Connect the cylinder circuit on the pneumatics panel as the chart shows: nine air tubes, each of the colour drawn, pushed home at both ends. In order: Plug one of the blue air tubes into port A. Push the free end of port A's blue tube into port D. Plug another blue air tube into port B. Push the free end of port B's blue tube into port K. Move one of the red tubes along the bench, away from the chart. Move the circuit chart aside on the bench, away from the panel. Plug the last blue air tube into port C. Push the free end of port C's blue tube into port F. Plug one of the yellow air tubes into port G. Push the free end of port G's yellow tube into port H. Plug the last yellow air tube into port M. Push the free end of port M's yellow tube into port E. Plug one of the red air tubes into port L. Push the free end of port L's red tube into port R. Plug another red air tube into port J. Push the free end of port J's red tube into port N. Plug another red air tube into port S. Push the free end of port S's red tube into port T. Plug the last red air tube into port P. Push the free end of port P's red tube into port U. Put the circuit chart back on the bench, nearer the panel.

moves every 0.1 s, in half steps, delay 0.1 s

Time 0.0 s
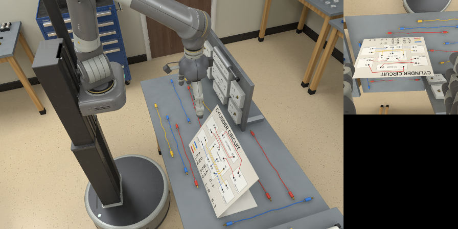C547 R507663432500600500485500599152t500408676i530590678m500590678r470590678e420569471

hold
R500494500
R500480500e500482500
R500464500e500464500
R500454500e500456500
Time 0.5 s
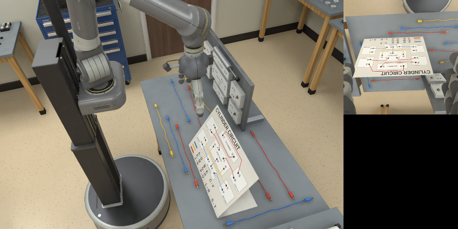C547 R507659432500600500485500599152t500408676i530590678m500590678r470590678e420568472

R500454500e500458500
R500458500e500460500
R500472500e502462498
R500488500
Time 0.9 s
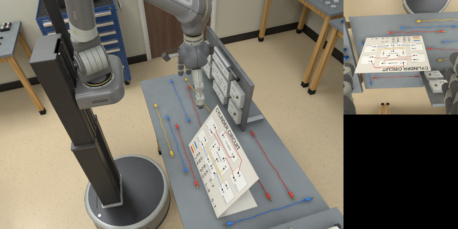C547 R507650432500600500485500599152t500408676i530590678m500590678r470590678e420559472

hold
hold
hold
hold
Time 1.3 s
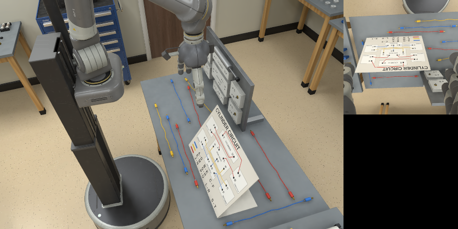C547 R507649432500600500485500599152t500408676i530590678m500590678r470590678e420556471

B500500499
R500500500 B499500494
B498500485
B496500475
R498500498 B494500466
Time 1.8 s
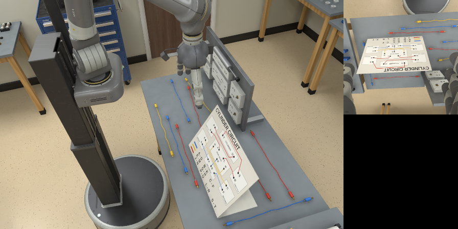C547 R506649429500600500487500599152t500408676i530590678m500590678r470590678e419556471

B493500457
R498500498 B492500448
R500500498 B491501441
B490501435
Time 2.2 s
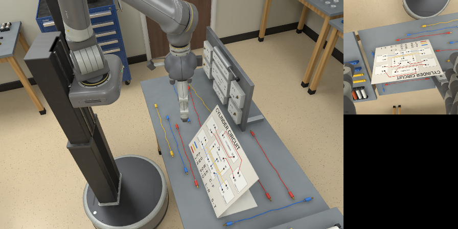C547 R494649414500600500499500600152t500408676i530590678m500590678r470590678e414556467

R498498499 B489501430
B488501426
B487501423
R500500500 B487501421
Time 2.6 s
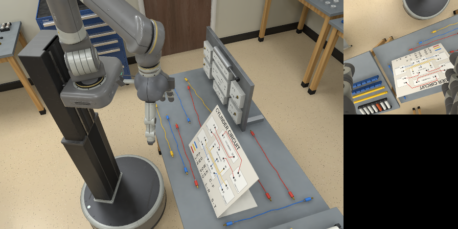C547 R472649393500600500520500598152t500408676i530590678m500590678r470590678e405556461

B487501421
B487501422
B488501424
B489501427
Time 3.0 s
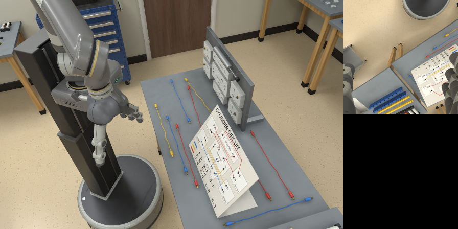C547 R441649375500600500544500590152t500408676i530590678m500590678r470590678e393556458

B489501432
B490501438
B491501444
R502500501 B492501451
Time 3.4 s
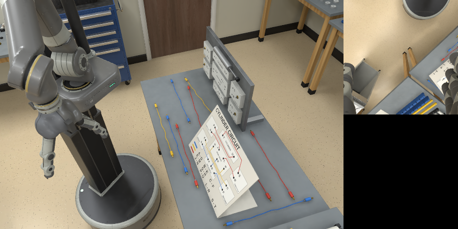C547 R412649366500600500562500579152t500408676i530590678m500590678r470590678e382556457

B494500460
B495500469
R504500500 B496500478
B498500488
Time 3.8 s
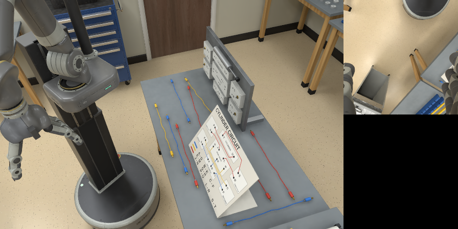C547 R394649364500600500571500570152t500408676i530590678m500590678r470590678e376556458

B502500496
R503500499 B511500498
B524500496
B537500493
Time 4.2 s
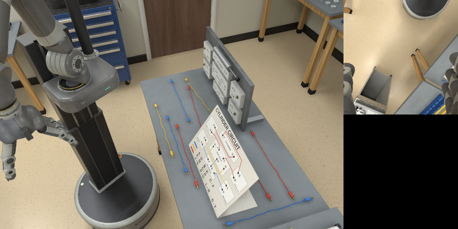C547 R392649363500600500573500569152t500408676i530590678m500590678r470590678e376556457

B547500491
B555500489
B560499488
B562499487
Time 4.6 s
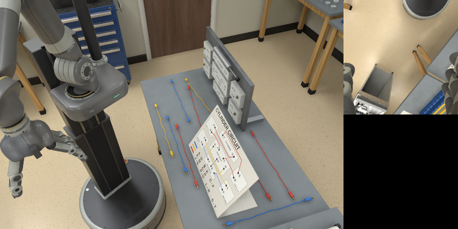C547 R403649348500600500574500567152t500408676i530590678m500590678r470590678e389556443

B561499489
B556500491
B549500492
B540500492
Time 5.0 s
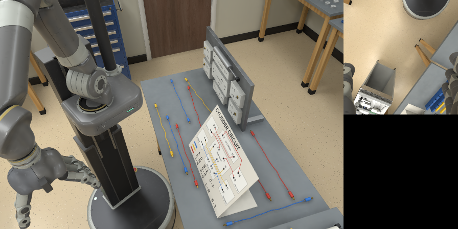C547 R416649327500600500576500564152t500408676i530590678m500590678r470590678e405556422

B528500494
B515500497
B504500502
B499500511
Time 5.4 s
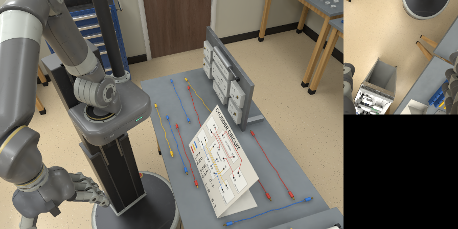C547 R422649316500600500578500563152t500408676i530590678m500590678r470590678e412556412

B498500523
B497500534
B496500544
R501500503 B495500553
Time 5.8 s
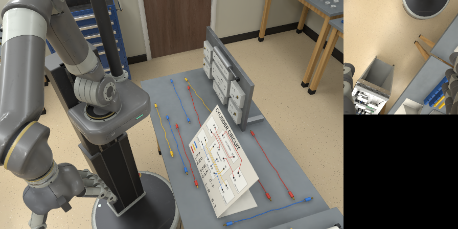C547 R429649318500600500574500567152t500408676i530590678m500590678r470590678e414556413

R501498503 B494500561
B494500567
R503500500 B494499571
B493499575
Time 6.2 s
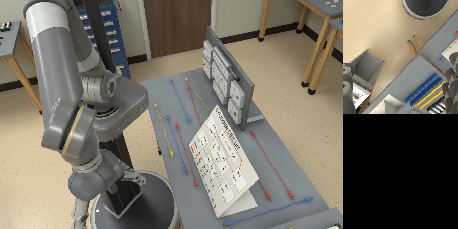C547 R450649326500600500560500580152t500408676i530590678m500590678r470590678e418556416

B493499577
B493499577
B493499576
B494499573
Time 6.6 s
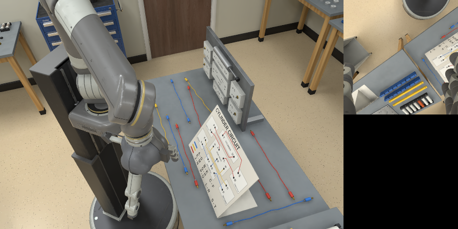C547 R475649341500600500540500592152t500408676i530590678m500590678r470590678e423556421

B494499568
B494499563
B495500554
R497500499 B496500545
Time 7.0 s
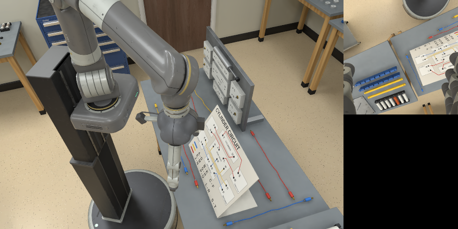C547 R494649360500600500520500598152t500408676i530590678m500590678r470590678e426556427

B497500536
B498500526
B499500515
R499500498
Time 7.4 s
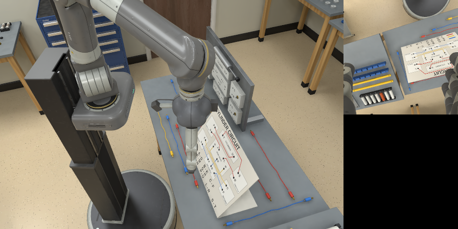C547 R502649371500600500509500600152t500408676i530590678m500590678r470590678e427556430

hold
R499500498
hold
hold
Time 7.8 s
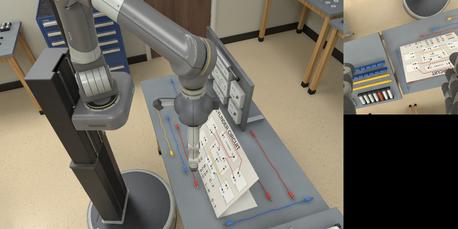C547 R503649372500600500508500600152t500408676i530590678m500590678r470590678e427556431

E501500
E514503
E539510
E566516
E578519
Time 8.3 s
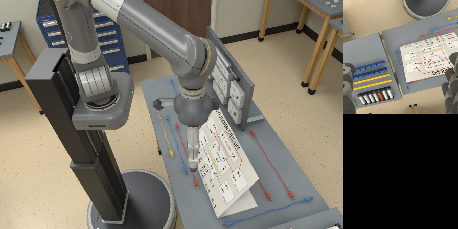C547 R503649372500600500508500600152t500408676i530590678m500590678r470590678e427556431

E567517
hold
hold
hold
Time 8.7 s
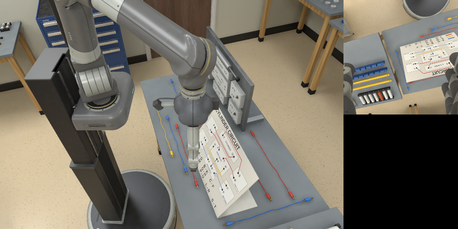C547 R503649372500600500508500600152t500408676i530590678m500590678r470590678e427556431

hold
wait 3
Ri500501499r500501499
Ri500509496r500509496
Ri500517491r500517491
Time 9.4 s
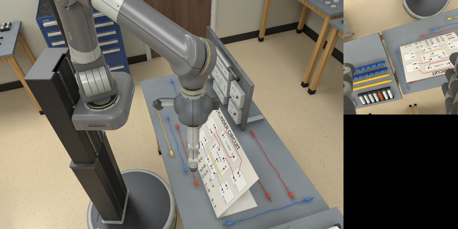C547 R503649372500600500508500600152t500408676i530590678m500590678r470590678e427556431

Ri500527485r500527485
Ri500521487r500521487
Ri500516489r500516489
Ri500509492r500509492
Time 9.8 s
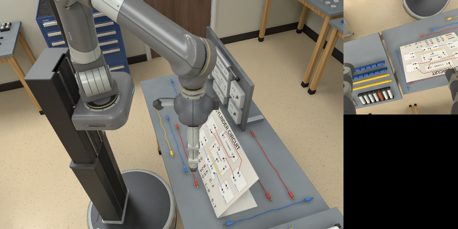C547 R503649372500600500508500600152t500407676i530615665m500590678r470615665e427556431

hold
hold
R528486534517508487500t500507500m500494500
R556472570536518474500t500512500m500488500
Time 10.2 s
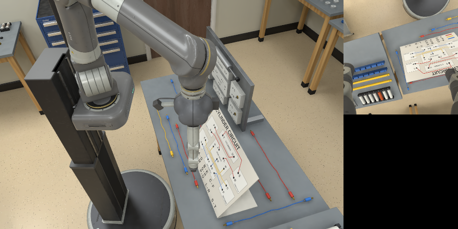C547 R503649372500600500508500600152t500407676i530624657m500590678r470624657e427556431

R563466580540522470500t500511500m500489500
R563468580540522470500t500509499m500490499
R561470580544526473500t500507499m500490499
R559470578546528477500t500507500m500489500
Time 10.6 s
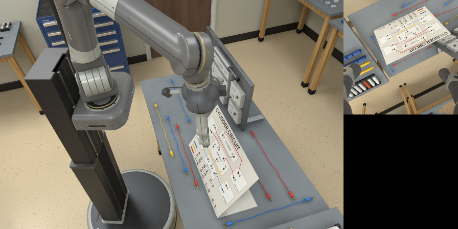C547 R516643388521594525520471594133t500420676i530624657m500577678r470624657e426556432

R556472574545528481500t500507500m500488500
R552474573545530485500t500507500m500488500
R550476571547532489500t500507500m500488500
R548478569547532491500t500508500m500488500
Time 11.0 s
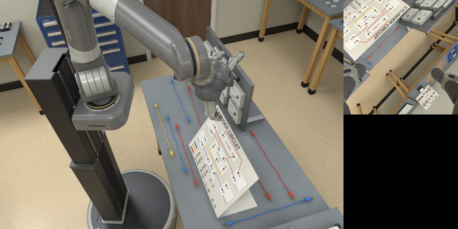C547 R529636405542578547533439572111t500428676i530624657m500562678r470624657e426555433

R544480563546532495500t500508500m500488500
R540480561546532497500t500509500m500488495
R538484559544532501500t500509499m500488489
R537488556542530503500t500510499m500487483
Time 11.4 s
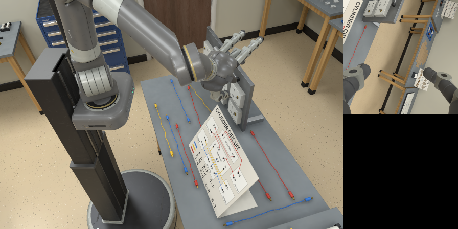C547 R539631420557558558544419538088t500436676i530624657m500547677r470624657e426555434

R535492552542530505500t500510500m500489487
R533494550544532509500t500510500m500489493
R531498548544532509500t500512493m500490498
R527502546541530511500t500512488m500488499
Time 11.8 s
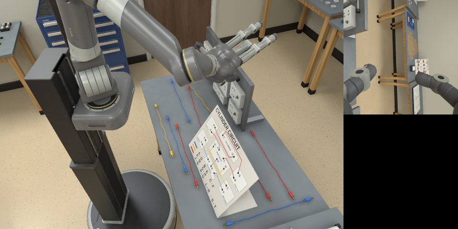C547 R547629431568542560553415499061t500447676i530624657m500532661r470624657e426555437

R525508544541530513500t500512485m500495500
R523512544541530515500t500512487m500495500
R521516541541530517500t500509492m500497500
R519520543543532519500t500507497
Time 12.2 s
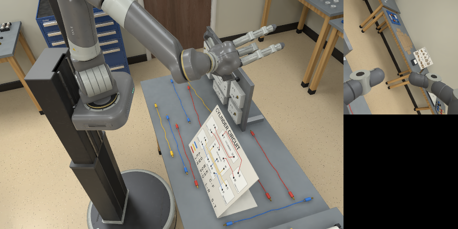C547 R553630440578531555556427461035t500464661i530624657m500522660r470624657e426554440

R515524541543532521500t500505500
R513530543543530523500t500505501
R511536545541530525500t500507501
R509540545538530526500
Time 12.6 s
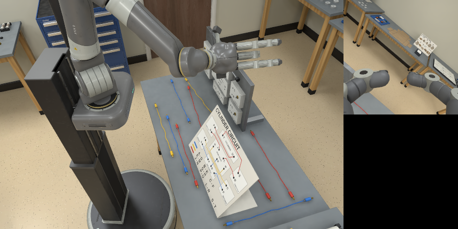C547 R558635449585528545553454429025t500471658i530624657m500520660r470624657e426554443

R504528530525518518500t500505500
R499510512508506506500t500502499i500499501m500496499r500499501
Rt500502499i500501500m500500501r500501500
Rt500502499i500499502m500496499r500499502
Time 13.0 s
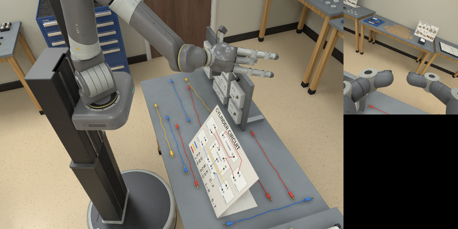C547 R559641455587531539547476415019t500477658i530624657m500519660r470624657e427554444

Rt500501500i500501500m500502500r500501500
Rm500502500
hold
R500498500
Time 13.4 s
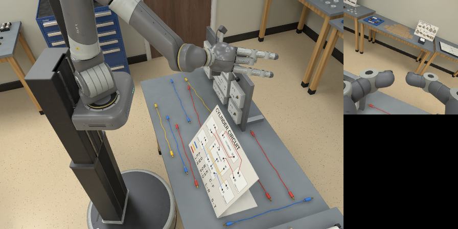C547 R559641455587531539547475415017t500478658i530624657m500518660r470624657e426554445

hold
hold
hold
R500500500
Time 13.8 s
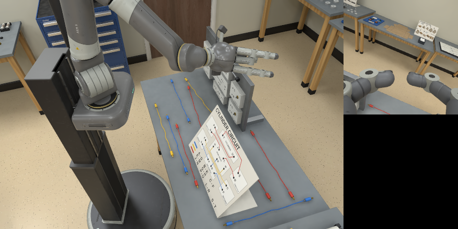C547 R559641455587531539547475415018t500478658i530625657m500520660r470625657e426554445

R501512514508506506500
R502536536521516519500
R497558556526520530500
R490570567522516535500
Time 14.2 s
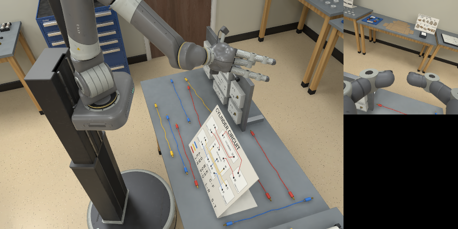C547 R559646461586536536542489410018t500478658i530625657m500520660r470625657e427554445

R484578571510506535500e523506479
R477580575496494532500e532508472
R471582572484484529500e538508474
R465584576476478527500e547512479
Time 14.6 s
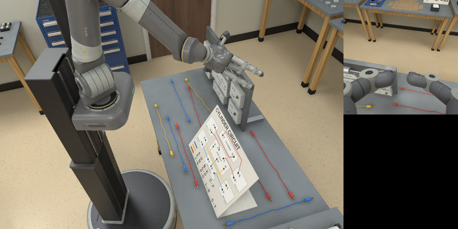C547 R555664476576555536541503409018t500478658i530625657m500520660r470625657e433556441

R466580570474478524500
R466572562475478520500
R467568554475480518500
R465566548477480519500
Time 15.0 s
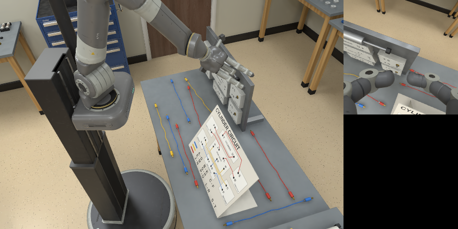C547 R547681491559573535556494417018t500478658i530625657m500520660r470625657e443558439

R465564546477480517500
R465566544475480516500
R457578551471476518500e562526532
R451588553467474518500e572534535
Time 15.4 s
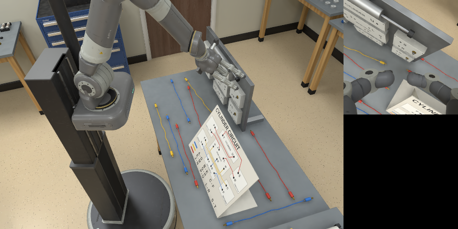C547 R538696501543585529570488429018t500478658i530625657m500520660r470625657e453561444

R447592551463472518500e577542545
R445594547461470518500e579550557
R443594545459468517500e576558567
R443596541459466515500
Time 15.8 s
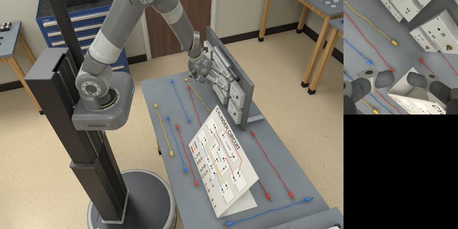C547 R526717511527596511585482451018t500478658i530625657m500520660r470625657e470571454

R446594537459466511500
R448594533457466509500
R452594531457466507500
R454596529458466505500
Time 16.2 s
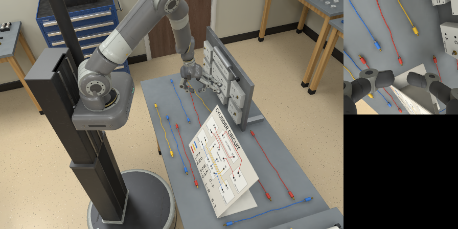C547 R514739519518597485596479482018t500478658i530625657m500520660r470625657e485587473

R458598525458464503500
R462602524458464501500
R464608524458464499500
R469604522460466498500
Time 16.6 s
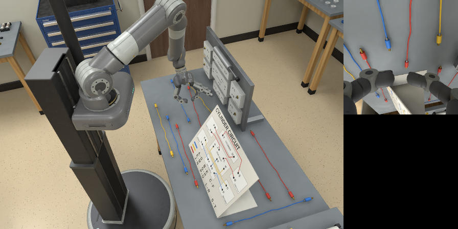C547 R506761523523589460597482515018t500478658i530625657m500520660r470625657e489611498

R481564513476480497500
R494522504494492498500
hold
R500498496
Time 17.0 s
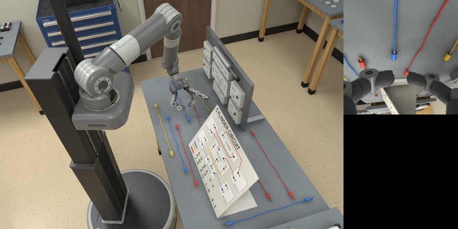C547 R503772526530582450594485530018t500478658i530625657m500520660r470625657e485629513

R500504498500500500500
R503526484490502497500
R508548466480502493500
R508556466478502493500
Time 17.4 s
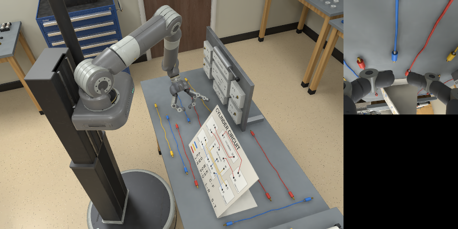C547 R503776523530579446594485530018t500478658i530625657m500520660r470625657e485632514

R504552474482502495500
R501544484490500495500
R501538492
R500522498
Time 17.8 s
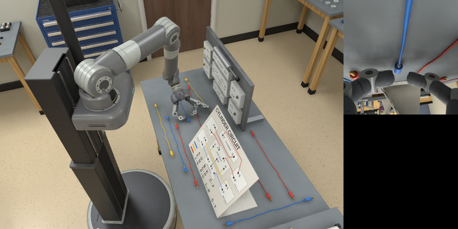C547 R504787518532571438594484531018t500478658i530625657m500520660r470625657e482647520

hold
R500500500
hold
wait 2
R500500498
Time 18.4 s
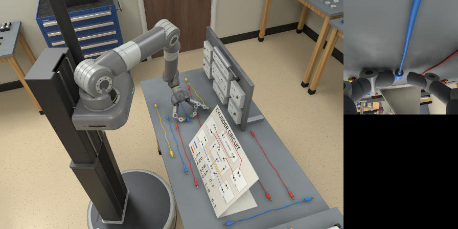C547 R504789518533571438594484531018t500478658i530625657m500520660r470625657e482649520

R498500498
hold
Rt500500501
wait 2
Rt500505500m500495500
R502500502
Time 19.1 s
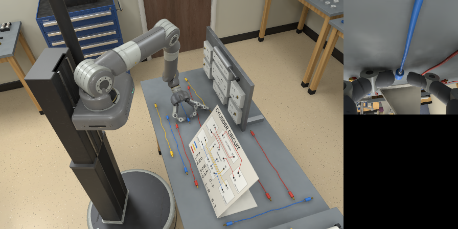C547 R504789518533571438594484531018t500478658i530625657m500520660r470625657e482649520

Rm500495500
Rt500504500m500495500
Rt500503500m500495500
Rt500499500m500495500
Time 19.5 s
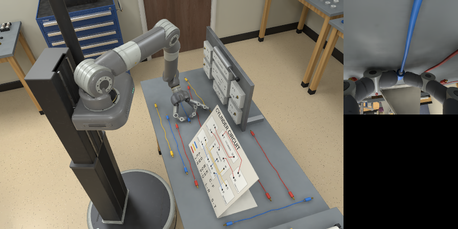C547 R504789518533571438594484531007t500483658i530625657m500514660r470625657e482649520

Rt500503497i500497503m500493496r500497503
Rt500509494i500493506m500485490r500493506
R498496498t500515491i500493506m500479485r500493506
R496468498t500515491i500492506m500478485r500492506
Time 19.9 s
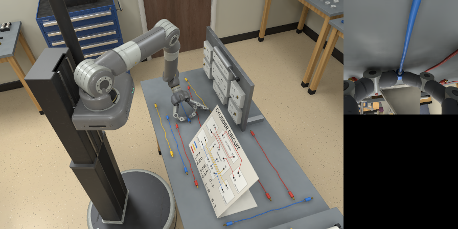C547 R504789518533571438594484531006t500483658i530621660m500512660r470621660e482649520

R490440497500496500500t500517490i500492506m500477485r500492506
R462442492500490502500t500517489i500492506m500475483r500492506
R429462484498484502500t500516490i500492505m500477485r500492505
R405480480498478500500t500517489i500492505m500475483r500492505
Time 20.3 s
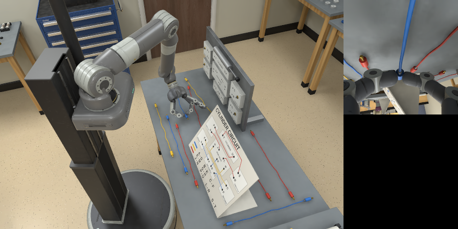C547 R498778516536572440592485536006t500483659i530612667m500512660r470612667e481639520

R393490477498474502500i500492505r500492505
R391494475498472502500i500492505r500492505
R399496478498472502500t500515491i500492504m500479487r500492504
R423496489498472502500t500511493i500493504m500484491r500493504
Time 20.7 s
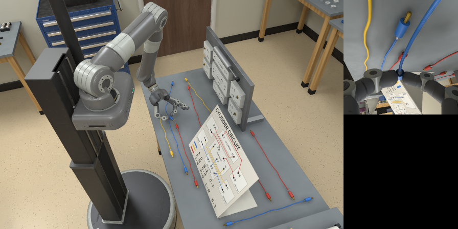C547 R476776511547571448583486555006t500483659i530602673m500512660r470602673e470633528

R450494505498470502500t500509494i500495502m500488493r500495502
R487494523498466502500i500496501r500496501
R520496539498462504500i500499500m500487493r500499500
R551496555498460504500i500499500m500486492r500499500
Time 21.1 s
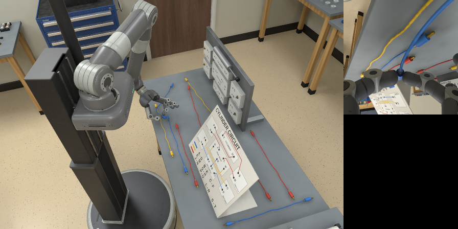C547 R468775515558572460566488574006t500483659i530595676m500513661r470595676e460632534

R574496567498458502500t500511493m500483490
R584496571498458502500t500513492m500481488
R586496573498456502500t500514491m500479486
R586496573500456500500t500516490m500476484
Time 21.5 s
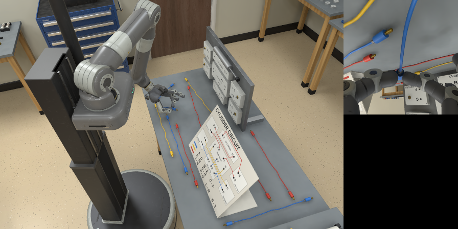C547 R484774530566572478540491591006t500483659i530594676m500513661r470594676e463630532

R586496573500456500500t500517488m500474482
R588494574498456500500e544492467
R588494574498456502500
R588496574500456502500
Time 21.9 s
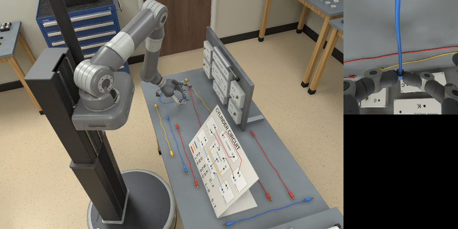C547 R503773547569572499508493599006t500484659i530594676m500513661r470594676e471629526

R586496574500454500500
R586494571500454500500
R580496565500458502500
R552496539500474500500
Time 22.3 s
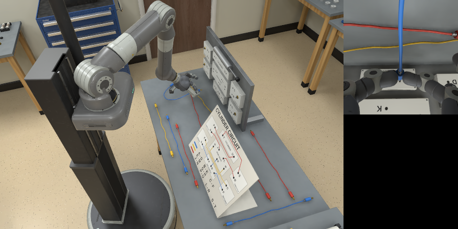C547 R522772563566573520475495597006t500483659i530594676m500513661r470594676e479628520

R517498513
hold
Rt500514491i500499501m500479486r500499501
Rt500511493i500496502m500484490r500496502
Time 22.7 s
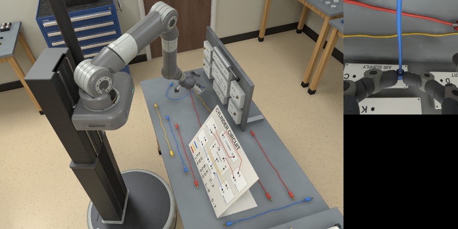C547 R526772567564572525468495595006t500483659i530594676m500513661r470594676e481629517

R504502500t500509495i500497501m500487493r500497501
R522508505i500499500r500499500e513510491
R543514513500498500500i500502499r500502499
R555516515
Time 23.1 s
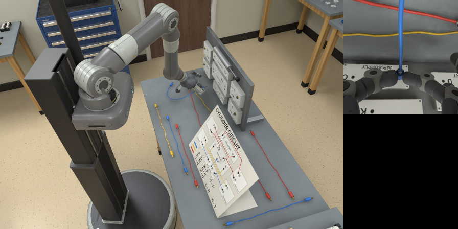C547 R529773568564572525468495595006t500483659i530591677m500513661r470591677e482630517

R551514513t500510494i500502499m500485491r500502499
R530506508t500512492i500502499m500482489r500502499
Rt500513491m500480487
R500500500t500514491m500479486
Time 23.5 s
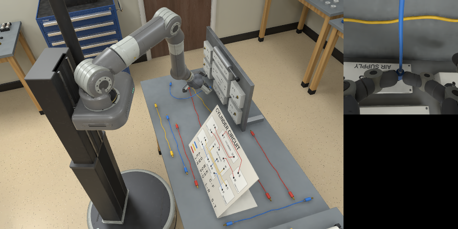C547 R538776570564573526467495594006t500484659i530594676m500513661r470594676e484634516

R500500500t500511493i500498501m500483490r500498501
Rt500509495m500487493
R508498500500500504500i500499500r500499500
R516498501498500508500i500501500r500501500
R518498503t500509494m500486492
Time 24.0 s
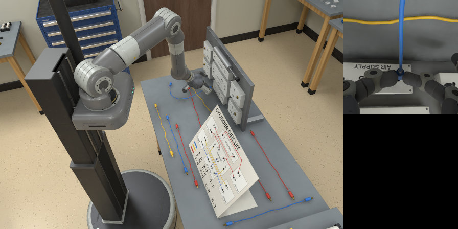C547 R539776571563573526467495594006t500484659i530592677m500513661r470592677e485634516

R516500505500498502500
R512500505500490500500
R514498505500484500500
R516496507502488500500t500511493m500483489
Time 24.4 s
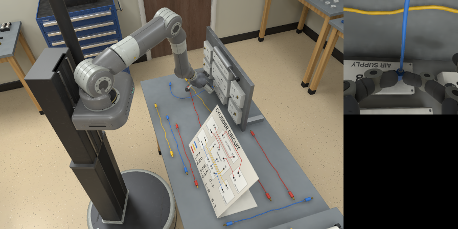C547 R542776571560575527464495593006t500484659i530594677m500513661r470594677e486634515

R518496507502494500500t500512492m500480487
R512498507t500514491m500478485
Rt500515490m500476483
Rt500517489m500473481
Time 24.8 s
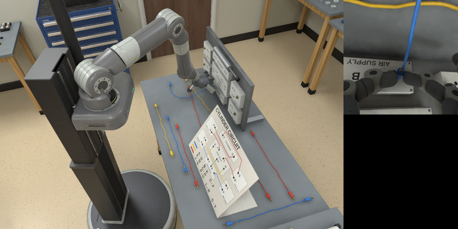C547 R543776572558575531459495591006t500484658i530594677m500513661r470594677e487634512

hold
Rt500513493m500479487
R506498502t500504498m500492496
R502500500t500499500m500501500
R500500500t500498500m500502500
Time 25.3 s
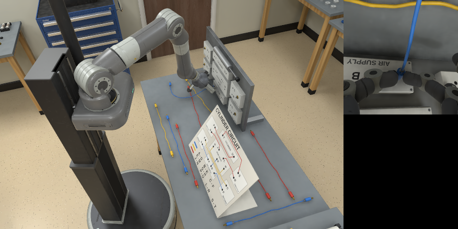C547 R543776572558575531459495591006t500484658i530594677m500513661r470594677e487634512

R500500500500500496500t500496500m500504500
R496502498505502486500e508522497
R490502497512506475500t500498500i500510495m500503500r500510495
R488502497514506469500i500517491m500501499r500517491
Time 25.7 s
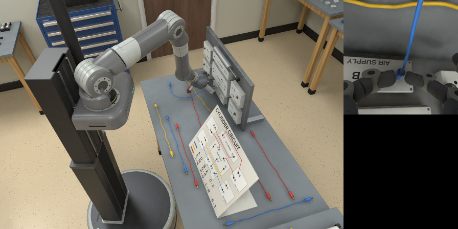C547 R543776572564570532460495592013t500480658i530594677m500517661r470594677e488636512

R486502499514506467500t500501500i500521487r500521487
R488500497514506467500i500516489r500516489
R488500497512506469500i500514489r500514489
R492500498507504478500i500509493r500509493
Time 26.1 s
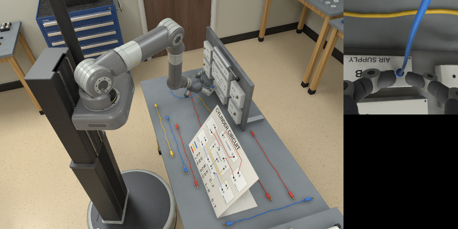C547 R541776571579550535463495593013t500481658i530616664m500517660r470616664e487646515

Ri500506495r500506495
hold
R500500500t500504500i500502498m500496500r500502498
Rt500505500m500495500
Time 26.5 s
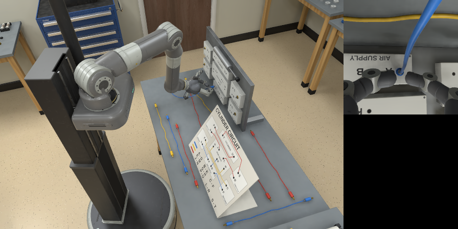C547 R540776571583544535464495593013t500481658i530624658m500517660r470624658e485651517

Rt500505500m500495500
Rt500504500m500495500
Rt500504500m500495500
Rt500504500m500495500
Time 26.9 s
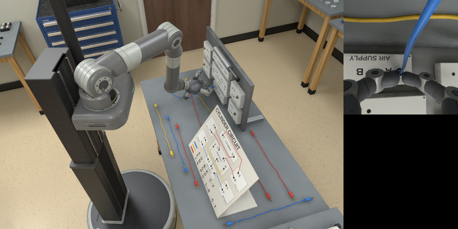C547 R540776571583544535464495593001t500486658i530625657m500511660r470625657e485651517

Rt500500499m500499499
Rt500505496i500497503m500490493r500497503
Rt500511492i500494505m500481486r500494505
Rt500515489i500493506m500475481r500493506
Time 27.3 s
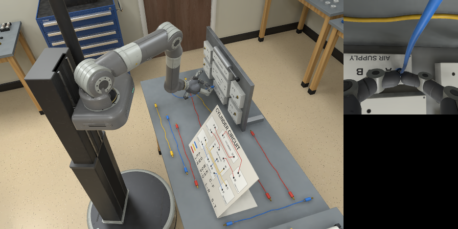C547 R540776571583544534464495593000t500487658i530624658m500510661r470624658e485651517

R502500500i500492506r500492506
R508500500t500516489i500492506m500474481r500492506
R514498503i500492506r500492506
R522498503i500492505r500492505
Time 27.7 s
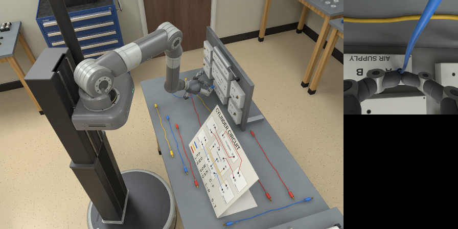C547 R540776571583544535464495593000t500487658i530614665m500510661r470614665e485651517

R528496506i500492505r500492505
R534496506t500515490i500492505r500492505
R538496506i500492505r500492505
Ri500492504r500492504
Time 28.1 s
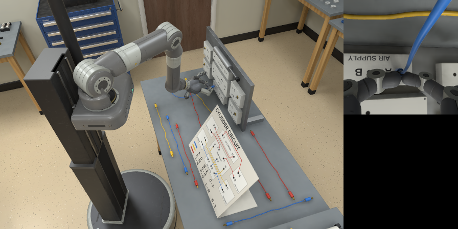C547 R542776572583544535464495593000t500488657i530605671m500511660r470605671e485651517

Ri500493504m500473482r500493504
Ri500494503r500494503
R528498506
hold
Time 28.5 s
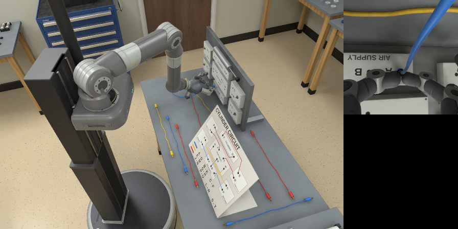C547 R542776572583545535463495593000t500488657i530596676m500511660r470596676e485651517

R526498506t500512494m500479488
R516500503t500504498i500501500m500492497r500501500e506504492
R506500502t500499500m500500501
R502500500t500498500m500502500
R498496500500500502500t500496500m500504500
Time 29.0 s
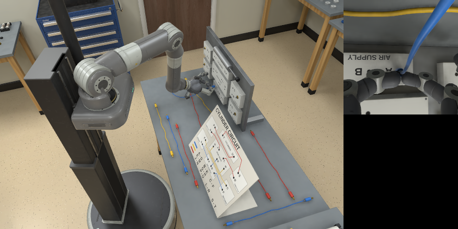C547 R542776572583544535464495593000t500487657i530596676m500511660r470596676e486652516

R478472497495498512500t500495500m500505500
R456446491491494523500t500493500i500513492m500507500r500513492
R442440494491484521500t500494501i500520487r500520487
R436454500495472514500i500520487r500520487e506424474
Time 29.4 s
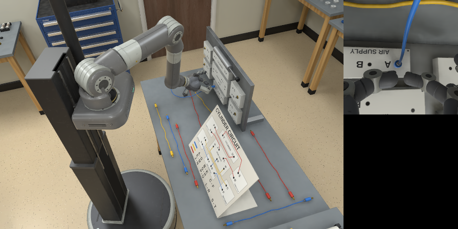C547 R538770571578552535462495592010t500483657i530599675m500516660r470599675e486640515

R433470508498460506500i500515490r500515490e512452471
R433478512500452502500i500510493r500510493e516470469
R431480514504448498500i500506495r500506495
R427482511504446498500
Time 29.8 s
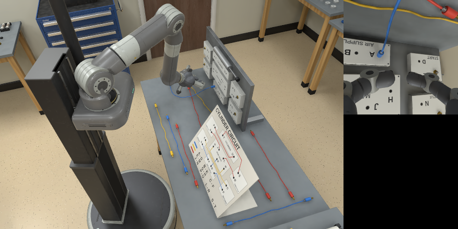C547 R523762573563557553438495578017t500479657i530621660m500519660r470621660e488628509

R421482515504440500500i500502498r500502498
R417484521504436502500i500503497r500503497
R416490523502438504500
R424498525498444504500i500504496r500504496
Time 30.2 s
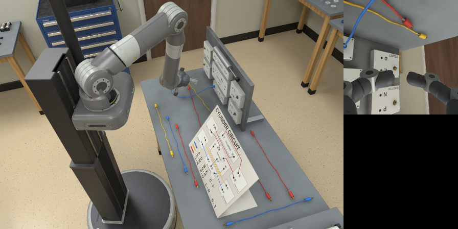C547 R505758577534555576411494545018t500478658i530622660m500519660r470622660e491624504

R434508528496450506500
R444516531494458508500
R452528533488464507500
R455540539484468507500r500503497
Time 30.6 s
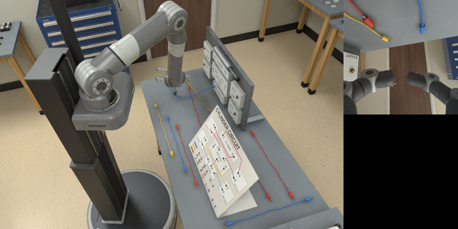C547 R490759584503558581401491510018t500478658i530622660m500519660r470622660e490623505

R457552547479470509500e475530545
R459560554475470508500e452536569
R472542538482478505500e456526555
R487516515r500503497e479506523
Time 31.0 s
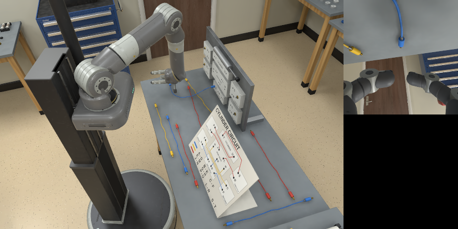C547 R480771594481569570402485488018t500478658i530622660m500519660r470621660e484629515

hold
hold
R496526506500500498500r500503497
R493554512
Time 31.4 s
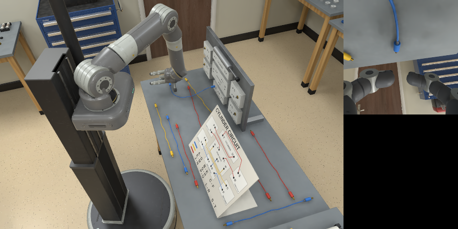C547 R478773595478571567402484485018t500478658i530622660m500519660r470620661e481631518

R495558510500500498500r500503497
R498546506r500503497
R498538502r500506494
R498532500
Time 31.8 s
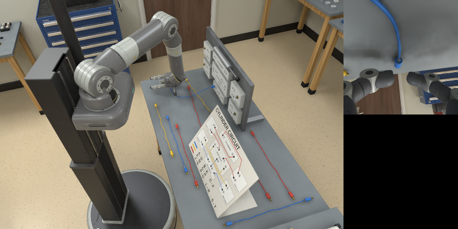C547 R477784598479571567402485485018t500478658i530622660m500519660r470618663e481641521

R500518500r500507494
hold
Rr500503497
Rr500503497
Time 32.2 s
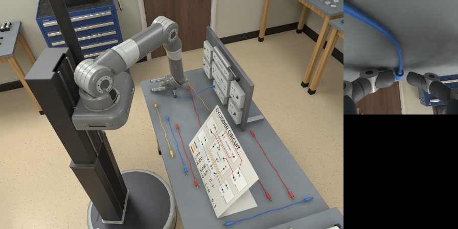C547 R477788598479571567402486485018t500478658i530622660m500519660r470622660e481646521

Rt500504500i500503497m500496500
R500502500t500505500m500495500
R500502502m500495500
Rt500504500m500495500
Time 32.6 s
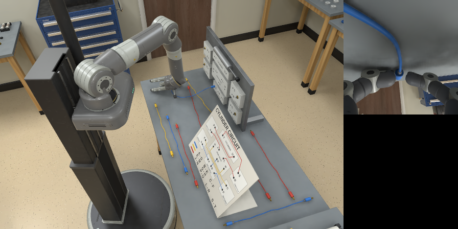C547 R477789598479571567402486485012t500481658i530621660m500517660r470621660e481646521

Rt500503500m500495500
Rt500501500m500498500
Rt500503497i500502498m500493495r500502498
Rt500509494i500499501m500485490r500498501
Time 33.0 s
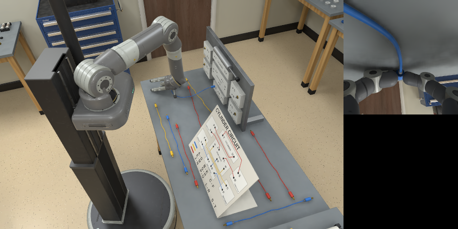C547 R477789598479571567402486485007t500483658i530621660m500513661r470621660e481646521

Rt500513491i500495504m500478485r500494505
R500494500t500512493i500492506m500481488r500492506
R502464498502502498500t500510494i500491507m500485491r500492506
R506432500502506498500i500492506m500484491
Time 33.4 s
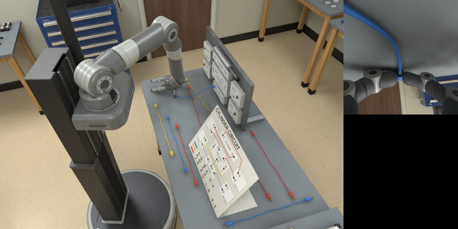C547 R477788598479571567402485485006t500483658i530617664m500513660r470613666e481646521

R516414501506518498500t500509495i500492505m500487493r500498502
R526410500510530499500t500510494i500496502m500484491
R536418500512538497500t500512493i500499501m500482489e486432493
R540424502514542495500t500513492i500496502m500479487r500498501e476438500
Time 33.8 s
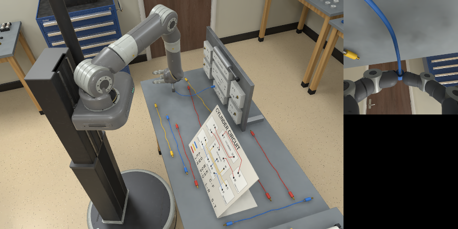C547 R481771598490568572401487498006t500483658i530606671m500513660r470607671e481630518

R540430501514544493500t500515490m500477485r500496502e470446506
R544434501512546493500t500516489i500497502m500475483
R548444501509550491500i500497502r500496502
R548462501504552492500r500496502
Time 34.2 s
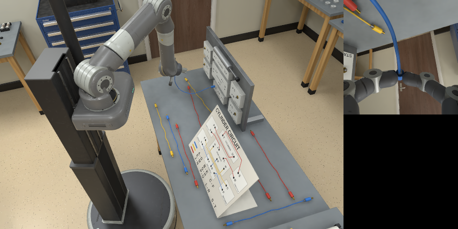C547 R491755598517561577405490529006t500483658i530603673m500513660r470603673e475618519

R548484501500552494500i500499500r500496502
R550506501496550498500
R550530501492552501500i500500499r500497501
R550550501490552505500i500497501r500497501
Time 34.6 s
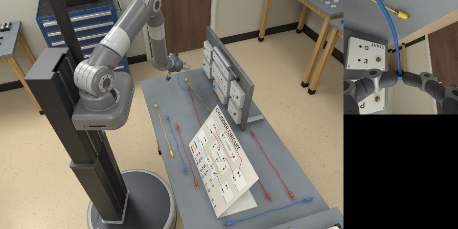C547 R502751598547560565422493562006t500483658i530601674m500513660r470599675e464615526

R548560503489550509500i500496502r500497501e455554545
R548566501489546511500i500495502m500475484r500497501e451562545
R548564503491542511500e439568546
R550552509493532510500e454568535
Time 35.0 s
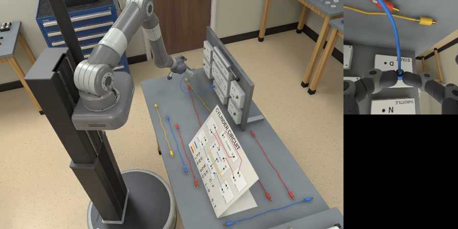C547 R514763597562567540450494587006t500483658i530598675m500512660r470596676e454625535

R553540513496522508500
R561530514
R555520513
R532508508
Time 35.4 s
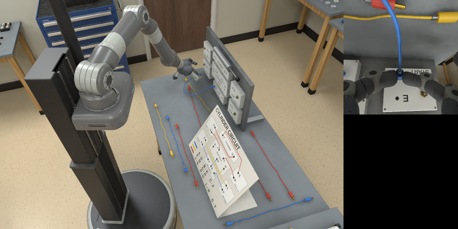C547 R526773599564572527467495594006t500483658i530595676m500512660r470594676e450639540

hold
R500498500t500515490i500498501m500478486r500499500
Rt500512493i500496502m500483490r500497501
Rt500508495i500495502m500489494r500496502
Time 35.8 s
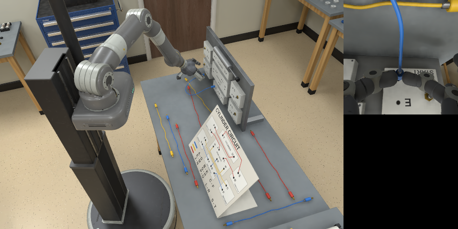C547 R530774600564572527466495594006t500483658i530595676m500512660r470594676e452642539

R504500500i500498501r500499501
R510498501500502502500i500501500r500501500
R518498501500502506500i500502499r500502499
R518498503
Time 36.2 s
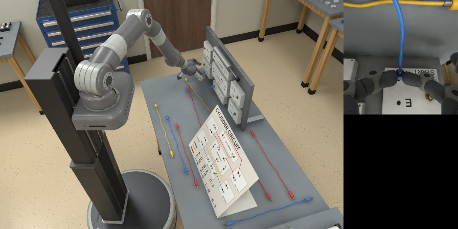C547 R531774601564573526467495594006t500483658i530592677m500512661r470592677e453642539

R516498505500496500500
R514498507500488498500i500502499m500488493r500501499
R514500507500484500500t500510493m500485491r500501499
R516498507500488500500t500512492m500483489
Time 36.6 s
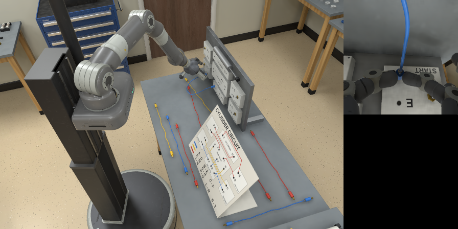C547 R534774602562574528463495593006t500483658i530593677m500512661r470593677e455643538

R516496507t500513492m500480487r500501500
Rt500514492m500477485
Rt500515491m500474482
hold
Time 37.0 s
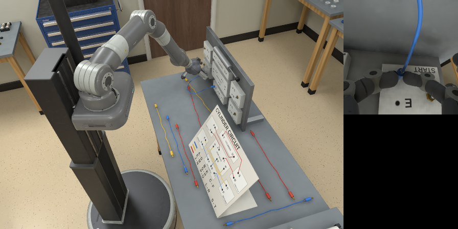C547 R535774602560574531459495591006t500484657i530594676m500513661r470595676e457642537

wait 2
R506500502t500510495m500482489
R502500500500500500500t500502499m500495498
Rt500499500m500501500
R500500498500500496500t500497500m500503500
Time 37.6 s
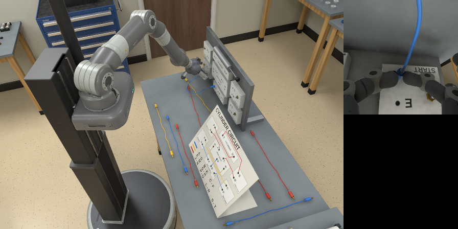C547 R535774602560574531459495591006t500484657i530594676m500513661r470595676e457642537

R496502496507504484500t500497500m500504500
R488504495514506471500t500498500
R482502499516508461500
R478502501519508455500t500501501i500508496m500498499r500508496
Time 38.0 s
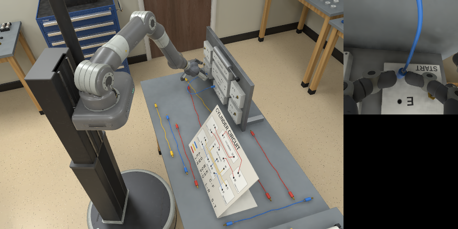C547 R535774602568565533461495592012t500481657i530594676m500517661r470595676e456645538

R484502499514506465500t500505501i500530481m500493499r500530481
R492502498507502482500r500529481
Rt500505500i500520486m500494499
Rt500504500m500494499
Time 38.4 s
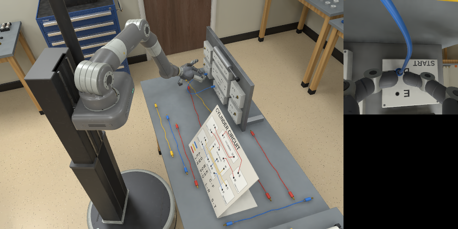C547 R533774602582544535463494593004t500484658i530618663m500512661r470618662e448655541

Rt500504500m500496500
Rt500499499m500499499
Rt500505496i500497502m500489493r500496503
Rt500511492i500494505m500480486r500493506
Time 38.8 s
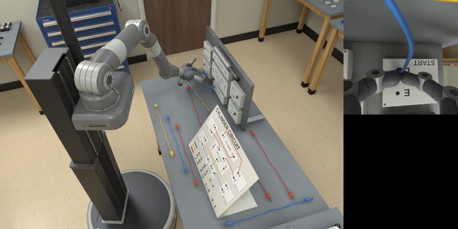C547 R533774602583544535463495593000t500487659i530625657m500510661r470625657e448656541

Rt500515490i500493506m500476482r500493506
Ri500492506r500492506
R506500500t500516490i500492506m500474482r500492506
R512498501i500492506r500492506
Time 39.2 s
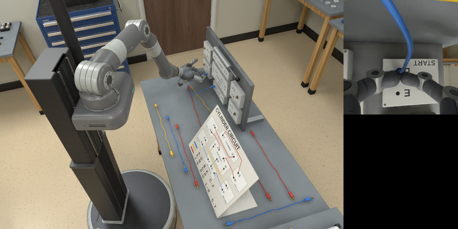C547 R533774602583544535463495593000t500486658i530617663m500509660r470617663e448656541

R518498501i500492505r500492505
R526498504i500492505r500492505
R532496506i500492505m500474481r500492505
R534496506i500492505r500492505
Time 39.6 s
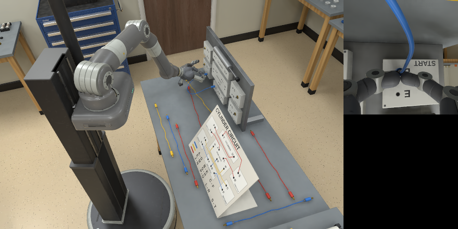C547 R533774602582544535463495593000t500487657i530607670m500510661r470607670e448656541

R536496504
hold
hold
R516500503t500511494m500480488
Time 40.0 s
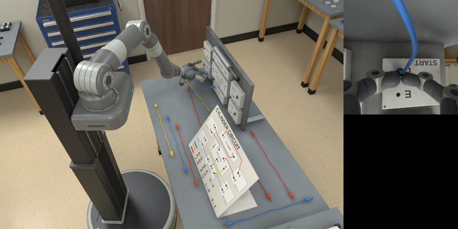C547 R535774602582545535463495593000t500487657i530600675m500510660r470599675e449656541

R504500500t500503498i500501500m500493497
R502500500t500499500m500501500r500501500
R500496498500502502500t500498500m500502500
R478470493495500514500t500496500m500504500
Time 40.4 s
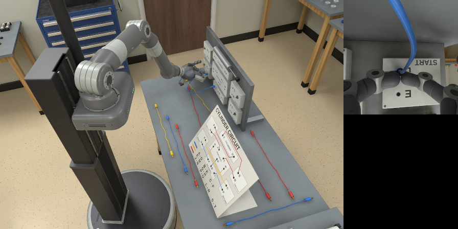C547 R535774602583544535463495593000t500487657i530601675m500510660r470600675e449656541

R455444483491494523500t500495500i500501499m500506500r500501499e490386501
R446448467491484523500t500493501i500512492m500508500r500509494e501382490
R447474445493474518500i500513492m500506500r500512493e528406476
R452496429495466512500i500518487r500514491e567432458
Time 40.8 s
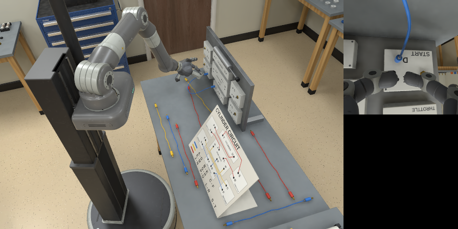C547 R526765598574556537459495591011t500482657i530603673m500516660r470602673e448637540

R453504423498460508500i500514489r500513491e583452449
R449508417500456508500r500512490
R443510410500450508500i500506495r500506495
R440512406500448508500r500505496
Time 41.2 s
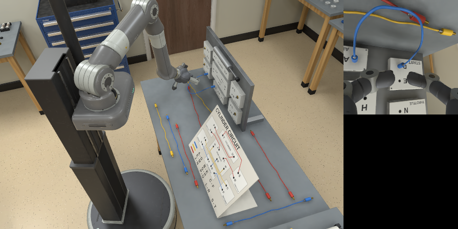C547 R515765582557562554435494576018t500479658i530621660m500520660r470618663e463626531

R438512402499446510500r500505496
R440510402497446510500r500504496
R440512402498446508500
R440512402498446508500r500503497
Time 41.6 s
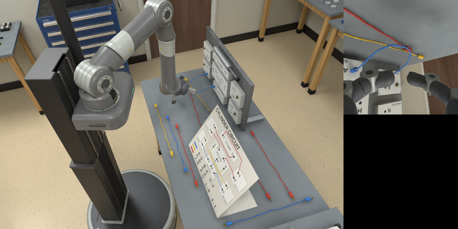C547 R502768561529565570412491546018t500478658i530625657m500520660r470623659e478624519

R438512402496446508500r500503497
R438512400496446506500e525518480
R440512402494446506500e515524491
R440512402494446506500r500503497e508524501
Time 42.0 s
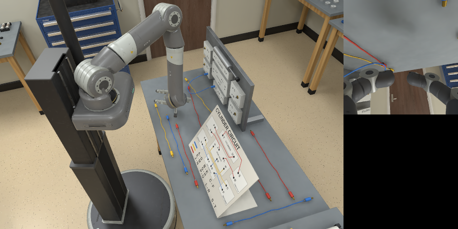C547 R488770540498568573401488508018t500478658i530624657m500520660r470620661e486627512

R440512402494446506500e504528506
R451508421494456504500r500503497e497524510
R474504460r500503497e496514508
R493502490498492502500r500503497
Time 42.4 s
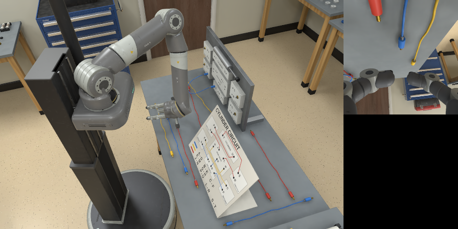C547 R475772520471571564405485473018t500478658i530624657m500520660r470619662e487632513

Rr500506494
R500500500
R498512502
R496538508
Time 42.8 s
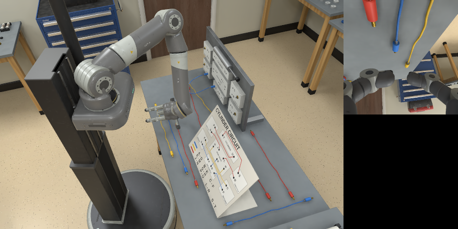C547 R474773519468571562406484470018t500478658i530624657m500520660r470618663e486633513

R495554510500498500500
R496554508
R498546506
R498538502
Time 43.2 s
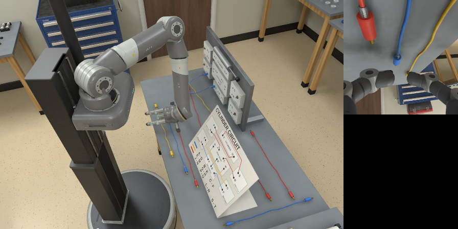C547 R473783521467571562406484469018t500478658i530624657m500520660r470619662e487642514

R500528500
hold
R500502498
hold
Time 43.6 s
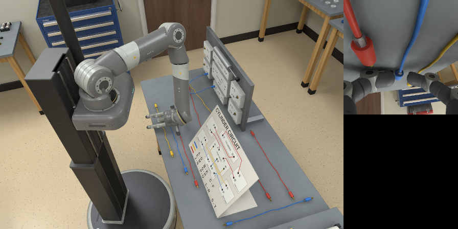C547 R473789521467571562406484469018t500479658i530624657m500520660r470619662e488648513

hold
Rt500504501m500495500
R500502500
Rt500504500m500495500
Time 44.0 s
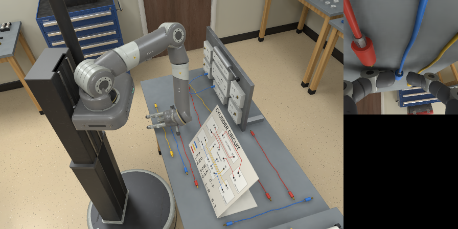C547 R473789521468571562406485469014t500480658i530624657m500518660r470619662e488647513

Rt500504500m500495500
Rm500495500
Rt500498500m500499499
Rt500503497i500499501m500491494r500504496
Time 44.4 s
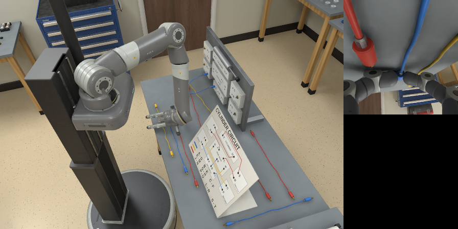C547 R473789521468571562406485469007t500483658i530624657m500514661r470619662e488648513

Rt500510494i500495504m500483489r500501499
Rt500515491i500491507m500477485r500497502
Ri500492506r500495504
Rt500516490i500492506m500475484r500495504
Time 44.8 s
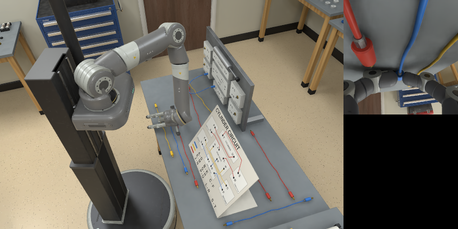C547 R473789521468571562406485469006t500483658i530618663m500513659r470614666e488648513

Ri500492505r500497502
Ri500492505
Ri500492505r500498501
Ri500492505r500497502
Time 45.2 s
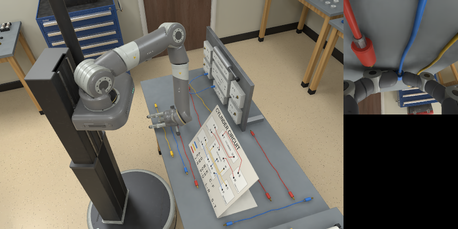C547 R473789521468571562406485469006t500483658i530608669m500512660r470609669e488648513

Ri500492505m500476484r500496502
Ri500491504r500496502
R500486502e496490504
R500454506i500493503r500496502e490460507
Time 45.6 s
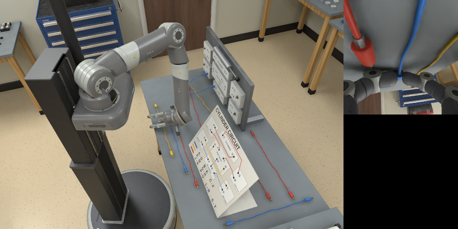C547 R473789521467571562406484469006t500483658i530601673m500512660r470604672e488648513

R496438526502502500500i500495503r500495503e483440511
R489452555504508500500t500515490i500497502m500478486r500495503e479448515
R483474585504512502500m500478487r500496502e473466522
R479488605506512502500t500513492i500498501m500481489e468478528
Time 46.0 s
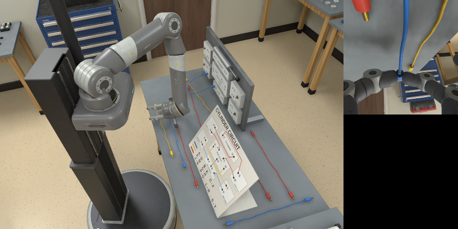C547 R472778530470570565405485473006t500483658i530595676m500512660r470600675e485637516

R477494615506514502500t500514491i500499500m500480488
R479496615508516502500t500515490m500478486r500499500
R479496615508516501500t500517489m500476484r500499500
R479496613506514500500i500501500r500498500e460496532
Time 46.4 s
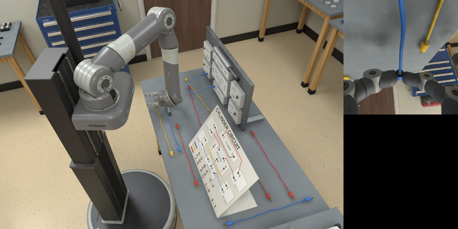C547 R467777555476566571403484482006t500483658i530593677m500512660r470597676e478634522

R477496615506516500500r500498501
R477496617506516500500
R479496613506516500500
R479496613508516500500
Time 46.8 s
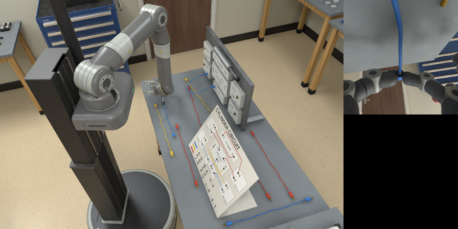C547 R462776581484563576402483493006t500483658i530595677m500512660r470595676e470634528

R483496605506516500500
R490496592504518498500
R506496564504522498500
R526496532502528500500e479504513
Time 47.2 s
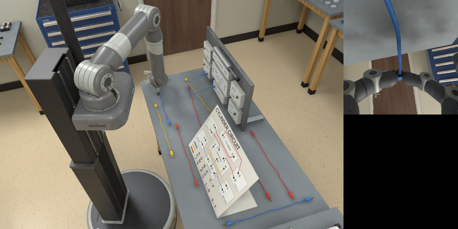C547 R460775603494560580402483505006t500483658i530594677m500512660r470595677e462636533

R548496499498532502500
R568496466496536502500
R582496443496540502500t500514491i500499500m500480488r500498500
R589496429496542502500t500511493i500497501m500485492r500497501
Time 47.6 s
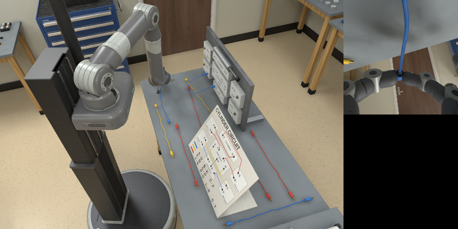C547 R472775600513561578406482530006t500483658i530594677m500512660r470595677e461635534

R589498427496542502500t500512492i500499500m500483490r500499500
R591498426496542504500t500514491m500480488
R591496426496542504500t500515490i500501499m500478486r500502499
R591496426496542504500t500517488i500502499m500476484
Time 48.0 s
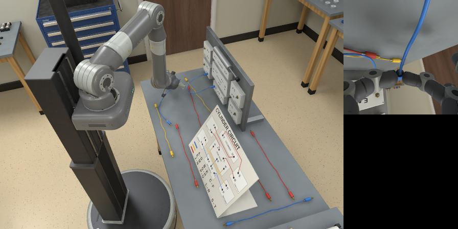C547 R493774584535564568421481558006t500483658i530593677m500512660r470593677e467631530

R589496427496542506500
R591496426496542506500
R593496426496542504500
R591498428498540506500
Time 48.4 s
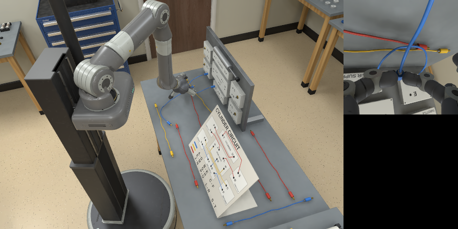C547 R513773567551568553444480581006t500483658i530594676m500512660r470594676e473628525

R586500441498536506500
R583504459498528504500
R577508483498518502500
R572514501
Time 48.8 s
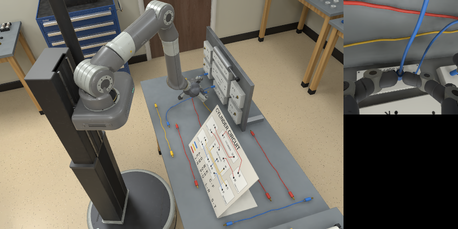C547 R532774556560571538466479592006t500483658i530594676m500512660r470594676e477627521

R556514507
R526508506
hold
Rt500516489m500477486
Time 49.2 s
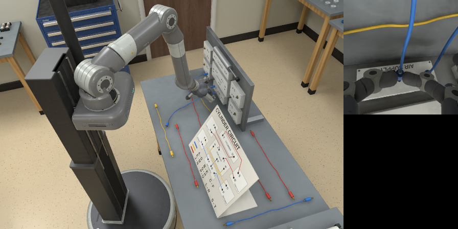C547 R542776557560571537468479592006t500483658i530594676m500512660r470594676e480631519

Rt500512492i500497501m500482490r500498501
Rt500509494i500495502m500488494r500496502
Rt500508494i500498501m500489494r500498501
Ri500501500
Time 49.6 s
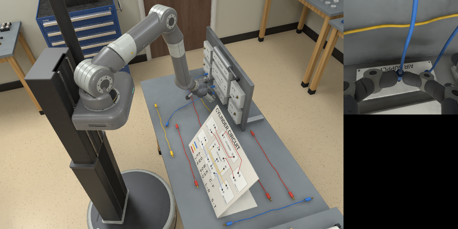C547 R541776557560571537468479592006t500483658i530591677m500512661r470592677e480631519

Rr500502499
hold
R502498500
R508498504500500502500
R514498507i500501499r500501500
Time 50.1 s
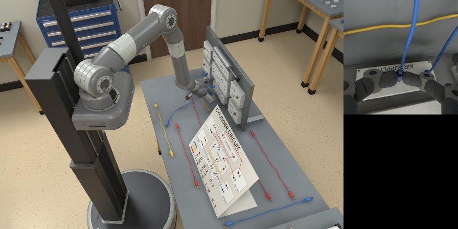C547 R542776557560571537468479592006t500483658i530593677m500512661r470593677e480631519

R516500505500500502500
R516500503500496502500
R514498505500488500500
R514498505500484500500m500488493
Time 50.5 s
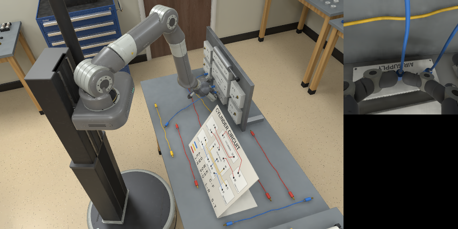C547 R545776558559572537467479592006t500483658i530594676m500513661r470594677e482631518

R516498505500488500500t500510494m500485492
R516498505t500512493m500482489
R512496507t500513492m500480487
Rt500514491m500477485
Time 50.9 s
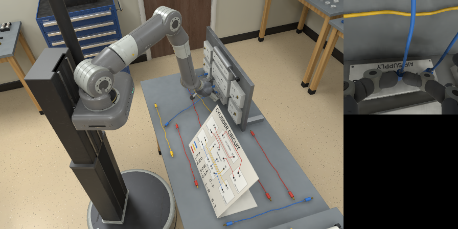C547 R546776558555572541460480589006t500483657i530594676m500513661r470594677e485631514

Rt500516490m500475483
hold
R508498504t500510495m500484491
R504498502t500502499m500497499
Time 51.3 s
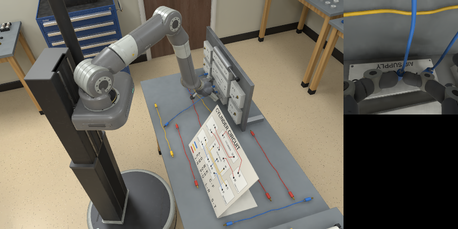C547 R546776558555572541460480589006t500484657i530594676m500513661r470594677e485631514

R500500500t500499500m500501500
R500500500t500497500m500503500
R498500500504502492500t500496500m500503500
R492500500511510477500t500498500
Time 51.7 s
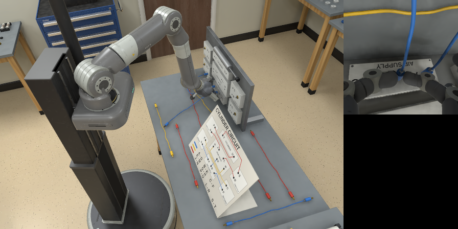C547 R546776558556572542460479589008t500483657i530594676m500514661r470594677e485631514

R484502499516516463500i500513494m500502499r500514493e476556537
R482502497517516455500i500520489r500519489
R486500495515514459500t500505501i500528482m500494499r500528481
R492500496507508476500m500495500
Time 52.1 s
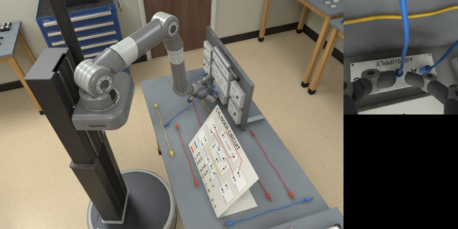C547 R544776558574552542463479591013t500481657i530605671m500517660r470605671e481642520

Rm500495500
R498500500t500504500m500495500
Rt500504500m500495500r500501499
Rt500504500
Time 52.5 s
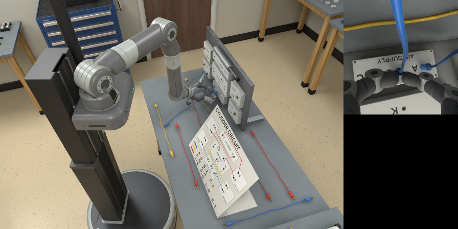C547 R544776558580543541464480591002t500485658i530624657m500511660r470624657e480647522

Rt500501499m500497498
Rt500506495i500497502m500487491r500495504
Rt500512491i500494505m500478484r500493506
Rt500515490i500493506m500475481r500493506
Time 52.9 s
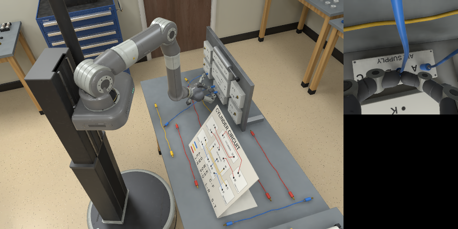C547 R544776558580543541464480591000t500487658i530624658m500509661r470624658e479647522

R504500500i500492506r500492506
R510500503t500516490i500492506m500473481r500492506
R518498503i500492506r500492506
R524496504i500492505r500492505
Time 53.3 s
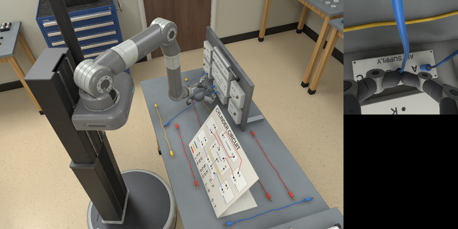C547 R544776558580543541464480591000t500487658i530614665m500510661r470614665e480648522

R530496506i500492505r500492505
R532498506i500493504m500473480r500492505
R530498506i500492504m500473481r500492505
hold
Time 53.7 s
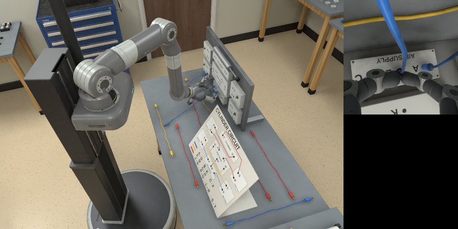C547 R546776558580544541464480591000t500487657i530605671m500510661r470605672e480648522

Ri500494503r500497501
Ri500494503
hold
R522498503t500509495i500499500m500482490r500499500
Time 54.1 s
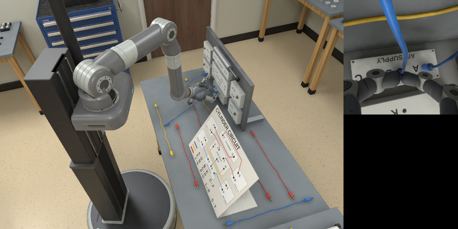C547 R546776558580544541464480591000t500487657i530597675m500510661r470599675e480647522

R512498503t500502499i500503499m500496499r500500501
R502500502t500499500i500504498m500501500
R500500500t500497500m500503500
R492488498500500504500t500496500m500504500r500499500
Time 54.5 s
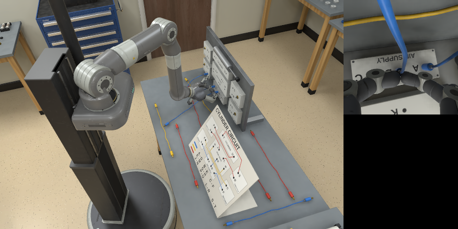C547 R546775558580543541464480591000t500487657i530598675m500510661r470600675e480648522

R470460494495496516500t500493500i500505497m500508500r500504497
R455436489491486523500t500493500i500515491m500508500r500512493
R453430483491474521500i500516490r500516490
R459434477491462513500i500515490r500514490
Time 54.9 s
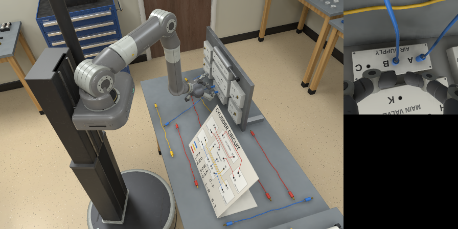C547 R540768557574552543462479590013t500481657i530604672m500517661r470603673e479634521

R463438476494452508500i500512491r500510492
R466440474498446504500i500509493r500511491
R466442474500446504500t500500501i500506495
R468442474498446504500
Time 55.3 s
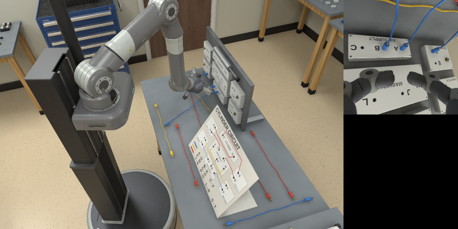C547 R531754553553559561436481574018t500478657i530621660m500520661r470619662e483615510

R467442476498444502500m500499499r500502498
R465442476498444502500i500501499
R466444474498444502500r500501499
R468446474498444502500
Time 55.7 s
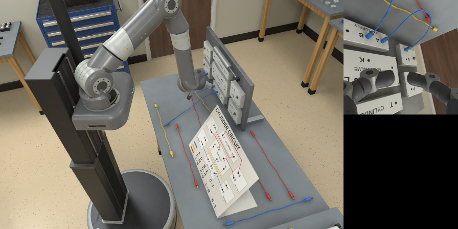C547 R523741548524560576412481543018t500478658i530624657m500520660r470624657e485603498

R468452474496444502500
R468458474496444502500
R465466476496444502500
R467472476498444500500
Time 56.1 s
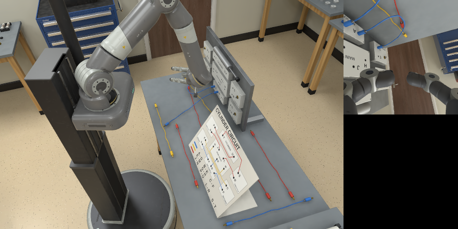C547 R515731542492562578402482505018t500478658i530625657m500519660r470625657e483596492

R467480476498446500500e501508510
R465488476496446500500
R465498478496444500500
R467504476498444500500
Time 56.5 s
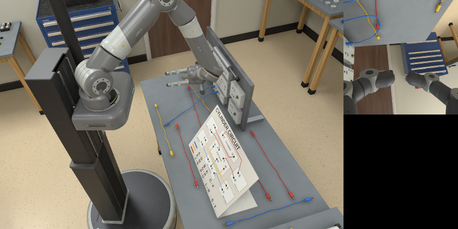C547 R506726537463564567408482466018t500478658i530625657m500519660r470625657e483596493

R467510476498444500500
R467518476498446500500
R465526478498446498500
R467532478498446498500
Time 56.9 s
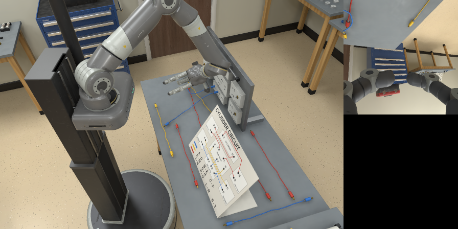C547 R499728531440565546429482431018t500478658i530625657m500519660r470625657e484602497

R467540478498446498500
R467548478498446498500
R465554478498446496500
R465560480498446496500
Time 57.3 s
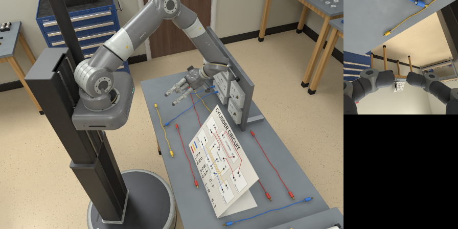C547 R491737525427567517463483409018t500478658i530625657m500519660r470625657e484611506

R467564480500448496500e470554560
R467566478500448496500e464552560
R467566478500446496500
R465566480500446496500
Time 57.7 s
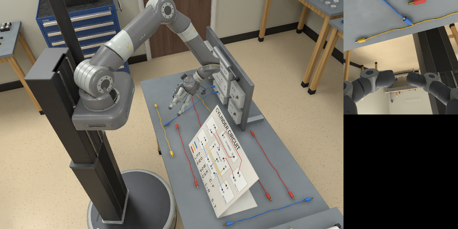C547 R484751520428568488501484401018t500478658i530625657m500519660r470625657e478622518

R465566480500446496500
R465564478500448496500
R465564478502448494500
R473554482502456496500
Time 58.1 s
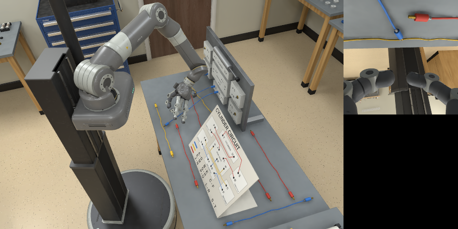C547 R477765514440569461541484410018t500478658i530625657m500519660r470625657e468633529

R485528491500476496500
hold
hold
R500500500500500500500
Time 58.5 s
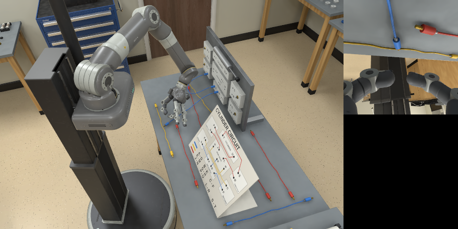C547 R474773512450571450558484420018t500478658i530625657m500519660r470625657e461637535

hold
hold
R500528498
R498554498
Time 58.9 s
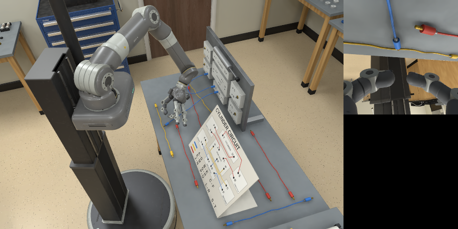C547 R474773512450571450558484420018t500478658i530625657m500519660r470625657e461638535

R498558498
R500548500502500500500
R500542498
R500534498
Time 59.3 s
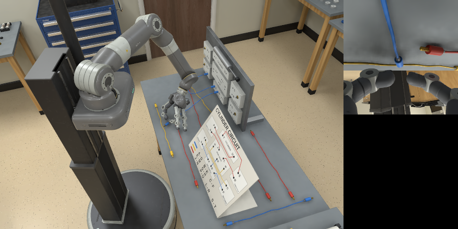C547 R473784512450570450558484420018t500478658i530625657m500519660r470625657e463648534

R500520500
hold
hold
Rt500499500
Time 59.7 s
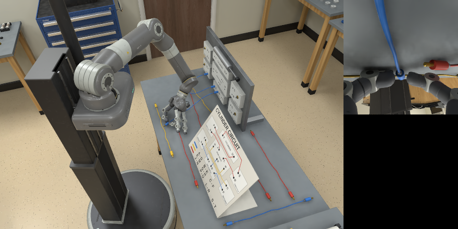C547 R473789512450571450558485420017t500479658i530625657m500519660r470625657e464652534

Rt500503500m500496500
R500500498t500504500m500495500
R502500496
Rt500504500m500495500
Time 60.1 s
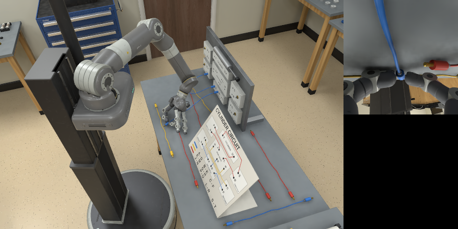C547 R474789512450571450558485420011t500481658i530625657m500516660r470625657e464652534

Rt500503500m500495500
Rt500500501m500495500
Rt500501498i500499501m500495497r500499501
Ri500496503r500496504
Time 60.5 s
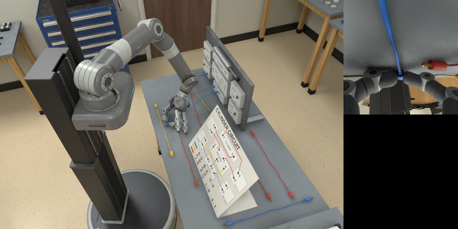C547 R474789511450571450558485420007t500483658i530625657m500513661r470625657e464652534

Rt500504498i500495505m500494497r500494505
R498496500i500495505m500494497r500494505
R500472500t500505499i500494505m500493497
R502446500500504500500t500505498i500498502m500492496r500496503
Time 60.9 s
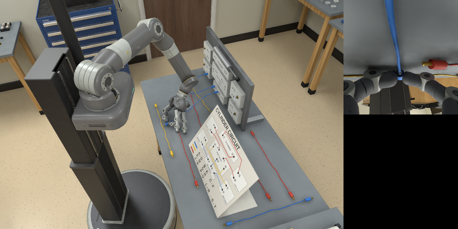C547 R474788511450571450558485420006t500483658i530620661m500513660r470619662e464652534

R506442504500514500500t500506497i500499501m500491495r500494504
R510452507500528502500i500496503m500490495r500492505
R515456509500544502500t500507496i500496503m500490494r500492505
R519456511502556502500m500489494r500494504
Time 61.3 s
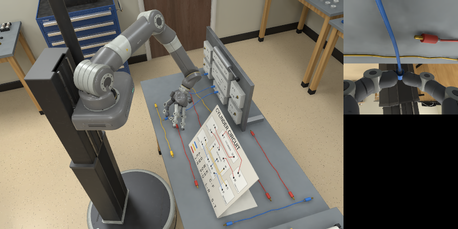C547 R475776513443571459545485412006t500483658i530616665m500513660r470612667e466642532

R521460513502562502500t500508496i500498502m500488493
R521464513502562502500
R521468513502560502500t500509495i500499500m500487492
R519470513502558502500i500501499m500486492
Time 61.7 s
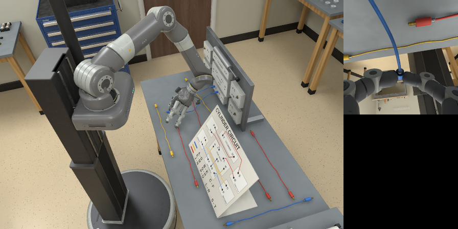C547 R479768516431571488502486401006t500483658i530612667m500513660r470607670e478633521

R517470513504556500500m500485491
R517468513504556500500t500510494
R519468511502556500500m500484491r500499501
R519468511502556500500t500511494i500503497m500483490
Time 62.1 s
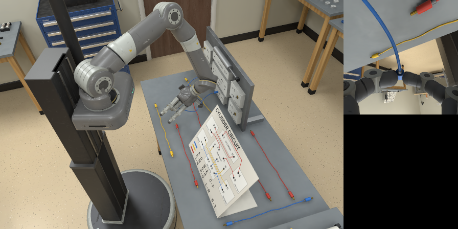C547 R483761520433571519461487409006t500483658i530611669m500513660r470607670e486624510

R519468513502558500500
R521464515502564498500t500512493i500503498m500482489r500498501e509450452
R525460518502572498500e503442450
R527460522502578498500t500512492i500504497m500480487r500497501e499440448
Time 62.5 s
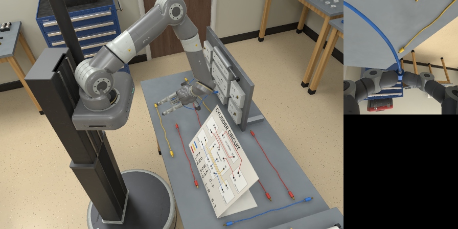C547 R488753524450572549423489437006t500484658i530610669m500513661r470605671e489613500

R529462522502578498500e493442453
R529464522502574496500t500513491i500499500m500479486r500497501e486448463
R529470524502570496500t500514491i500497502r500498501e484456475
R529476524502566498500i500495503m500478486r500498502e483466487
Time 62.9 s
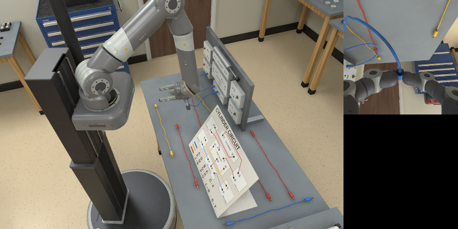C547 R495745530486571569401491489006t500483658i530611668m500513661r470602672e487600490

R529480522500562498500t500515490i500494504m500477485r500498502
R529484522500556498500
R527488524500552498500t500516490i500495503m500476484r500497501
R529492524500550496500
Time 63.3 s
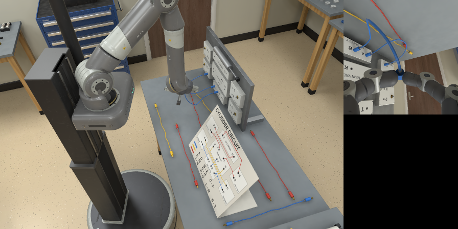C547 R503741535518571568406491534006t500484659i530605671m500513661r470600674e483594489

R529498524498546496500t500516489m500475483r500497501
R529502524498542498500t500517488i500497501m500474482r500497501
R530506526500538498500
R530510526500534498500i500497501r500498501
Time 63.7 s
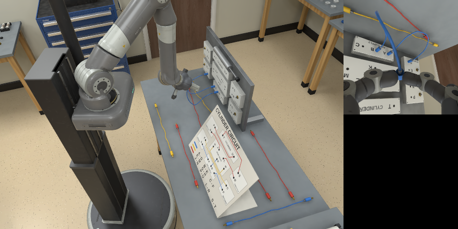C547 R510741539540572557423493564006t500484659i530601674m500513661r470596675e477592496

R534518528498532498500i500495502
R540526533498532498500
R555540544498540496500
R569550550498548498500
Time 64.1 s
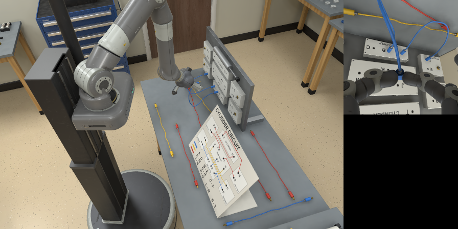C547 R519746545554572544442493581006t500484659i530596675m500513661r470595676e473597506

R571548551498542498500
R571538543498528498500
R570528532500514498500
R565520522
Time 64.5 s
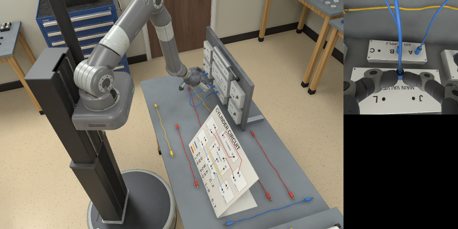C547 R535755554564571527466495594006t500484659i530596676m500513661r470595676e468609520

R539512512498500500500i500499501
R514502505
hold
Rt500514491i500497501m500479487r500498501
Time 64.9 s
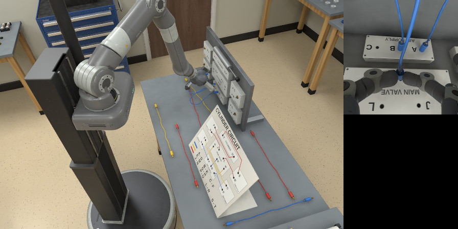C547 R542757556565572526467495594006t500484659i530595676m500513661r470595676e470614521

Rt500511493i500496501m500484491r500495502
Rt500508494m500488493r500496502
R500500502i500499500r500499500
R508500504498500508500i500502499r500502499
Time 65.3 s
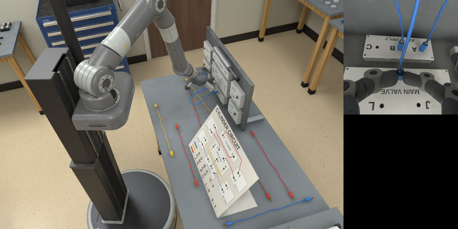C547 R542757556565571527467495594006t500484659i530591677m500513661r470591678e470614521

R516500505495498516500
R518498505497498514500t500509494i500502499m500486492r500502499
R516498503498498506500t500511493m500484490r500502499
R513496509500490500500t500510494m500484491r500501500
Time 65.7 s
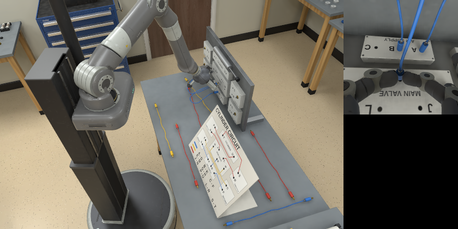C547 R544758557558577525466495594006t500484658i530593677m500513661r470593677e472613519

R515496513500484500500t500511493m500483490
R519496509t500512492i500501500m500481488
R522496507502496498500t500513492m500478485
Rt500514492m500475483
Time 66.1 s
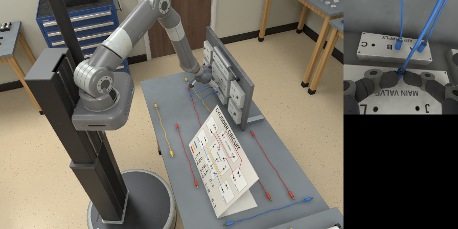C547 R546757558556578529460495591006t500485657i530594676m500514662r470594677e475613516

Rt500515492m500472480
hold
R512498505t500514493
R510498505
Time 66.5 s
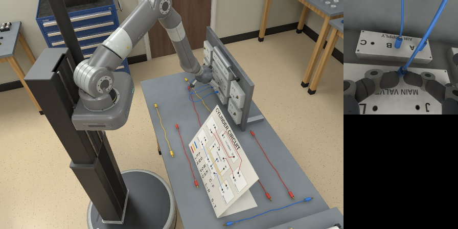C547 R546757559556577530459495591006t500485656i530595676m500514662r470594677e476613516

R504500502500504500500
R496500500500510500500
R488500497500512498500
R482500495500510498500m500471478
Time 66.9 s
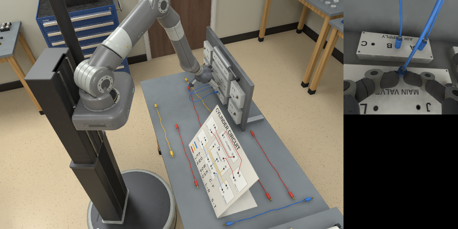C547 R546757559557577527463495593005t500485657i530595676m500514662r470594677e474613517

R488500497500506500500t500513493m500474481
R496500500i500499500m500475482
Rt500510494i500497501m500480486r500497501
Rt500507495i500497501m500486490
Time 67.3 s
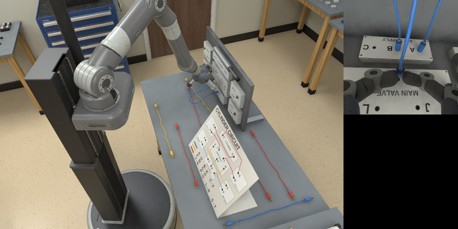C547 R544757558558577525467495594005t500484659i530594676m500513661r470594677e470613520

Ri500499501r500499500
Ri500501500m500487491
R502500498r500502499
hold
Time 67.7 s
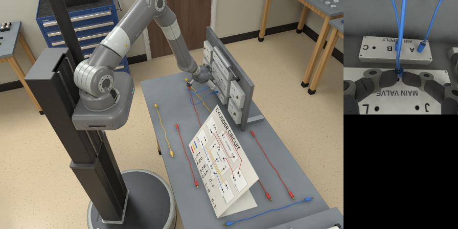C547 R544757558558577525467495594006t500483659i530593677m500512660r470592677e470613521

hold
R508498497502498492500
R514496493505496486500
R510498493t500510494i500501499m500487492r500501500
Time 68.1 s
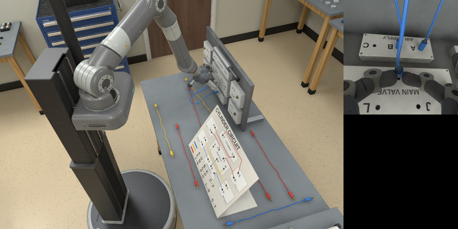C547 R545757558561575526466495594006t500483659i530593677m500512660r470593677e471614520

Rt500509495m500488493
hold
Ri500501500
hold
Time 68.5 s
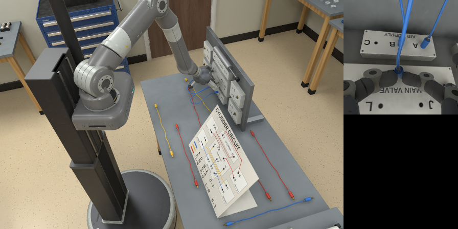C547 R546757557562573528465495593006t500483659i530594676m500512660r470594676e472614519

R500500500
R500500502500500498500
R504500504
R508498504500498500500
R510498505500490500500e525498478
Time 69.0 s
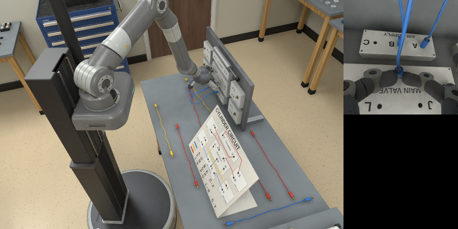C547 R546757558563573528465495593006t500483659i530595676m500512660r470594676e472615520

R509498509500482500500t500511493m500486491
R513498511502484500500t500512492m500483490
R513496511502490500500t500514491m500481488
Rt500515490m500478486
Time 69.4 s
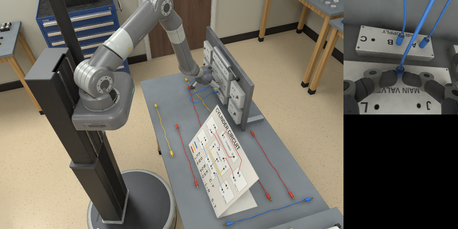C547 R547757559560573533456495590006t500483659i530594676m500512660r470594676e478614515

R507498510t500517489m500476483
R503498508m500474482
R504496506m500474481
R504498506
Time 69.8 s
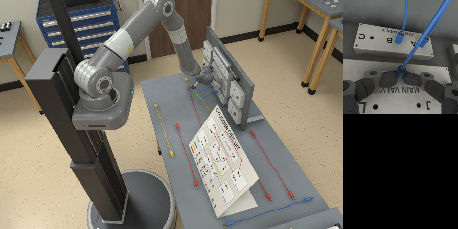C547 R548757559559573534455495589006t500483658i530594676m500513661r470594676e479614514

hold
hold
R502500502t500513492m500479486
R500500500t500504498m500492496
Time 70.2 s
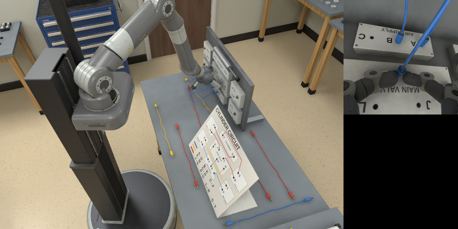C547 R548757559559573534455495589006t500484658i530594676m500513661r470594676e479614514

Rt500499500m500501500
R498500500502500498500t500498500m500502500
R490504497509506483500t500496500m500504500e476522535
R480506495516512467500m500504500e447550571
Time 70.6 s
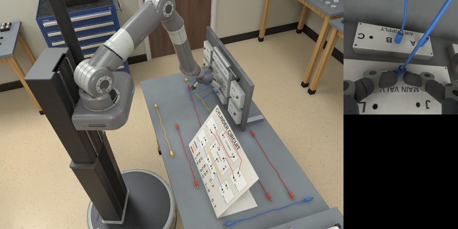C547 R548757559561571535455494589008t500482658i530594676m500514661r470594676e479615514

R472504496519516459500t500498500i500504498m500504500r500504498e441566576
R472502496517516457500t500505500i500530480m500495499r500530480e452576563
R484502493510510469500t500506500m500493499
Rt500506500
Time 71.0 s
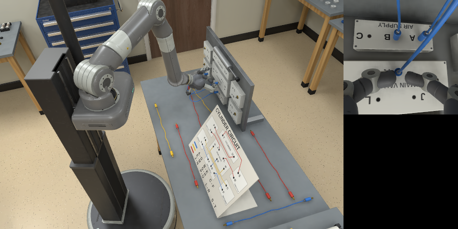C547 R543758558581547535463494593010t500482658i530611667m500515661r470610667e469627527

R500500498500502496500t500504500i500508494m500494499r500508494
Rt500504500
Rt500504500m500497500
Rt500501498i500499501m500495497r500499501
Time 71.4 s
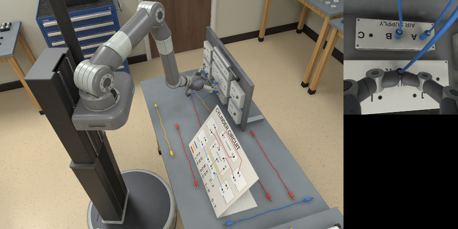C547 R543757558583544535464495593000t500487659i530625657m500510661r470625657e467630529

Rt500507494i500496504m500485490r500495504
Rt500512490i500493506m500477483r500493506
Rt500515489i500493506m500475481r500493506
Rt500516489i500492506m500474481r500492506
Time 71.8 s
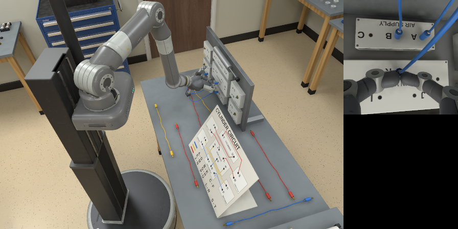C547 R543757558583544535464495593000t500486658i530620661m500509661r470620661e467630529

Ri500492506r500492506
Ri500492506r500492506
Ri500492505r500492505
R502500500i500492505r500492505
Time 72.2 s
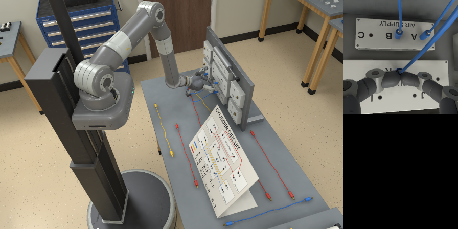C547 R543757558583544535464495593000t500486658i530611668m500509661r470611668e467630529

R508498502i500494504r500493504
R516498503i500493504r500493504
R522498503
R528498504t500516490i500498501r500495502
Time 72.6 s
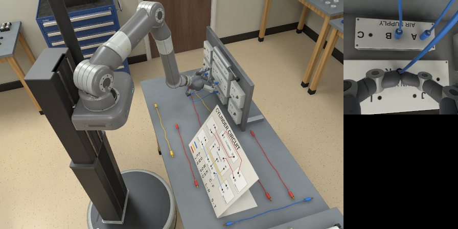C547 R544757558583544535464495593000t500487658i530602673m500509661r470602673e468630529

R530498506i500498501
R532498506i500498501r500497501
R528498506r500496501
hold
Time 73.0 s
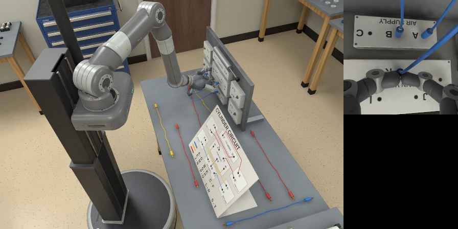C547 R546757558583545535464495593000t500487657i530600675m500510660r470597675e468630528

hold
R514500503t500509495m500484491r500501500
R504500502t500501500m500498500
R502500502t500499500m500501500
R498496500500500502500t500497500m500503500
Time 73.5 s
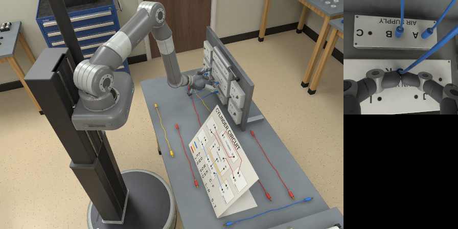C547 R546757558583544535464495593000t500487657i530599675m500510660r470595676e468630529

R478470493495498514500t500495500m500504500
R455448483490494525500t500492500i500506497m500508500r500507497
R450462461490480525500i500515491m500508500r500516491
R460496439493466520500i500519487r500517490
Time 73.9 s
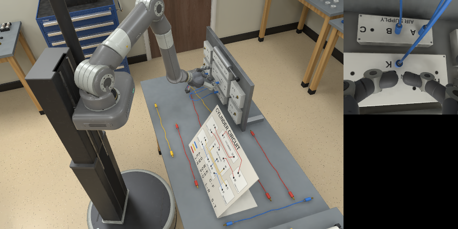C547 R541751557578553535462495592008t500483657i530600674m500514660r470597675e467618526

R471524426497456516500t500498501i500516488r500516489
R471536422499452512500i500511491r500513490
R461538421499452510500i500507494r500510492
R453536423499454510500r500507495
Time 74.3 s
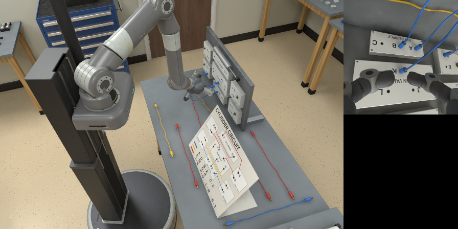C547 R533754543558562552438493578018t500478658i530620661m500520660r470617663e480613512

R439536420499454510500i500503498r500504497
R429536415497454510500m500499500r500502499
R413536414497456510500
R403536414495456510500r500502498
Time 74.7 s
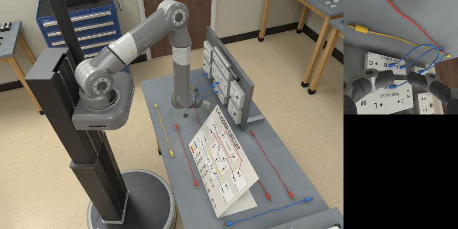C547 R520762526534566567416490553018t500478658i530625657m500520660r470623658e492619500

R401534418496458508500r500501499
R405530422498462506500
R405528424496464506500
R410528428496466506500
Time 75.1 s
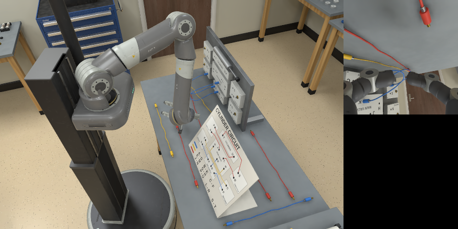C547 R498769508510569571404487526018t500478658i530625657m500519660r470625657e499629494

R445518456498478506500
R481506485
hold
hold
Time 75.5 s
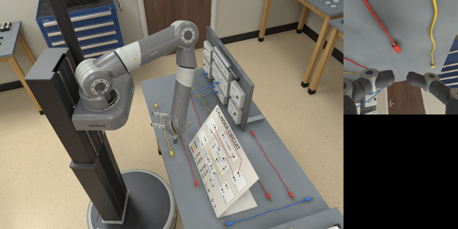C547 R486773499496571571402484510018t500478658i530625657m500519660r470625657e501636493

R501528512500498500500e497524516
R503554522
R501558522
R501548512
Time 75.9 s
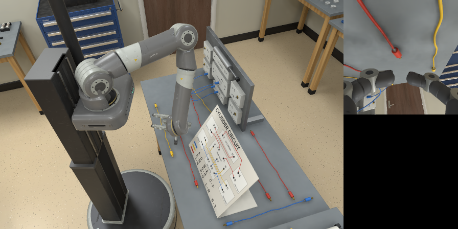C547 R486779501495571571402484509018t500478658i530625657m500519660r470625657e500641495

R500540504498500498500
R500534502
R500520502
R498506500500500500500
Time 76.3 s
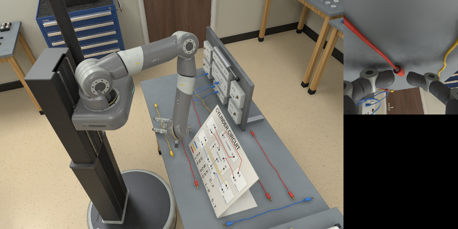C547 R487788503495571570402485509018t500478658i530625657m500519660r470625657e501650495

hold
hold
R500502500
Rt500504500m500495499
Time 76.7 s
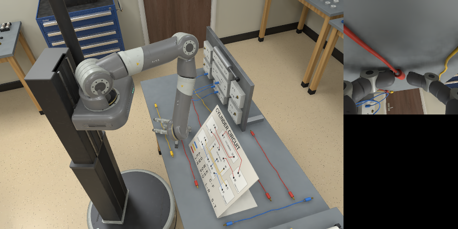C547 R486789503496571570401485509017t500479658i530625657m500519660r470625657e501650495

Rm500495500
R500502498t500504501m500495500
Rt500503500m500495500
R500500500t500498501m500499500
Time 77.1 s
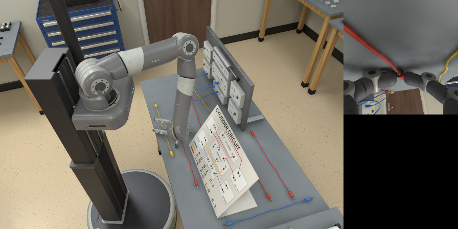C547 R487789503496571570401485509009t500482658i530625657m500515660r470625657e501650495

Rt500504497i500498501m500490494r500497502
Rt500510494i500495504m500482488r500494505
Rt500512493i500493506m500480487r500493506
Rt500509495i500492506m500485491r500492506
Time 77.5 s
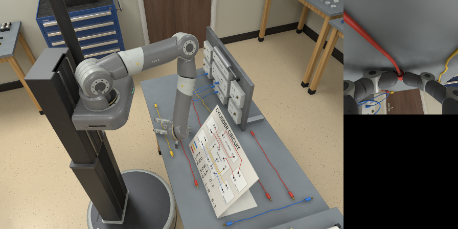C547 R487789503495571570402485509007t500483657i530621660m500513660r470621660e501650495

Rt500505497i500492506m500490494r500492506
Rt500506496i500492506m500488493r500492506
Rt500508496i500492505m500486492r500492505
Rt500509495i500492505m500484490r500492505
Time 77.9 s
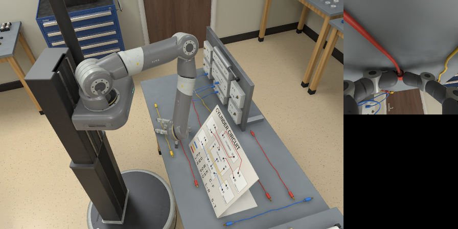C547 R486789503495571570402484509007t500483657i530616664m500513660r470611667e501650495

Rt500511493i500492505m500481488r500492505
R502502500t500512492i500492505m500479486r500492505
R502498504502500498500t500514491i500492505m500477484r500492504
R497476520508502495500r500496502
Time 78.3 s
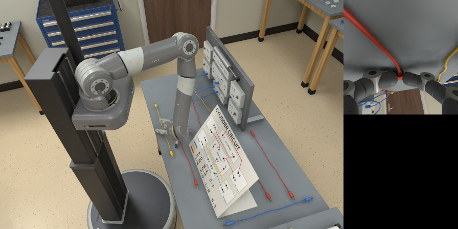C547 R486789503495571570402484509007t500483657i530613666m500513660r470601674e501650495

R490456539517502491500t500516491i500492505m500475484r500497501
R480462563521502489500t500515492i500492505m500477486r500497501e502488496
R477478587523502487500t500515491i500492505m500476485e498508506
R473492605t500516490i500492504m500475483r500497501e482502535
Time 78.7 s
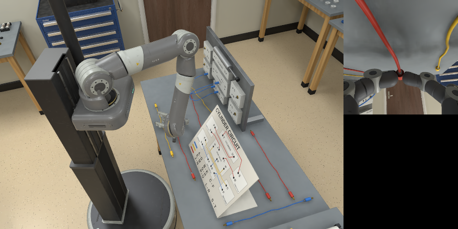C547 R484781514500562578401489509006t500483658i530603672m500513661r470596676e502647494

R471500614500500500500i500493503
R466506620490498505500i500495502r500499500
R466510622483496509500
R471514612479496509500
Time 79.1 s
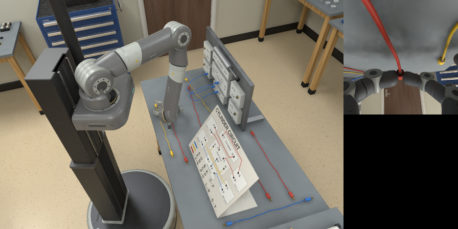C547 R477782540499563578401488508006t500484658i530595676m500513661r470594676e494644506

R476518595482498507500
R485526555490498503500
R495530516496500502500e483520521
R500522496e493518510
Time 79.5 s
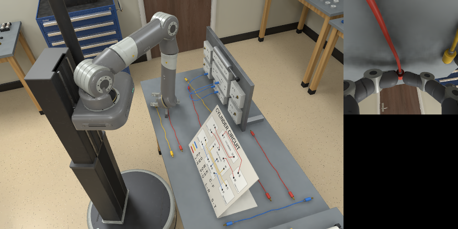C547 R473787556494570571402484507006t500484658i530597675m500513661r470594676e482640520

R496516496e496516506
Re494510508
hold
R496510498t500512493i500497502m500480487
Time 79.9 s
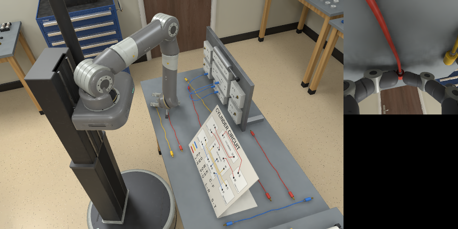C547 R473788556492571570402480508006t500484658i530598674m500513661r470594676e482641520

Rt500504498i500499500m500493496
Rt500499500i500501500m500501500
Rt500498500i500501500m500502500
Rt500496500i500500501m500504500
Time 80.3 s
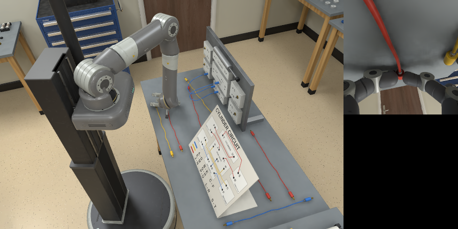C547 R473788556491571570402480508007t500483658i530599674m500513661r470594676e482641520

Rt500495500i500499500m500505500
Rt500495500i500513493m500507500r500514493
Ri500515491m500505500r500520489
Ri500524484
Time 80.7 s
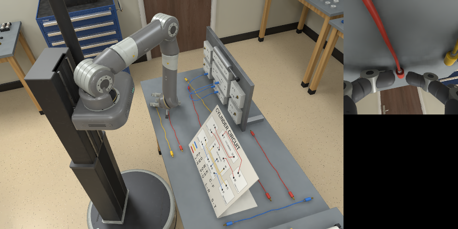C547 R473788556492571570402481508017t500478658i530606671m500519661r470601673e481641520

Ri500520484m500501499r500515490
R500502496i500513489r500511492
Rt500499501i500502498r500510492
R500502496500500498500
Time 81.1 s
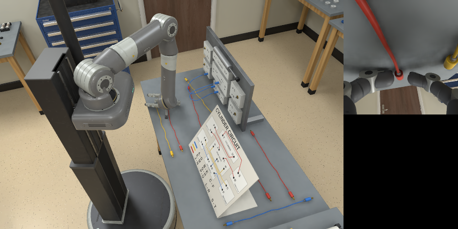C547 R473789556494571570402484508020t500478657i530626656m500521660r470620661e480642521

hold
Rt500499501i500502498
R500496498
R500468496t500499502
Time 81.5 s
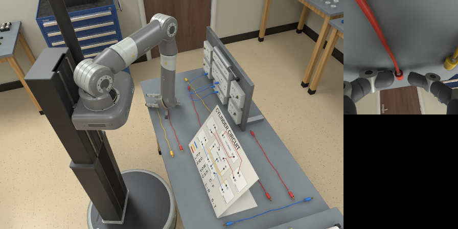C547 R473789556494571570401485508020t500478657i530623659m500521660r470624657e480642521

R502434498t500499501
R502410498t500501500
R500410498t500501499
R498444500
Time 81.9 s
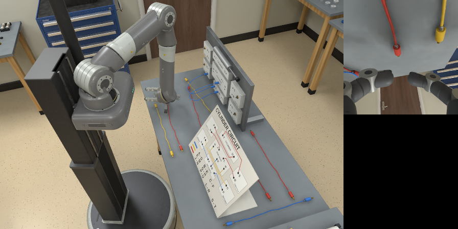C547 R473773556495571570401485508021t500477658i530623659m500521660r470624657e479629520

hold
hold
hold
Rt500499501m500500501
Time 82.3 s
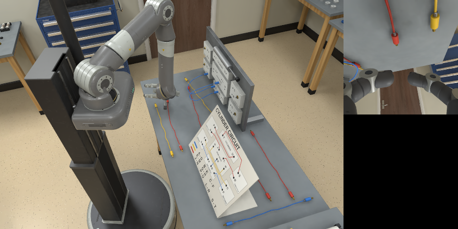C547 R473769556494571570401485508020t500477658i530623659m500521660r470624657e478622518

Rt500492508i500498501m500507507r500496504
Rt500472519i500487509m500529518r500485511
Rt500446520i500476515m500547519r500474517
Rt500443511i500480512m500554510r500472516
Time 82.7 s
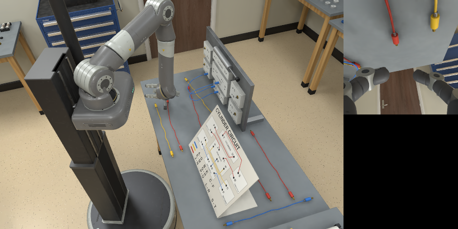C547 R473769556494571570401485508053t500462671i530612668m500539674r470615665e478622518

Rt500455500i500487506r500480510
Ri500491503
Rt500489497m500511498r500496502
Rm500508499
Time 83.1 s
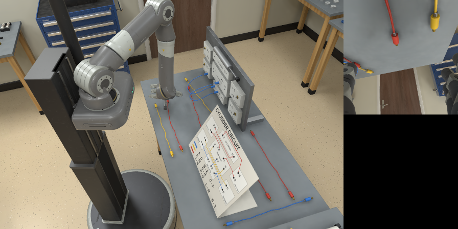C547 R473769556494571570401485508150t500410677i530593677m500584679r470591677e478622518

R504494494498502500500t500502499i500495501m500497499r500494501
R520466471486518501500t500511500i500487501m500489500r500487501
R537438446474536504500i500487500m500489499r500488500
R544428435468542506500t500510499i500489499m500490499r500490499
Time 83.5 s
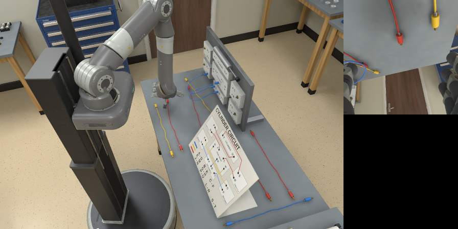C547 R476764552500576565403485518142t500415677i530582679m500580679r470581679e476617518

R546430431467544508500t500508499i500490499m500489499r500490499
R549436429469544508500t500507499i500489500m500488500r500489500
R551438427469546510500t500506500i500488500m500487500r500488500
R553436423473546510500t500507500i500487500m500487500r500488500
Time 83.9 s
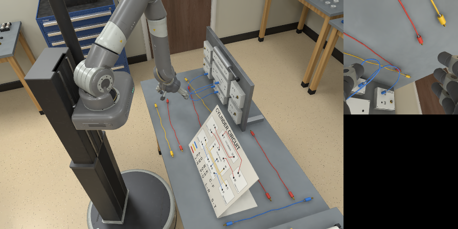C547 R487750536514589544416487552119t500425676i530568678m500567678r470568678e466593509

R555438421477544511500t500508500i500488500m500487500r500488500
R548448431483538509500t500509500i500488500m500487500r500488500
R540460444488530507500t500510499i500488500m500487500r500488500
R533468454490526507500t500510500i500488500m500488500r500488500
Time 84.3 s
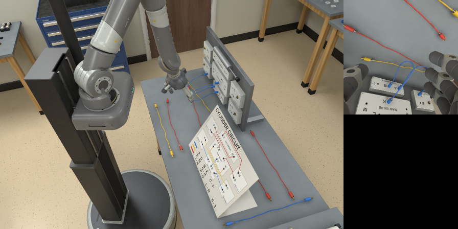C547 R497738520518595526436491576095t500433676i530553678m500551678r470553678e464577492

R531470456492524507500t500511500i500488500m500488500r500488500
R531470456492522507500t500512500i500488500m500488500r500488500
R531472458494522508500t500511500i500488500m500495500r500488500
R526476462494522508500t500511500i500495500m500495500r500495500
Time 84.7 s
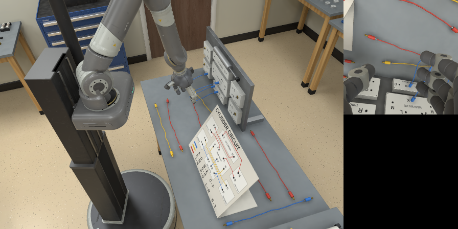C547 R504731510516597517452493587068t500445676i530539678m500537678r470539678e467572476

R529474460493524510500t500512500i500495500m500497500r500495500e506494442
R542464442493532514500t500512500i500498500m500497500e500492440
R553456423491542517500t500512500e498492436
R560454414489546519500t500503500i500497500m500497500r500497500
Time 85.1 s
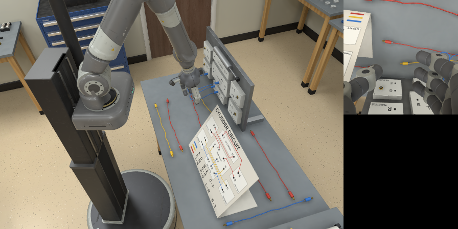C547 R512724498511599508473495596052t500458676i530533678m500533678r470533678e468570462

R560458414485548519500t500510498i500493499m500493499r500493499
R559462418483548519500t500502499i500499500m500499500r500499500
R557464419481548519500t500511498i500497499m500497499r500497499
R555468419479548517500t500500501i500504501m500503501r500504501
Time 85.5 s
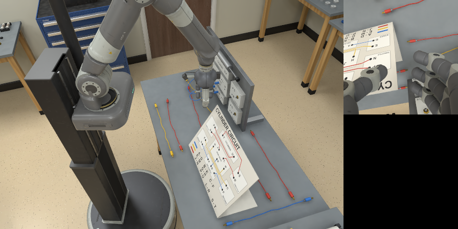C547 R524715480497600496509504599041t500465675i530529678m500529677r470529678e469570453

R555472421479548517500m500503501
R553476423479550515500
R553478425479550513500i500501500r500501500
R551480427479548513500
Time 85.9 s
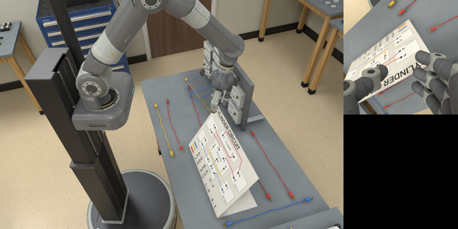C547 R536708462482597486544521588043t500466676i530532678m500532678r470532679e476575452

R549482429479548513500
R546484433479550511500
R546488433481550511500
R544492433483550511500
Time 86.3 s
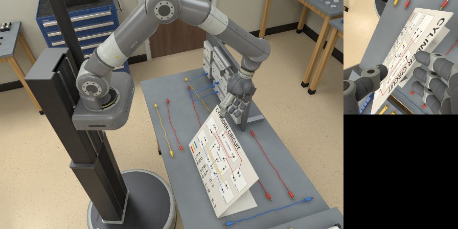C547 R546704447466593482570537561043t500465676i530532678m500532678r470532678e486584452

R542498435483550509500
R540510440483546509500
R533526450488538507500
R520552469492522505500
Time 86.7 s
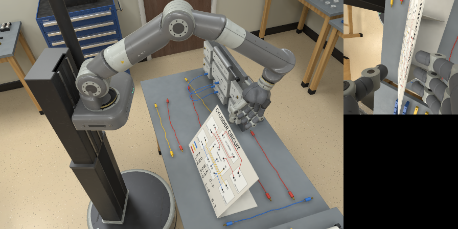C547 R555704434454588487583548528043t500465676i530532678m500532678r470532678e497598449

R507566486496510502500
R500546496
R500516500
hold
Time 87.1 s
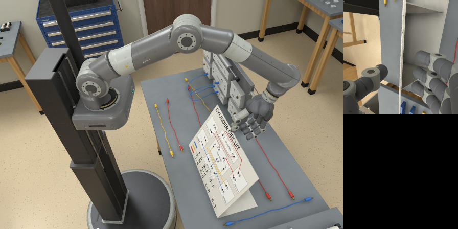C547 R556715431451586488584550520043t500465676i530532678m500532678r470532678e503609447

hold
hold
hold
R488518497t500505500i500495500m500494500r500494500
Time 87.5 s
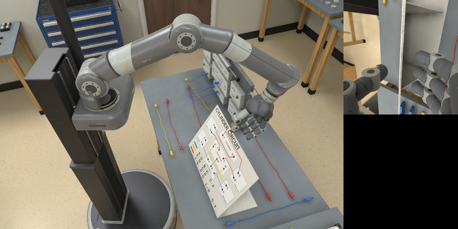C547 R556715431452587488584550521043t500465676i530532678m500532678r470532678e503609447

R478538495
R474544492t500505500i500495500m500494500r500494500
R476542493i500499500m500499500r500499500
R480536495t500506498i500497499m500497499r500497499
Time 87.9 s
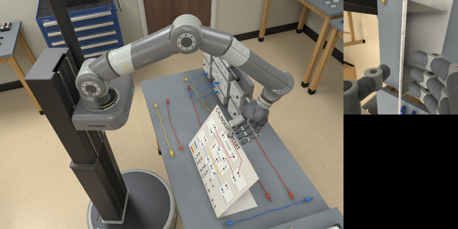C547 R552722430451587488584550521033t500470676i530527678m500526678r470526678e503609446

R482530497t500505500i500495500m500494500r500494500
R484526497t500505500m500495500r500495500
R488522497i500496500m500496500r500496500
R492514498t500502500i500499500
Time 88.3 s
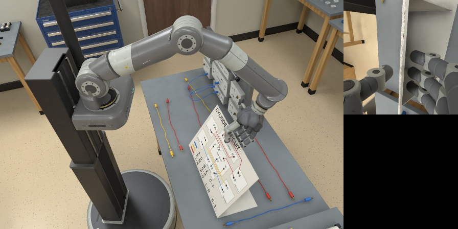C547 R548729429451587488584550521023t500475676i530523678m500522678r470522678e503610446

Rt500506498i500497499m500497499r500497499
Rt500501500i500499500m500499500r500499500
Rt500504499i500497499m500498499r500498499
Rt500502501i500497500m500497500r500497500
Rt500503501i500496500m500496500r500496500
Rt500503501
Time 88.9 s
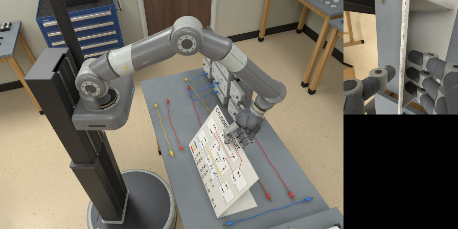C547 R548730429452587488584550521016t500480675i530520677m500519677r470519677e503610445

Rt500504500i500496500m500496500r500496500
Rt500505500i500496500m500496500r500496500
Rt500505500i500496500m500496500r500496500
Rt500504500i500496500m500496500r500496500
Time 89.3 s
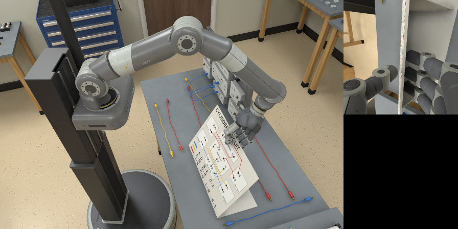C547 R548730429452587488584550521008t500483676i530516678m500514678r470514678e503610445

Rt500505500i500496500m500496500r500501500
Rt500505500i500496500m500499500
Ri500496500m500501500
Rt500502499i500499500m500498499r500498500
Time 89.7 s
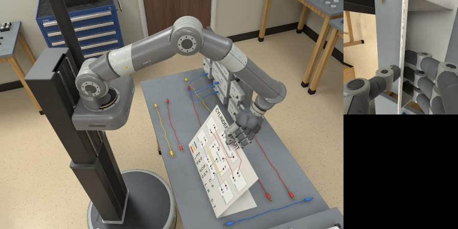C547 R548730429452587488584550521001t500488676i530512678m500512678r470514678e503610445

Rt500505497i500498498m500495498r500496499
Rt500508496i500496498m500493498r500494499
Rt500508496r500495498
Rt500508496i500495498
hold
Rr500496499
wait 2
R476488495503500490500t500515493i500492497m500491496r500493497
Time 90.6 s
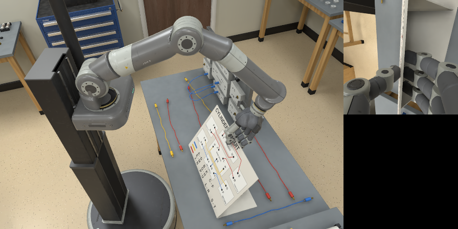C547 R548730429452587488584550521000t500489675i530511677m500511678r470511678e503610445

R453476489505500480500t500523488i500488495m500487494r500488495
R441468484505500476500t500524487i500487495m500486494
R445466485505500478500r500488495
R464454492505500484500m500486494
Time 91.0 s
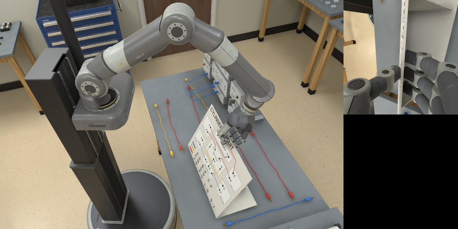C547 R539727427462592490590539522000t500490675i530510677m500510678r470511677e494595443

R476444495505500490500i500487494
R473444484
R460456469
R445474454
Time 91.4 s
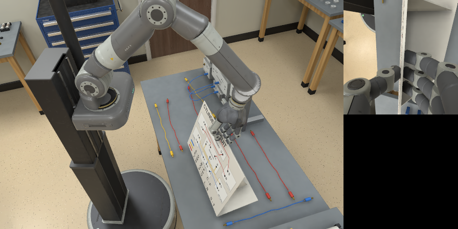C547 R532716424471596493593530523000t500490675i530510677m500511678r470511678e482581440

R430488441
R420496435
R420498437
R422498437
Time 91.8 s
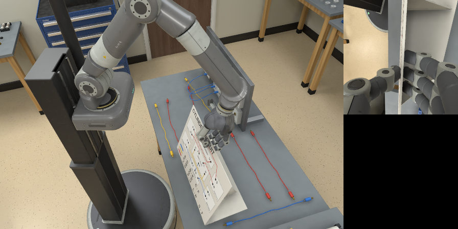C547 R518713412471595493593530523000t500490675i530510677m500511678r470511678e473574436

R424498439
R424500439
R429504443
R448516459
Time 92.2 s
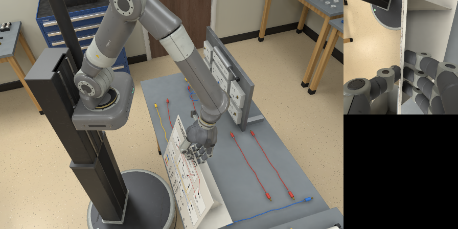C547 R500713399471595493593530523000t500490675i530510677m500511678r470511678e466570431

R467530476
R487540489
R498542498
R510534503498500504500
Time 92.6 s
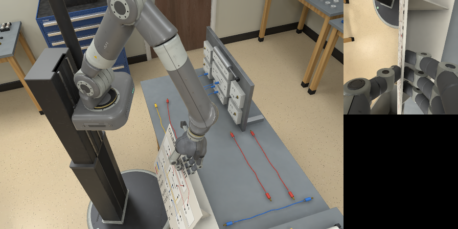C547 R492719392471595493592530523000t500490675i530510677m500511678r470511678e467571427

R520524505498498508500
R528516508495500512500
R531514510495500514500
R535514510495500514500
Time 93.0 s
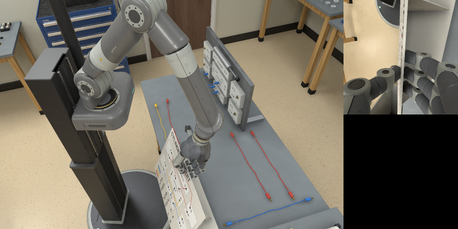C547 R496726393465593491591536523000t500490675i530510677m500511678r470511678e475578427

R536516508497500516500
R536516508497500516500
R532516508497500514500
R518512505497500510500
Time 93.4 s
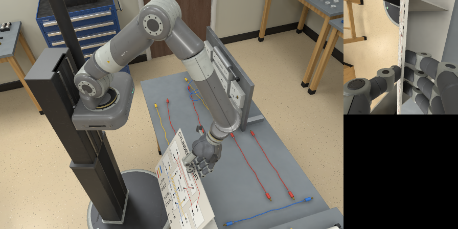C547 R504729395455589489586546521000t500490675i530510677m500511678r470511677e485586430

hold
hold
hold
Rt500513495i500494498m500494498r500494498
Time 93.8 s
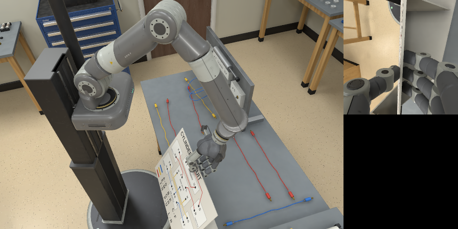C547 R506729395451586487584550521000t500489675i530509677m500509677r470510677e488589431

Rt500501500i500500501m500499500r500500501
Rt500499500i500502500m500502500r500502500
Rt500498500i500503500m500503500r500503500
R500506500t500498499i500505500m500505500r500505500
Rt500493499i500509500m500509500r500509500
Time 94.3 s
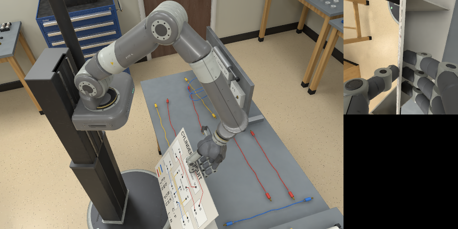C547 R506730396451586487584550521003t500485676i530511677m500511677r470512677e488590431

Rt500483499i500517500m500516500r500516500
Rt500479500i500518501m500518501r500517501
Rt500485501r500513501
Rt500493500
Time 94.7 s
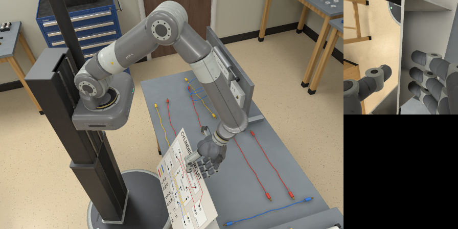C547 R506730396451586488584550521036t500469676i530528678m500528678r470528678e488590431

Rm500503500
hold
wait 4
R508488502
R520466505
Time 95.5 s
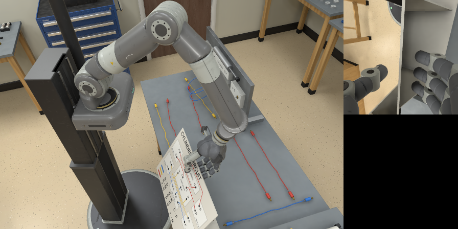C547 R506730396451586488584550521044t500465676i530532678m500533678r470532678e488590431

R528452508
R530448508
R528448506
R528448506
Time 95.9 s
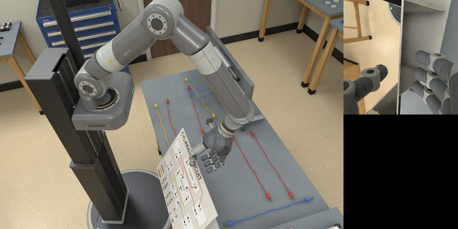C547 R512719397452587488584550521044t500465676i530532678m500533678r470532678e486586433

R522462505
R510482503
hold
R500502500
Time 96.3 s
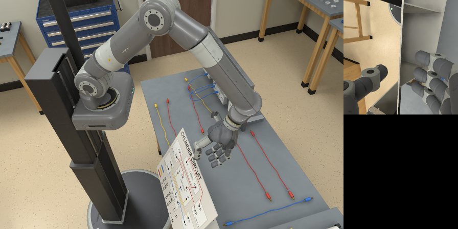C547 R516713398451587488584550521044t500465676i530532678m500533678r470532678e484584434

hold
hold
Ri500501500r500501500
Rt500492503i500513503m500508502r500513503
Rt500473506i500540504m500527505r500540504
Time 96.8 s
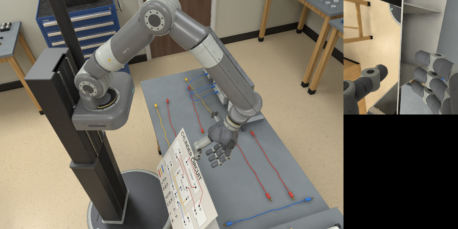C547 R516713398451586488584550521044t500465676i530532678m500533678r470532678e484584434

Rt500455504i500574490m500543503r500574489
Rt500451498i500567483m500543499r500567483
Rt500467496i500550476m500533495r500551477
Rt500482495r500523486
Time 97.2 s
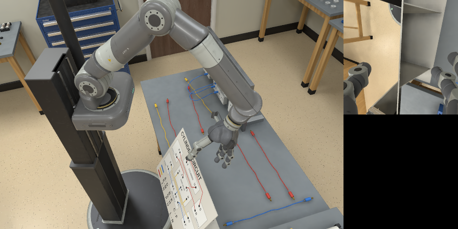C547 R516713398451586488584550521122t500427681i530599675m500573683r470598674e484584434

Rt500490496i500514490r500513490
Rt500495498
R508496499500496498500t500501498m500497499
R546484495497480490500t500511499m500489499
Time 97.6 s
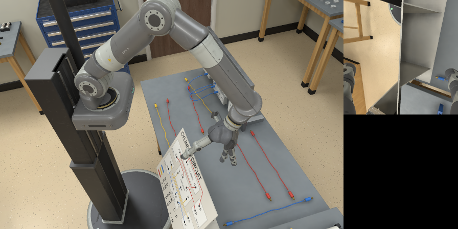C547 R516713398451586488584550521152t500408676i530624657m500590679r470623658e484584434

R587472491493462480500m500489499
R605466491494454476500t500510499m500489499
R607466489494454474500t500508500m500488500
R603470486496456474500t500508500m500487500
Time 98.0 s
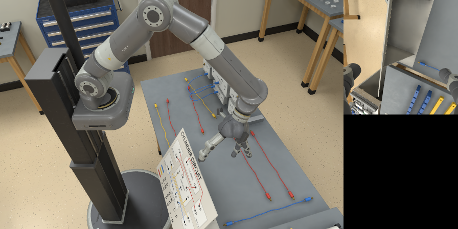C547 R532708396467591475582541539134t500420676i530625657m500577678r470625657e482582437

R595478488498458476500t500507500m500487500
R595488488498460474500t500507500m500487500
R595500490500462474500t500507499m500487500
R591512488502462474500t500508499m500487500
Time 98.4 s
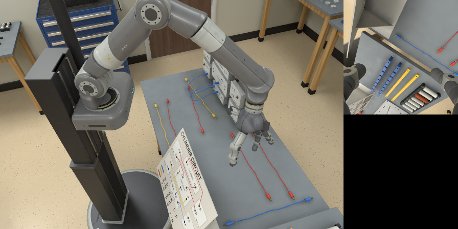C547 R554703393494594467572527564110t500428676i530625657m500561678r470625657e481581437

R593524486504462474500t500509500m500487498
R593536488506462474500t500509500m500488492
R591546488508464474500t500510500m500487486
R591560488508464474500t500510500m500488485
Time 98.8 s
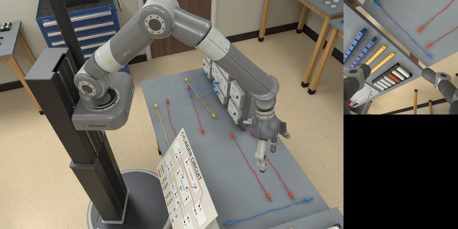C547 R575708391519594471555514582084t500437676i530625657m500544675r470625657e484585430

R591570488509464477500t500510500m500489490
R589578488511466477500t500510498m500490496
R585580485511468477500t500512491m500490499
R579580487513470479500t500512487m500494500
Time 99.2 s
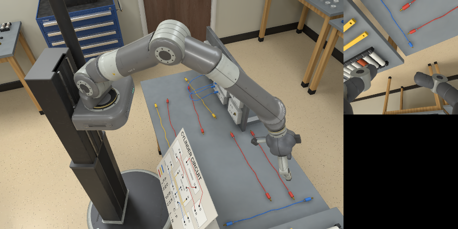C547 R596722389540591485533501594058t500449676i530625657m500530660r470625657e490601415

R577576489513472481500t500512485m500495500e513626421
R571570486513474483500t500511489m500495500e514630443
R565566490513476485500t500509494e512632463
R551552491511482487500t500507498e509616479
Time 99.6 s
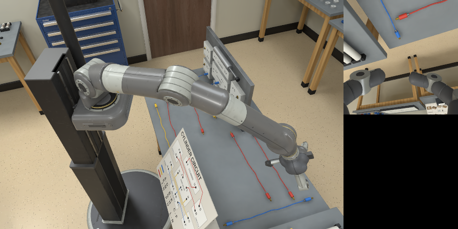C547 R614738388552586503512490599034t500465660i530625657m500522660r470625657e495628399

R524528494t500505501e503562490
R504508496502498494500t500507501e497516492
R498500500e498502494
Rt500505500e498500498
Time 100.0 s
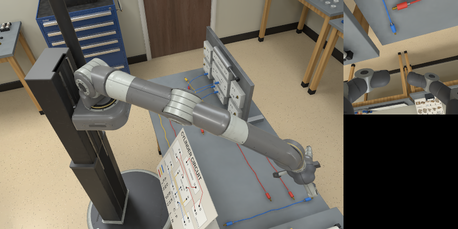C547 R621745387556582511503484599024t500472658i530625657m500520660r470625657e496643397

Rt500500499m500498499r500499500
Rt500502498i500497503m500494497r500497502
Rt500500499i500500499m500499500r500500499
Rt500502501m500502501r500502499
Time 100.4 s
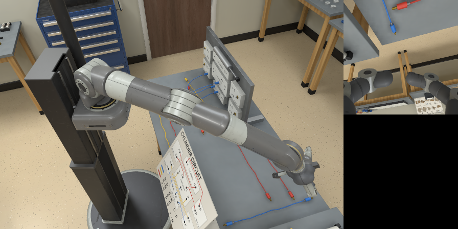C547 R620745386556582512503484599018t500476657i530624657m500518659r470623658e496643397

Rt500502501
R500500502i500503497
Ri500503497
Ri500503497
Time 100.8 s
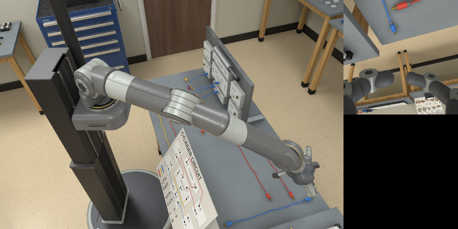C547 R620745387557582512503484599018t500478658i530620661m500519660r470625657e496643397

hold
Ri500503497
R500506500i500503497e500508500
R500518500i500503497e500520500
R500532500i500503497e500532500
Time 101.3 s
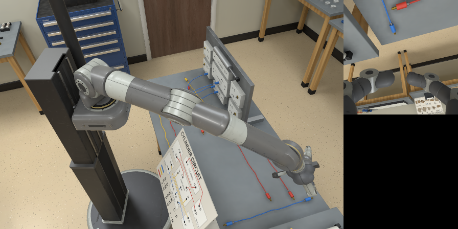C547 R620746387557582512503484599018t500478658i530617663m500519660r470625657e496643397

R500542500i500505496e500542500
R500554500e500552500
R500552500i500505496e500550500
R500544500i500505496e500546500
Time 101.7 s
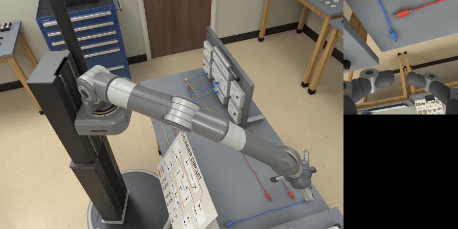C547 R620755387556582512503484599018t500478658i530619662m500519660r470625657e496653397

R500542500i500504496e500544500
R500542500e500544500
R500544500i500504496e500544500
R500544500e500544500
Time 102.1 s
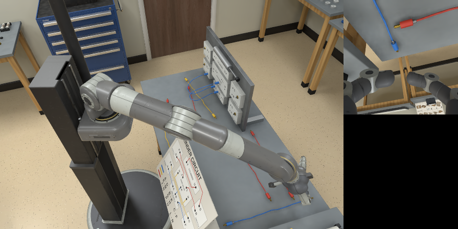C547 R620765387556582512503484599018t500478658i530621660m500519660r470625657e496663397

R500542500e500542500
R500534500e500534500
R498520500e498522500
R498508500e498508500
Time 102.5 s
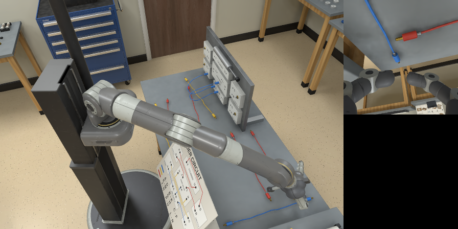C547 R621774387557582512503484599018t500478658i530621660m500519660r470625657e496672397

Re500502500
hold
hold
R522522501497504488500
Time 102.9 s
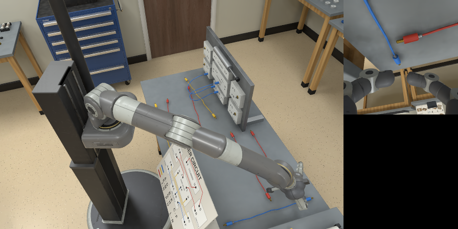C547 R620775386557582512503484599018t500478658i530621660m500519660r470625657e496673397

R540540501496508476500
R540548500497508478500i500505496
R530540498497506482500
R516538499497504488500i500503497
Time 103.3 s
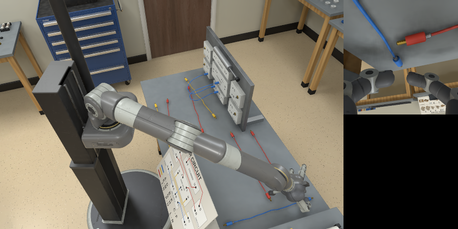C547 R627782387566575508505485599018t500478658i530622659m500519660r470625657e497682397

R506534500
R500522500
hold
hold
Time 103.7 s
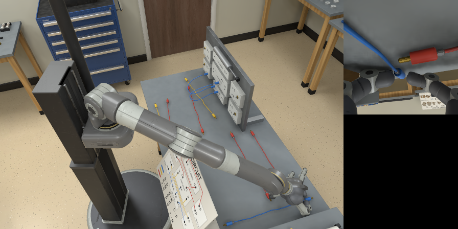C547 R629789386570571506506486599018t500478658i530625656m500519660r470625657e497690399

hold
R502502500t500504500m500496500
Rt500505500m500495500
Rt500505500m500495500
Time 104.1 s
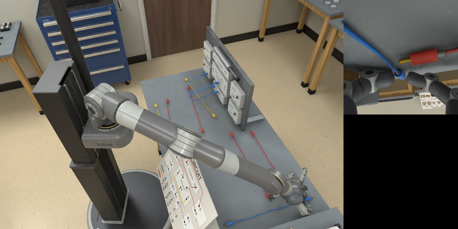C547 R629789386570571505506487599017t500479658i530625656m500519660r470625657e497690399

Rt500504500m500495500
Rt500503500m500495500
Rt500501498i500498502m500495497r500499501
R500502500t500507495i500493506m500486491r500496504
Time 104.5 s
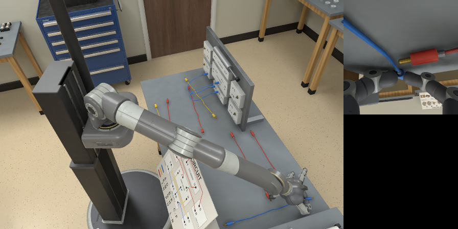C547 R629789386570571505506486599007t500483658i530625656m500514661r470625657e497690399

Rt500512491i500493506m500478484r500492507
Rt500514491i500492506m500477484r500492507
Rt500516490i500492506m500475483r500492507
R500502500i500492506r500491506
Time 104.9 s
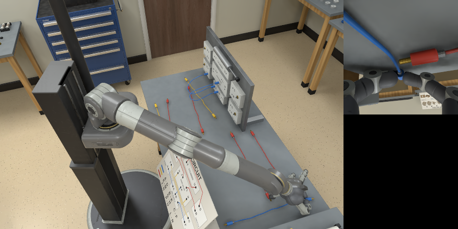C547 R629789386570571506506486599006t500483658i530619662m500513660r470618663e497690399

Ri500492506r500493505
Ri500492506r500493505
Rr500492505
Ri500492505r500496503
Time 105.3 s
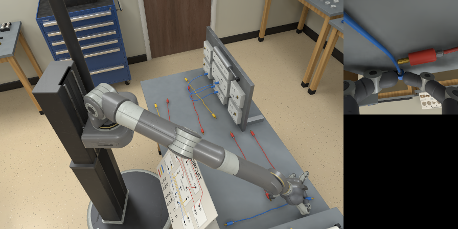C547 R629789387570571506506485599006t500483658i530616664m500513660r470610669e497690398

hold
R502500496
R502490496t500516490i500492505r500502499e500488502
R500474496e500472502
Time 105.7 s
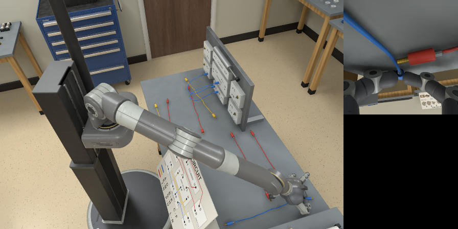C547 R629788387570571507506485599006t500483658i530614665m500513660r470606672e497690398

R500460498i500492505e502456502
R500452500i500492505e502450500
R500458500i500492505m500474482e500458498
R500466500i500491504e500466500
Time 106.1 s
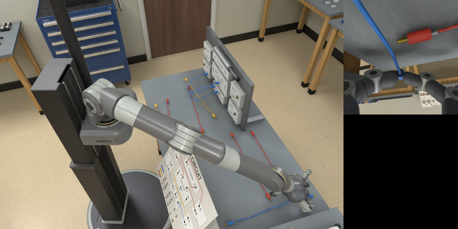C547 R629781386570571506506486599006t500484658i530605671m500513660r470607671e497682398

R500466500e500466502
R500458500i500495502e500458500
R500460500e500460500
R500470500e500470502
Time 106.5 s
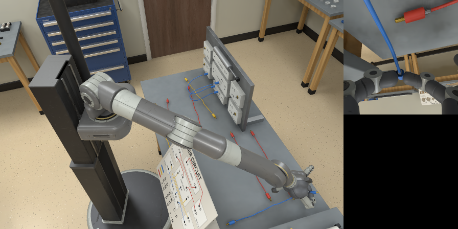C547 R629772386570571505506486599006t500484658i530596675m500513660r470608671e497674398

R500468500e500468502
R500458500e500460500
R500456500e500458500
R500466500e500466502
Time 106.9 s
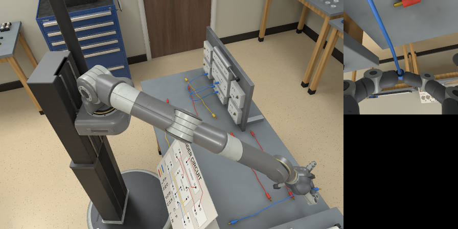C547 R629764386570571505506486599006t500484658i530594676m500513660r470608671e497666398

R500480502e500480502
Re500492502
hold
hold
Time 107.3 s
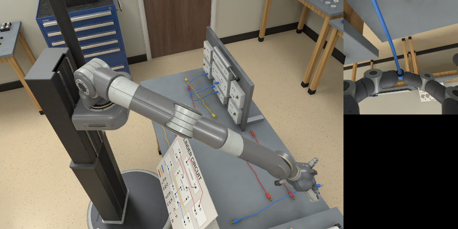C547 R629759386570571506506486599006t500484658i530594676m500513660r470608671e497661399

hold
hold
R472496506
R443496512
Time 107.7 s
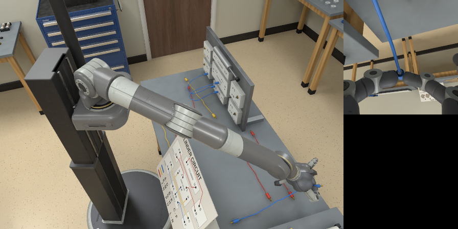C547 R629759386570571506506486599006t500484658i530594676m500513660r470608671e497661399

R430492532
R428492562500498500500
R429492582
R424492587
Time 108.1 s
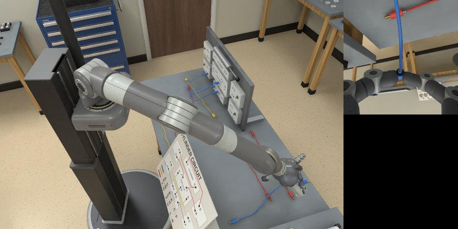C547 R615758394570571505506487599005t500484658i530594676m500512660r470608671e493644392

R422490589500498502500
R422490593500496502500e500436524
R422490595
R422490593500498500500
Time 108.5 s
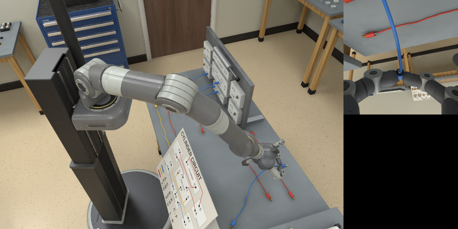C547 R598756413570571506505487599005t500484658i530594676m500512660r470608671e493627397

R422490593500496500500
R422490593
R424490593e508468537
R424490593500498500500e508474537
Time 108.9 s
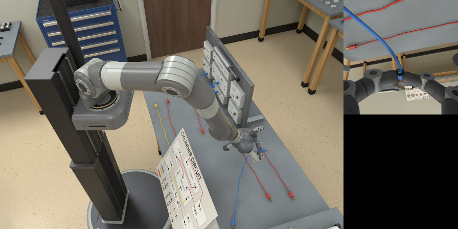C547 R580753434570571507503487599005t500483659i530594676m500512660r470608671e494617404

R422490593e510476539
R422488593500498500500e513482543
R422490593e515488545
R422492591498498502500e517494547
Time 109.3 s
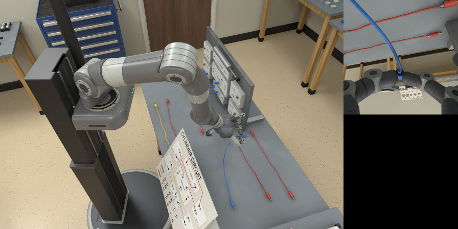C547 R563751454570571508502487599005t500483659i530594676m500512660r470608671e496612413

R422490591m500476484
R422490591500498500500
R422490593e522512558
R422490591500498500500e522516562
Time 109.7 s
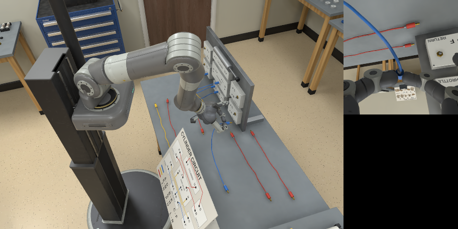C547 R546749474570571509500487599006t500483659i530594676m500512660r470608671e500611424

R422490591498498500500e522518571
R420490593498498500500e521522579
R420490593500498500500e519522587
R420490593500498500500e514524595
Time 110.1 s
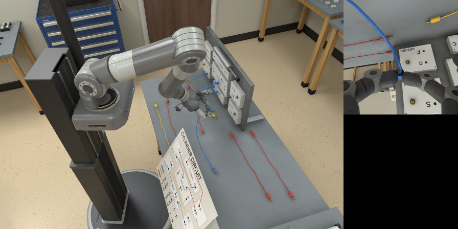C547 R528746494569571509499488599006t500483659i530594676m500512660r470608671e504615439

R426494592498496500500e508526601
R438504590498494500500e504528596
R463516584498492500500e503534578
R496532568498488500500e503538552
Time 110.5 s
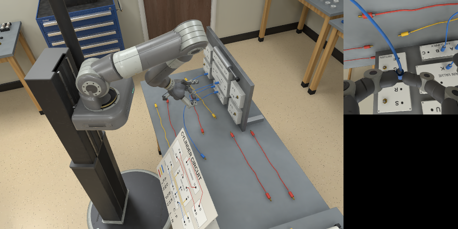C547 R512745515569571511496489599006t500483659i530594676m500512660r470608671e507620460

R529548556498484500500e506544526
R555564550496480500500e512552505
R573576549496478500500e512554499
R579578547496476500500e510550499
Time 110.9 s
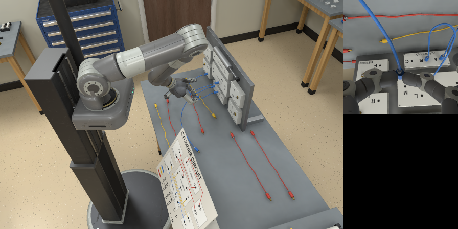C547 R517756529568571516485492598006t500483659i530594676m500512660r470608671e508630468

R577572543498476500500e506546504
R576560537498482500500t500518489m500474483e504540504
R574546529500488500500e502532504
R575532521e502522500
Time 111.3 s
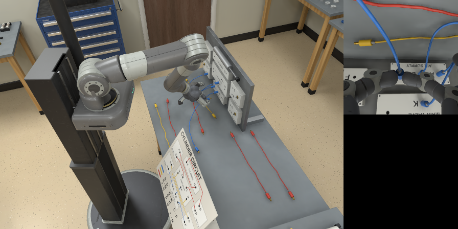C547 R533772539566571524470495595006t500483659i530594676m500512660r470608671e509641471

R561520514e502516498
R534508504500498502500m500473482e502506494
Re500498498
hold
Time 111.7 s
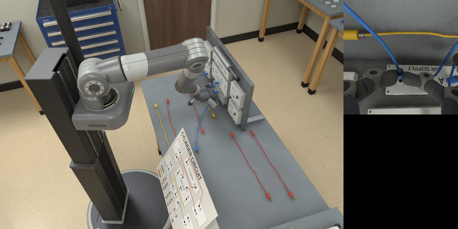C547 R545777543565572526468495594005t500483660i530594676m500512660r470608670e509645471

Rt500520486
R502498500
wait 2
R502498500
hold
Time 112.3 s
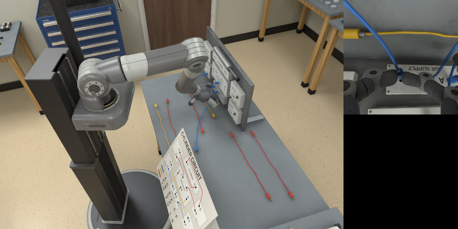C547 R545777543565572526467495594005t500483660i530594676m500511660r470608670e509644471

R500498498
hold
hold
R508496500500500504500
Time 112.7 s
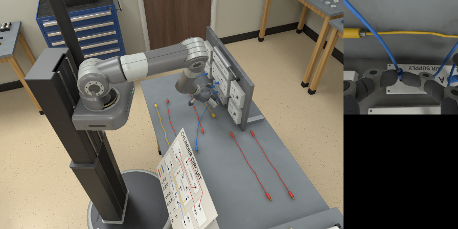C547 R545776543565572526467495594005t500483660i530594676m500511660r470608670e509644471

R512492501498500508500
R510492501
R506496502500500504500
hold
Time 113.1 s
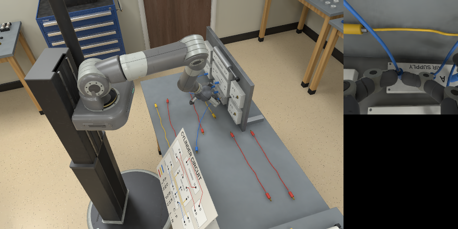C547 R547776543562574526467495594005t500483660i530594676m500511660r470608670e509641472

hold
R506496500
R510496501
R514496503
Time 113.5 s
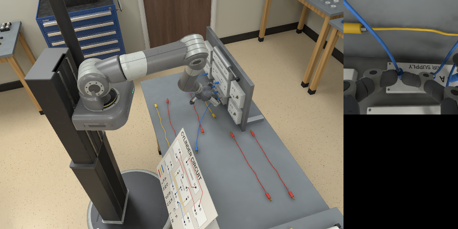C547 R547775543562574526466495594005t500483660i530594676m500511660r470608670e509641472

R516496505
R513496509502490502500e503498488
R513496515502478502500e505498476
R519494517502482502500
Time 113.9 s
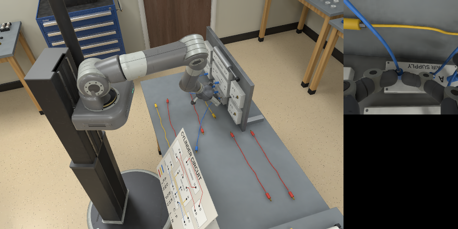C547 R548776544560574530460496592005t500483660i530594676m500511660r470609670e509641471

R521496515502492502500
R517496515502496500500
Rt500518489m500471479
hold
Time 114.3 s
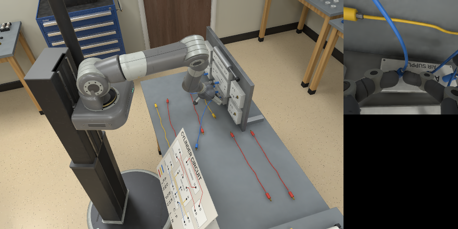C547 R549775546558574534454496589005t500485658i530594676m500513663r470609670e510641469

hold
hold
R504496502502510502500
R494496500502516500500
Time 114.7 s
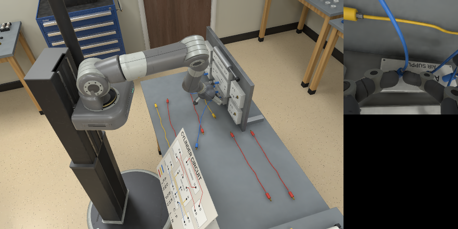C547 R549775546558574534455495589005t500485658i530594676m500513663r470609670e510641469

R482498497500518500500
R476498493500518502500
R482498493500512502500
R494500498500506502500
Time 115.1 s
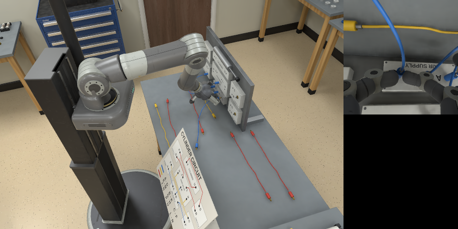C547 R546775544562574526466495594005t500484659i530594676m500513663r470608670e509641473

hold
hold
hold
hold
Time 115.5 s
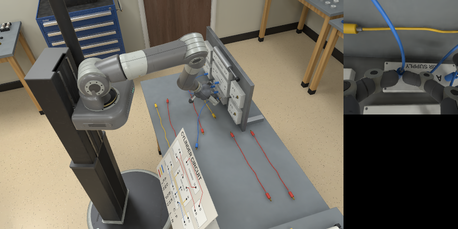C547 R546775544562575525467495594005t500484659i530594676m500513663r470608670e509641473

hold
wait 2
R489502491505500484500e507532482
R481502485510502471500
R483502485512502471500
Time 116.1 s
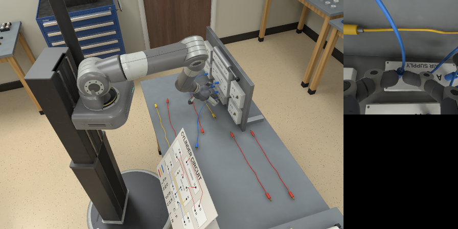C547 R544775543567569527467495594005t500484659i530594676m500513663r470608670e509643472

R491500491509500477500
R496500496505500484500
hold
hold
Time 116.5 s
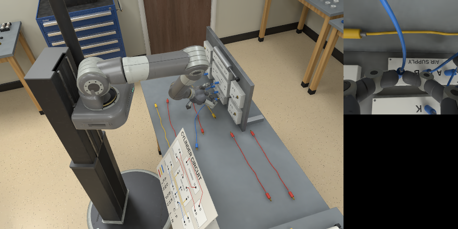C547 R543775542576558530467495594005t500484659i530594676m500513663r470608670e510652470

hold
R498500500
hold
R504500502
R510500505500498500500
R512500505500486500500
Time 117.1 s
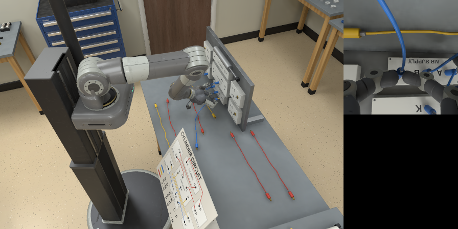C547 R544775542576557530467495594005t500484659i530594676m500513663r470608670e510653470

R512498507500476500500
R512498503500480500500
R512498503500490500500
R508498502500496502500
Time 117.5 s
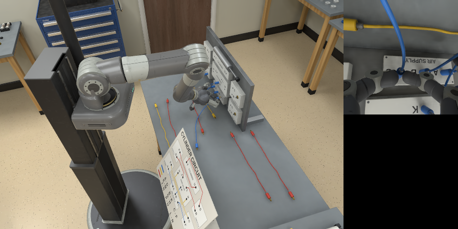C547 R546775543572557539455495589005t500484659i530594676m500513663r470608670e510650469

R504498502
hold
hold
R490500499500508500500
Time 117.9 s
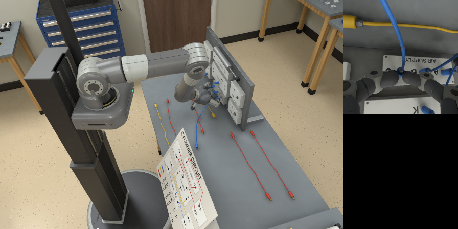C547 R547775544571558540454495589005t500484659i530594676m500513663r470608670e510649469

R480500497500516500500e500516502
R476500497500518500500
R480502495500518500500
R486502497
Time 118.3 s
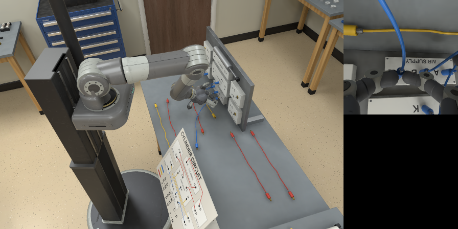C547 R543775543575558532464495593005t500484659i530594676m500513663r470608670e510651470

R494500500500504498500
hold
hold
R510500505495498514500
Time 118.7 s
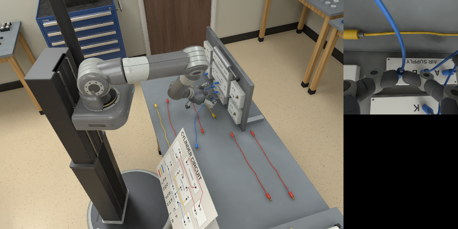C547 R542775542576557530467495594005t500484659i530594676m500513663r470608670e510653471

R519500509490498527500t500519488m500471478
R523498513490500527500
R519498513493500522500
R512498507497498512500
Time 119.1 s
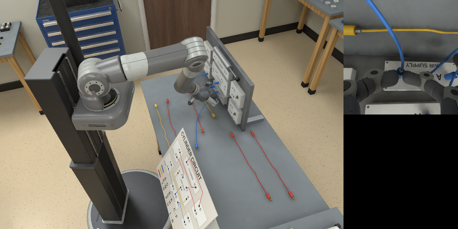C547 R546775545566570526468495594005t500485659i530594676m500513663r470608670e509645473

hold
R500498498500500502500
Re502500492
hold
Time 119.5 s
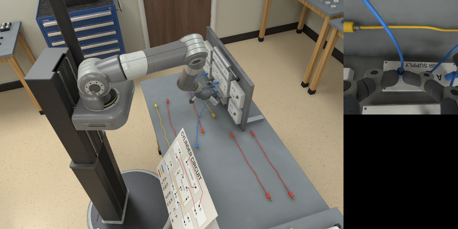C547 R547775545563573526467495594005t500485660i530594676m500513663r470608670e509642474

hold
R502502498
hold
R506500498
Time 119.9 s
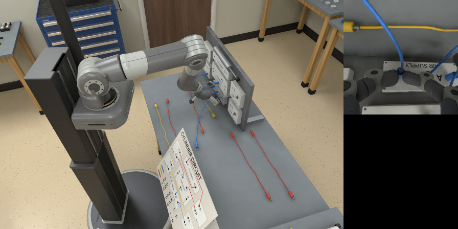C547 R547775545563573526467495594005t500485660i530594676m500513663r470608670e509642473

R510500501500498500500
R514498501500488500500
R516498501500478500500
R518496503502480502500
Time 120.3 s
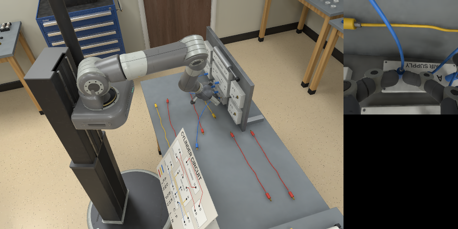C547 R548775545562573530461495592005t500485659i530594676m500513663r470608670e509642472

R520496505502490500500
R516498505500496500500
hold
hold
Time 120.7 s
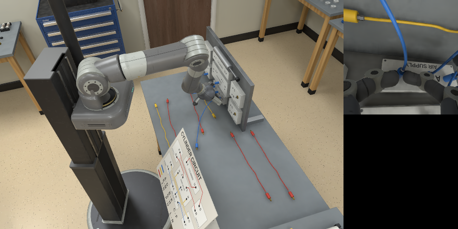C547 R549775545559573534454495589005t500485658i530594676m500513664r470609670e510641469

hold
hold
R508498502t500516490i500503499m500472480r500501499
R502500500t500508494i500513493m500484487r500507495
Rt500499498i500524485m500498494r500512490
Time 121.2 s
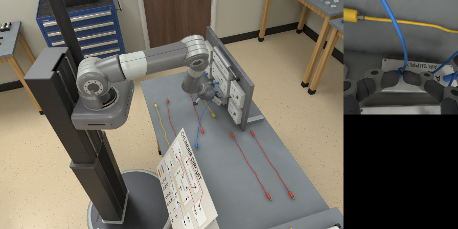C547 R549775545559573534454495589005t500485658i530596675m500513664r470609669e510641470

R500502498502500498500t500496499m500503496r500513489
R494504498509504483500t500496500i500514490m500504497r500510491e508550474
R490504497518508465500t500496501i500510493r500510491
R486504497523510457500t500498500i500509493m500502500
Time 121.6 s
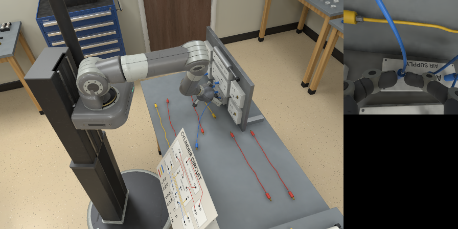C547 R549776545566566536456496590011t500482657i530618662m500516659r470620661e510645467

R482502501521508459500t500505500m500496500r500504496
R486500501514504473500i500501499
Rr500501499
R500500500t500504500m500496500
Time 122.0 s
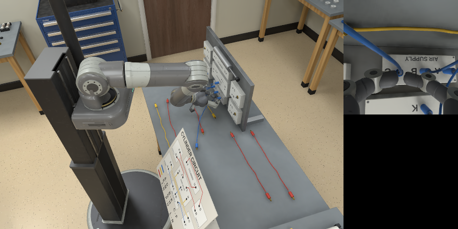C547 R547776545581545539459495591006t500485657i530623659m500514659r470622660e510664463

Rm500496501
R500500500t500503500m500496500
Rt500504500m500495500
Rt500502498m500495497r500502498
R500500500t500508495i500499501m500485491r500499501
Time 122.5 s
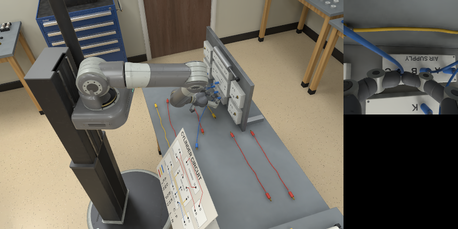C547 R547776545581544539459495591000t500488658i530623659m500511661r470622659e510665463

Rt500514490i500495504m500476483r500495504
R502500500t500516489i500491507m500474481r500492506
R508500502i500491507r500491507
R514498503i500492506r500492506
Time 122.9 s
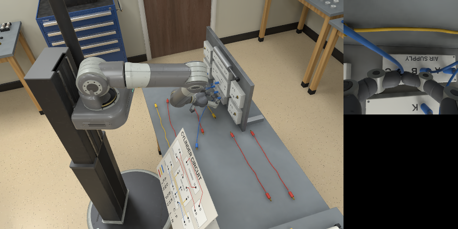C547 R547776544581544539459495591000t500488658i530618663m500511661r470617664e510665463

R522498503i500492505r500492505
R528498504i500493505e500500498
R532498504i500494504r500495503
R536498504t500515491i500495503r500493504
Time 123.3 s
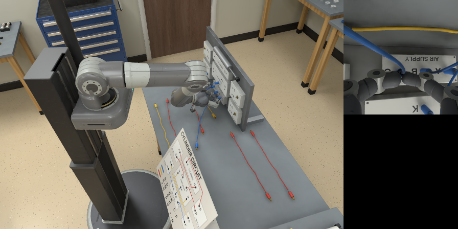C547 R548776545580545539459495591000t500489657i530608670m500512661r470607670e510665463

R530500506i500499500r500493504
Ri500499500
Ri500498501r500497501
Ri500495502r500498501
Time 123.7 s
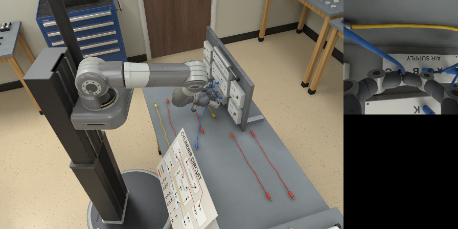C547 R549776545580545540458495591000t500489656i530604672m500512660r470600674e510664463

R526498504t500511494i500497502m500478488
R516500503t500504498i500501500m500492496r500501500
R506500500t500499500i500504498m500500501
R504500500t500498500m500502500
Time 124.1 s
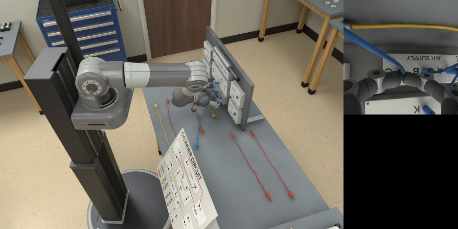C547 R549776545581544539459495591000t500489657i530602673m500512660r470599675e510664463

R498496498500502502500t500496500i500501499m500504500
R479466491493502514500t500495500m500505500
R457434485488504525500t500492501i500510493m500507500r500512492
R454414473490516525500i500515490m500505500r500514491
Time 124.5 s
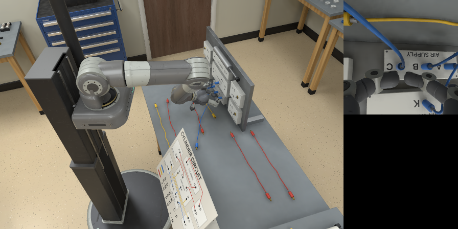C547 R546771544578550537460495592008t500485656i530603672m500516660r470600675e511660462

R460416461495528520500t500495501i500516488m500503500r500515490e501420478
R474438460497534514500i500512491r500515489e499456482
R484460461500534508500i500507494r500511491e498480496
R483474457500538506500r500507494e500492500
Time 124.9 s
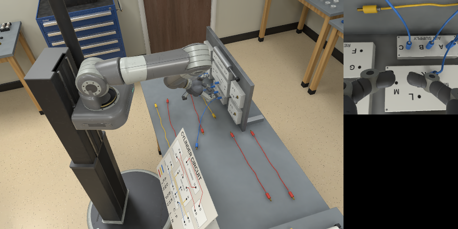C547 R539756535576562520479493598017t500479657i530622659m500520660r470619662e511642458

R479482451501546508500i500501499r500504497
R474490438503556510500
R472494428503564510500i500505496e499498514
R467502418505572510500e497498518
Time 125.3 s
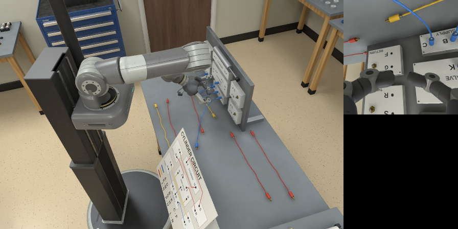C547 R534752523574567495516490598018t500479658i530622659m500520660r470625657e511640459

R464508410507580510500i500502498e497492514
R462512405507582510500e498490506
R464516406509582509500e501488488
R465520412510576507500e501494478
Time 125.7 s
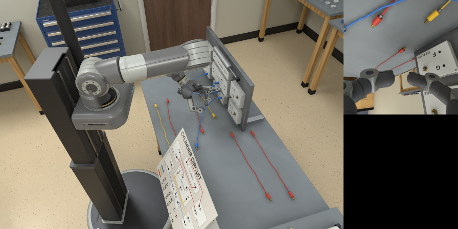C547 R525754502555574461568488573018t500479658i530625657m500520660r470625657e511638459

R469522422510568505500e502498472
R472526434508558502500e502506470
R476530442508550502500e502512466
R479534451506540502500e502518470
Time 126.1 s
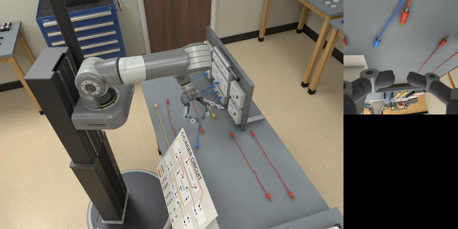C547 R518760486531578446594485532018t500479658i530625657m500520660r470625657e511638453

R485540459506534500500e502524472
R483560459506536500500e502544466
R483574457506538498500
R488552469504524498500
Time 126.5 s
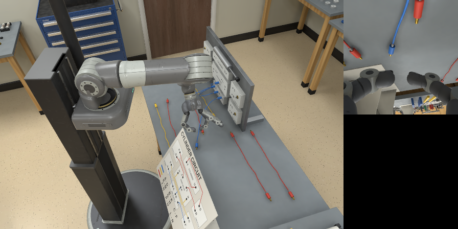C547 R514771476514581443599485503018t500479658i530625657m500520660r470625657e512644446

R495518490
R498500500502500500500
hold
R502504498498500500500
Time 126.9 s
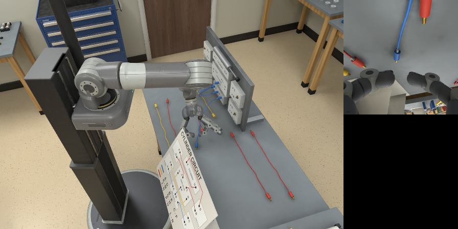C547 R513775474511582444599484496018t500479658i530625657m500520660r470625657e512649444

R501532492482502501500
R499558486470504502500e499564584
R500562492476504502500e494568566
R500550496488502501500e492554530
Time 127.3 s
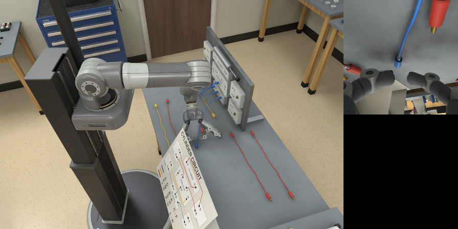C547 R513784472509573432599485496018t500479658i530625657m500520660r470625657e512656453

R498526496e495528510
hold
R500500502
hold
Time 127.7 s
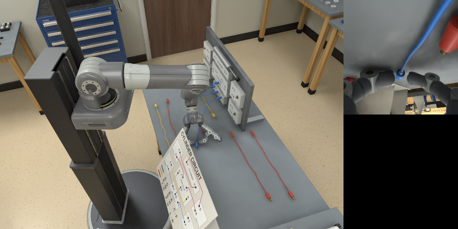C547 R513789471508571430599485496018t500479657i530625657m500520660r470625657e511663457

Rt500504500m500496500
R502500500m500495500
R504500500t500504500m500495500
R504500500t500504500m500495500
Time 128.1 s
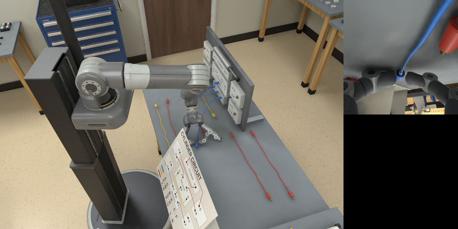C547 R513789471508571430599485496011t500482657i530625657m500516660r470625657e511663457

Rm500495500
Rt500503500m500495500
Rt500504497i500497503m500491495r500498502
Rt500510493i500493506m500483488r500494505
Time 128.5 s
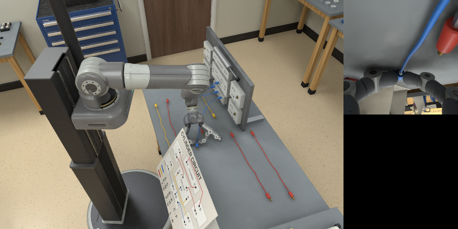C547 R513789471508571430599485496006t500483658i530625657m500513661r470625657e511663457

Rt500515490i500493506m500476483r500493506
Rt500515490i500492506r500492506
R500496500t500515491i500492506m500477486r500492506
R500472500500498500500t500512493i500492506m500482490r500492506
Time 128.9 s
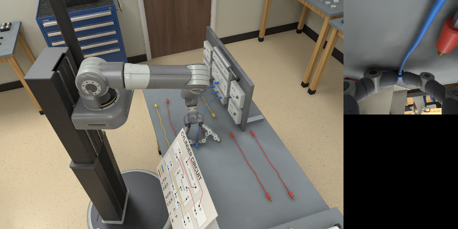C547 R513789471508571430599485496006t500483658i530617664m500513660r470616664e511663457

R502448502500496500500t500510494i500492505m500485492r500492505
R507448510500484500500t500509494i500492505m500487492r500492505
R513464519500472500500i500492505r500492505e502472504
R520476531500456500500i500492505m500488493r500492505e499488510
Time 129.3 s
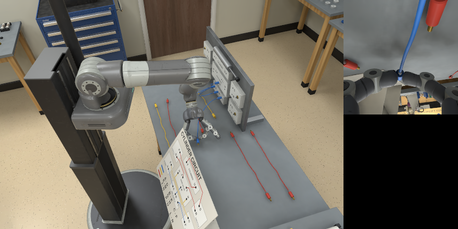C547 R515779473515571432599485505006t500483658i530607670m500512660r470607670e512655457

R526482540500442500500i500493504r500492504e499490512
R526488540500440500500i500496502m500487492r500496502e500494508
R526492536500444500500t500511493m500484491r500497501e500500494
R526492536500444500500t500513492i500498500m500482489r500497501e501498488
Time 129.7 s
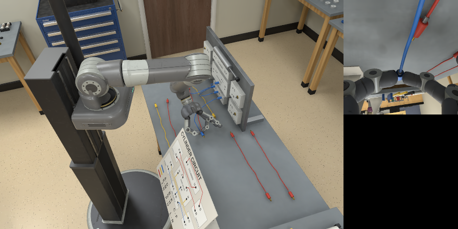C547 R521776481541571443588485544006t500483658i530599675m500512660r470599675e512652458

R524494536500444498500t500514491m500480487e501498486
R524494536502444498500t500516490i500497501m500477485r500497501
R524494536502446500500t500517488i500497501m500475483
R524494534500446500500e502488468
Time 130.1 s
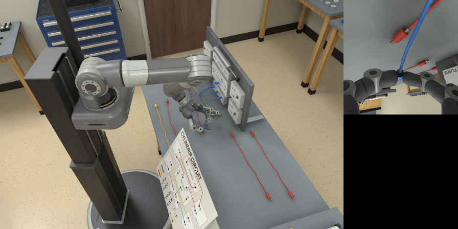C547 R527774490561571465562485577006t500483659i530597675m500513660r470595676e512651455

R524494534500444500500e502486460
R526494534502444500500e500476460
R526494536502444500500e498468466
R530496538502440500500e498460468
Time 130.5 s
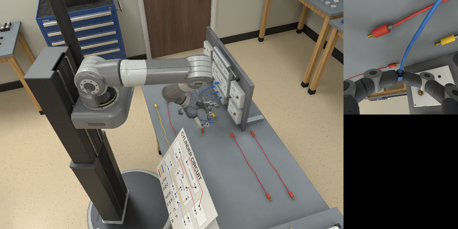C547 R533773498570571492526485595006t500483659i530594676m500512660r470594676e512647449

R534494540502436502500e496450470
R536492536502440502500e494456474
R536498530502450502500
R539502524502464502500
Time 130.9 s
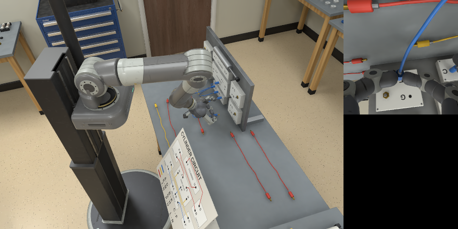C547 R540772508566572523482485597006t500483659i530594676m500512660r470594676e511639444

R539506520502476500500
R547510517502488500500
R553514513
R538510508e502508504
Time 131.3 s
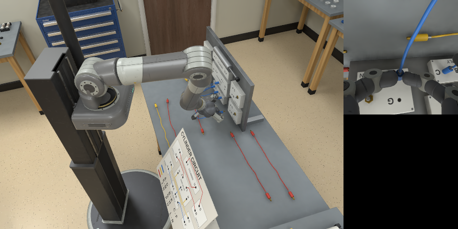C547 R549773513562571533468484593006t500483659i530594676m500512660r470594676e511636444

hold
Rt500516489m500477486
Rt500513492i500497501m500482490r500497501
Rt500509494i500496502m500488494r500496502
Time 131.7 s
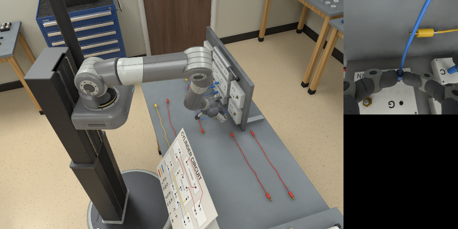C547 R552774513561572533468484593006t500483659i530594676m500513660r470594676e511637444

R502500500i500498501r500498501
R508498500498498502500i500501500r500501500
R514498503498498504500
R516498503i500502499m500487493r500502499
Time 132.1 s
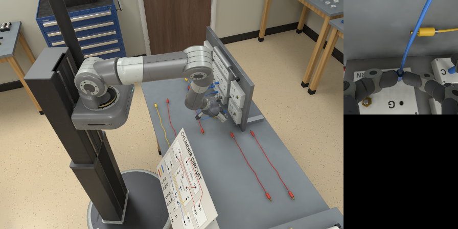C547 R553774514560572533467485593006t500483658i530592677m500513661r470592677e511637445

R516498503m500488494
R514498505500490500500
R514500507500484500500i500501500
R516498507500488500500t500510494m500485492r500501500
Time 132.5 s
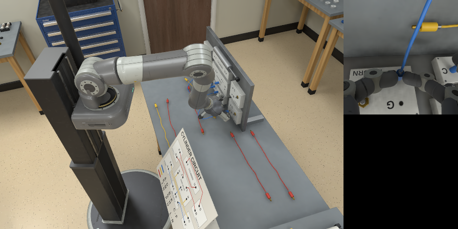C547 R556774515558573536463485592006t500484658i530594676m500513661r470594677e511635446

R516498507t500511493m500483489
R512498507t500513492m500480487
Rt500514491m500477485
Rt500515491m500475483
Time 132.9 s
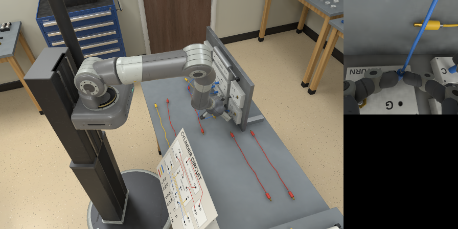C547 R557774515556573538460484590006t500484657i530595676m500513661r470595677e511635445

R510498505t500516490m500474482
Rt500512493m500479487
R506500502t500504498m500492496
R502500500t500499500m500501500
R500500500t500498500m500502500
R498500500502500498500t500496500m500504500
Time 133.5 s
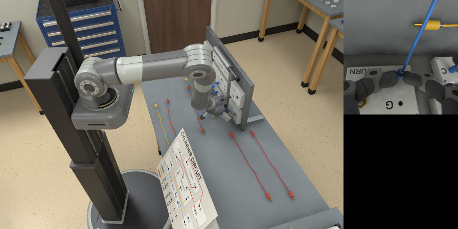C547 R557774515557573538460485590006t500484657i530595676m500513661r470595677e511635445

R494502498507504488500e502532470
R492502498509508477500t500499500i500511494r500511494
R490502497512508469500i500519490m500501499r500517491
R490500499514508467500i500520488m500500499r500519489
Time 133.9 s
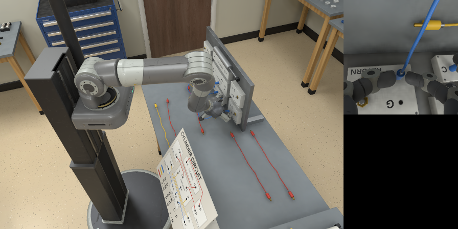C547 R557774515564567539461484591013t500481657i530596676m500517661r470597676e511641440

R488500499514510469500i500516489r500516489
R488500497512510471500t500500501i500510491r500512491e488592467
R492502498507506480500i500511490r500509492
R498500500i500508493r500506495
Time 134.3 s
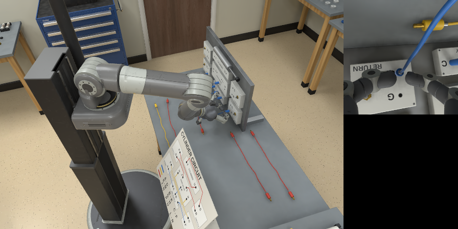C547 R555774514579547539464484592013t500481657i530616665m500517661r470618662e510659433

Ri500507494
R500500500500500498500t500504500m500495500
Rt500505500i500505495m500494500r500502498
Rt500505500
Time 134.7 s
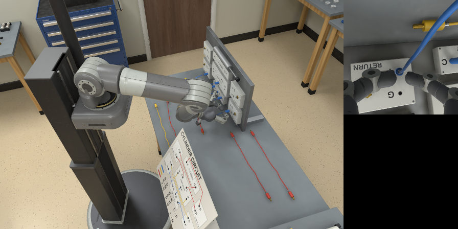C547 R555773514581544539464485592011t500482658i530621660m500516661r470624658e509662432

Rt500504500m500494500r500501499
Rt500504500m500494500
Rt500504500
Rt500502498i500505496m500495496r500502498
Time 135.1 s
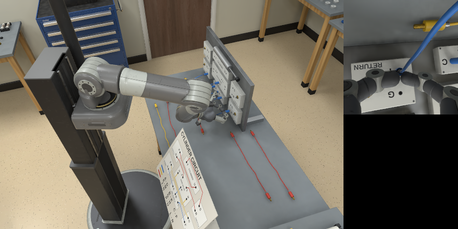C547 R555773514581543539464485592000t500487658i530619662m500510661r470622659e509662432

Rt500507494i500502498m500485489r500499501
Rt500513490i500498502m500477482r500495504
Rt500515489i500493505m500474480r500492507
R502500500t500516489i500493505r500491507
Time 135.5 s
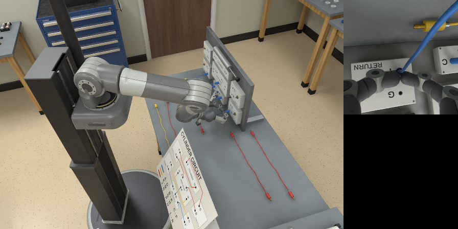C547 R555774514581543539464485592000t500487658i530619662m500509661r470621661e509662432

R508500502i500493505m500473480r500492506
R514500503i500492505r500492505
R522498503t500516490i500492505r500494504
R528498506i500493504r500494503
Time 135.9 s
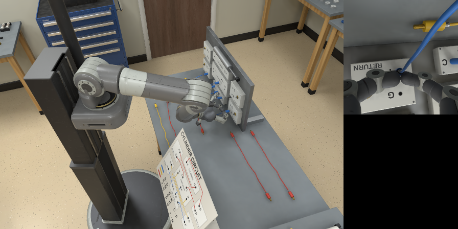C547 R555774514581544539464485592000t500487658i530610669m500510661r470610669e509662432

R532498506i500493504r500494504
R530498506
R530498504i500495502m500473481r500495503
Ri500496502r500499500
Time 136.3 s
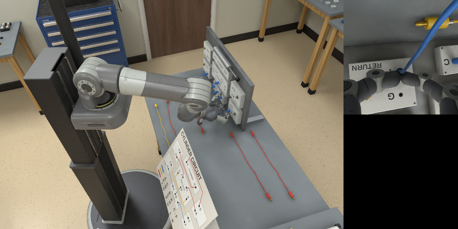C547 R557774515581544539464484592000t500487657i530601674m500510661r470603673e510661434

hold
Ri500496502r500499500
R526498504t500512493i500498501m500478487
R516500503t500504498i500500499m500492496r500499501
R504500502t500499500i500502499m500500501r500501500
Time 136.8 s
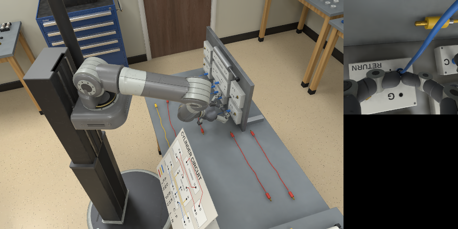C547 R557774515581544539464484592000t500487657i530596676m500510661r470600674e510661434

R502502500t500498500m500502500
R498496498500500502500t500496500m500504500
R476470493495500514500t500495500m500505500
R451446487490500525500t500493500i500513493m500509500r500511493e505402488
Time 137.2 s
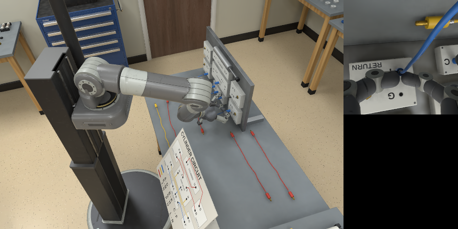C547 R557773515581544539464484592003t500486657i530598675m500512660r470602674e510661433

R435452476492512526500i500516490m500507500r500517489
R426476465495528522500t500496501i500516490m500504500r500517488
R421498455495542518500i500513490r500511492
R419510451497552514500i500511491r500508493e495566482
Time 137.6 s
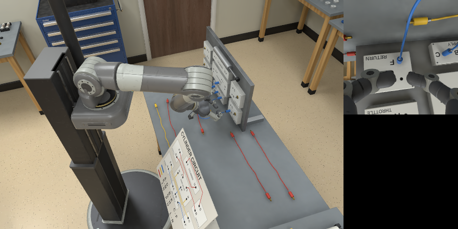C547 R543765509575559529476484596017t500479657i530612667m500519660r470616664e510647430

R415514447499554512500i500508493
R415514445499554510500r500504496
R415514447499554510500r500505496e481598485
R415516449501556510500
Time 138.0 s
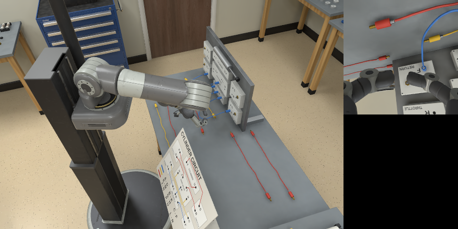C547 R525767497574567500515483597018t500478658i530623658m500519660r470621661e508661426

R415516449503556510500
R415516447503554510500r500501499e478568497
R415514447503554508500e484550503
R415514447505554508500e502510526
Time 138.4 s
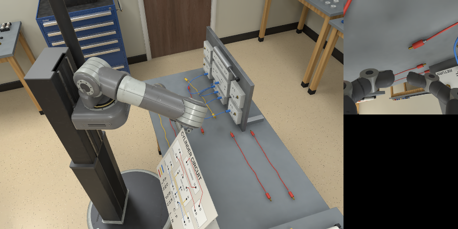C547 R506770485562574474554484583018t500478658i530624657m500519660r470625657e503678422

R415516447505554508500e520478539
R415514447505556508500e514480525
R415514447508556506500e502496498
R421512449508552506500e493504482
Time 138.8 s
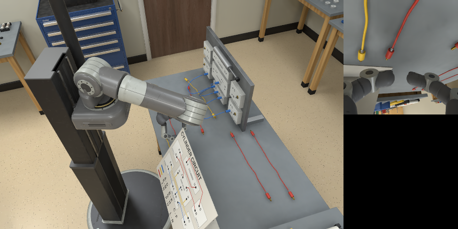C547 R488774473544579457583484554018t500478658i530624657m500519660r470625657e505678426

R450508467504532504500
hold
R498500500500502502500
R500500502
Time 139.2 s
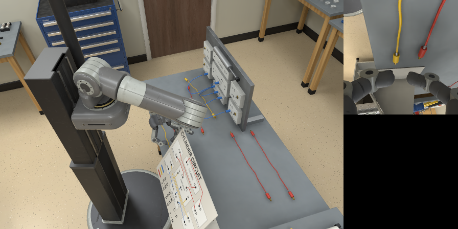C547 R476775466531582451593484532018t500478658i530624657m500519660r470625657e504678424

R500504498498502500500
R505522486486502495500
R509542477476504493500e508520561
R509546479478504495500e503526552
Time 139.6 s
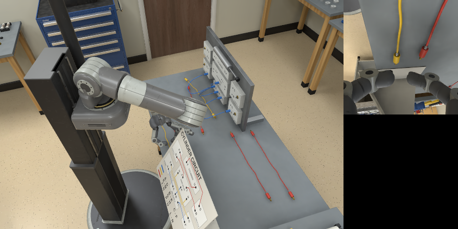C547 R477777464531579448594484531018t500478658i530624657m500519660r470625657e505679427

R505540484484504497500e498526536
R502534492492502498500e493526516
R500530498e490526501
R500518500
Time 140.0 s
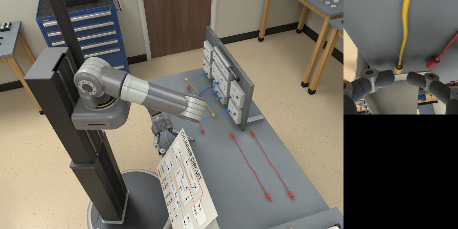C547 R478786461532571437594485531018t500478658i530624657m500519660r470625657e504685436

hold
R500500500
hold
Rt500504500m500495499
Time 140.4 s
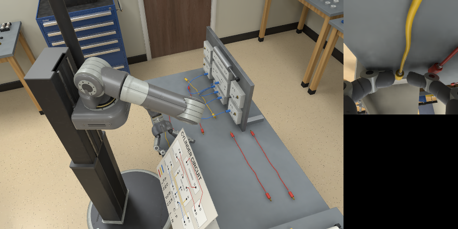C547 R478789461532571437594485531017t500479658i530624657m500519660r470625657e503687435

R502502498
Rt500504500m500495500
R502500498t500503500m500495500
Rt500503500m500495500
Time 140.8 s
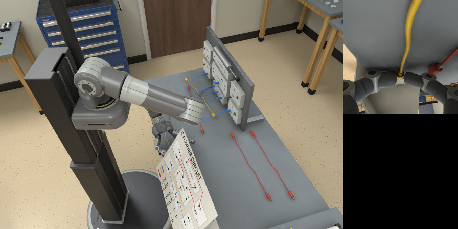C547 R478789460532571437594485531009t500482657i530624657m500515660r470625657e503687435

Rt500498500m500499500
Rt500504497i500497502m500491495r500497503
Rt500510494i500494505m500482489r500493506
Rt500511494i500492506m500483489r500493506
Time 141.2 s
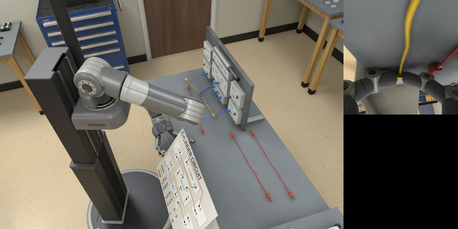C547 R479789460532571437594485531007t500482657i530622659m500512660r470624658e503687435

Rt500510495i500492506m500485492r500492506
Rt500508496i500492506m500489494r500492506e511482523
Rt500509495i500492505m500487493r500492506e521462547
Rt500510494i500492505m500485491r500492505e522456558
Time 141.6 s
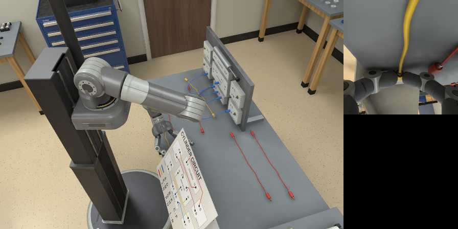C547 R479789460532571437594484531006t500483658i530615664m500512660r470614666e504685437

Rt500512493i500492505m500482489r500492505e518456559
Rt500513492i500492505m500480487r500492505e514456559
Rt500515491i500492505m500478486r500492505e510458563
Ri500492505m500476484r500494503e508458563
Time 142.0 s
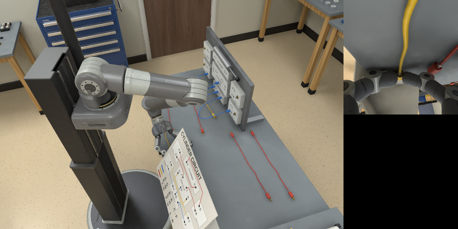C547 R479789460533571438594483531006t500483658i530612666m500512660r470604672e508675451

Rt500517490m500475484r500497501e504458562
Ri500492505r500498501e500460562
Rt500517489r500497501e496462564
Re492464566
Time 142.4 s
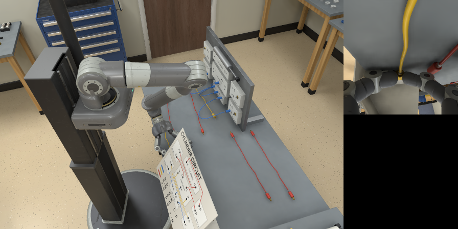C547 R479789460533571438594483531006t500483658i530611667m500513660r470599675e509666465

Re488464567
Ri500492505m500474483r500498501e484464569
Re480472565
Re478474561
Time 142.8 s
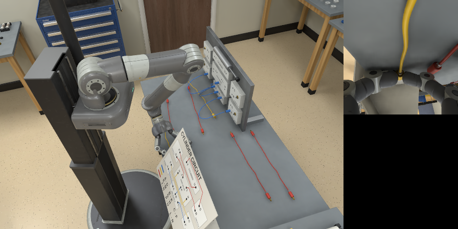C547 R479789460533571438594483531006t500483658i530611667m500513661r470596676e506658481

Re474474563
Re470474564
Re466478564
Re464480562
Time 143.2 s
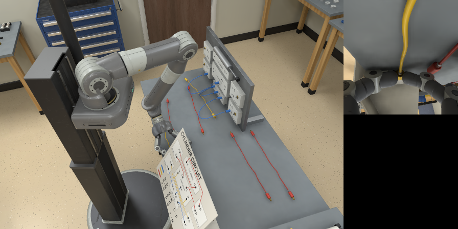C547 R479789460533571438594483531006t500483658i530610667m500512661r470595676e500652496

Re462480558
Re456486559
Re456486555
Re455492551
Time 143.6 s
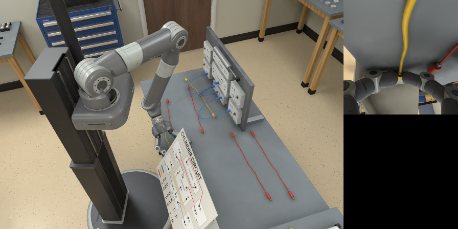C547 R479789460533571438594483531006t500483658i530610667m500512661r470595676e491647510

Re451494551
Re447494551
Re458498537
R500502500
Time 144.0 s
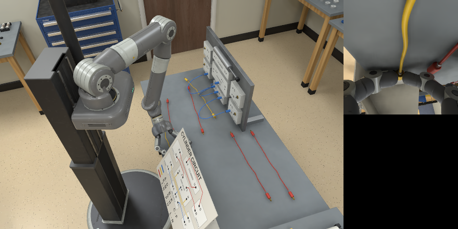C547 R479789460533571438594483531006t500483658i530610668m500512661r470595676e479646523

Ri500492505
hold
hold
R502468498
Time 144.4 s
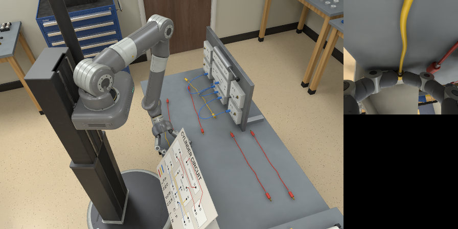C547 R479788461533571438594483530006t500483658i530609668m500512661r470595676e476645525

R512438501498498504500i500492505
R542438507498492504500i500492504
R573456515498486504500i500492504
R597472524498484502500
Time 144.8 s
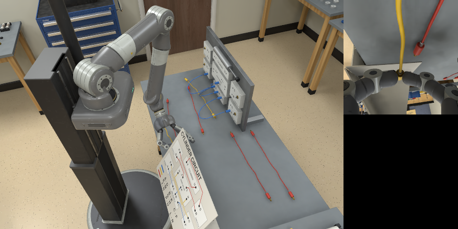C547 R485778462535571439593485535006t500483658i530599674m500512661r470595676e477634523

R609480527498482502500
R611480521498478502500
R611478513500476500500
R608476499500476500500
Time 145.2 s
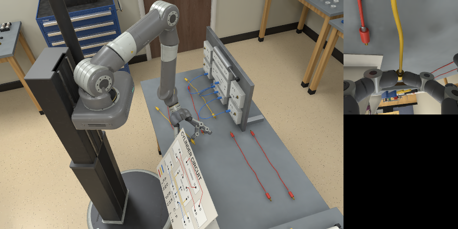C547 R509773467542571444587487548006t500483658i530595676m500512661r470595676e482626516

R603474482500472502500
R602470466500470502500e536472442
R599468454498468502500e538472434
R600468446498468500500
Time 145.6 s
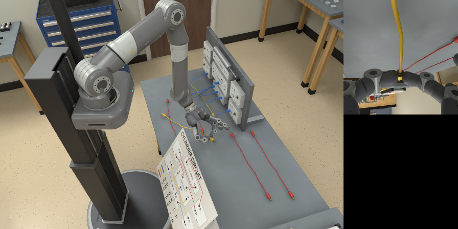C547 R532767463551572453575489565006t500483658i530595676m500512661r470595676e489620506

R598468446500468500500
R589468453500466502500
R572470464498464502500
R526480506498460502500e516476441
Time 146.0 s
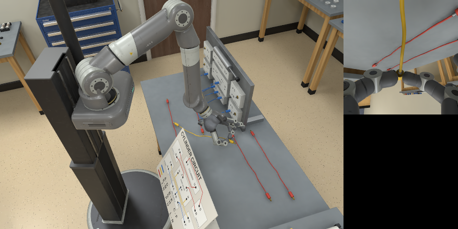C547 R553760452561572466556492582006t500483658i530595676m500512661r470595676e496614490

R479488551498456502500
R445492581498454500500
R430496592498452500500
R434500598498452502500
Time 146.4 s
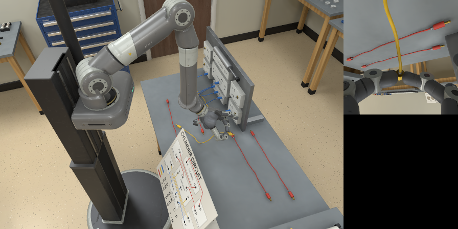C547 R548757464568572485526495596006t500483658i530595676m500512661r470595676e497609484

R446502601498454502500
R463506604496458500500e488504529
R481508609496460500500e486506533
R499510610498462500500
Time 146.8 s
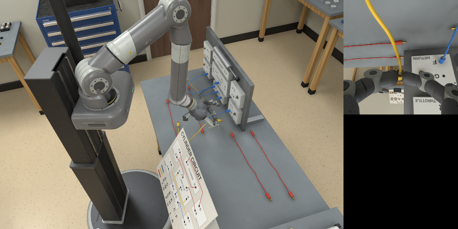C547 R538757487569572506493498600006t500483658i530595676m500512661r470595676e493609490

R513512609498466500500
R528514590498474500500
R542514567500482500500
R556516542500490500500
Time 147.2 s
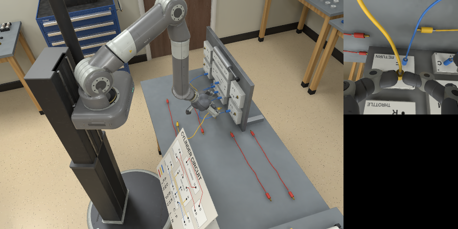C547 R543760509566572520470500595006t500483658i530595676m500512661r470595676e490611498

R559516524
R537510510
hold
Rt500516489i500499501m500477484r500499500
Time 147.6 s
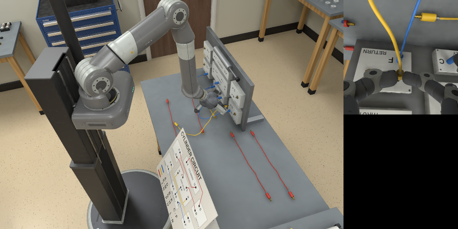C547 R552763514565572522468501595006t500483658i530595676m500512661r470595676e492615499

Rt500512492i500496502m500481489r500497501
Rt500509494i500495502m500487493r500496502
R502500500t500508494i500498501m500488493r500498501
R508498500500498502500i500501499r500501500
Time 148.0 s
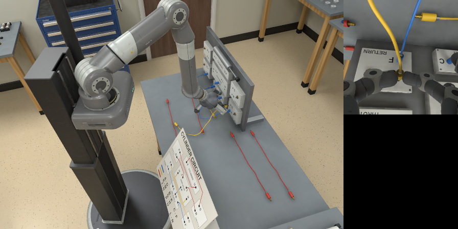C547 R552763514565572522468500595006t500483658i530591678m500512661r470592678e492615499

R514498501r500502499
R516500503
R516500503
R514500505500492500500
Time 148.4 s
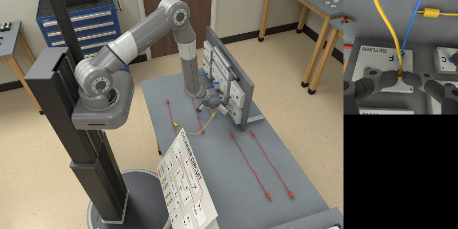C547 R555763514565573523467500594006t500483658i530593677m500512661r470593677e492615498

R512498505500484500500
R516498505500486500500t500510494i500502500m500485491r500501499
R518496507t500512493m500482489
R512498507t500513493m500480488
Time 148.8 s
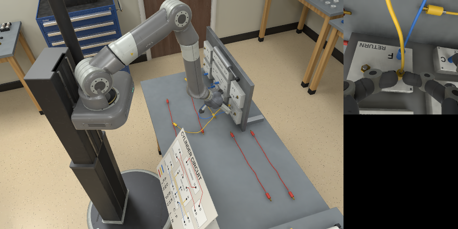C547 R557763515562573527459500591006t500483657i530595676m500513661r470594677e494616495

Rt500514492m500477486
Rt500516490m500475483
Rm500474482
Rt500512493m500479488
R506498502t500504498m500492497
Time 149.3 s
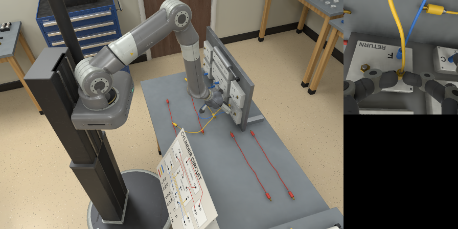C547 R557763515562573527459500591006t500484657i530595677m500513661r470594676e494615494

R502500500t500499500m500501500
R500500500t500498500m500502500
R500500500502500496500t500496500m500504500
R494502500509502485500t500498500
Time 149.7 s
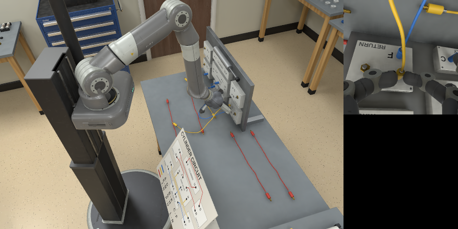C547 R558763515563573528459500591008t500483657i530595677m500514661r470594676e494615494

R488502497514504471500i500502499m500503500r500502499e518548499
R486502497516506461500i500514492r500514493
R486502497517508459500i500517491m500500499r500520489e520584507
R486502497512506467500t500505501i500526482m500494499r500527482e509572517
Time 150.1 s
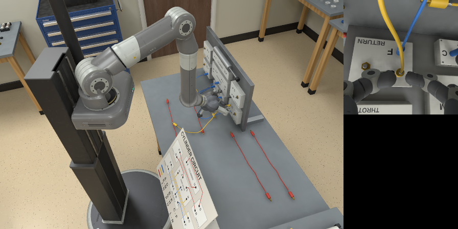C547 R556763515578554532463500593013t500481657i530602673m500517661r470602673e498624494

R492500500505502482500
Rm500494499
Rt500504500m500495500
Rt500504500m500495500r500501499
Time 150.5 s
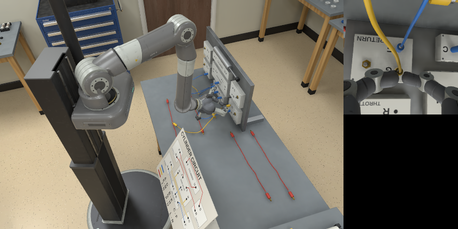C547 R555762514584544532464500593003t500485658i530620661m500511660r470624657e499633496

Rt500504499
Rt500502498m500496497r500500501
Rt500507494i500501499m500486490r500495504
Rt500513491i500498502m500478484r500493506
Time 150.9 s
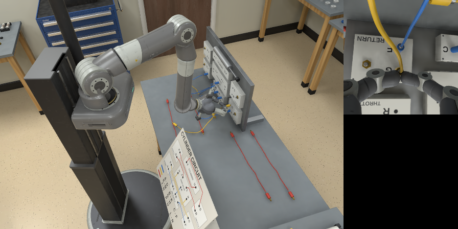C547 R555762514584544532464500593000t500487658i530620661m500510661r470624657e499633496

Rt500515489i500494505m500475481r500492506
R504500500t500516489i500493505m500474481r500492506
R510500501i500493505r500492506
R518498503i500494504r500492505
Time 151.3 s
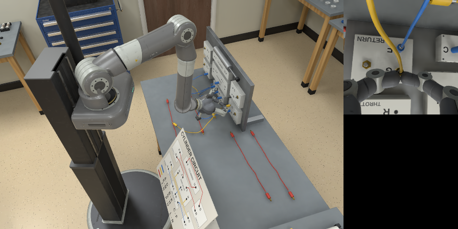C547 R555763514584544532464500593000t500487658i530613667m500510660r470615664e499633496

R524498505i500493504r500492505
R530498506t500515490i500493504r500492505
R532498506t500515491i500494504r500492505
R528498506t500516490i500493504r500492504
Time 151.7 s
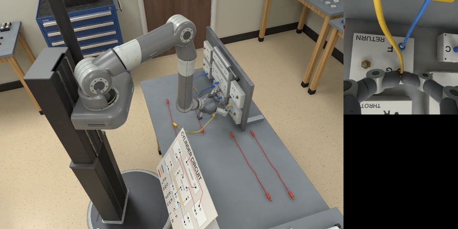C547 R557763515584545532464500593000t500487657i530605671m500510660r470605671e499633496

R528498504i500495502m500473482r500491504
Ri500498501r500493503
Rt500515491i500498501
Ri500496501
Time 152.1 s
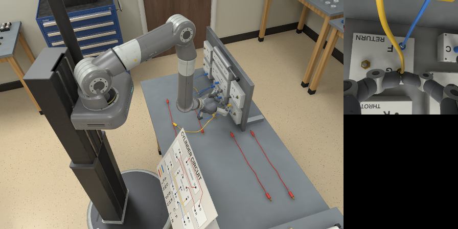C547 R557763515583545532464500593000t500487657i530600674m500511660r470595675e499633496

R520498503t500508496i500498501m500485492r500500501
R508498502t500501500i500502499m500499500r500501499
R502500500t500498500m500501500r500501499
R502500500t500497500m500503500
R488482497498498506500t500495500m500504500
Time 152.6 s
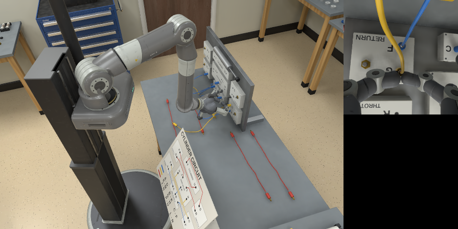C547 R557762515584544532464500593000t500487657i530599675m500511660r470595675e499633496

R464452494493498520500t500491501i500507496m500509500r500509496e469410512
R448424493490490525500t500494500i500516490r500514493e453374507
R440410496493476522500t500496500i500516490m500505500r500520488e457372481
R444416497495468514500t500498500i500515489r500515490e468390460
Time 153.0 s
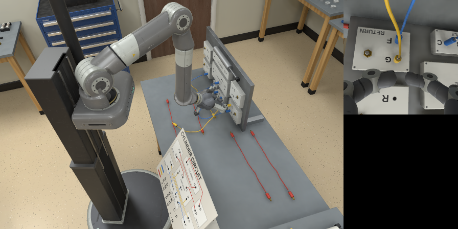C547 R550753514577555533461500592015t500480657i530606671m500518660r470603672e493617497

R456434497498466508500i500511492r500512491
R460456501500466506500t500499501i500508494r500508494
R460474500502464506500r500506495
R458490497502458506500i500502498r500504497
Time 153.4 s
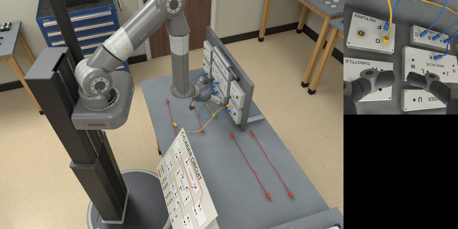C547 R539739514563561549440499580018t500478657i530623659m500520660r470620660e488599489

R454504495500452506500
R446516493500446506500i500502498
R436530492499438508500i500504496
R431542490497432510500e528544496
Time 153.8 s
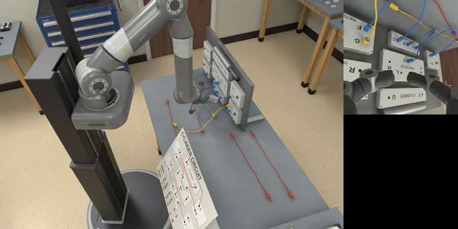C547 R528739514540563566416496554018t500478658i530622660m500520660r470624657e491598482

R425556487495426510500e527560516
R425560487496426508500e524566526
R431558488494432508500
R439554488494438506500
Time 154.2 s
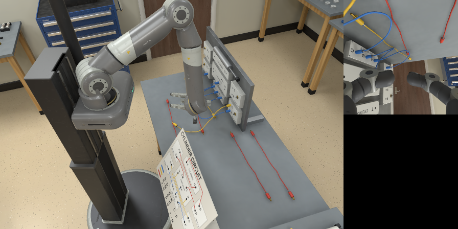C547 R512750512498566575400492505018t500478658i530622659m500520660r470624657e497610484

R442552490494442506500
R442552490492444503500
R442550492492444501500
R444550493494444502500e480556563
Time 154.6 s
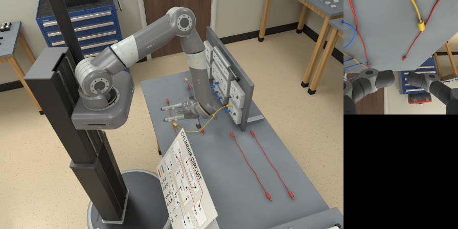C547 R498762509464569563408488462018t500478658i530622659m500520660r470624657e498622493

R446550493492446501500
R456540493494456502500
R478518497496478500500
R494504498498494500500
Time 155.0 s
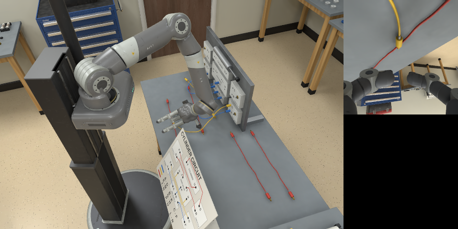C547 R486772507443571542430485430018t500478658i530622659m500520660r470624657e493634505

hold
hold
R500528500
R500554498
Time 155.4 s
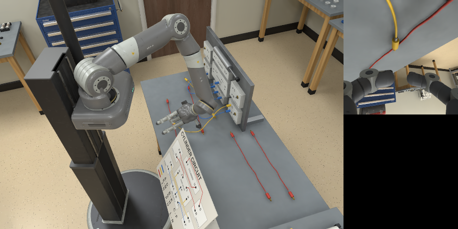C547 R485773507442571540432484428018t500478658i530622659m500520660r470624657e493634506

R498556498502502500500
R500548500502502498500
R500540498
R500532500
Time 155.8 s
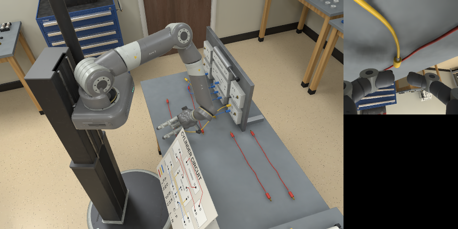C547 R485784507442570541432485429018t500478658i530622659m500520660r470624657e495645504

R500520500
hold
hold
Rt500504500i500503498m500496500
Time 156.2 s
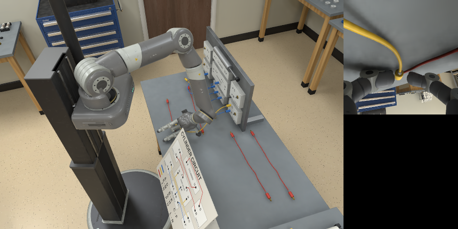C547 R485789507442571541431485429018t500478658i530622659m500520660r470624657e496649504

R502502500t500505500m500495500
Rm500495500
Rt500504500m500495500
Rm500495500
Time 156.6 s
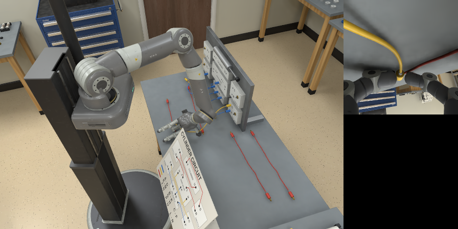C547 R486789507443571541431485429010t500482658i530624657m500516660r470624657e496649504

Rt500498500m500495500
Rt500504497i500497502m500492495r500497502
Rt500510494i500493506m500483489r500493506
R500496500t500516490i500492506m500477483r500492506
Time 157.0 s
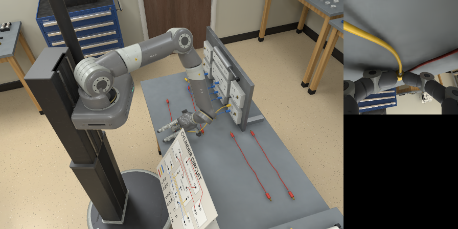C547 R486789507443571541431485429006t500482658i530624658m500512660r470623658e496649504

R500468502t500512493i500492506m500481488r500492506
R500438504500504500500t500511494i500492506m500485491r500492506e489444511
R501430518500518500500t500509495i500492505m500487492r500492505
R502434532502530500500i500492505r500492505
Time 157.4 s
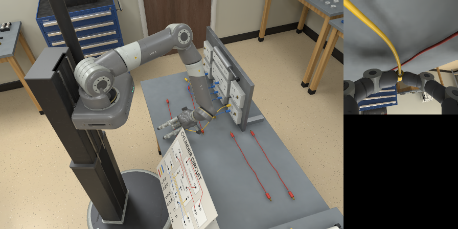C547 R486782507443571542430485430006t500483658i530614665m500512660r470614665e495642505

R505440544502542498500t500508496i500492505m500488493r500492505
R505444552502550498500i500492505r500492505
R504446556502552498500t500509495i500492504m500487492r500492505
R506448557502554498500t500511494i500492504m500484491r500491504
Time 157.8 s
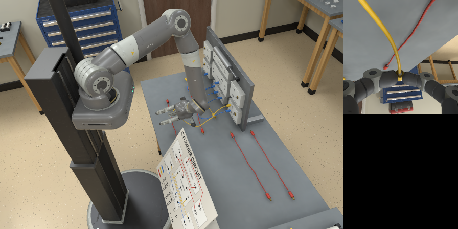C547 R487769517460572557412487454006t500483658i530604671m500512660r470604671e493626502

R509452555502552498500t500512493i500493504m500482489e481438491
R511454555502552498500t500514492m500480487r500496502e476444498
R516460559502552498500t500515491m500477485
R522466560500552496500t500516490m500475483r500499501
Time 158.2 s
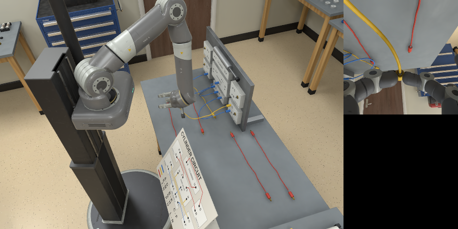C547 R489758529487572569401489493006t500483658i530596676m500513660r470596676e489612500

R528472560500552496500
R532476562500552498500t500516489
R536482562500552498500
R542486565498552496500
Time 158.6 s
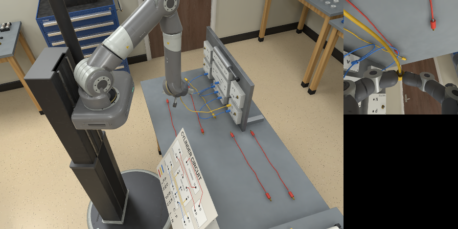C547 R496751543516572568406490532006t500484658i530595676m500513661r470595676e482603503

R550492567498552496500e438492558
R552496569498554496500
R556498570498554496500
R558500570498552496500
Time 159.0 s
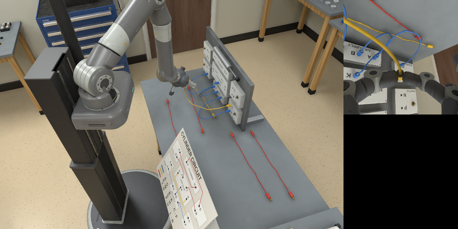C547 R507749557542572556426492566006t500484658i530595676m500513661r470595677e470601514

R562502568496552498500
R562504568496550498500
R560506560498538498500
R559508548498524498500
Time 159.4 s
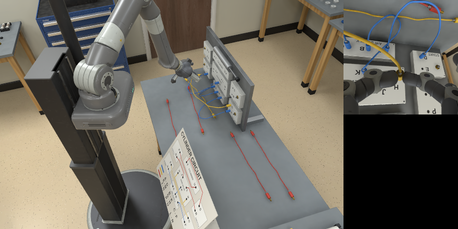C547 R521750570560572534456494590006t500484658i530595676m500513660r470595677e454607528

R564510530498512498500
R561512522500504498500
R539510510
hold
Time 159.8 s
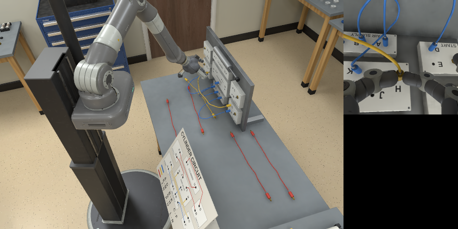C547 R534753578564572526468495594006t500484658i530595676m500513660r470595677e449616535

Rt500515490i500499500m500477484r500499500
R500498500t500512493i500497501m500482489r500497501
Rt500508495i500496502m500487493r500496501
Ri500498501m500488493r500499501
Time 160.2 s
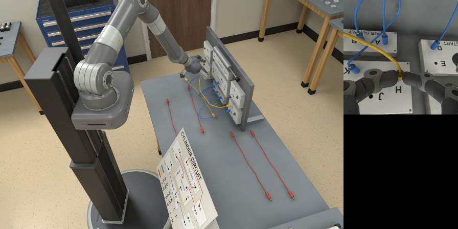C547 R536753578564572526467495594006t500483658i530593677m500513661r470593677e450617535

Ri500501500r500501500
R500498500i500502499r500502499
R502500500
hold
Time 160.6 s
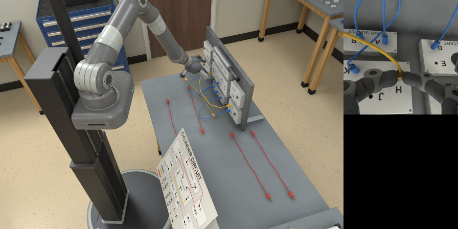C547 R536753578564572526467495594006t500483658i530593677m500513661r470593677e450617535

R500500500
hold
R502498500
R510500501498500504500
R516500501
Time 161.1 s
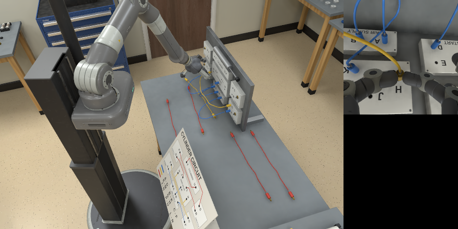C547 R537753578564572526467495594006t500483658i530593677m500513661r470593677e450617535

R516500501
R514498503500494500500
R514498507500486500500
R515498509500484500500t500509495i500501499m500487492r500501500
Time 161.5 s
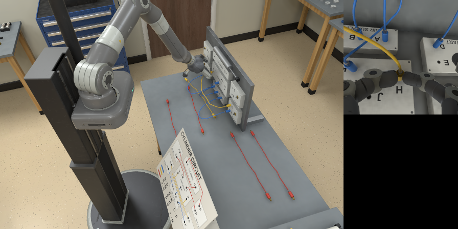C547 R540753579562574527464495593006t500483658i530593677m500513661r470593677e453618534

R517496509t500510494m500484491
R512496507t500512493m500481489
R510496507t500513492m500479487
Rt500515491m500477485
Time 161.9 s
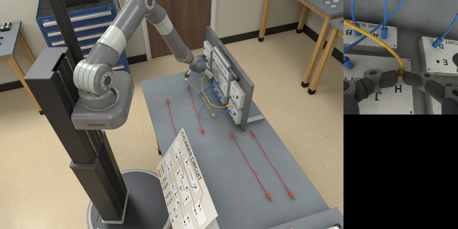C547 R541753580560574530460495591006t500483658i530594676m500513661r470594676e458617531

Rt500516489m500474482
Rt500516490
R506498504t500508495m500486492
R502498502t500500501m500499500
R500498500t500498500m500501500
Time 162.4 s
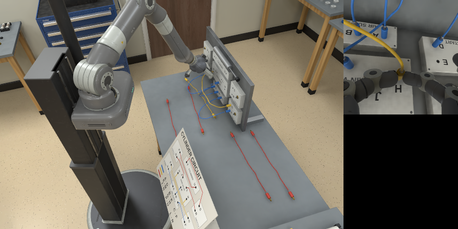C547 R541753580560574531459495591006t500483658i530594676m500513661r470594676e459617530

Rt500497500m500503500
R496502498505502490500t500497500m500504500
R488502497514506473500t500498500i500502499m500504500r500502499
R480502499519508459500i500511495r500511494
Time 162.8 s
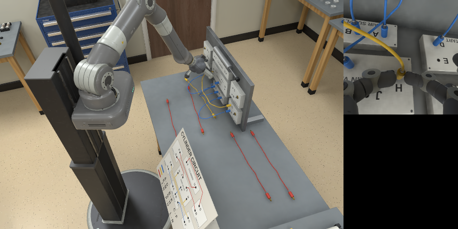C547 R541753580565569532460495592012t500481658i530594676m500516661r470594676e458617531

R478502499519508453500i500515492r500516491
R484500497514508463500t500506500i500527482m500494499r500528482
R492500496507504480500
hold
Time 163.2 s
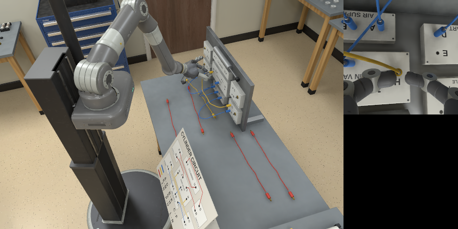C547 R538753579582545535464494593009t500483658i530616664m500515660r470618663e449629538

Rt500504500m500495500
Rt500504500m500495500
Rt500504500
Rt500502498i500500501m500496497r500502498
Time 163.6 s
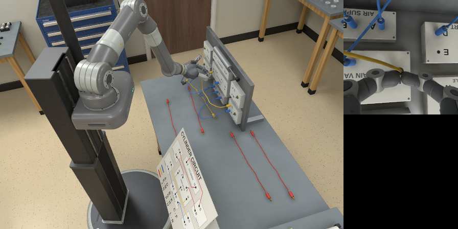C547 R538753579583544535464494593000t500487659i530624657m500510661r470623659e448630539

Rt500507494i500496504m500486490r500499501
Rt500513490i500493506m500477483r500495504
R500500500t500515489i500493506m500475482r500492507
R504500500t500516489i500492506r500491507
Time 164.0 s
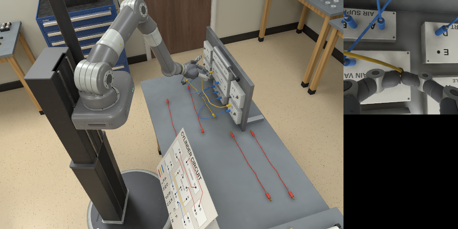C547 R538753579583544535464495593000t500487658i530620661m500510660r470619662e448630539

R512500503i500492506m500474481r500492506
R518498503i500492506r500492505
R526496506i500492505r500494504
R528498506t500515490i500492505r500494503
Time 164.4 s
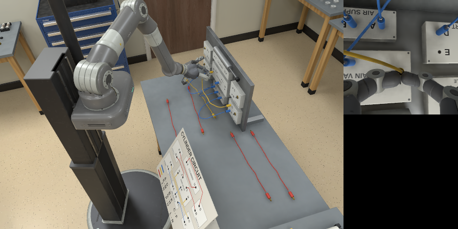C547 R539753579583544535464495593000t500488657i530611668m500510661r470609670e449631539

R532496504500500498500i500493504r500494503
R534498504i500493504m500474481r500495503
Ri500494503m500473482r500494503
hold
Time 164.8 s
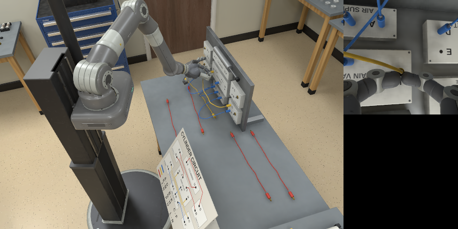C547 R540752580583544535463495593000t500488657i530602673m500511660r470602673e450631539

Ri500496502
Ri500496502r500496501
R520498503t500508496i500499501m500485492r500499500
R508498503t500500499i500502499m500499500r500502499
R502500502t500498500m500501500r500503499
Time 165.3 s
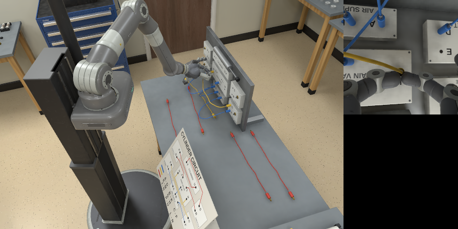C547 R540752580583544535463495593000t500488657i530597676m500511660r470596675e450631539

R500500500t500497500m500503500
R486484497498500508500t500496500m500505500
R464456494493498522500t500492500i500507496m500509500r500507496
R446450495490488527500t500492501i500515491m500508500r500515491
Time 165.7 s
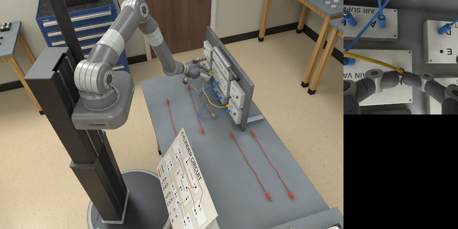C547 R539751579582546534464495593005t500485657i530599674m500513660r470599674e449628538

R440474500490474525500t500486502i500516490m500513500r500516490
R439504508493464524500t500489502i500515489r500515489
R441524516493454520500i500511491r500512491
R439534518495448518500t500497500i500508493
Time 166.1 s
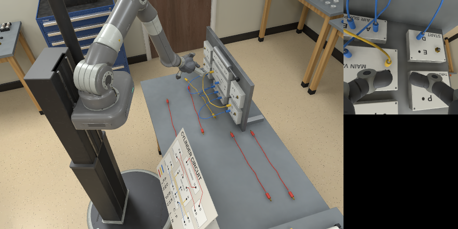C547 R526746580566562543450493586029t500473658i530616664m500525660r470615664e453611531

R437540520495446518500i500505496r500505496
R438542524493446518500
R446546531491448517500i500501499e583526451
R456550535491450515500e587540447
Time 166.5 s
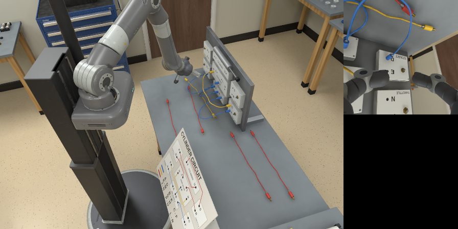C547 R512755586537571560421490561035t500470658i530624657m500528660r470624658e467611522

R471550540493458512500e577552457
R485550545493466510500e566564464
R495554554494472508500e569582460
R502560558494476506500e580606443
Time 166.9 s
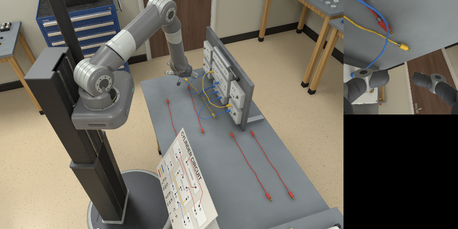C547 R504766595512577563407486535035t500470658i530624657m500528660r470624657e481622515

R509542543498484504500
R509514517
R500500502
R496498500500500502500
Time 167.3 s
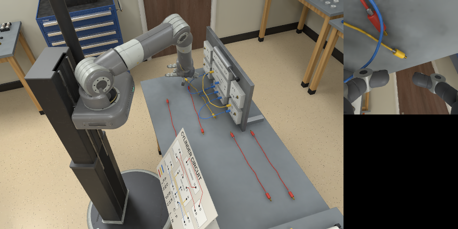C547 R505775604503579561404485524035t500470658i530624657m500528660r470624657e493638507

hold
hold
hold
hold
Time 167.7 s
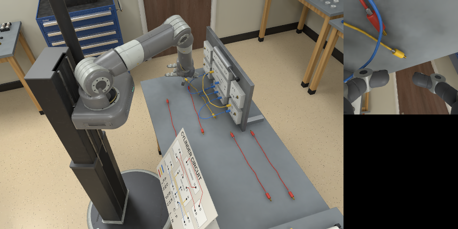C547 R505775604502579561404484524035t500470658i530624657m500528660r470624657e494639506

hold
R498500498
hold
hold
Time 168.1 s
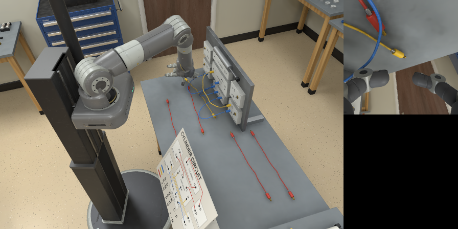C547 R505775603502579561404484524035t500470658i530624657m500528660r470624657e494639506

hold
R503522516510500497500
R506544530518498493500
R504552528516498495500
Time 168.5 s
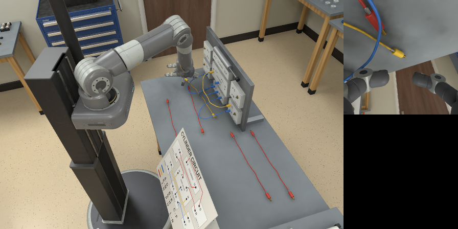C547 R505776605503577563404484523035t500470658i530624657m500528660r470624657e493641507

R505542520512500497500
R503536508
R502532502
R500520502502500498500
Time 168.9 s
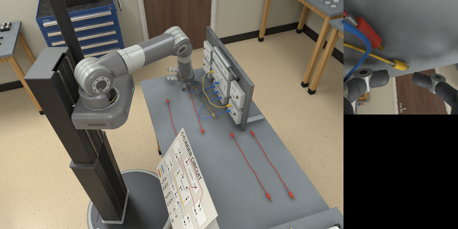C547 R506786610504572570403485521035t500470658i530624657m500528660r470624657e492654509

hold
hold
R500502498
hold
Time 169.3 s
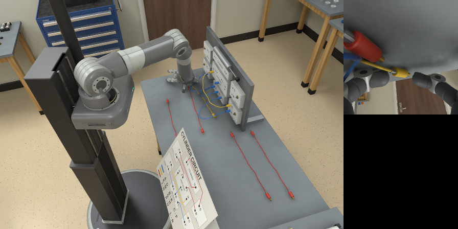C547 R506788610505571570403486521035t500470658i530624657m500528660r470624657e491656509

hold
R502502498t500505500m500495500
R504504496
Rm500495500
Rt500503500m500495500
Rm500495500
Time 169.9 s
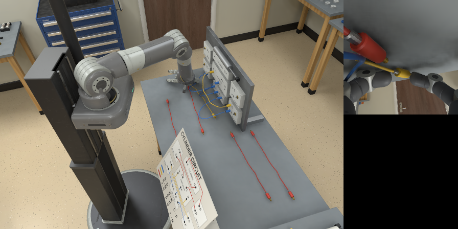C547 R507789609505571570403486521026t500474658i530624657m500524660r470624657e492656509

Rt500502500m500495500
Rt500503500m500495500
Rt500504500m500495500
Rt500504500m500495500
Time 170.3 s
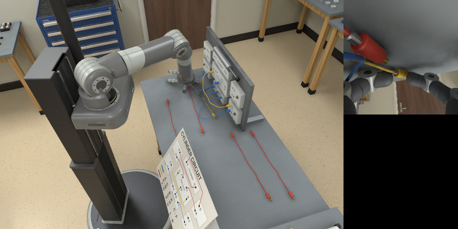C547 R507789609505571570403486521018t500476658i530624657m500518660r470624657e492656509

Rt500504500m500495500
Rt500502499i500499501m500495498r500499501
Rt500503498i500496503m500495497r500497503
Ri500495504m500495497r500496503
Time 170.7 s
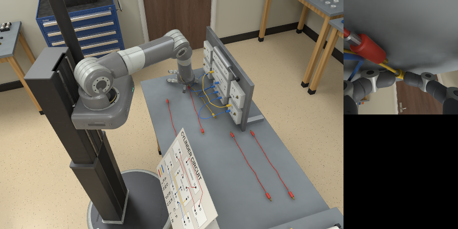C547 R506789609505571570403486521011t500480658i530624657m500514660r470624657e492656509

Ri500496504r500497502
Rt500502500i500497503r500498501
Ri500496503m500496499r500496503
Rt500503499i500496503m500495498r500495504
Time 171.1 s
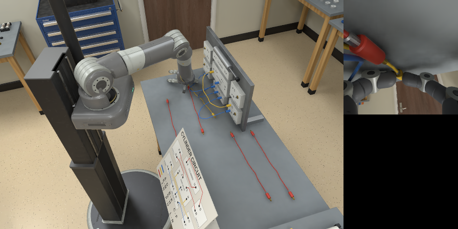C547 R506789609505571570403486521008t500481657i530620661m500512659r470620661e492657509

Rt500504499i500495504m500494498r500495504
R500498502t500505499i500494504m500493497r500495504
R498478502t500505498m500492496
R492454505t500506498i500495503m500491496r500497502
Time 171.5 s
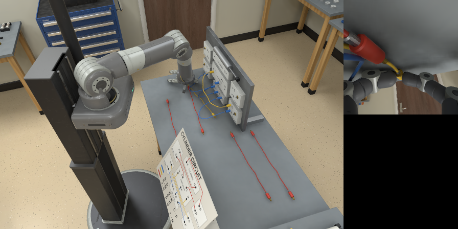C547 R506789609505571570403485521007t500481657i530617663m500512659r470615665e492656508

R471454518i500498502m500490495
R448470529t500507497i500496503m500489495r500496503
R434482536t500508496i500494504m500488494r500494504
R429486540i500493504m500487493r500492505
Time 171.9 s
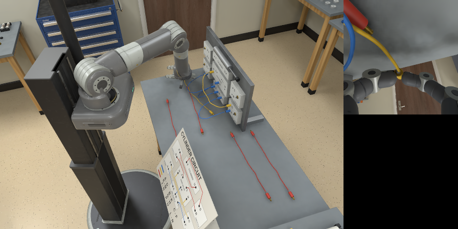C547 R500780613504571570403485521006t500482658i530611667m500511660r470611667e488647514

R424488535i500492504
R420492529t500508496i500492505r500494503
R417494521t500510495i500492504m500485491r500494503
R417494513500498500500t500509495i500493503m500486492r500494503
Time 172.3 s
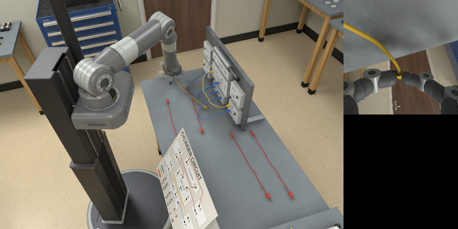C547 R483778620505571570403485521006t500482658i530602673m500511660r470603672e476642525

R414496503500496500500t500510495m500485491r500494503
R412498496t500508495i500497501m500487492r500495502
R408500490500496500500e450486527
R408500490e454490523
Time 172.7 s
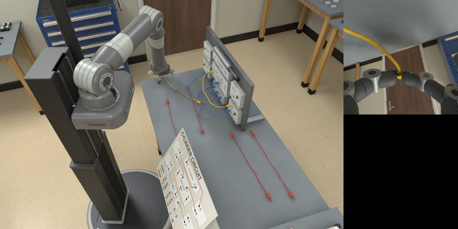C547 R465777622503571570403485519006t500482658i530595676m500511661r470596676e463638533

R409500488500496500500
R407500488
R406500490500496500500
R406500490
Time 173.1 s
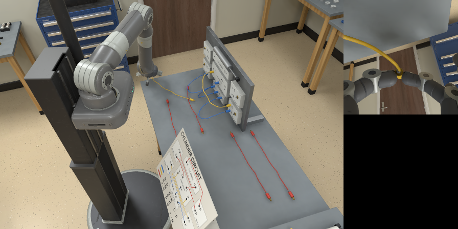C547 R444777619501571570403485517006t500482658i530594676m500511661r470594676e453635538

R409498488500496500500
R409498488
R409500488500496500500
R406500490500496500500
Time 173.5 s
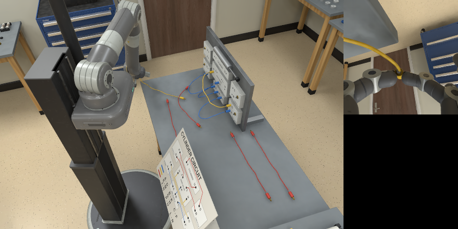C547 R424777617499571570402485514006t500482658i530594676m500511661r470594676e439634543

R407500488500496500500e443500510
R407500488500496500500e443500508
R409500488500496500500e437504508
R408500490e436504506
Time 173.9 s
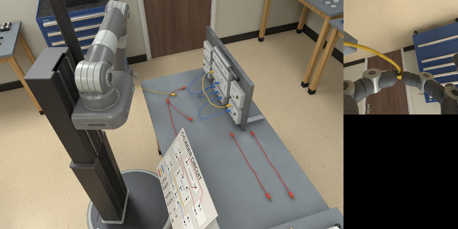C547 R403777614497571570402485511006t500482658i530594676m500511661r470594676e426634545

R407500488500496500500e434506504
R411498488e440500500
R442498492e462502500
hold
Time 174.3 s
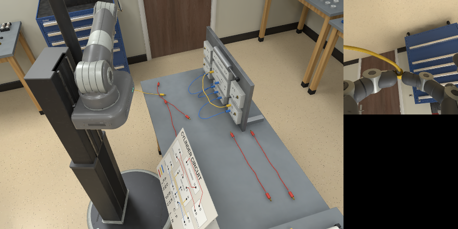C547 R383777612495571570401485508006t500482658i530594676m500511661r470594676e413635546

hold
R502500500500498500500
hold
hold
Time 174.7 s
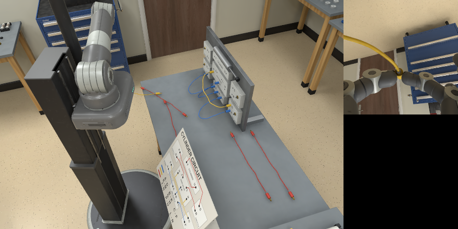C547 R380777612495571570401485508006t500482658i530594676m500511661r470594676e411635546

hold
hold
R502500498
hold
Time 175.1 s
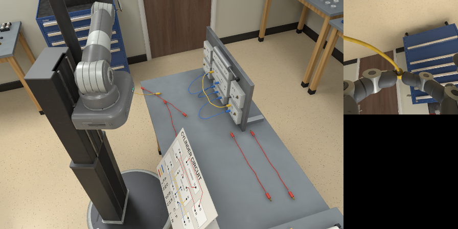C547 R380777612495571570401485507006t500482658i530594676m500511661r470594676e411635546

hold
hold
hold
hold
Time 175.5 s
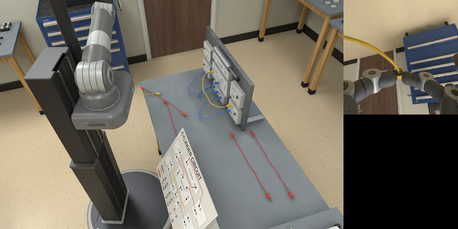C547 R381777612495571570401485507006t500482658i530594676m500511661r470594676e411635546

hold
hold
hold
hold
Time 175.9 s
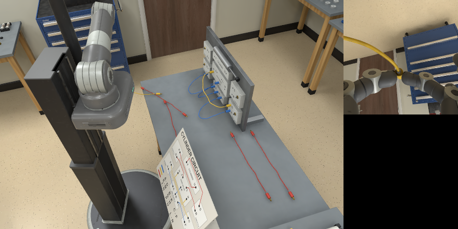C547 R381777612495571570401485507006t500482658i530594676m500511661r470594676e411635546

hold
hold
hold
hold
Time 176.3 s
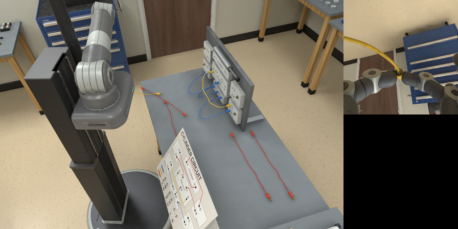C547 R381777612495571570401485507006t500482658i530594676m500511661r470594676e411635546

hold
hold
R510492493498522498500
R521486485496546498500e460488496
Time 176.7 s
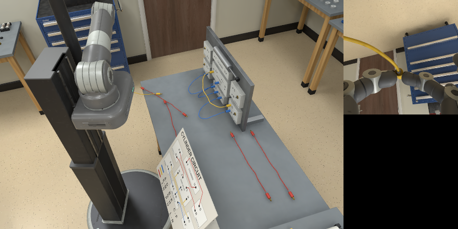C547 R381777612495571570401485507006t500482658i530594676m500511661r470594676e411635546

R521484483496554496500t500509495m500486492e480498499
R523486481496554496500t500511494m500484490e496504500
R525486482494554496500t500512493m500481488e486504499
R523486481494554498500t500514492m500479486e490504499
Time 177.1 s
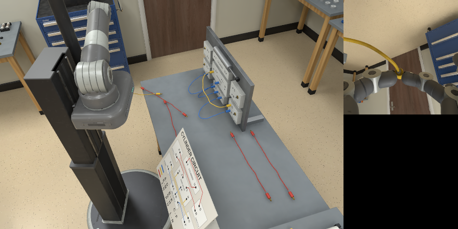C547 R386774608521573565410487543006t500482658i530594676m500511661r470595676e407634546

R521484481494554498500t500515491m500477484e500512502
R527486482494554498500t500517489m500474482e494512502
R527486484494554498500e486506499
R523486481494554498500e488510499
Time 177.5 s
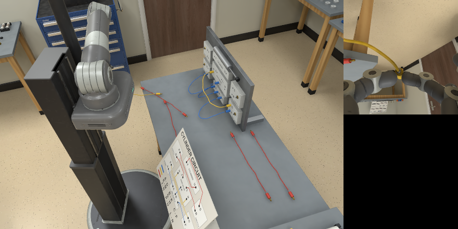C547 R392771604545575549434491575006t500482658i530594676m500511661r470595676e406635546

R521486481494554500500e490510499
R521486483494550500500e494510500
R515490489496532500500
hold
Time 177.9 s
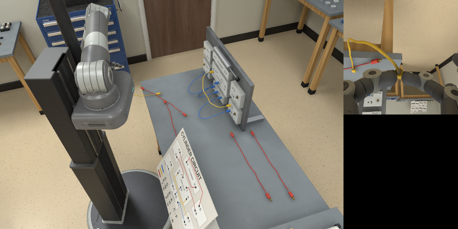C547 R398768600559576525468494594006t500482659i530594676m500511661r470594676e404637546

Rt500515490m500476484
Rt500512493i500497501m500481488r500497501
Rt500509495i500496502m500486492r500496502
R500500500t500508495i500498501m500487492r500498501
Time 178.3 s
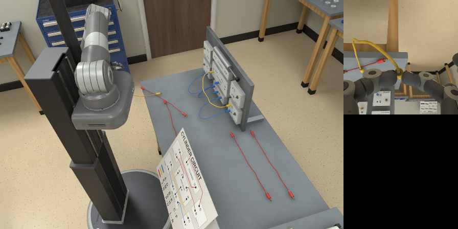C547 R398768599561576522472495596006t500482659i530594676m500511661r470594676e404637546

Ri500501500
Rr500502499
hold
hold
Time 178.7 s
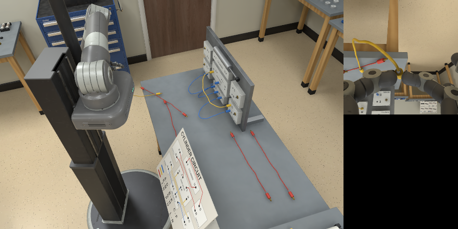C547 R398768599561576522472495596006t500482659i530593677m500511661r470592677e404638546

hold
hold
hold
hold
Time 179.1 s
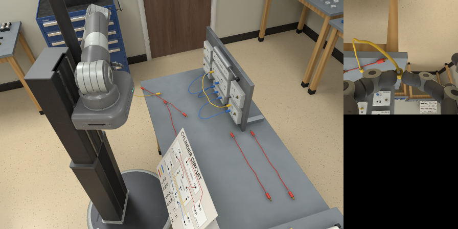C547 R398768599561576522472495596006t500482659i530593677m500511661r470593677e404638546

hold
hold
Ri500501499r500501500
hold
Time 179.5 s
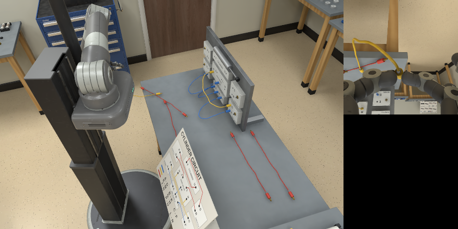C547 R398768599561576522472495596006t500482659i530593677m500511661r470593677e404638546

hold
hold
hold
hold
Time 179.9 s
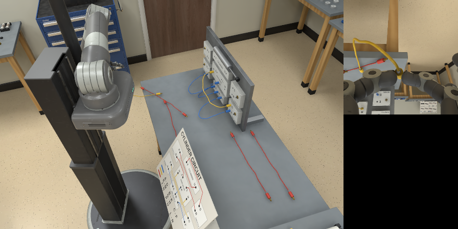C547 R398768599561576522472495596006t500482659i530594676m500511661r470595676e404638546

hold
hold
hold
hold
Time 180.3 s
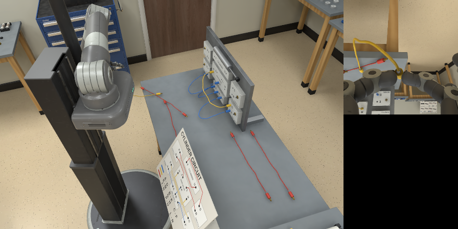C547 R398768599561576522472495596006t500482659i530594676m500511661r470595676e404638546

hold
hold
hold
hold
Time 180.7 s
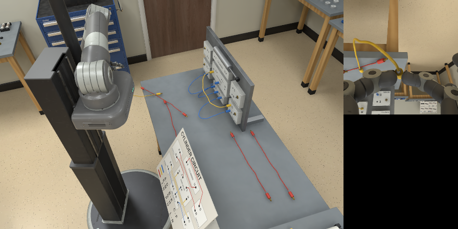C547 R398768599561576522472495596006t500482659i530594676m500511661r470595676e404638546

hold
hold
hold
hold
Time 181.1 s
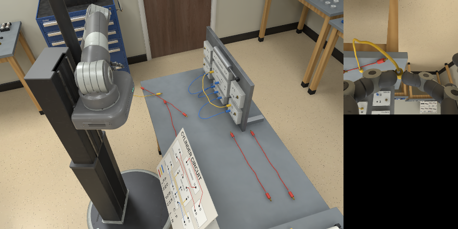C547 R398768599561576522472495596006t500482659i530594676m500511661r470595676e404638546

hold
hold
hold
R526454500
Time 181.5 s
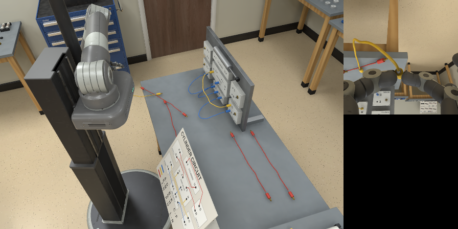C547 R398768599561576522472495596006t500482659i530594676m500511661r470595676e404638546

R552410499502500500500
R564392500504500500500t500510494i500501500m500485491
R564396498t500512493m500483489
R562396500500500498500t500513492m500480487
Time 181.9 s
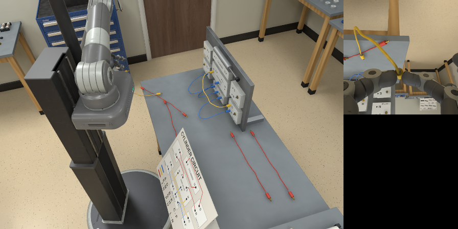C547 R407753599560576523472493596006t500482659i530594676m500511661r470595676e412623543

R562398500500500498500t500515491m500478485
R568402502502500498500t500516489m500476483
R574412505t500517489m500475482
R582426509
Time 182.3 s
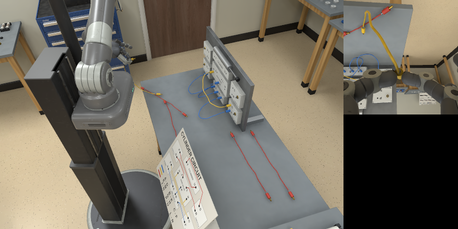C547 R421730599561575525471492595006t500482659i530595676m500511661r470595676e423603535

R589440514502500498500
R601458516
R609470519t500515490i500499501m500476484
R613478521t500513491i500498501m500480487r500499500
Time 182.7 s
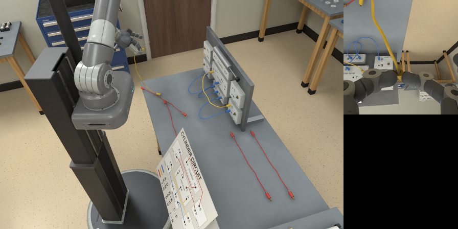C547 R441717602561575526470491595006t500482659i530595676m500511661r470595676e434593527

R615482523502500498500t500515490i500499501m500478485
R617484523t500516489m500476483
R617484523t500517489m500475482r500501500
R617484523502500500500
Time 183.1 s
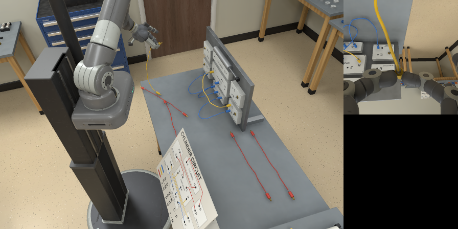C547 R466713607562574526470491595006t500482659i530594677m500511661r470593677e446592522

R617484523504498500500
R617484523i500500499
R615484521
R609488515
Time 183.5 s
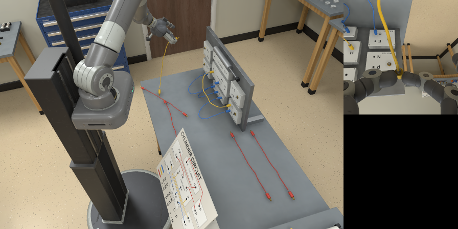C547 R492710612561574527470490595006t500482659i530594677m500511661r470595677e458595518

R598494502
R566510462504498498500
R531530422
R510540396504498498500t500515490i500500501m500476484r500499500e519470457
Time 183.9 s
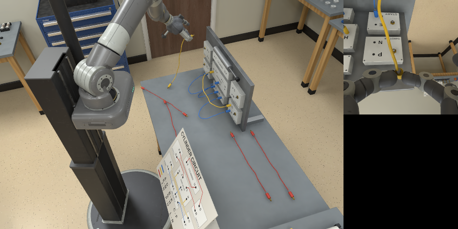C547 R513709611561574528470489595006t500482659i530594676m500511661r470595677e466597514

R505542388t500512492i500498502m500481488r500497501
R505546386502500500500t500509494i500496502m500487492r500496501
R507548390502500500500t500508495i500497501m500488493r500499501
R511548390502500500500i500500499r500501500e535498460
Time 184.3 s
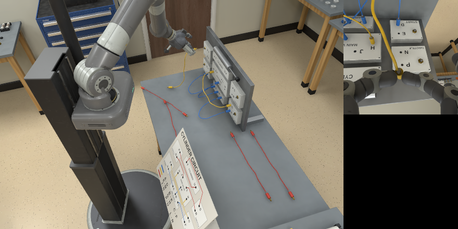C547 R515719588562572531468487594006t500482659i530593677m500511661r470592677e470591505

R517548393502500500500i500502499r500502499e545508457
R527552395t500509494i500503499m500486491e549516457
R534554400t500508495m500487493r500501499e553526457
R542556404e557534453
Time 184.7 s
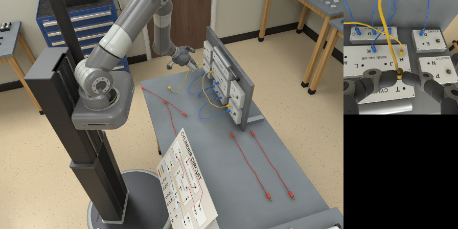C547 R519729564562572532468485594006t500482658i530593677m500511661r470593677e479592496

R548556405500500498500r500501500e562540446
R550556407502498498500m500487492e560542442
R552554413e554544441
R554548433t500509495m500486491e543540449
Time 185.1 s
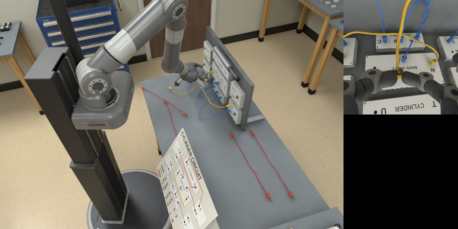C547 R529742543562571533468485593006t500482658i530594677m500511661r470594676e492601484

R559540460t500508495m500487492e532536462
R565530486e521530479
R564520504t500509495m500486491
R540510506t500510494m500483489
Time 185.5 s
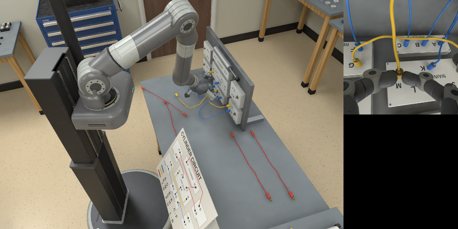C547 R542751534562571533467485593006t500482658i530594677m500511661r470594677e499609476

R512502503t500512493m500481487
Rt500511493m500482488
Rt500508495i500498501m500487492r500498501
Ri500499500r500499500
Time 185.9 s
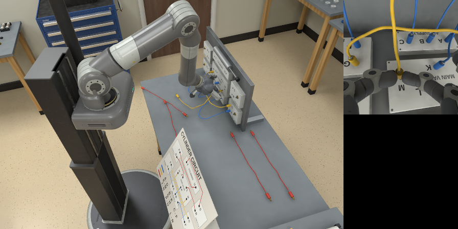C547 R547752535562571533467485593006t500482658i530594677m500511661r470594677e500611476

hold
R500500502i500501499r500501499
hold
hold
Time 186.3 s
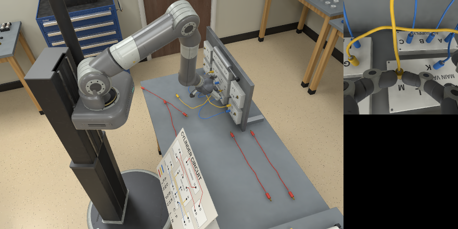C547 R547752535562571533467485593006t500482658i530593677m500511661r470593677e500611476

hold
R508500502500500504500
R516500507
R518500507m500486491
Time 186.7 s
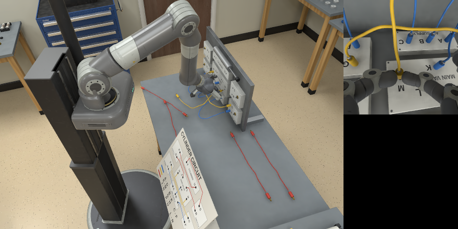C547 R548752535561572533468484593006t500482658i530594676m500511661r470594676e500611476

R514502505500498502500m500487491
R512500507500490502500
R511498509500484500500
R513496509500488498500t500509495m500484490
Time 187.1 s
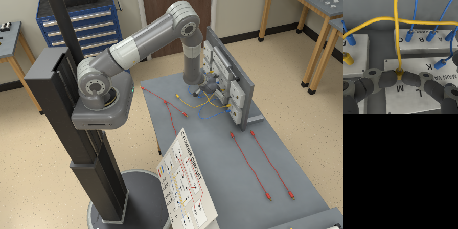C547 R551753537559573536463484592006t500482658i530594676m500511661r470594676e500611476

R515496509500494498500t500511493m500482488r500501500
Rt500513493m500480487
R508498504t500514492m500477485
R508498504t500516490m500475482
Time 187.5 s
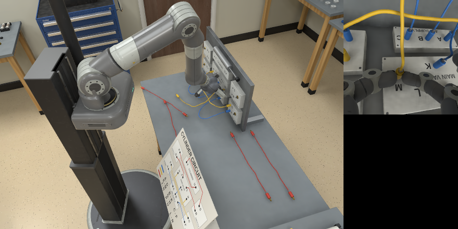C547 R552753538557573538460485590006t500482658i530594676m500512661r470595676e501612474

Rm500474481
Rt500513493m500480487
R504500502t500504498m500492496
R500500500t500499500m500501500
Rt500498500m500502500
R498500500500500498500t500496500m500504500
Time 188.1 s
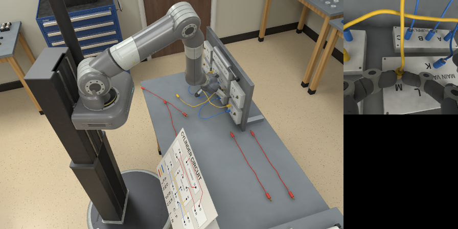C547 R552753538558572538460485590006t500482658i530594676m500511661r470595676e501612474

R492502498507504484500e505518510
R486504495514510471500t500499500i500513493m500504500r500513493e508540527
R484506495516512465500t500501500i500517491r500517491e507556543
R484504497514512461500t500502500i500521488m500502499r500517490e505566552
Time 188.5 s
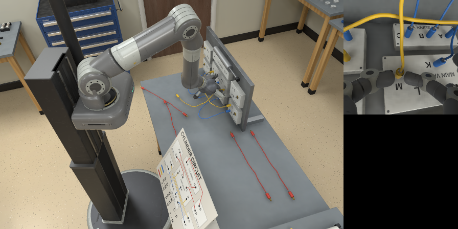C547 R551753537566564539461484591013t500479658i530596675m500515661r470598675e502616477

R484504497512510465500t500507500i500521486m500494499r500520486e501566552
R490502497507506478500t500506500e500542532
Rt500505500e499518514
Rt500504500m500495500
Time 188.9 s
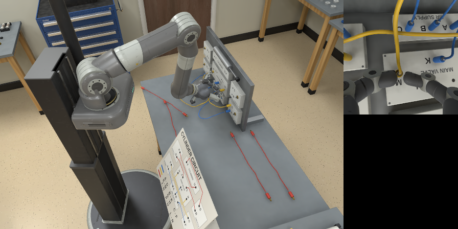C547 R549753537581544539464484592006t500484658i530622659m500513660r470622659e502627486

Rt500504500m500495500
Rt500504500
Rt500503497i500499500m500494496r500501499
Rt500509493i500496503m500484489r500498502
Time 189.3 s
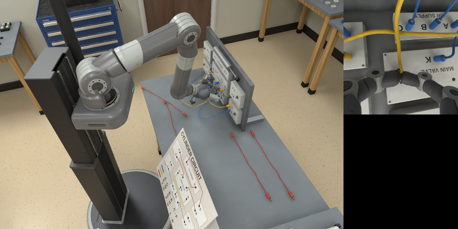C547 R549753536581543539464485592000t500487659i530624657m500510661r470623659e502627486

Rt500514489i500493506m500476482r500494505
Rt500515489i500492506m500475481r500492507
R502500500t500516489i500492506m500474481r500491506
R510500501i500492506r500493505
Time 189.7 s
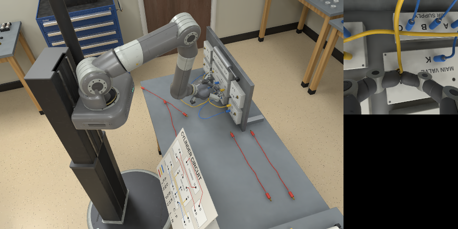C547 R549753536581543539464485592000t500487658i530618662m500509661r470617664e502627486

R516498503i500492505r500494504
R524496503i500492505r500492505
R530498506i500492505r500494504
R532498506i500492505r500495503
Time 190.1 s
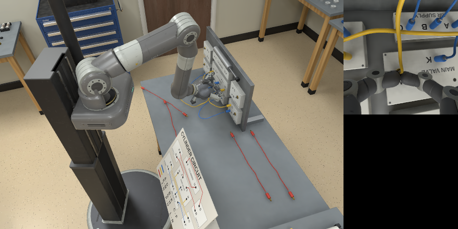C547 R550753537581544539464485592000t500487658i530608669m500510661r470608670e502627487

R530498506t500516490i500492505r500496502
R528498504i500493504r500498501
Rr500498501
Ri500498501r500498501
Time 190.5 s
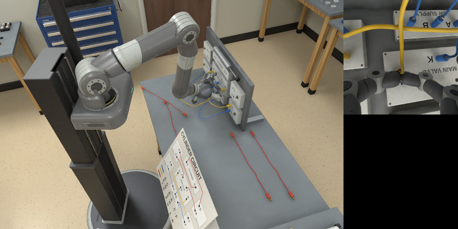C547 R551753537581544539464485592000t500487657i530599675m500511660r470602674e502627487

hold
R524498504t500515491i500500499m500474483r500499500
R512500503t500508495i500509495m500483489r500508495
R504500500t500497499i500517490m500499496r500516490
R502500500t500491500i500521487m500509499r500516490
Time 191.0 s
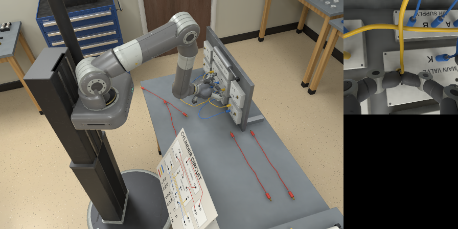C547 R551753537581544539464485592000t500487657i530599674m500510660r470601673e502627487

R494492498500500504500t500490501i500516489m500510500r500515489
R468464494495496516500t500491502i500511491m500510502r500511491
R446446497489488523500t500496501i500506494m500504501r500508493e469396484
R435462508489476517500t500499500i500504496
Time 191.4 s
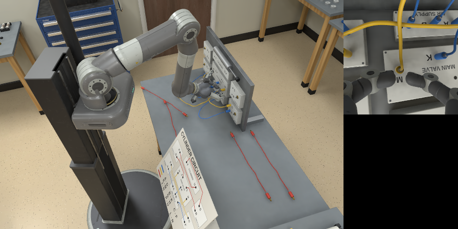C547 R549750536579548539464484592017t500479658i530621661m500519660r470621661e500621486

R433494522492464507500i500505496
R432518534494452500500
R429530540496446494500i500504496m500499500
R430534538498446494500i500501499
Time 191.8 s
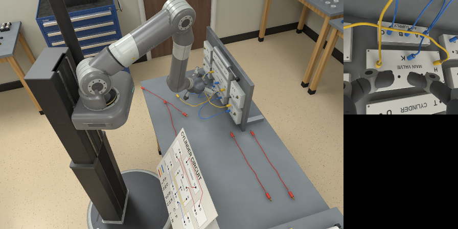C547 R533747541563556553442488581019t500478657i530624658m500520660r470625657e497611484

R432534538498446498500
R434536538496446502500
R432542538496446504500
R434544538494444508500
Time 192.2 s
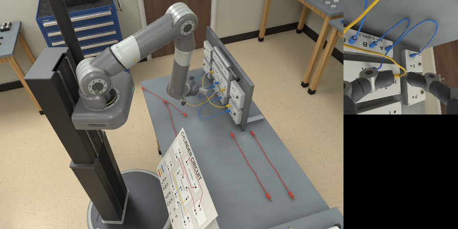C547 R518754550539556573415491552018t500478657i530625657m500519660r470625657e499618486

R432546538487444509500
R435546538485446509500
R435548538483446509500
R436548536481446509500
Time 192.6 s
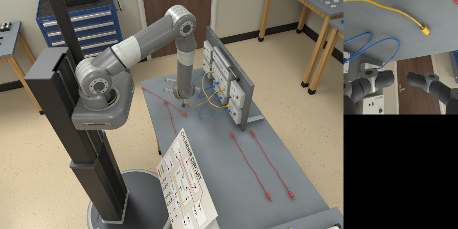C547 R503764559505563578402489515018t500478657i530625657m500519660r470625657e498623493

R444542533482454507500
R469524518488474503500
hold
hold
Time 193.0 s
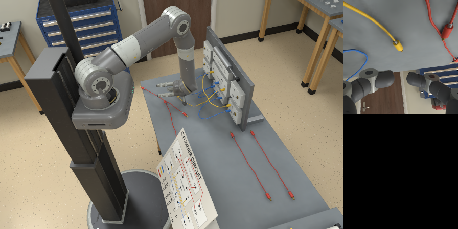C547 R491773565479571567402485485018t500478657i530625657m500519660r470625657e493627502

hold
R498528508500498500500
R495554514500496498500
R495558512500496498500
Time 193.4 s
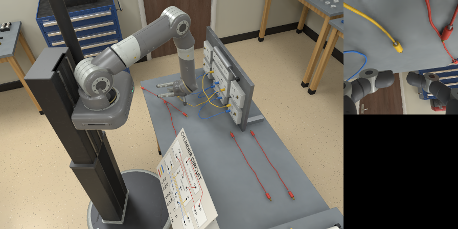C547 R491775566478571567402485484018t500478657i530625657m500519660r470625657e494629503

R498546508
R498538502
R500532500
R500520500
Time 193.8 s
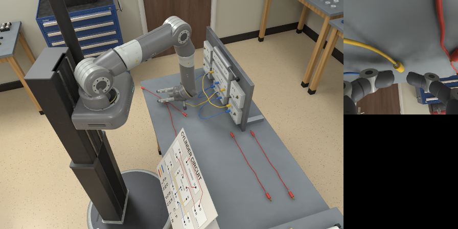C547 R490786567477571566403485482018t500478657i530625657m500519660r470625657e494640505

R500506500
hold
hold
Rt500504500m500496500
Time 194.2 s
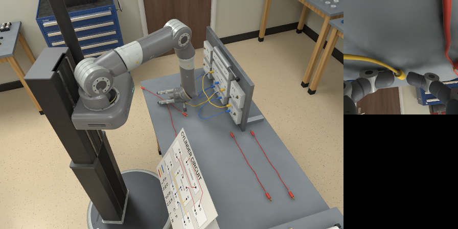C547 R490789567477571566403486482018t500478657i530625657m500519660r470625657e494643505

Rm500495500
Rt500504500m500495500
Rt500504500m500495500
Rm500495500
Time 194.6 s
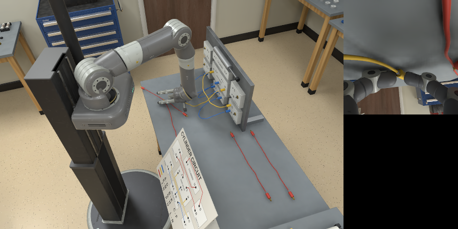C547 R490789568477571566403486482009t500482657i530625657m500514660r470625657e494643505

Rt500499500m500499500
Rt500504497i500497503m500491494r500496503
Rt500510493i500493506m500482487r500493506
Rt500515491i500493506m500477484r500493506
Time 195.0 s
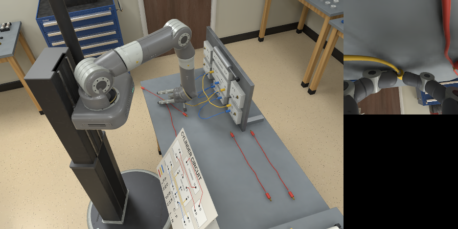C547 R490789568477571566403486482007t500482658i530624658m500512659r470623659e494642505

Ri500492506r500492506
Rt500517490i500492506m500476485r500492506
Ri500492506r500492506
Rt500517489i500492506r500492505
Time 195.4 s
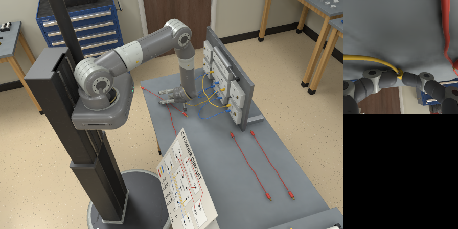C547 R490788567477571566403485482006t500482659i530616664m500512659r470613666e494642505

R500496500i500492505r500492505
R502472502i500492505r500492505
R504446504500504498500i500492505r500492505
R509442511502514498500i500492505r500493504
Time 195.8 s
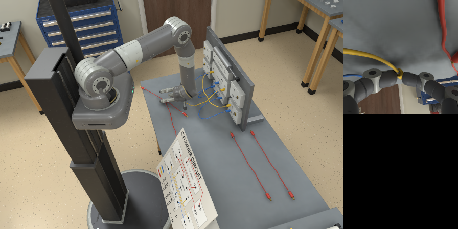C547 R491784568478571566403485483006t500482659i530608670m500512659r470604672e494640505

R517454519502526498500i500492505r500496502
R524466528500538498500
R528470534500546496500i500497501m500477485r500498500
R528476534500548496500
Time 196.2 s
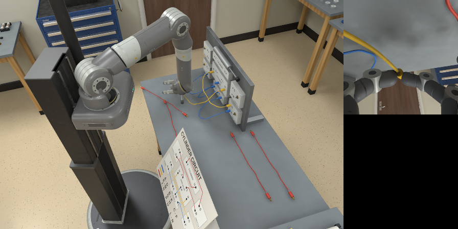C547 R495775573494571570401487506006t500482659i530600675m500511659r470598675e493630504

R530478534500548496500t500518488i500499500m500477486r500497501
R532480534500548496500i500497501e448480555
R534478536500550496500
R532478538498552494500i500496501
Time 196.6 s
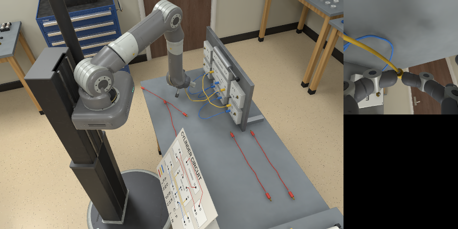C547 R503770580521571567409489541006t500482659i530597675m500511659r470595676e485625512

R534478536498554494500
R534476536498552494500
R532476536496550496500
R532478536496550496500
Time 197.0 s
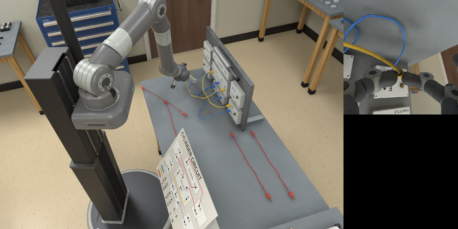C547 R511765587547571553431491572006t500483659i530594676m500512660r470595676e470621525

R532482534498546496500
R534486532498540496500
R536488528496534496500
R538492528498526498500e422540537
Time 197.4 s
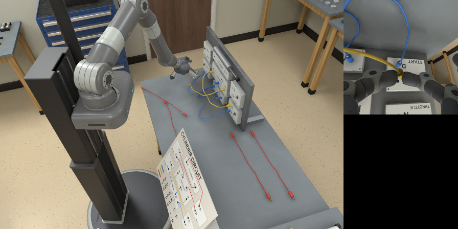C547 R519762593562571534458494590005t500483659i530594676m500512660r470595676e450623536

R542500527500516498500e452544525
R553508521e493544512
R549510513498502498500e516536503
R526506506e512520501
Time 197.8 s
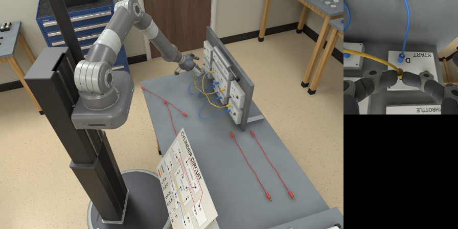C547 R529763598566570527467495594005t500483659i530594676m500512660r470595676e441632542

Re506506500
hold
hold
hold
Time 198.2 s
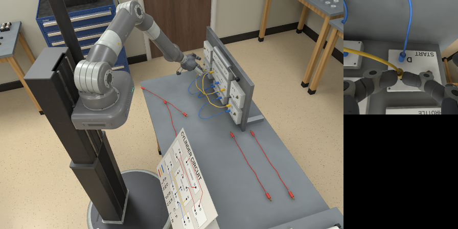C547 R531763599566570526467495594006t500483659i530594676m500512660r470595676e443634542

R508498501502500498500
R512496503502500496500t500517487m500477486
R514498503
R514498505
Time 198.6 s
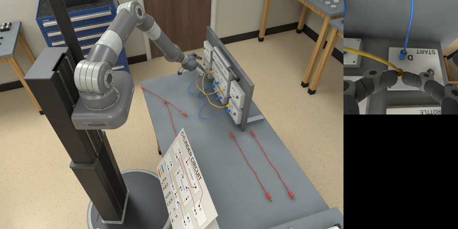C547 R533763599567569527467495594006t500483659i530594676m500512660r470595676e443635542

R511498511500492498500
R513498515500484498500
R515498513502488500500
R517498509502494500500m500474483
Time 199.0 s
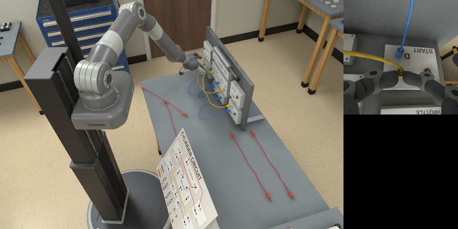C547 R534762602566569532460495592006t500484657i530594676m500513662r470595676e446635541

R514498507
Rt500514491m500473481
hold
hold
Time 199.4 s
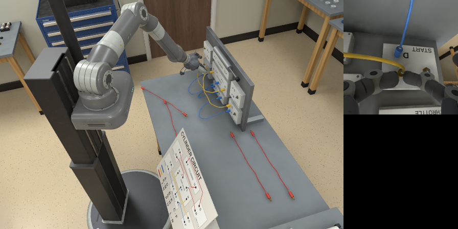C547 R535763602565569533459495591005t500485655i530594676m500514662r470595676e448635540

R506498502t500507496m500485491
R502500500t500500501m500499500
Rt500498500m500501500
R502498498500500498500t500497500m500503500
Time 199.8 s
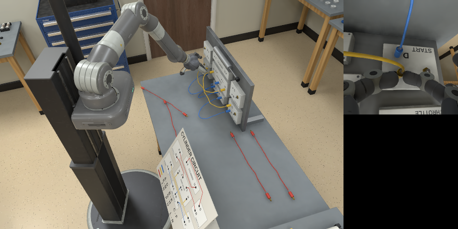C547 R535763602565569533459495591006t500484656i530594676m500514663r470595676e448635540

R498500498507504484500t500496500m500504500
R488502499514508471500t500498500i500502499m500504500r500502499
R482504497514508465500t500500501i500513493m500503499r500514492
R484502497514508465500t500504502i500530481m500492498r500530481
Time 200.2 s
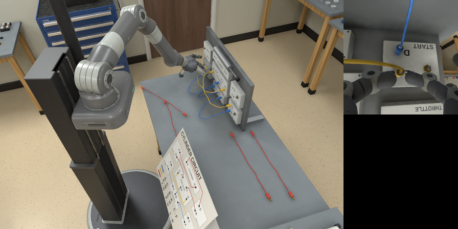C547 R534762602575557534462494592013t500481656i530595675m500518662r470596676e446638541

R490502495509506477500m500492498
R496502498t500504501
R500500500500500496500t500504500m500494499
R502500498t500504500
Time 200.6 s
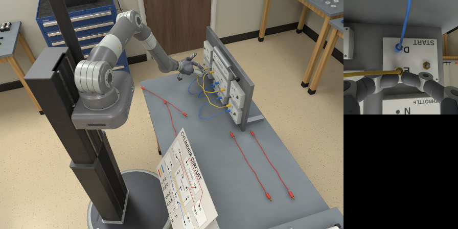C547 R533763602583544535464495593002t500485658i530623658m500510660r470624658e440646544

Rt500504500
Rt500504497i500498502m500491494r500498501
Rt500509493i500495504m500481487r500495504
Rt500514489i500492506m500474480r500493506
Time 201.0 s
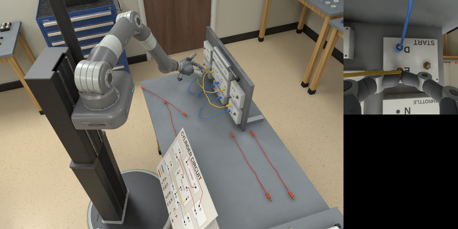C547 R533763601583544535464495593000t500486658i530623658m500509661r470623658e439647544

Ri500492506m500475481r500492506
Rt500516490i500492506m500473481r500492506
Ri500492505r500492506
R502500500i500492505r500492505
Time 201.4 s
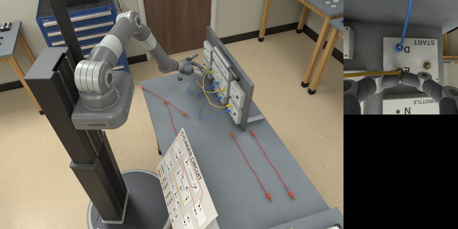C547 R533763601583544535464495593000t500486658i530614665m500509661r470614665e439647544

R510500501t500516489i500492505r500492505
R516500501i500493504r500492505
R524498504i500494504r500492505
R530498504i500494504m500473480r500492504
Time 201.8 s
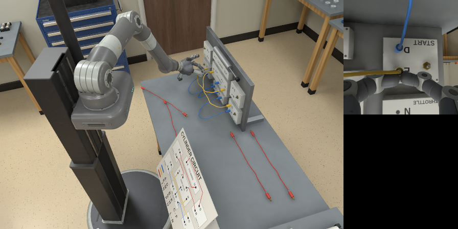C547 R533763602583544535464495593000t500486658i530604671m500509661r470604672e440647544

R532498504i500494503
R530498504i500493504m500473480r500496502
Ri500494503m500473481r500496502
hold
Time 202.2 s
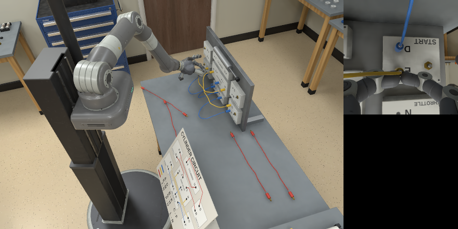C547 R534762602583544535464495593000t500487657i530597675m500510661r470597675e441647544

R528498504
hold
R526498504t500512494m500479487
R516498501t500504498m500492496
R506500500t500499500m500500501
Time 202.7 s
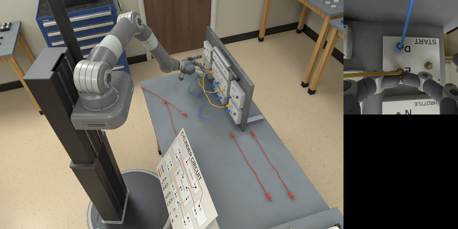C547 R535762602583544535464495593000t500487657i530595676m500510661r470595677e441647544

R504500500t500497500m500502500
R498494498500500502500t500496500m500503500
R476468493495498514500t500495500m500505500e482440501
R451444485490496525500t500493500i500515492m500509500r500515492e480388493
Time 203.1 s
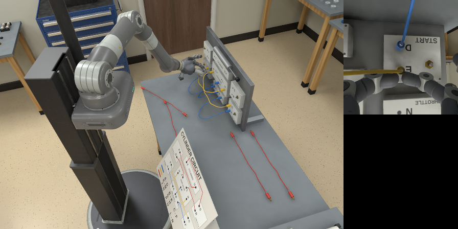C547 R534761601582546534464495593005t500484657i530594676m500512660r470594677e441646544

R433446474491486523500t500495501i500517491r500522487e509376477
R428464460493474518500i500517490m500505500r500523486e530392466
R425480449495464512500i500516489r500515489e542414461
R419488447497458510500i500513490r500509492e553430457
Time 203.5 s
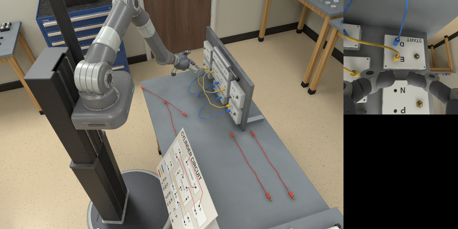C547 R519751595569559542451494587018t500479658i530612667m500520660r470617664e441623540

R411492444500454508500i500510492r500506495e557444455
R408494440500450508500
R410500438498448508500
R418506439498446508500
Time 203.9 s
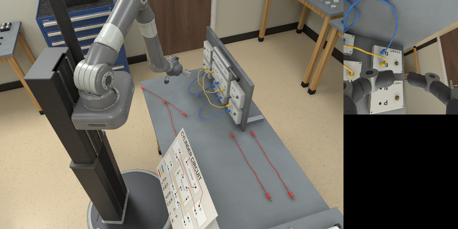C547 R500750583547563562425493565018t500478658i530624658m500520660r470625657e452610530

R426516441497446510500
R436526442497446510500
R443536444498446508500
R451544449496446506500
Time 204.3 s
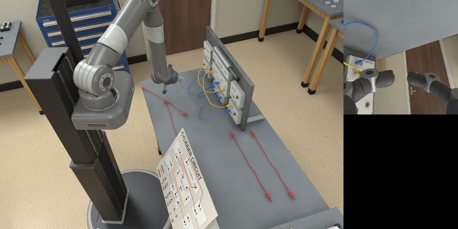C547 R484754571517566573406490532018t500478658i530624657m500520660r470624657e464608523

R459550451494446506500
R467556450494446506500
R469560450494446506500e526560506
R469562450494446506500e513564515
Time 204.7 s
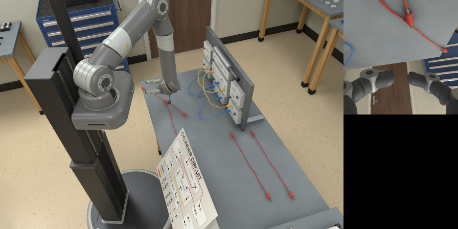C547 R475765560486569571401487493018t500478658i530624657m500520660r470624657e473618521

R476548460494458504500
R489522481496480502500
hold
R498500498
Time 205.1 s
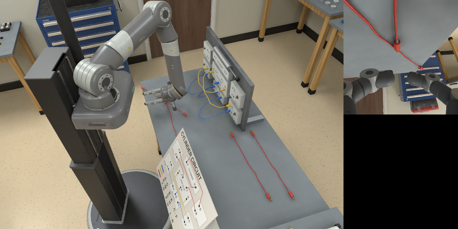C547 R470773554468571563406485470018t500478658i530624657m500520660r470624657e474627523

hold
hold
R498528504500492500500
R495554510500486500500
R495558510500486500500
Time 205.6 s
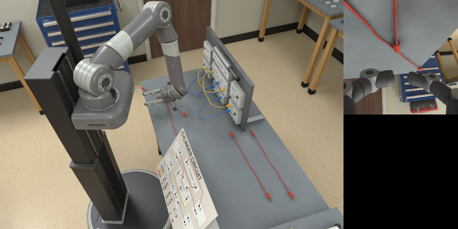C547 R470775554467571562407485468018t500478658i530624657m500520660r470624657e475630524

R498548506500490500500
R498540502
R500532500
R500518500
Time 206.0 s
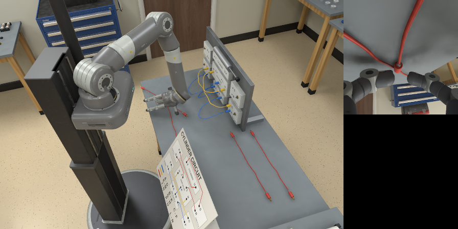C547 R469786555462571559409484461018t500478658i530624657m500520660r470624657e476641525

R500506498
Rt500499501
hold
Rt500498501
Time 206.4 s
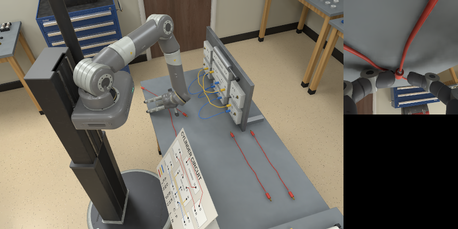C547 R469788555462571560409485461018t500479657i530624657m500520660r470624657e476643525

Rt500503501m500496500
R500506496t500504501m500495500
Rm500495500
Rt500503501m500495500
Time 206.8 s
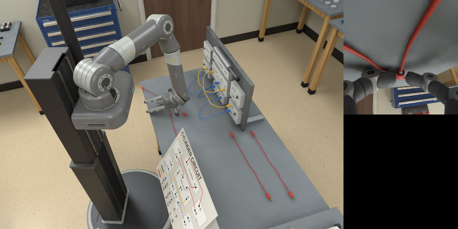C547 R470788556463571560409485461012t500481657i530624657m500517660r470624657e476643525

R496506494t500498501m500495500
Rm500495500
Rt500499500m500499499
Rt500505498i500498502m500494496r500499501
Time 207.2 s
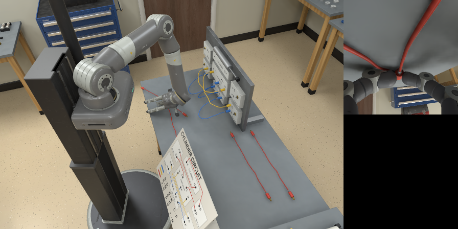C547 R470788555463571560409485460007t500481657i530624657m500511660r470624657e476643525

Rt500511495i500495504m500485490r500496504
Rt500516492i500493506m500477484r500492507
Rt500516491i500492506m500476483r500491507
Rt500517491i500492506r500492506
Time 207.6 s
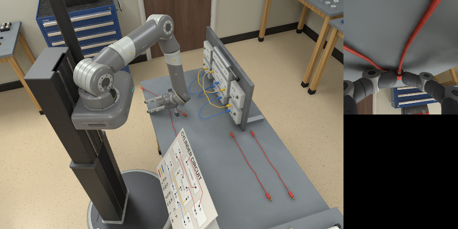C547 R470788555463571560409486460006t500482657i530619662m500512660r470619662e476643525

Ri500492506m500475484r500492506
R498504496i500492505r500492505
R498486496i500492505m500475483r500492505
R498464496t500517490i500492505m500474482
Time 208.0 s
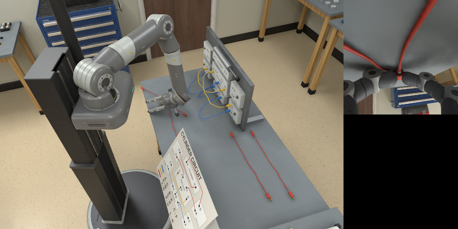C547 R470788555462571559409485461006t500482658i530613666m500512660r470608670e476643525

R498450500i500492505r500494504e488454503
R498450500i500492505r500494503
R498468502i500492505
R502488500i500493504r500498501
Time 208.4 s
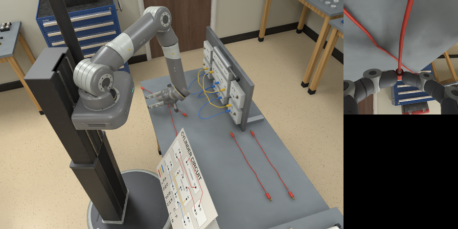C547 R469778555463571559409485461006t500483658i530603673m500512661r470601674e474634525

Rr500497501
hold
hold
R520472497500522498500r500497501
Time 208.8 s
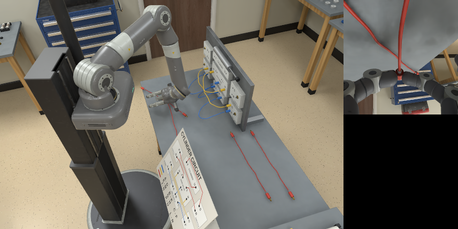C547 R469778555462571559409485461006t500483658i530597676m500512661r470597675e474633525

R540442495500544496500
R547430493500550496500
R547434493500550496500
R549440493498550496500e487432479
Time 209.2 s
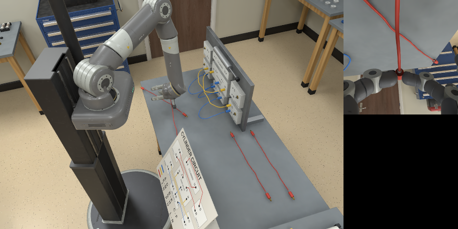C547 R478766554484572568401487491006t500483658i530597676m500512661r470595676e475621521

R551444493498550498500e481438485
R555448491498552498500
R561452492498552496500
R565460490498550496500
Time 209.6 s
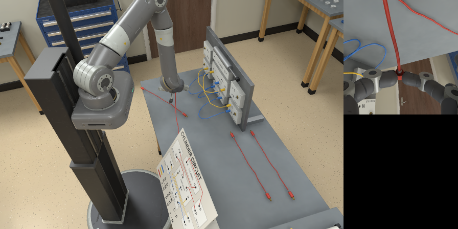C547 R491754552512573567405489530006t500483658i530597676m500512661r470595676e472607516

R569466490498550498500
R573472491498552498500
R575478491496552498500
R579480491496552498500
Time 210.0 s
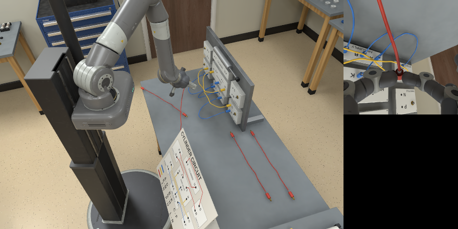C547 R507747549538574556423491563006t500483658i530597676m500512661r470595676e467599514

R581482491496552498500
R583484491494550498500
R583486493494548498500
R576492499496538498500
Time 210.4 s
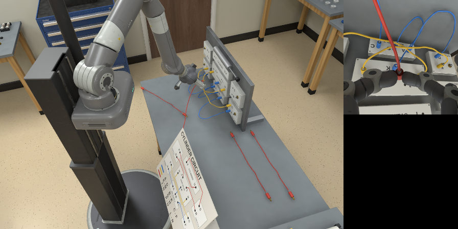C547 R525743546556575536453493588006t500483658i530597676m500512661r470595676e460596518

R570502506498524500500
R567510510498512500500
R561514512
R538508508500500498500
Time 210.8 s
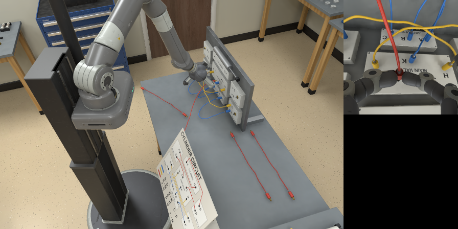C547 R541744547561576525468495594006t500483658i530597676m500512661r470595676e459601521

R512502503
hold
hold
hold
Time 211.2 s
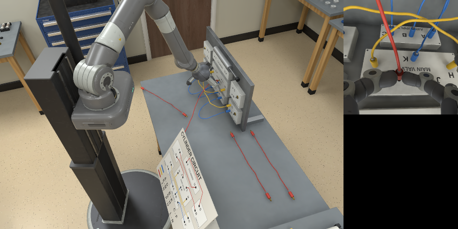C547 R544745548561575525467495594006t500483658i530597676m500512661r470595676e461603522

R510500503
R518500505500500502500
R518500505
R516500503500498500500
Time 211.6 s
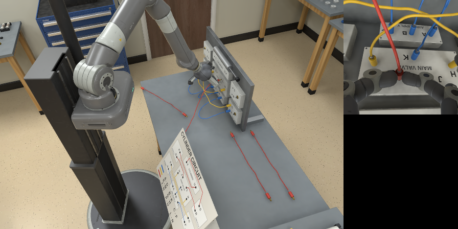C547 R546745549561575525467495594006t500483658i530597676m500512661r470595676e462603521

R512498507500490500500
R511498511500484500500
R515496511500486500500
R517496511
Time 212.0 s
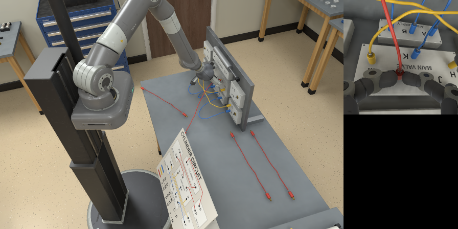C547 R548745550558576529461495592006t500483658i530597676m500512661r470595676e466603518

hold
hold
hold
hold
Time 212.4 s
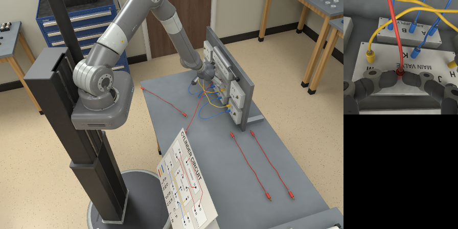C547 R549745550558576530460495591006t500483658i530597676m500512661r470595676e468603517

hold
R506498504t500509495m500485491
R502500502t500500501m500499500
R500500500t500498500m500501500
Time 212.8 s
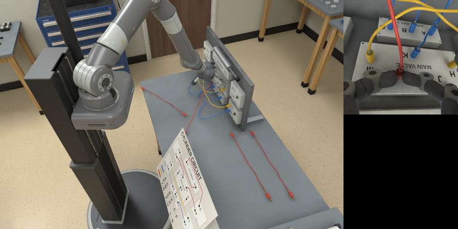C547 R549745550558576530459495591006t500483658i530597676m500512661r470595676e468603517

R500500500502500496500t500497500m500503500
R494502500507502486500t500496500m500504500
R488504499512506475500t500498500m500504500
R486504499514506469500t500500499i500510494m500504500r500511494
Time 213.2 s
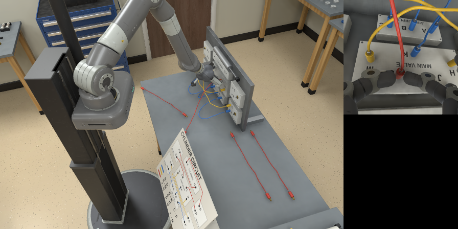C547 R548745550563571532460494591012t500480658i530597676m500515661r470595676e467604519

R488502497514506465500i500516490m500502499r500517491
R490502495514508465500t500501500i500520487r500517490
R488502495512506467500i500516489r500515490
R492502498507504478500i500512491r500513490
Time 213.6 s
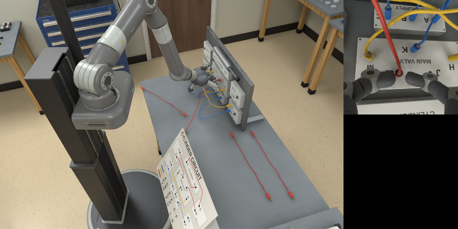C547 R546745550579550535463494593014t500480658i530615665m500517660r470611667e460615529

R496502498503502490500t500501500i500507494r500510492
Rr500507495
Rt500504500i500502498m500496500r500504497
Rt500505500m500495500
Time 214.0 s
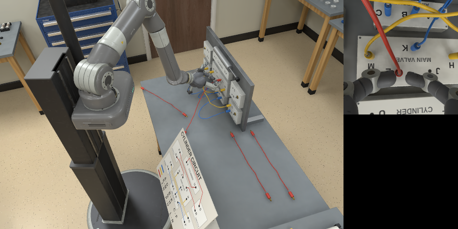C547 R545745549583544535464494593013t500481658i530623658m500517660r470624657e458621532

Ri500501499m500495500
Rt500504500m500495500
Rt500504500m500495500
Rt500504500m500495500
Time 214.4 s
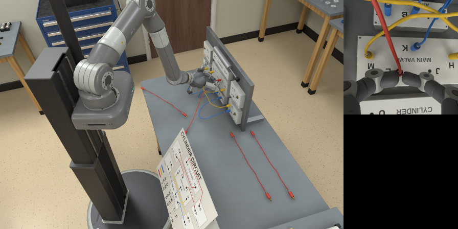C547 R545745549583543535464495593002t500486658i530624657m500511660r470625657e458621532

Rt500499500m500499500
R502498500t500504496i500497503m500490493r500497503
Rt500510493i500493506m500481487r500493506
Rt500515490i500493506m500475482r500493506
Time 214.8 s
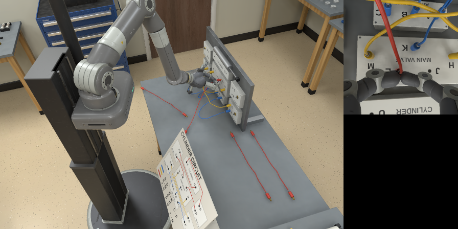C547 R545745549583544535464495593000t500486658i530623658m500509660r470624658e458621532

R502500500i500492506m500476482r500492506
R508500502t500516490i500492506m500475482r500492506
R516500503i500492506r500492506
R524498503i500492505r500492505
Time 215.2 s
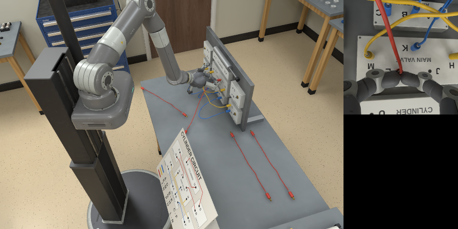C547 R546745550583544535464495593000t500487658i530614666m500510660r470614666e458621532

R528498506i500492505r500492505
R532498506i500492505r500493504
R530498506i500492505r500492504
R530498506i500493504
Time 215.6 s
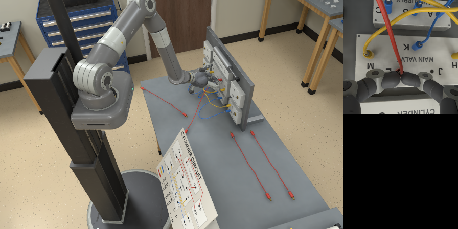C547 R548745550583544535464495593000t500487657i530604672m500510660r470604672e459621532

Rr500494503
Rr500494503
hold
R526498506t500512494i500499500m500479488r500498501
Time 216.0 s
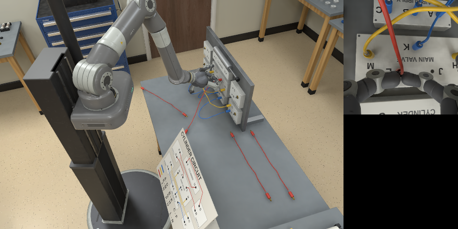C547 R548745550583544535464495593000t500487656i530599675m500511660r470597676e459621532

R516498505t500504498m500492497r500502499
R506500502t500499500i500501500m500500501
R502500502t500498500m500502500r500503499
R502500500t500496500m500504500
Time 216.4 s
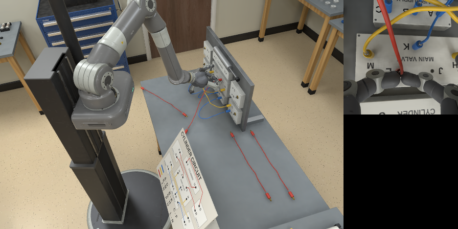C547 R548745550583544535464495593000t500487657i530599675m500511660r470597675e459621532

R496502500t500495500m500505500
R492502502t500491502i500512493m500509501r500512493
R492500502t500494501i500513492m500507500r500515491
Ri500519486m500504500r500516490
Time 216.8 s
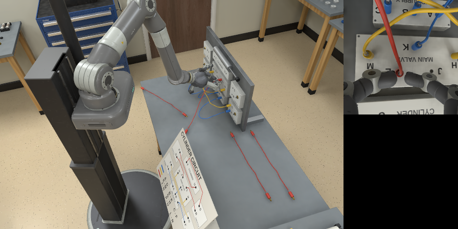C547 R547745550583543535464495593014t500481657i530605672m500518660r470604672e458621532

Ri500513490r500513490
Ri500511491r500510492
Ri500507494r500505496
Rr500507494
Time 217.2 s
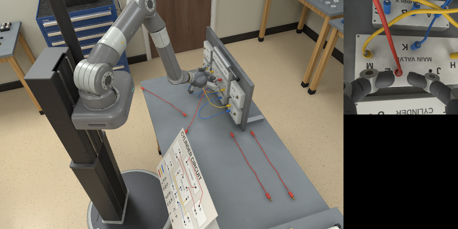C547 R547745550583544535464495593018t500478657i530621660m500520660r470618663e458621532

R502500496
hold
hold
hold
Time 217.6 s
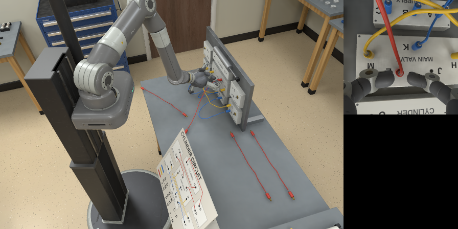C547 R547745550583543535464495593018t500478657i530624657m500520660r470624658e458621532

R474470492493500514500
R451444485490504527500
R437452474492516526500
R432484464495530522500
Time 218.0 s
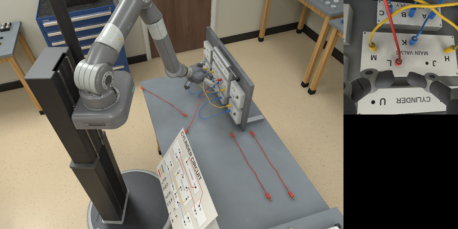C547 R540738547578554531467494594018t500478657i530624657m500520660r470624657e455609529

R430510462497542516500
R430524460497550512500
R435524458498550508500
R440522462499544508500e414524533
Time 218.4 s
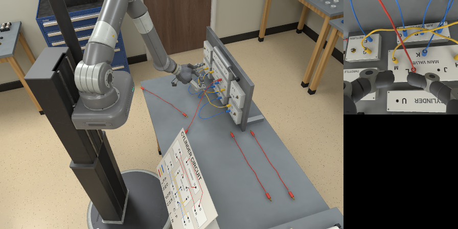C547 R525740538577564505498494600018t500478657i530624657m500520660r470624657e440603532

R446524465501542508500e436520522
R448522467502542506500e484506505
R448524465502542506500e531494492
R450524461501544508500e559490484
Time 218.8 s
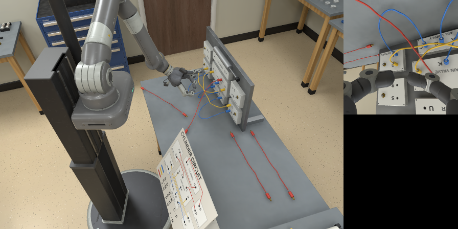C547 R513745530572567483529493595018t500478657i530624657m500520660r470624657e428606536

R451528457503550508500e561496484
R453530457503554508500e553506489
R458530459505554508500e551510491
R466528462507556508500e555512487
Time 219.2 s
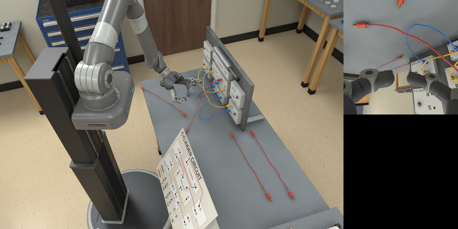C547 R502751520558572461562492578018t500478657i530624657m500520660r470624657e439606533

R474530462507556508500e561516486
R484530463507556508500
R492530465508554506500e584518469
R500530470510554505500e599518454
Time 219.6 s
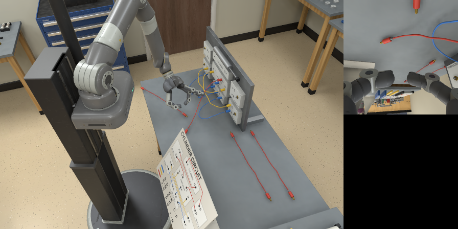C547 R497758512535577446588492546018t500478657i530624657m500520660r470624657e451609531

R510530471510554505500e606522444
R518528471510554503500e604524436
R522528473510554501500e601528428
R524528475510554501500e593530424
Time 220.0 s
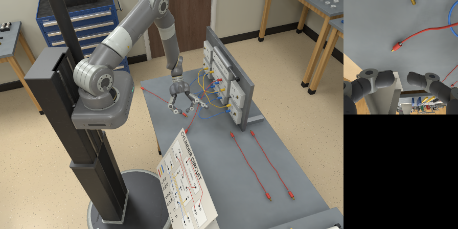C547 R499764506510581442599492506018t500478657i530624657m500520660r470624657e473614520

R524530473510554501500e587530417
R524530473510552499500e577530415
R524528473510552497500e570530412
R517520481508542497500e551522429
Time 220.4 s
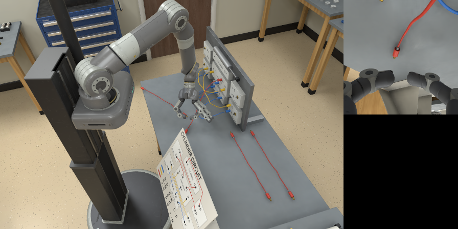C547 R503771501489585449594492466018t500478657i530624657m500520660r470624657e491621502

R509510491e524512463
Re504502492
R498500502500500500500
hold
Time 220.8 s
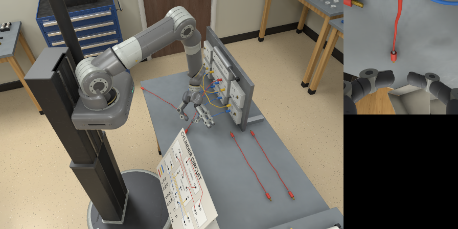C547 R505773499483586453588492453018t500478657i530624657m500520660r470624657e498624493

hold
R489526491486496503500e505544512
R477550485474494506500e511588519
R477558487474494506500e509598517
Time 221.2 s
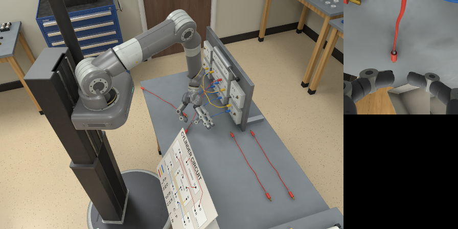C547 R503776498482583447589490455018t500478657i530624657m500520660r470624657e499628494

R485550491480496505500e505588510
R490542493488498501500e506566496
R496534498e509548489
R500520500e507524490
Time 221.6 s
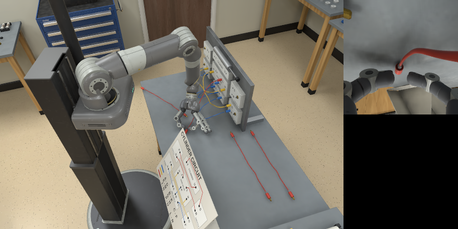C547 R500787496481574436590487458018t500478657i530624657m500520660r470624657e500647496

R498508498
R500500500
hold
hold
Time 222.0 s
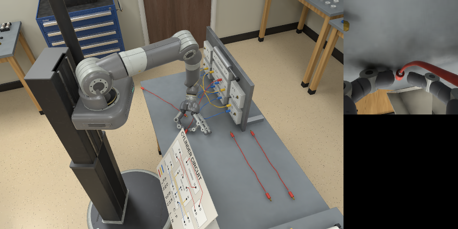C547 R500788496481575436590487458018t500478657i530624657m500520660r470624657e501650495

hold
R500500498t500505500m500495500
hold
Rm500495500
Rt500504500m500495500
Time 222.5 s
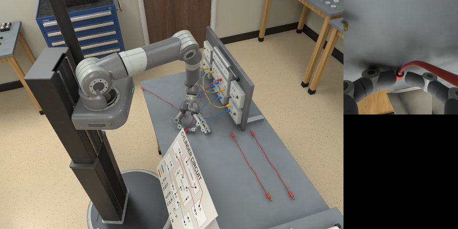C547 R500789496481575436590487458011t500482657i530624657m500516660r470624657e501650494

Rm500495500
Rt500498500m500499500
Rt500504497i500497503m500491495r500498501
Rt500510493i500493506m500483488r500495504
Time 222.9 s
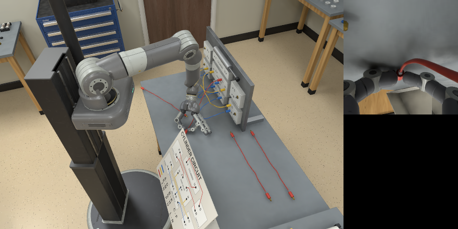C547 R500788496481575436590487458007t500482658i530624657m500513660r470624657e501650494

Rt500515490i500493506m500477484r500493506
Rt500513492i500492506m500480487r500492506
R502494500t500512493i500492506m500483490r500492506
R502470500t500509495i500492506m500488494r500492506
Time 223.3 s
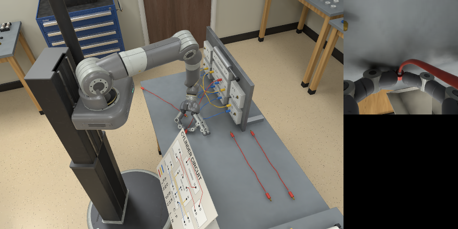C547 R500788496481575436590487458006t500483658i530617663m500512659r470616664e501650494

R500446500500496500500t500511494i500492505m500485492r500492505
R504444500500486502500t500509495i500492505m500487493r500492505
R510452503500474502500t500510494i500492505m500485491r500492505
R516454507498458502500i500492505m500485492r500492505
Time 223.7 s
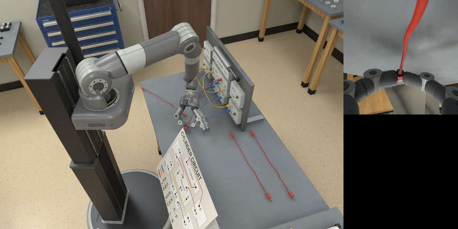C547 R501778496486575435593487465006t500483658i530607670m500513660r470606671e501641494

R519452509498444502500t500508496i500492504m500488494r500492504
R519456509498440502500t500509495i500495502m500487493r500496502
R520460507498442502500t500510494i500497501m500485491r500498501
R520464507498444502500t500509495i500496502m500487493r500497501
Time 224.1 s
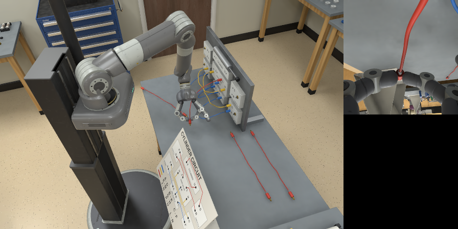C547 R506768497512575434599489506006t500483658i530598675m500512660r470598675e498630497

R520466507498444500500t500510494m500485491r500497501
R520464507498442500500t500512492i500497501m500482489
R522460507498438502500t500513491m500480487r500498500
R526456508498430502500t500515490m500478485r500499500
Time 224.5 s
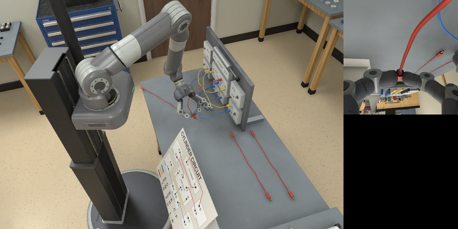C547 R511760500539574445587490548006t500483658i530594677m500513660r470595676e494620498

R528456508498426500500t500516489m500475483e496446468
R530456508498430500500e501452458
R530460508498434500500t500517489e503456450
R532466508498440500500e505462446
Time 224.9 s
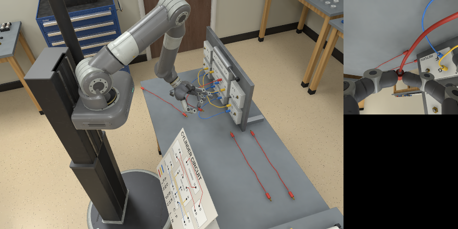C547 R518750502561574472549492587006t500483658i530594676m500512660r470594676e493609491

R532470508498446500500
R532474508500450500500
R532478508500456498500
R532482508500464498500
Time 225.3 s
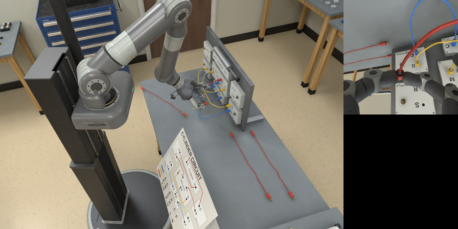C547 R525744505568574497511494599006t500483658i530594676m500512660r470594676e494601480

R535486510500466500500e505484448
R549488515500464500500e508488440
R565490516500462500500
R571496516500466500500
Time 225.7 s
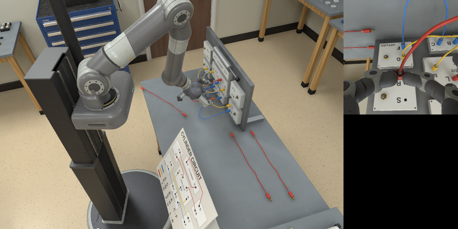C547 R534741509566573515483495598006t500483658i530594676m500512660r470594676e494597469

R573502517500474500500
R571508518502486500500
R565514514
R540510508
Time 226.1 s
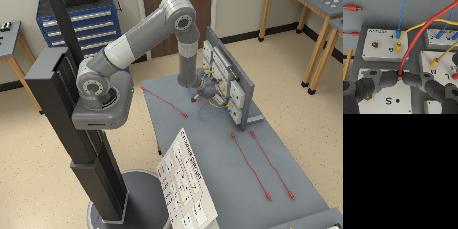C547 R549742513563573526468495594006t500483658i530594676m500512660r470594676e496598463

R512502503500500500500e506508494
R500498500t500516489m500477485e502502492
Rt500513492i500497501m500482490r500497501e500502496
Rt500510494i500496502m500487494r500496502
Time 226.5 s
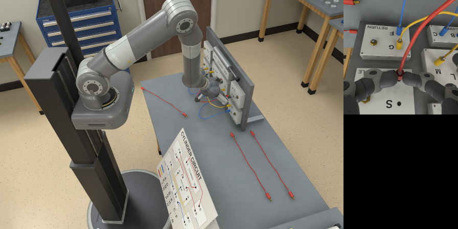C547 R553743513563573526468495594006t500483658i530594676m500513660r470594676e498600462

Rt500509494i500498501m500488494r500498501
Ri500501500
Rm500487493r500502499
R500500500
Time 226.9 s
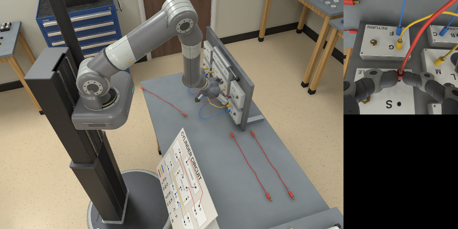C547 R553743513563573526468495594006t500484658i530593677m500513661r470592677e498600462

R500500502
Ri500501499r500501500
hold
hold
R506498502500500502500
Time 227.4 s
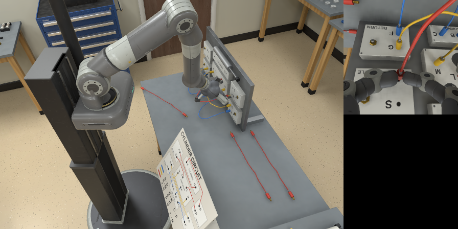C547 R553743514563573526468495594006t500484658i530593676m500513661r470594677e498600462

R514496505500498504500
R516498505
R516498503
R514498503500492500500
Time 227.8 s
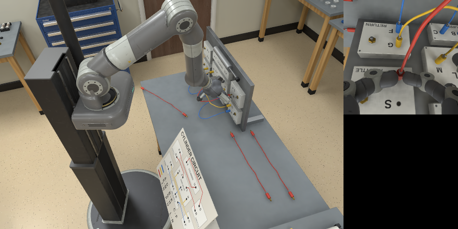C547 R555743514562574526467495594006t500484658i530594676m500513661r470594677e497600462

R514498503500484500500
R516498505500486500500t500510494i500501500m500484491r500501500
R518498505t500511493m500481488
R512498507t500513492m500479486
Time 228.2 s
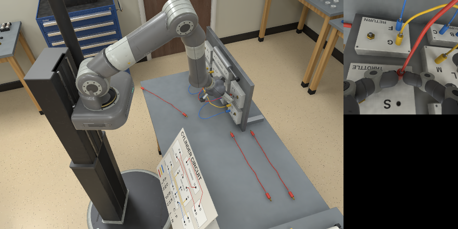C547 R557743515559575531460495591006t500484658i530594676m500513661r470595677e498600459

Rt500514491m500476484
R510498505t500515490m500474482
Rt500516490m500473481
Rt500512493m500479487
R506498502t500504498m500492496
R502498500t500499500m500501500
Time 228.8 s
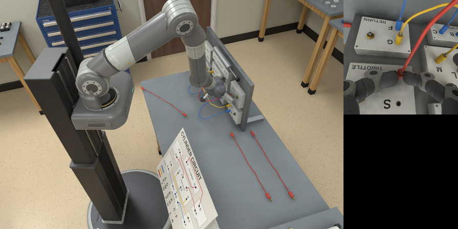C547 R558743515559575531460494591006t500484657i530595676m500514661r470595677e498600459

R500500500t500498500m500502500
R500500498500500496500t500496500m500504500
R494502498505502486500
R490504497512506475500t500499500i500510495m500503500r500510495
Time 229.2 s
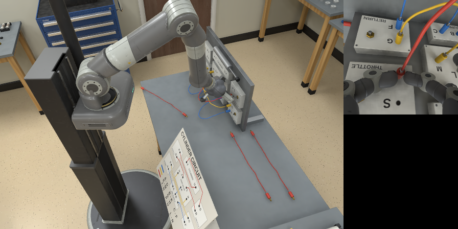C547 R558743515560574531459495591009t500482658i530595676m500515661r470595677e498601459

R488504497514506469500i500517491m500501499r500517491
R488502499514506469500i500517490r500517490e534566474
R490502497514506467500i500516489r500513491
R490502499512506469500i500514490
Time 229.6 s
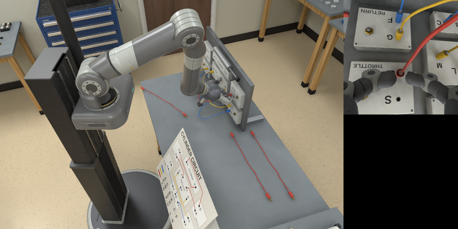C547 R556743514574558534462495592013t500481657i530609669m500517661r470611668e504611455

R492502500507504480500i500511492r500507494
R496500500i500506495r500507494
Ri500502498r500507494
R500500500500500498500t500504500m500495499r500512490
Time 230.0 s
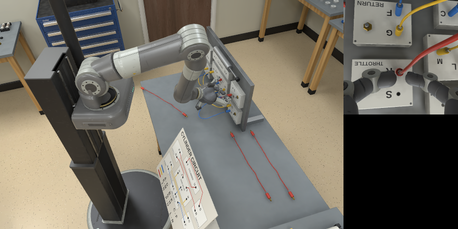C547 R555743514583545534464495593013t500481657i530623658m500517660r470613667e508621452

R500500500
Rt500504501m500495500
Rt500504500m500495500
Rm500495500
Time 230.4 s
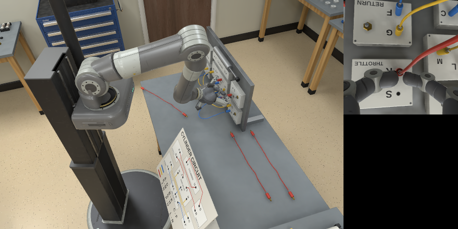C547 R555743514583544534464495593005t500485658i530621660m500513660r470621660e508622452

Rt500504500m500495500
Rt500501500m500499500
Rt500505496i500502498m500491494r500501499
Rt500510492i500498501m500482487r500497502
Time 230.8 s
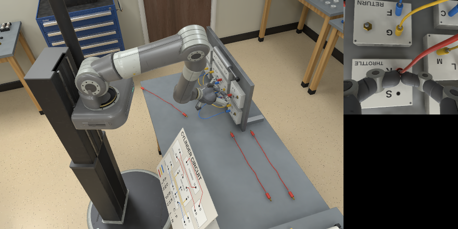C547 R555743514583544534464495593000t500487659i530621660m500510661r470622659e508622452

Rt500515489i500494504m500475481r500493505
R502500500i500493505r500492506
R508498500t500516489i500495503m500474481r500495504
R516498503t500516490i500498501r500498501
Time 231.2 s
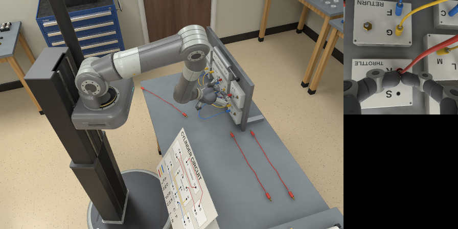C547 R555743514583544534464495593000t500487658i530611668m500510660r470611668e508622452

R522498503i500501499
R528498506i500503498r500499500
R532498506r500495503
R530498504r500493504
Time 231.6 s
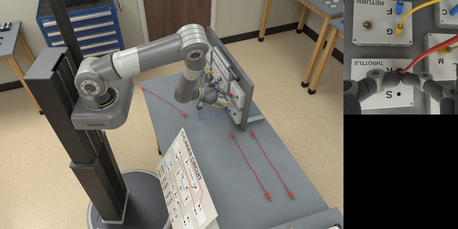C547 R556742515583544534464495593000t500487658i530604673m500510660r470608669e508621453

R528498504
Ri500503498m500473482r500495502
Rr500496502
Rr500496502
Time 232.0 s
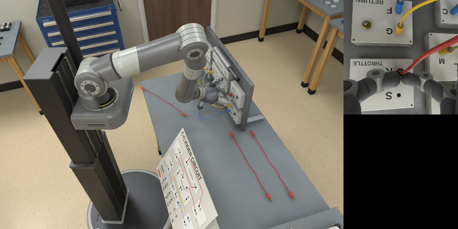C547 R557743515583545535464495593000t500488657i530605672m500511660r470600674e508621453

R526498504t500512493m500479487
R516498503t500504498i500501499m500492496r500500499
R504498500t500499500i500501500m500500501r500502499
R502500500t500498500m500502500
R498496498500500502500t500496500i500502499m500504500e499498488
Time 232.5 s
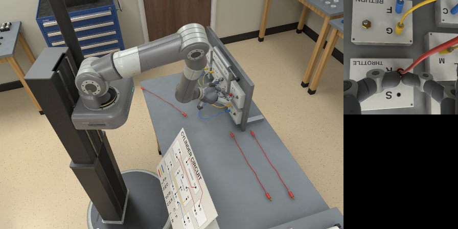C547 R557742515583544534464495593000t500487657i530603673m500511660r470599674e508621453

R478472495495500512500t500495500m500505500e485454479
R454448493491500523500t500493500i500510493m500508500r500512493e462400492
R432454504492506526500t500494501i500510493r500516490
R412480523495514520500i500509493m500504500r500516489
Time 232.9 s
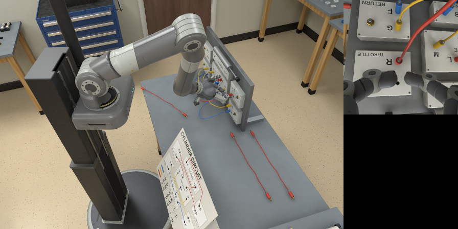C547 R550735514578554532465495594012t500481657i530609670m500517660r470606671e504611451

R410504532497520514500i500510492r500513490
R412520537499524510500i500510492r500509492e502518572
R416532535499528510500i500508493r500506495e505538578
R420540533501534512500i500505496e502546588
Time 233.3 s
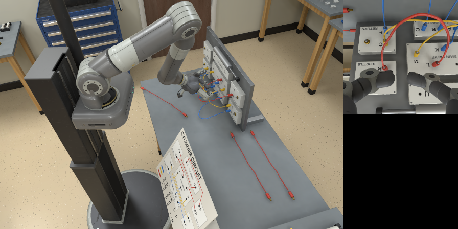C547 R531737520576562520480493598018t500478658i530622660m500520660r470622659e501606463

R424550535503542512500r500502498e498556598
R426562535503548514500i500504496e494564598
R426574531505554516500i500503497e488572595
R428580530507560516500e487576585
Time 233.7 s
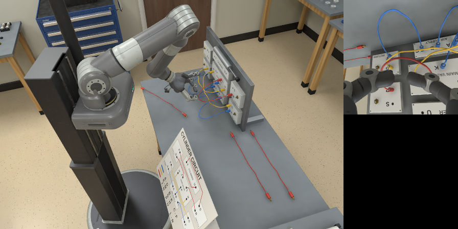C547 R514749527572570498513489599018t500478658i530623659m500520660r470624657e501618483

R432580530509560517500i500504497
R438578526511556515500
R442574522513552511500i500502498
R444570523513550511500e488566533
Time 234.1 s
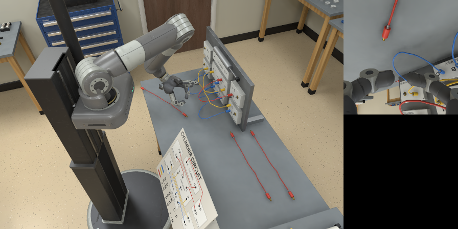C547 R500767533557578474556486582018t500478658i530625657m500520660r470624657e497634499

R461550518511536509500e495550516
R484520507e502520500
hold
R500498496500500500500
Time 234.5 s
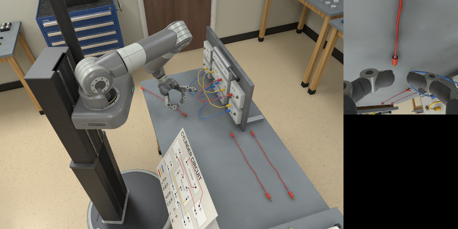C547 R493775536548582468572484567018t500478658i530625657m500520660r470624657e495644504

R502500500500500500500
hold
R511514489494500494500
R522534473485502487500
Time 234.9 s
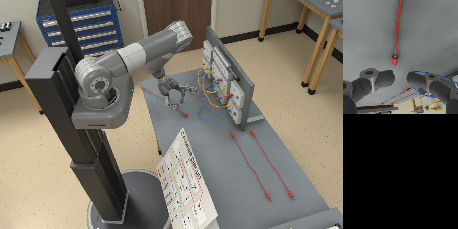C547 R493776535548581468572484567018t500478658i530625657m500520660r470624657e495644504

R522544471481504485500
R517542479485502487500e476550531
R509538487491502491500e485546517
R504534492
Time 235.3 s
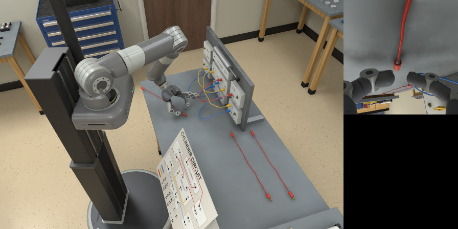C547 R498785530555572457572485568018t500478658i530625657m500520660r470624657e490653511

R500522498
hold
hold
R500500500
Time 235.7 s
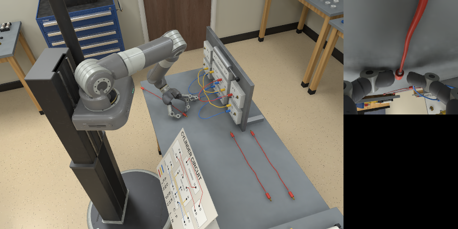C547 R498789529555571456572485567018t500478658i530625657m500520660r470624657e489658512

Rt500502500m500498500
Rt500505500m500495500
R500500502m500495500
Rt500504500m500495500
Rt500504500m500495500
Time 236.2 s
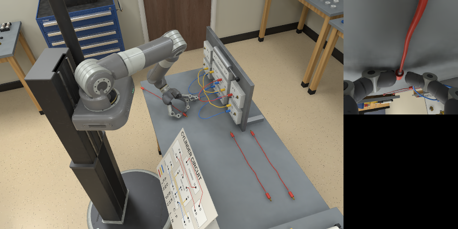C547 R498789529555571456572485567011t500482658i530625657m500516660r470624657e489658512

Rm500495500
Rt500500499m500498498r500500501
R500502500t500506495i500495504m500488492r500498502
Rt500512491i500493506m500480486r500493506
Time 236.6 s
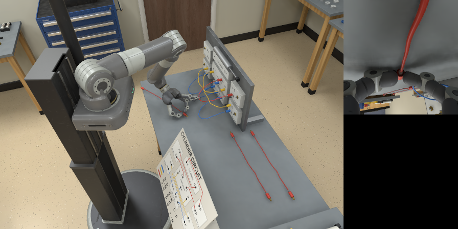C547 R498789530555571456572485567006t500483659i530625657m500513661r470625656e489658512

Rt500515490i500493506m500477484r500493506
Rt500513492i500492506m500479487r500492506
R500498500t500514491i500492506m500478486r500492506
R500464500500496502500t500516490i500492506m500475484r500492506
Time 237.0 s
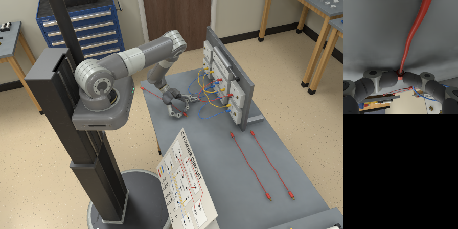C547 R498789530555571456572485567006t500483658i530617663m500513660r470618663e489658512

R500418500498490502500i500492505r500492505
R500390500498488502500i500492505r500492505e515404479
R498384498496488504500i500492505r500492505e512406475
R500384498494488504500i500492505r500492505e504400474
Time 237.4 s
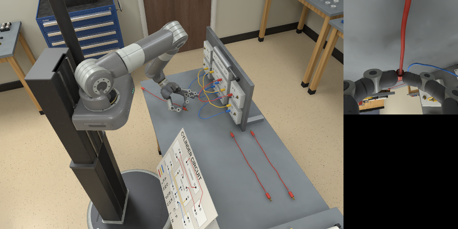C547 R498774530557571460568486572006t500483658i530608670m500513660r470608670e491645510

R502382500494488502500i500493504r500492504e498400472
R502380502494486502500e494400466
R506382504494482504500r500496502e493402457
R513404513492478503500i500498501r500496502e494426462
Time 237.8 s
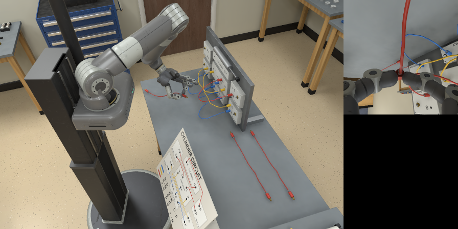C547 R498748530560572464560490579006t500483658i530599675m500512660r470598675e492622502

R521434519492476503500
R530468532490470503500
R541494543488464503500
R547514551486458505500
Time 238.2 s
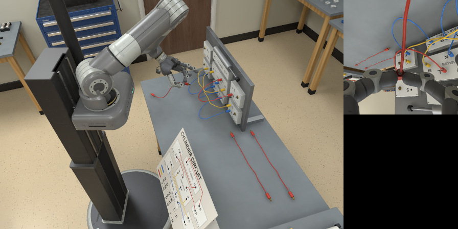C547 R502733535564572473543496590006t500483658i530598675m500512660r470595676e492611494

R553520557486452505500e531546478
R556522562486450503500e534550474
R558522560486448501500e530546472
R556522560486448499500e526542474
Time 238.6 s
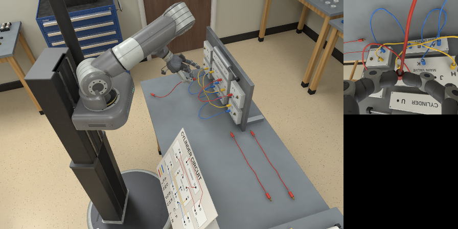C547 R514736548568572487510509599006t500483658i530598675m500512660r470594677e498620491

R557520558488450497500e521540477
R559520550490460497500e519536477
R562522540494470498500e517534479
R564520530498482498500e513530485
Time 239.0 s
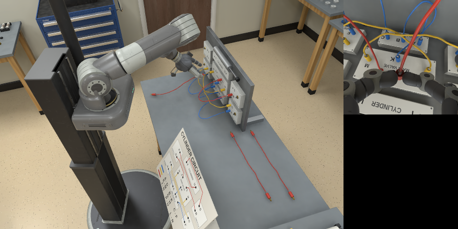C547 R526741560570571503476520595006t500483658i530598675m500512660r470594677e502629486

R567518522500492500500e511528487
R547514513
R520506503
Ri500499500m500476484
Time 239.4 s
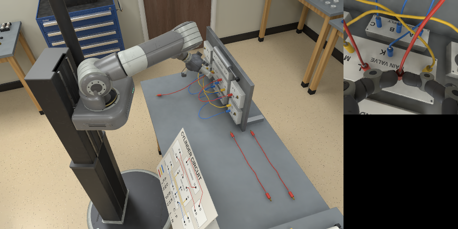C547 R539745566570571507469522592006t500483658i530598675m500512660r470594677e504635484

Rt500513491i500498501m500481488r500498500
Rt500510494i500496502m500486493r500496501
Rt500508495m500489494r500498501
R504498502i500498500r500501500
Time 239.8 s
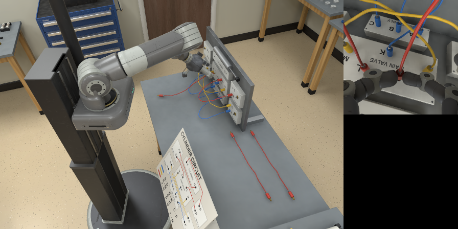C547 R540745566570571508468521592006t500483658i530596676m500512660r470592677e504635484

R510498503500500502500i500500499m500488493
R516498505
R516500503
R512500505500492500500r500502499
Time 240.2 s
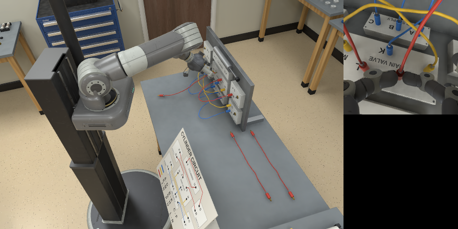C547 R542745566569572508468521593006t500483658i530594676m500513661r470593677e505635484

R514498507500484500500
R514496507500486500500t500509494m500486492
R516496505t500511493m500484490
R514500505t500512492m500481488
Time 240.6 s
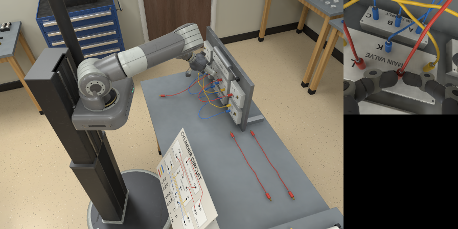C547 R544745567568572513461521590006t500483658i530594676m500513661r470594676e505634481

Rt500513492m500478486
Rt500514492m500475484
Rt500515491m500474482
Rt500514492m500476484
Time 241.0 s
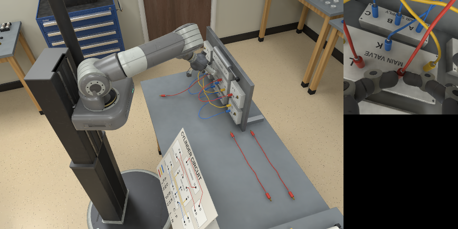C547 R545745568568572513461521589006t500484657i530594676m500514661r470594676e505634481

R506498500t500506497m500488494e502504494
R502498500t500499500m500500501e502504494
R500500500t500498500m500502500
Rt500497500m500504500
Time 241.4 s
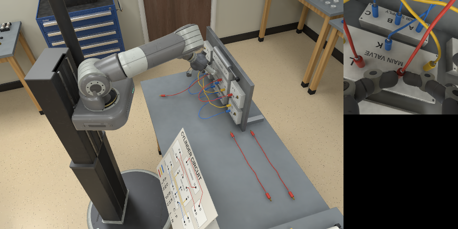C547 R545745568568572513461521589006t500484657i530594676m500513661r470594676e506635481

R494502498505498486500
R486504493514496469500t500499500i500510495r500510495
R480504493519496459500i500517491m500501499r500517491e499536518
R480504497519496455500t500502501i500527483m500497499r500528481e496554528
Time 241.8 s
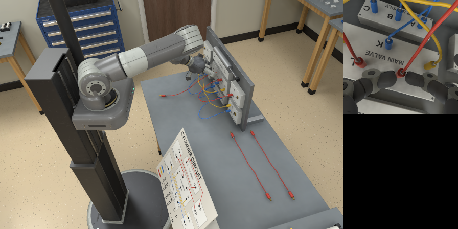C547 R543745567578560519462521590012t500481657i530599674m500517661r470599674e505636482

R484504499512496467500t500505501i500522485m500494499e497548522
R492502500505498484500e497522512
Rt500504500m500495500e500506502
Rt500504500m500495500r500502499
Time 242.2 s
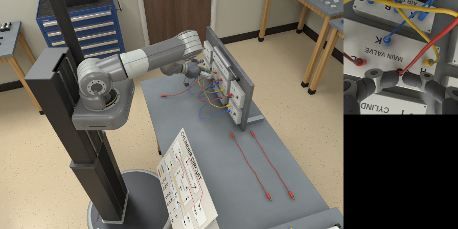C547 R541745567587543524465521591003t500485658i530624657m500512660r470623658e505644486

Rt500504500m500495500
Rt500504500
Rt500503497i500499501m500492495r500498502
Rt500510493i500496504m500482488r500494505
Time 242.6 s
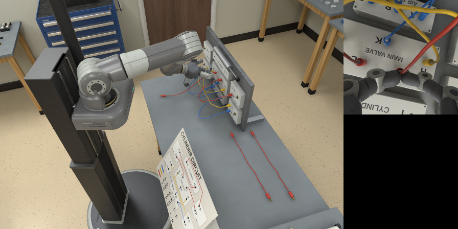C547 R541745567587543524465521591000t500488659i530625657m500510662r470625657e505645486

R502500500t500516489i500492507m500473481r500493506
Rt500517489i500491507m500473480r500492506
R506498500i500492507r500492506
R514498503i500492506r500492506
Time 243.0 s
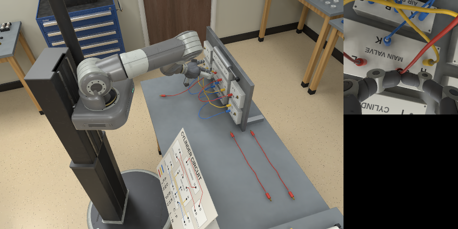C547 R541745567587543524465521591000t500487659i530616664m500510661r470617664e505645486

R522498503i500492505r500492505
R528498504i500492505m500472480r500492505
R532498504i500494504r500492505
R534498504i500493504r500492505
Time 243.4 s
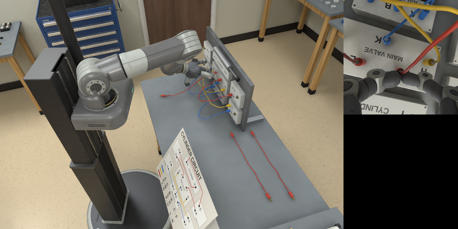C547 R543745567587543524464521591000t500488658i530607671m500510661r470607670e505644486

R530498504r500492505
Ri500497501r500494503
Ri500497501
Ri500497501
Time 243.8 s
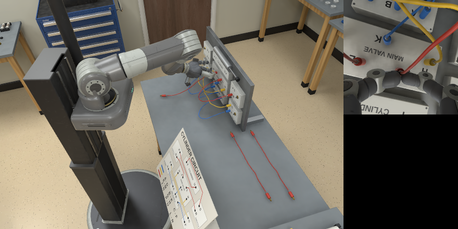C547 R543745567587543524464521591000t500488658i530601674m500511661r470598675e505644486

Ri500496502r500498500
R520500503t500513492i500502499m500477484r500503498
R508500502t500503496i500514492m500491492r500516491
R504500502t500493500i500517490m500505498r500526484
R500498500t500490500i500516489m500509499r500521485
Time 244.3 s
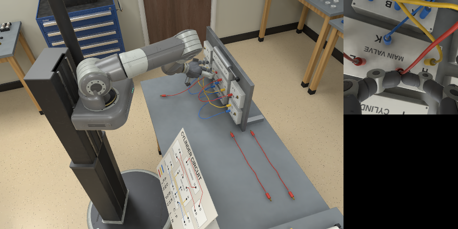C547 R543745567587543524464521591000t500488658i530602673m500510661r470602673e505644486

R480476495497502510500t500489502i500515489m500511501r500512490e503476486
R454446491493504524500t500493501i500511491m500507501r500505496e501438476
R431438486491498523500t500498500m500502500e498422474
R413448485495488514500e495434478
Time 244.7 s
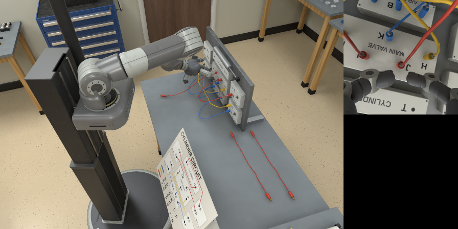C547 R539739566584550522464521591019t500478658i530623659m500520660r470619662e505637483

R403464484500478506500i500504496r500505496e497454478
R397472482502472500500e499468478
R407480482504472498500r500502498e499480484
R425488487504476498500e501488488
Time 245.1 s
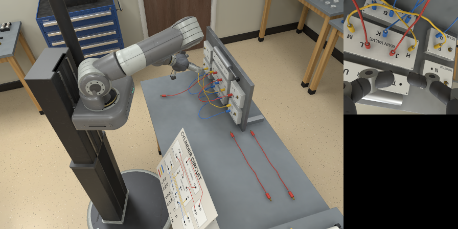C547 R518730563576555533449519584019t500478657i530621660m500520660r470624658e505626478

R438494492504474500500e503492482
R440498492504470500500e505494476
R438502492504464500500e506494472
R438506494504460502500e504492468
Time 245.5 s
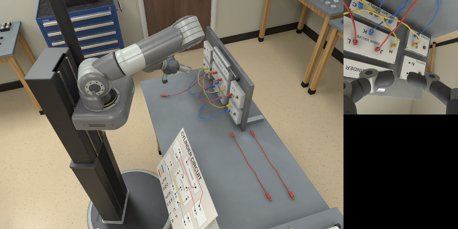C547 R503728561568554550433517572019t500478657i530622660m500520660r470625657e505624474

R440510498504454504500e502486462
R440514500504450504500e502482462
R440516500504446506500e503488454
R442518500504444506500e505494448
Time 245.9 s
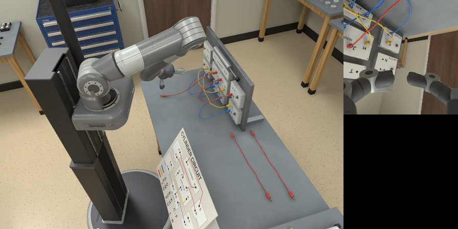C547 R489731561547553571413514547018t500478657i530622660m500520660r470625657e506621467

R448520501504446506500e505494454
R454522501502448506500e504496460
R456522501500448506500
R464520502500454506500
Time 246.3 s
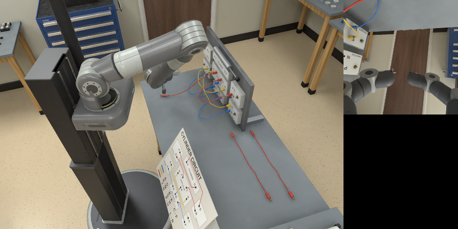C547 R476735562514552584401510510018t500478657i530622660m500520660r470625657e507621459

R472518500500462506500
R480514501498470504500
R482512503498472504500
R480514503498474504500
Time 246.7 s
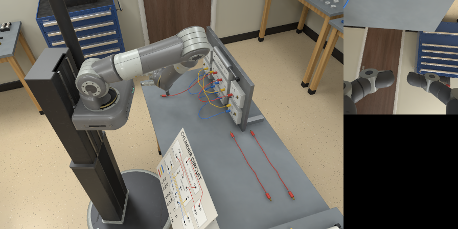C547 R469738562488553584402507482018t500478657i530622660m500520660r470625657e508623453

R482514501498474504500
R482510503500476504500
R488508501500480502500e509554454
R494510502498484500500e505532476
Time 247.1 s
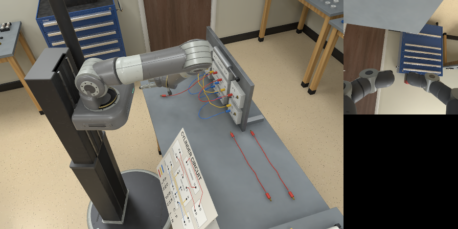C547 R464741563471553579407504463018t500478657i530622660m500520660r470625657e510633445

R494510504498486500500e501506512
R490508503498486502500e497480542
R488508503498484502500e494462564
R488508501498484502500e492454572
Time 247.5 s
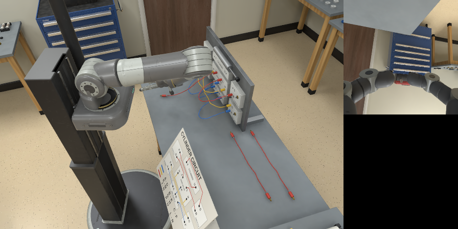C547 R462743563462554575412503453018t500478657i530622660m500520660r470625657e511635446

R490508501498484500500e487460573
R490508503498484500500
R486512505496478500500
R480520507494466500500
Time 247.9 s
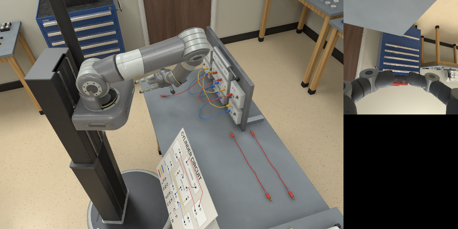C547 R460745564453555569418502442018t500478657i530622660m500520660r470625657e508627461

R479526509492456500500
R483530511490454497500
R487532511488454493500
R493532512489458491500
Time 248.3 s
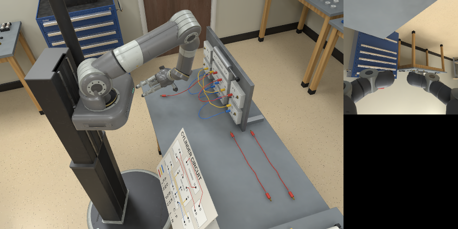C547 R455751565435558549439499421018t500478657i530622660m500520660r470625657e501623485

R501532512489462489500
R509532513489468485500
R519534515491472483500
R531538518489472477500
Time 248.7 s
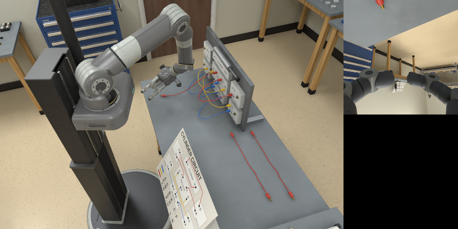C547 R455758567429567524464495407018t500478657i530622660m500520660r470625657e492625504

R545544521488470469500
R555552523490468463500
R553550523492470463500e433526572
R533530516495482478500e451514547
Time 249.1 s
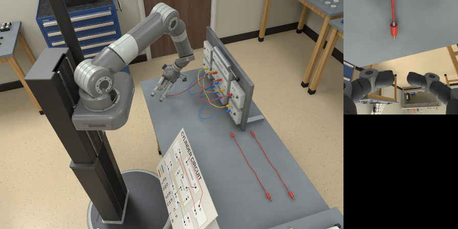C547 R465768571442581503485493401018t500478657i530622660m500520660r470625657e481631518

hold
R502500498500500496500
hold
R498506500500502502500
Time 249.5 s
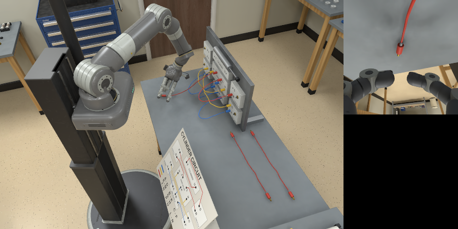C547 R470772572450586497493492401018t500478657i530622660m500520660r470625657e475633524

R500532496499506512500
R502554492499508522500
R502558492499508522500
R502550496499506514500
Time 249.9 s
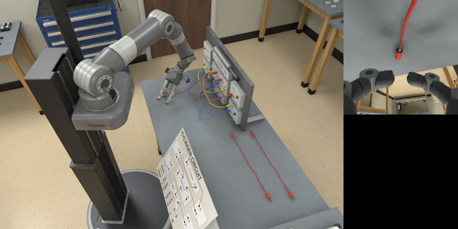C547 R469778572443582498490490401018t500478657i530622660m500520660r470625657e478642523

R498540500500504506500
R498532498500502502500
R500518498
hold
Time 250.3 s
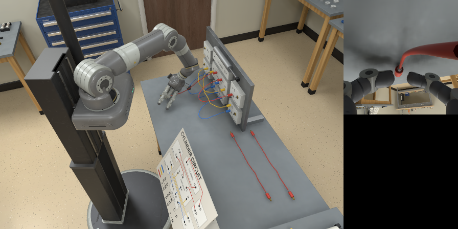C547 R469787571437578498488488401018t500478657i530622660m500520660r470625657e480655522

R500500500
hold
Rt500505500i500503497m500495500
hold
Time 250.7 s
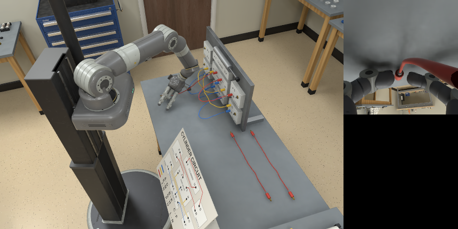C547 R469788571437578499488489401018t500478657i530622660m500520660r470625657e480656522

R498500500
Rt500504500m500495500
Rm500495500
R500500500t500500501m500499500
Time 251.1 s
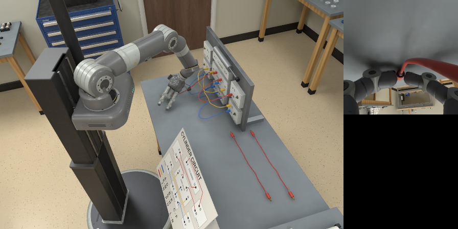C547 R469788571437578499488489401009t500483658i530621660m500515660r470625657e480656522

Rt500504497i500502498m500491495r500497503
Rt500510493i500498501m500482488r500493506
Rt500515490i500495504m500477484r500493506
Ri500493505r500492506
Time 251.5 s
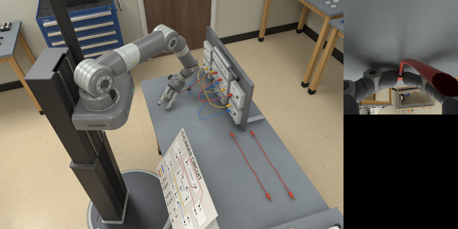C547 R469788571437578499488489401006t500483658i530619662m500513660r470622659e480656522

Rt500517490i500494505m500475484r500492506
Rt500517489i500494504r500492506
Ri500495504r500492505
Ri500494504r500492505
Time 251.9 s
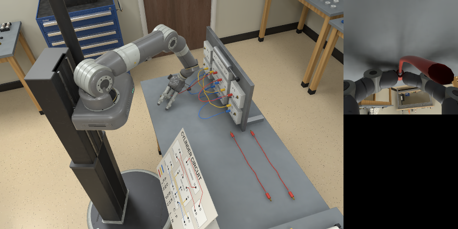C547 R469788571437578498488488401006t500483658i530614666m500513660r470613667e480656522

Ri500492505r500492505
R500494502i500493505r500492505
R500464502504502500500i500492505r500494503
R504434502504506502500i500493505
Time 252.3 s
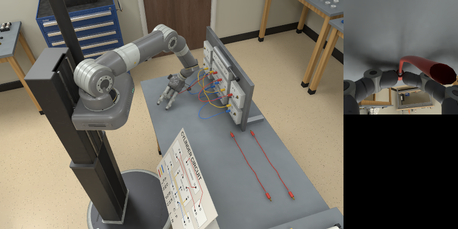C547 R469788571437578498488488402006t500483658i530612668m500513660r470603673e480656522

R514420505504520506500e528428470
R519422509503534508500i500497501r500497501
R527426512505544510500i500502499r500496501
R531428516507552512500i500502499r500496502
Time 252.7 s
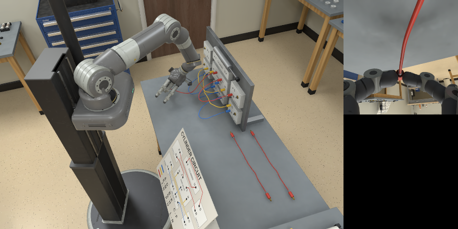C547 R472772573436576510474490404006t500483659i530605672m500513660r470598675e485640517

R531430516507554514500i500499500r500498501
R531430516509554513500i500501500
R531432516509552511500i500501499
R529434516511552509500i500497501
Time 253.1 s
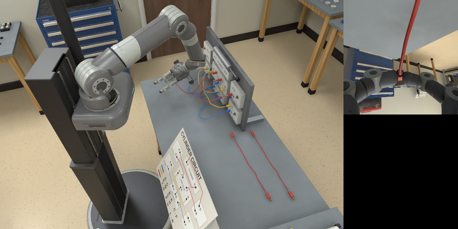C547 R478756577439569539438491422006t500483659i530604672m500513660r470595676e492626503

R531436516512554507500
R531442516512554505500e525460417
R531448518510552503500i500495503e527476416
R531458516508550502500i500494503e527490418
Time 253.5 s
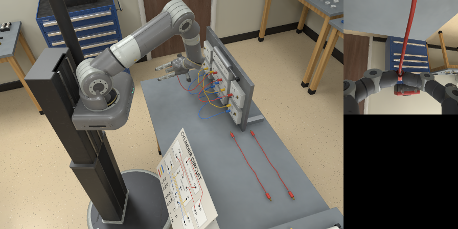C547 R486742582458563566413492452006t500483659i530602673m500513660r470595676e497615487

R523470511506538500500
R516482507504528500500
R513486509502524500500
R511486509502522500500t500515489i500498500m500478486
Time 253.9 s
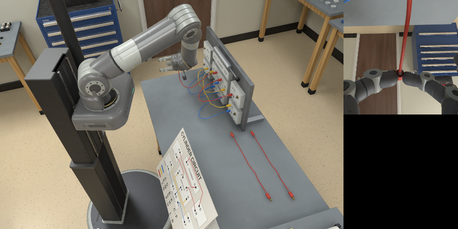C547 R491735585480560578402493480006t500483659i530596676m500513660r470595676e502614473

R512488507502524500500t500512492i500497501m500483490r500498501e483474521
R515490509502526500500t500509494i500496502m500488494r500496501e469460546
R517492511500528498500t500510493i500498501m500486492r500498501e460458560
R519492511500530498500t500512492i500501500m500482490r500501500e452456567
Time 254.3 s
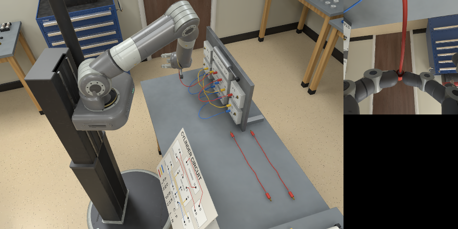C547 R494733587494559581400492498006t500483658i530593677m500513660r470593677e499610476

R519492511498534498500t500514491m500480488r500502499e441458576
R523494513496540498500t500515490i500502499m500477486e428458588
R527498516496546500500t500517488m500475483r500501499e422466591
R529502518496548500500
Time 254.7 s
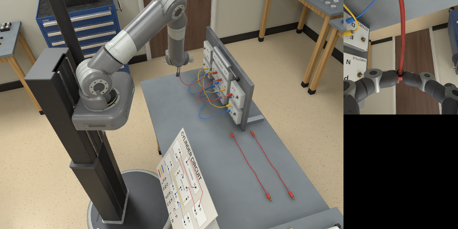C547 R500731589515560579403493523006t500483658i530594677m500513660r470593677e487601492

R531506518494550500500
R531512518492552501500
R529516518490552503500
R529516518492550505500
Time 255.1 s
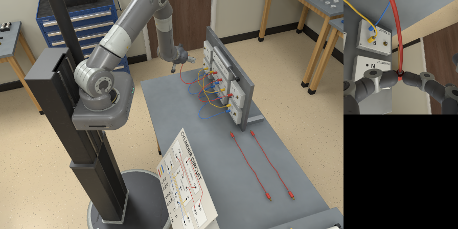C547 R507733592540563566418493557006t500483658i530594677m500513660r470594676e472598509

R531514518494548504500
R531514516494546504500
R527514516494540506500
R529514516496536506500e424534555
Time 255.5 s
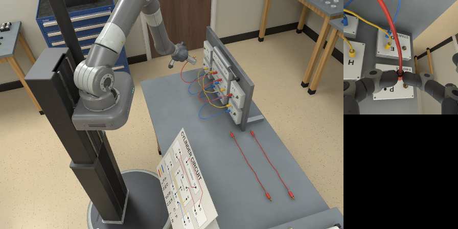C547 R515737595557569545443494582006t500483658i530594677m500513660r470594676e456602523

R531514516496532504500e427540554
R533510518498524502500e451540541
R539510518500516502500
R551516515
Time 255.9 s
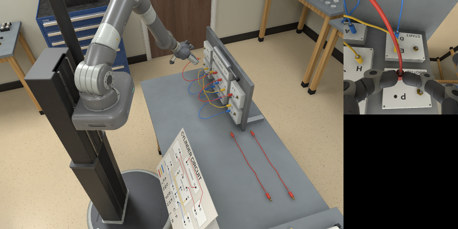C547 R521740598563572529464495593006t500484658i530594677m500513660r470594676e444609533

R551514511500504500500t500515490i500499500m500479487r500499501
R528506506t500514491m500480488
Rt500514490
Rt500513491m500482489
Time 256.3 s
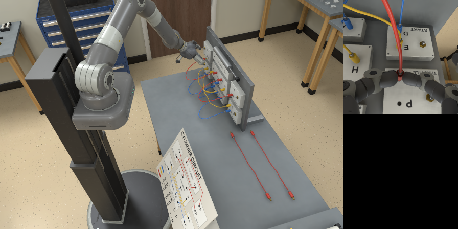C547 R531743601564572526468495595006t500483658i530593677m500513661r470594677e448616535

Rt500509494i500498501m500488493r500498501
Ri500499500m500489494r500499500
R504500500i500501500
R510500503500500502500r500501499
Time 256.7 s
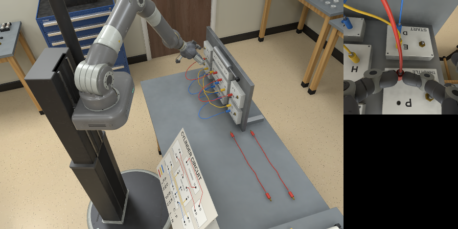C547 R530743601564572526468495594006t500483658i530592677m500513661r470593677e448616535

R516500503
R518500503
R514500505500494500500
R512498505500486500500
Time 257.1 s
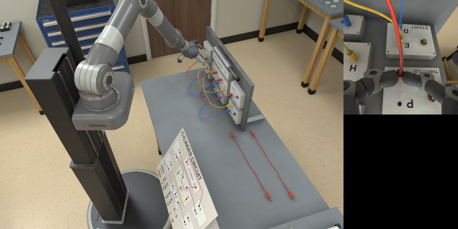C547 R533743601563573526468494594006t500483658i530594677m500513661r470593677e450617534

R514498505500484500500t500510494i500501500m500486492r500501500
R518498505500490500500t500511493m500483490
R516498507t500513492m500480488
Rt500514491m500478486
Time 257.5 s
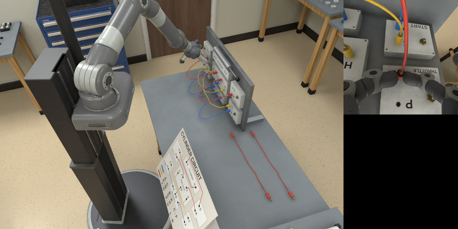C547 R535743602561573531460495591006t500484658i530595676m500513661r470594676e452617533

Rt500515491m500475484
Rt500516490m500474482
hold
hold
R506498502t500510494m500483490
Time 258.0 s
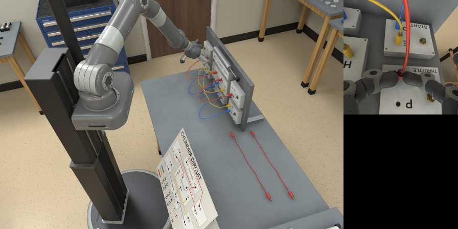C547 R535743602561573531460495591006t500484657i530595677m500514661r470594676e452617533

R502500500t500502499m500497499
Rt500499500m500501500
R502500500500500498500t500497500m500503500
R498500498503502490500t500497500m500503500
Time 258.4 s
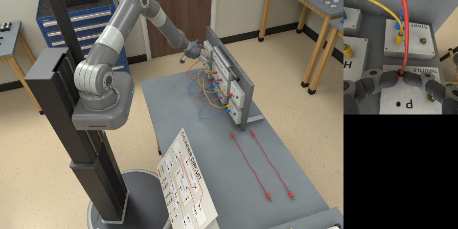C547 R535743602561573531459495591007t500484657i530595677m500514661r470594676e452616533

R492502498507504480500t500498500
R488502499512504475500m500501500
R488500499514506471500
R486500499516508463500i500514492m500501499r500515492
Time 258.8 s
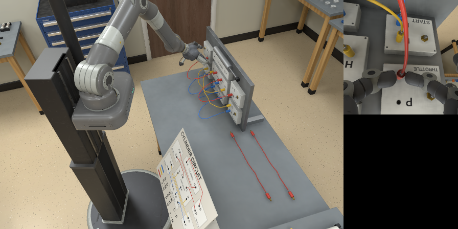C547 R535743602570563533461495592012t500481657i530595677m500517661r470594676e450619535

R486502499514506465500t500505501i500530480m500494499r500530480
R490500499507502480500
R498498500502502492500
R504498496t500504500m500495500
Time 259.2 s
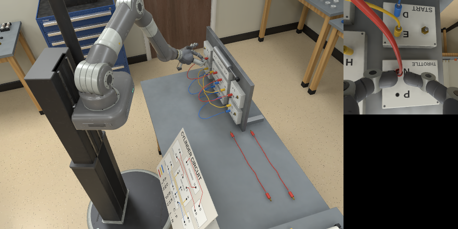C547 R532743602582545535464494593006t500484658i530620661m500513660r470619661e444626539

R502500498t500504500m500495500
R500500500t500504500r500501500
Rt500502498i500499500m500496497
Rt500507494i500496504m500486490r500496504
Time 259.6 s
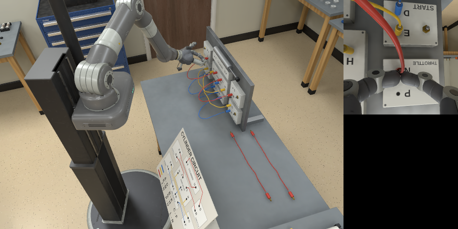C547 R533743602583543535464495593000t500487659i530625657m500510662r470625656e444627540

Rt500513490i500493506m500477483r500493506
Rt500515489i500492506m500474481r500492507
R504500500t500516489i500490508r500492506
R514498501i500493505r500492506
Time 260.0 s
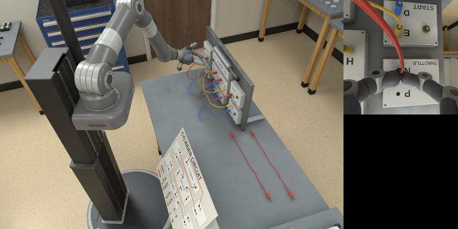C547 R533743602583543534464495593000t500487658i530617664m500510661r470620661e444627540

R524498503m500473481r500492506
R534498504i500499501r500492505
R538496504i500501499m500473481r500492505
hold
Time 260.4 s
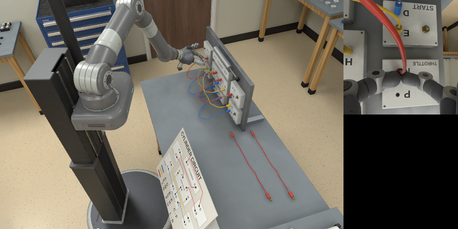C547 R533743602583544535464495593000t500487657i530606671m500510661r470610669e444627540

Rr500494503
Ri500497502r500494503
R528500504i500495503r500495503
Rr500495502
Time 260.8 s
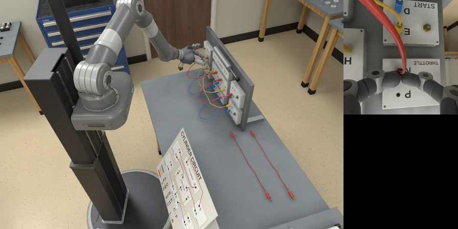C547 R535743602583544535464495593000t500487657i530607670m500511660r470602673e445628539

R522500503t500509495i500499500m500484491r500498501
R512500501t500501500i500503498m500498500r500502499
R504500500t500499500i500504498m500501500
R504500500t500497500m500502500
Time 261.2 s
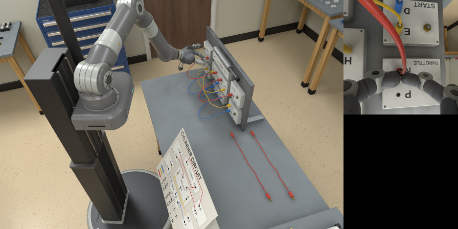C547 R535743602583544535464495593000t500487657i530604672m500511660r470599675e445628540

R492484498498500506500t500495500m500504500
R469454488493500520500t500491502i500504497m500509501r500506496
R456436471490504527500t500493501i500508494m500508500r500514491
R463442442493516524500i500513490m500505500r500516489
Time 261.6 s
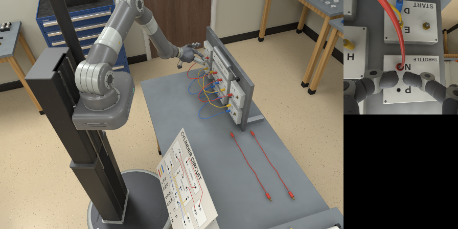C547 R532738601580549533464495593008t500483657i530608670m500515660r470602673e444620537

R477456416497526518500r500515489
R490466399499534514500i500509492r500511492
R497470388499538512500i500506495r500508494
R497470382499540510500
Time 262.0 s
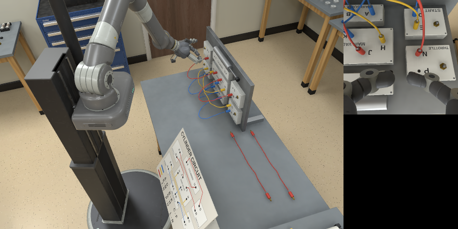C547 R526728584577561520481493598018t500479658i530620661m500519660r470620660e441601530

R497470382500540508500
R497472384501540508500
R497472384501540508500
R497470382501542508500
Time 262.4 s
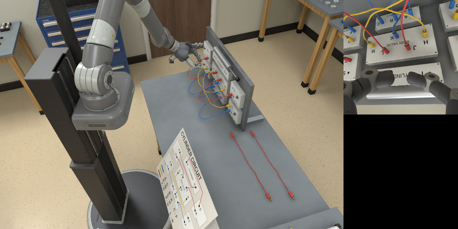C547 R525721559575566499510491599018t500478658i530625657m500520660r470624657e440590522

R497470382503542508500
R495470383503540508500
R497472384503538508500
R499474384504538506500
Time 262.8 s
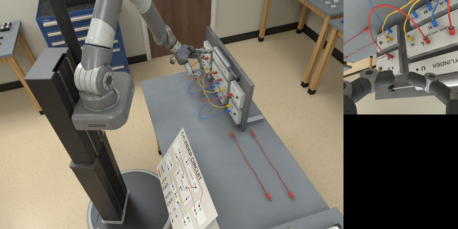C547 R524715533568571480539489592018t500478658i530624657m500520660r470624657e442580512

R503480386504536506500e509472456
R507488390506534506500
R513496393506532504500
R519504395504528504500
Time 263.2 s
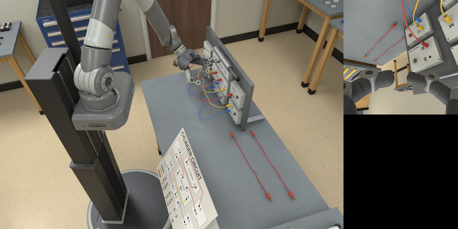C547 R524711508557575467561487578018t500478658i530624657m500520660r470624657e444573501

R524514399502524504500
R530522404504522502500e533510490
R534528406504520500500e538518498
R538536410502516502500e548524501
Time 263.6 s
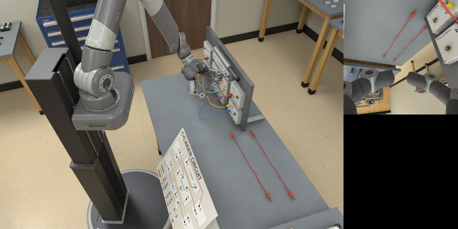C547 R529714486548578460575486564018t500478658i530624657m500520660r470624657e451573496

R544544413502514502500
R549552415504512500500
R553556417504508500500
R555560417502506500500
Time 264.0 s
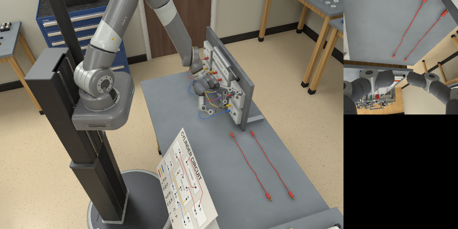C547 R539723466543579456583486555018t500478658i530624657m500520660r470624657e464581497

R555562419502508500500e565570512
R555562421502508498500e563574510
R557560421502506498500e564574498
R557560419504506500500e563574486
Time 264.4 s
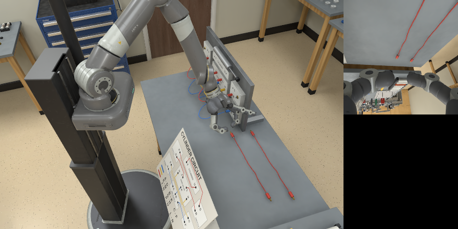C547 R551737448539580454586486549018t500478658i530624657m500520660r470624657e479596498

R557562419504506500500e564574474
R559560422502506498500
R559560422502506498500
R559560424502506498500
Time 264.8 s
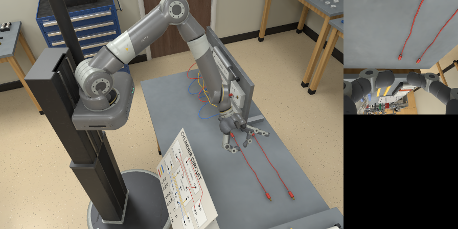C547 R563751430536581453589485544018t500478658i530624657m500520660r470624657e494611490

R561560422504506498500
R561562422504506500500
R559562420502508498500
R559562420502508498500e528574402
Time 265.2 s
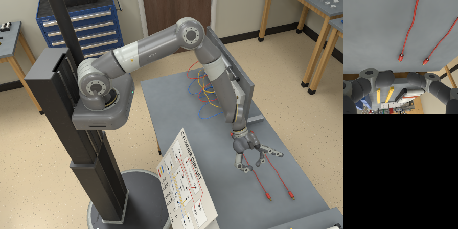C547 R575765412533582452591485538018t500478658i530624657m500520660r470624657e507624468

R548548439502504498500
R526522470
R508502495
hold
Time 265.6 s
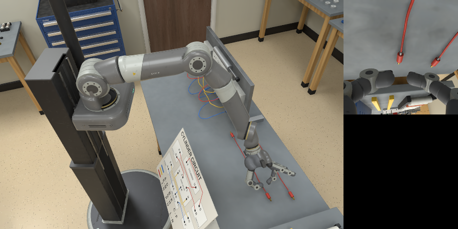C547 R584776398531582452593485534018t500478658i530624657m500520660r470624657e511637451

hold
hold
hold
R502500502
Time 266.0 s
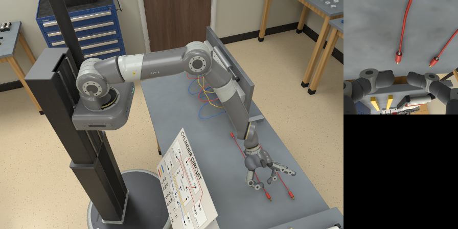C547 R585775399532582452592484535018t500478658i530624657m500520660r470624657e511637451

hold
hold
R500500500
hold
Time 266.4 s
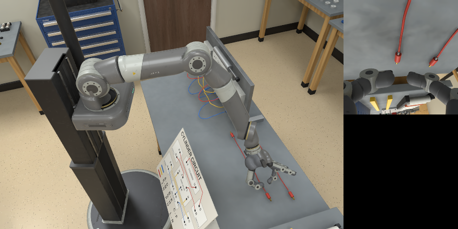C547 R585775399532582452592484535018t500478658i530624657m500520660r470624657e511637451

R500502498
R507520488490504495500
R513542477478508493500
R515548481476506493500
R513542487482504493500
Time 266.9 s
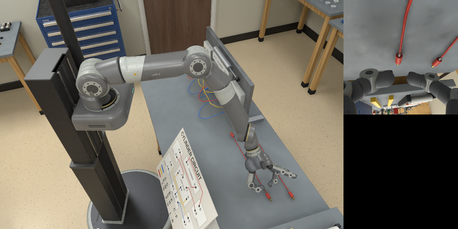C547 R586780396532577445593484533018t500478658i530624657m500520660r470624657e512645455

R506534492490502495500
R500532498
R500520500
hold
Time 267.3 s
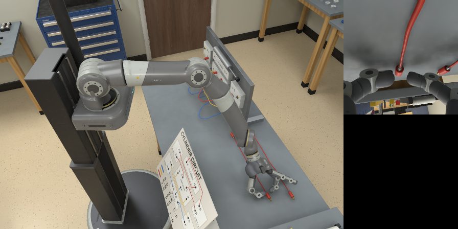C547 R588788394533571438593485532018t500478658i530624657m500520660r470624657e511658457

hold
hold
hold
Rt500503500m500496500
R500502500t500505500m500495500
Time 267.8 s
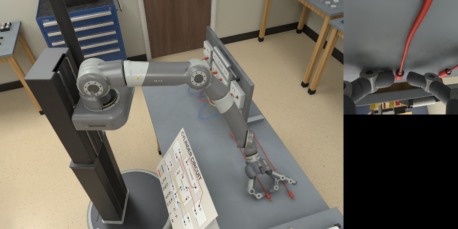C547 R588789394534571438593484533018t500478658i530624657m500519660r470624657e511659457

Rm500495500
Rt500504501m500495500
Rt500503501m500495500
Rt500498500m500499499
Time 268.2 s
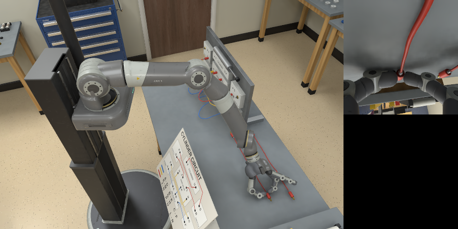C547 R588789394533571438593484533008t500483658i530624657m500514661r470624657e511659457

R502502500t500503497i500499501m500492495r500499501
Rt500509493i500495504m500483488r500495504
Rt500515490i500491507m500477484r500491507
Rt500515491i500492506r500492506
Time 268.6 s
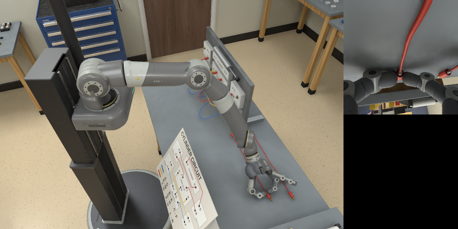C547 R588789394533571438593484533007t500483657i530621660m500513659r470621660e511659457

Rt500513493i500492506m500479488r500492506
Ri500492506m500480489r500492505
Rt500515491i500492505m500478487r500492505
Rt500516489i500492505m500476484r500492505
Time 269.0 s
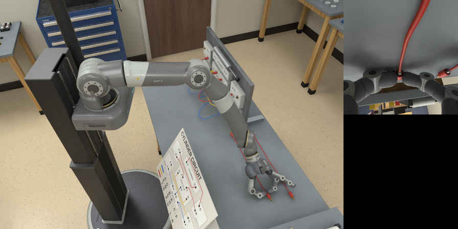C547 R588789394534571439593484533006t500483658i530614666m500512660r470610668e511659457

Ri500492505r500492505
R496496498t500518489i500492505m500475483r500492505
R492456498498492502500i500492505r500491504e500458530
R490406497498484504500i500492505r500494503
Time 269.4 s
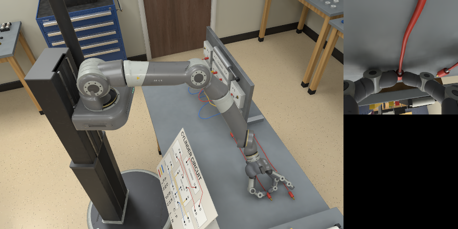C547 R588788394534571439593484533006t500483658i530609669m500512660r470601673e511659458

R490378499498482504500t500516490i500492505m500476484r500495502e490396558
R488378497498484502500t500517489i500491504m500474482e482404559
R490400495498486502500e481430553
R492422496498490502500i500496502e484444531
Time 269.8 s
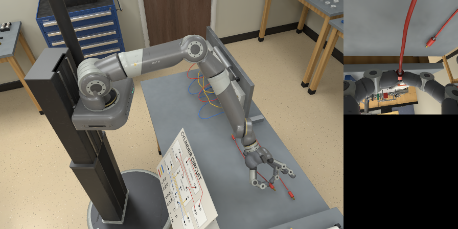C547 R586763394542571443588485546006t500483659i530598675m500512660r470595676e509639471

R492434498500492502500i500498501e489430491
R488430497500490502500t500516490i500498501m500476484r500499501e486410465
R480418503498488502500t500517489m500474483e476396460
R471412518498488502500m500474482r500499500e464392470
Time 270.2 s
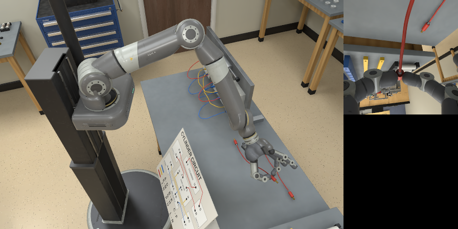C547 R584747394545571446584487553006t500483659i530595676m500512660r470595676e506623471

R460420534498490502500e457402487
R449436543498492502500e456416503
R438452556498494500500e455428519
R428466568498496500500e454442533
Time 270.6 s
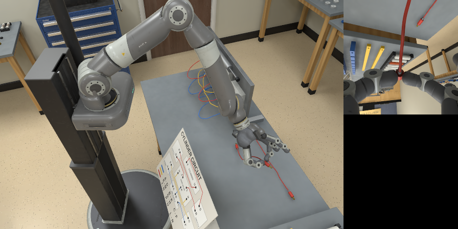C547 R575730402549571449579488560006t500483659i530595676m500512660r470594676e497601466

R419478577498498500500
R417484583498500500500
R415486585498500500500
R413486585496500500500
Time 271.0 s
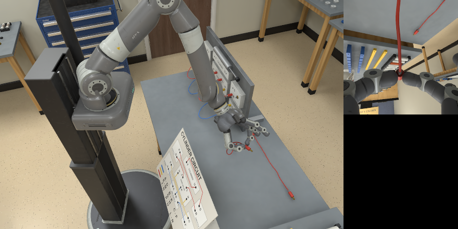C547 R557725420551570450578488562006t500483659i530594676m500512660r470594676e486589474

R411488585e446474557
R413488583496502500500e445476551
R415486583496500498500e441478552
R413486585e439478552
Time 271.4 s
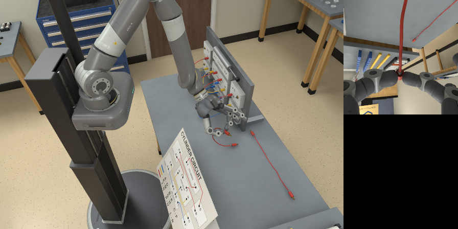C547 R538722438552568449577488563006t500483659i530594676m500512660r470594676e474582485

R413486585e437480548
R415486585496500500500e435482544
R413486583
R413486583496502500500
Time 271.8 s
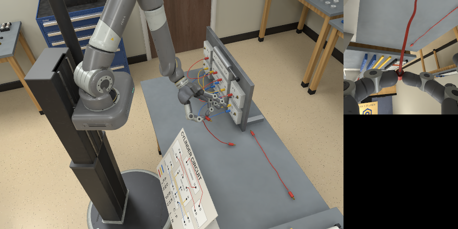C547 R520718457554567448576488564006t500483659i530594676m500512660r470594676e460577494

R413486585496502500500
R423490573496500500500
R457496541
R487500511
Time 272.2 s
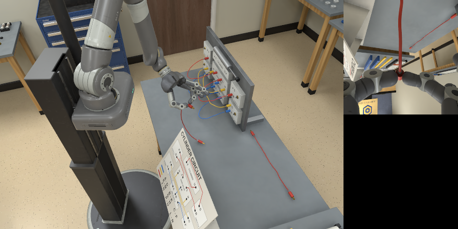C547 R503715474555565448575488565006t500483659i530594676m500512660r470594676e446573500

Rm500474483
Rt500514491i500498501m500479487r500499501
Rt500510494i500495502m500484491r500496502
Rt500509495i500497501m500487493r500498501
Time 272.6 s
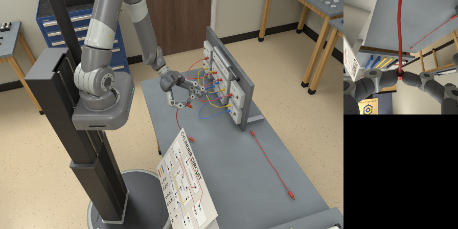C547 R502715474554565447576489564006t500483659i530594677m500512661r470594677e445574501

Ri500499500
R498500500i500502499r500502499
hold
hold
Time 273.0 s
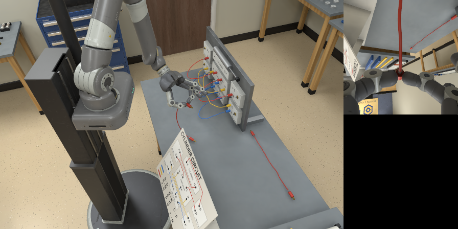C547 R502715474554565447576489564006t500483659i530592677m500512661r470592677e445574501

hold
R464494536
R427486574498500498500
R410482587t500510493i500502500m500484490r500501500
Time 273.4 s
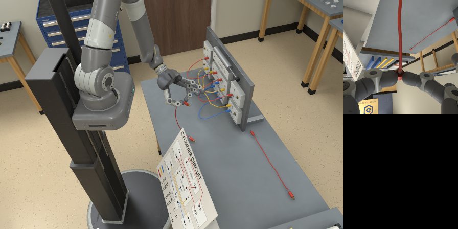C547 R497714479554565447576489564006t500483659i530593677m500512661r470593677e443573501

R410484587496498500500t500512492m500481488
R417486585t500513492m500479487
R415486585498500498500t500515491m500477485
R415486583498500498500t500516489m500475482
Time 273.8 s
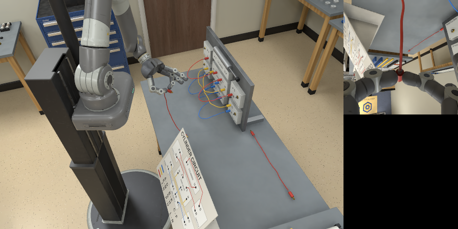C547 R478710498556563447575489566006t500483659i530595677m500512661r470594677e432572505

R421486581496498500500t500517488m500474481
R448492569496492502500m500474482e467512522
R479500553498484502500
R516508533498476504500t500516489i500499500m500476483
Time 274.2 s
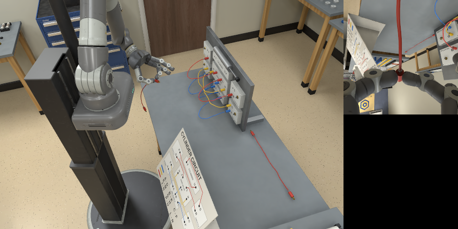C547 R464708514559562448571490569006t500483659i530595677m500512661r470594677e424574510

R551516517498468506500t500513492m500479487r500499500
R586522501500460508500t500515490m500477485
R607526489500456508500t500517489m500475483e533494484
R605526485500456508500t500517488m500474481r500501500e533496486
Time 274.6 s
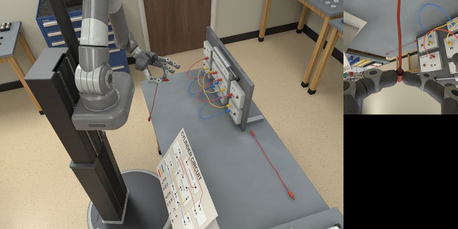C547 R478712518568564463552494585005t500483659i530594677m500512661r470593677e427575510

R595524486500458506500
R591522486498460506500m500474482
R589522486498462506500i500501500
R587522487500464506500
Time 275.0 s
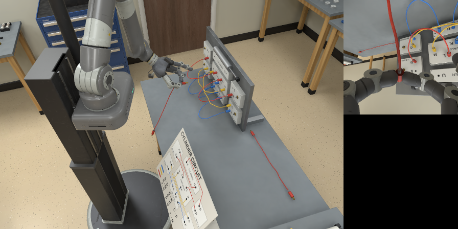C547 R499718515572567483524499597006t500483659i530594677m500512661r470594677e436575508

R585522487498464506500
R587520485498464504500
R589522486498464504500
R593524484496462506500
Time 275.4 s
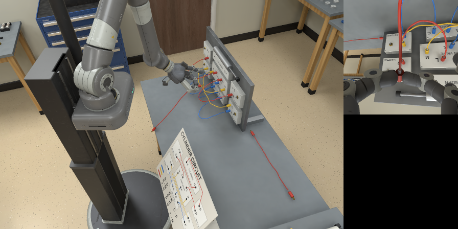C547 R518723513572569500498502600006t500483659i530595677m500512661r470594677e450578504

R597524486496460504500
R597522490498466504500
R594522496498474504500
R586522503498484502500e560530466
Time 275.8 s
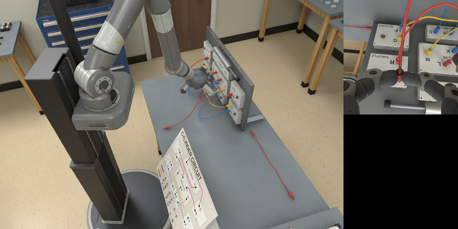C547 R539728512568572516473505596005t500483659i530595677m500512661r470594677e467582495

R575520511500492500500e547532481
R548512509
R518502503
Rt500517489i500499500m500475483
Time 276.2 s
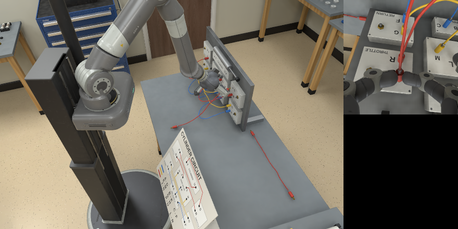C547 R552732514566572519467506594006t500483659i530595677m500512661r470594677e477588491

Rt500513491i500498500m500480487r500498501
Rt500510494i500497501m500485491r500496501
Rt500509494m500487492r500497501
R502500500500500504500i500500501r500500499
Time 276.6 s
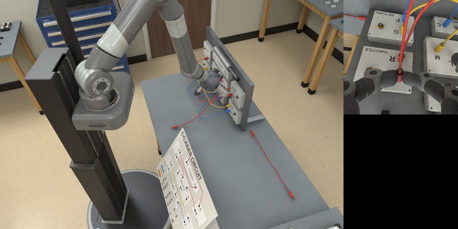C547 R552732514567572519467505594006t500483659i530592677m500512661r470591678e477588491

R506500500495498512500i500501499r500502499
R512498499493498518500
R514498499493496520500t500510494i500502499m500484491r500502499
R512498501493496518500t500512493m500482489
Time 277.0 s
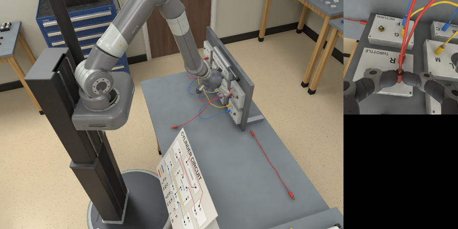C547 R554732514559579517465505594006t500483659i530593677m500512661r470593677e476587490

R506498500t500514491m500479486r500502500
R500498502500500504500t500515490m500477484r500501500
Rt500513492i500498500m500480488r500499501
Rt500509494i500497501m500486491r500497501
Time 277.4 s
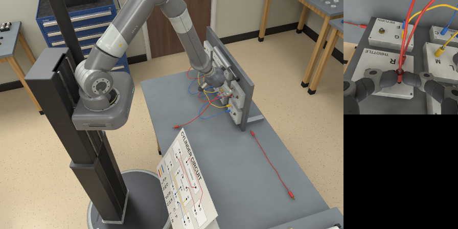C547 R555732514554583516464505593006t500483659i530595676m500512661r470595676e477586489

Ri500499500m500487492r500498501
R500500500
Ri500501500r500501499
R502500500
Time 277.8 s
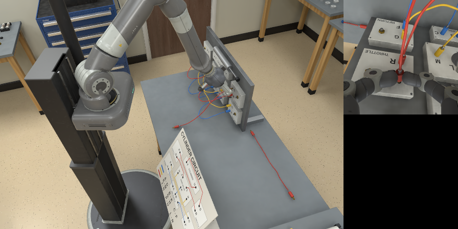C547 R555732514554583516464505593006t500483659i530593677m500512661r470593677e477586488

R508500500
R512498503500498500500
R512496507500492500500
R511496509500490500500t500510494i500501499m500484491r500501500
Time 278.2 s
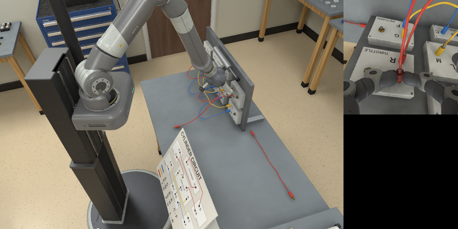C547 R556732514553583517463505593006t500483659i530594677m500512661r470594676e477586488

R515496509500494500500t500512493m500481489
R517496509t500513492m500479487
Rt500515491m500477484
Rt500516490m500474482
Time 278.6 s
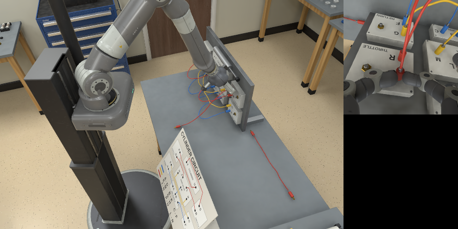C547 R558731515552583518459505591006t500483659i530594676m500512661r470595676e479587486

Rt500517489m500473481
hold
hold
R506498504
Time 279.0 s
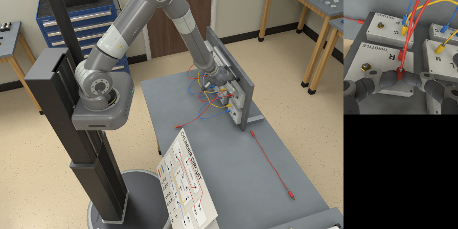C547 R558731515552583518459505591006t500483659i530595676m500512661r470595676e479587486

R504498504
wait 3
R508498506
R510498507
R514498507
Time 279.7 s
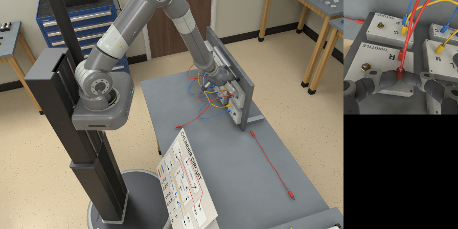C547 R558731515552583518459505591006t500483659i530595676m500512661r470595676e479587486

hold
hold
R508498502t500509495m500485491
R502500500t500499500m500499500
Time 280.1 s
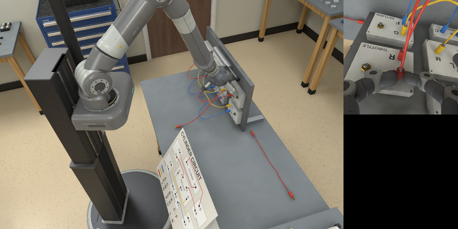C547 R558731515552583518459505591006t500483658i530595676m500513661r470595676e479587486

R500500498t500498500m500501500
R500500498502500498500t500497500m500503500
R496502498507500484500t500495500m500504500
R490504497512502471500t500498500i500502499m500504500r500502499
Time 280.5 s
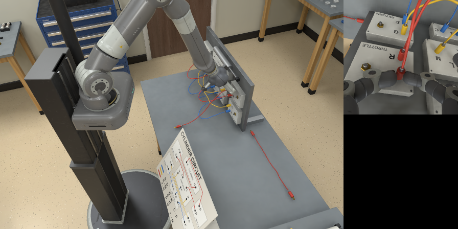C547 R558731515554582520459505591009t500482658i530595676m500514661r470595676e479587485

R488504497516502463500t500499500
R486504497516502461500i500510495r500510495e530538506
R486504497516502461500t500501500i500519490m500500499r500516491e531548518
R486504495514502461500i500520488r500517490e525562542
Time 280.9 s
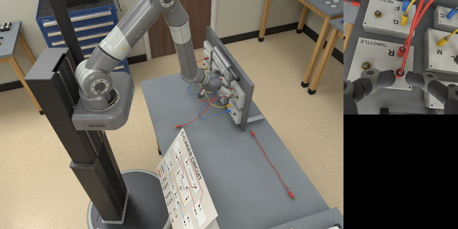C547 R556732515574562527462505592014t500480658i530601673m500517661r470601673e483592487

R486504497514502465500t500506500i500520486m500493499r500521485e519566553
R492502500507500478500m500494499e510546539
R498502500m500494499
Rt500504500m500495500
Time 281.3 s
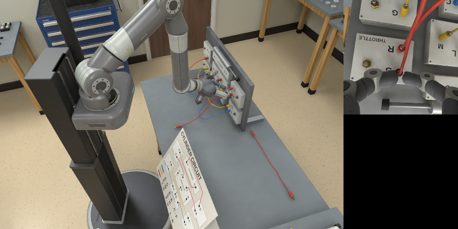C547 R555732514584544530464505593004t500484658i530623658m500512660r470623658e486602495

Rt500504499m500495500
Rt500504499
Rt500500499m500498499
Rt500506495i500498502m500489492r500496503
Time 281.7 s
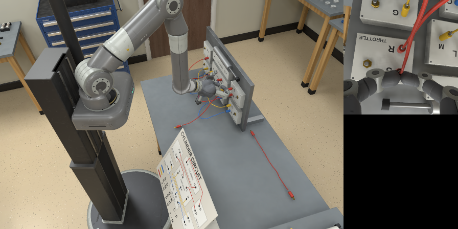C547 R554732514585544530464506593000t500487659i530624657m500509661r470624657e487603495

Rt500512492i500494505m500480486r500493506
Rt500516489i500491508m500475481r500492506
R502500500i500492507r500492506
R508500500t500517489i500492506m500474481r500492506
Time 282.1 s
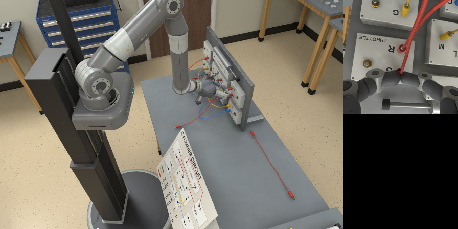C547 R555732514585544530464506593000t500486658i530618663m500509660r470617663e487603495

R516498503i500493505r500492505
R522498503i500495504r500492505
R530498506502500498500r500492505
R536498506t500516490r500492505
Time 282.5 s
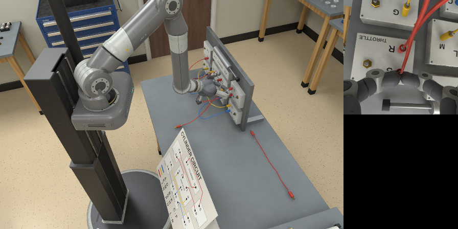C547 R555732514584544530464505593000t500487658i530608670m500510661r470608669e487603495

R536498506r500492505
R530498504i500499500m500473482r500491504
hold
Ri500497501r500495502
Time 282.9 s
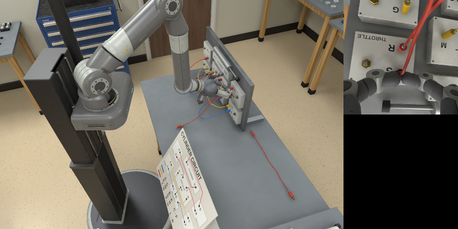C547 R557732515584544531464505593000t500487657i530607671m500511660r470597675e487603495

Ri500494503
R526500504t500515491m500474483r500500501
R514500501t500509495i500503498m500482489r500509496
R506500500t500498499i500515490m500498496r500517491
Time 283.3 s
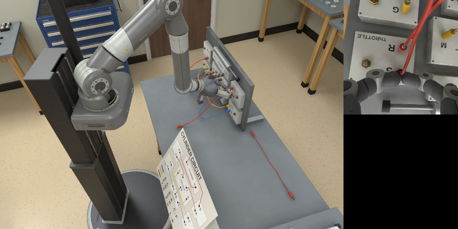C547 R557732515584544531464505593000t500487657i530602673m500510660r470596676e487603495

R502500498t500491502i500516489m500508500r500522486
R496494496498500502500t500490502i500516489m500510500r500520486
R476468493493500514500t500490502i500511492m500511502r500515489
R454446491491498523500t500496500m500505501
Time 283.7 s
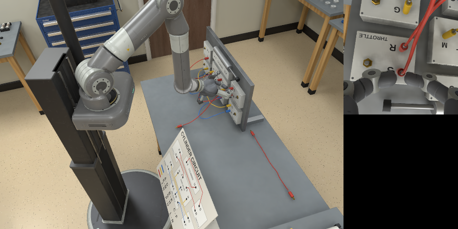C547 R556731514584546530464506593014t500480658i530620661m500517660r470619662e487603495

R437452488491486523500m500501500
R431474484493472520500t500501500i500501499m500499500
R429494482495460516500r500502498
R425506481497450512500
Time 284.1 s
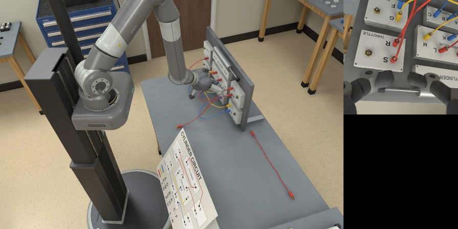C547 R542723512571560538450505586019t500478658i530623659m500520660r470623659e476585487

R421510483497446510500
R419512483497446510500
R421512483496446508500
R423512483496446508500
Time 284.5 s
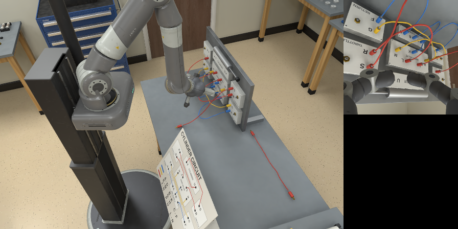C547 R524725509548565559420503560018t500478658i530623658m500520660r470623659e479582475

R427512483496448508500
R431516486494446508500
R435520488494446508500
R442522490494446506500
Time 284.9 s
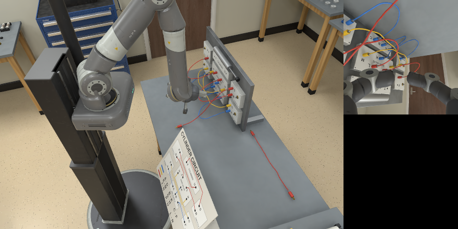C547 R508728506519570569403502525018t500478658i530623658m500520660r470623659e481582470

R448526491492446505500
R454530491492446503500
R462534492490446503500
R468536496490448503500
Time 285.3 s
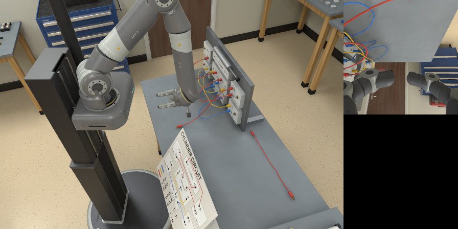C547 R496734504489573567401500485018t500478658i530623658m500520660r470623659e485587473

R474538498490448501500
R480542501490446499500
R486546501490446499500e506548561
R492548501492448498500e504550562
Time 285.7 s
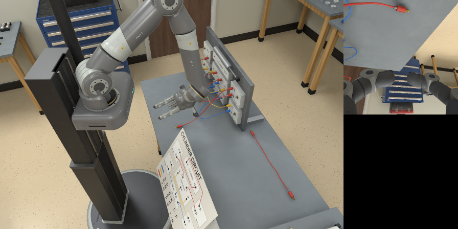C547 R491743503465578552415497447018t500478658i530623658m500520660r470623659e487594483

R498550506492450498500
R504554506490450495500
R506556506492448494500
R506556506492448494500
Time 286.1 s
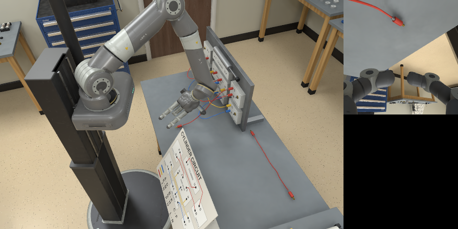C547 R490754503450581530442495419018t500478658i530623658m500520660r470623659e488606496

R506554506492448494500
R505554508494448494500
R505556508495450492500
R506552506497452492500
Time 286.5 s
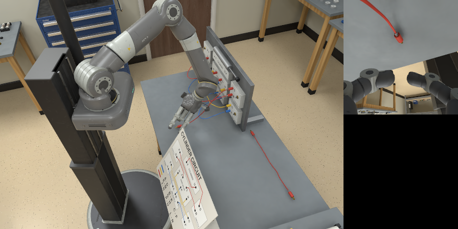C547 R492767504446584506479493403018t500478658i530623658m500520660r470623659e486619508

R504530504498470494500
hold
R500500498
hold
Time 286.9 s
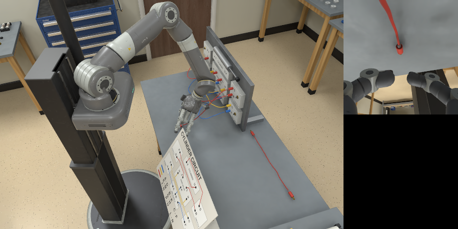C547 R492772505449586495497492400018t500478658i530623658m500520660r470623659e482626515

R500504500
R500526500502500496500
R500550498506500494500
R498552496506500494500
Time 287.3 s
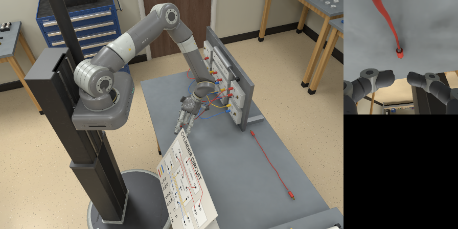C547 R492776505450587496496493400018t500478658i530623658m500520660r470623659e483627515

R500544498
R498538500
R500532500
R500518498
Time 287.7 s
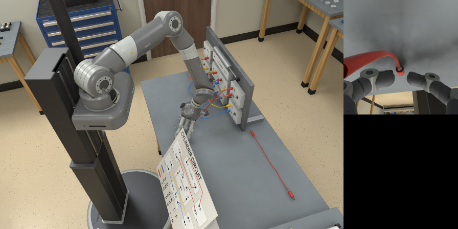C547 R492786504452587498496495400018t500478658i530623658m500520660r470623659e486635514

hold
hold
hold
Rt500504500m500496500r500502498
Rt500505500m500495500
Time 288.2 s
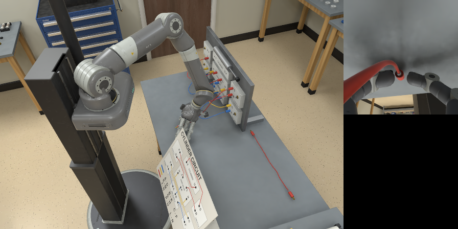C547 R492788504452588498496496400018t500478658i530623658m500520660r470623659e486637514

R500498500m500495500
Rt500504500m500495500
Rt500504500m500495500
Rt500499500m500499500
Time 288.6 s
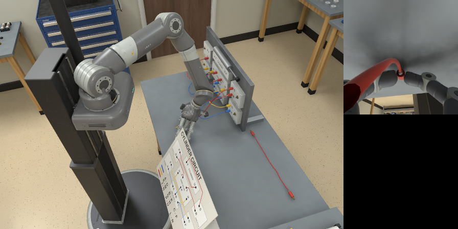C547 R492787504452588498496496400008t500483658i530623658m500515660r470622659e486637514

Rt500503497i500499500m500492495r500501499
Rt500508493i500496503m500484489r500498502
Rt500513491i500493506m500478485r500494505
Rt500512493i500493505m500481488r500491507
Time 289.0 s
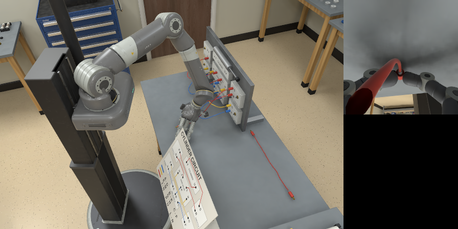C547 R492787504452588498496496400006t500483658i530619662m500513660r470621661e486637514

Ri500493505r500491506
Rt500514492i500493505m500479487r500494504
Rt500515491i500492505m500476485r500498501
Rt500516490i500492505m500475484
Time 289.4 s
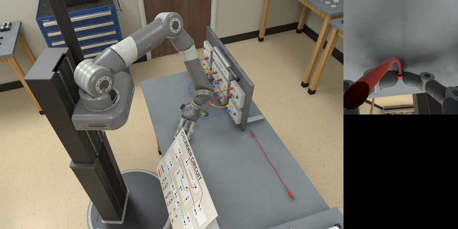C547 R492787504452588497496495400006t500483658i530615665m500513660r470607671e486637515

Rt500517490i500492505m500474483r500503498
R498496502t500517489i500492505
R500470502504502500500
R500444502504504500500i500492505m500474482
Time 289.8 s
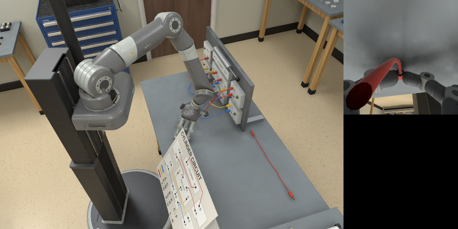C547 R492787504452588497496495400006t500484659i530611667m500513661r470604673e486636515

R506434506502516504500t500516490i500492505m500476484r500503498
R507438514501530508500t500512492i500492505m500481488r500502499
R511442523501542510500t500511493i500493504m500482489
R512444529503552512500t500513492i500497501m500479487r500503498
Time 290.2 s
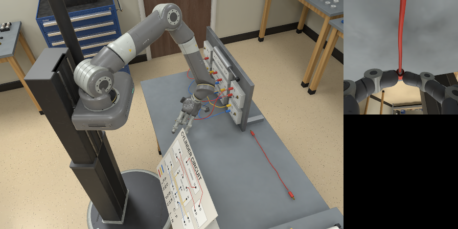C547 R493774506450587505484496401006t500484659i530601674m500513661r470604673e486625511

R512446529505554514500t500515491m500477485
R512450527507554512500t500516490i500499500m500475483e519466453
R510454527509552511500t500517489i500497501m500474482
R510452527509552511500
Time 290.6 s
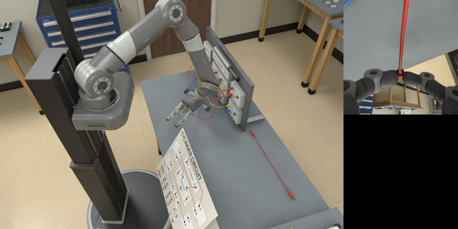C547 R495762513450582527447495415006t500484659i530597675m500513661r470607671e489616502

R512452527509552511500r500499500
R512452527511552509500
R512450529512554507500r500498501
R512446531514558507500r500495503
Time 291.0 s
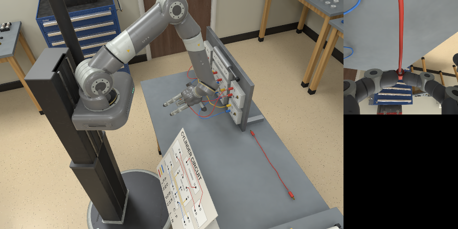C547 R498751520460576551418496442006t500484659i530595676m500513661r470606671e491606491

R514440537516566505500
R517436541516570503500e481446455
R518442539516566503500e480452461
R516450539514560501500e482462469
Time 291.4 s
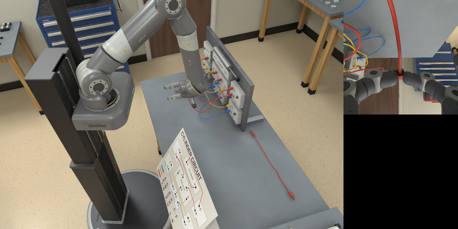C547 R502738528488569572401496487006t500484659i530595676m500513661r470601674e488594480

R516456537510554499500
R516460535508550499500
R514464537508548497500
R516468539506546496500
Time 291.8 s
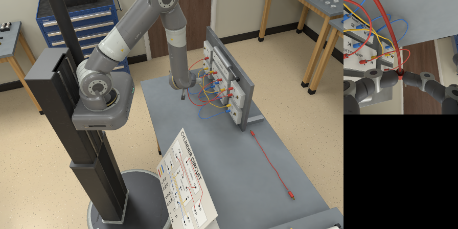C547 R507728537519563575404495529006t500484659i530595676m500513661r470601674e483586477

R516472539504546496500e453480551
R517474543502544496500e446482561
R517478545500542498500e446486559
R519482545500538500500
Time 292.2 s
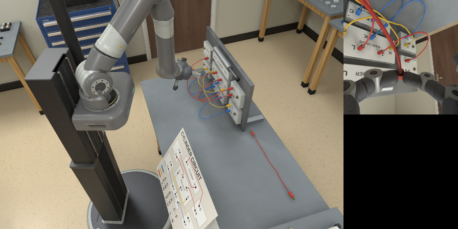C547 R511721545545560566420495559006t500484659i530595676m500513661r470601674e473582486

R519488545498534502500
R519494549496532502500
R521500553494528504500
R526508562491530509500
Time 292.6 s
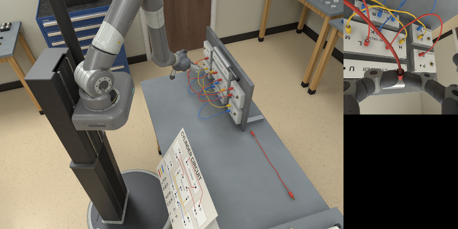C547 R516719554560561552438494579006t500484659i530595676m500513661r470601674e463580497

R534512570491532511500
R535512574493532512500
R544514571495528512500
R553516557496520508500e481542553
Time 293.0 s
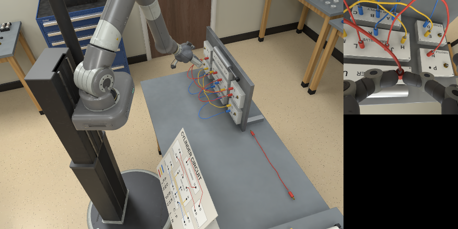C547 R523721568565568533459495591005t500484659i530595676m500513661r470601674e454585510

R562516540498508504500e508540535
R557514522500502502500
R532508508
R508502500
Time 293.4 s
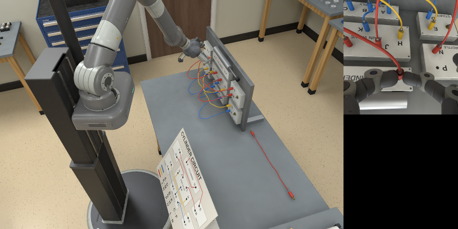C547 R536725577564572526468495595005t500484659i530595676m500513661r470601674e453593518

hold
R500498500t500513491i500498501m500479486r500499500
Rt500510494i500495502m500485491r500497501
R504500500t500508495i500497501m500487493
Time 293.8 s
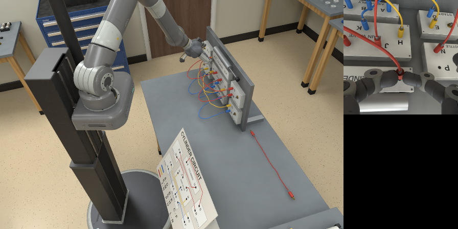C547 R537725577564572526467495594006t500484659i530594676m500513661r470600674e454594518

R508498501498500504500i500499500r500497501
R514496501498500506500i500502499r500497501
R516496503t500509494m500486492r500497501
R514498505500496502500i500502499m500487492
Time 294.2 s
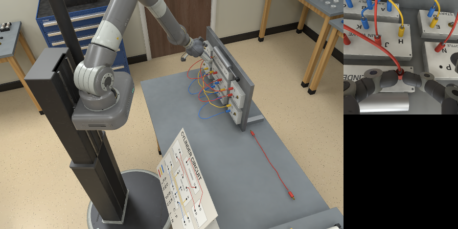C547 R538725577563573526468495594006t500484659i530592677m500513661r470596676e454594519

R511498509500488500500
R511498511500484500500
R515498509500488500500t500510494i500501500m500484490
R516498507t500512493m500481488
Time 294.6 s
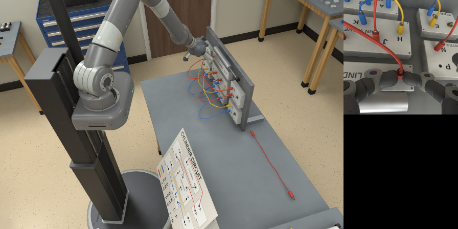C547 R541725579560574529461495592006t500484658i530594676m500513661r470595676e457594517

R512498507t500513492m500478486
Rt500515491m500476484
Rt500516490m500473481
hold
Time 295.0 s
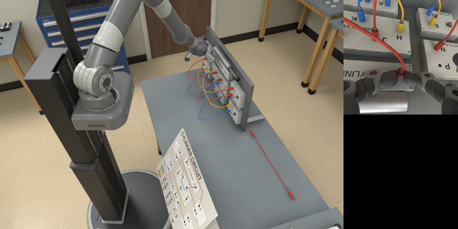C547 R542724579560574531459495591006t500484658i530595676m500513661r470595676e459594516

R508498504t500511494m500481488
R504498502t500503499m500495498
R502500500t500499500m500501500
R502500500t500497500m500503500
R500500498502502494500t500496500m500504500
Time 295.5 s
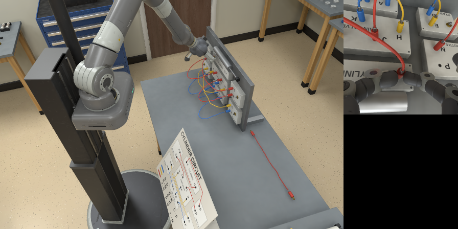C547 R542724579560574531459495591006t500484658i530594676m500513661r470595676e459594516

R492502496507504480500t500497500i500504498m500504500r500504498e510508499
R486504497514506469500t500499500i500516491m500502499r500516491e499518514
R482504499518508461500i500520489r500517491e475536543
R480504499519508457500t500503500i500525483m500497499r500525483e450554569
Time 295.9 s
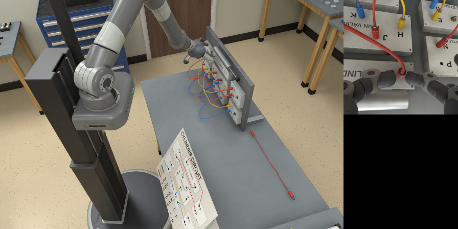C547 R541725579570564533461495592013t500481658i530599674m500517661r470599674e460596517

R484502499512506467500t500506500m500494499e452548559
R492500500505502482500t500505500e476526529
Rt500504500m500495500e493510510
R502500498t500498500m500495500
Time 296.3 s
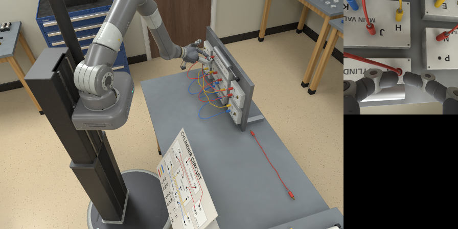C547 R538725579583544535464495593005t500485658i530623658m500513660r470623658e452604527

R500500502500500500500m500495500
Rt500502499m500497498
Rt500509496i500495505m500490493r500495505
Rt500515492i500493506m500482487r500493506
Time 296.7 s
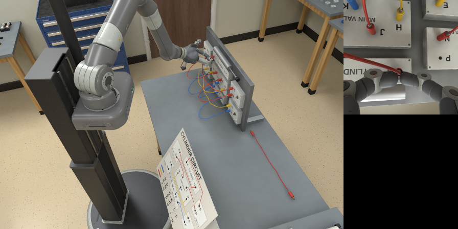C547 R538725579583544535464495593001t500484658i530624657m500508660r470624657e452604527

Rt500516490i500493506m500477483r500493506
Ri500492506r500492506
R506498502t500517489i500492506m500475482r500492506
R512498503i500492506r500492506
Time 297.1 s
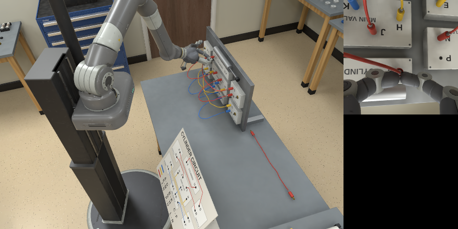C547 R539725578583544534464495593000t500486658i530617664m500509660r470617664e452604527

R520498503i500492505r500492505
R526498504i500492505r500492505
R532498506
R532498506t500516490i500494503r500494503
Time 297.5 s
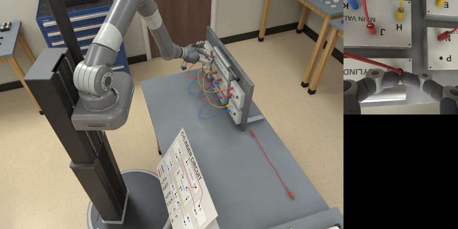C547 R540725579583544535464495593000t500486658i530606671m500509660r470606671e453604527

R530496504
Ri500496502r500496502
Rt500516491i500496502r500495502
hold
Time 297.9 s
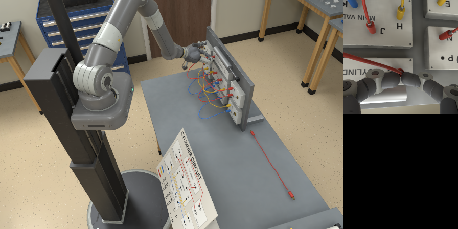C547 R540725579583545535464495593000t500487657i530600674m500510660r470600674e453605527

Rt500514492i500497501m500476485
R520498503t500507497i500500499m500488494r500501500
R508498503t500499500i500502499m500499500r500503499
R504500500t500498500i500503499m500501500
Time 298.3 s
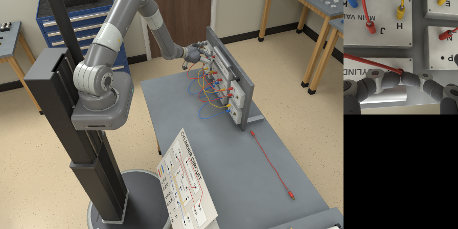C547 R540725579583544535464495593000t500487657i530597675m500510660r470597675e453605527

R502498500t500497500m500503500
R484476493497500510500t500495500m500505500
R459446485491500523500t500498500i500508495r500509495
R442438462490502525500t500493501i500516490m500508500r500516490
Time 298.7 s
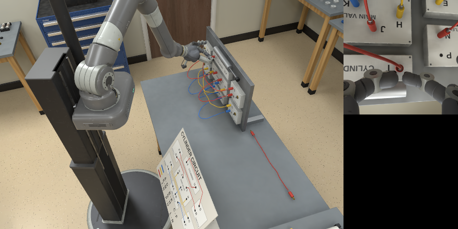C547 R538721578581549534464495593007t500483657i530600674m500513660r470599675e452601525

R438452438495508520500i500516490r500519487
R443472420497512514500i500515490r500515489
R447482411498514508500i500510492r500511492
R456488407498516506500i500507494r500507495
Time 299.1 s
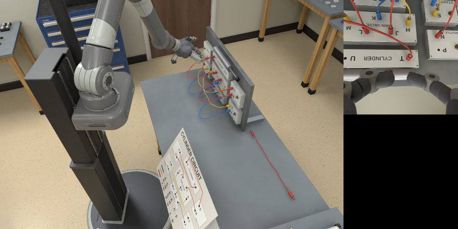C547 R525712564575560528470493595019t500478657i530619662m500520660r470619661e444583514

R467494412500516504500i500504496
R482504411500518504500r500501499
R494510405500520506500r500501499
R506516398500520506500i500501499r500502498
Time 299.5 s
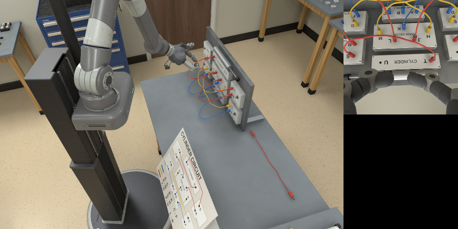C547 R519712545576562519482492598020t500477658i530624658m500520660r470623659e440576508

R515520391500520506500
R527528383500524506500
R538536378502526506500r500503497e555512483
R544538380501524508500
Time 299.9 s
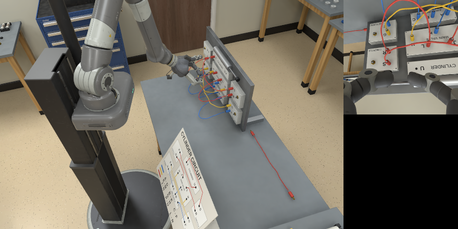C547 R523717520575566507499491600020t500477658i530624657m500520660r470622659e445576504

R547538387501522508500
R545536391502522506500
R545536395502522506500
R545536395502522506500
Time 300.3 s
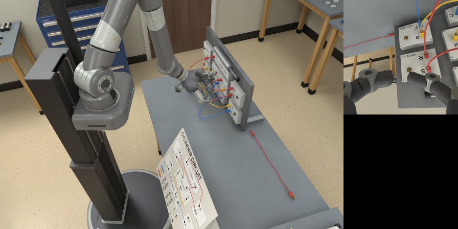C547 R533725495572569495516490598020t500477658i530624657m500520660r470622659e460580500

R545534395504522506500
R545534397504522504500
R545534397504520504500
R545536397504520506500e564528444
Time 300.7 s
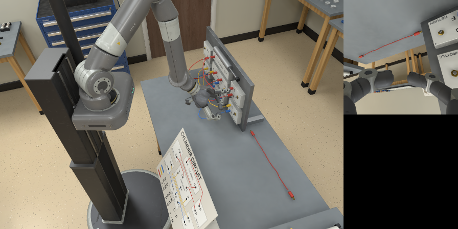C547 R543733471567572485533489594020t500477658i530624657m500520660r470622659e474586493

R545534397504520504500e560528440
R547536393506522504500
R551538389506522504500
R555540393504522504500
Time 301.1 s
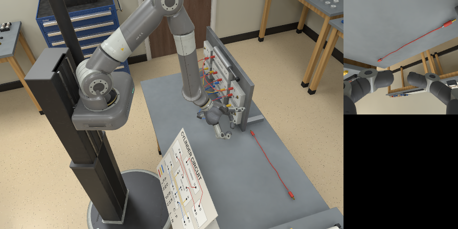C547 R553742448561575477548487587020t500477658i530624657m500520660r470622659e487593480

R557540397504522504500
R560540408506520504500
R563542418506518504500
R567542426504516502500
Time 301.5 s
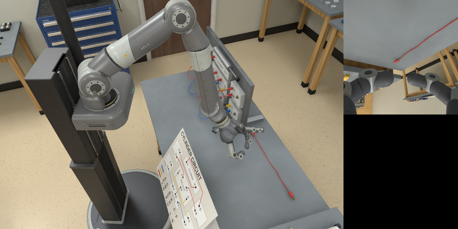C547 R566751426555578470562486577020t500477658i530624657m500520660r470622659e498603468

R568542436504514502500
R571542446504512502500
R575542453504512500500
R583546459504510500500
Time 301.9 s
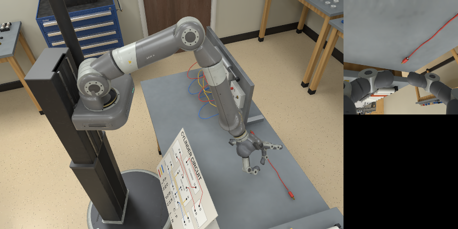C547 R582761412549580467570485569020t500477658i530624657m500520660r470622659e506618462

R591550460502510500500
R591548462502510500500
R584544467502510500500
R568536474502508498500
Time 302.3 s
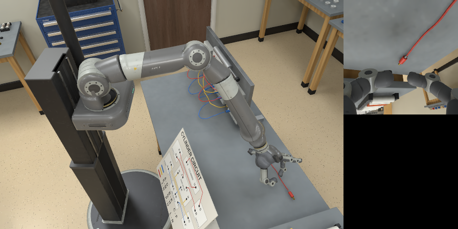C547 R601772402545582464576485563020t500477658i530624657m500520660r470622659e511640461

R537520490
R510502499500500498500
R500496504
R500498502
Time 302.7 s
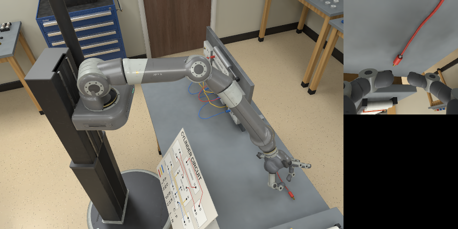C547 R608775400544582464578484560020t500477658i530624657m500520660r470622659e512653459

R504506494496500498500
R515522481488504493500
R526536474481508489500
R527540480481506487500
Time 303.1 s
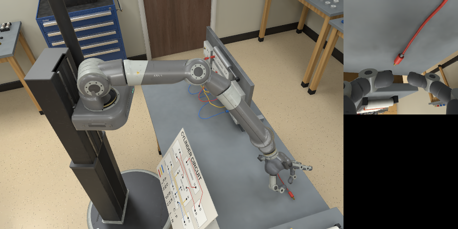C547 R610779397546578458579485559020t500477658i530624657m500520660r470622659e511659461

R521538489485504489500
R510536495490502493500
R504534500
R502520500
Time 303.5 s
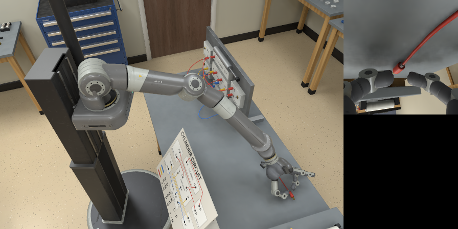C547 R614787394549572450580486558020t500477658i530624657m500520660r470622659e506681464

hold
hold
hold
hold
hold
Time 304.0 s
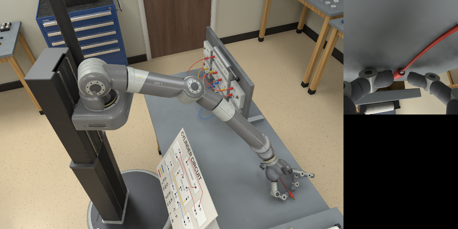C547 R614788394549571450580486559020t500477658i530624657m500520660r470622659e505685463

R500502500t500505500m500495500r500502498
R502504500
Rt500505500m500495500
R500500500t500504500m500495500r500503497
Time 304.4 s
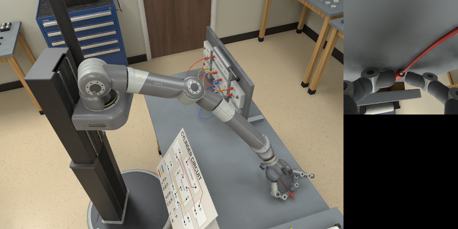C547 R614789394549571450580486559012t500481658i530624657m500516660r470621660e505685462

Rm500495500
Rt500499500m500499500
Rt500504497i500497503m500491495r500502498
Rt500510493i500494505m500483489r500498501
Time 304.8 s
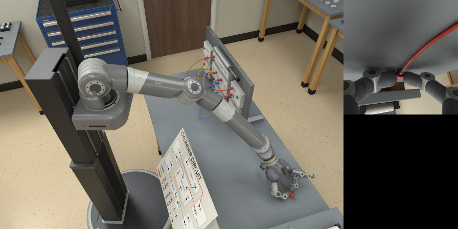C547 R614789394549571450580486559008t500482658i530624657m500513660r470621661e505685462

Ri500493506r500496503
Rt500512493i500492506m500483490r500495504
Rt500508496i500492506m500488494r500495504
Rt500509495i500492506m500486493r500496502
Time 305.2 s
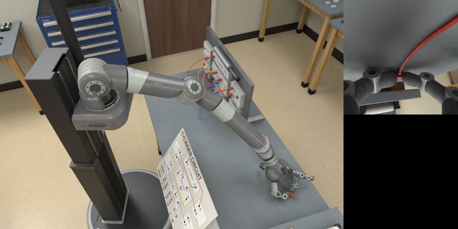C547 R614789394549571450580486559006t500482658i530618662m500512659r470612667e505685462

Rt500511493i500492506m500484491r500497502
R498480498500498500500t500514491i500492505m500481488
R494442494498494502500t500515491i500492505m500479487
R494414498498490502500t500516490i500492505m500477486
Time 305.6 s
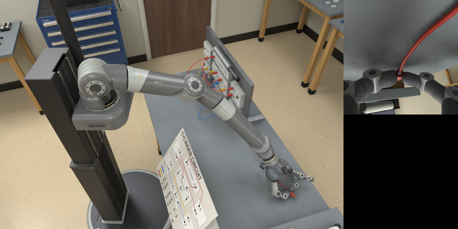C547 R614785394550571451579485560006t500482658i530610668m500512659r470606672e506682463

R492404500500488502500t500517489i500492505
R490402497500488502500i500492505m500476485
R490398497500488502500t500518488i500491504m500475484
R492392500500488502500
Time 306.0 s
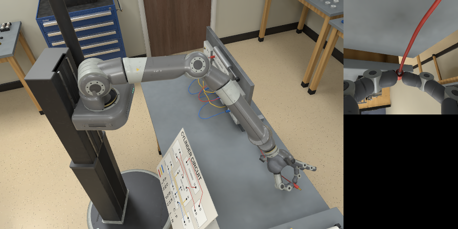C547 R612765394554571455573486567006t500483659i530602673m500512660r470606672e511655465

R490390501500486502500i500495502
R482396507500486502500
R473408514500488502500
R464422528500490500500
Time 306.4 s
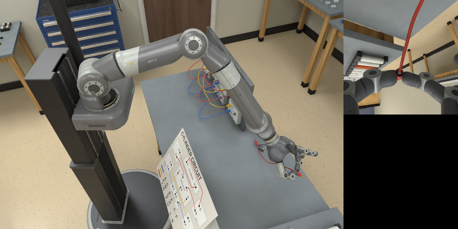C547 R609742396559571461565487575006t500483659i530595676m500512660r470606672e508626459

R455440545500490500500
R446456561498490500500e464426524
R437470570498492500500e464438536
R431482580498492500500e463450550
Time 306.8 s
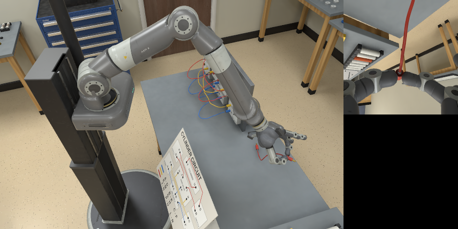C547 R598730407562570465559488580006t500483659i530595676m500512660r470606672e501607461

R426490586498492500500e462458560
R424492589498492500500e460464564
R422494589500492500500
R424494587498492500500
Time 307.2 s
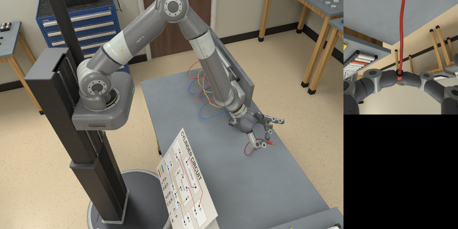C547 R582727427565570469553488584006t500483659i530595676m500512660r470606672e492596473

R424492587498492500500
R424492589498494500500
R424494589498494500500
R426494590498492498500
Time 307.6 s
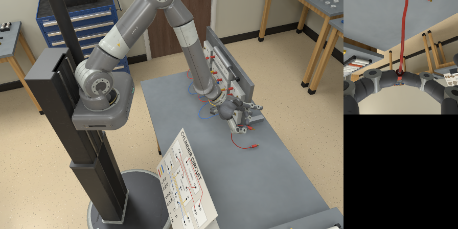C547 R565725447567569472548489587006t500483659i530595676m500512660r470606672e482590486

R424494589498492498500
R424492589498492500500
R424494589498492500500e433486554
R424494591498492498500e431488550
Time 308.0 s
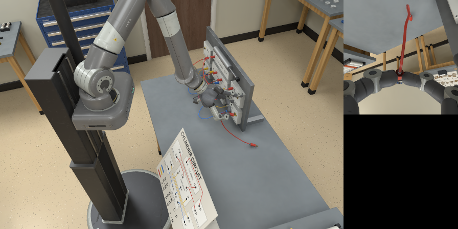C547 R548724466569568476542489590006t500483659i530595676m500512660r470606672e468586500

R424494589498492498500e423490551
R424494589498492500500
R424492589498492500500
R424492591500492498500
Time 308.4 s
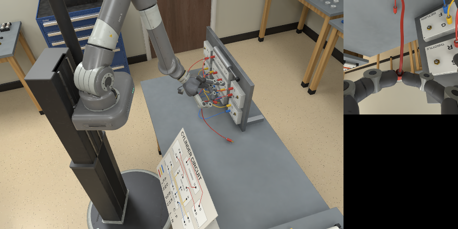C547 R531722487571567480536490593006t500483659i530595676m500512660r470606672e451583510

R424494589498492498500
R424494589498490500500m500476484r500502499
R424494591498490500500e433490508
R424492589498492498500t500515489i500498501m500480488r500501499e442490502
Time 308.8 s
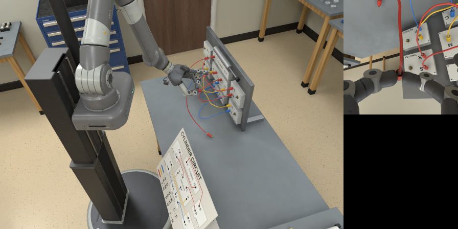C547 R514720507573566485529490595006t500483659i530595676m500512660r470607671e431582517

R439494570500494498500t500515490e452496503
R470498536t500517489i500499501m500478487
Rt500516489r500497502
Rt500515490m500481488r500495503
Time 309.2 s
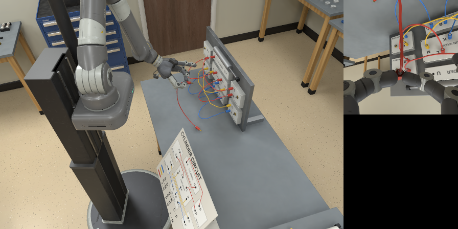C547 R503719519575565487525490596006t500483659i530594677m500512661r470607671e421581517

Rt500511493i500497501m500485492
Rt500509494i500498501m500488494r500498501
R496498504i500499500r500499500
R472496534500496500500i500501499r500499500
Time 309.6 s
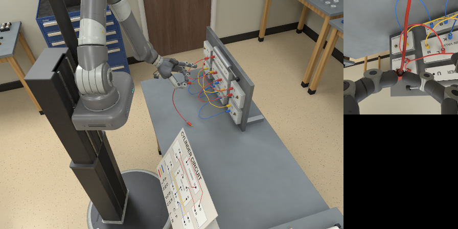C547 R504720519574565487525490596006t500483658i530592677m500512661r470602673e422581517

R439494570498492500500
R422492589498492498500i500502499r500497501e476496499
R420492593498492498500m500488493r500496502e482500501
R426494590498492498500t500510493m500485491r500496502e490504503
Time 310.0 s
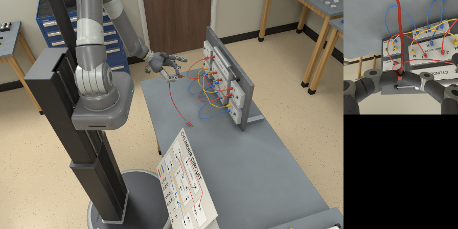C547 R491718534576565491520491598006t500483658i530593676m500512661r470600674e417580517

R426494590500492498500t500512492i500501500m500483489r500496502e492508507
R424492589500492498500t500513491m500480487e489510511
R422492591498490500500m500481488e493514514
R424494589500490500500t500510494i500497501m500486492r500497501e489518517
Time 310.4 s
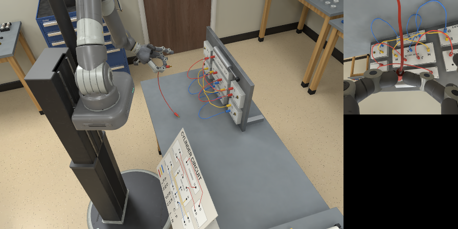C547 R474716555577564495514492599006t500483658i530595676m500513661r470596676e414581519

R426494590500492498500i500498501m500485491e497524522
R424492589500492498500e495528524
R426492590500490498500t500509494m500486492e492530526
R424492587500490498500m500487492e494534530
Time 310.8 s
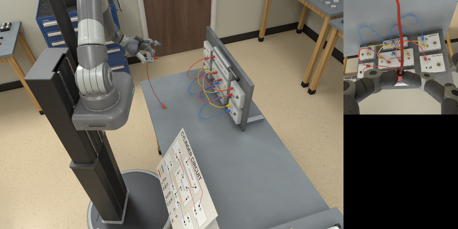C547 R457715575578563499507492599006t500483658i530593677m500513661r470593677e413586523

R429494586500490498500t500510494i500501499m500485491r500501499
R449498579500490500500t500511493m500482489
R474500566500490500500i500501500m500483489
R511504547500488502500m500482489
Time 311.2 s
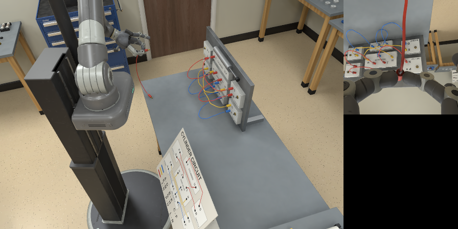C547 R444714593578562504500493600006t500483658i530594676m500513661r470594676e410594529

R544510531500486504500t500513492m500480487
R579514515502486504500t500514491m500478485
R604518503502486506500t500516490m500475483
R616520497500486506500t500517489i500500499m500474482
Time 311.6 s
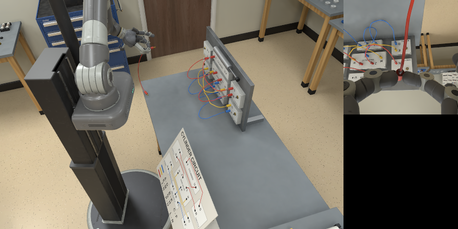C547 R455717599576564511491493599006t500483658i530594677m500513661r470594676e416596531

R619520493500486506500e565492486
R619522493500486506500e565494484
R619522493500486506500e569498484
R621522494498484508500e571502482
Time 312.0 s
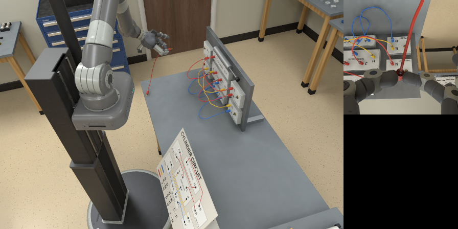C547 R481721599572567517482494598006t500484658i530594676m500513661r470594676e431595528

R621522494498484508500e573506481
R619520493500486506500
R619520493500486506500
R608522497500488504500
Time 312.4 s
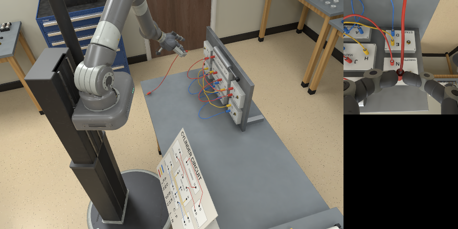C547 R506726599567571523472495596006t500484658i530594676m500513661r470594676e446598525

R598520502500492504500
R584520509
R573518511
R544512507
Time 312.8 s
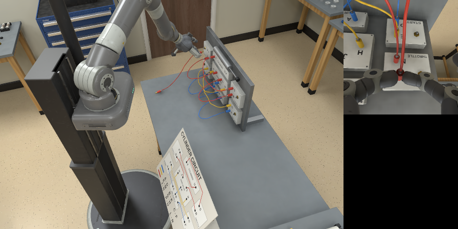C547 R526731601564572526468495595006t500484658i530594676m500513661r470594676e458604523

R516502501
Rt500515490i500500501m500475483
Rt500512492i500498501m500480487r500498501
Rt500509495i500495502m500485491r500496502
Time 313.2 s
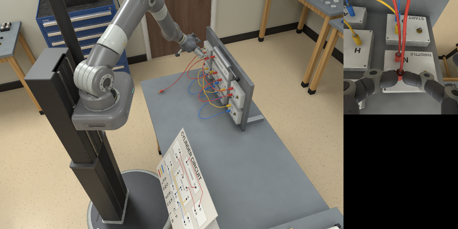C547 R530732601564572526468495594006t500484658i530595676m500512661r470594676e461607523

Rt500508495i500497501m500487492r500498501
R502500498498498504500i500501500r500501500
R508498499495496514500
R516496501495496516500i500502499m500486491r500502499
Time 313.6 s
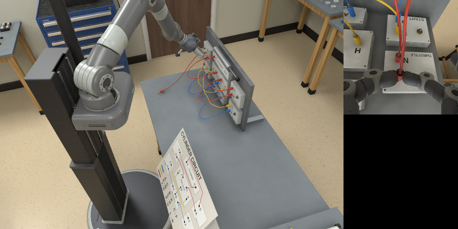C547 R531732601562574526467495594006t500483658i530592677m500512661r470592677e462607523

R518496501497498510500t500510494i500501499m500483489
R514498503500496504500t500512492m500481487r500501499
R512498505500488500500t500509494i500499500m500485490r500499500
R516498505500486500500i500500501m500486491r500500501
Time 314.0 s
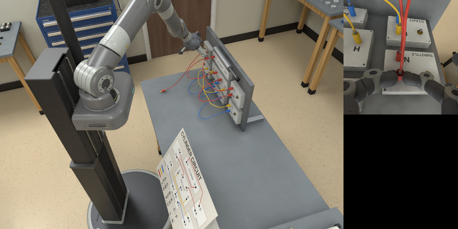C547 R534732602556578526464495593006t500483658i530594676m500512661r470594676e468607519

R518498505t500510494i500501500m500483489r500501500
R516500505t500512493m500480487
Rt500513493m500478485
Rt500514492m500475482
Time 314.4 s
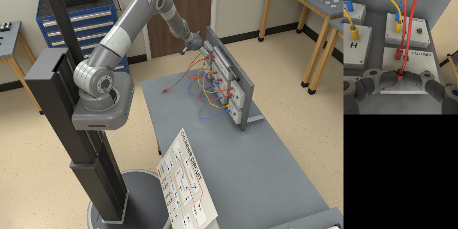C547 R535731602555579529459495591006t500484657i530594677m500513662r470594677e470608518

Rt500516491m500473480
hold
R508500502t500509495m500484490
R504500500t500501499m500498499
R502500500t500498500m500501500
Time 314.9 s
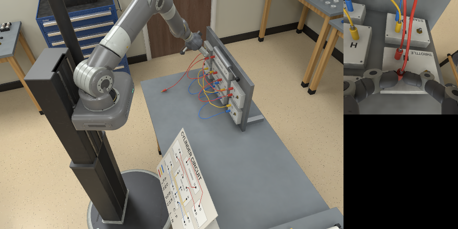C547 R535731602555579529459495591006t500484657i530594676m500513662r470594676e470608518

R500500500t500497500m500503500
R498502498502500494500t500496500m500504500
R494502496507502484500t500498500i500502499m500504500r500502499
R490502499509504479500i500511494r500511494e470504524
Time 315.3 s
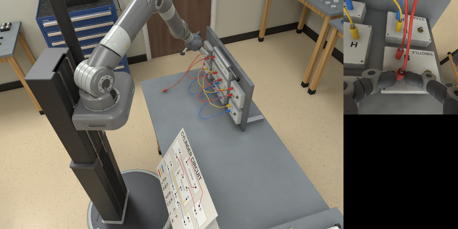C547 R535732602557576530459495591012t500481657i530594676m500516661r470594676e468607519

R488502501512506473500t500501500e483514521
R492504498514506467500i500515491m500500499r500516491e470522532
R490504497514506463500i500514491r500514491
R486504499514506463500i500513492r500514491
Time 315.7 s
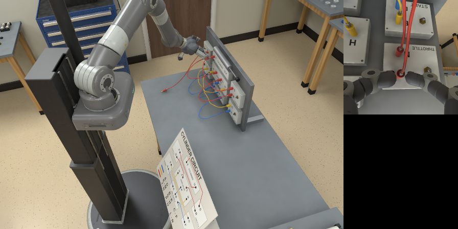C547 R534732602573559534462495592013t500481657i530608669m500517661r470609669e462610524

R490502499512504471500t500504500i500514490m500494499r500514490
R498500496507502484500t500504501
R502500496502502494500t500504501i500506495
Rt500504500m500495500
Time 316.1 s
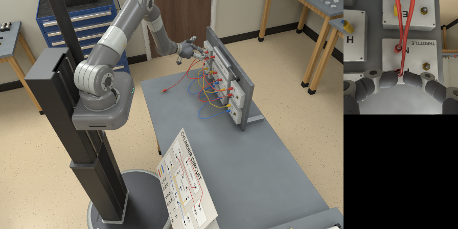C547 R533732602583544535464494593005t500484658i530623658m500513660r470623658e457616530

Rt500504500m500495500
Rt500504500
Rt500500499m500499499
Rt500505496i500497503m500490494r500499501
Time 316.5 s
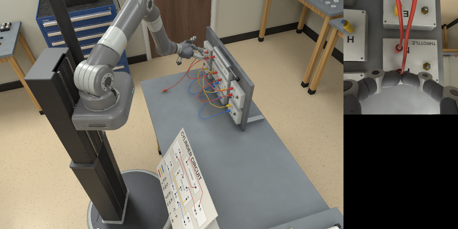C547 R532732602583543535464494593000t500487659i530625657m500510661r470623658e457617531

Rt500511492i500493506m500481487r500496504
Rt500515489i500493506m500475482r500492507
R506500500i500492506r500491507
R516500503t500516490i500492506m500474482r500492506
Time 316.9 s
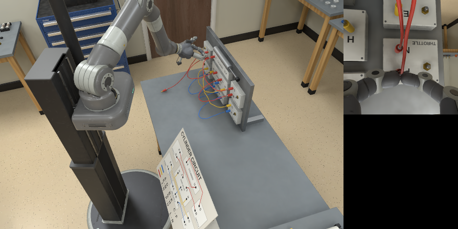C547 R533732602583544535464494593000t500487658i530618662m500510660r470618663e457617531

R526498504i500492506r500492506
R536496504i500492505r500492505
R540496507i500492505
R534498504i500493504
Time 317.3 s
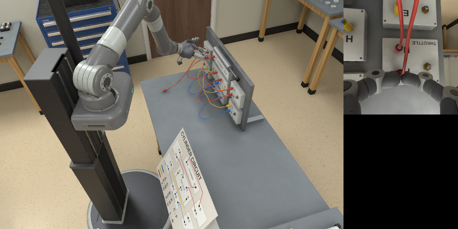C547 R534732602583544535464494593000t500487657i530608670m500510660r470608670e458617530

Ri500492504r500495503
Rr500494503
Ri500494503r500494503
R522500503t500513492i500499500m500476484r500499500
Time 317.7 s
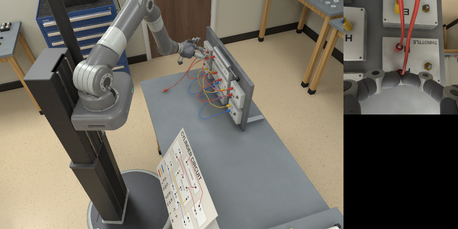C547 R534732602583544535463494593000t500487657i530600674m500511660r470601674e458617530

R510500503t500505496i500511494m500489492r500511493
R504500500t500495500i500520488m500504498r500519487
R502502500t500491502i500522485m500509500r500519487
R488482497498500508500t500490502m500511501r500513490
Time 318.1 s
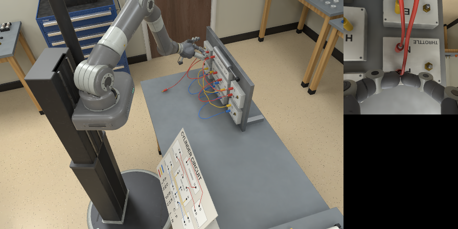C547 R535732602583544535464494593002t500486656i530613666m500511658r470613666e458617530

R462452492493498522500t500491502i500508493m500508501r500508494
R447426489500500528500t500497500m500503500r500505496
R445422487514502531500
R451426487528506530500t500501500m500499500e506412432
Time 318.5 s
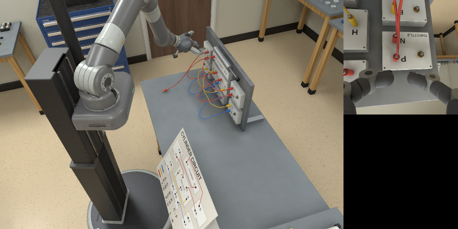C547 R526721600575555536465488593020t500477658i530624658m500520660r470624657e456604525

R457432487540508531500e512426431
R459440487544510531500e514438433
R459448487542510533500
R463456490542510535500
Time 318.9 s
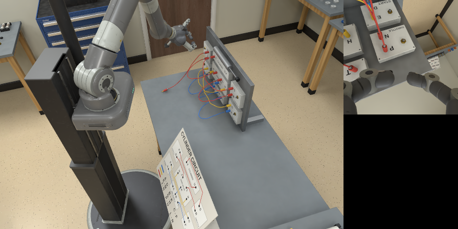C547 R516707598565559548477455586018t500478658i530624657m500519660r470625657e457587510

R469464490540510537500
R469470488538510538500
R467472490536510540500
R466476492531508542500
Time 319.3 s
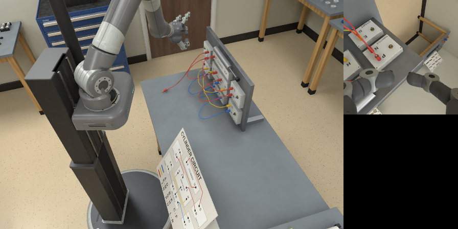C547 R508699596553559561500429570018t500478658i530624657m500519660r470625657e463580497

R468480492529508544500
R470484492527510546500
R468488492525512546500e550510435
R466490492521512547500
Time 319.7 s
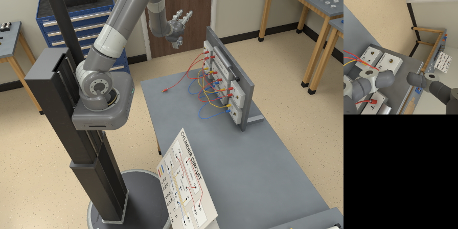C547 R501695595539560570530420552018t500478658i530624657m500519660r470625657e470578484

R466492492515512549500
R466496492505512550500
R464502492493512550500
R464510492485510545500
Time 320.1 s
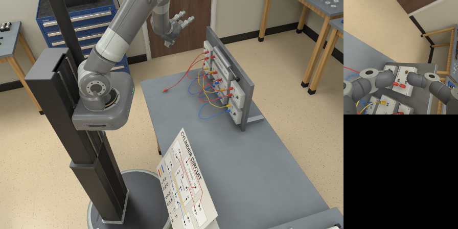C547 R493695592523567571563434542018t500478658i530624657m500519660r470625657e476579474

R464516494483506543500
R468518494481506543500
R470524494479506545500
R468532494477506547500
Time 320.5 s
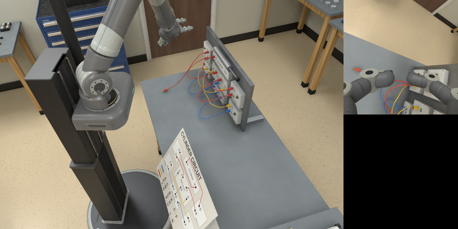C547 R485699591502580560583465544018t500478658i530624657m500519660r470625657e465573481

R470544492475506547500
R474552492475508547500
R478556493475514545500
R480556495472520538500
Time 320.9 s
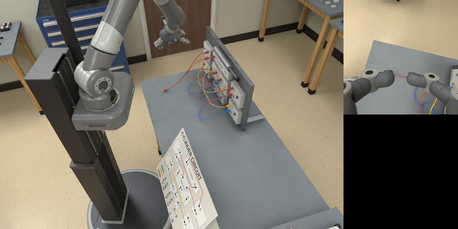C547 R478709589476585546591504541018t500478658i530624657m500519660r470625657e462578494

R480554495470526532500
R484554497468530526500
R488554497467534520500
R490554497465536516500
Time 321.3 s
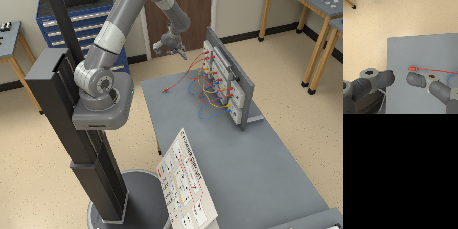C547 R474721588463587532593533516018t500478658i530624657m500519660r470625657e464588506

R488554497465538512500
R490556497465538508500
R492558498466538504500
R492560498468538502500
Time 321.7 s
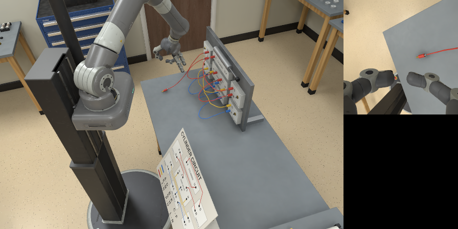C547 R472733587462591519589541479018t500478658i530624657m500519660r470625657e459597518

R492562500468540498500
R496564500468542496500
R496568500468542494500
R498574498471542490500
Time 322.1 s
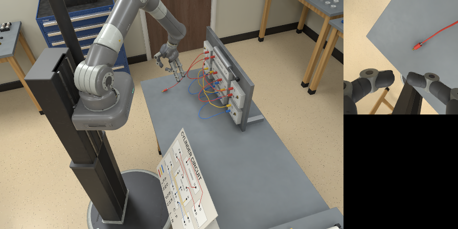C547 R471748587467594507576531443018t500478658i530624657m500519660r470625657e452608529

R500580500473544488500
R502584500473546486500
R504590500473544486500
R504584502477538487500
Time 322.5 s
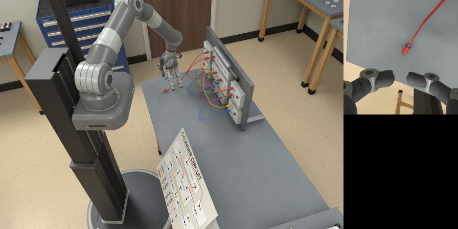C547 R471766586475597495553509416018t500478658i530624657m500519660r470625657e443625539

R502550500487524491500
R500514500
hold
hold
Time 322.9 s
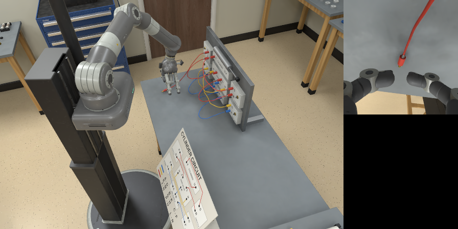C547 R472775586478597489540499408018t500478658i530624657m500519660r470625657e439638543

hold
R500504500500500502500
R500518496493506516500
R502534494484514527500
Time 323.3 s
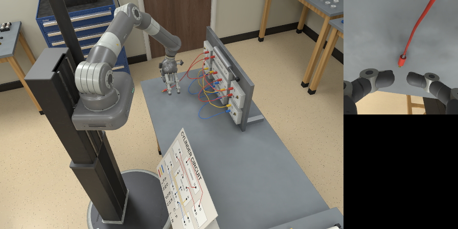C547 R471776587476597489540499408018t500478658i530624657m500519660r470625657e440638543

R504542496484514529500
R500542496489510523500
R498538496495506514500
R498532498
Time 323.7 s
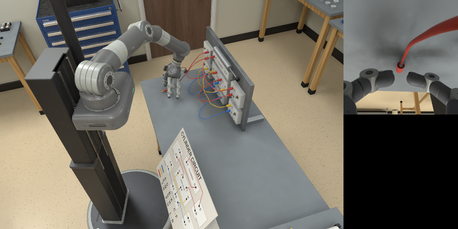C547 R471784585458589482532496405018t500478658i530624657m500519660r470625657e451658540

R500520500
R500506500500500500500
hold
R500500498
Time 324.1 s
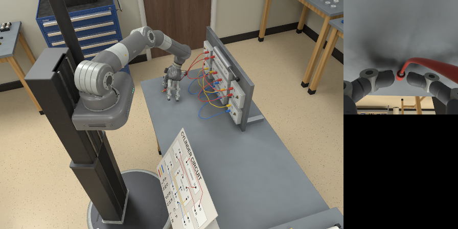C547 R471788585457588482532496405018t500478658i530624657m500519660r470625657e453664538

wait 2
Rt500505500m500496500
R500498498
Rm500495500
Rt500504500m500495500
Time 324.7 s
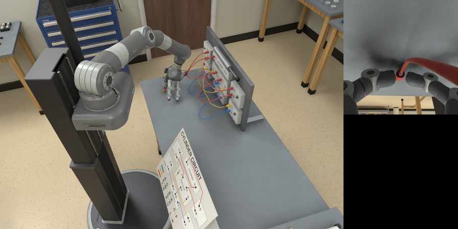C547 R471788585457588482532496405012t500481658i530624657m500517660r470625657e453664538

Rt500503500m500496500
Rt500499500m500500501
Rt500504497i500497502m500491495r500497503
Rt500510493i500493506m500482489r500493506
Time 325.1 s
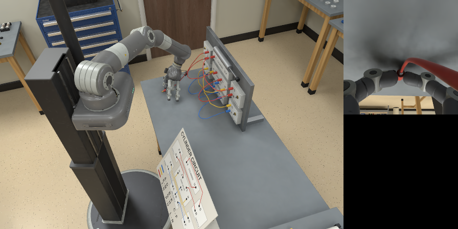C547 R471788585457588482532496405007t500483658i530624657m500514660r470625657e453664538

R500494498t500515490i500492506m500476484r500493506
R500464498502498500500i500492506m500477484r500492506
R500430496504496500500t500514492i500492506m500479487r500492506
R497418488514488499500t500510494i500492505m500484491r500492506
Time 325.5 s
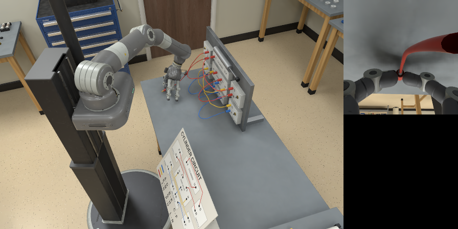C547 R472785585457588482532497405006t500483658i530616664m500513660r470617663e453660539

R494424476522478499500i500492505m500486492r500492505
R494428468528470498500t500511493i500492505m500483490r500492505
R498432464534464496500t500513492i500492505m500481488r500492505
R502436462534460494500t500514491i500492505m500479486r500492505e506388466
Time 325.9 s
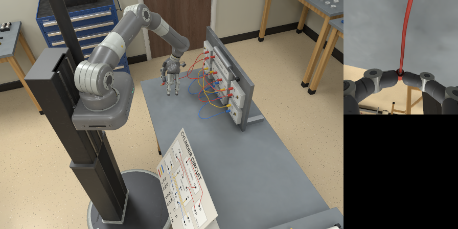C547 R471768581460591491546511412006t500484658i530607670m500513660r470607670e451633538

R508442460535460492500t500516490i500491504m500476485e511400459
R512446463533460490500t500516489i500493503m500475483e517410451
R514448465531460486500r500499500e521418445
R516450467529460484500
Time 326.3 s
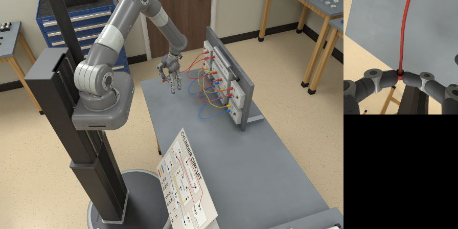C547 R472755573467594505571529436006t500484658i530596675m500512660r470600675e454610529

R518452467525460482500
R520454467523458479500r500497501
R522456467523458479500
R524460467521458477500r500496502
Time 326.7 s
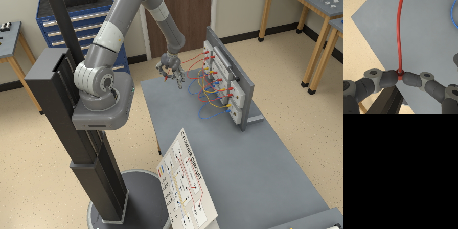C547 R476744566478596517591527468006t500484659i530595676m500513660r470599675e458594516

R526462468518458473500
R528464470516458471500
R530466470514458471500
R532468470510458471500
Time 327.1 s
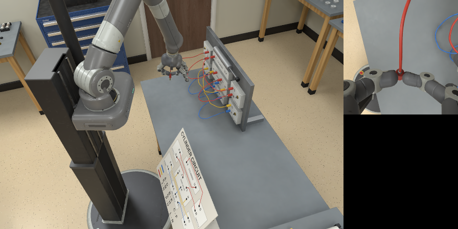C547 R482736559490596526600509503006t500483659i530595676m500513660r470595676e462583501

R532470472508460468500
R532472474506458466500
R536474472502458466500
R538478472500460466500
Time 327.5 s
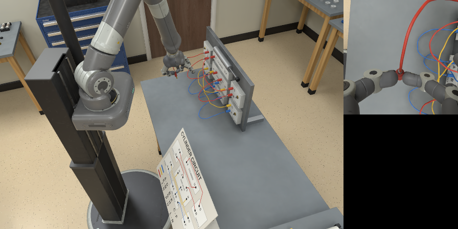C547 R490729553505595532592484535006t500483659i530595676m500513660r470595677e464577490

R538480474498460466500
R538482476494460466500
R542482477492462463500
R542484477490462463500
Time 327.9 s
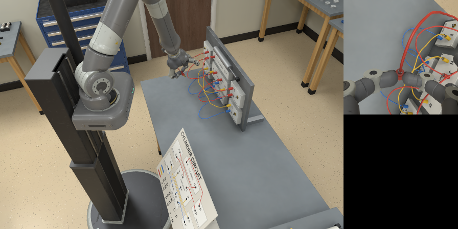C547 R499724547519592534569463562006t500483659i530595676m500513660r470595677e462573485

R544486477488462463500
R544490477484464465500
R545492479482466465500
R547492481482466463500
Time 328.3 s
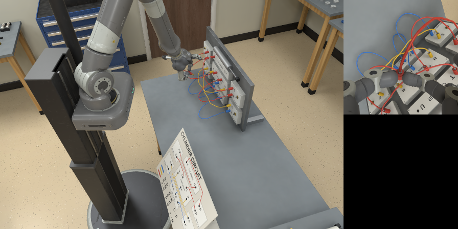C547 R509721542534588534536455581006t500483659i530595676m500513660r470595677e457571487

R547494479480466465500
R547498479476466464500e486514539
R551500481474468464500e487520547
R555506481474470464500e489528555
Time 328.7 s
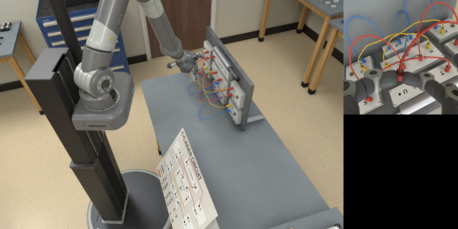C547 R520720538548582532500463593006t500483659i530595676m500513660r470595677e453573494

R559510486474470466500e492536558
R563514492478476471500e505542552
R566518498483484479500e517544541
R568520506491492487500e530542528
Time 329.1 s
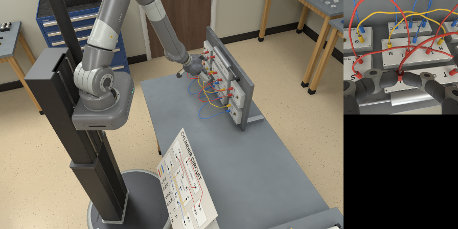C547 R533722535560575530472484595006t500483659i530595676m500513660r470595677e453580505

R567518512e537536514
R546512509500500498500e528524506
R516506501e512510501
Ri500499501m500477485r500499500e502502500
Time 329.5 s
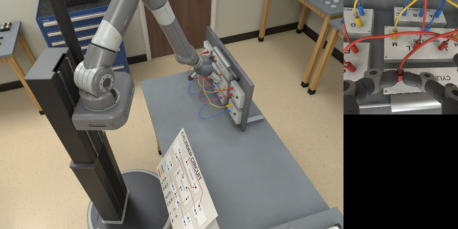C547 R546726537563572529468490594006t500483659i530595676m500513660r470595677e460587508

Rt500513492i500497502m500481489r500498501
R500500500t500509494i500495502m500487493r500496501
Rt500508495i500497501m500489494r500498501
R506498500497496510500i500500499
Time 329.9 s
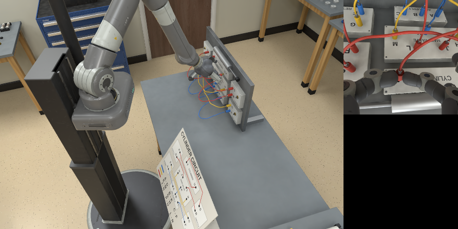C547 R546726537563572529468490594006t500484659i530593677m500513660r470593677e460587508

R512494499493492522500i500502499r500502499
R516492495495494518500t500510494i500503499m500486492r500502499
R512494497498498508500t500511493m500483490
R508498502t500509494i500500501m500487492
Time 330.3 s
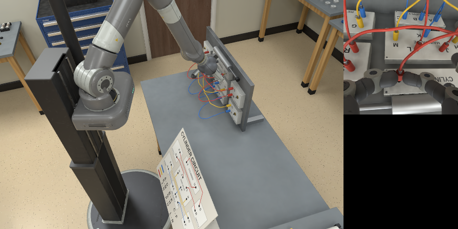C547 R549725536554579529465490593006t500484658i530593677m500513661r470593677e465584501

R512498507t500508495i500499500m500488493
R514500505502494502500i500499500
R514500507502486502500i500501499
R513496509500488500500t500509494m500486491
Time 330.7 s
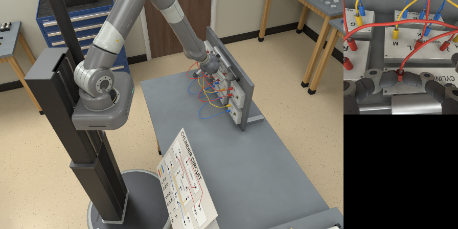C547 R550725537552580529464489593006t500484658i530593677m500513661r470594677e468585498

R515496509t500511493m500483489r500501499
R513498509t500513492m500480487
Rt500514492m500478486
Rt500515491m500475483
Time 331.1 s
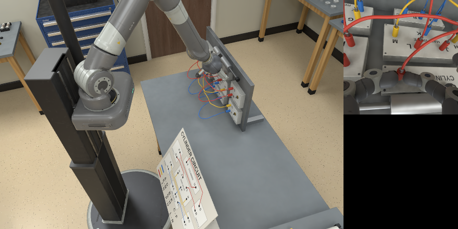C547 R552725538551580532459490591006t500484657i530594676m500514661r470594676e471585495

Rm500474482
Rt500513492m500477485
R504498502t500506497m500490494
R502500500t500499500m500501500
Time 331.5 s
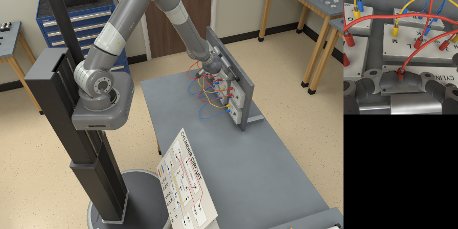C547 R552725538551580532459490591006t500484657i530594676m500514661r470594676e471585495

R500500500t500498500m500502500
R500500500502500498500t500496500m500504500
R494502500507504488500t500497500m500503500
R490502499512506475500i500502499m500503500r500502499
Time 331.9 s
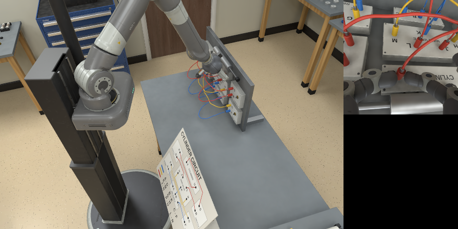C547 R552725538552579533459489591011t500482657i530594676m500516661r470595676e471585495

R486502499514508465500i500507497r500507497
R486502497516510461500i500516492m500500499r500518490
R488502495515510459500t500500501i500517491r500520488
R490502493515510459500i500523484m500498499r500520487e494562560
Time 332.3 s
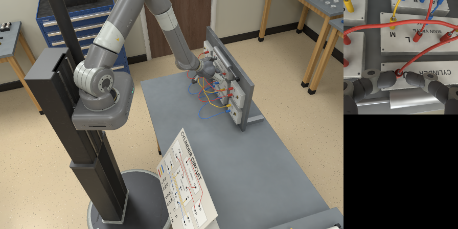C547 R550725538571559537462488592013t500481657i530605671m500518661r470606670e464591509

R490502495510508469500t500505501m500495500r500515489
R494502498505504484500t500505500m500495500
Rt500505500m500495500
R500500498t500504500m500495500
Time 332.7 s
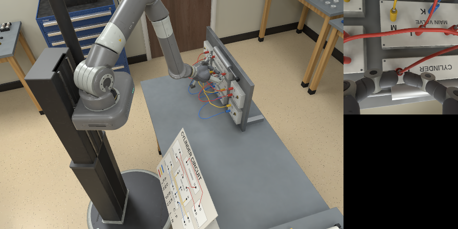C547 R549725537582544537464489593005t500484658i530624658m500513660r470623658e463600517

Rt500504500m500495500
Rt500504500m500495500
Rt500500499m500498499
Rt500505495i500496503m500488492r500499500
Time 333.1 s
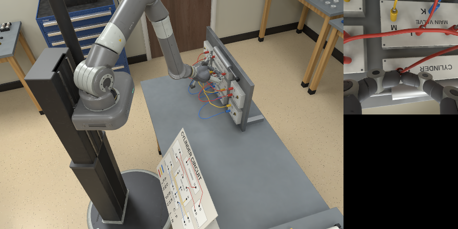C547 R549725537582543537464489593000t500487659i530624657m500510662r470623659e463600518

Rt500511492i500493506m500480485r500496503
R500500500t500515489i500492506m500475481r500493506
R504500500t500515490i500492506r500494505
R512500503t500516490i500492506m500474481r500495504
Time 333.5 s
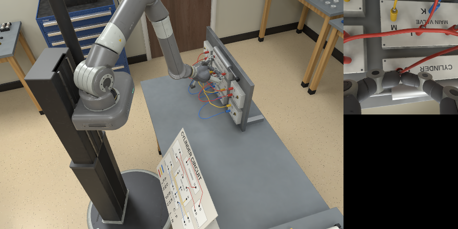C547 R549725537582543537464489593000t500487658i530617663m500510661r470615666e463600518

R520498503i500492505r500495503
R526496504i500492505r500496503
R530496506i500492505r500498501
R534498506i500492505
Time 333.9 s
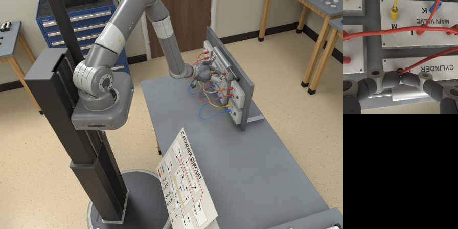C547 R551724538582544537464489593000t500487657i530607669m500510661r470607671e464600517

R528498504i500492505
Ri500492504
R528498506
hold
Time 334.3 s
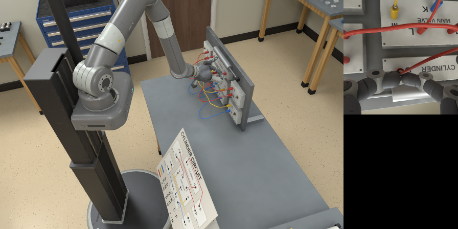C547 R551725538582544537464489593000t500487657i530598675m500511660r470603673e464601517

Rt500515491i500498501m500474483
R520498503t500507496i500499500m500486493r500502499
R508500502t500499500i500501500m500499500r500501500
R502500500t500498500m500501500
R502500500t500497500m500503500
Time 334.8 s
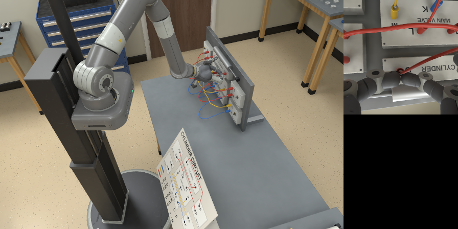C547 R551724538582544537464489593000t500487657i530596676m500510660r470603673e464600517

R490482495498500508500t500496500m500505500r500499501
R468456494493498520500t500493500i500509495m500510500r500507496
R453438489488496527500i500516491m500507500r500513491
R445432487488496529500t500495501i500516490r500515490
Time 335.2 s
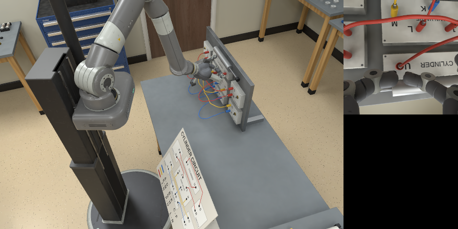C547 R548720537579550536464489593009t500483657i530599675m500515660r470604673e461593513

R443434484488496531500i500514490r500513490
R441432484486496535500i500511491
R455448487488498527500i500510492r500505495
R478476493495500514500r500504496
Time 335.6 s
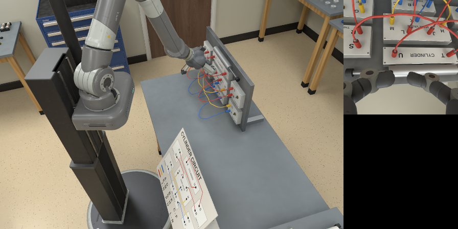C547 R535706534564569533464490593018t500479658i530618663m500520660r470620661e447571495

R496498498i500504497r500504496
Rr500503497
hold
hold
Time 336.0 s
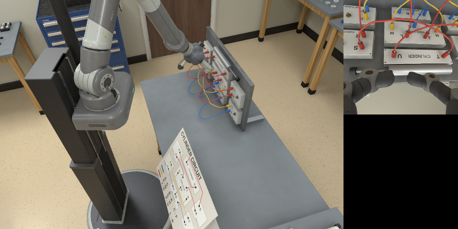C547 R533704533560574531464490593018t500478658i530625657m500520660r470619662e445568491

Rr500503497
Rr500503497
Rr500503497
Rr500505496
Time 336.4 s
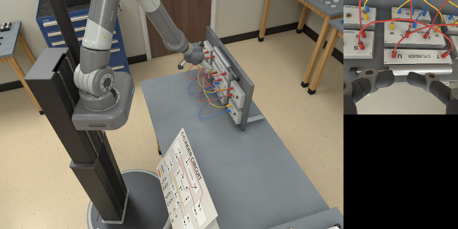C547 R533703533560574531464489593018t500478658i530625657m500520660r470617664e445567491

hold
Rr500505496
Rt500500501m500501501
Rt500491510i500494505m500510509r500496503
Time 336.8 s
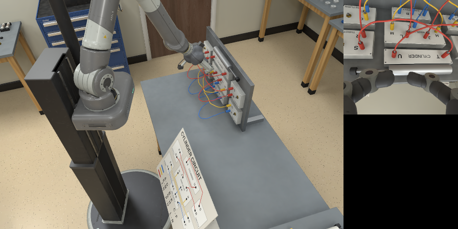C547 R532703533560574531464489593018t500478658i530625657m500520660r470620661e445567491

Rt500469520i500483513m500532519r500488509
Rt500447519i500479515m500552518r500477514
Rt500443509i500476513m500557508r500479512
Rt500458500r500482509
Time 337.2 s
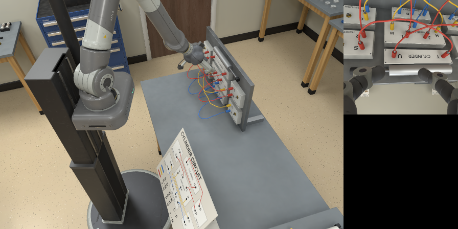C547 R532703533560574531464489593075t500452677i530607671m500550679r470609669e445568491

Rt500476496m500519497r500490504
Rt500489497i500497500m500507498
hold
R508492497t500502499i500494500m500496499r500495500
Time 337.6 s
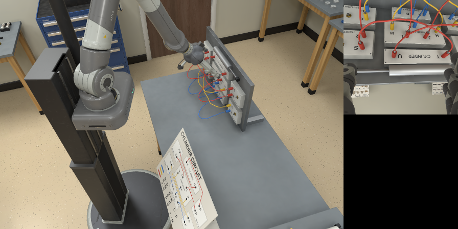C547 R532703533560574531464489593152t500410677i530591678m500589679r470591678e445567491

R537468488502496498500t500511499i500487500m500488500r500487500
R565446480504492496500i500488500m500488500r500488500
R572446474504492496500t500510499i500488500m500489500r500489500
R564458472504492496500t500508500i500488500m500489500r500489500
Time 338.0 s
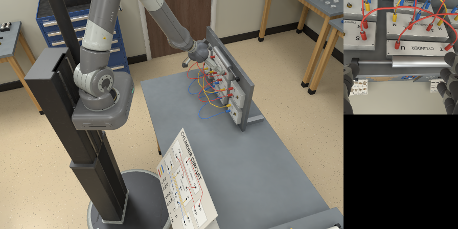C547 R540697531560572534461489592138t500418676i530579678m500579678r470579678e448566484

R558466476506492496500t500507500i500488500m500489500r500488500
R554474467t500507500i500488500m500489500r500488500
R553482453504502502500t500507500i500488500m500489500r500488500
R552488445504504504500t500508500i500488500m500489500r500488500
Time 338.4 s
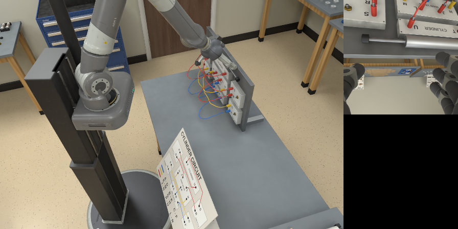C547 R553689525560570539457487589116t500426676i530565678m500566678r470565678e455565471

R545500427501516510500t500509500i500488500m500489500r500488500
R536518406499528518500t500510500i500488500m500489500r500488500
R525526395497534524500t500510500i500488500m500488500r500488500
R515530391496538528500t500510500i500488500m500488500r500488500
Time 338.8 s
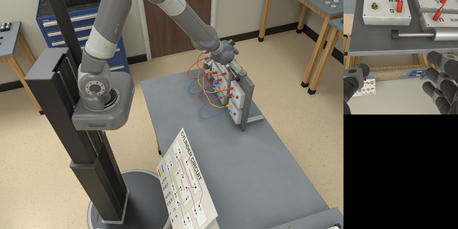C547 R563690508558574532469484594094t500435676i530550678m500552678r470551678e461566460

R505530390496540530500t500511500i500488500m500488500r500488500
R497532390498542530500t500510500i500489500m500488500r500489500
R487530393500542530500t500511500i500495500m500495500r500495500
R478530396500542532500t500511500i500496500m500494500r500496500
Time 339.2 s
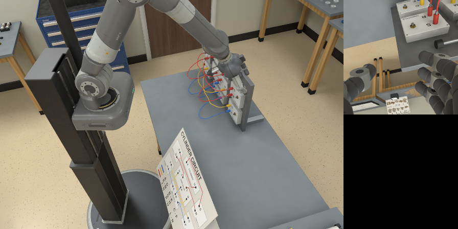C547 R564697484548587514502482598068t500447676i530536678m500538678r470537678e466568447

R470526398500542534500t500512500
R464524402500542534500t500512500r500498500
R456522403498540534500t500504498i500497499m500497499r500496499
R450518403496538534500t500502499i500500499m500500499r500499500
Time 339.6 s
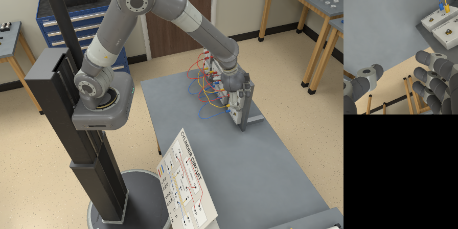C547 R558703461528596503538487592050t500459677i530533678m500533678r470533678e468570439

R444514400494536534500t500504499i500499500m500499500r500498500
R442510400490536533500t500512498i500496499m500495499r500495499
R438506400488536533500t500519495i500491498m500491498r500491498
R436500404488536531500t500500501i500502500m500502500r500502500e511510483
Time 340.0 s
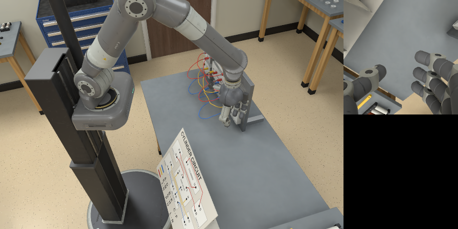C547 R545706439503600494563503577043t500465675i530531677m500531678r470530678e470572435

R434496404486538531500i500505501m500505501e511512483
R434494404484538531500i500506502
R432492410484540529500t500496501
R429492413482542529500
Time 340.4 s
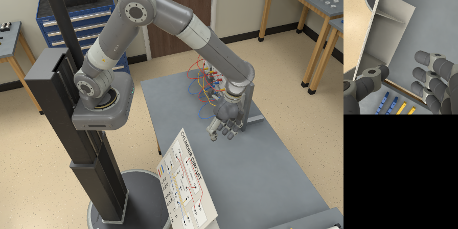C547 R530706417477597488579525555041t500467676i530532678m500531678r470531678e471574431

R433500422482538527500
R442512432484534525500
R463536456489524517500
R481562479
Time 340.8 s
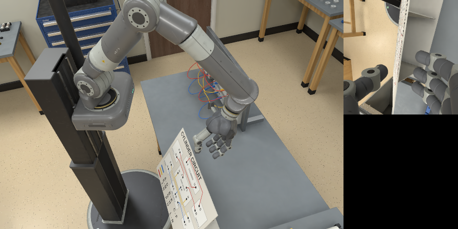C547 R515705400456589488585546526043t500466676i530533678m500532678r470532678e475578427

R494552494498502502500
R498522500
R500502500
hold
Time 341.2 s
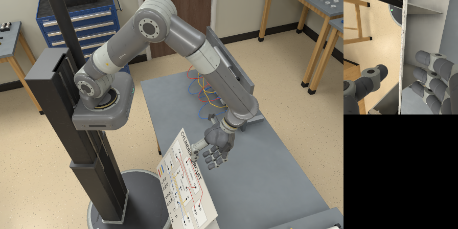C547 R512715398452587489584550521043t500466676i530533678m500532678r470532678e481583425

hold
hold
hold
R502500500
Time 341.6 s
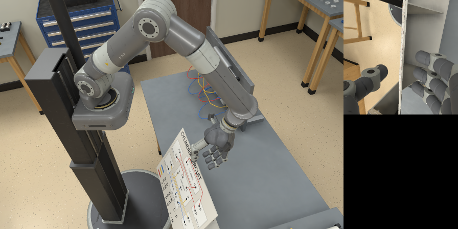C547 R512715397452587488584549521043t500466676i530533678m500532678r470532678e480583425

hold
hold
hold
R490520497t500502500i500498500m500499500r500499500
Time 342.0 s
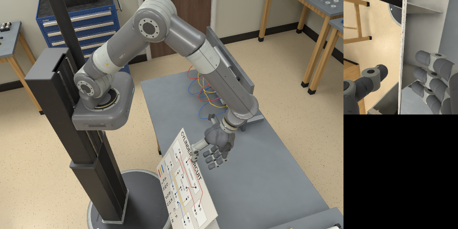C547 R513715397452587488584549521043t500466676i530533678m500532678r470532678e481583425

R478538495t500505500i500495500m500496500r500496500
R474544494i500495500
R476540495t500508500i500495500m500492500r500492500
R478536495t500505500i500495500m500496500r500496500
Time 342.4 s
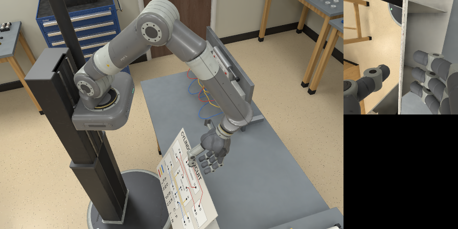C547 R508723396452587488584550521036t500470676i530528678m500529678r470529678e482586424

R482532495t500505500i500495500m500496500r500496500
R486528497t500504500i500495500m500496500r500496500
R488522497i500496500m500496500r500496500
R492512500i500499500m500499500r500499500
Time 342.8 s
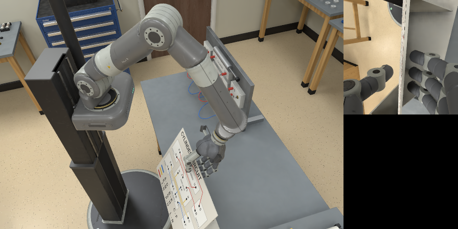C547 R505730396452587488584550521024t500475676i530522678m500523678r470523678e484588422

Rt500505498i500497499m500498499r500498499
Rt500501500i500499500m500499500r500499500
Rt500504499i500497499m500498500r500498500
Rt500501501i500498500
Rt500503501i500496501m500496501r500496501
Rt500503501i500496501
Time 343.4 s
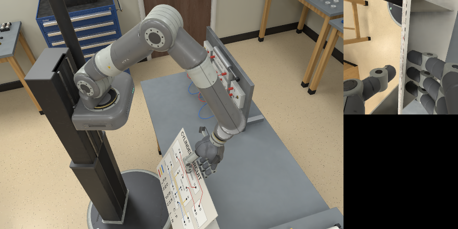C547 R504731396452587488584549521017t500479675i530519678m500520678r470520678e484589422

Rt500504500i500495500m500496500r500496500
Rt500505500i500494500m500494500r500494500
Rt500505500i500494500m500494500r500494500
Rt500505500i500499500m500495500r500495500
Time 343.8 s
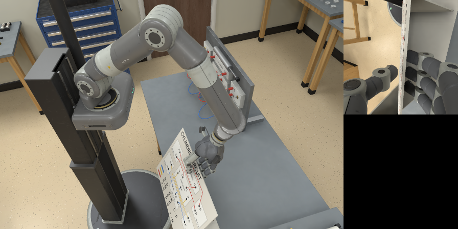C547 R504731396452587488584549521008t500484676i530514679m500515678r470515678e484589422

Rt500505500m500494500r500494500
Rt500505500m500494500r500494500
Rt500502499i500497499m500498499r500499499
Rt500505497i500495498m500498498r500498498
Rt500509495i500493498m500496497r500496497
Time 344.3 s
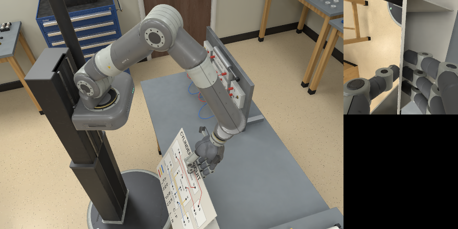C547 R504730396452587488584549521000t500487677i530513678m500510679r470510679e484589422

hold
R496498498t500510495i500494498m500494497r500494497
R476488493503500490500t500518491i500490496m500490496r500490496
R455478487505500480500t500523487i500487494m500487494r500487494
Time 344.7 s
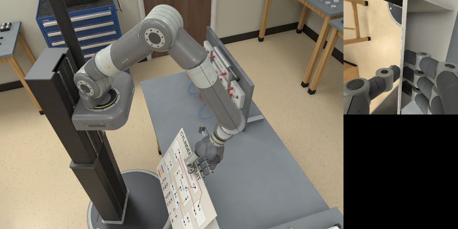C547 R504731395452587488584549521000t500488675i530510678m500510678r470510678e484589421

R443470486505500476500
R447464489505500478500t500523487m500487494r500487494
R464452492503500484500
R482444497503500490500t500523488
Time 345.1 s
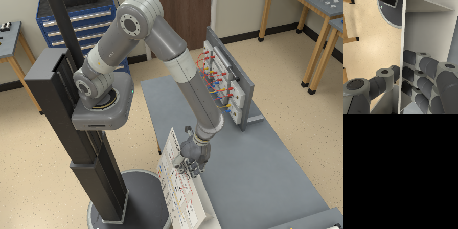C547 R493725393467594492591534523000t500489675i530509677m500510678r470510677e469576420

R509446511
R534458528
R561476546
R578490559
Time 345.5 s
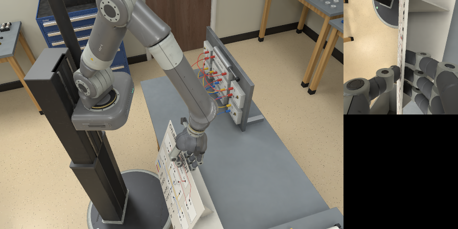C547 R494714395472596493593529523000t500489675i530509677m500510678r470510677e460569424

R582498563
R580500563
R580498561e541526511
R580498561
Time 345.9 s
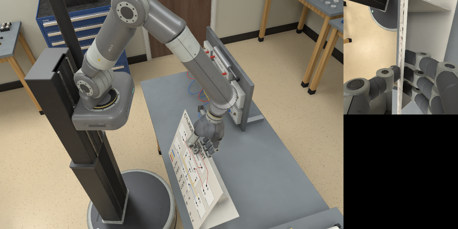C547 R512713408471595493592530523000t500489675i530509677m500510678r470510677e469573428

R578500559
R573504557
R555516544
R536530528500502498500
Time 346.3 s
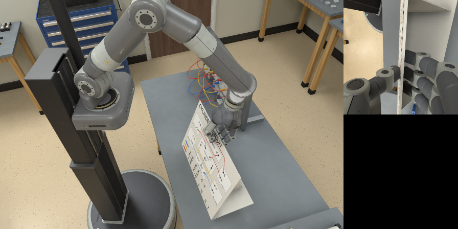C547 R529714422470595493592531523000t500489675i530509677m500510678r470510677e478579431

R515540511
R506544502500500500500
R508536500500500504500
R516524503498500506500
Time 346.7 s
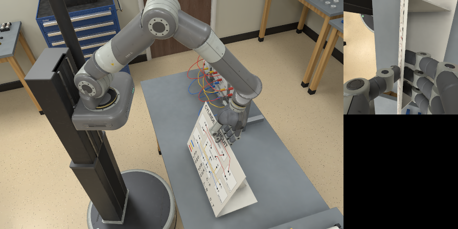C547 R534722425470595493592531523000t500489675i530509677m500510678r470510677e485586432

R526516508497500510500
R531514510497500514500
R536516508495500516500
R536516508495498516500
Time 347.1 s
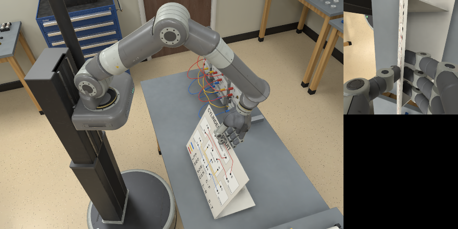C547 R539727427463592492590538522000t500489675i530510677m500510678r470510677e493595433

R536516508495498514500
R534514508497500514500
R520508505
R506504500498500502500
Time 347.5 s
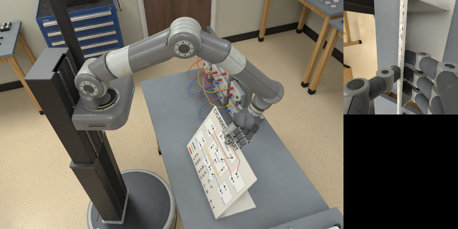C547 R547730429453587489585549521000t500489675i530509677m500510677r470510677e502609437

hold
hold
R500506500t500517491i500490496m500490496r500490496
Rt500506498i500497499m500497499r500497499
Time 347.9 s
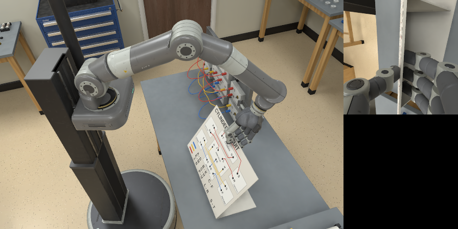C547 R548730429452587488584550521000t500489675i530509677m500509677r470510677e502610438

Rt500499500i500501500m500501500r500501500
Rt500498500i500503500m500502500r500502500
Rt500498499i500504500m500504500r500504500
Rt500498499i500505500m500505500r500505500
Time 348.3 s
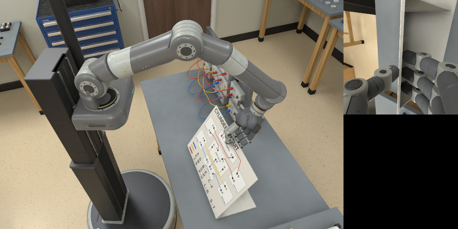C547 R547730429452587488584550521002t500485676i530511677m500511677r470511677e502610438

Rt500488500i500512501m500513501r500513501
Rt500478500i500519501m500519501r500519501
hold
Rt500489500i500511500m500510500
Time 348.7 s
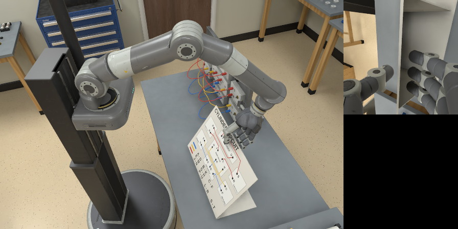C547 R548730429452587488584550521031t500471676i530525678m500526678r470526678e503610438

hold
hold
Rt500501500
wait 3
R502496500
R514476503
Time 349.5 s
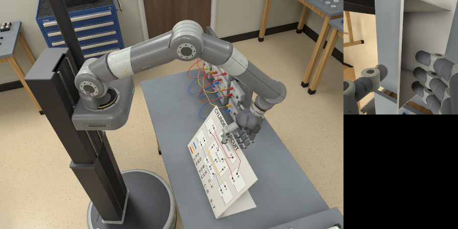C547 R547730429452587488584550521044t500465676i530533678m500532678r470532678e502610438

R526456506
R530448508
R528448508
R526444506
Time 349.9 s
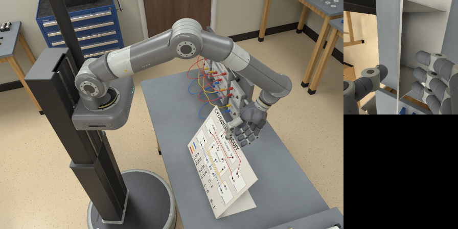C547 R552722430452587488584549521043t500465676i530533678m500532678r470532678e502609439

R522440503t500496500i500504500m500505500r500505500
R514436503t500487500i500513500m500513500r500513500
R508432502
R502426500
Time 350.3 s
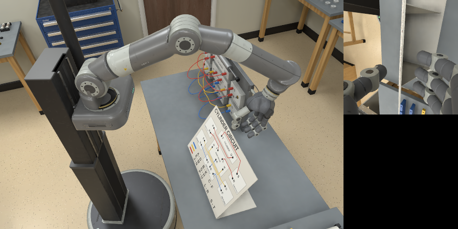C547 R557709431452587488584549521052t500462676i530537678m500537678r470537678e501606441

R500430500m500504500r500504500
R500458500
R500488500
hold
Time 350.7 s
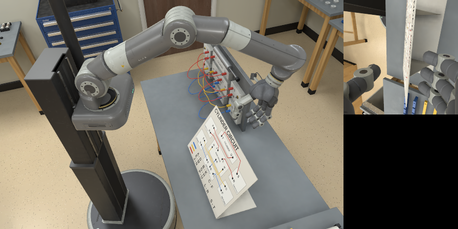C547 R557695431453587488585549521069t500453675i530545678m500545678r470545678e498601442

hold
R498500500
hold
hold
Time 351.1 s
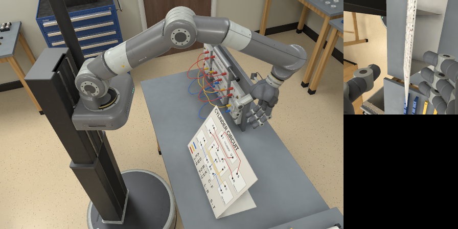C547 R557696431452587488584550521069t500453675i530545678m500545678r470545678e498601443

R498500500
hold
hold
hold
hold
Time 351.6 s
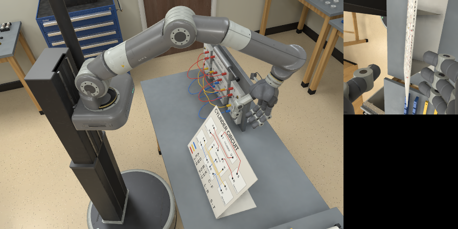C547 R557696431452587488584550521069t500453675i530545678m500545678r470545678e498601443

hold
hold
hold
hold
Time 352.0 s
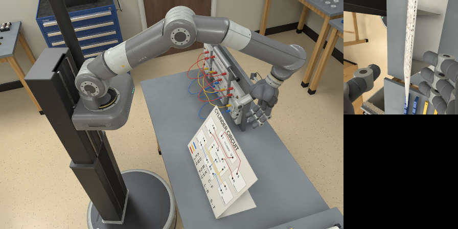C547 R557696431452587488584550521069t500453675i530545678m500545678r470545678e498601443

hold
hold
hold
hold
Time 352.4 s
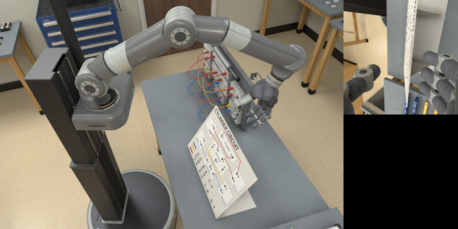C547 R557696431452587488584550521069t500453675i530545678m500545678r470545678e498601443

done
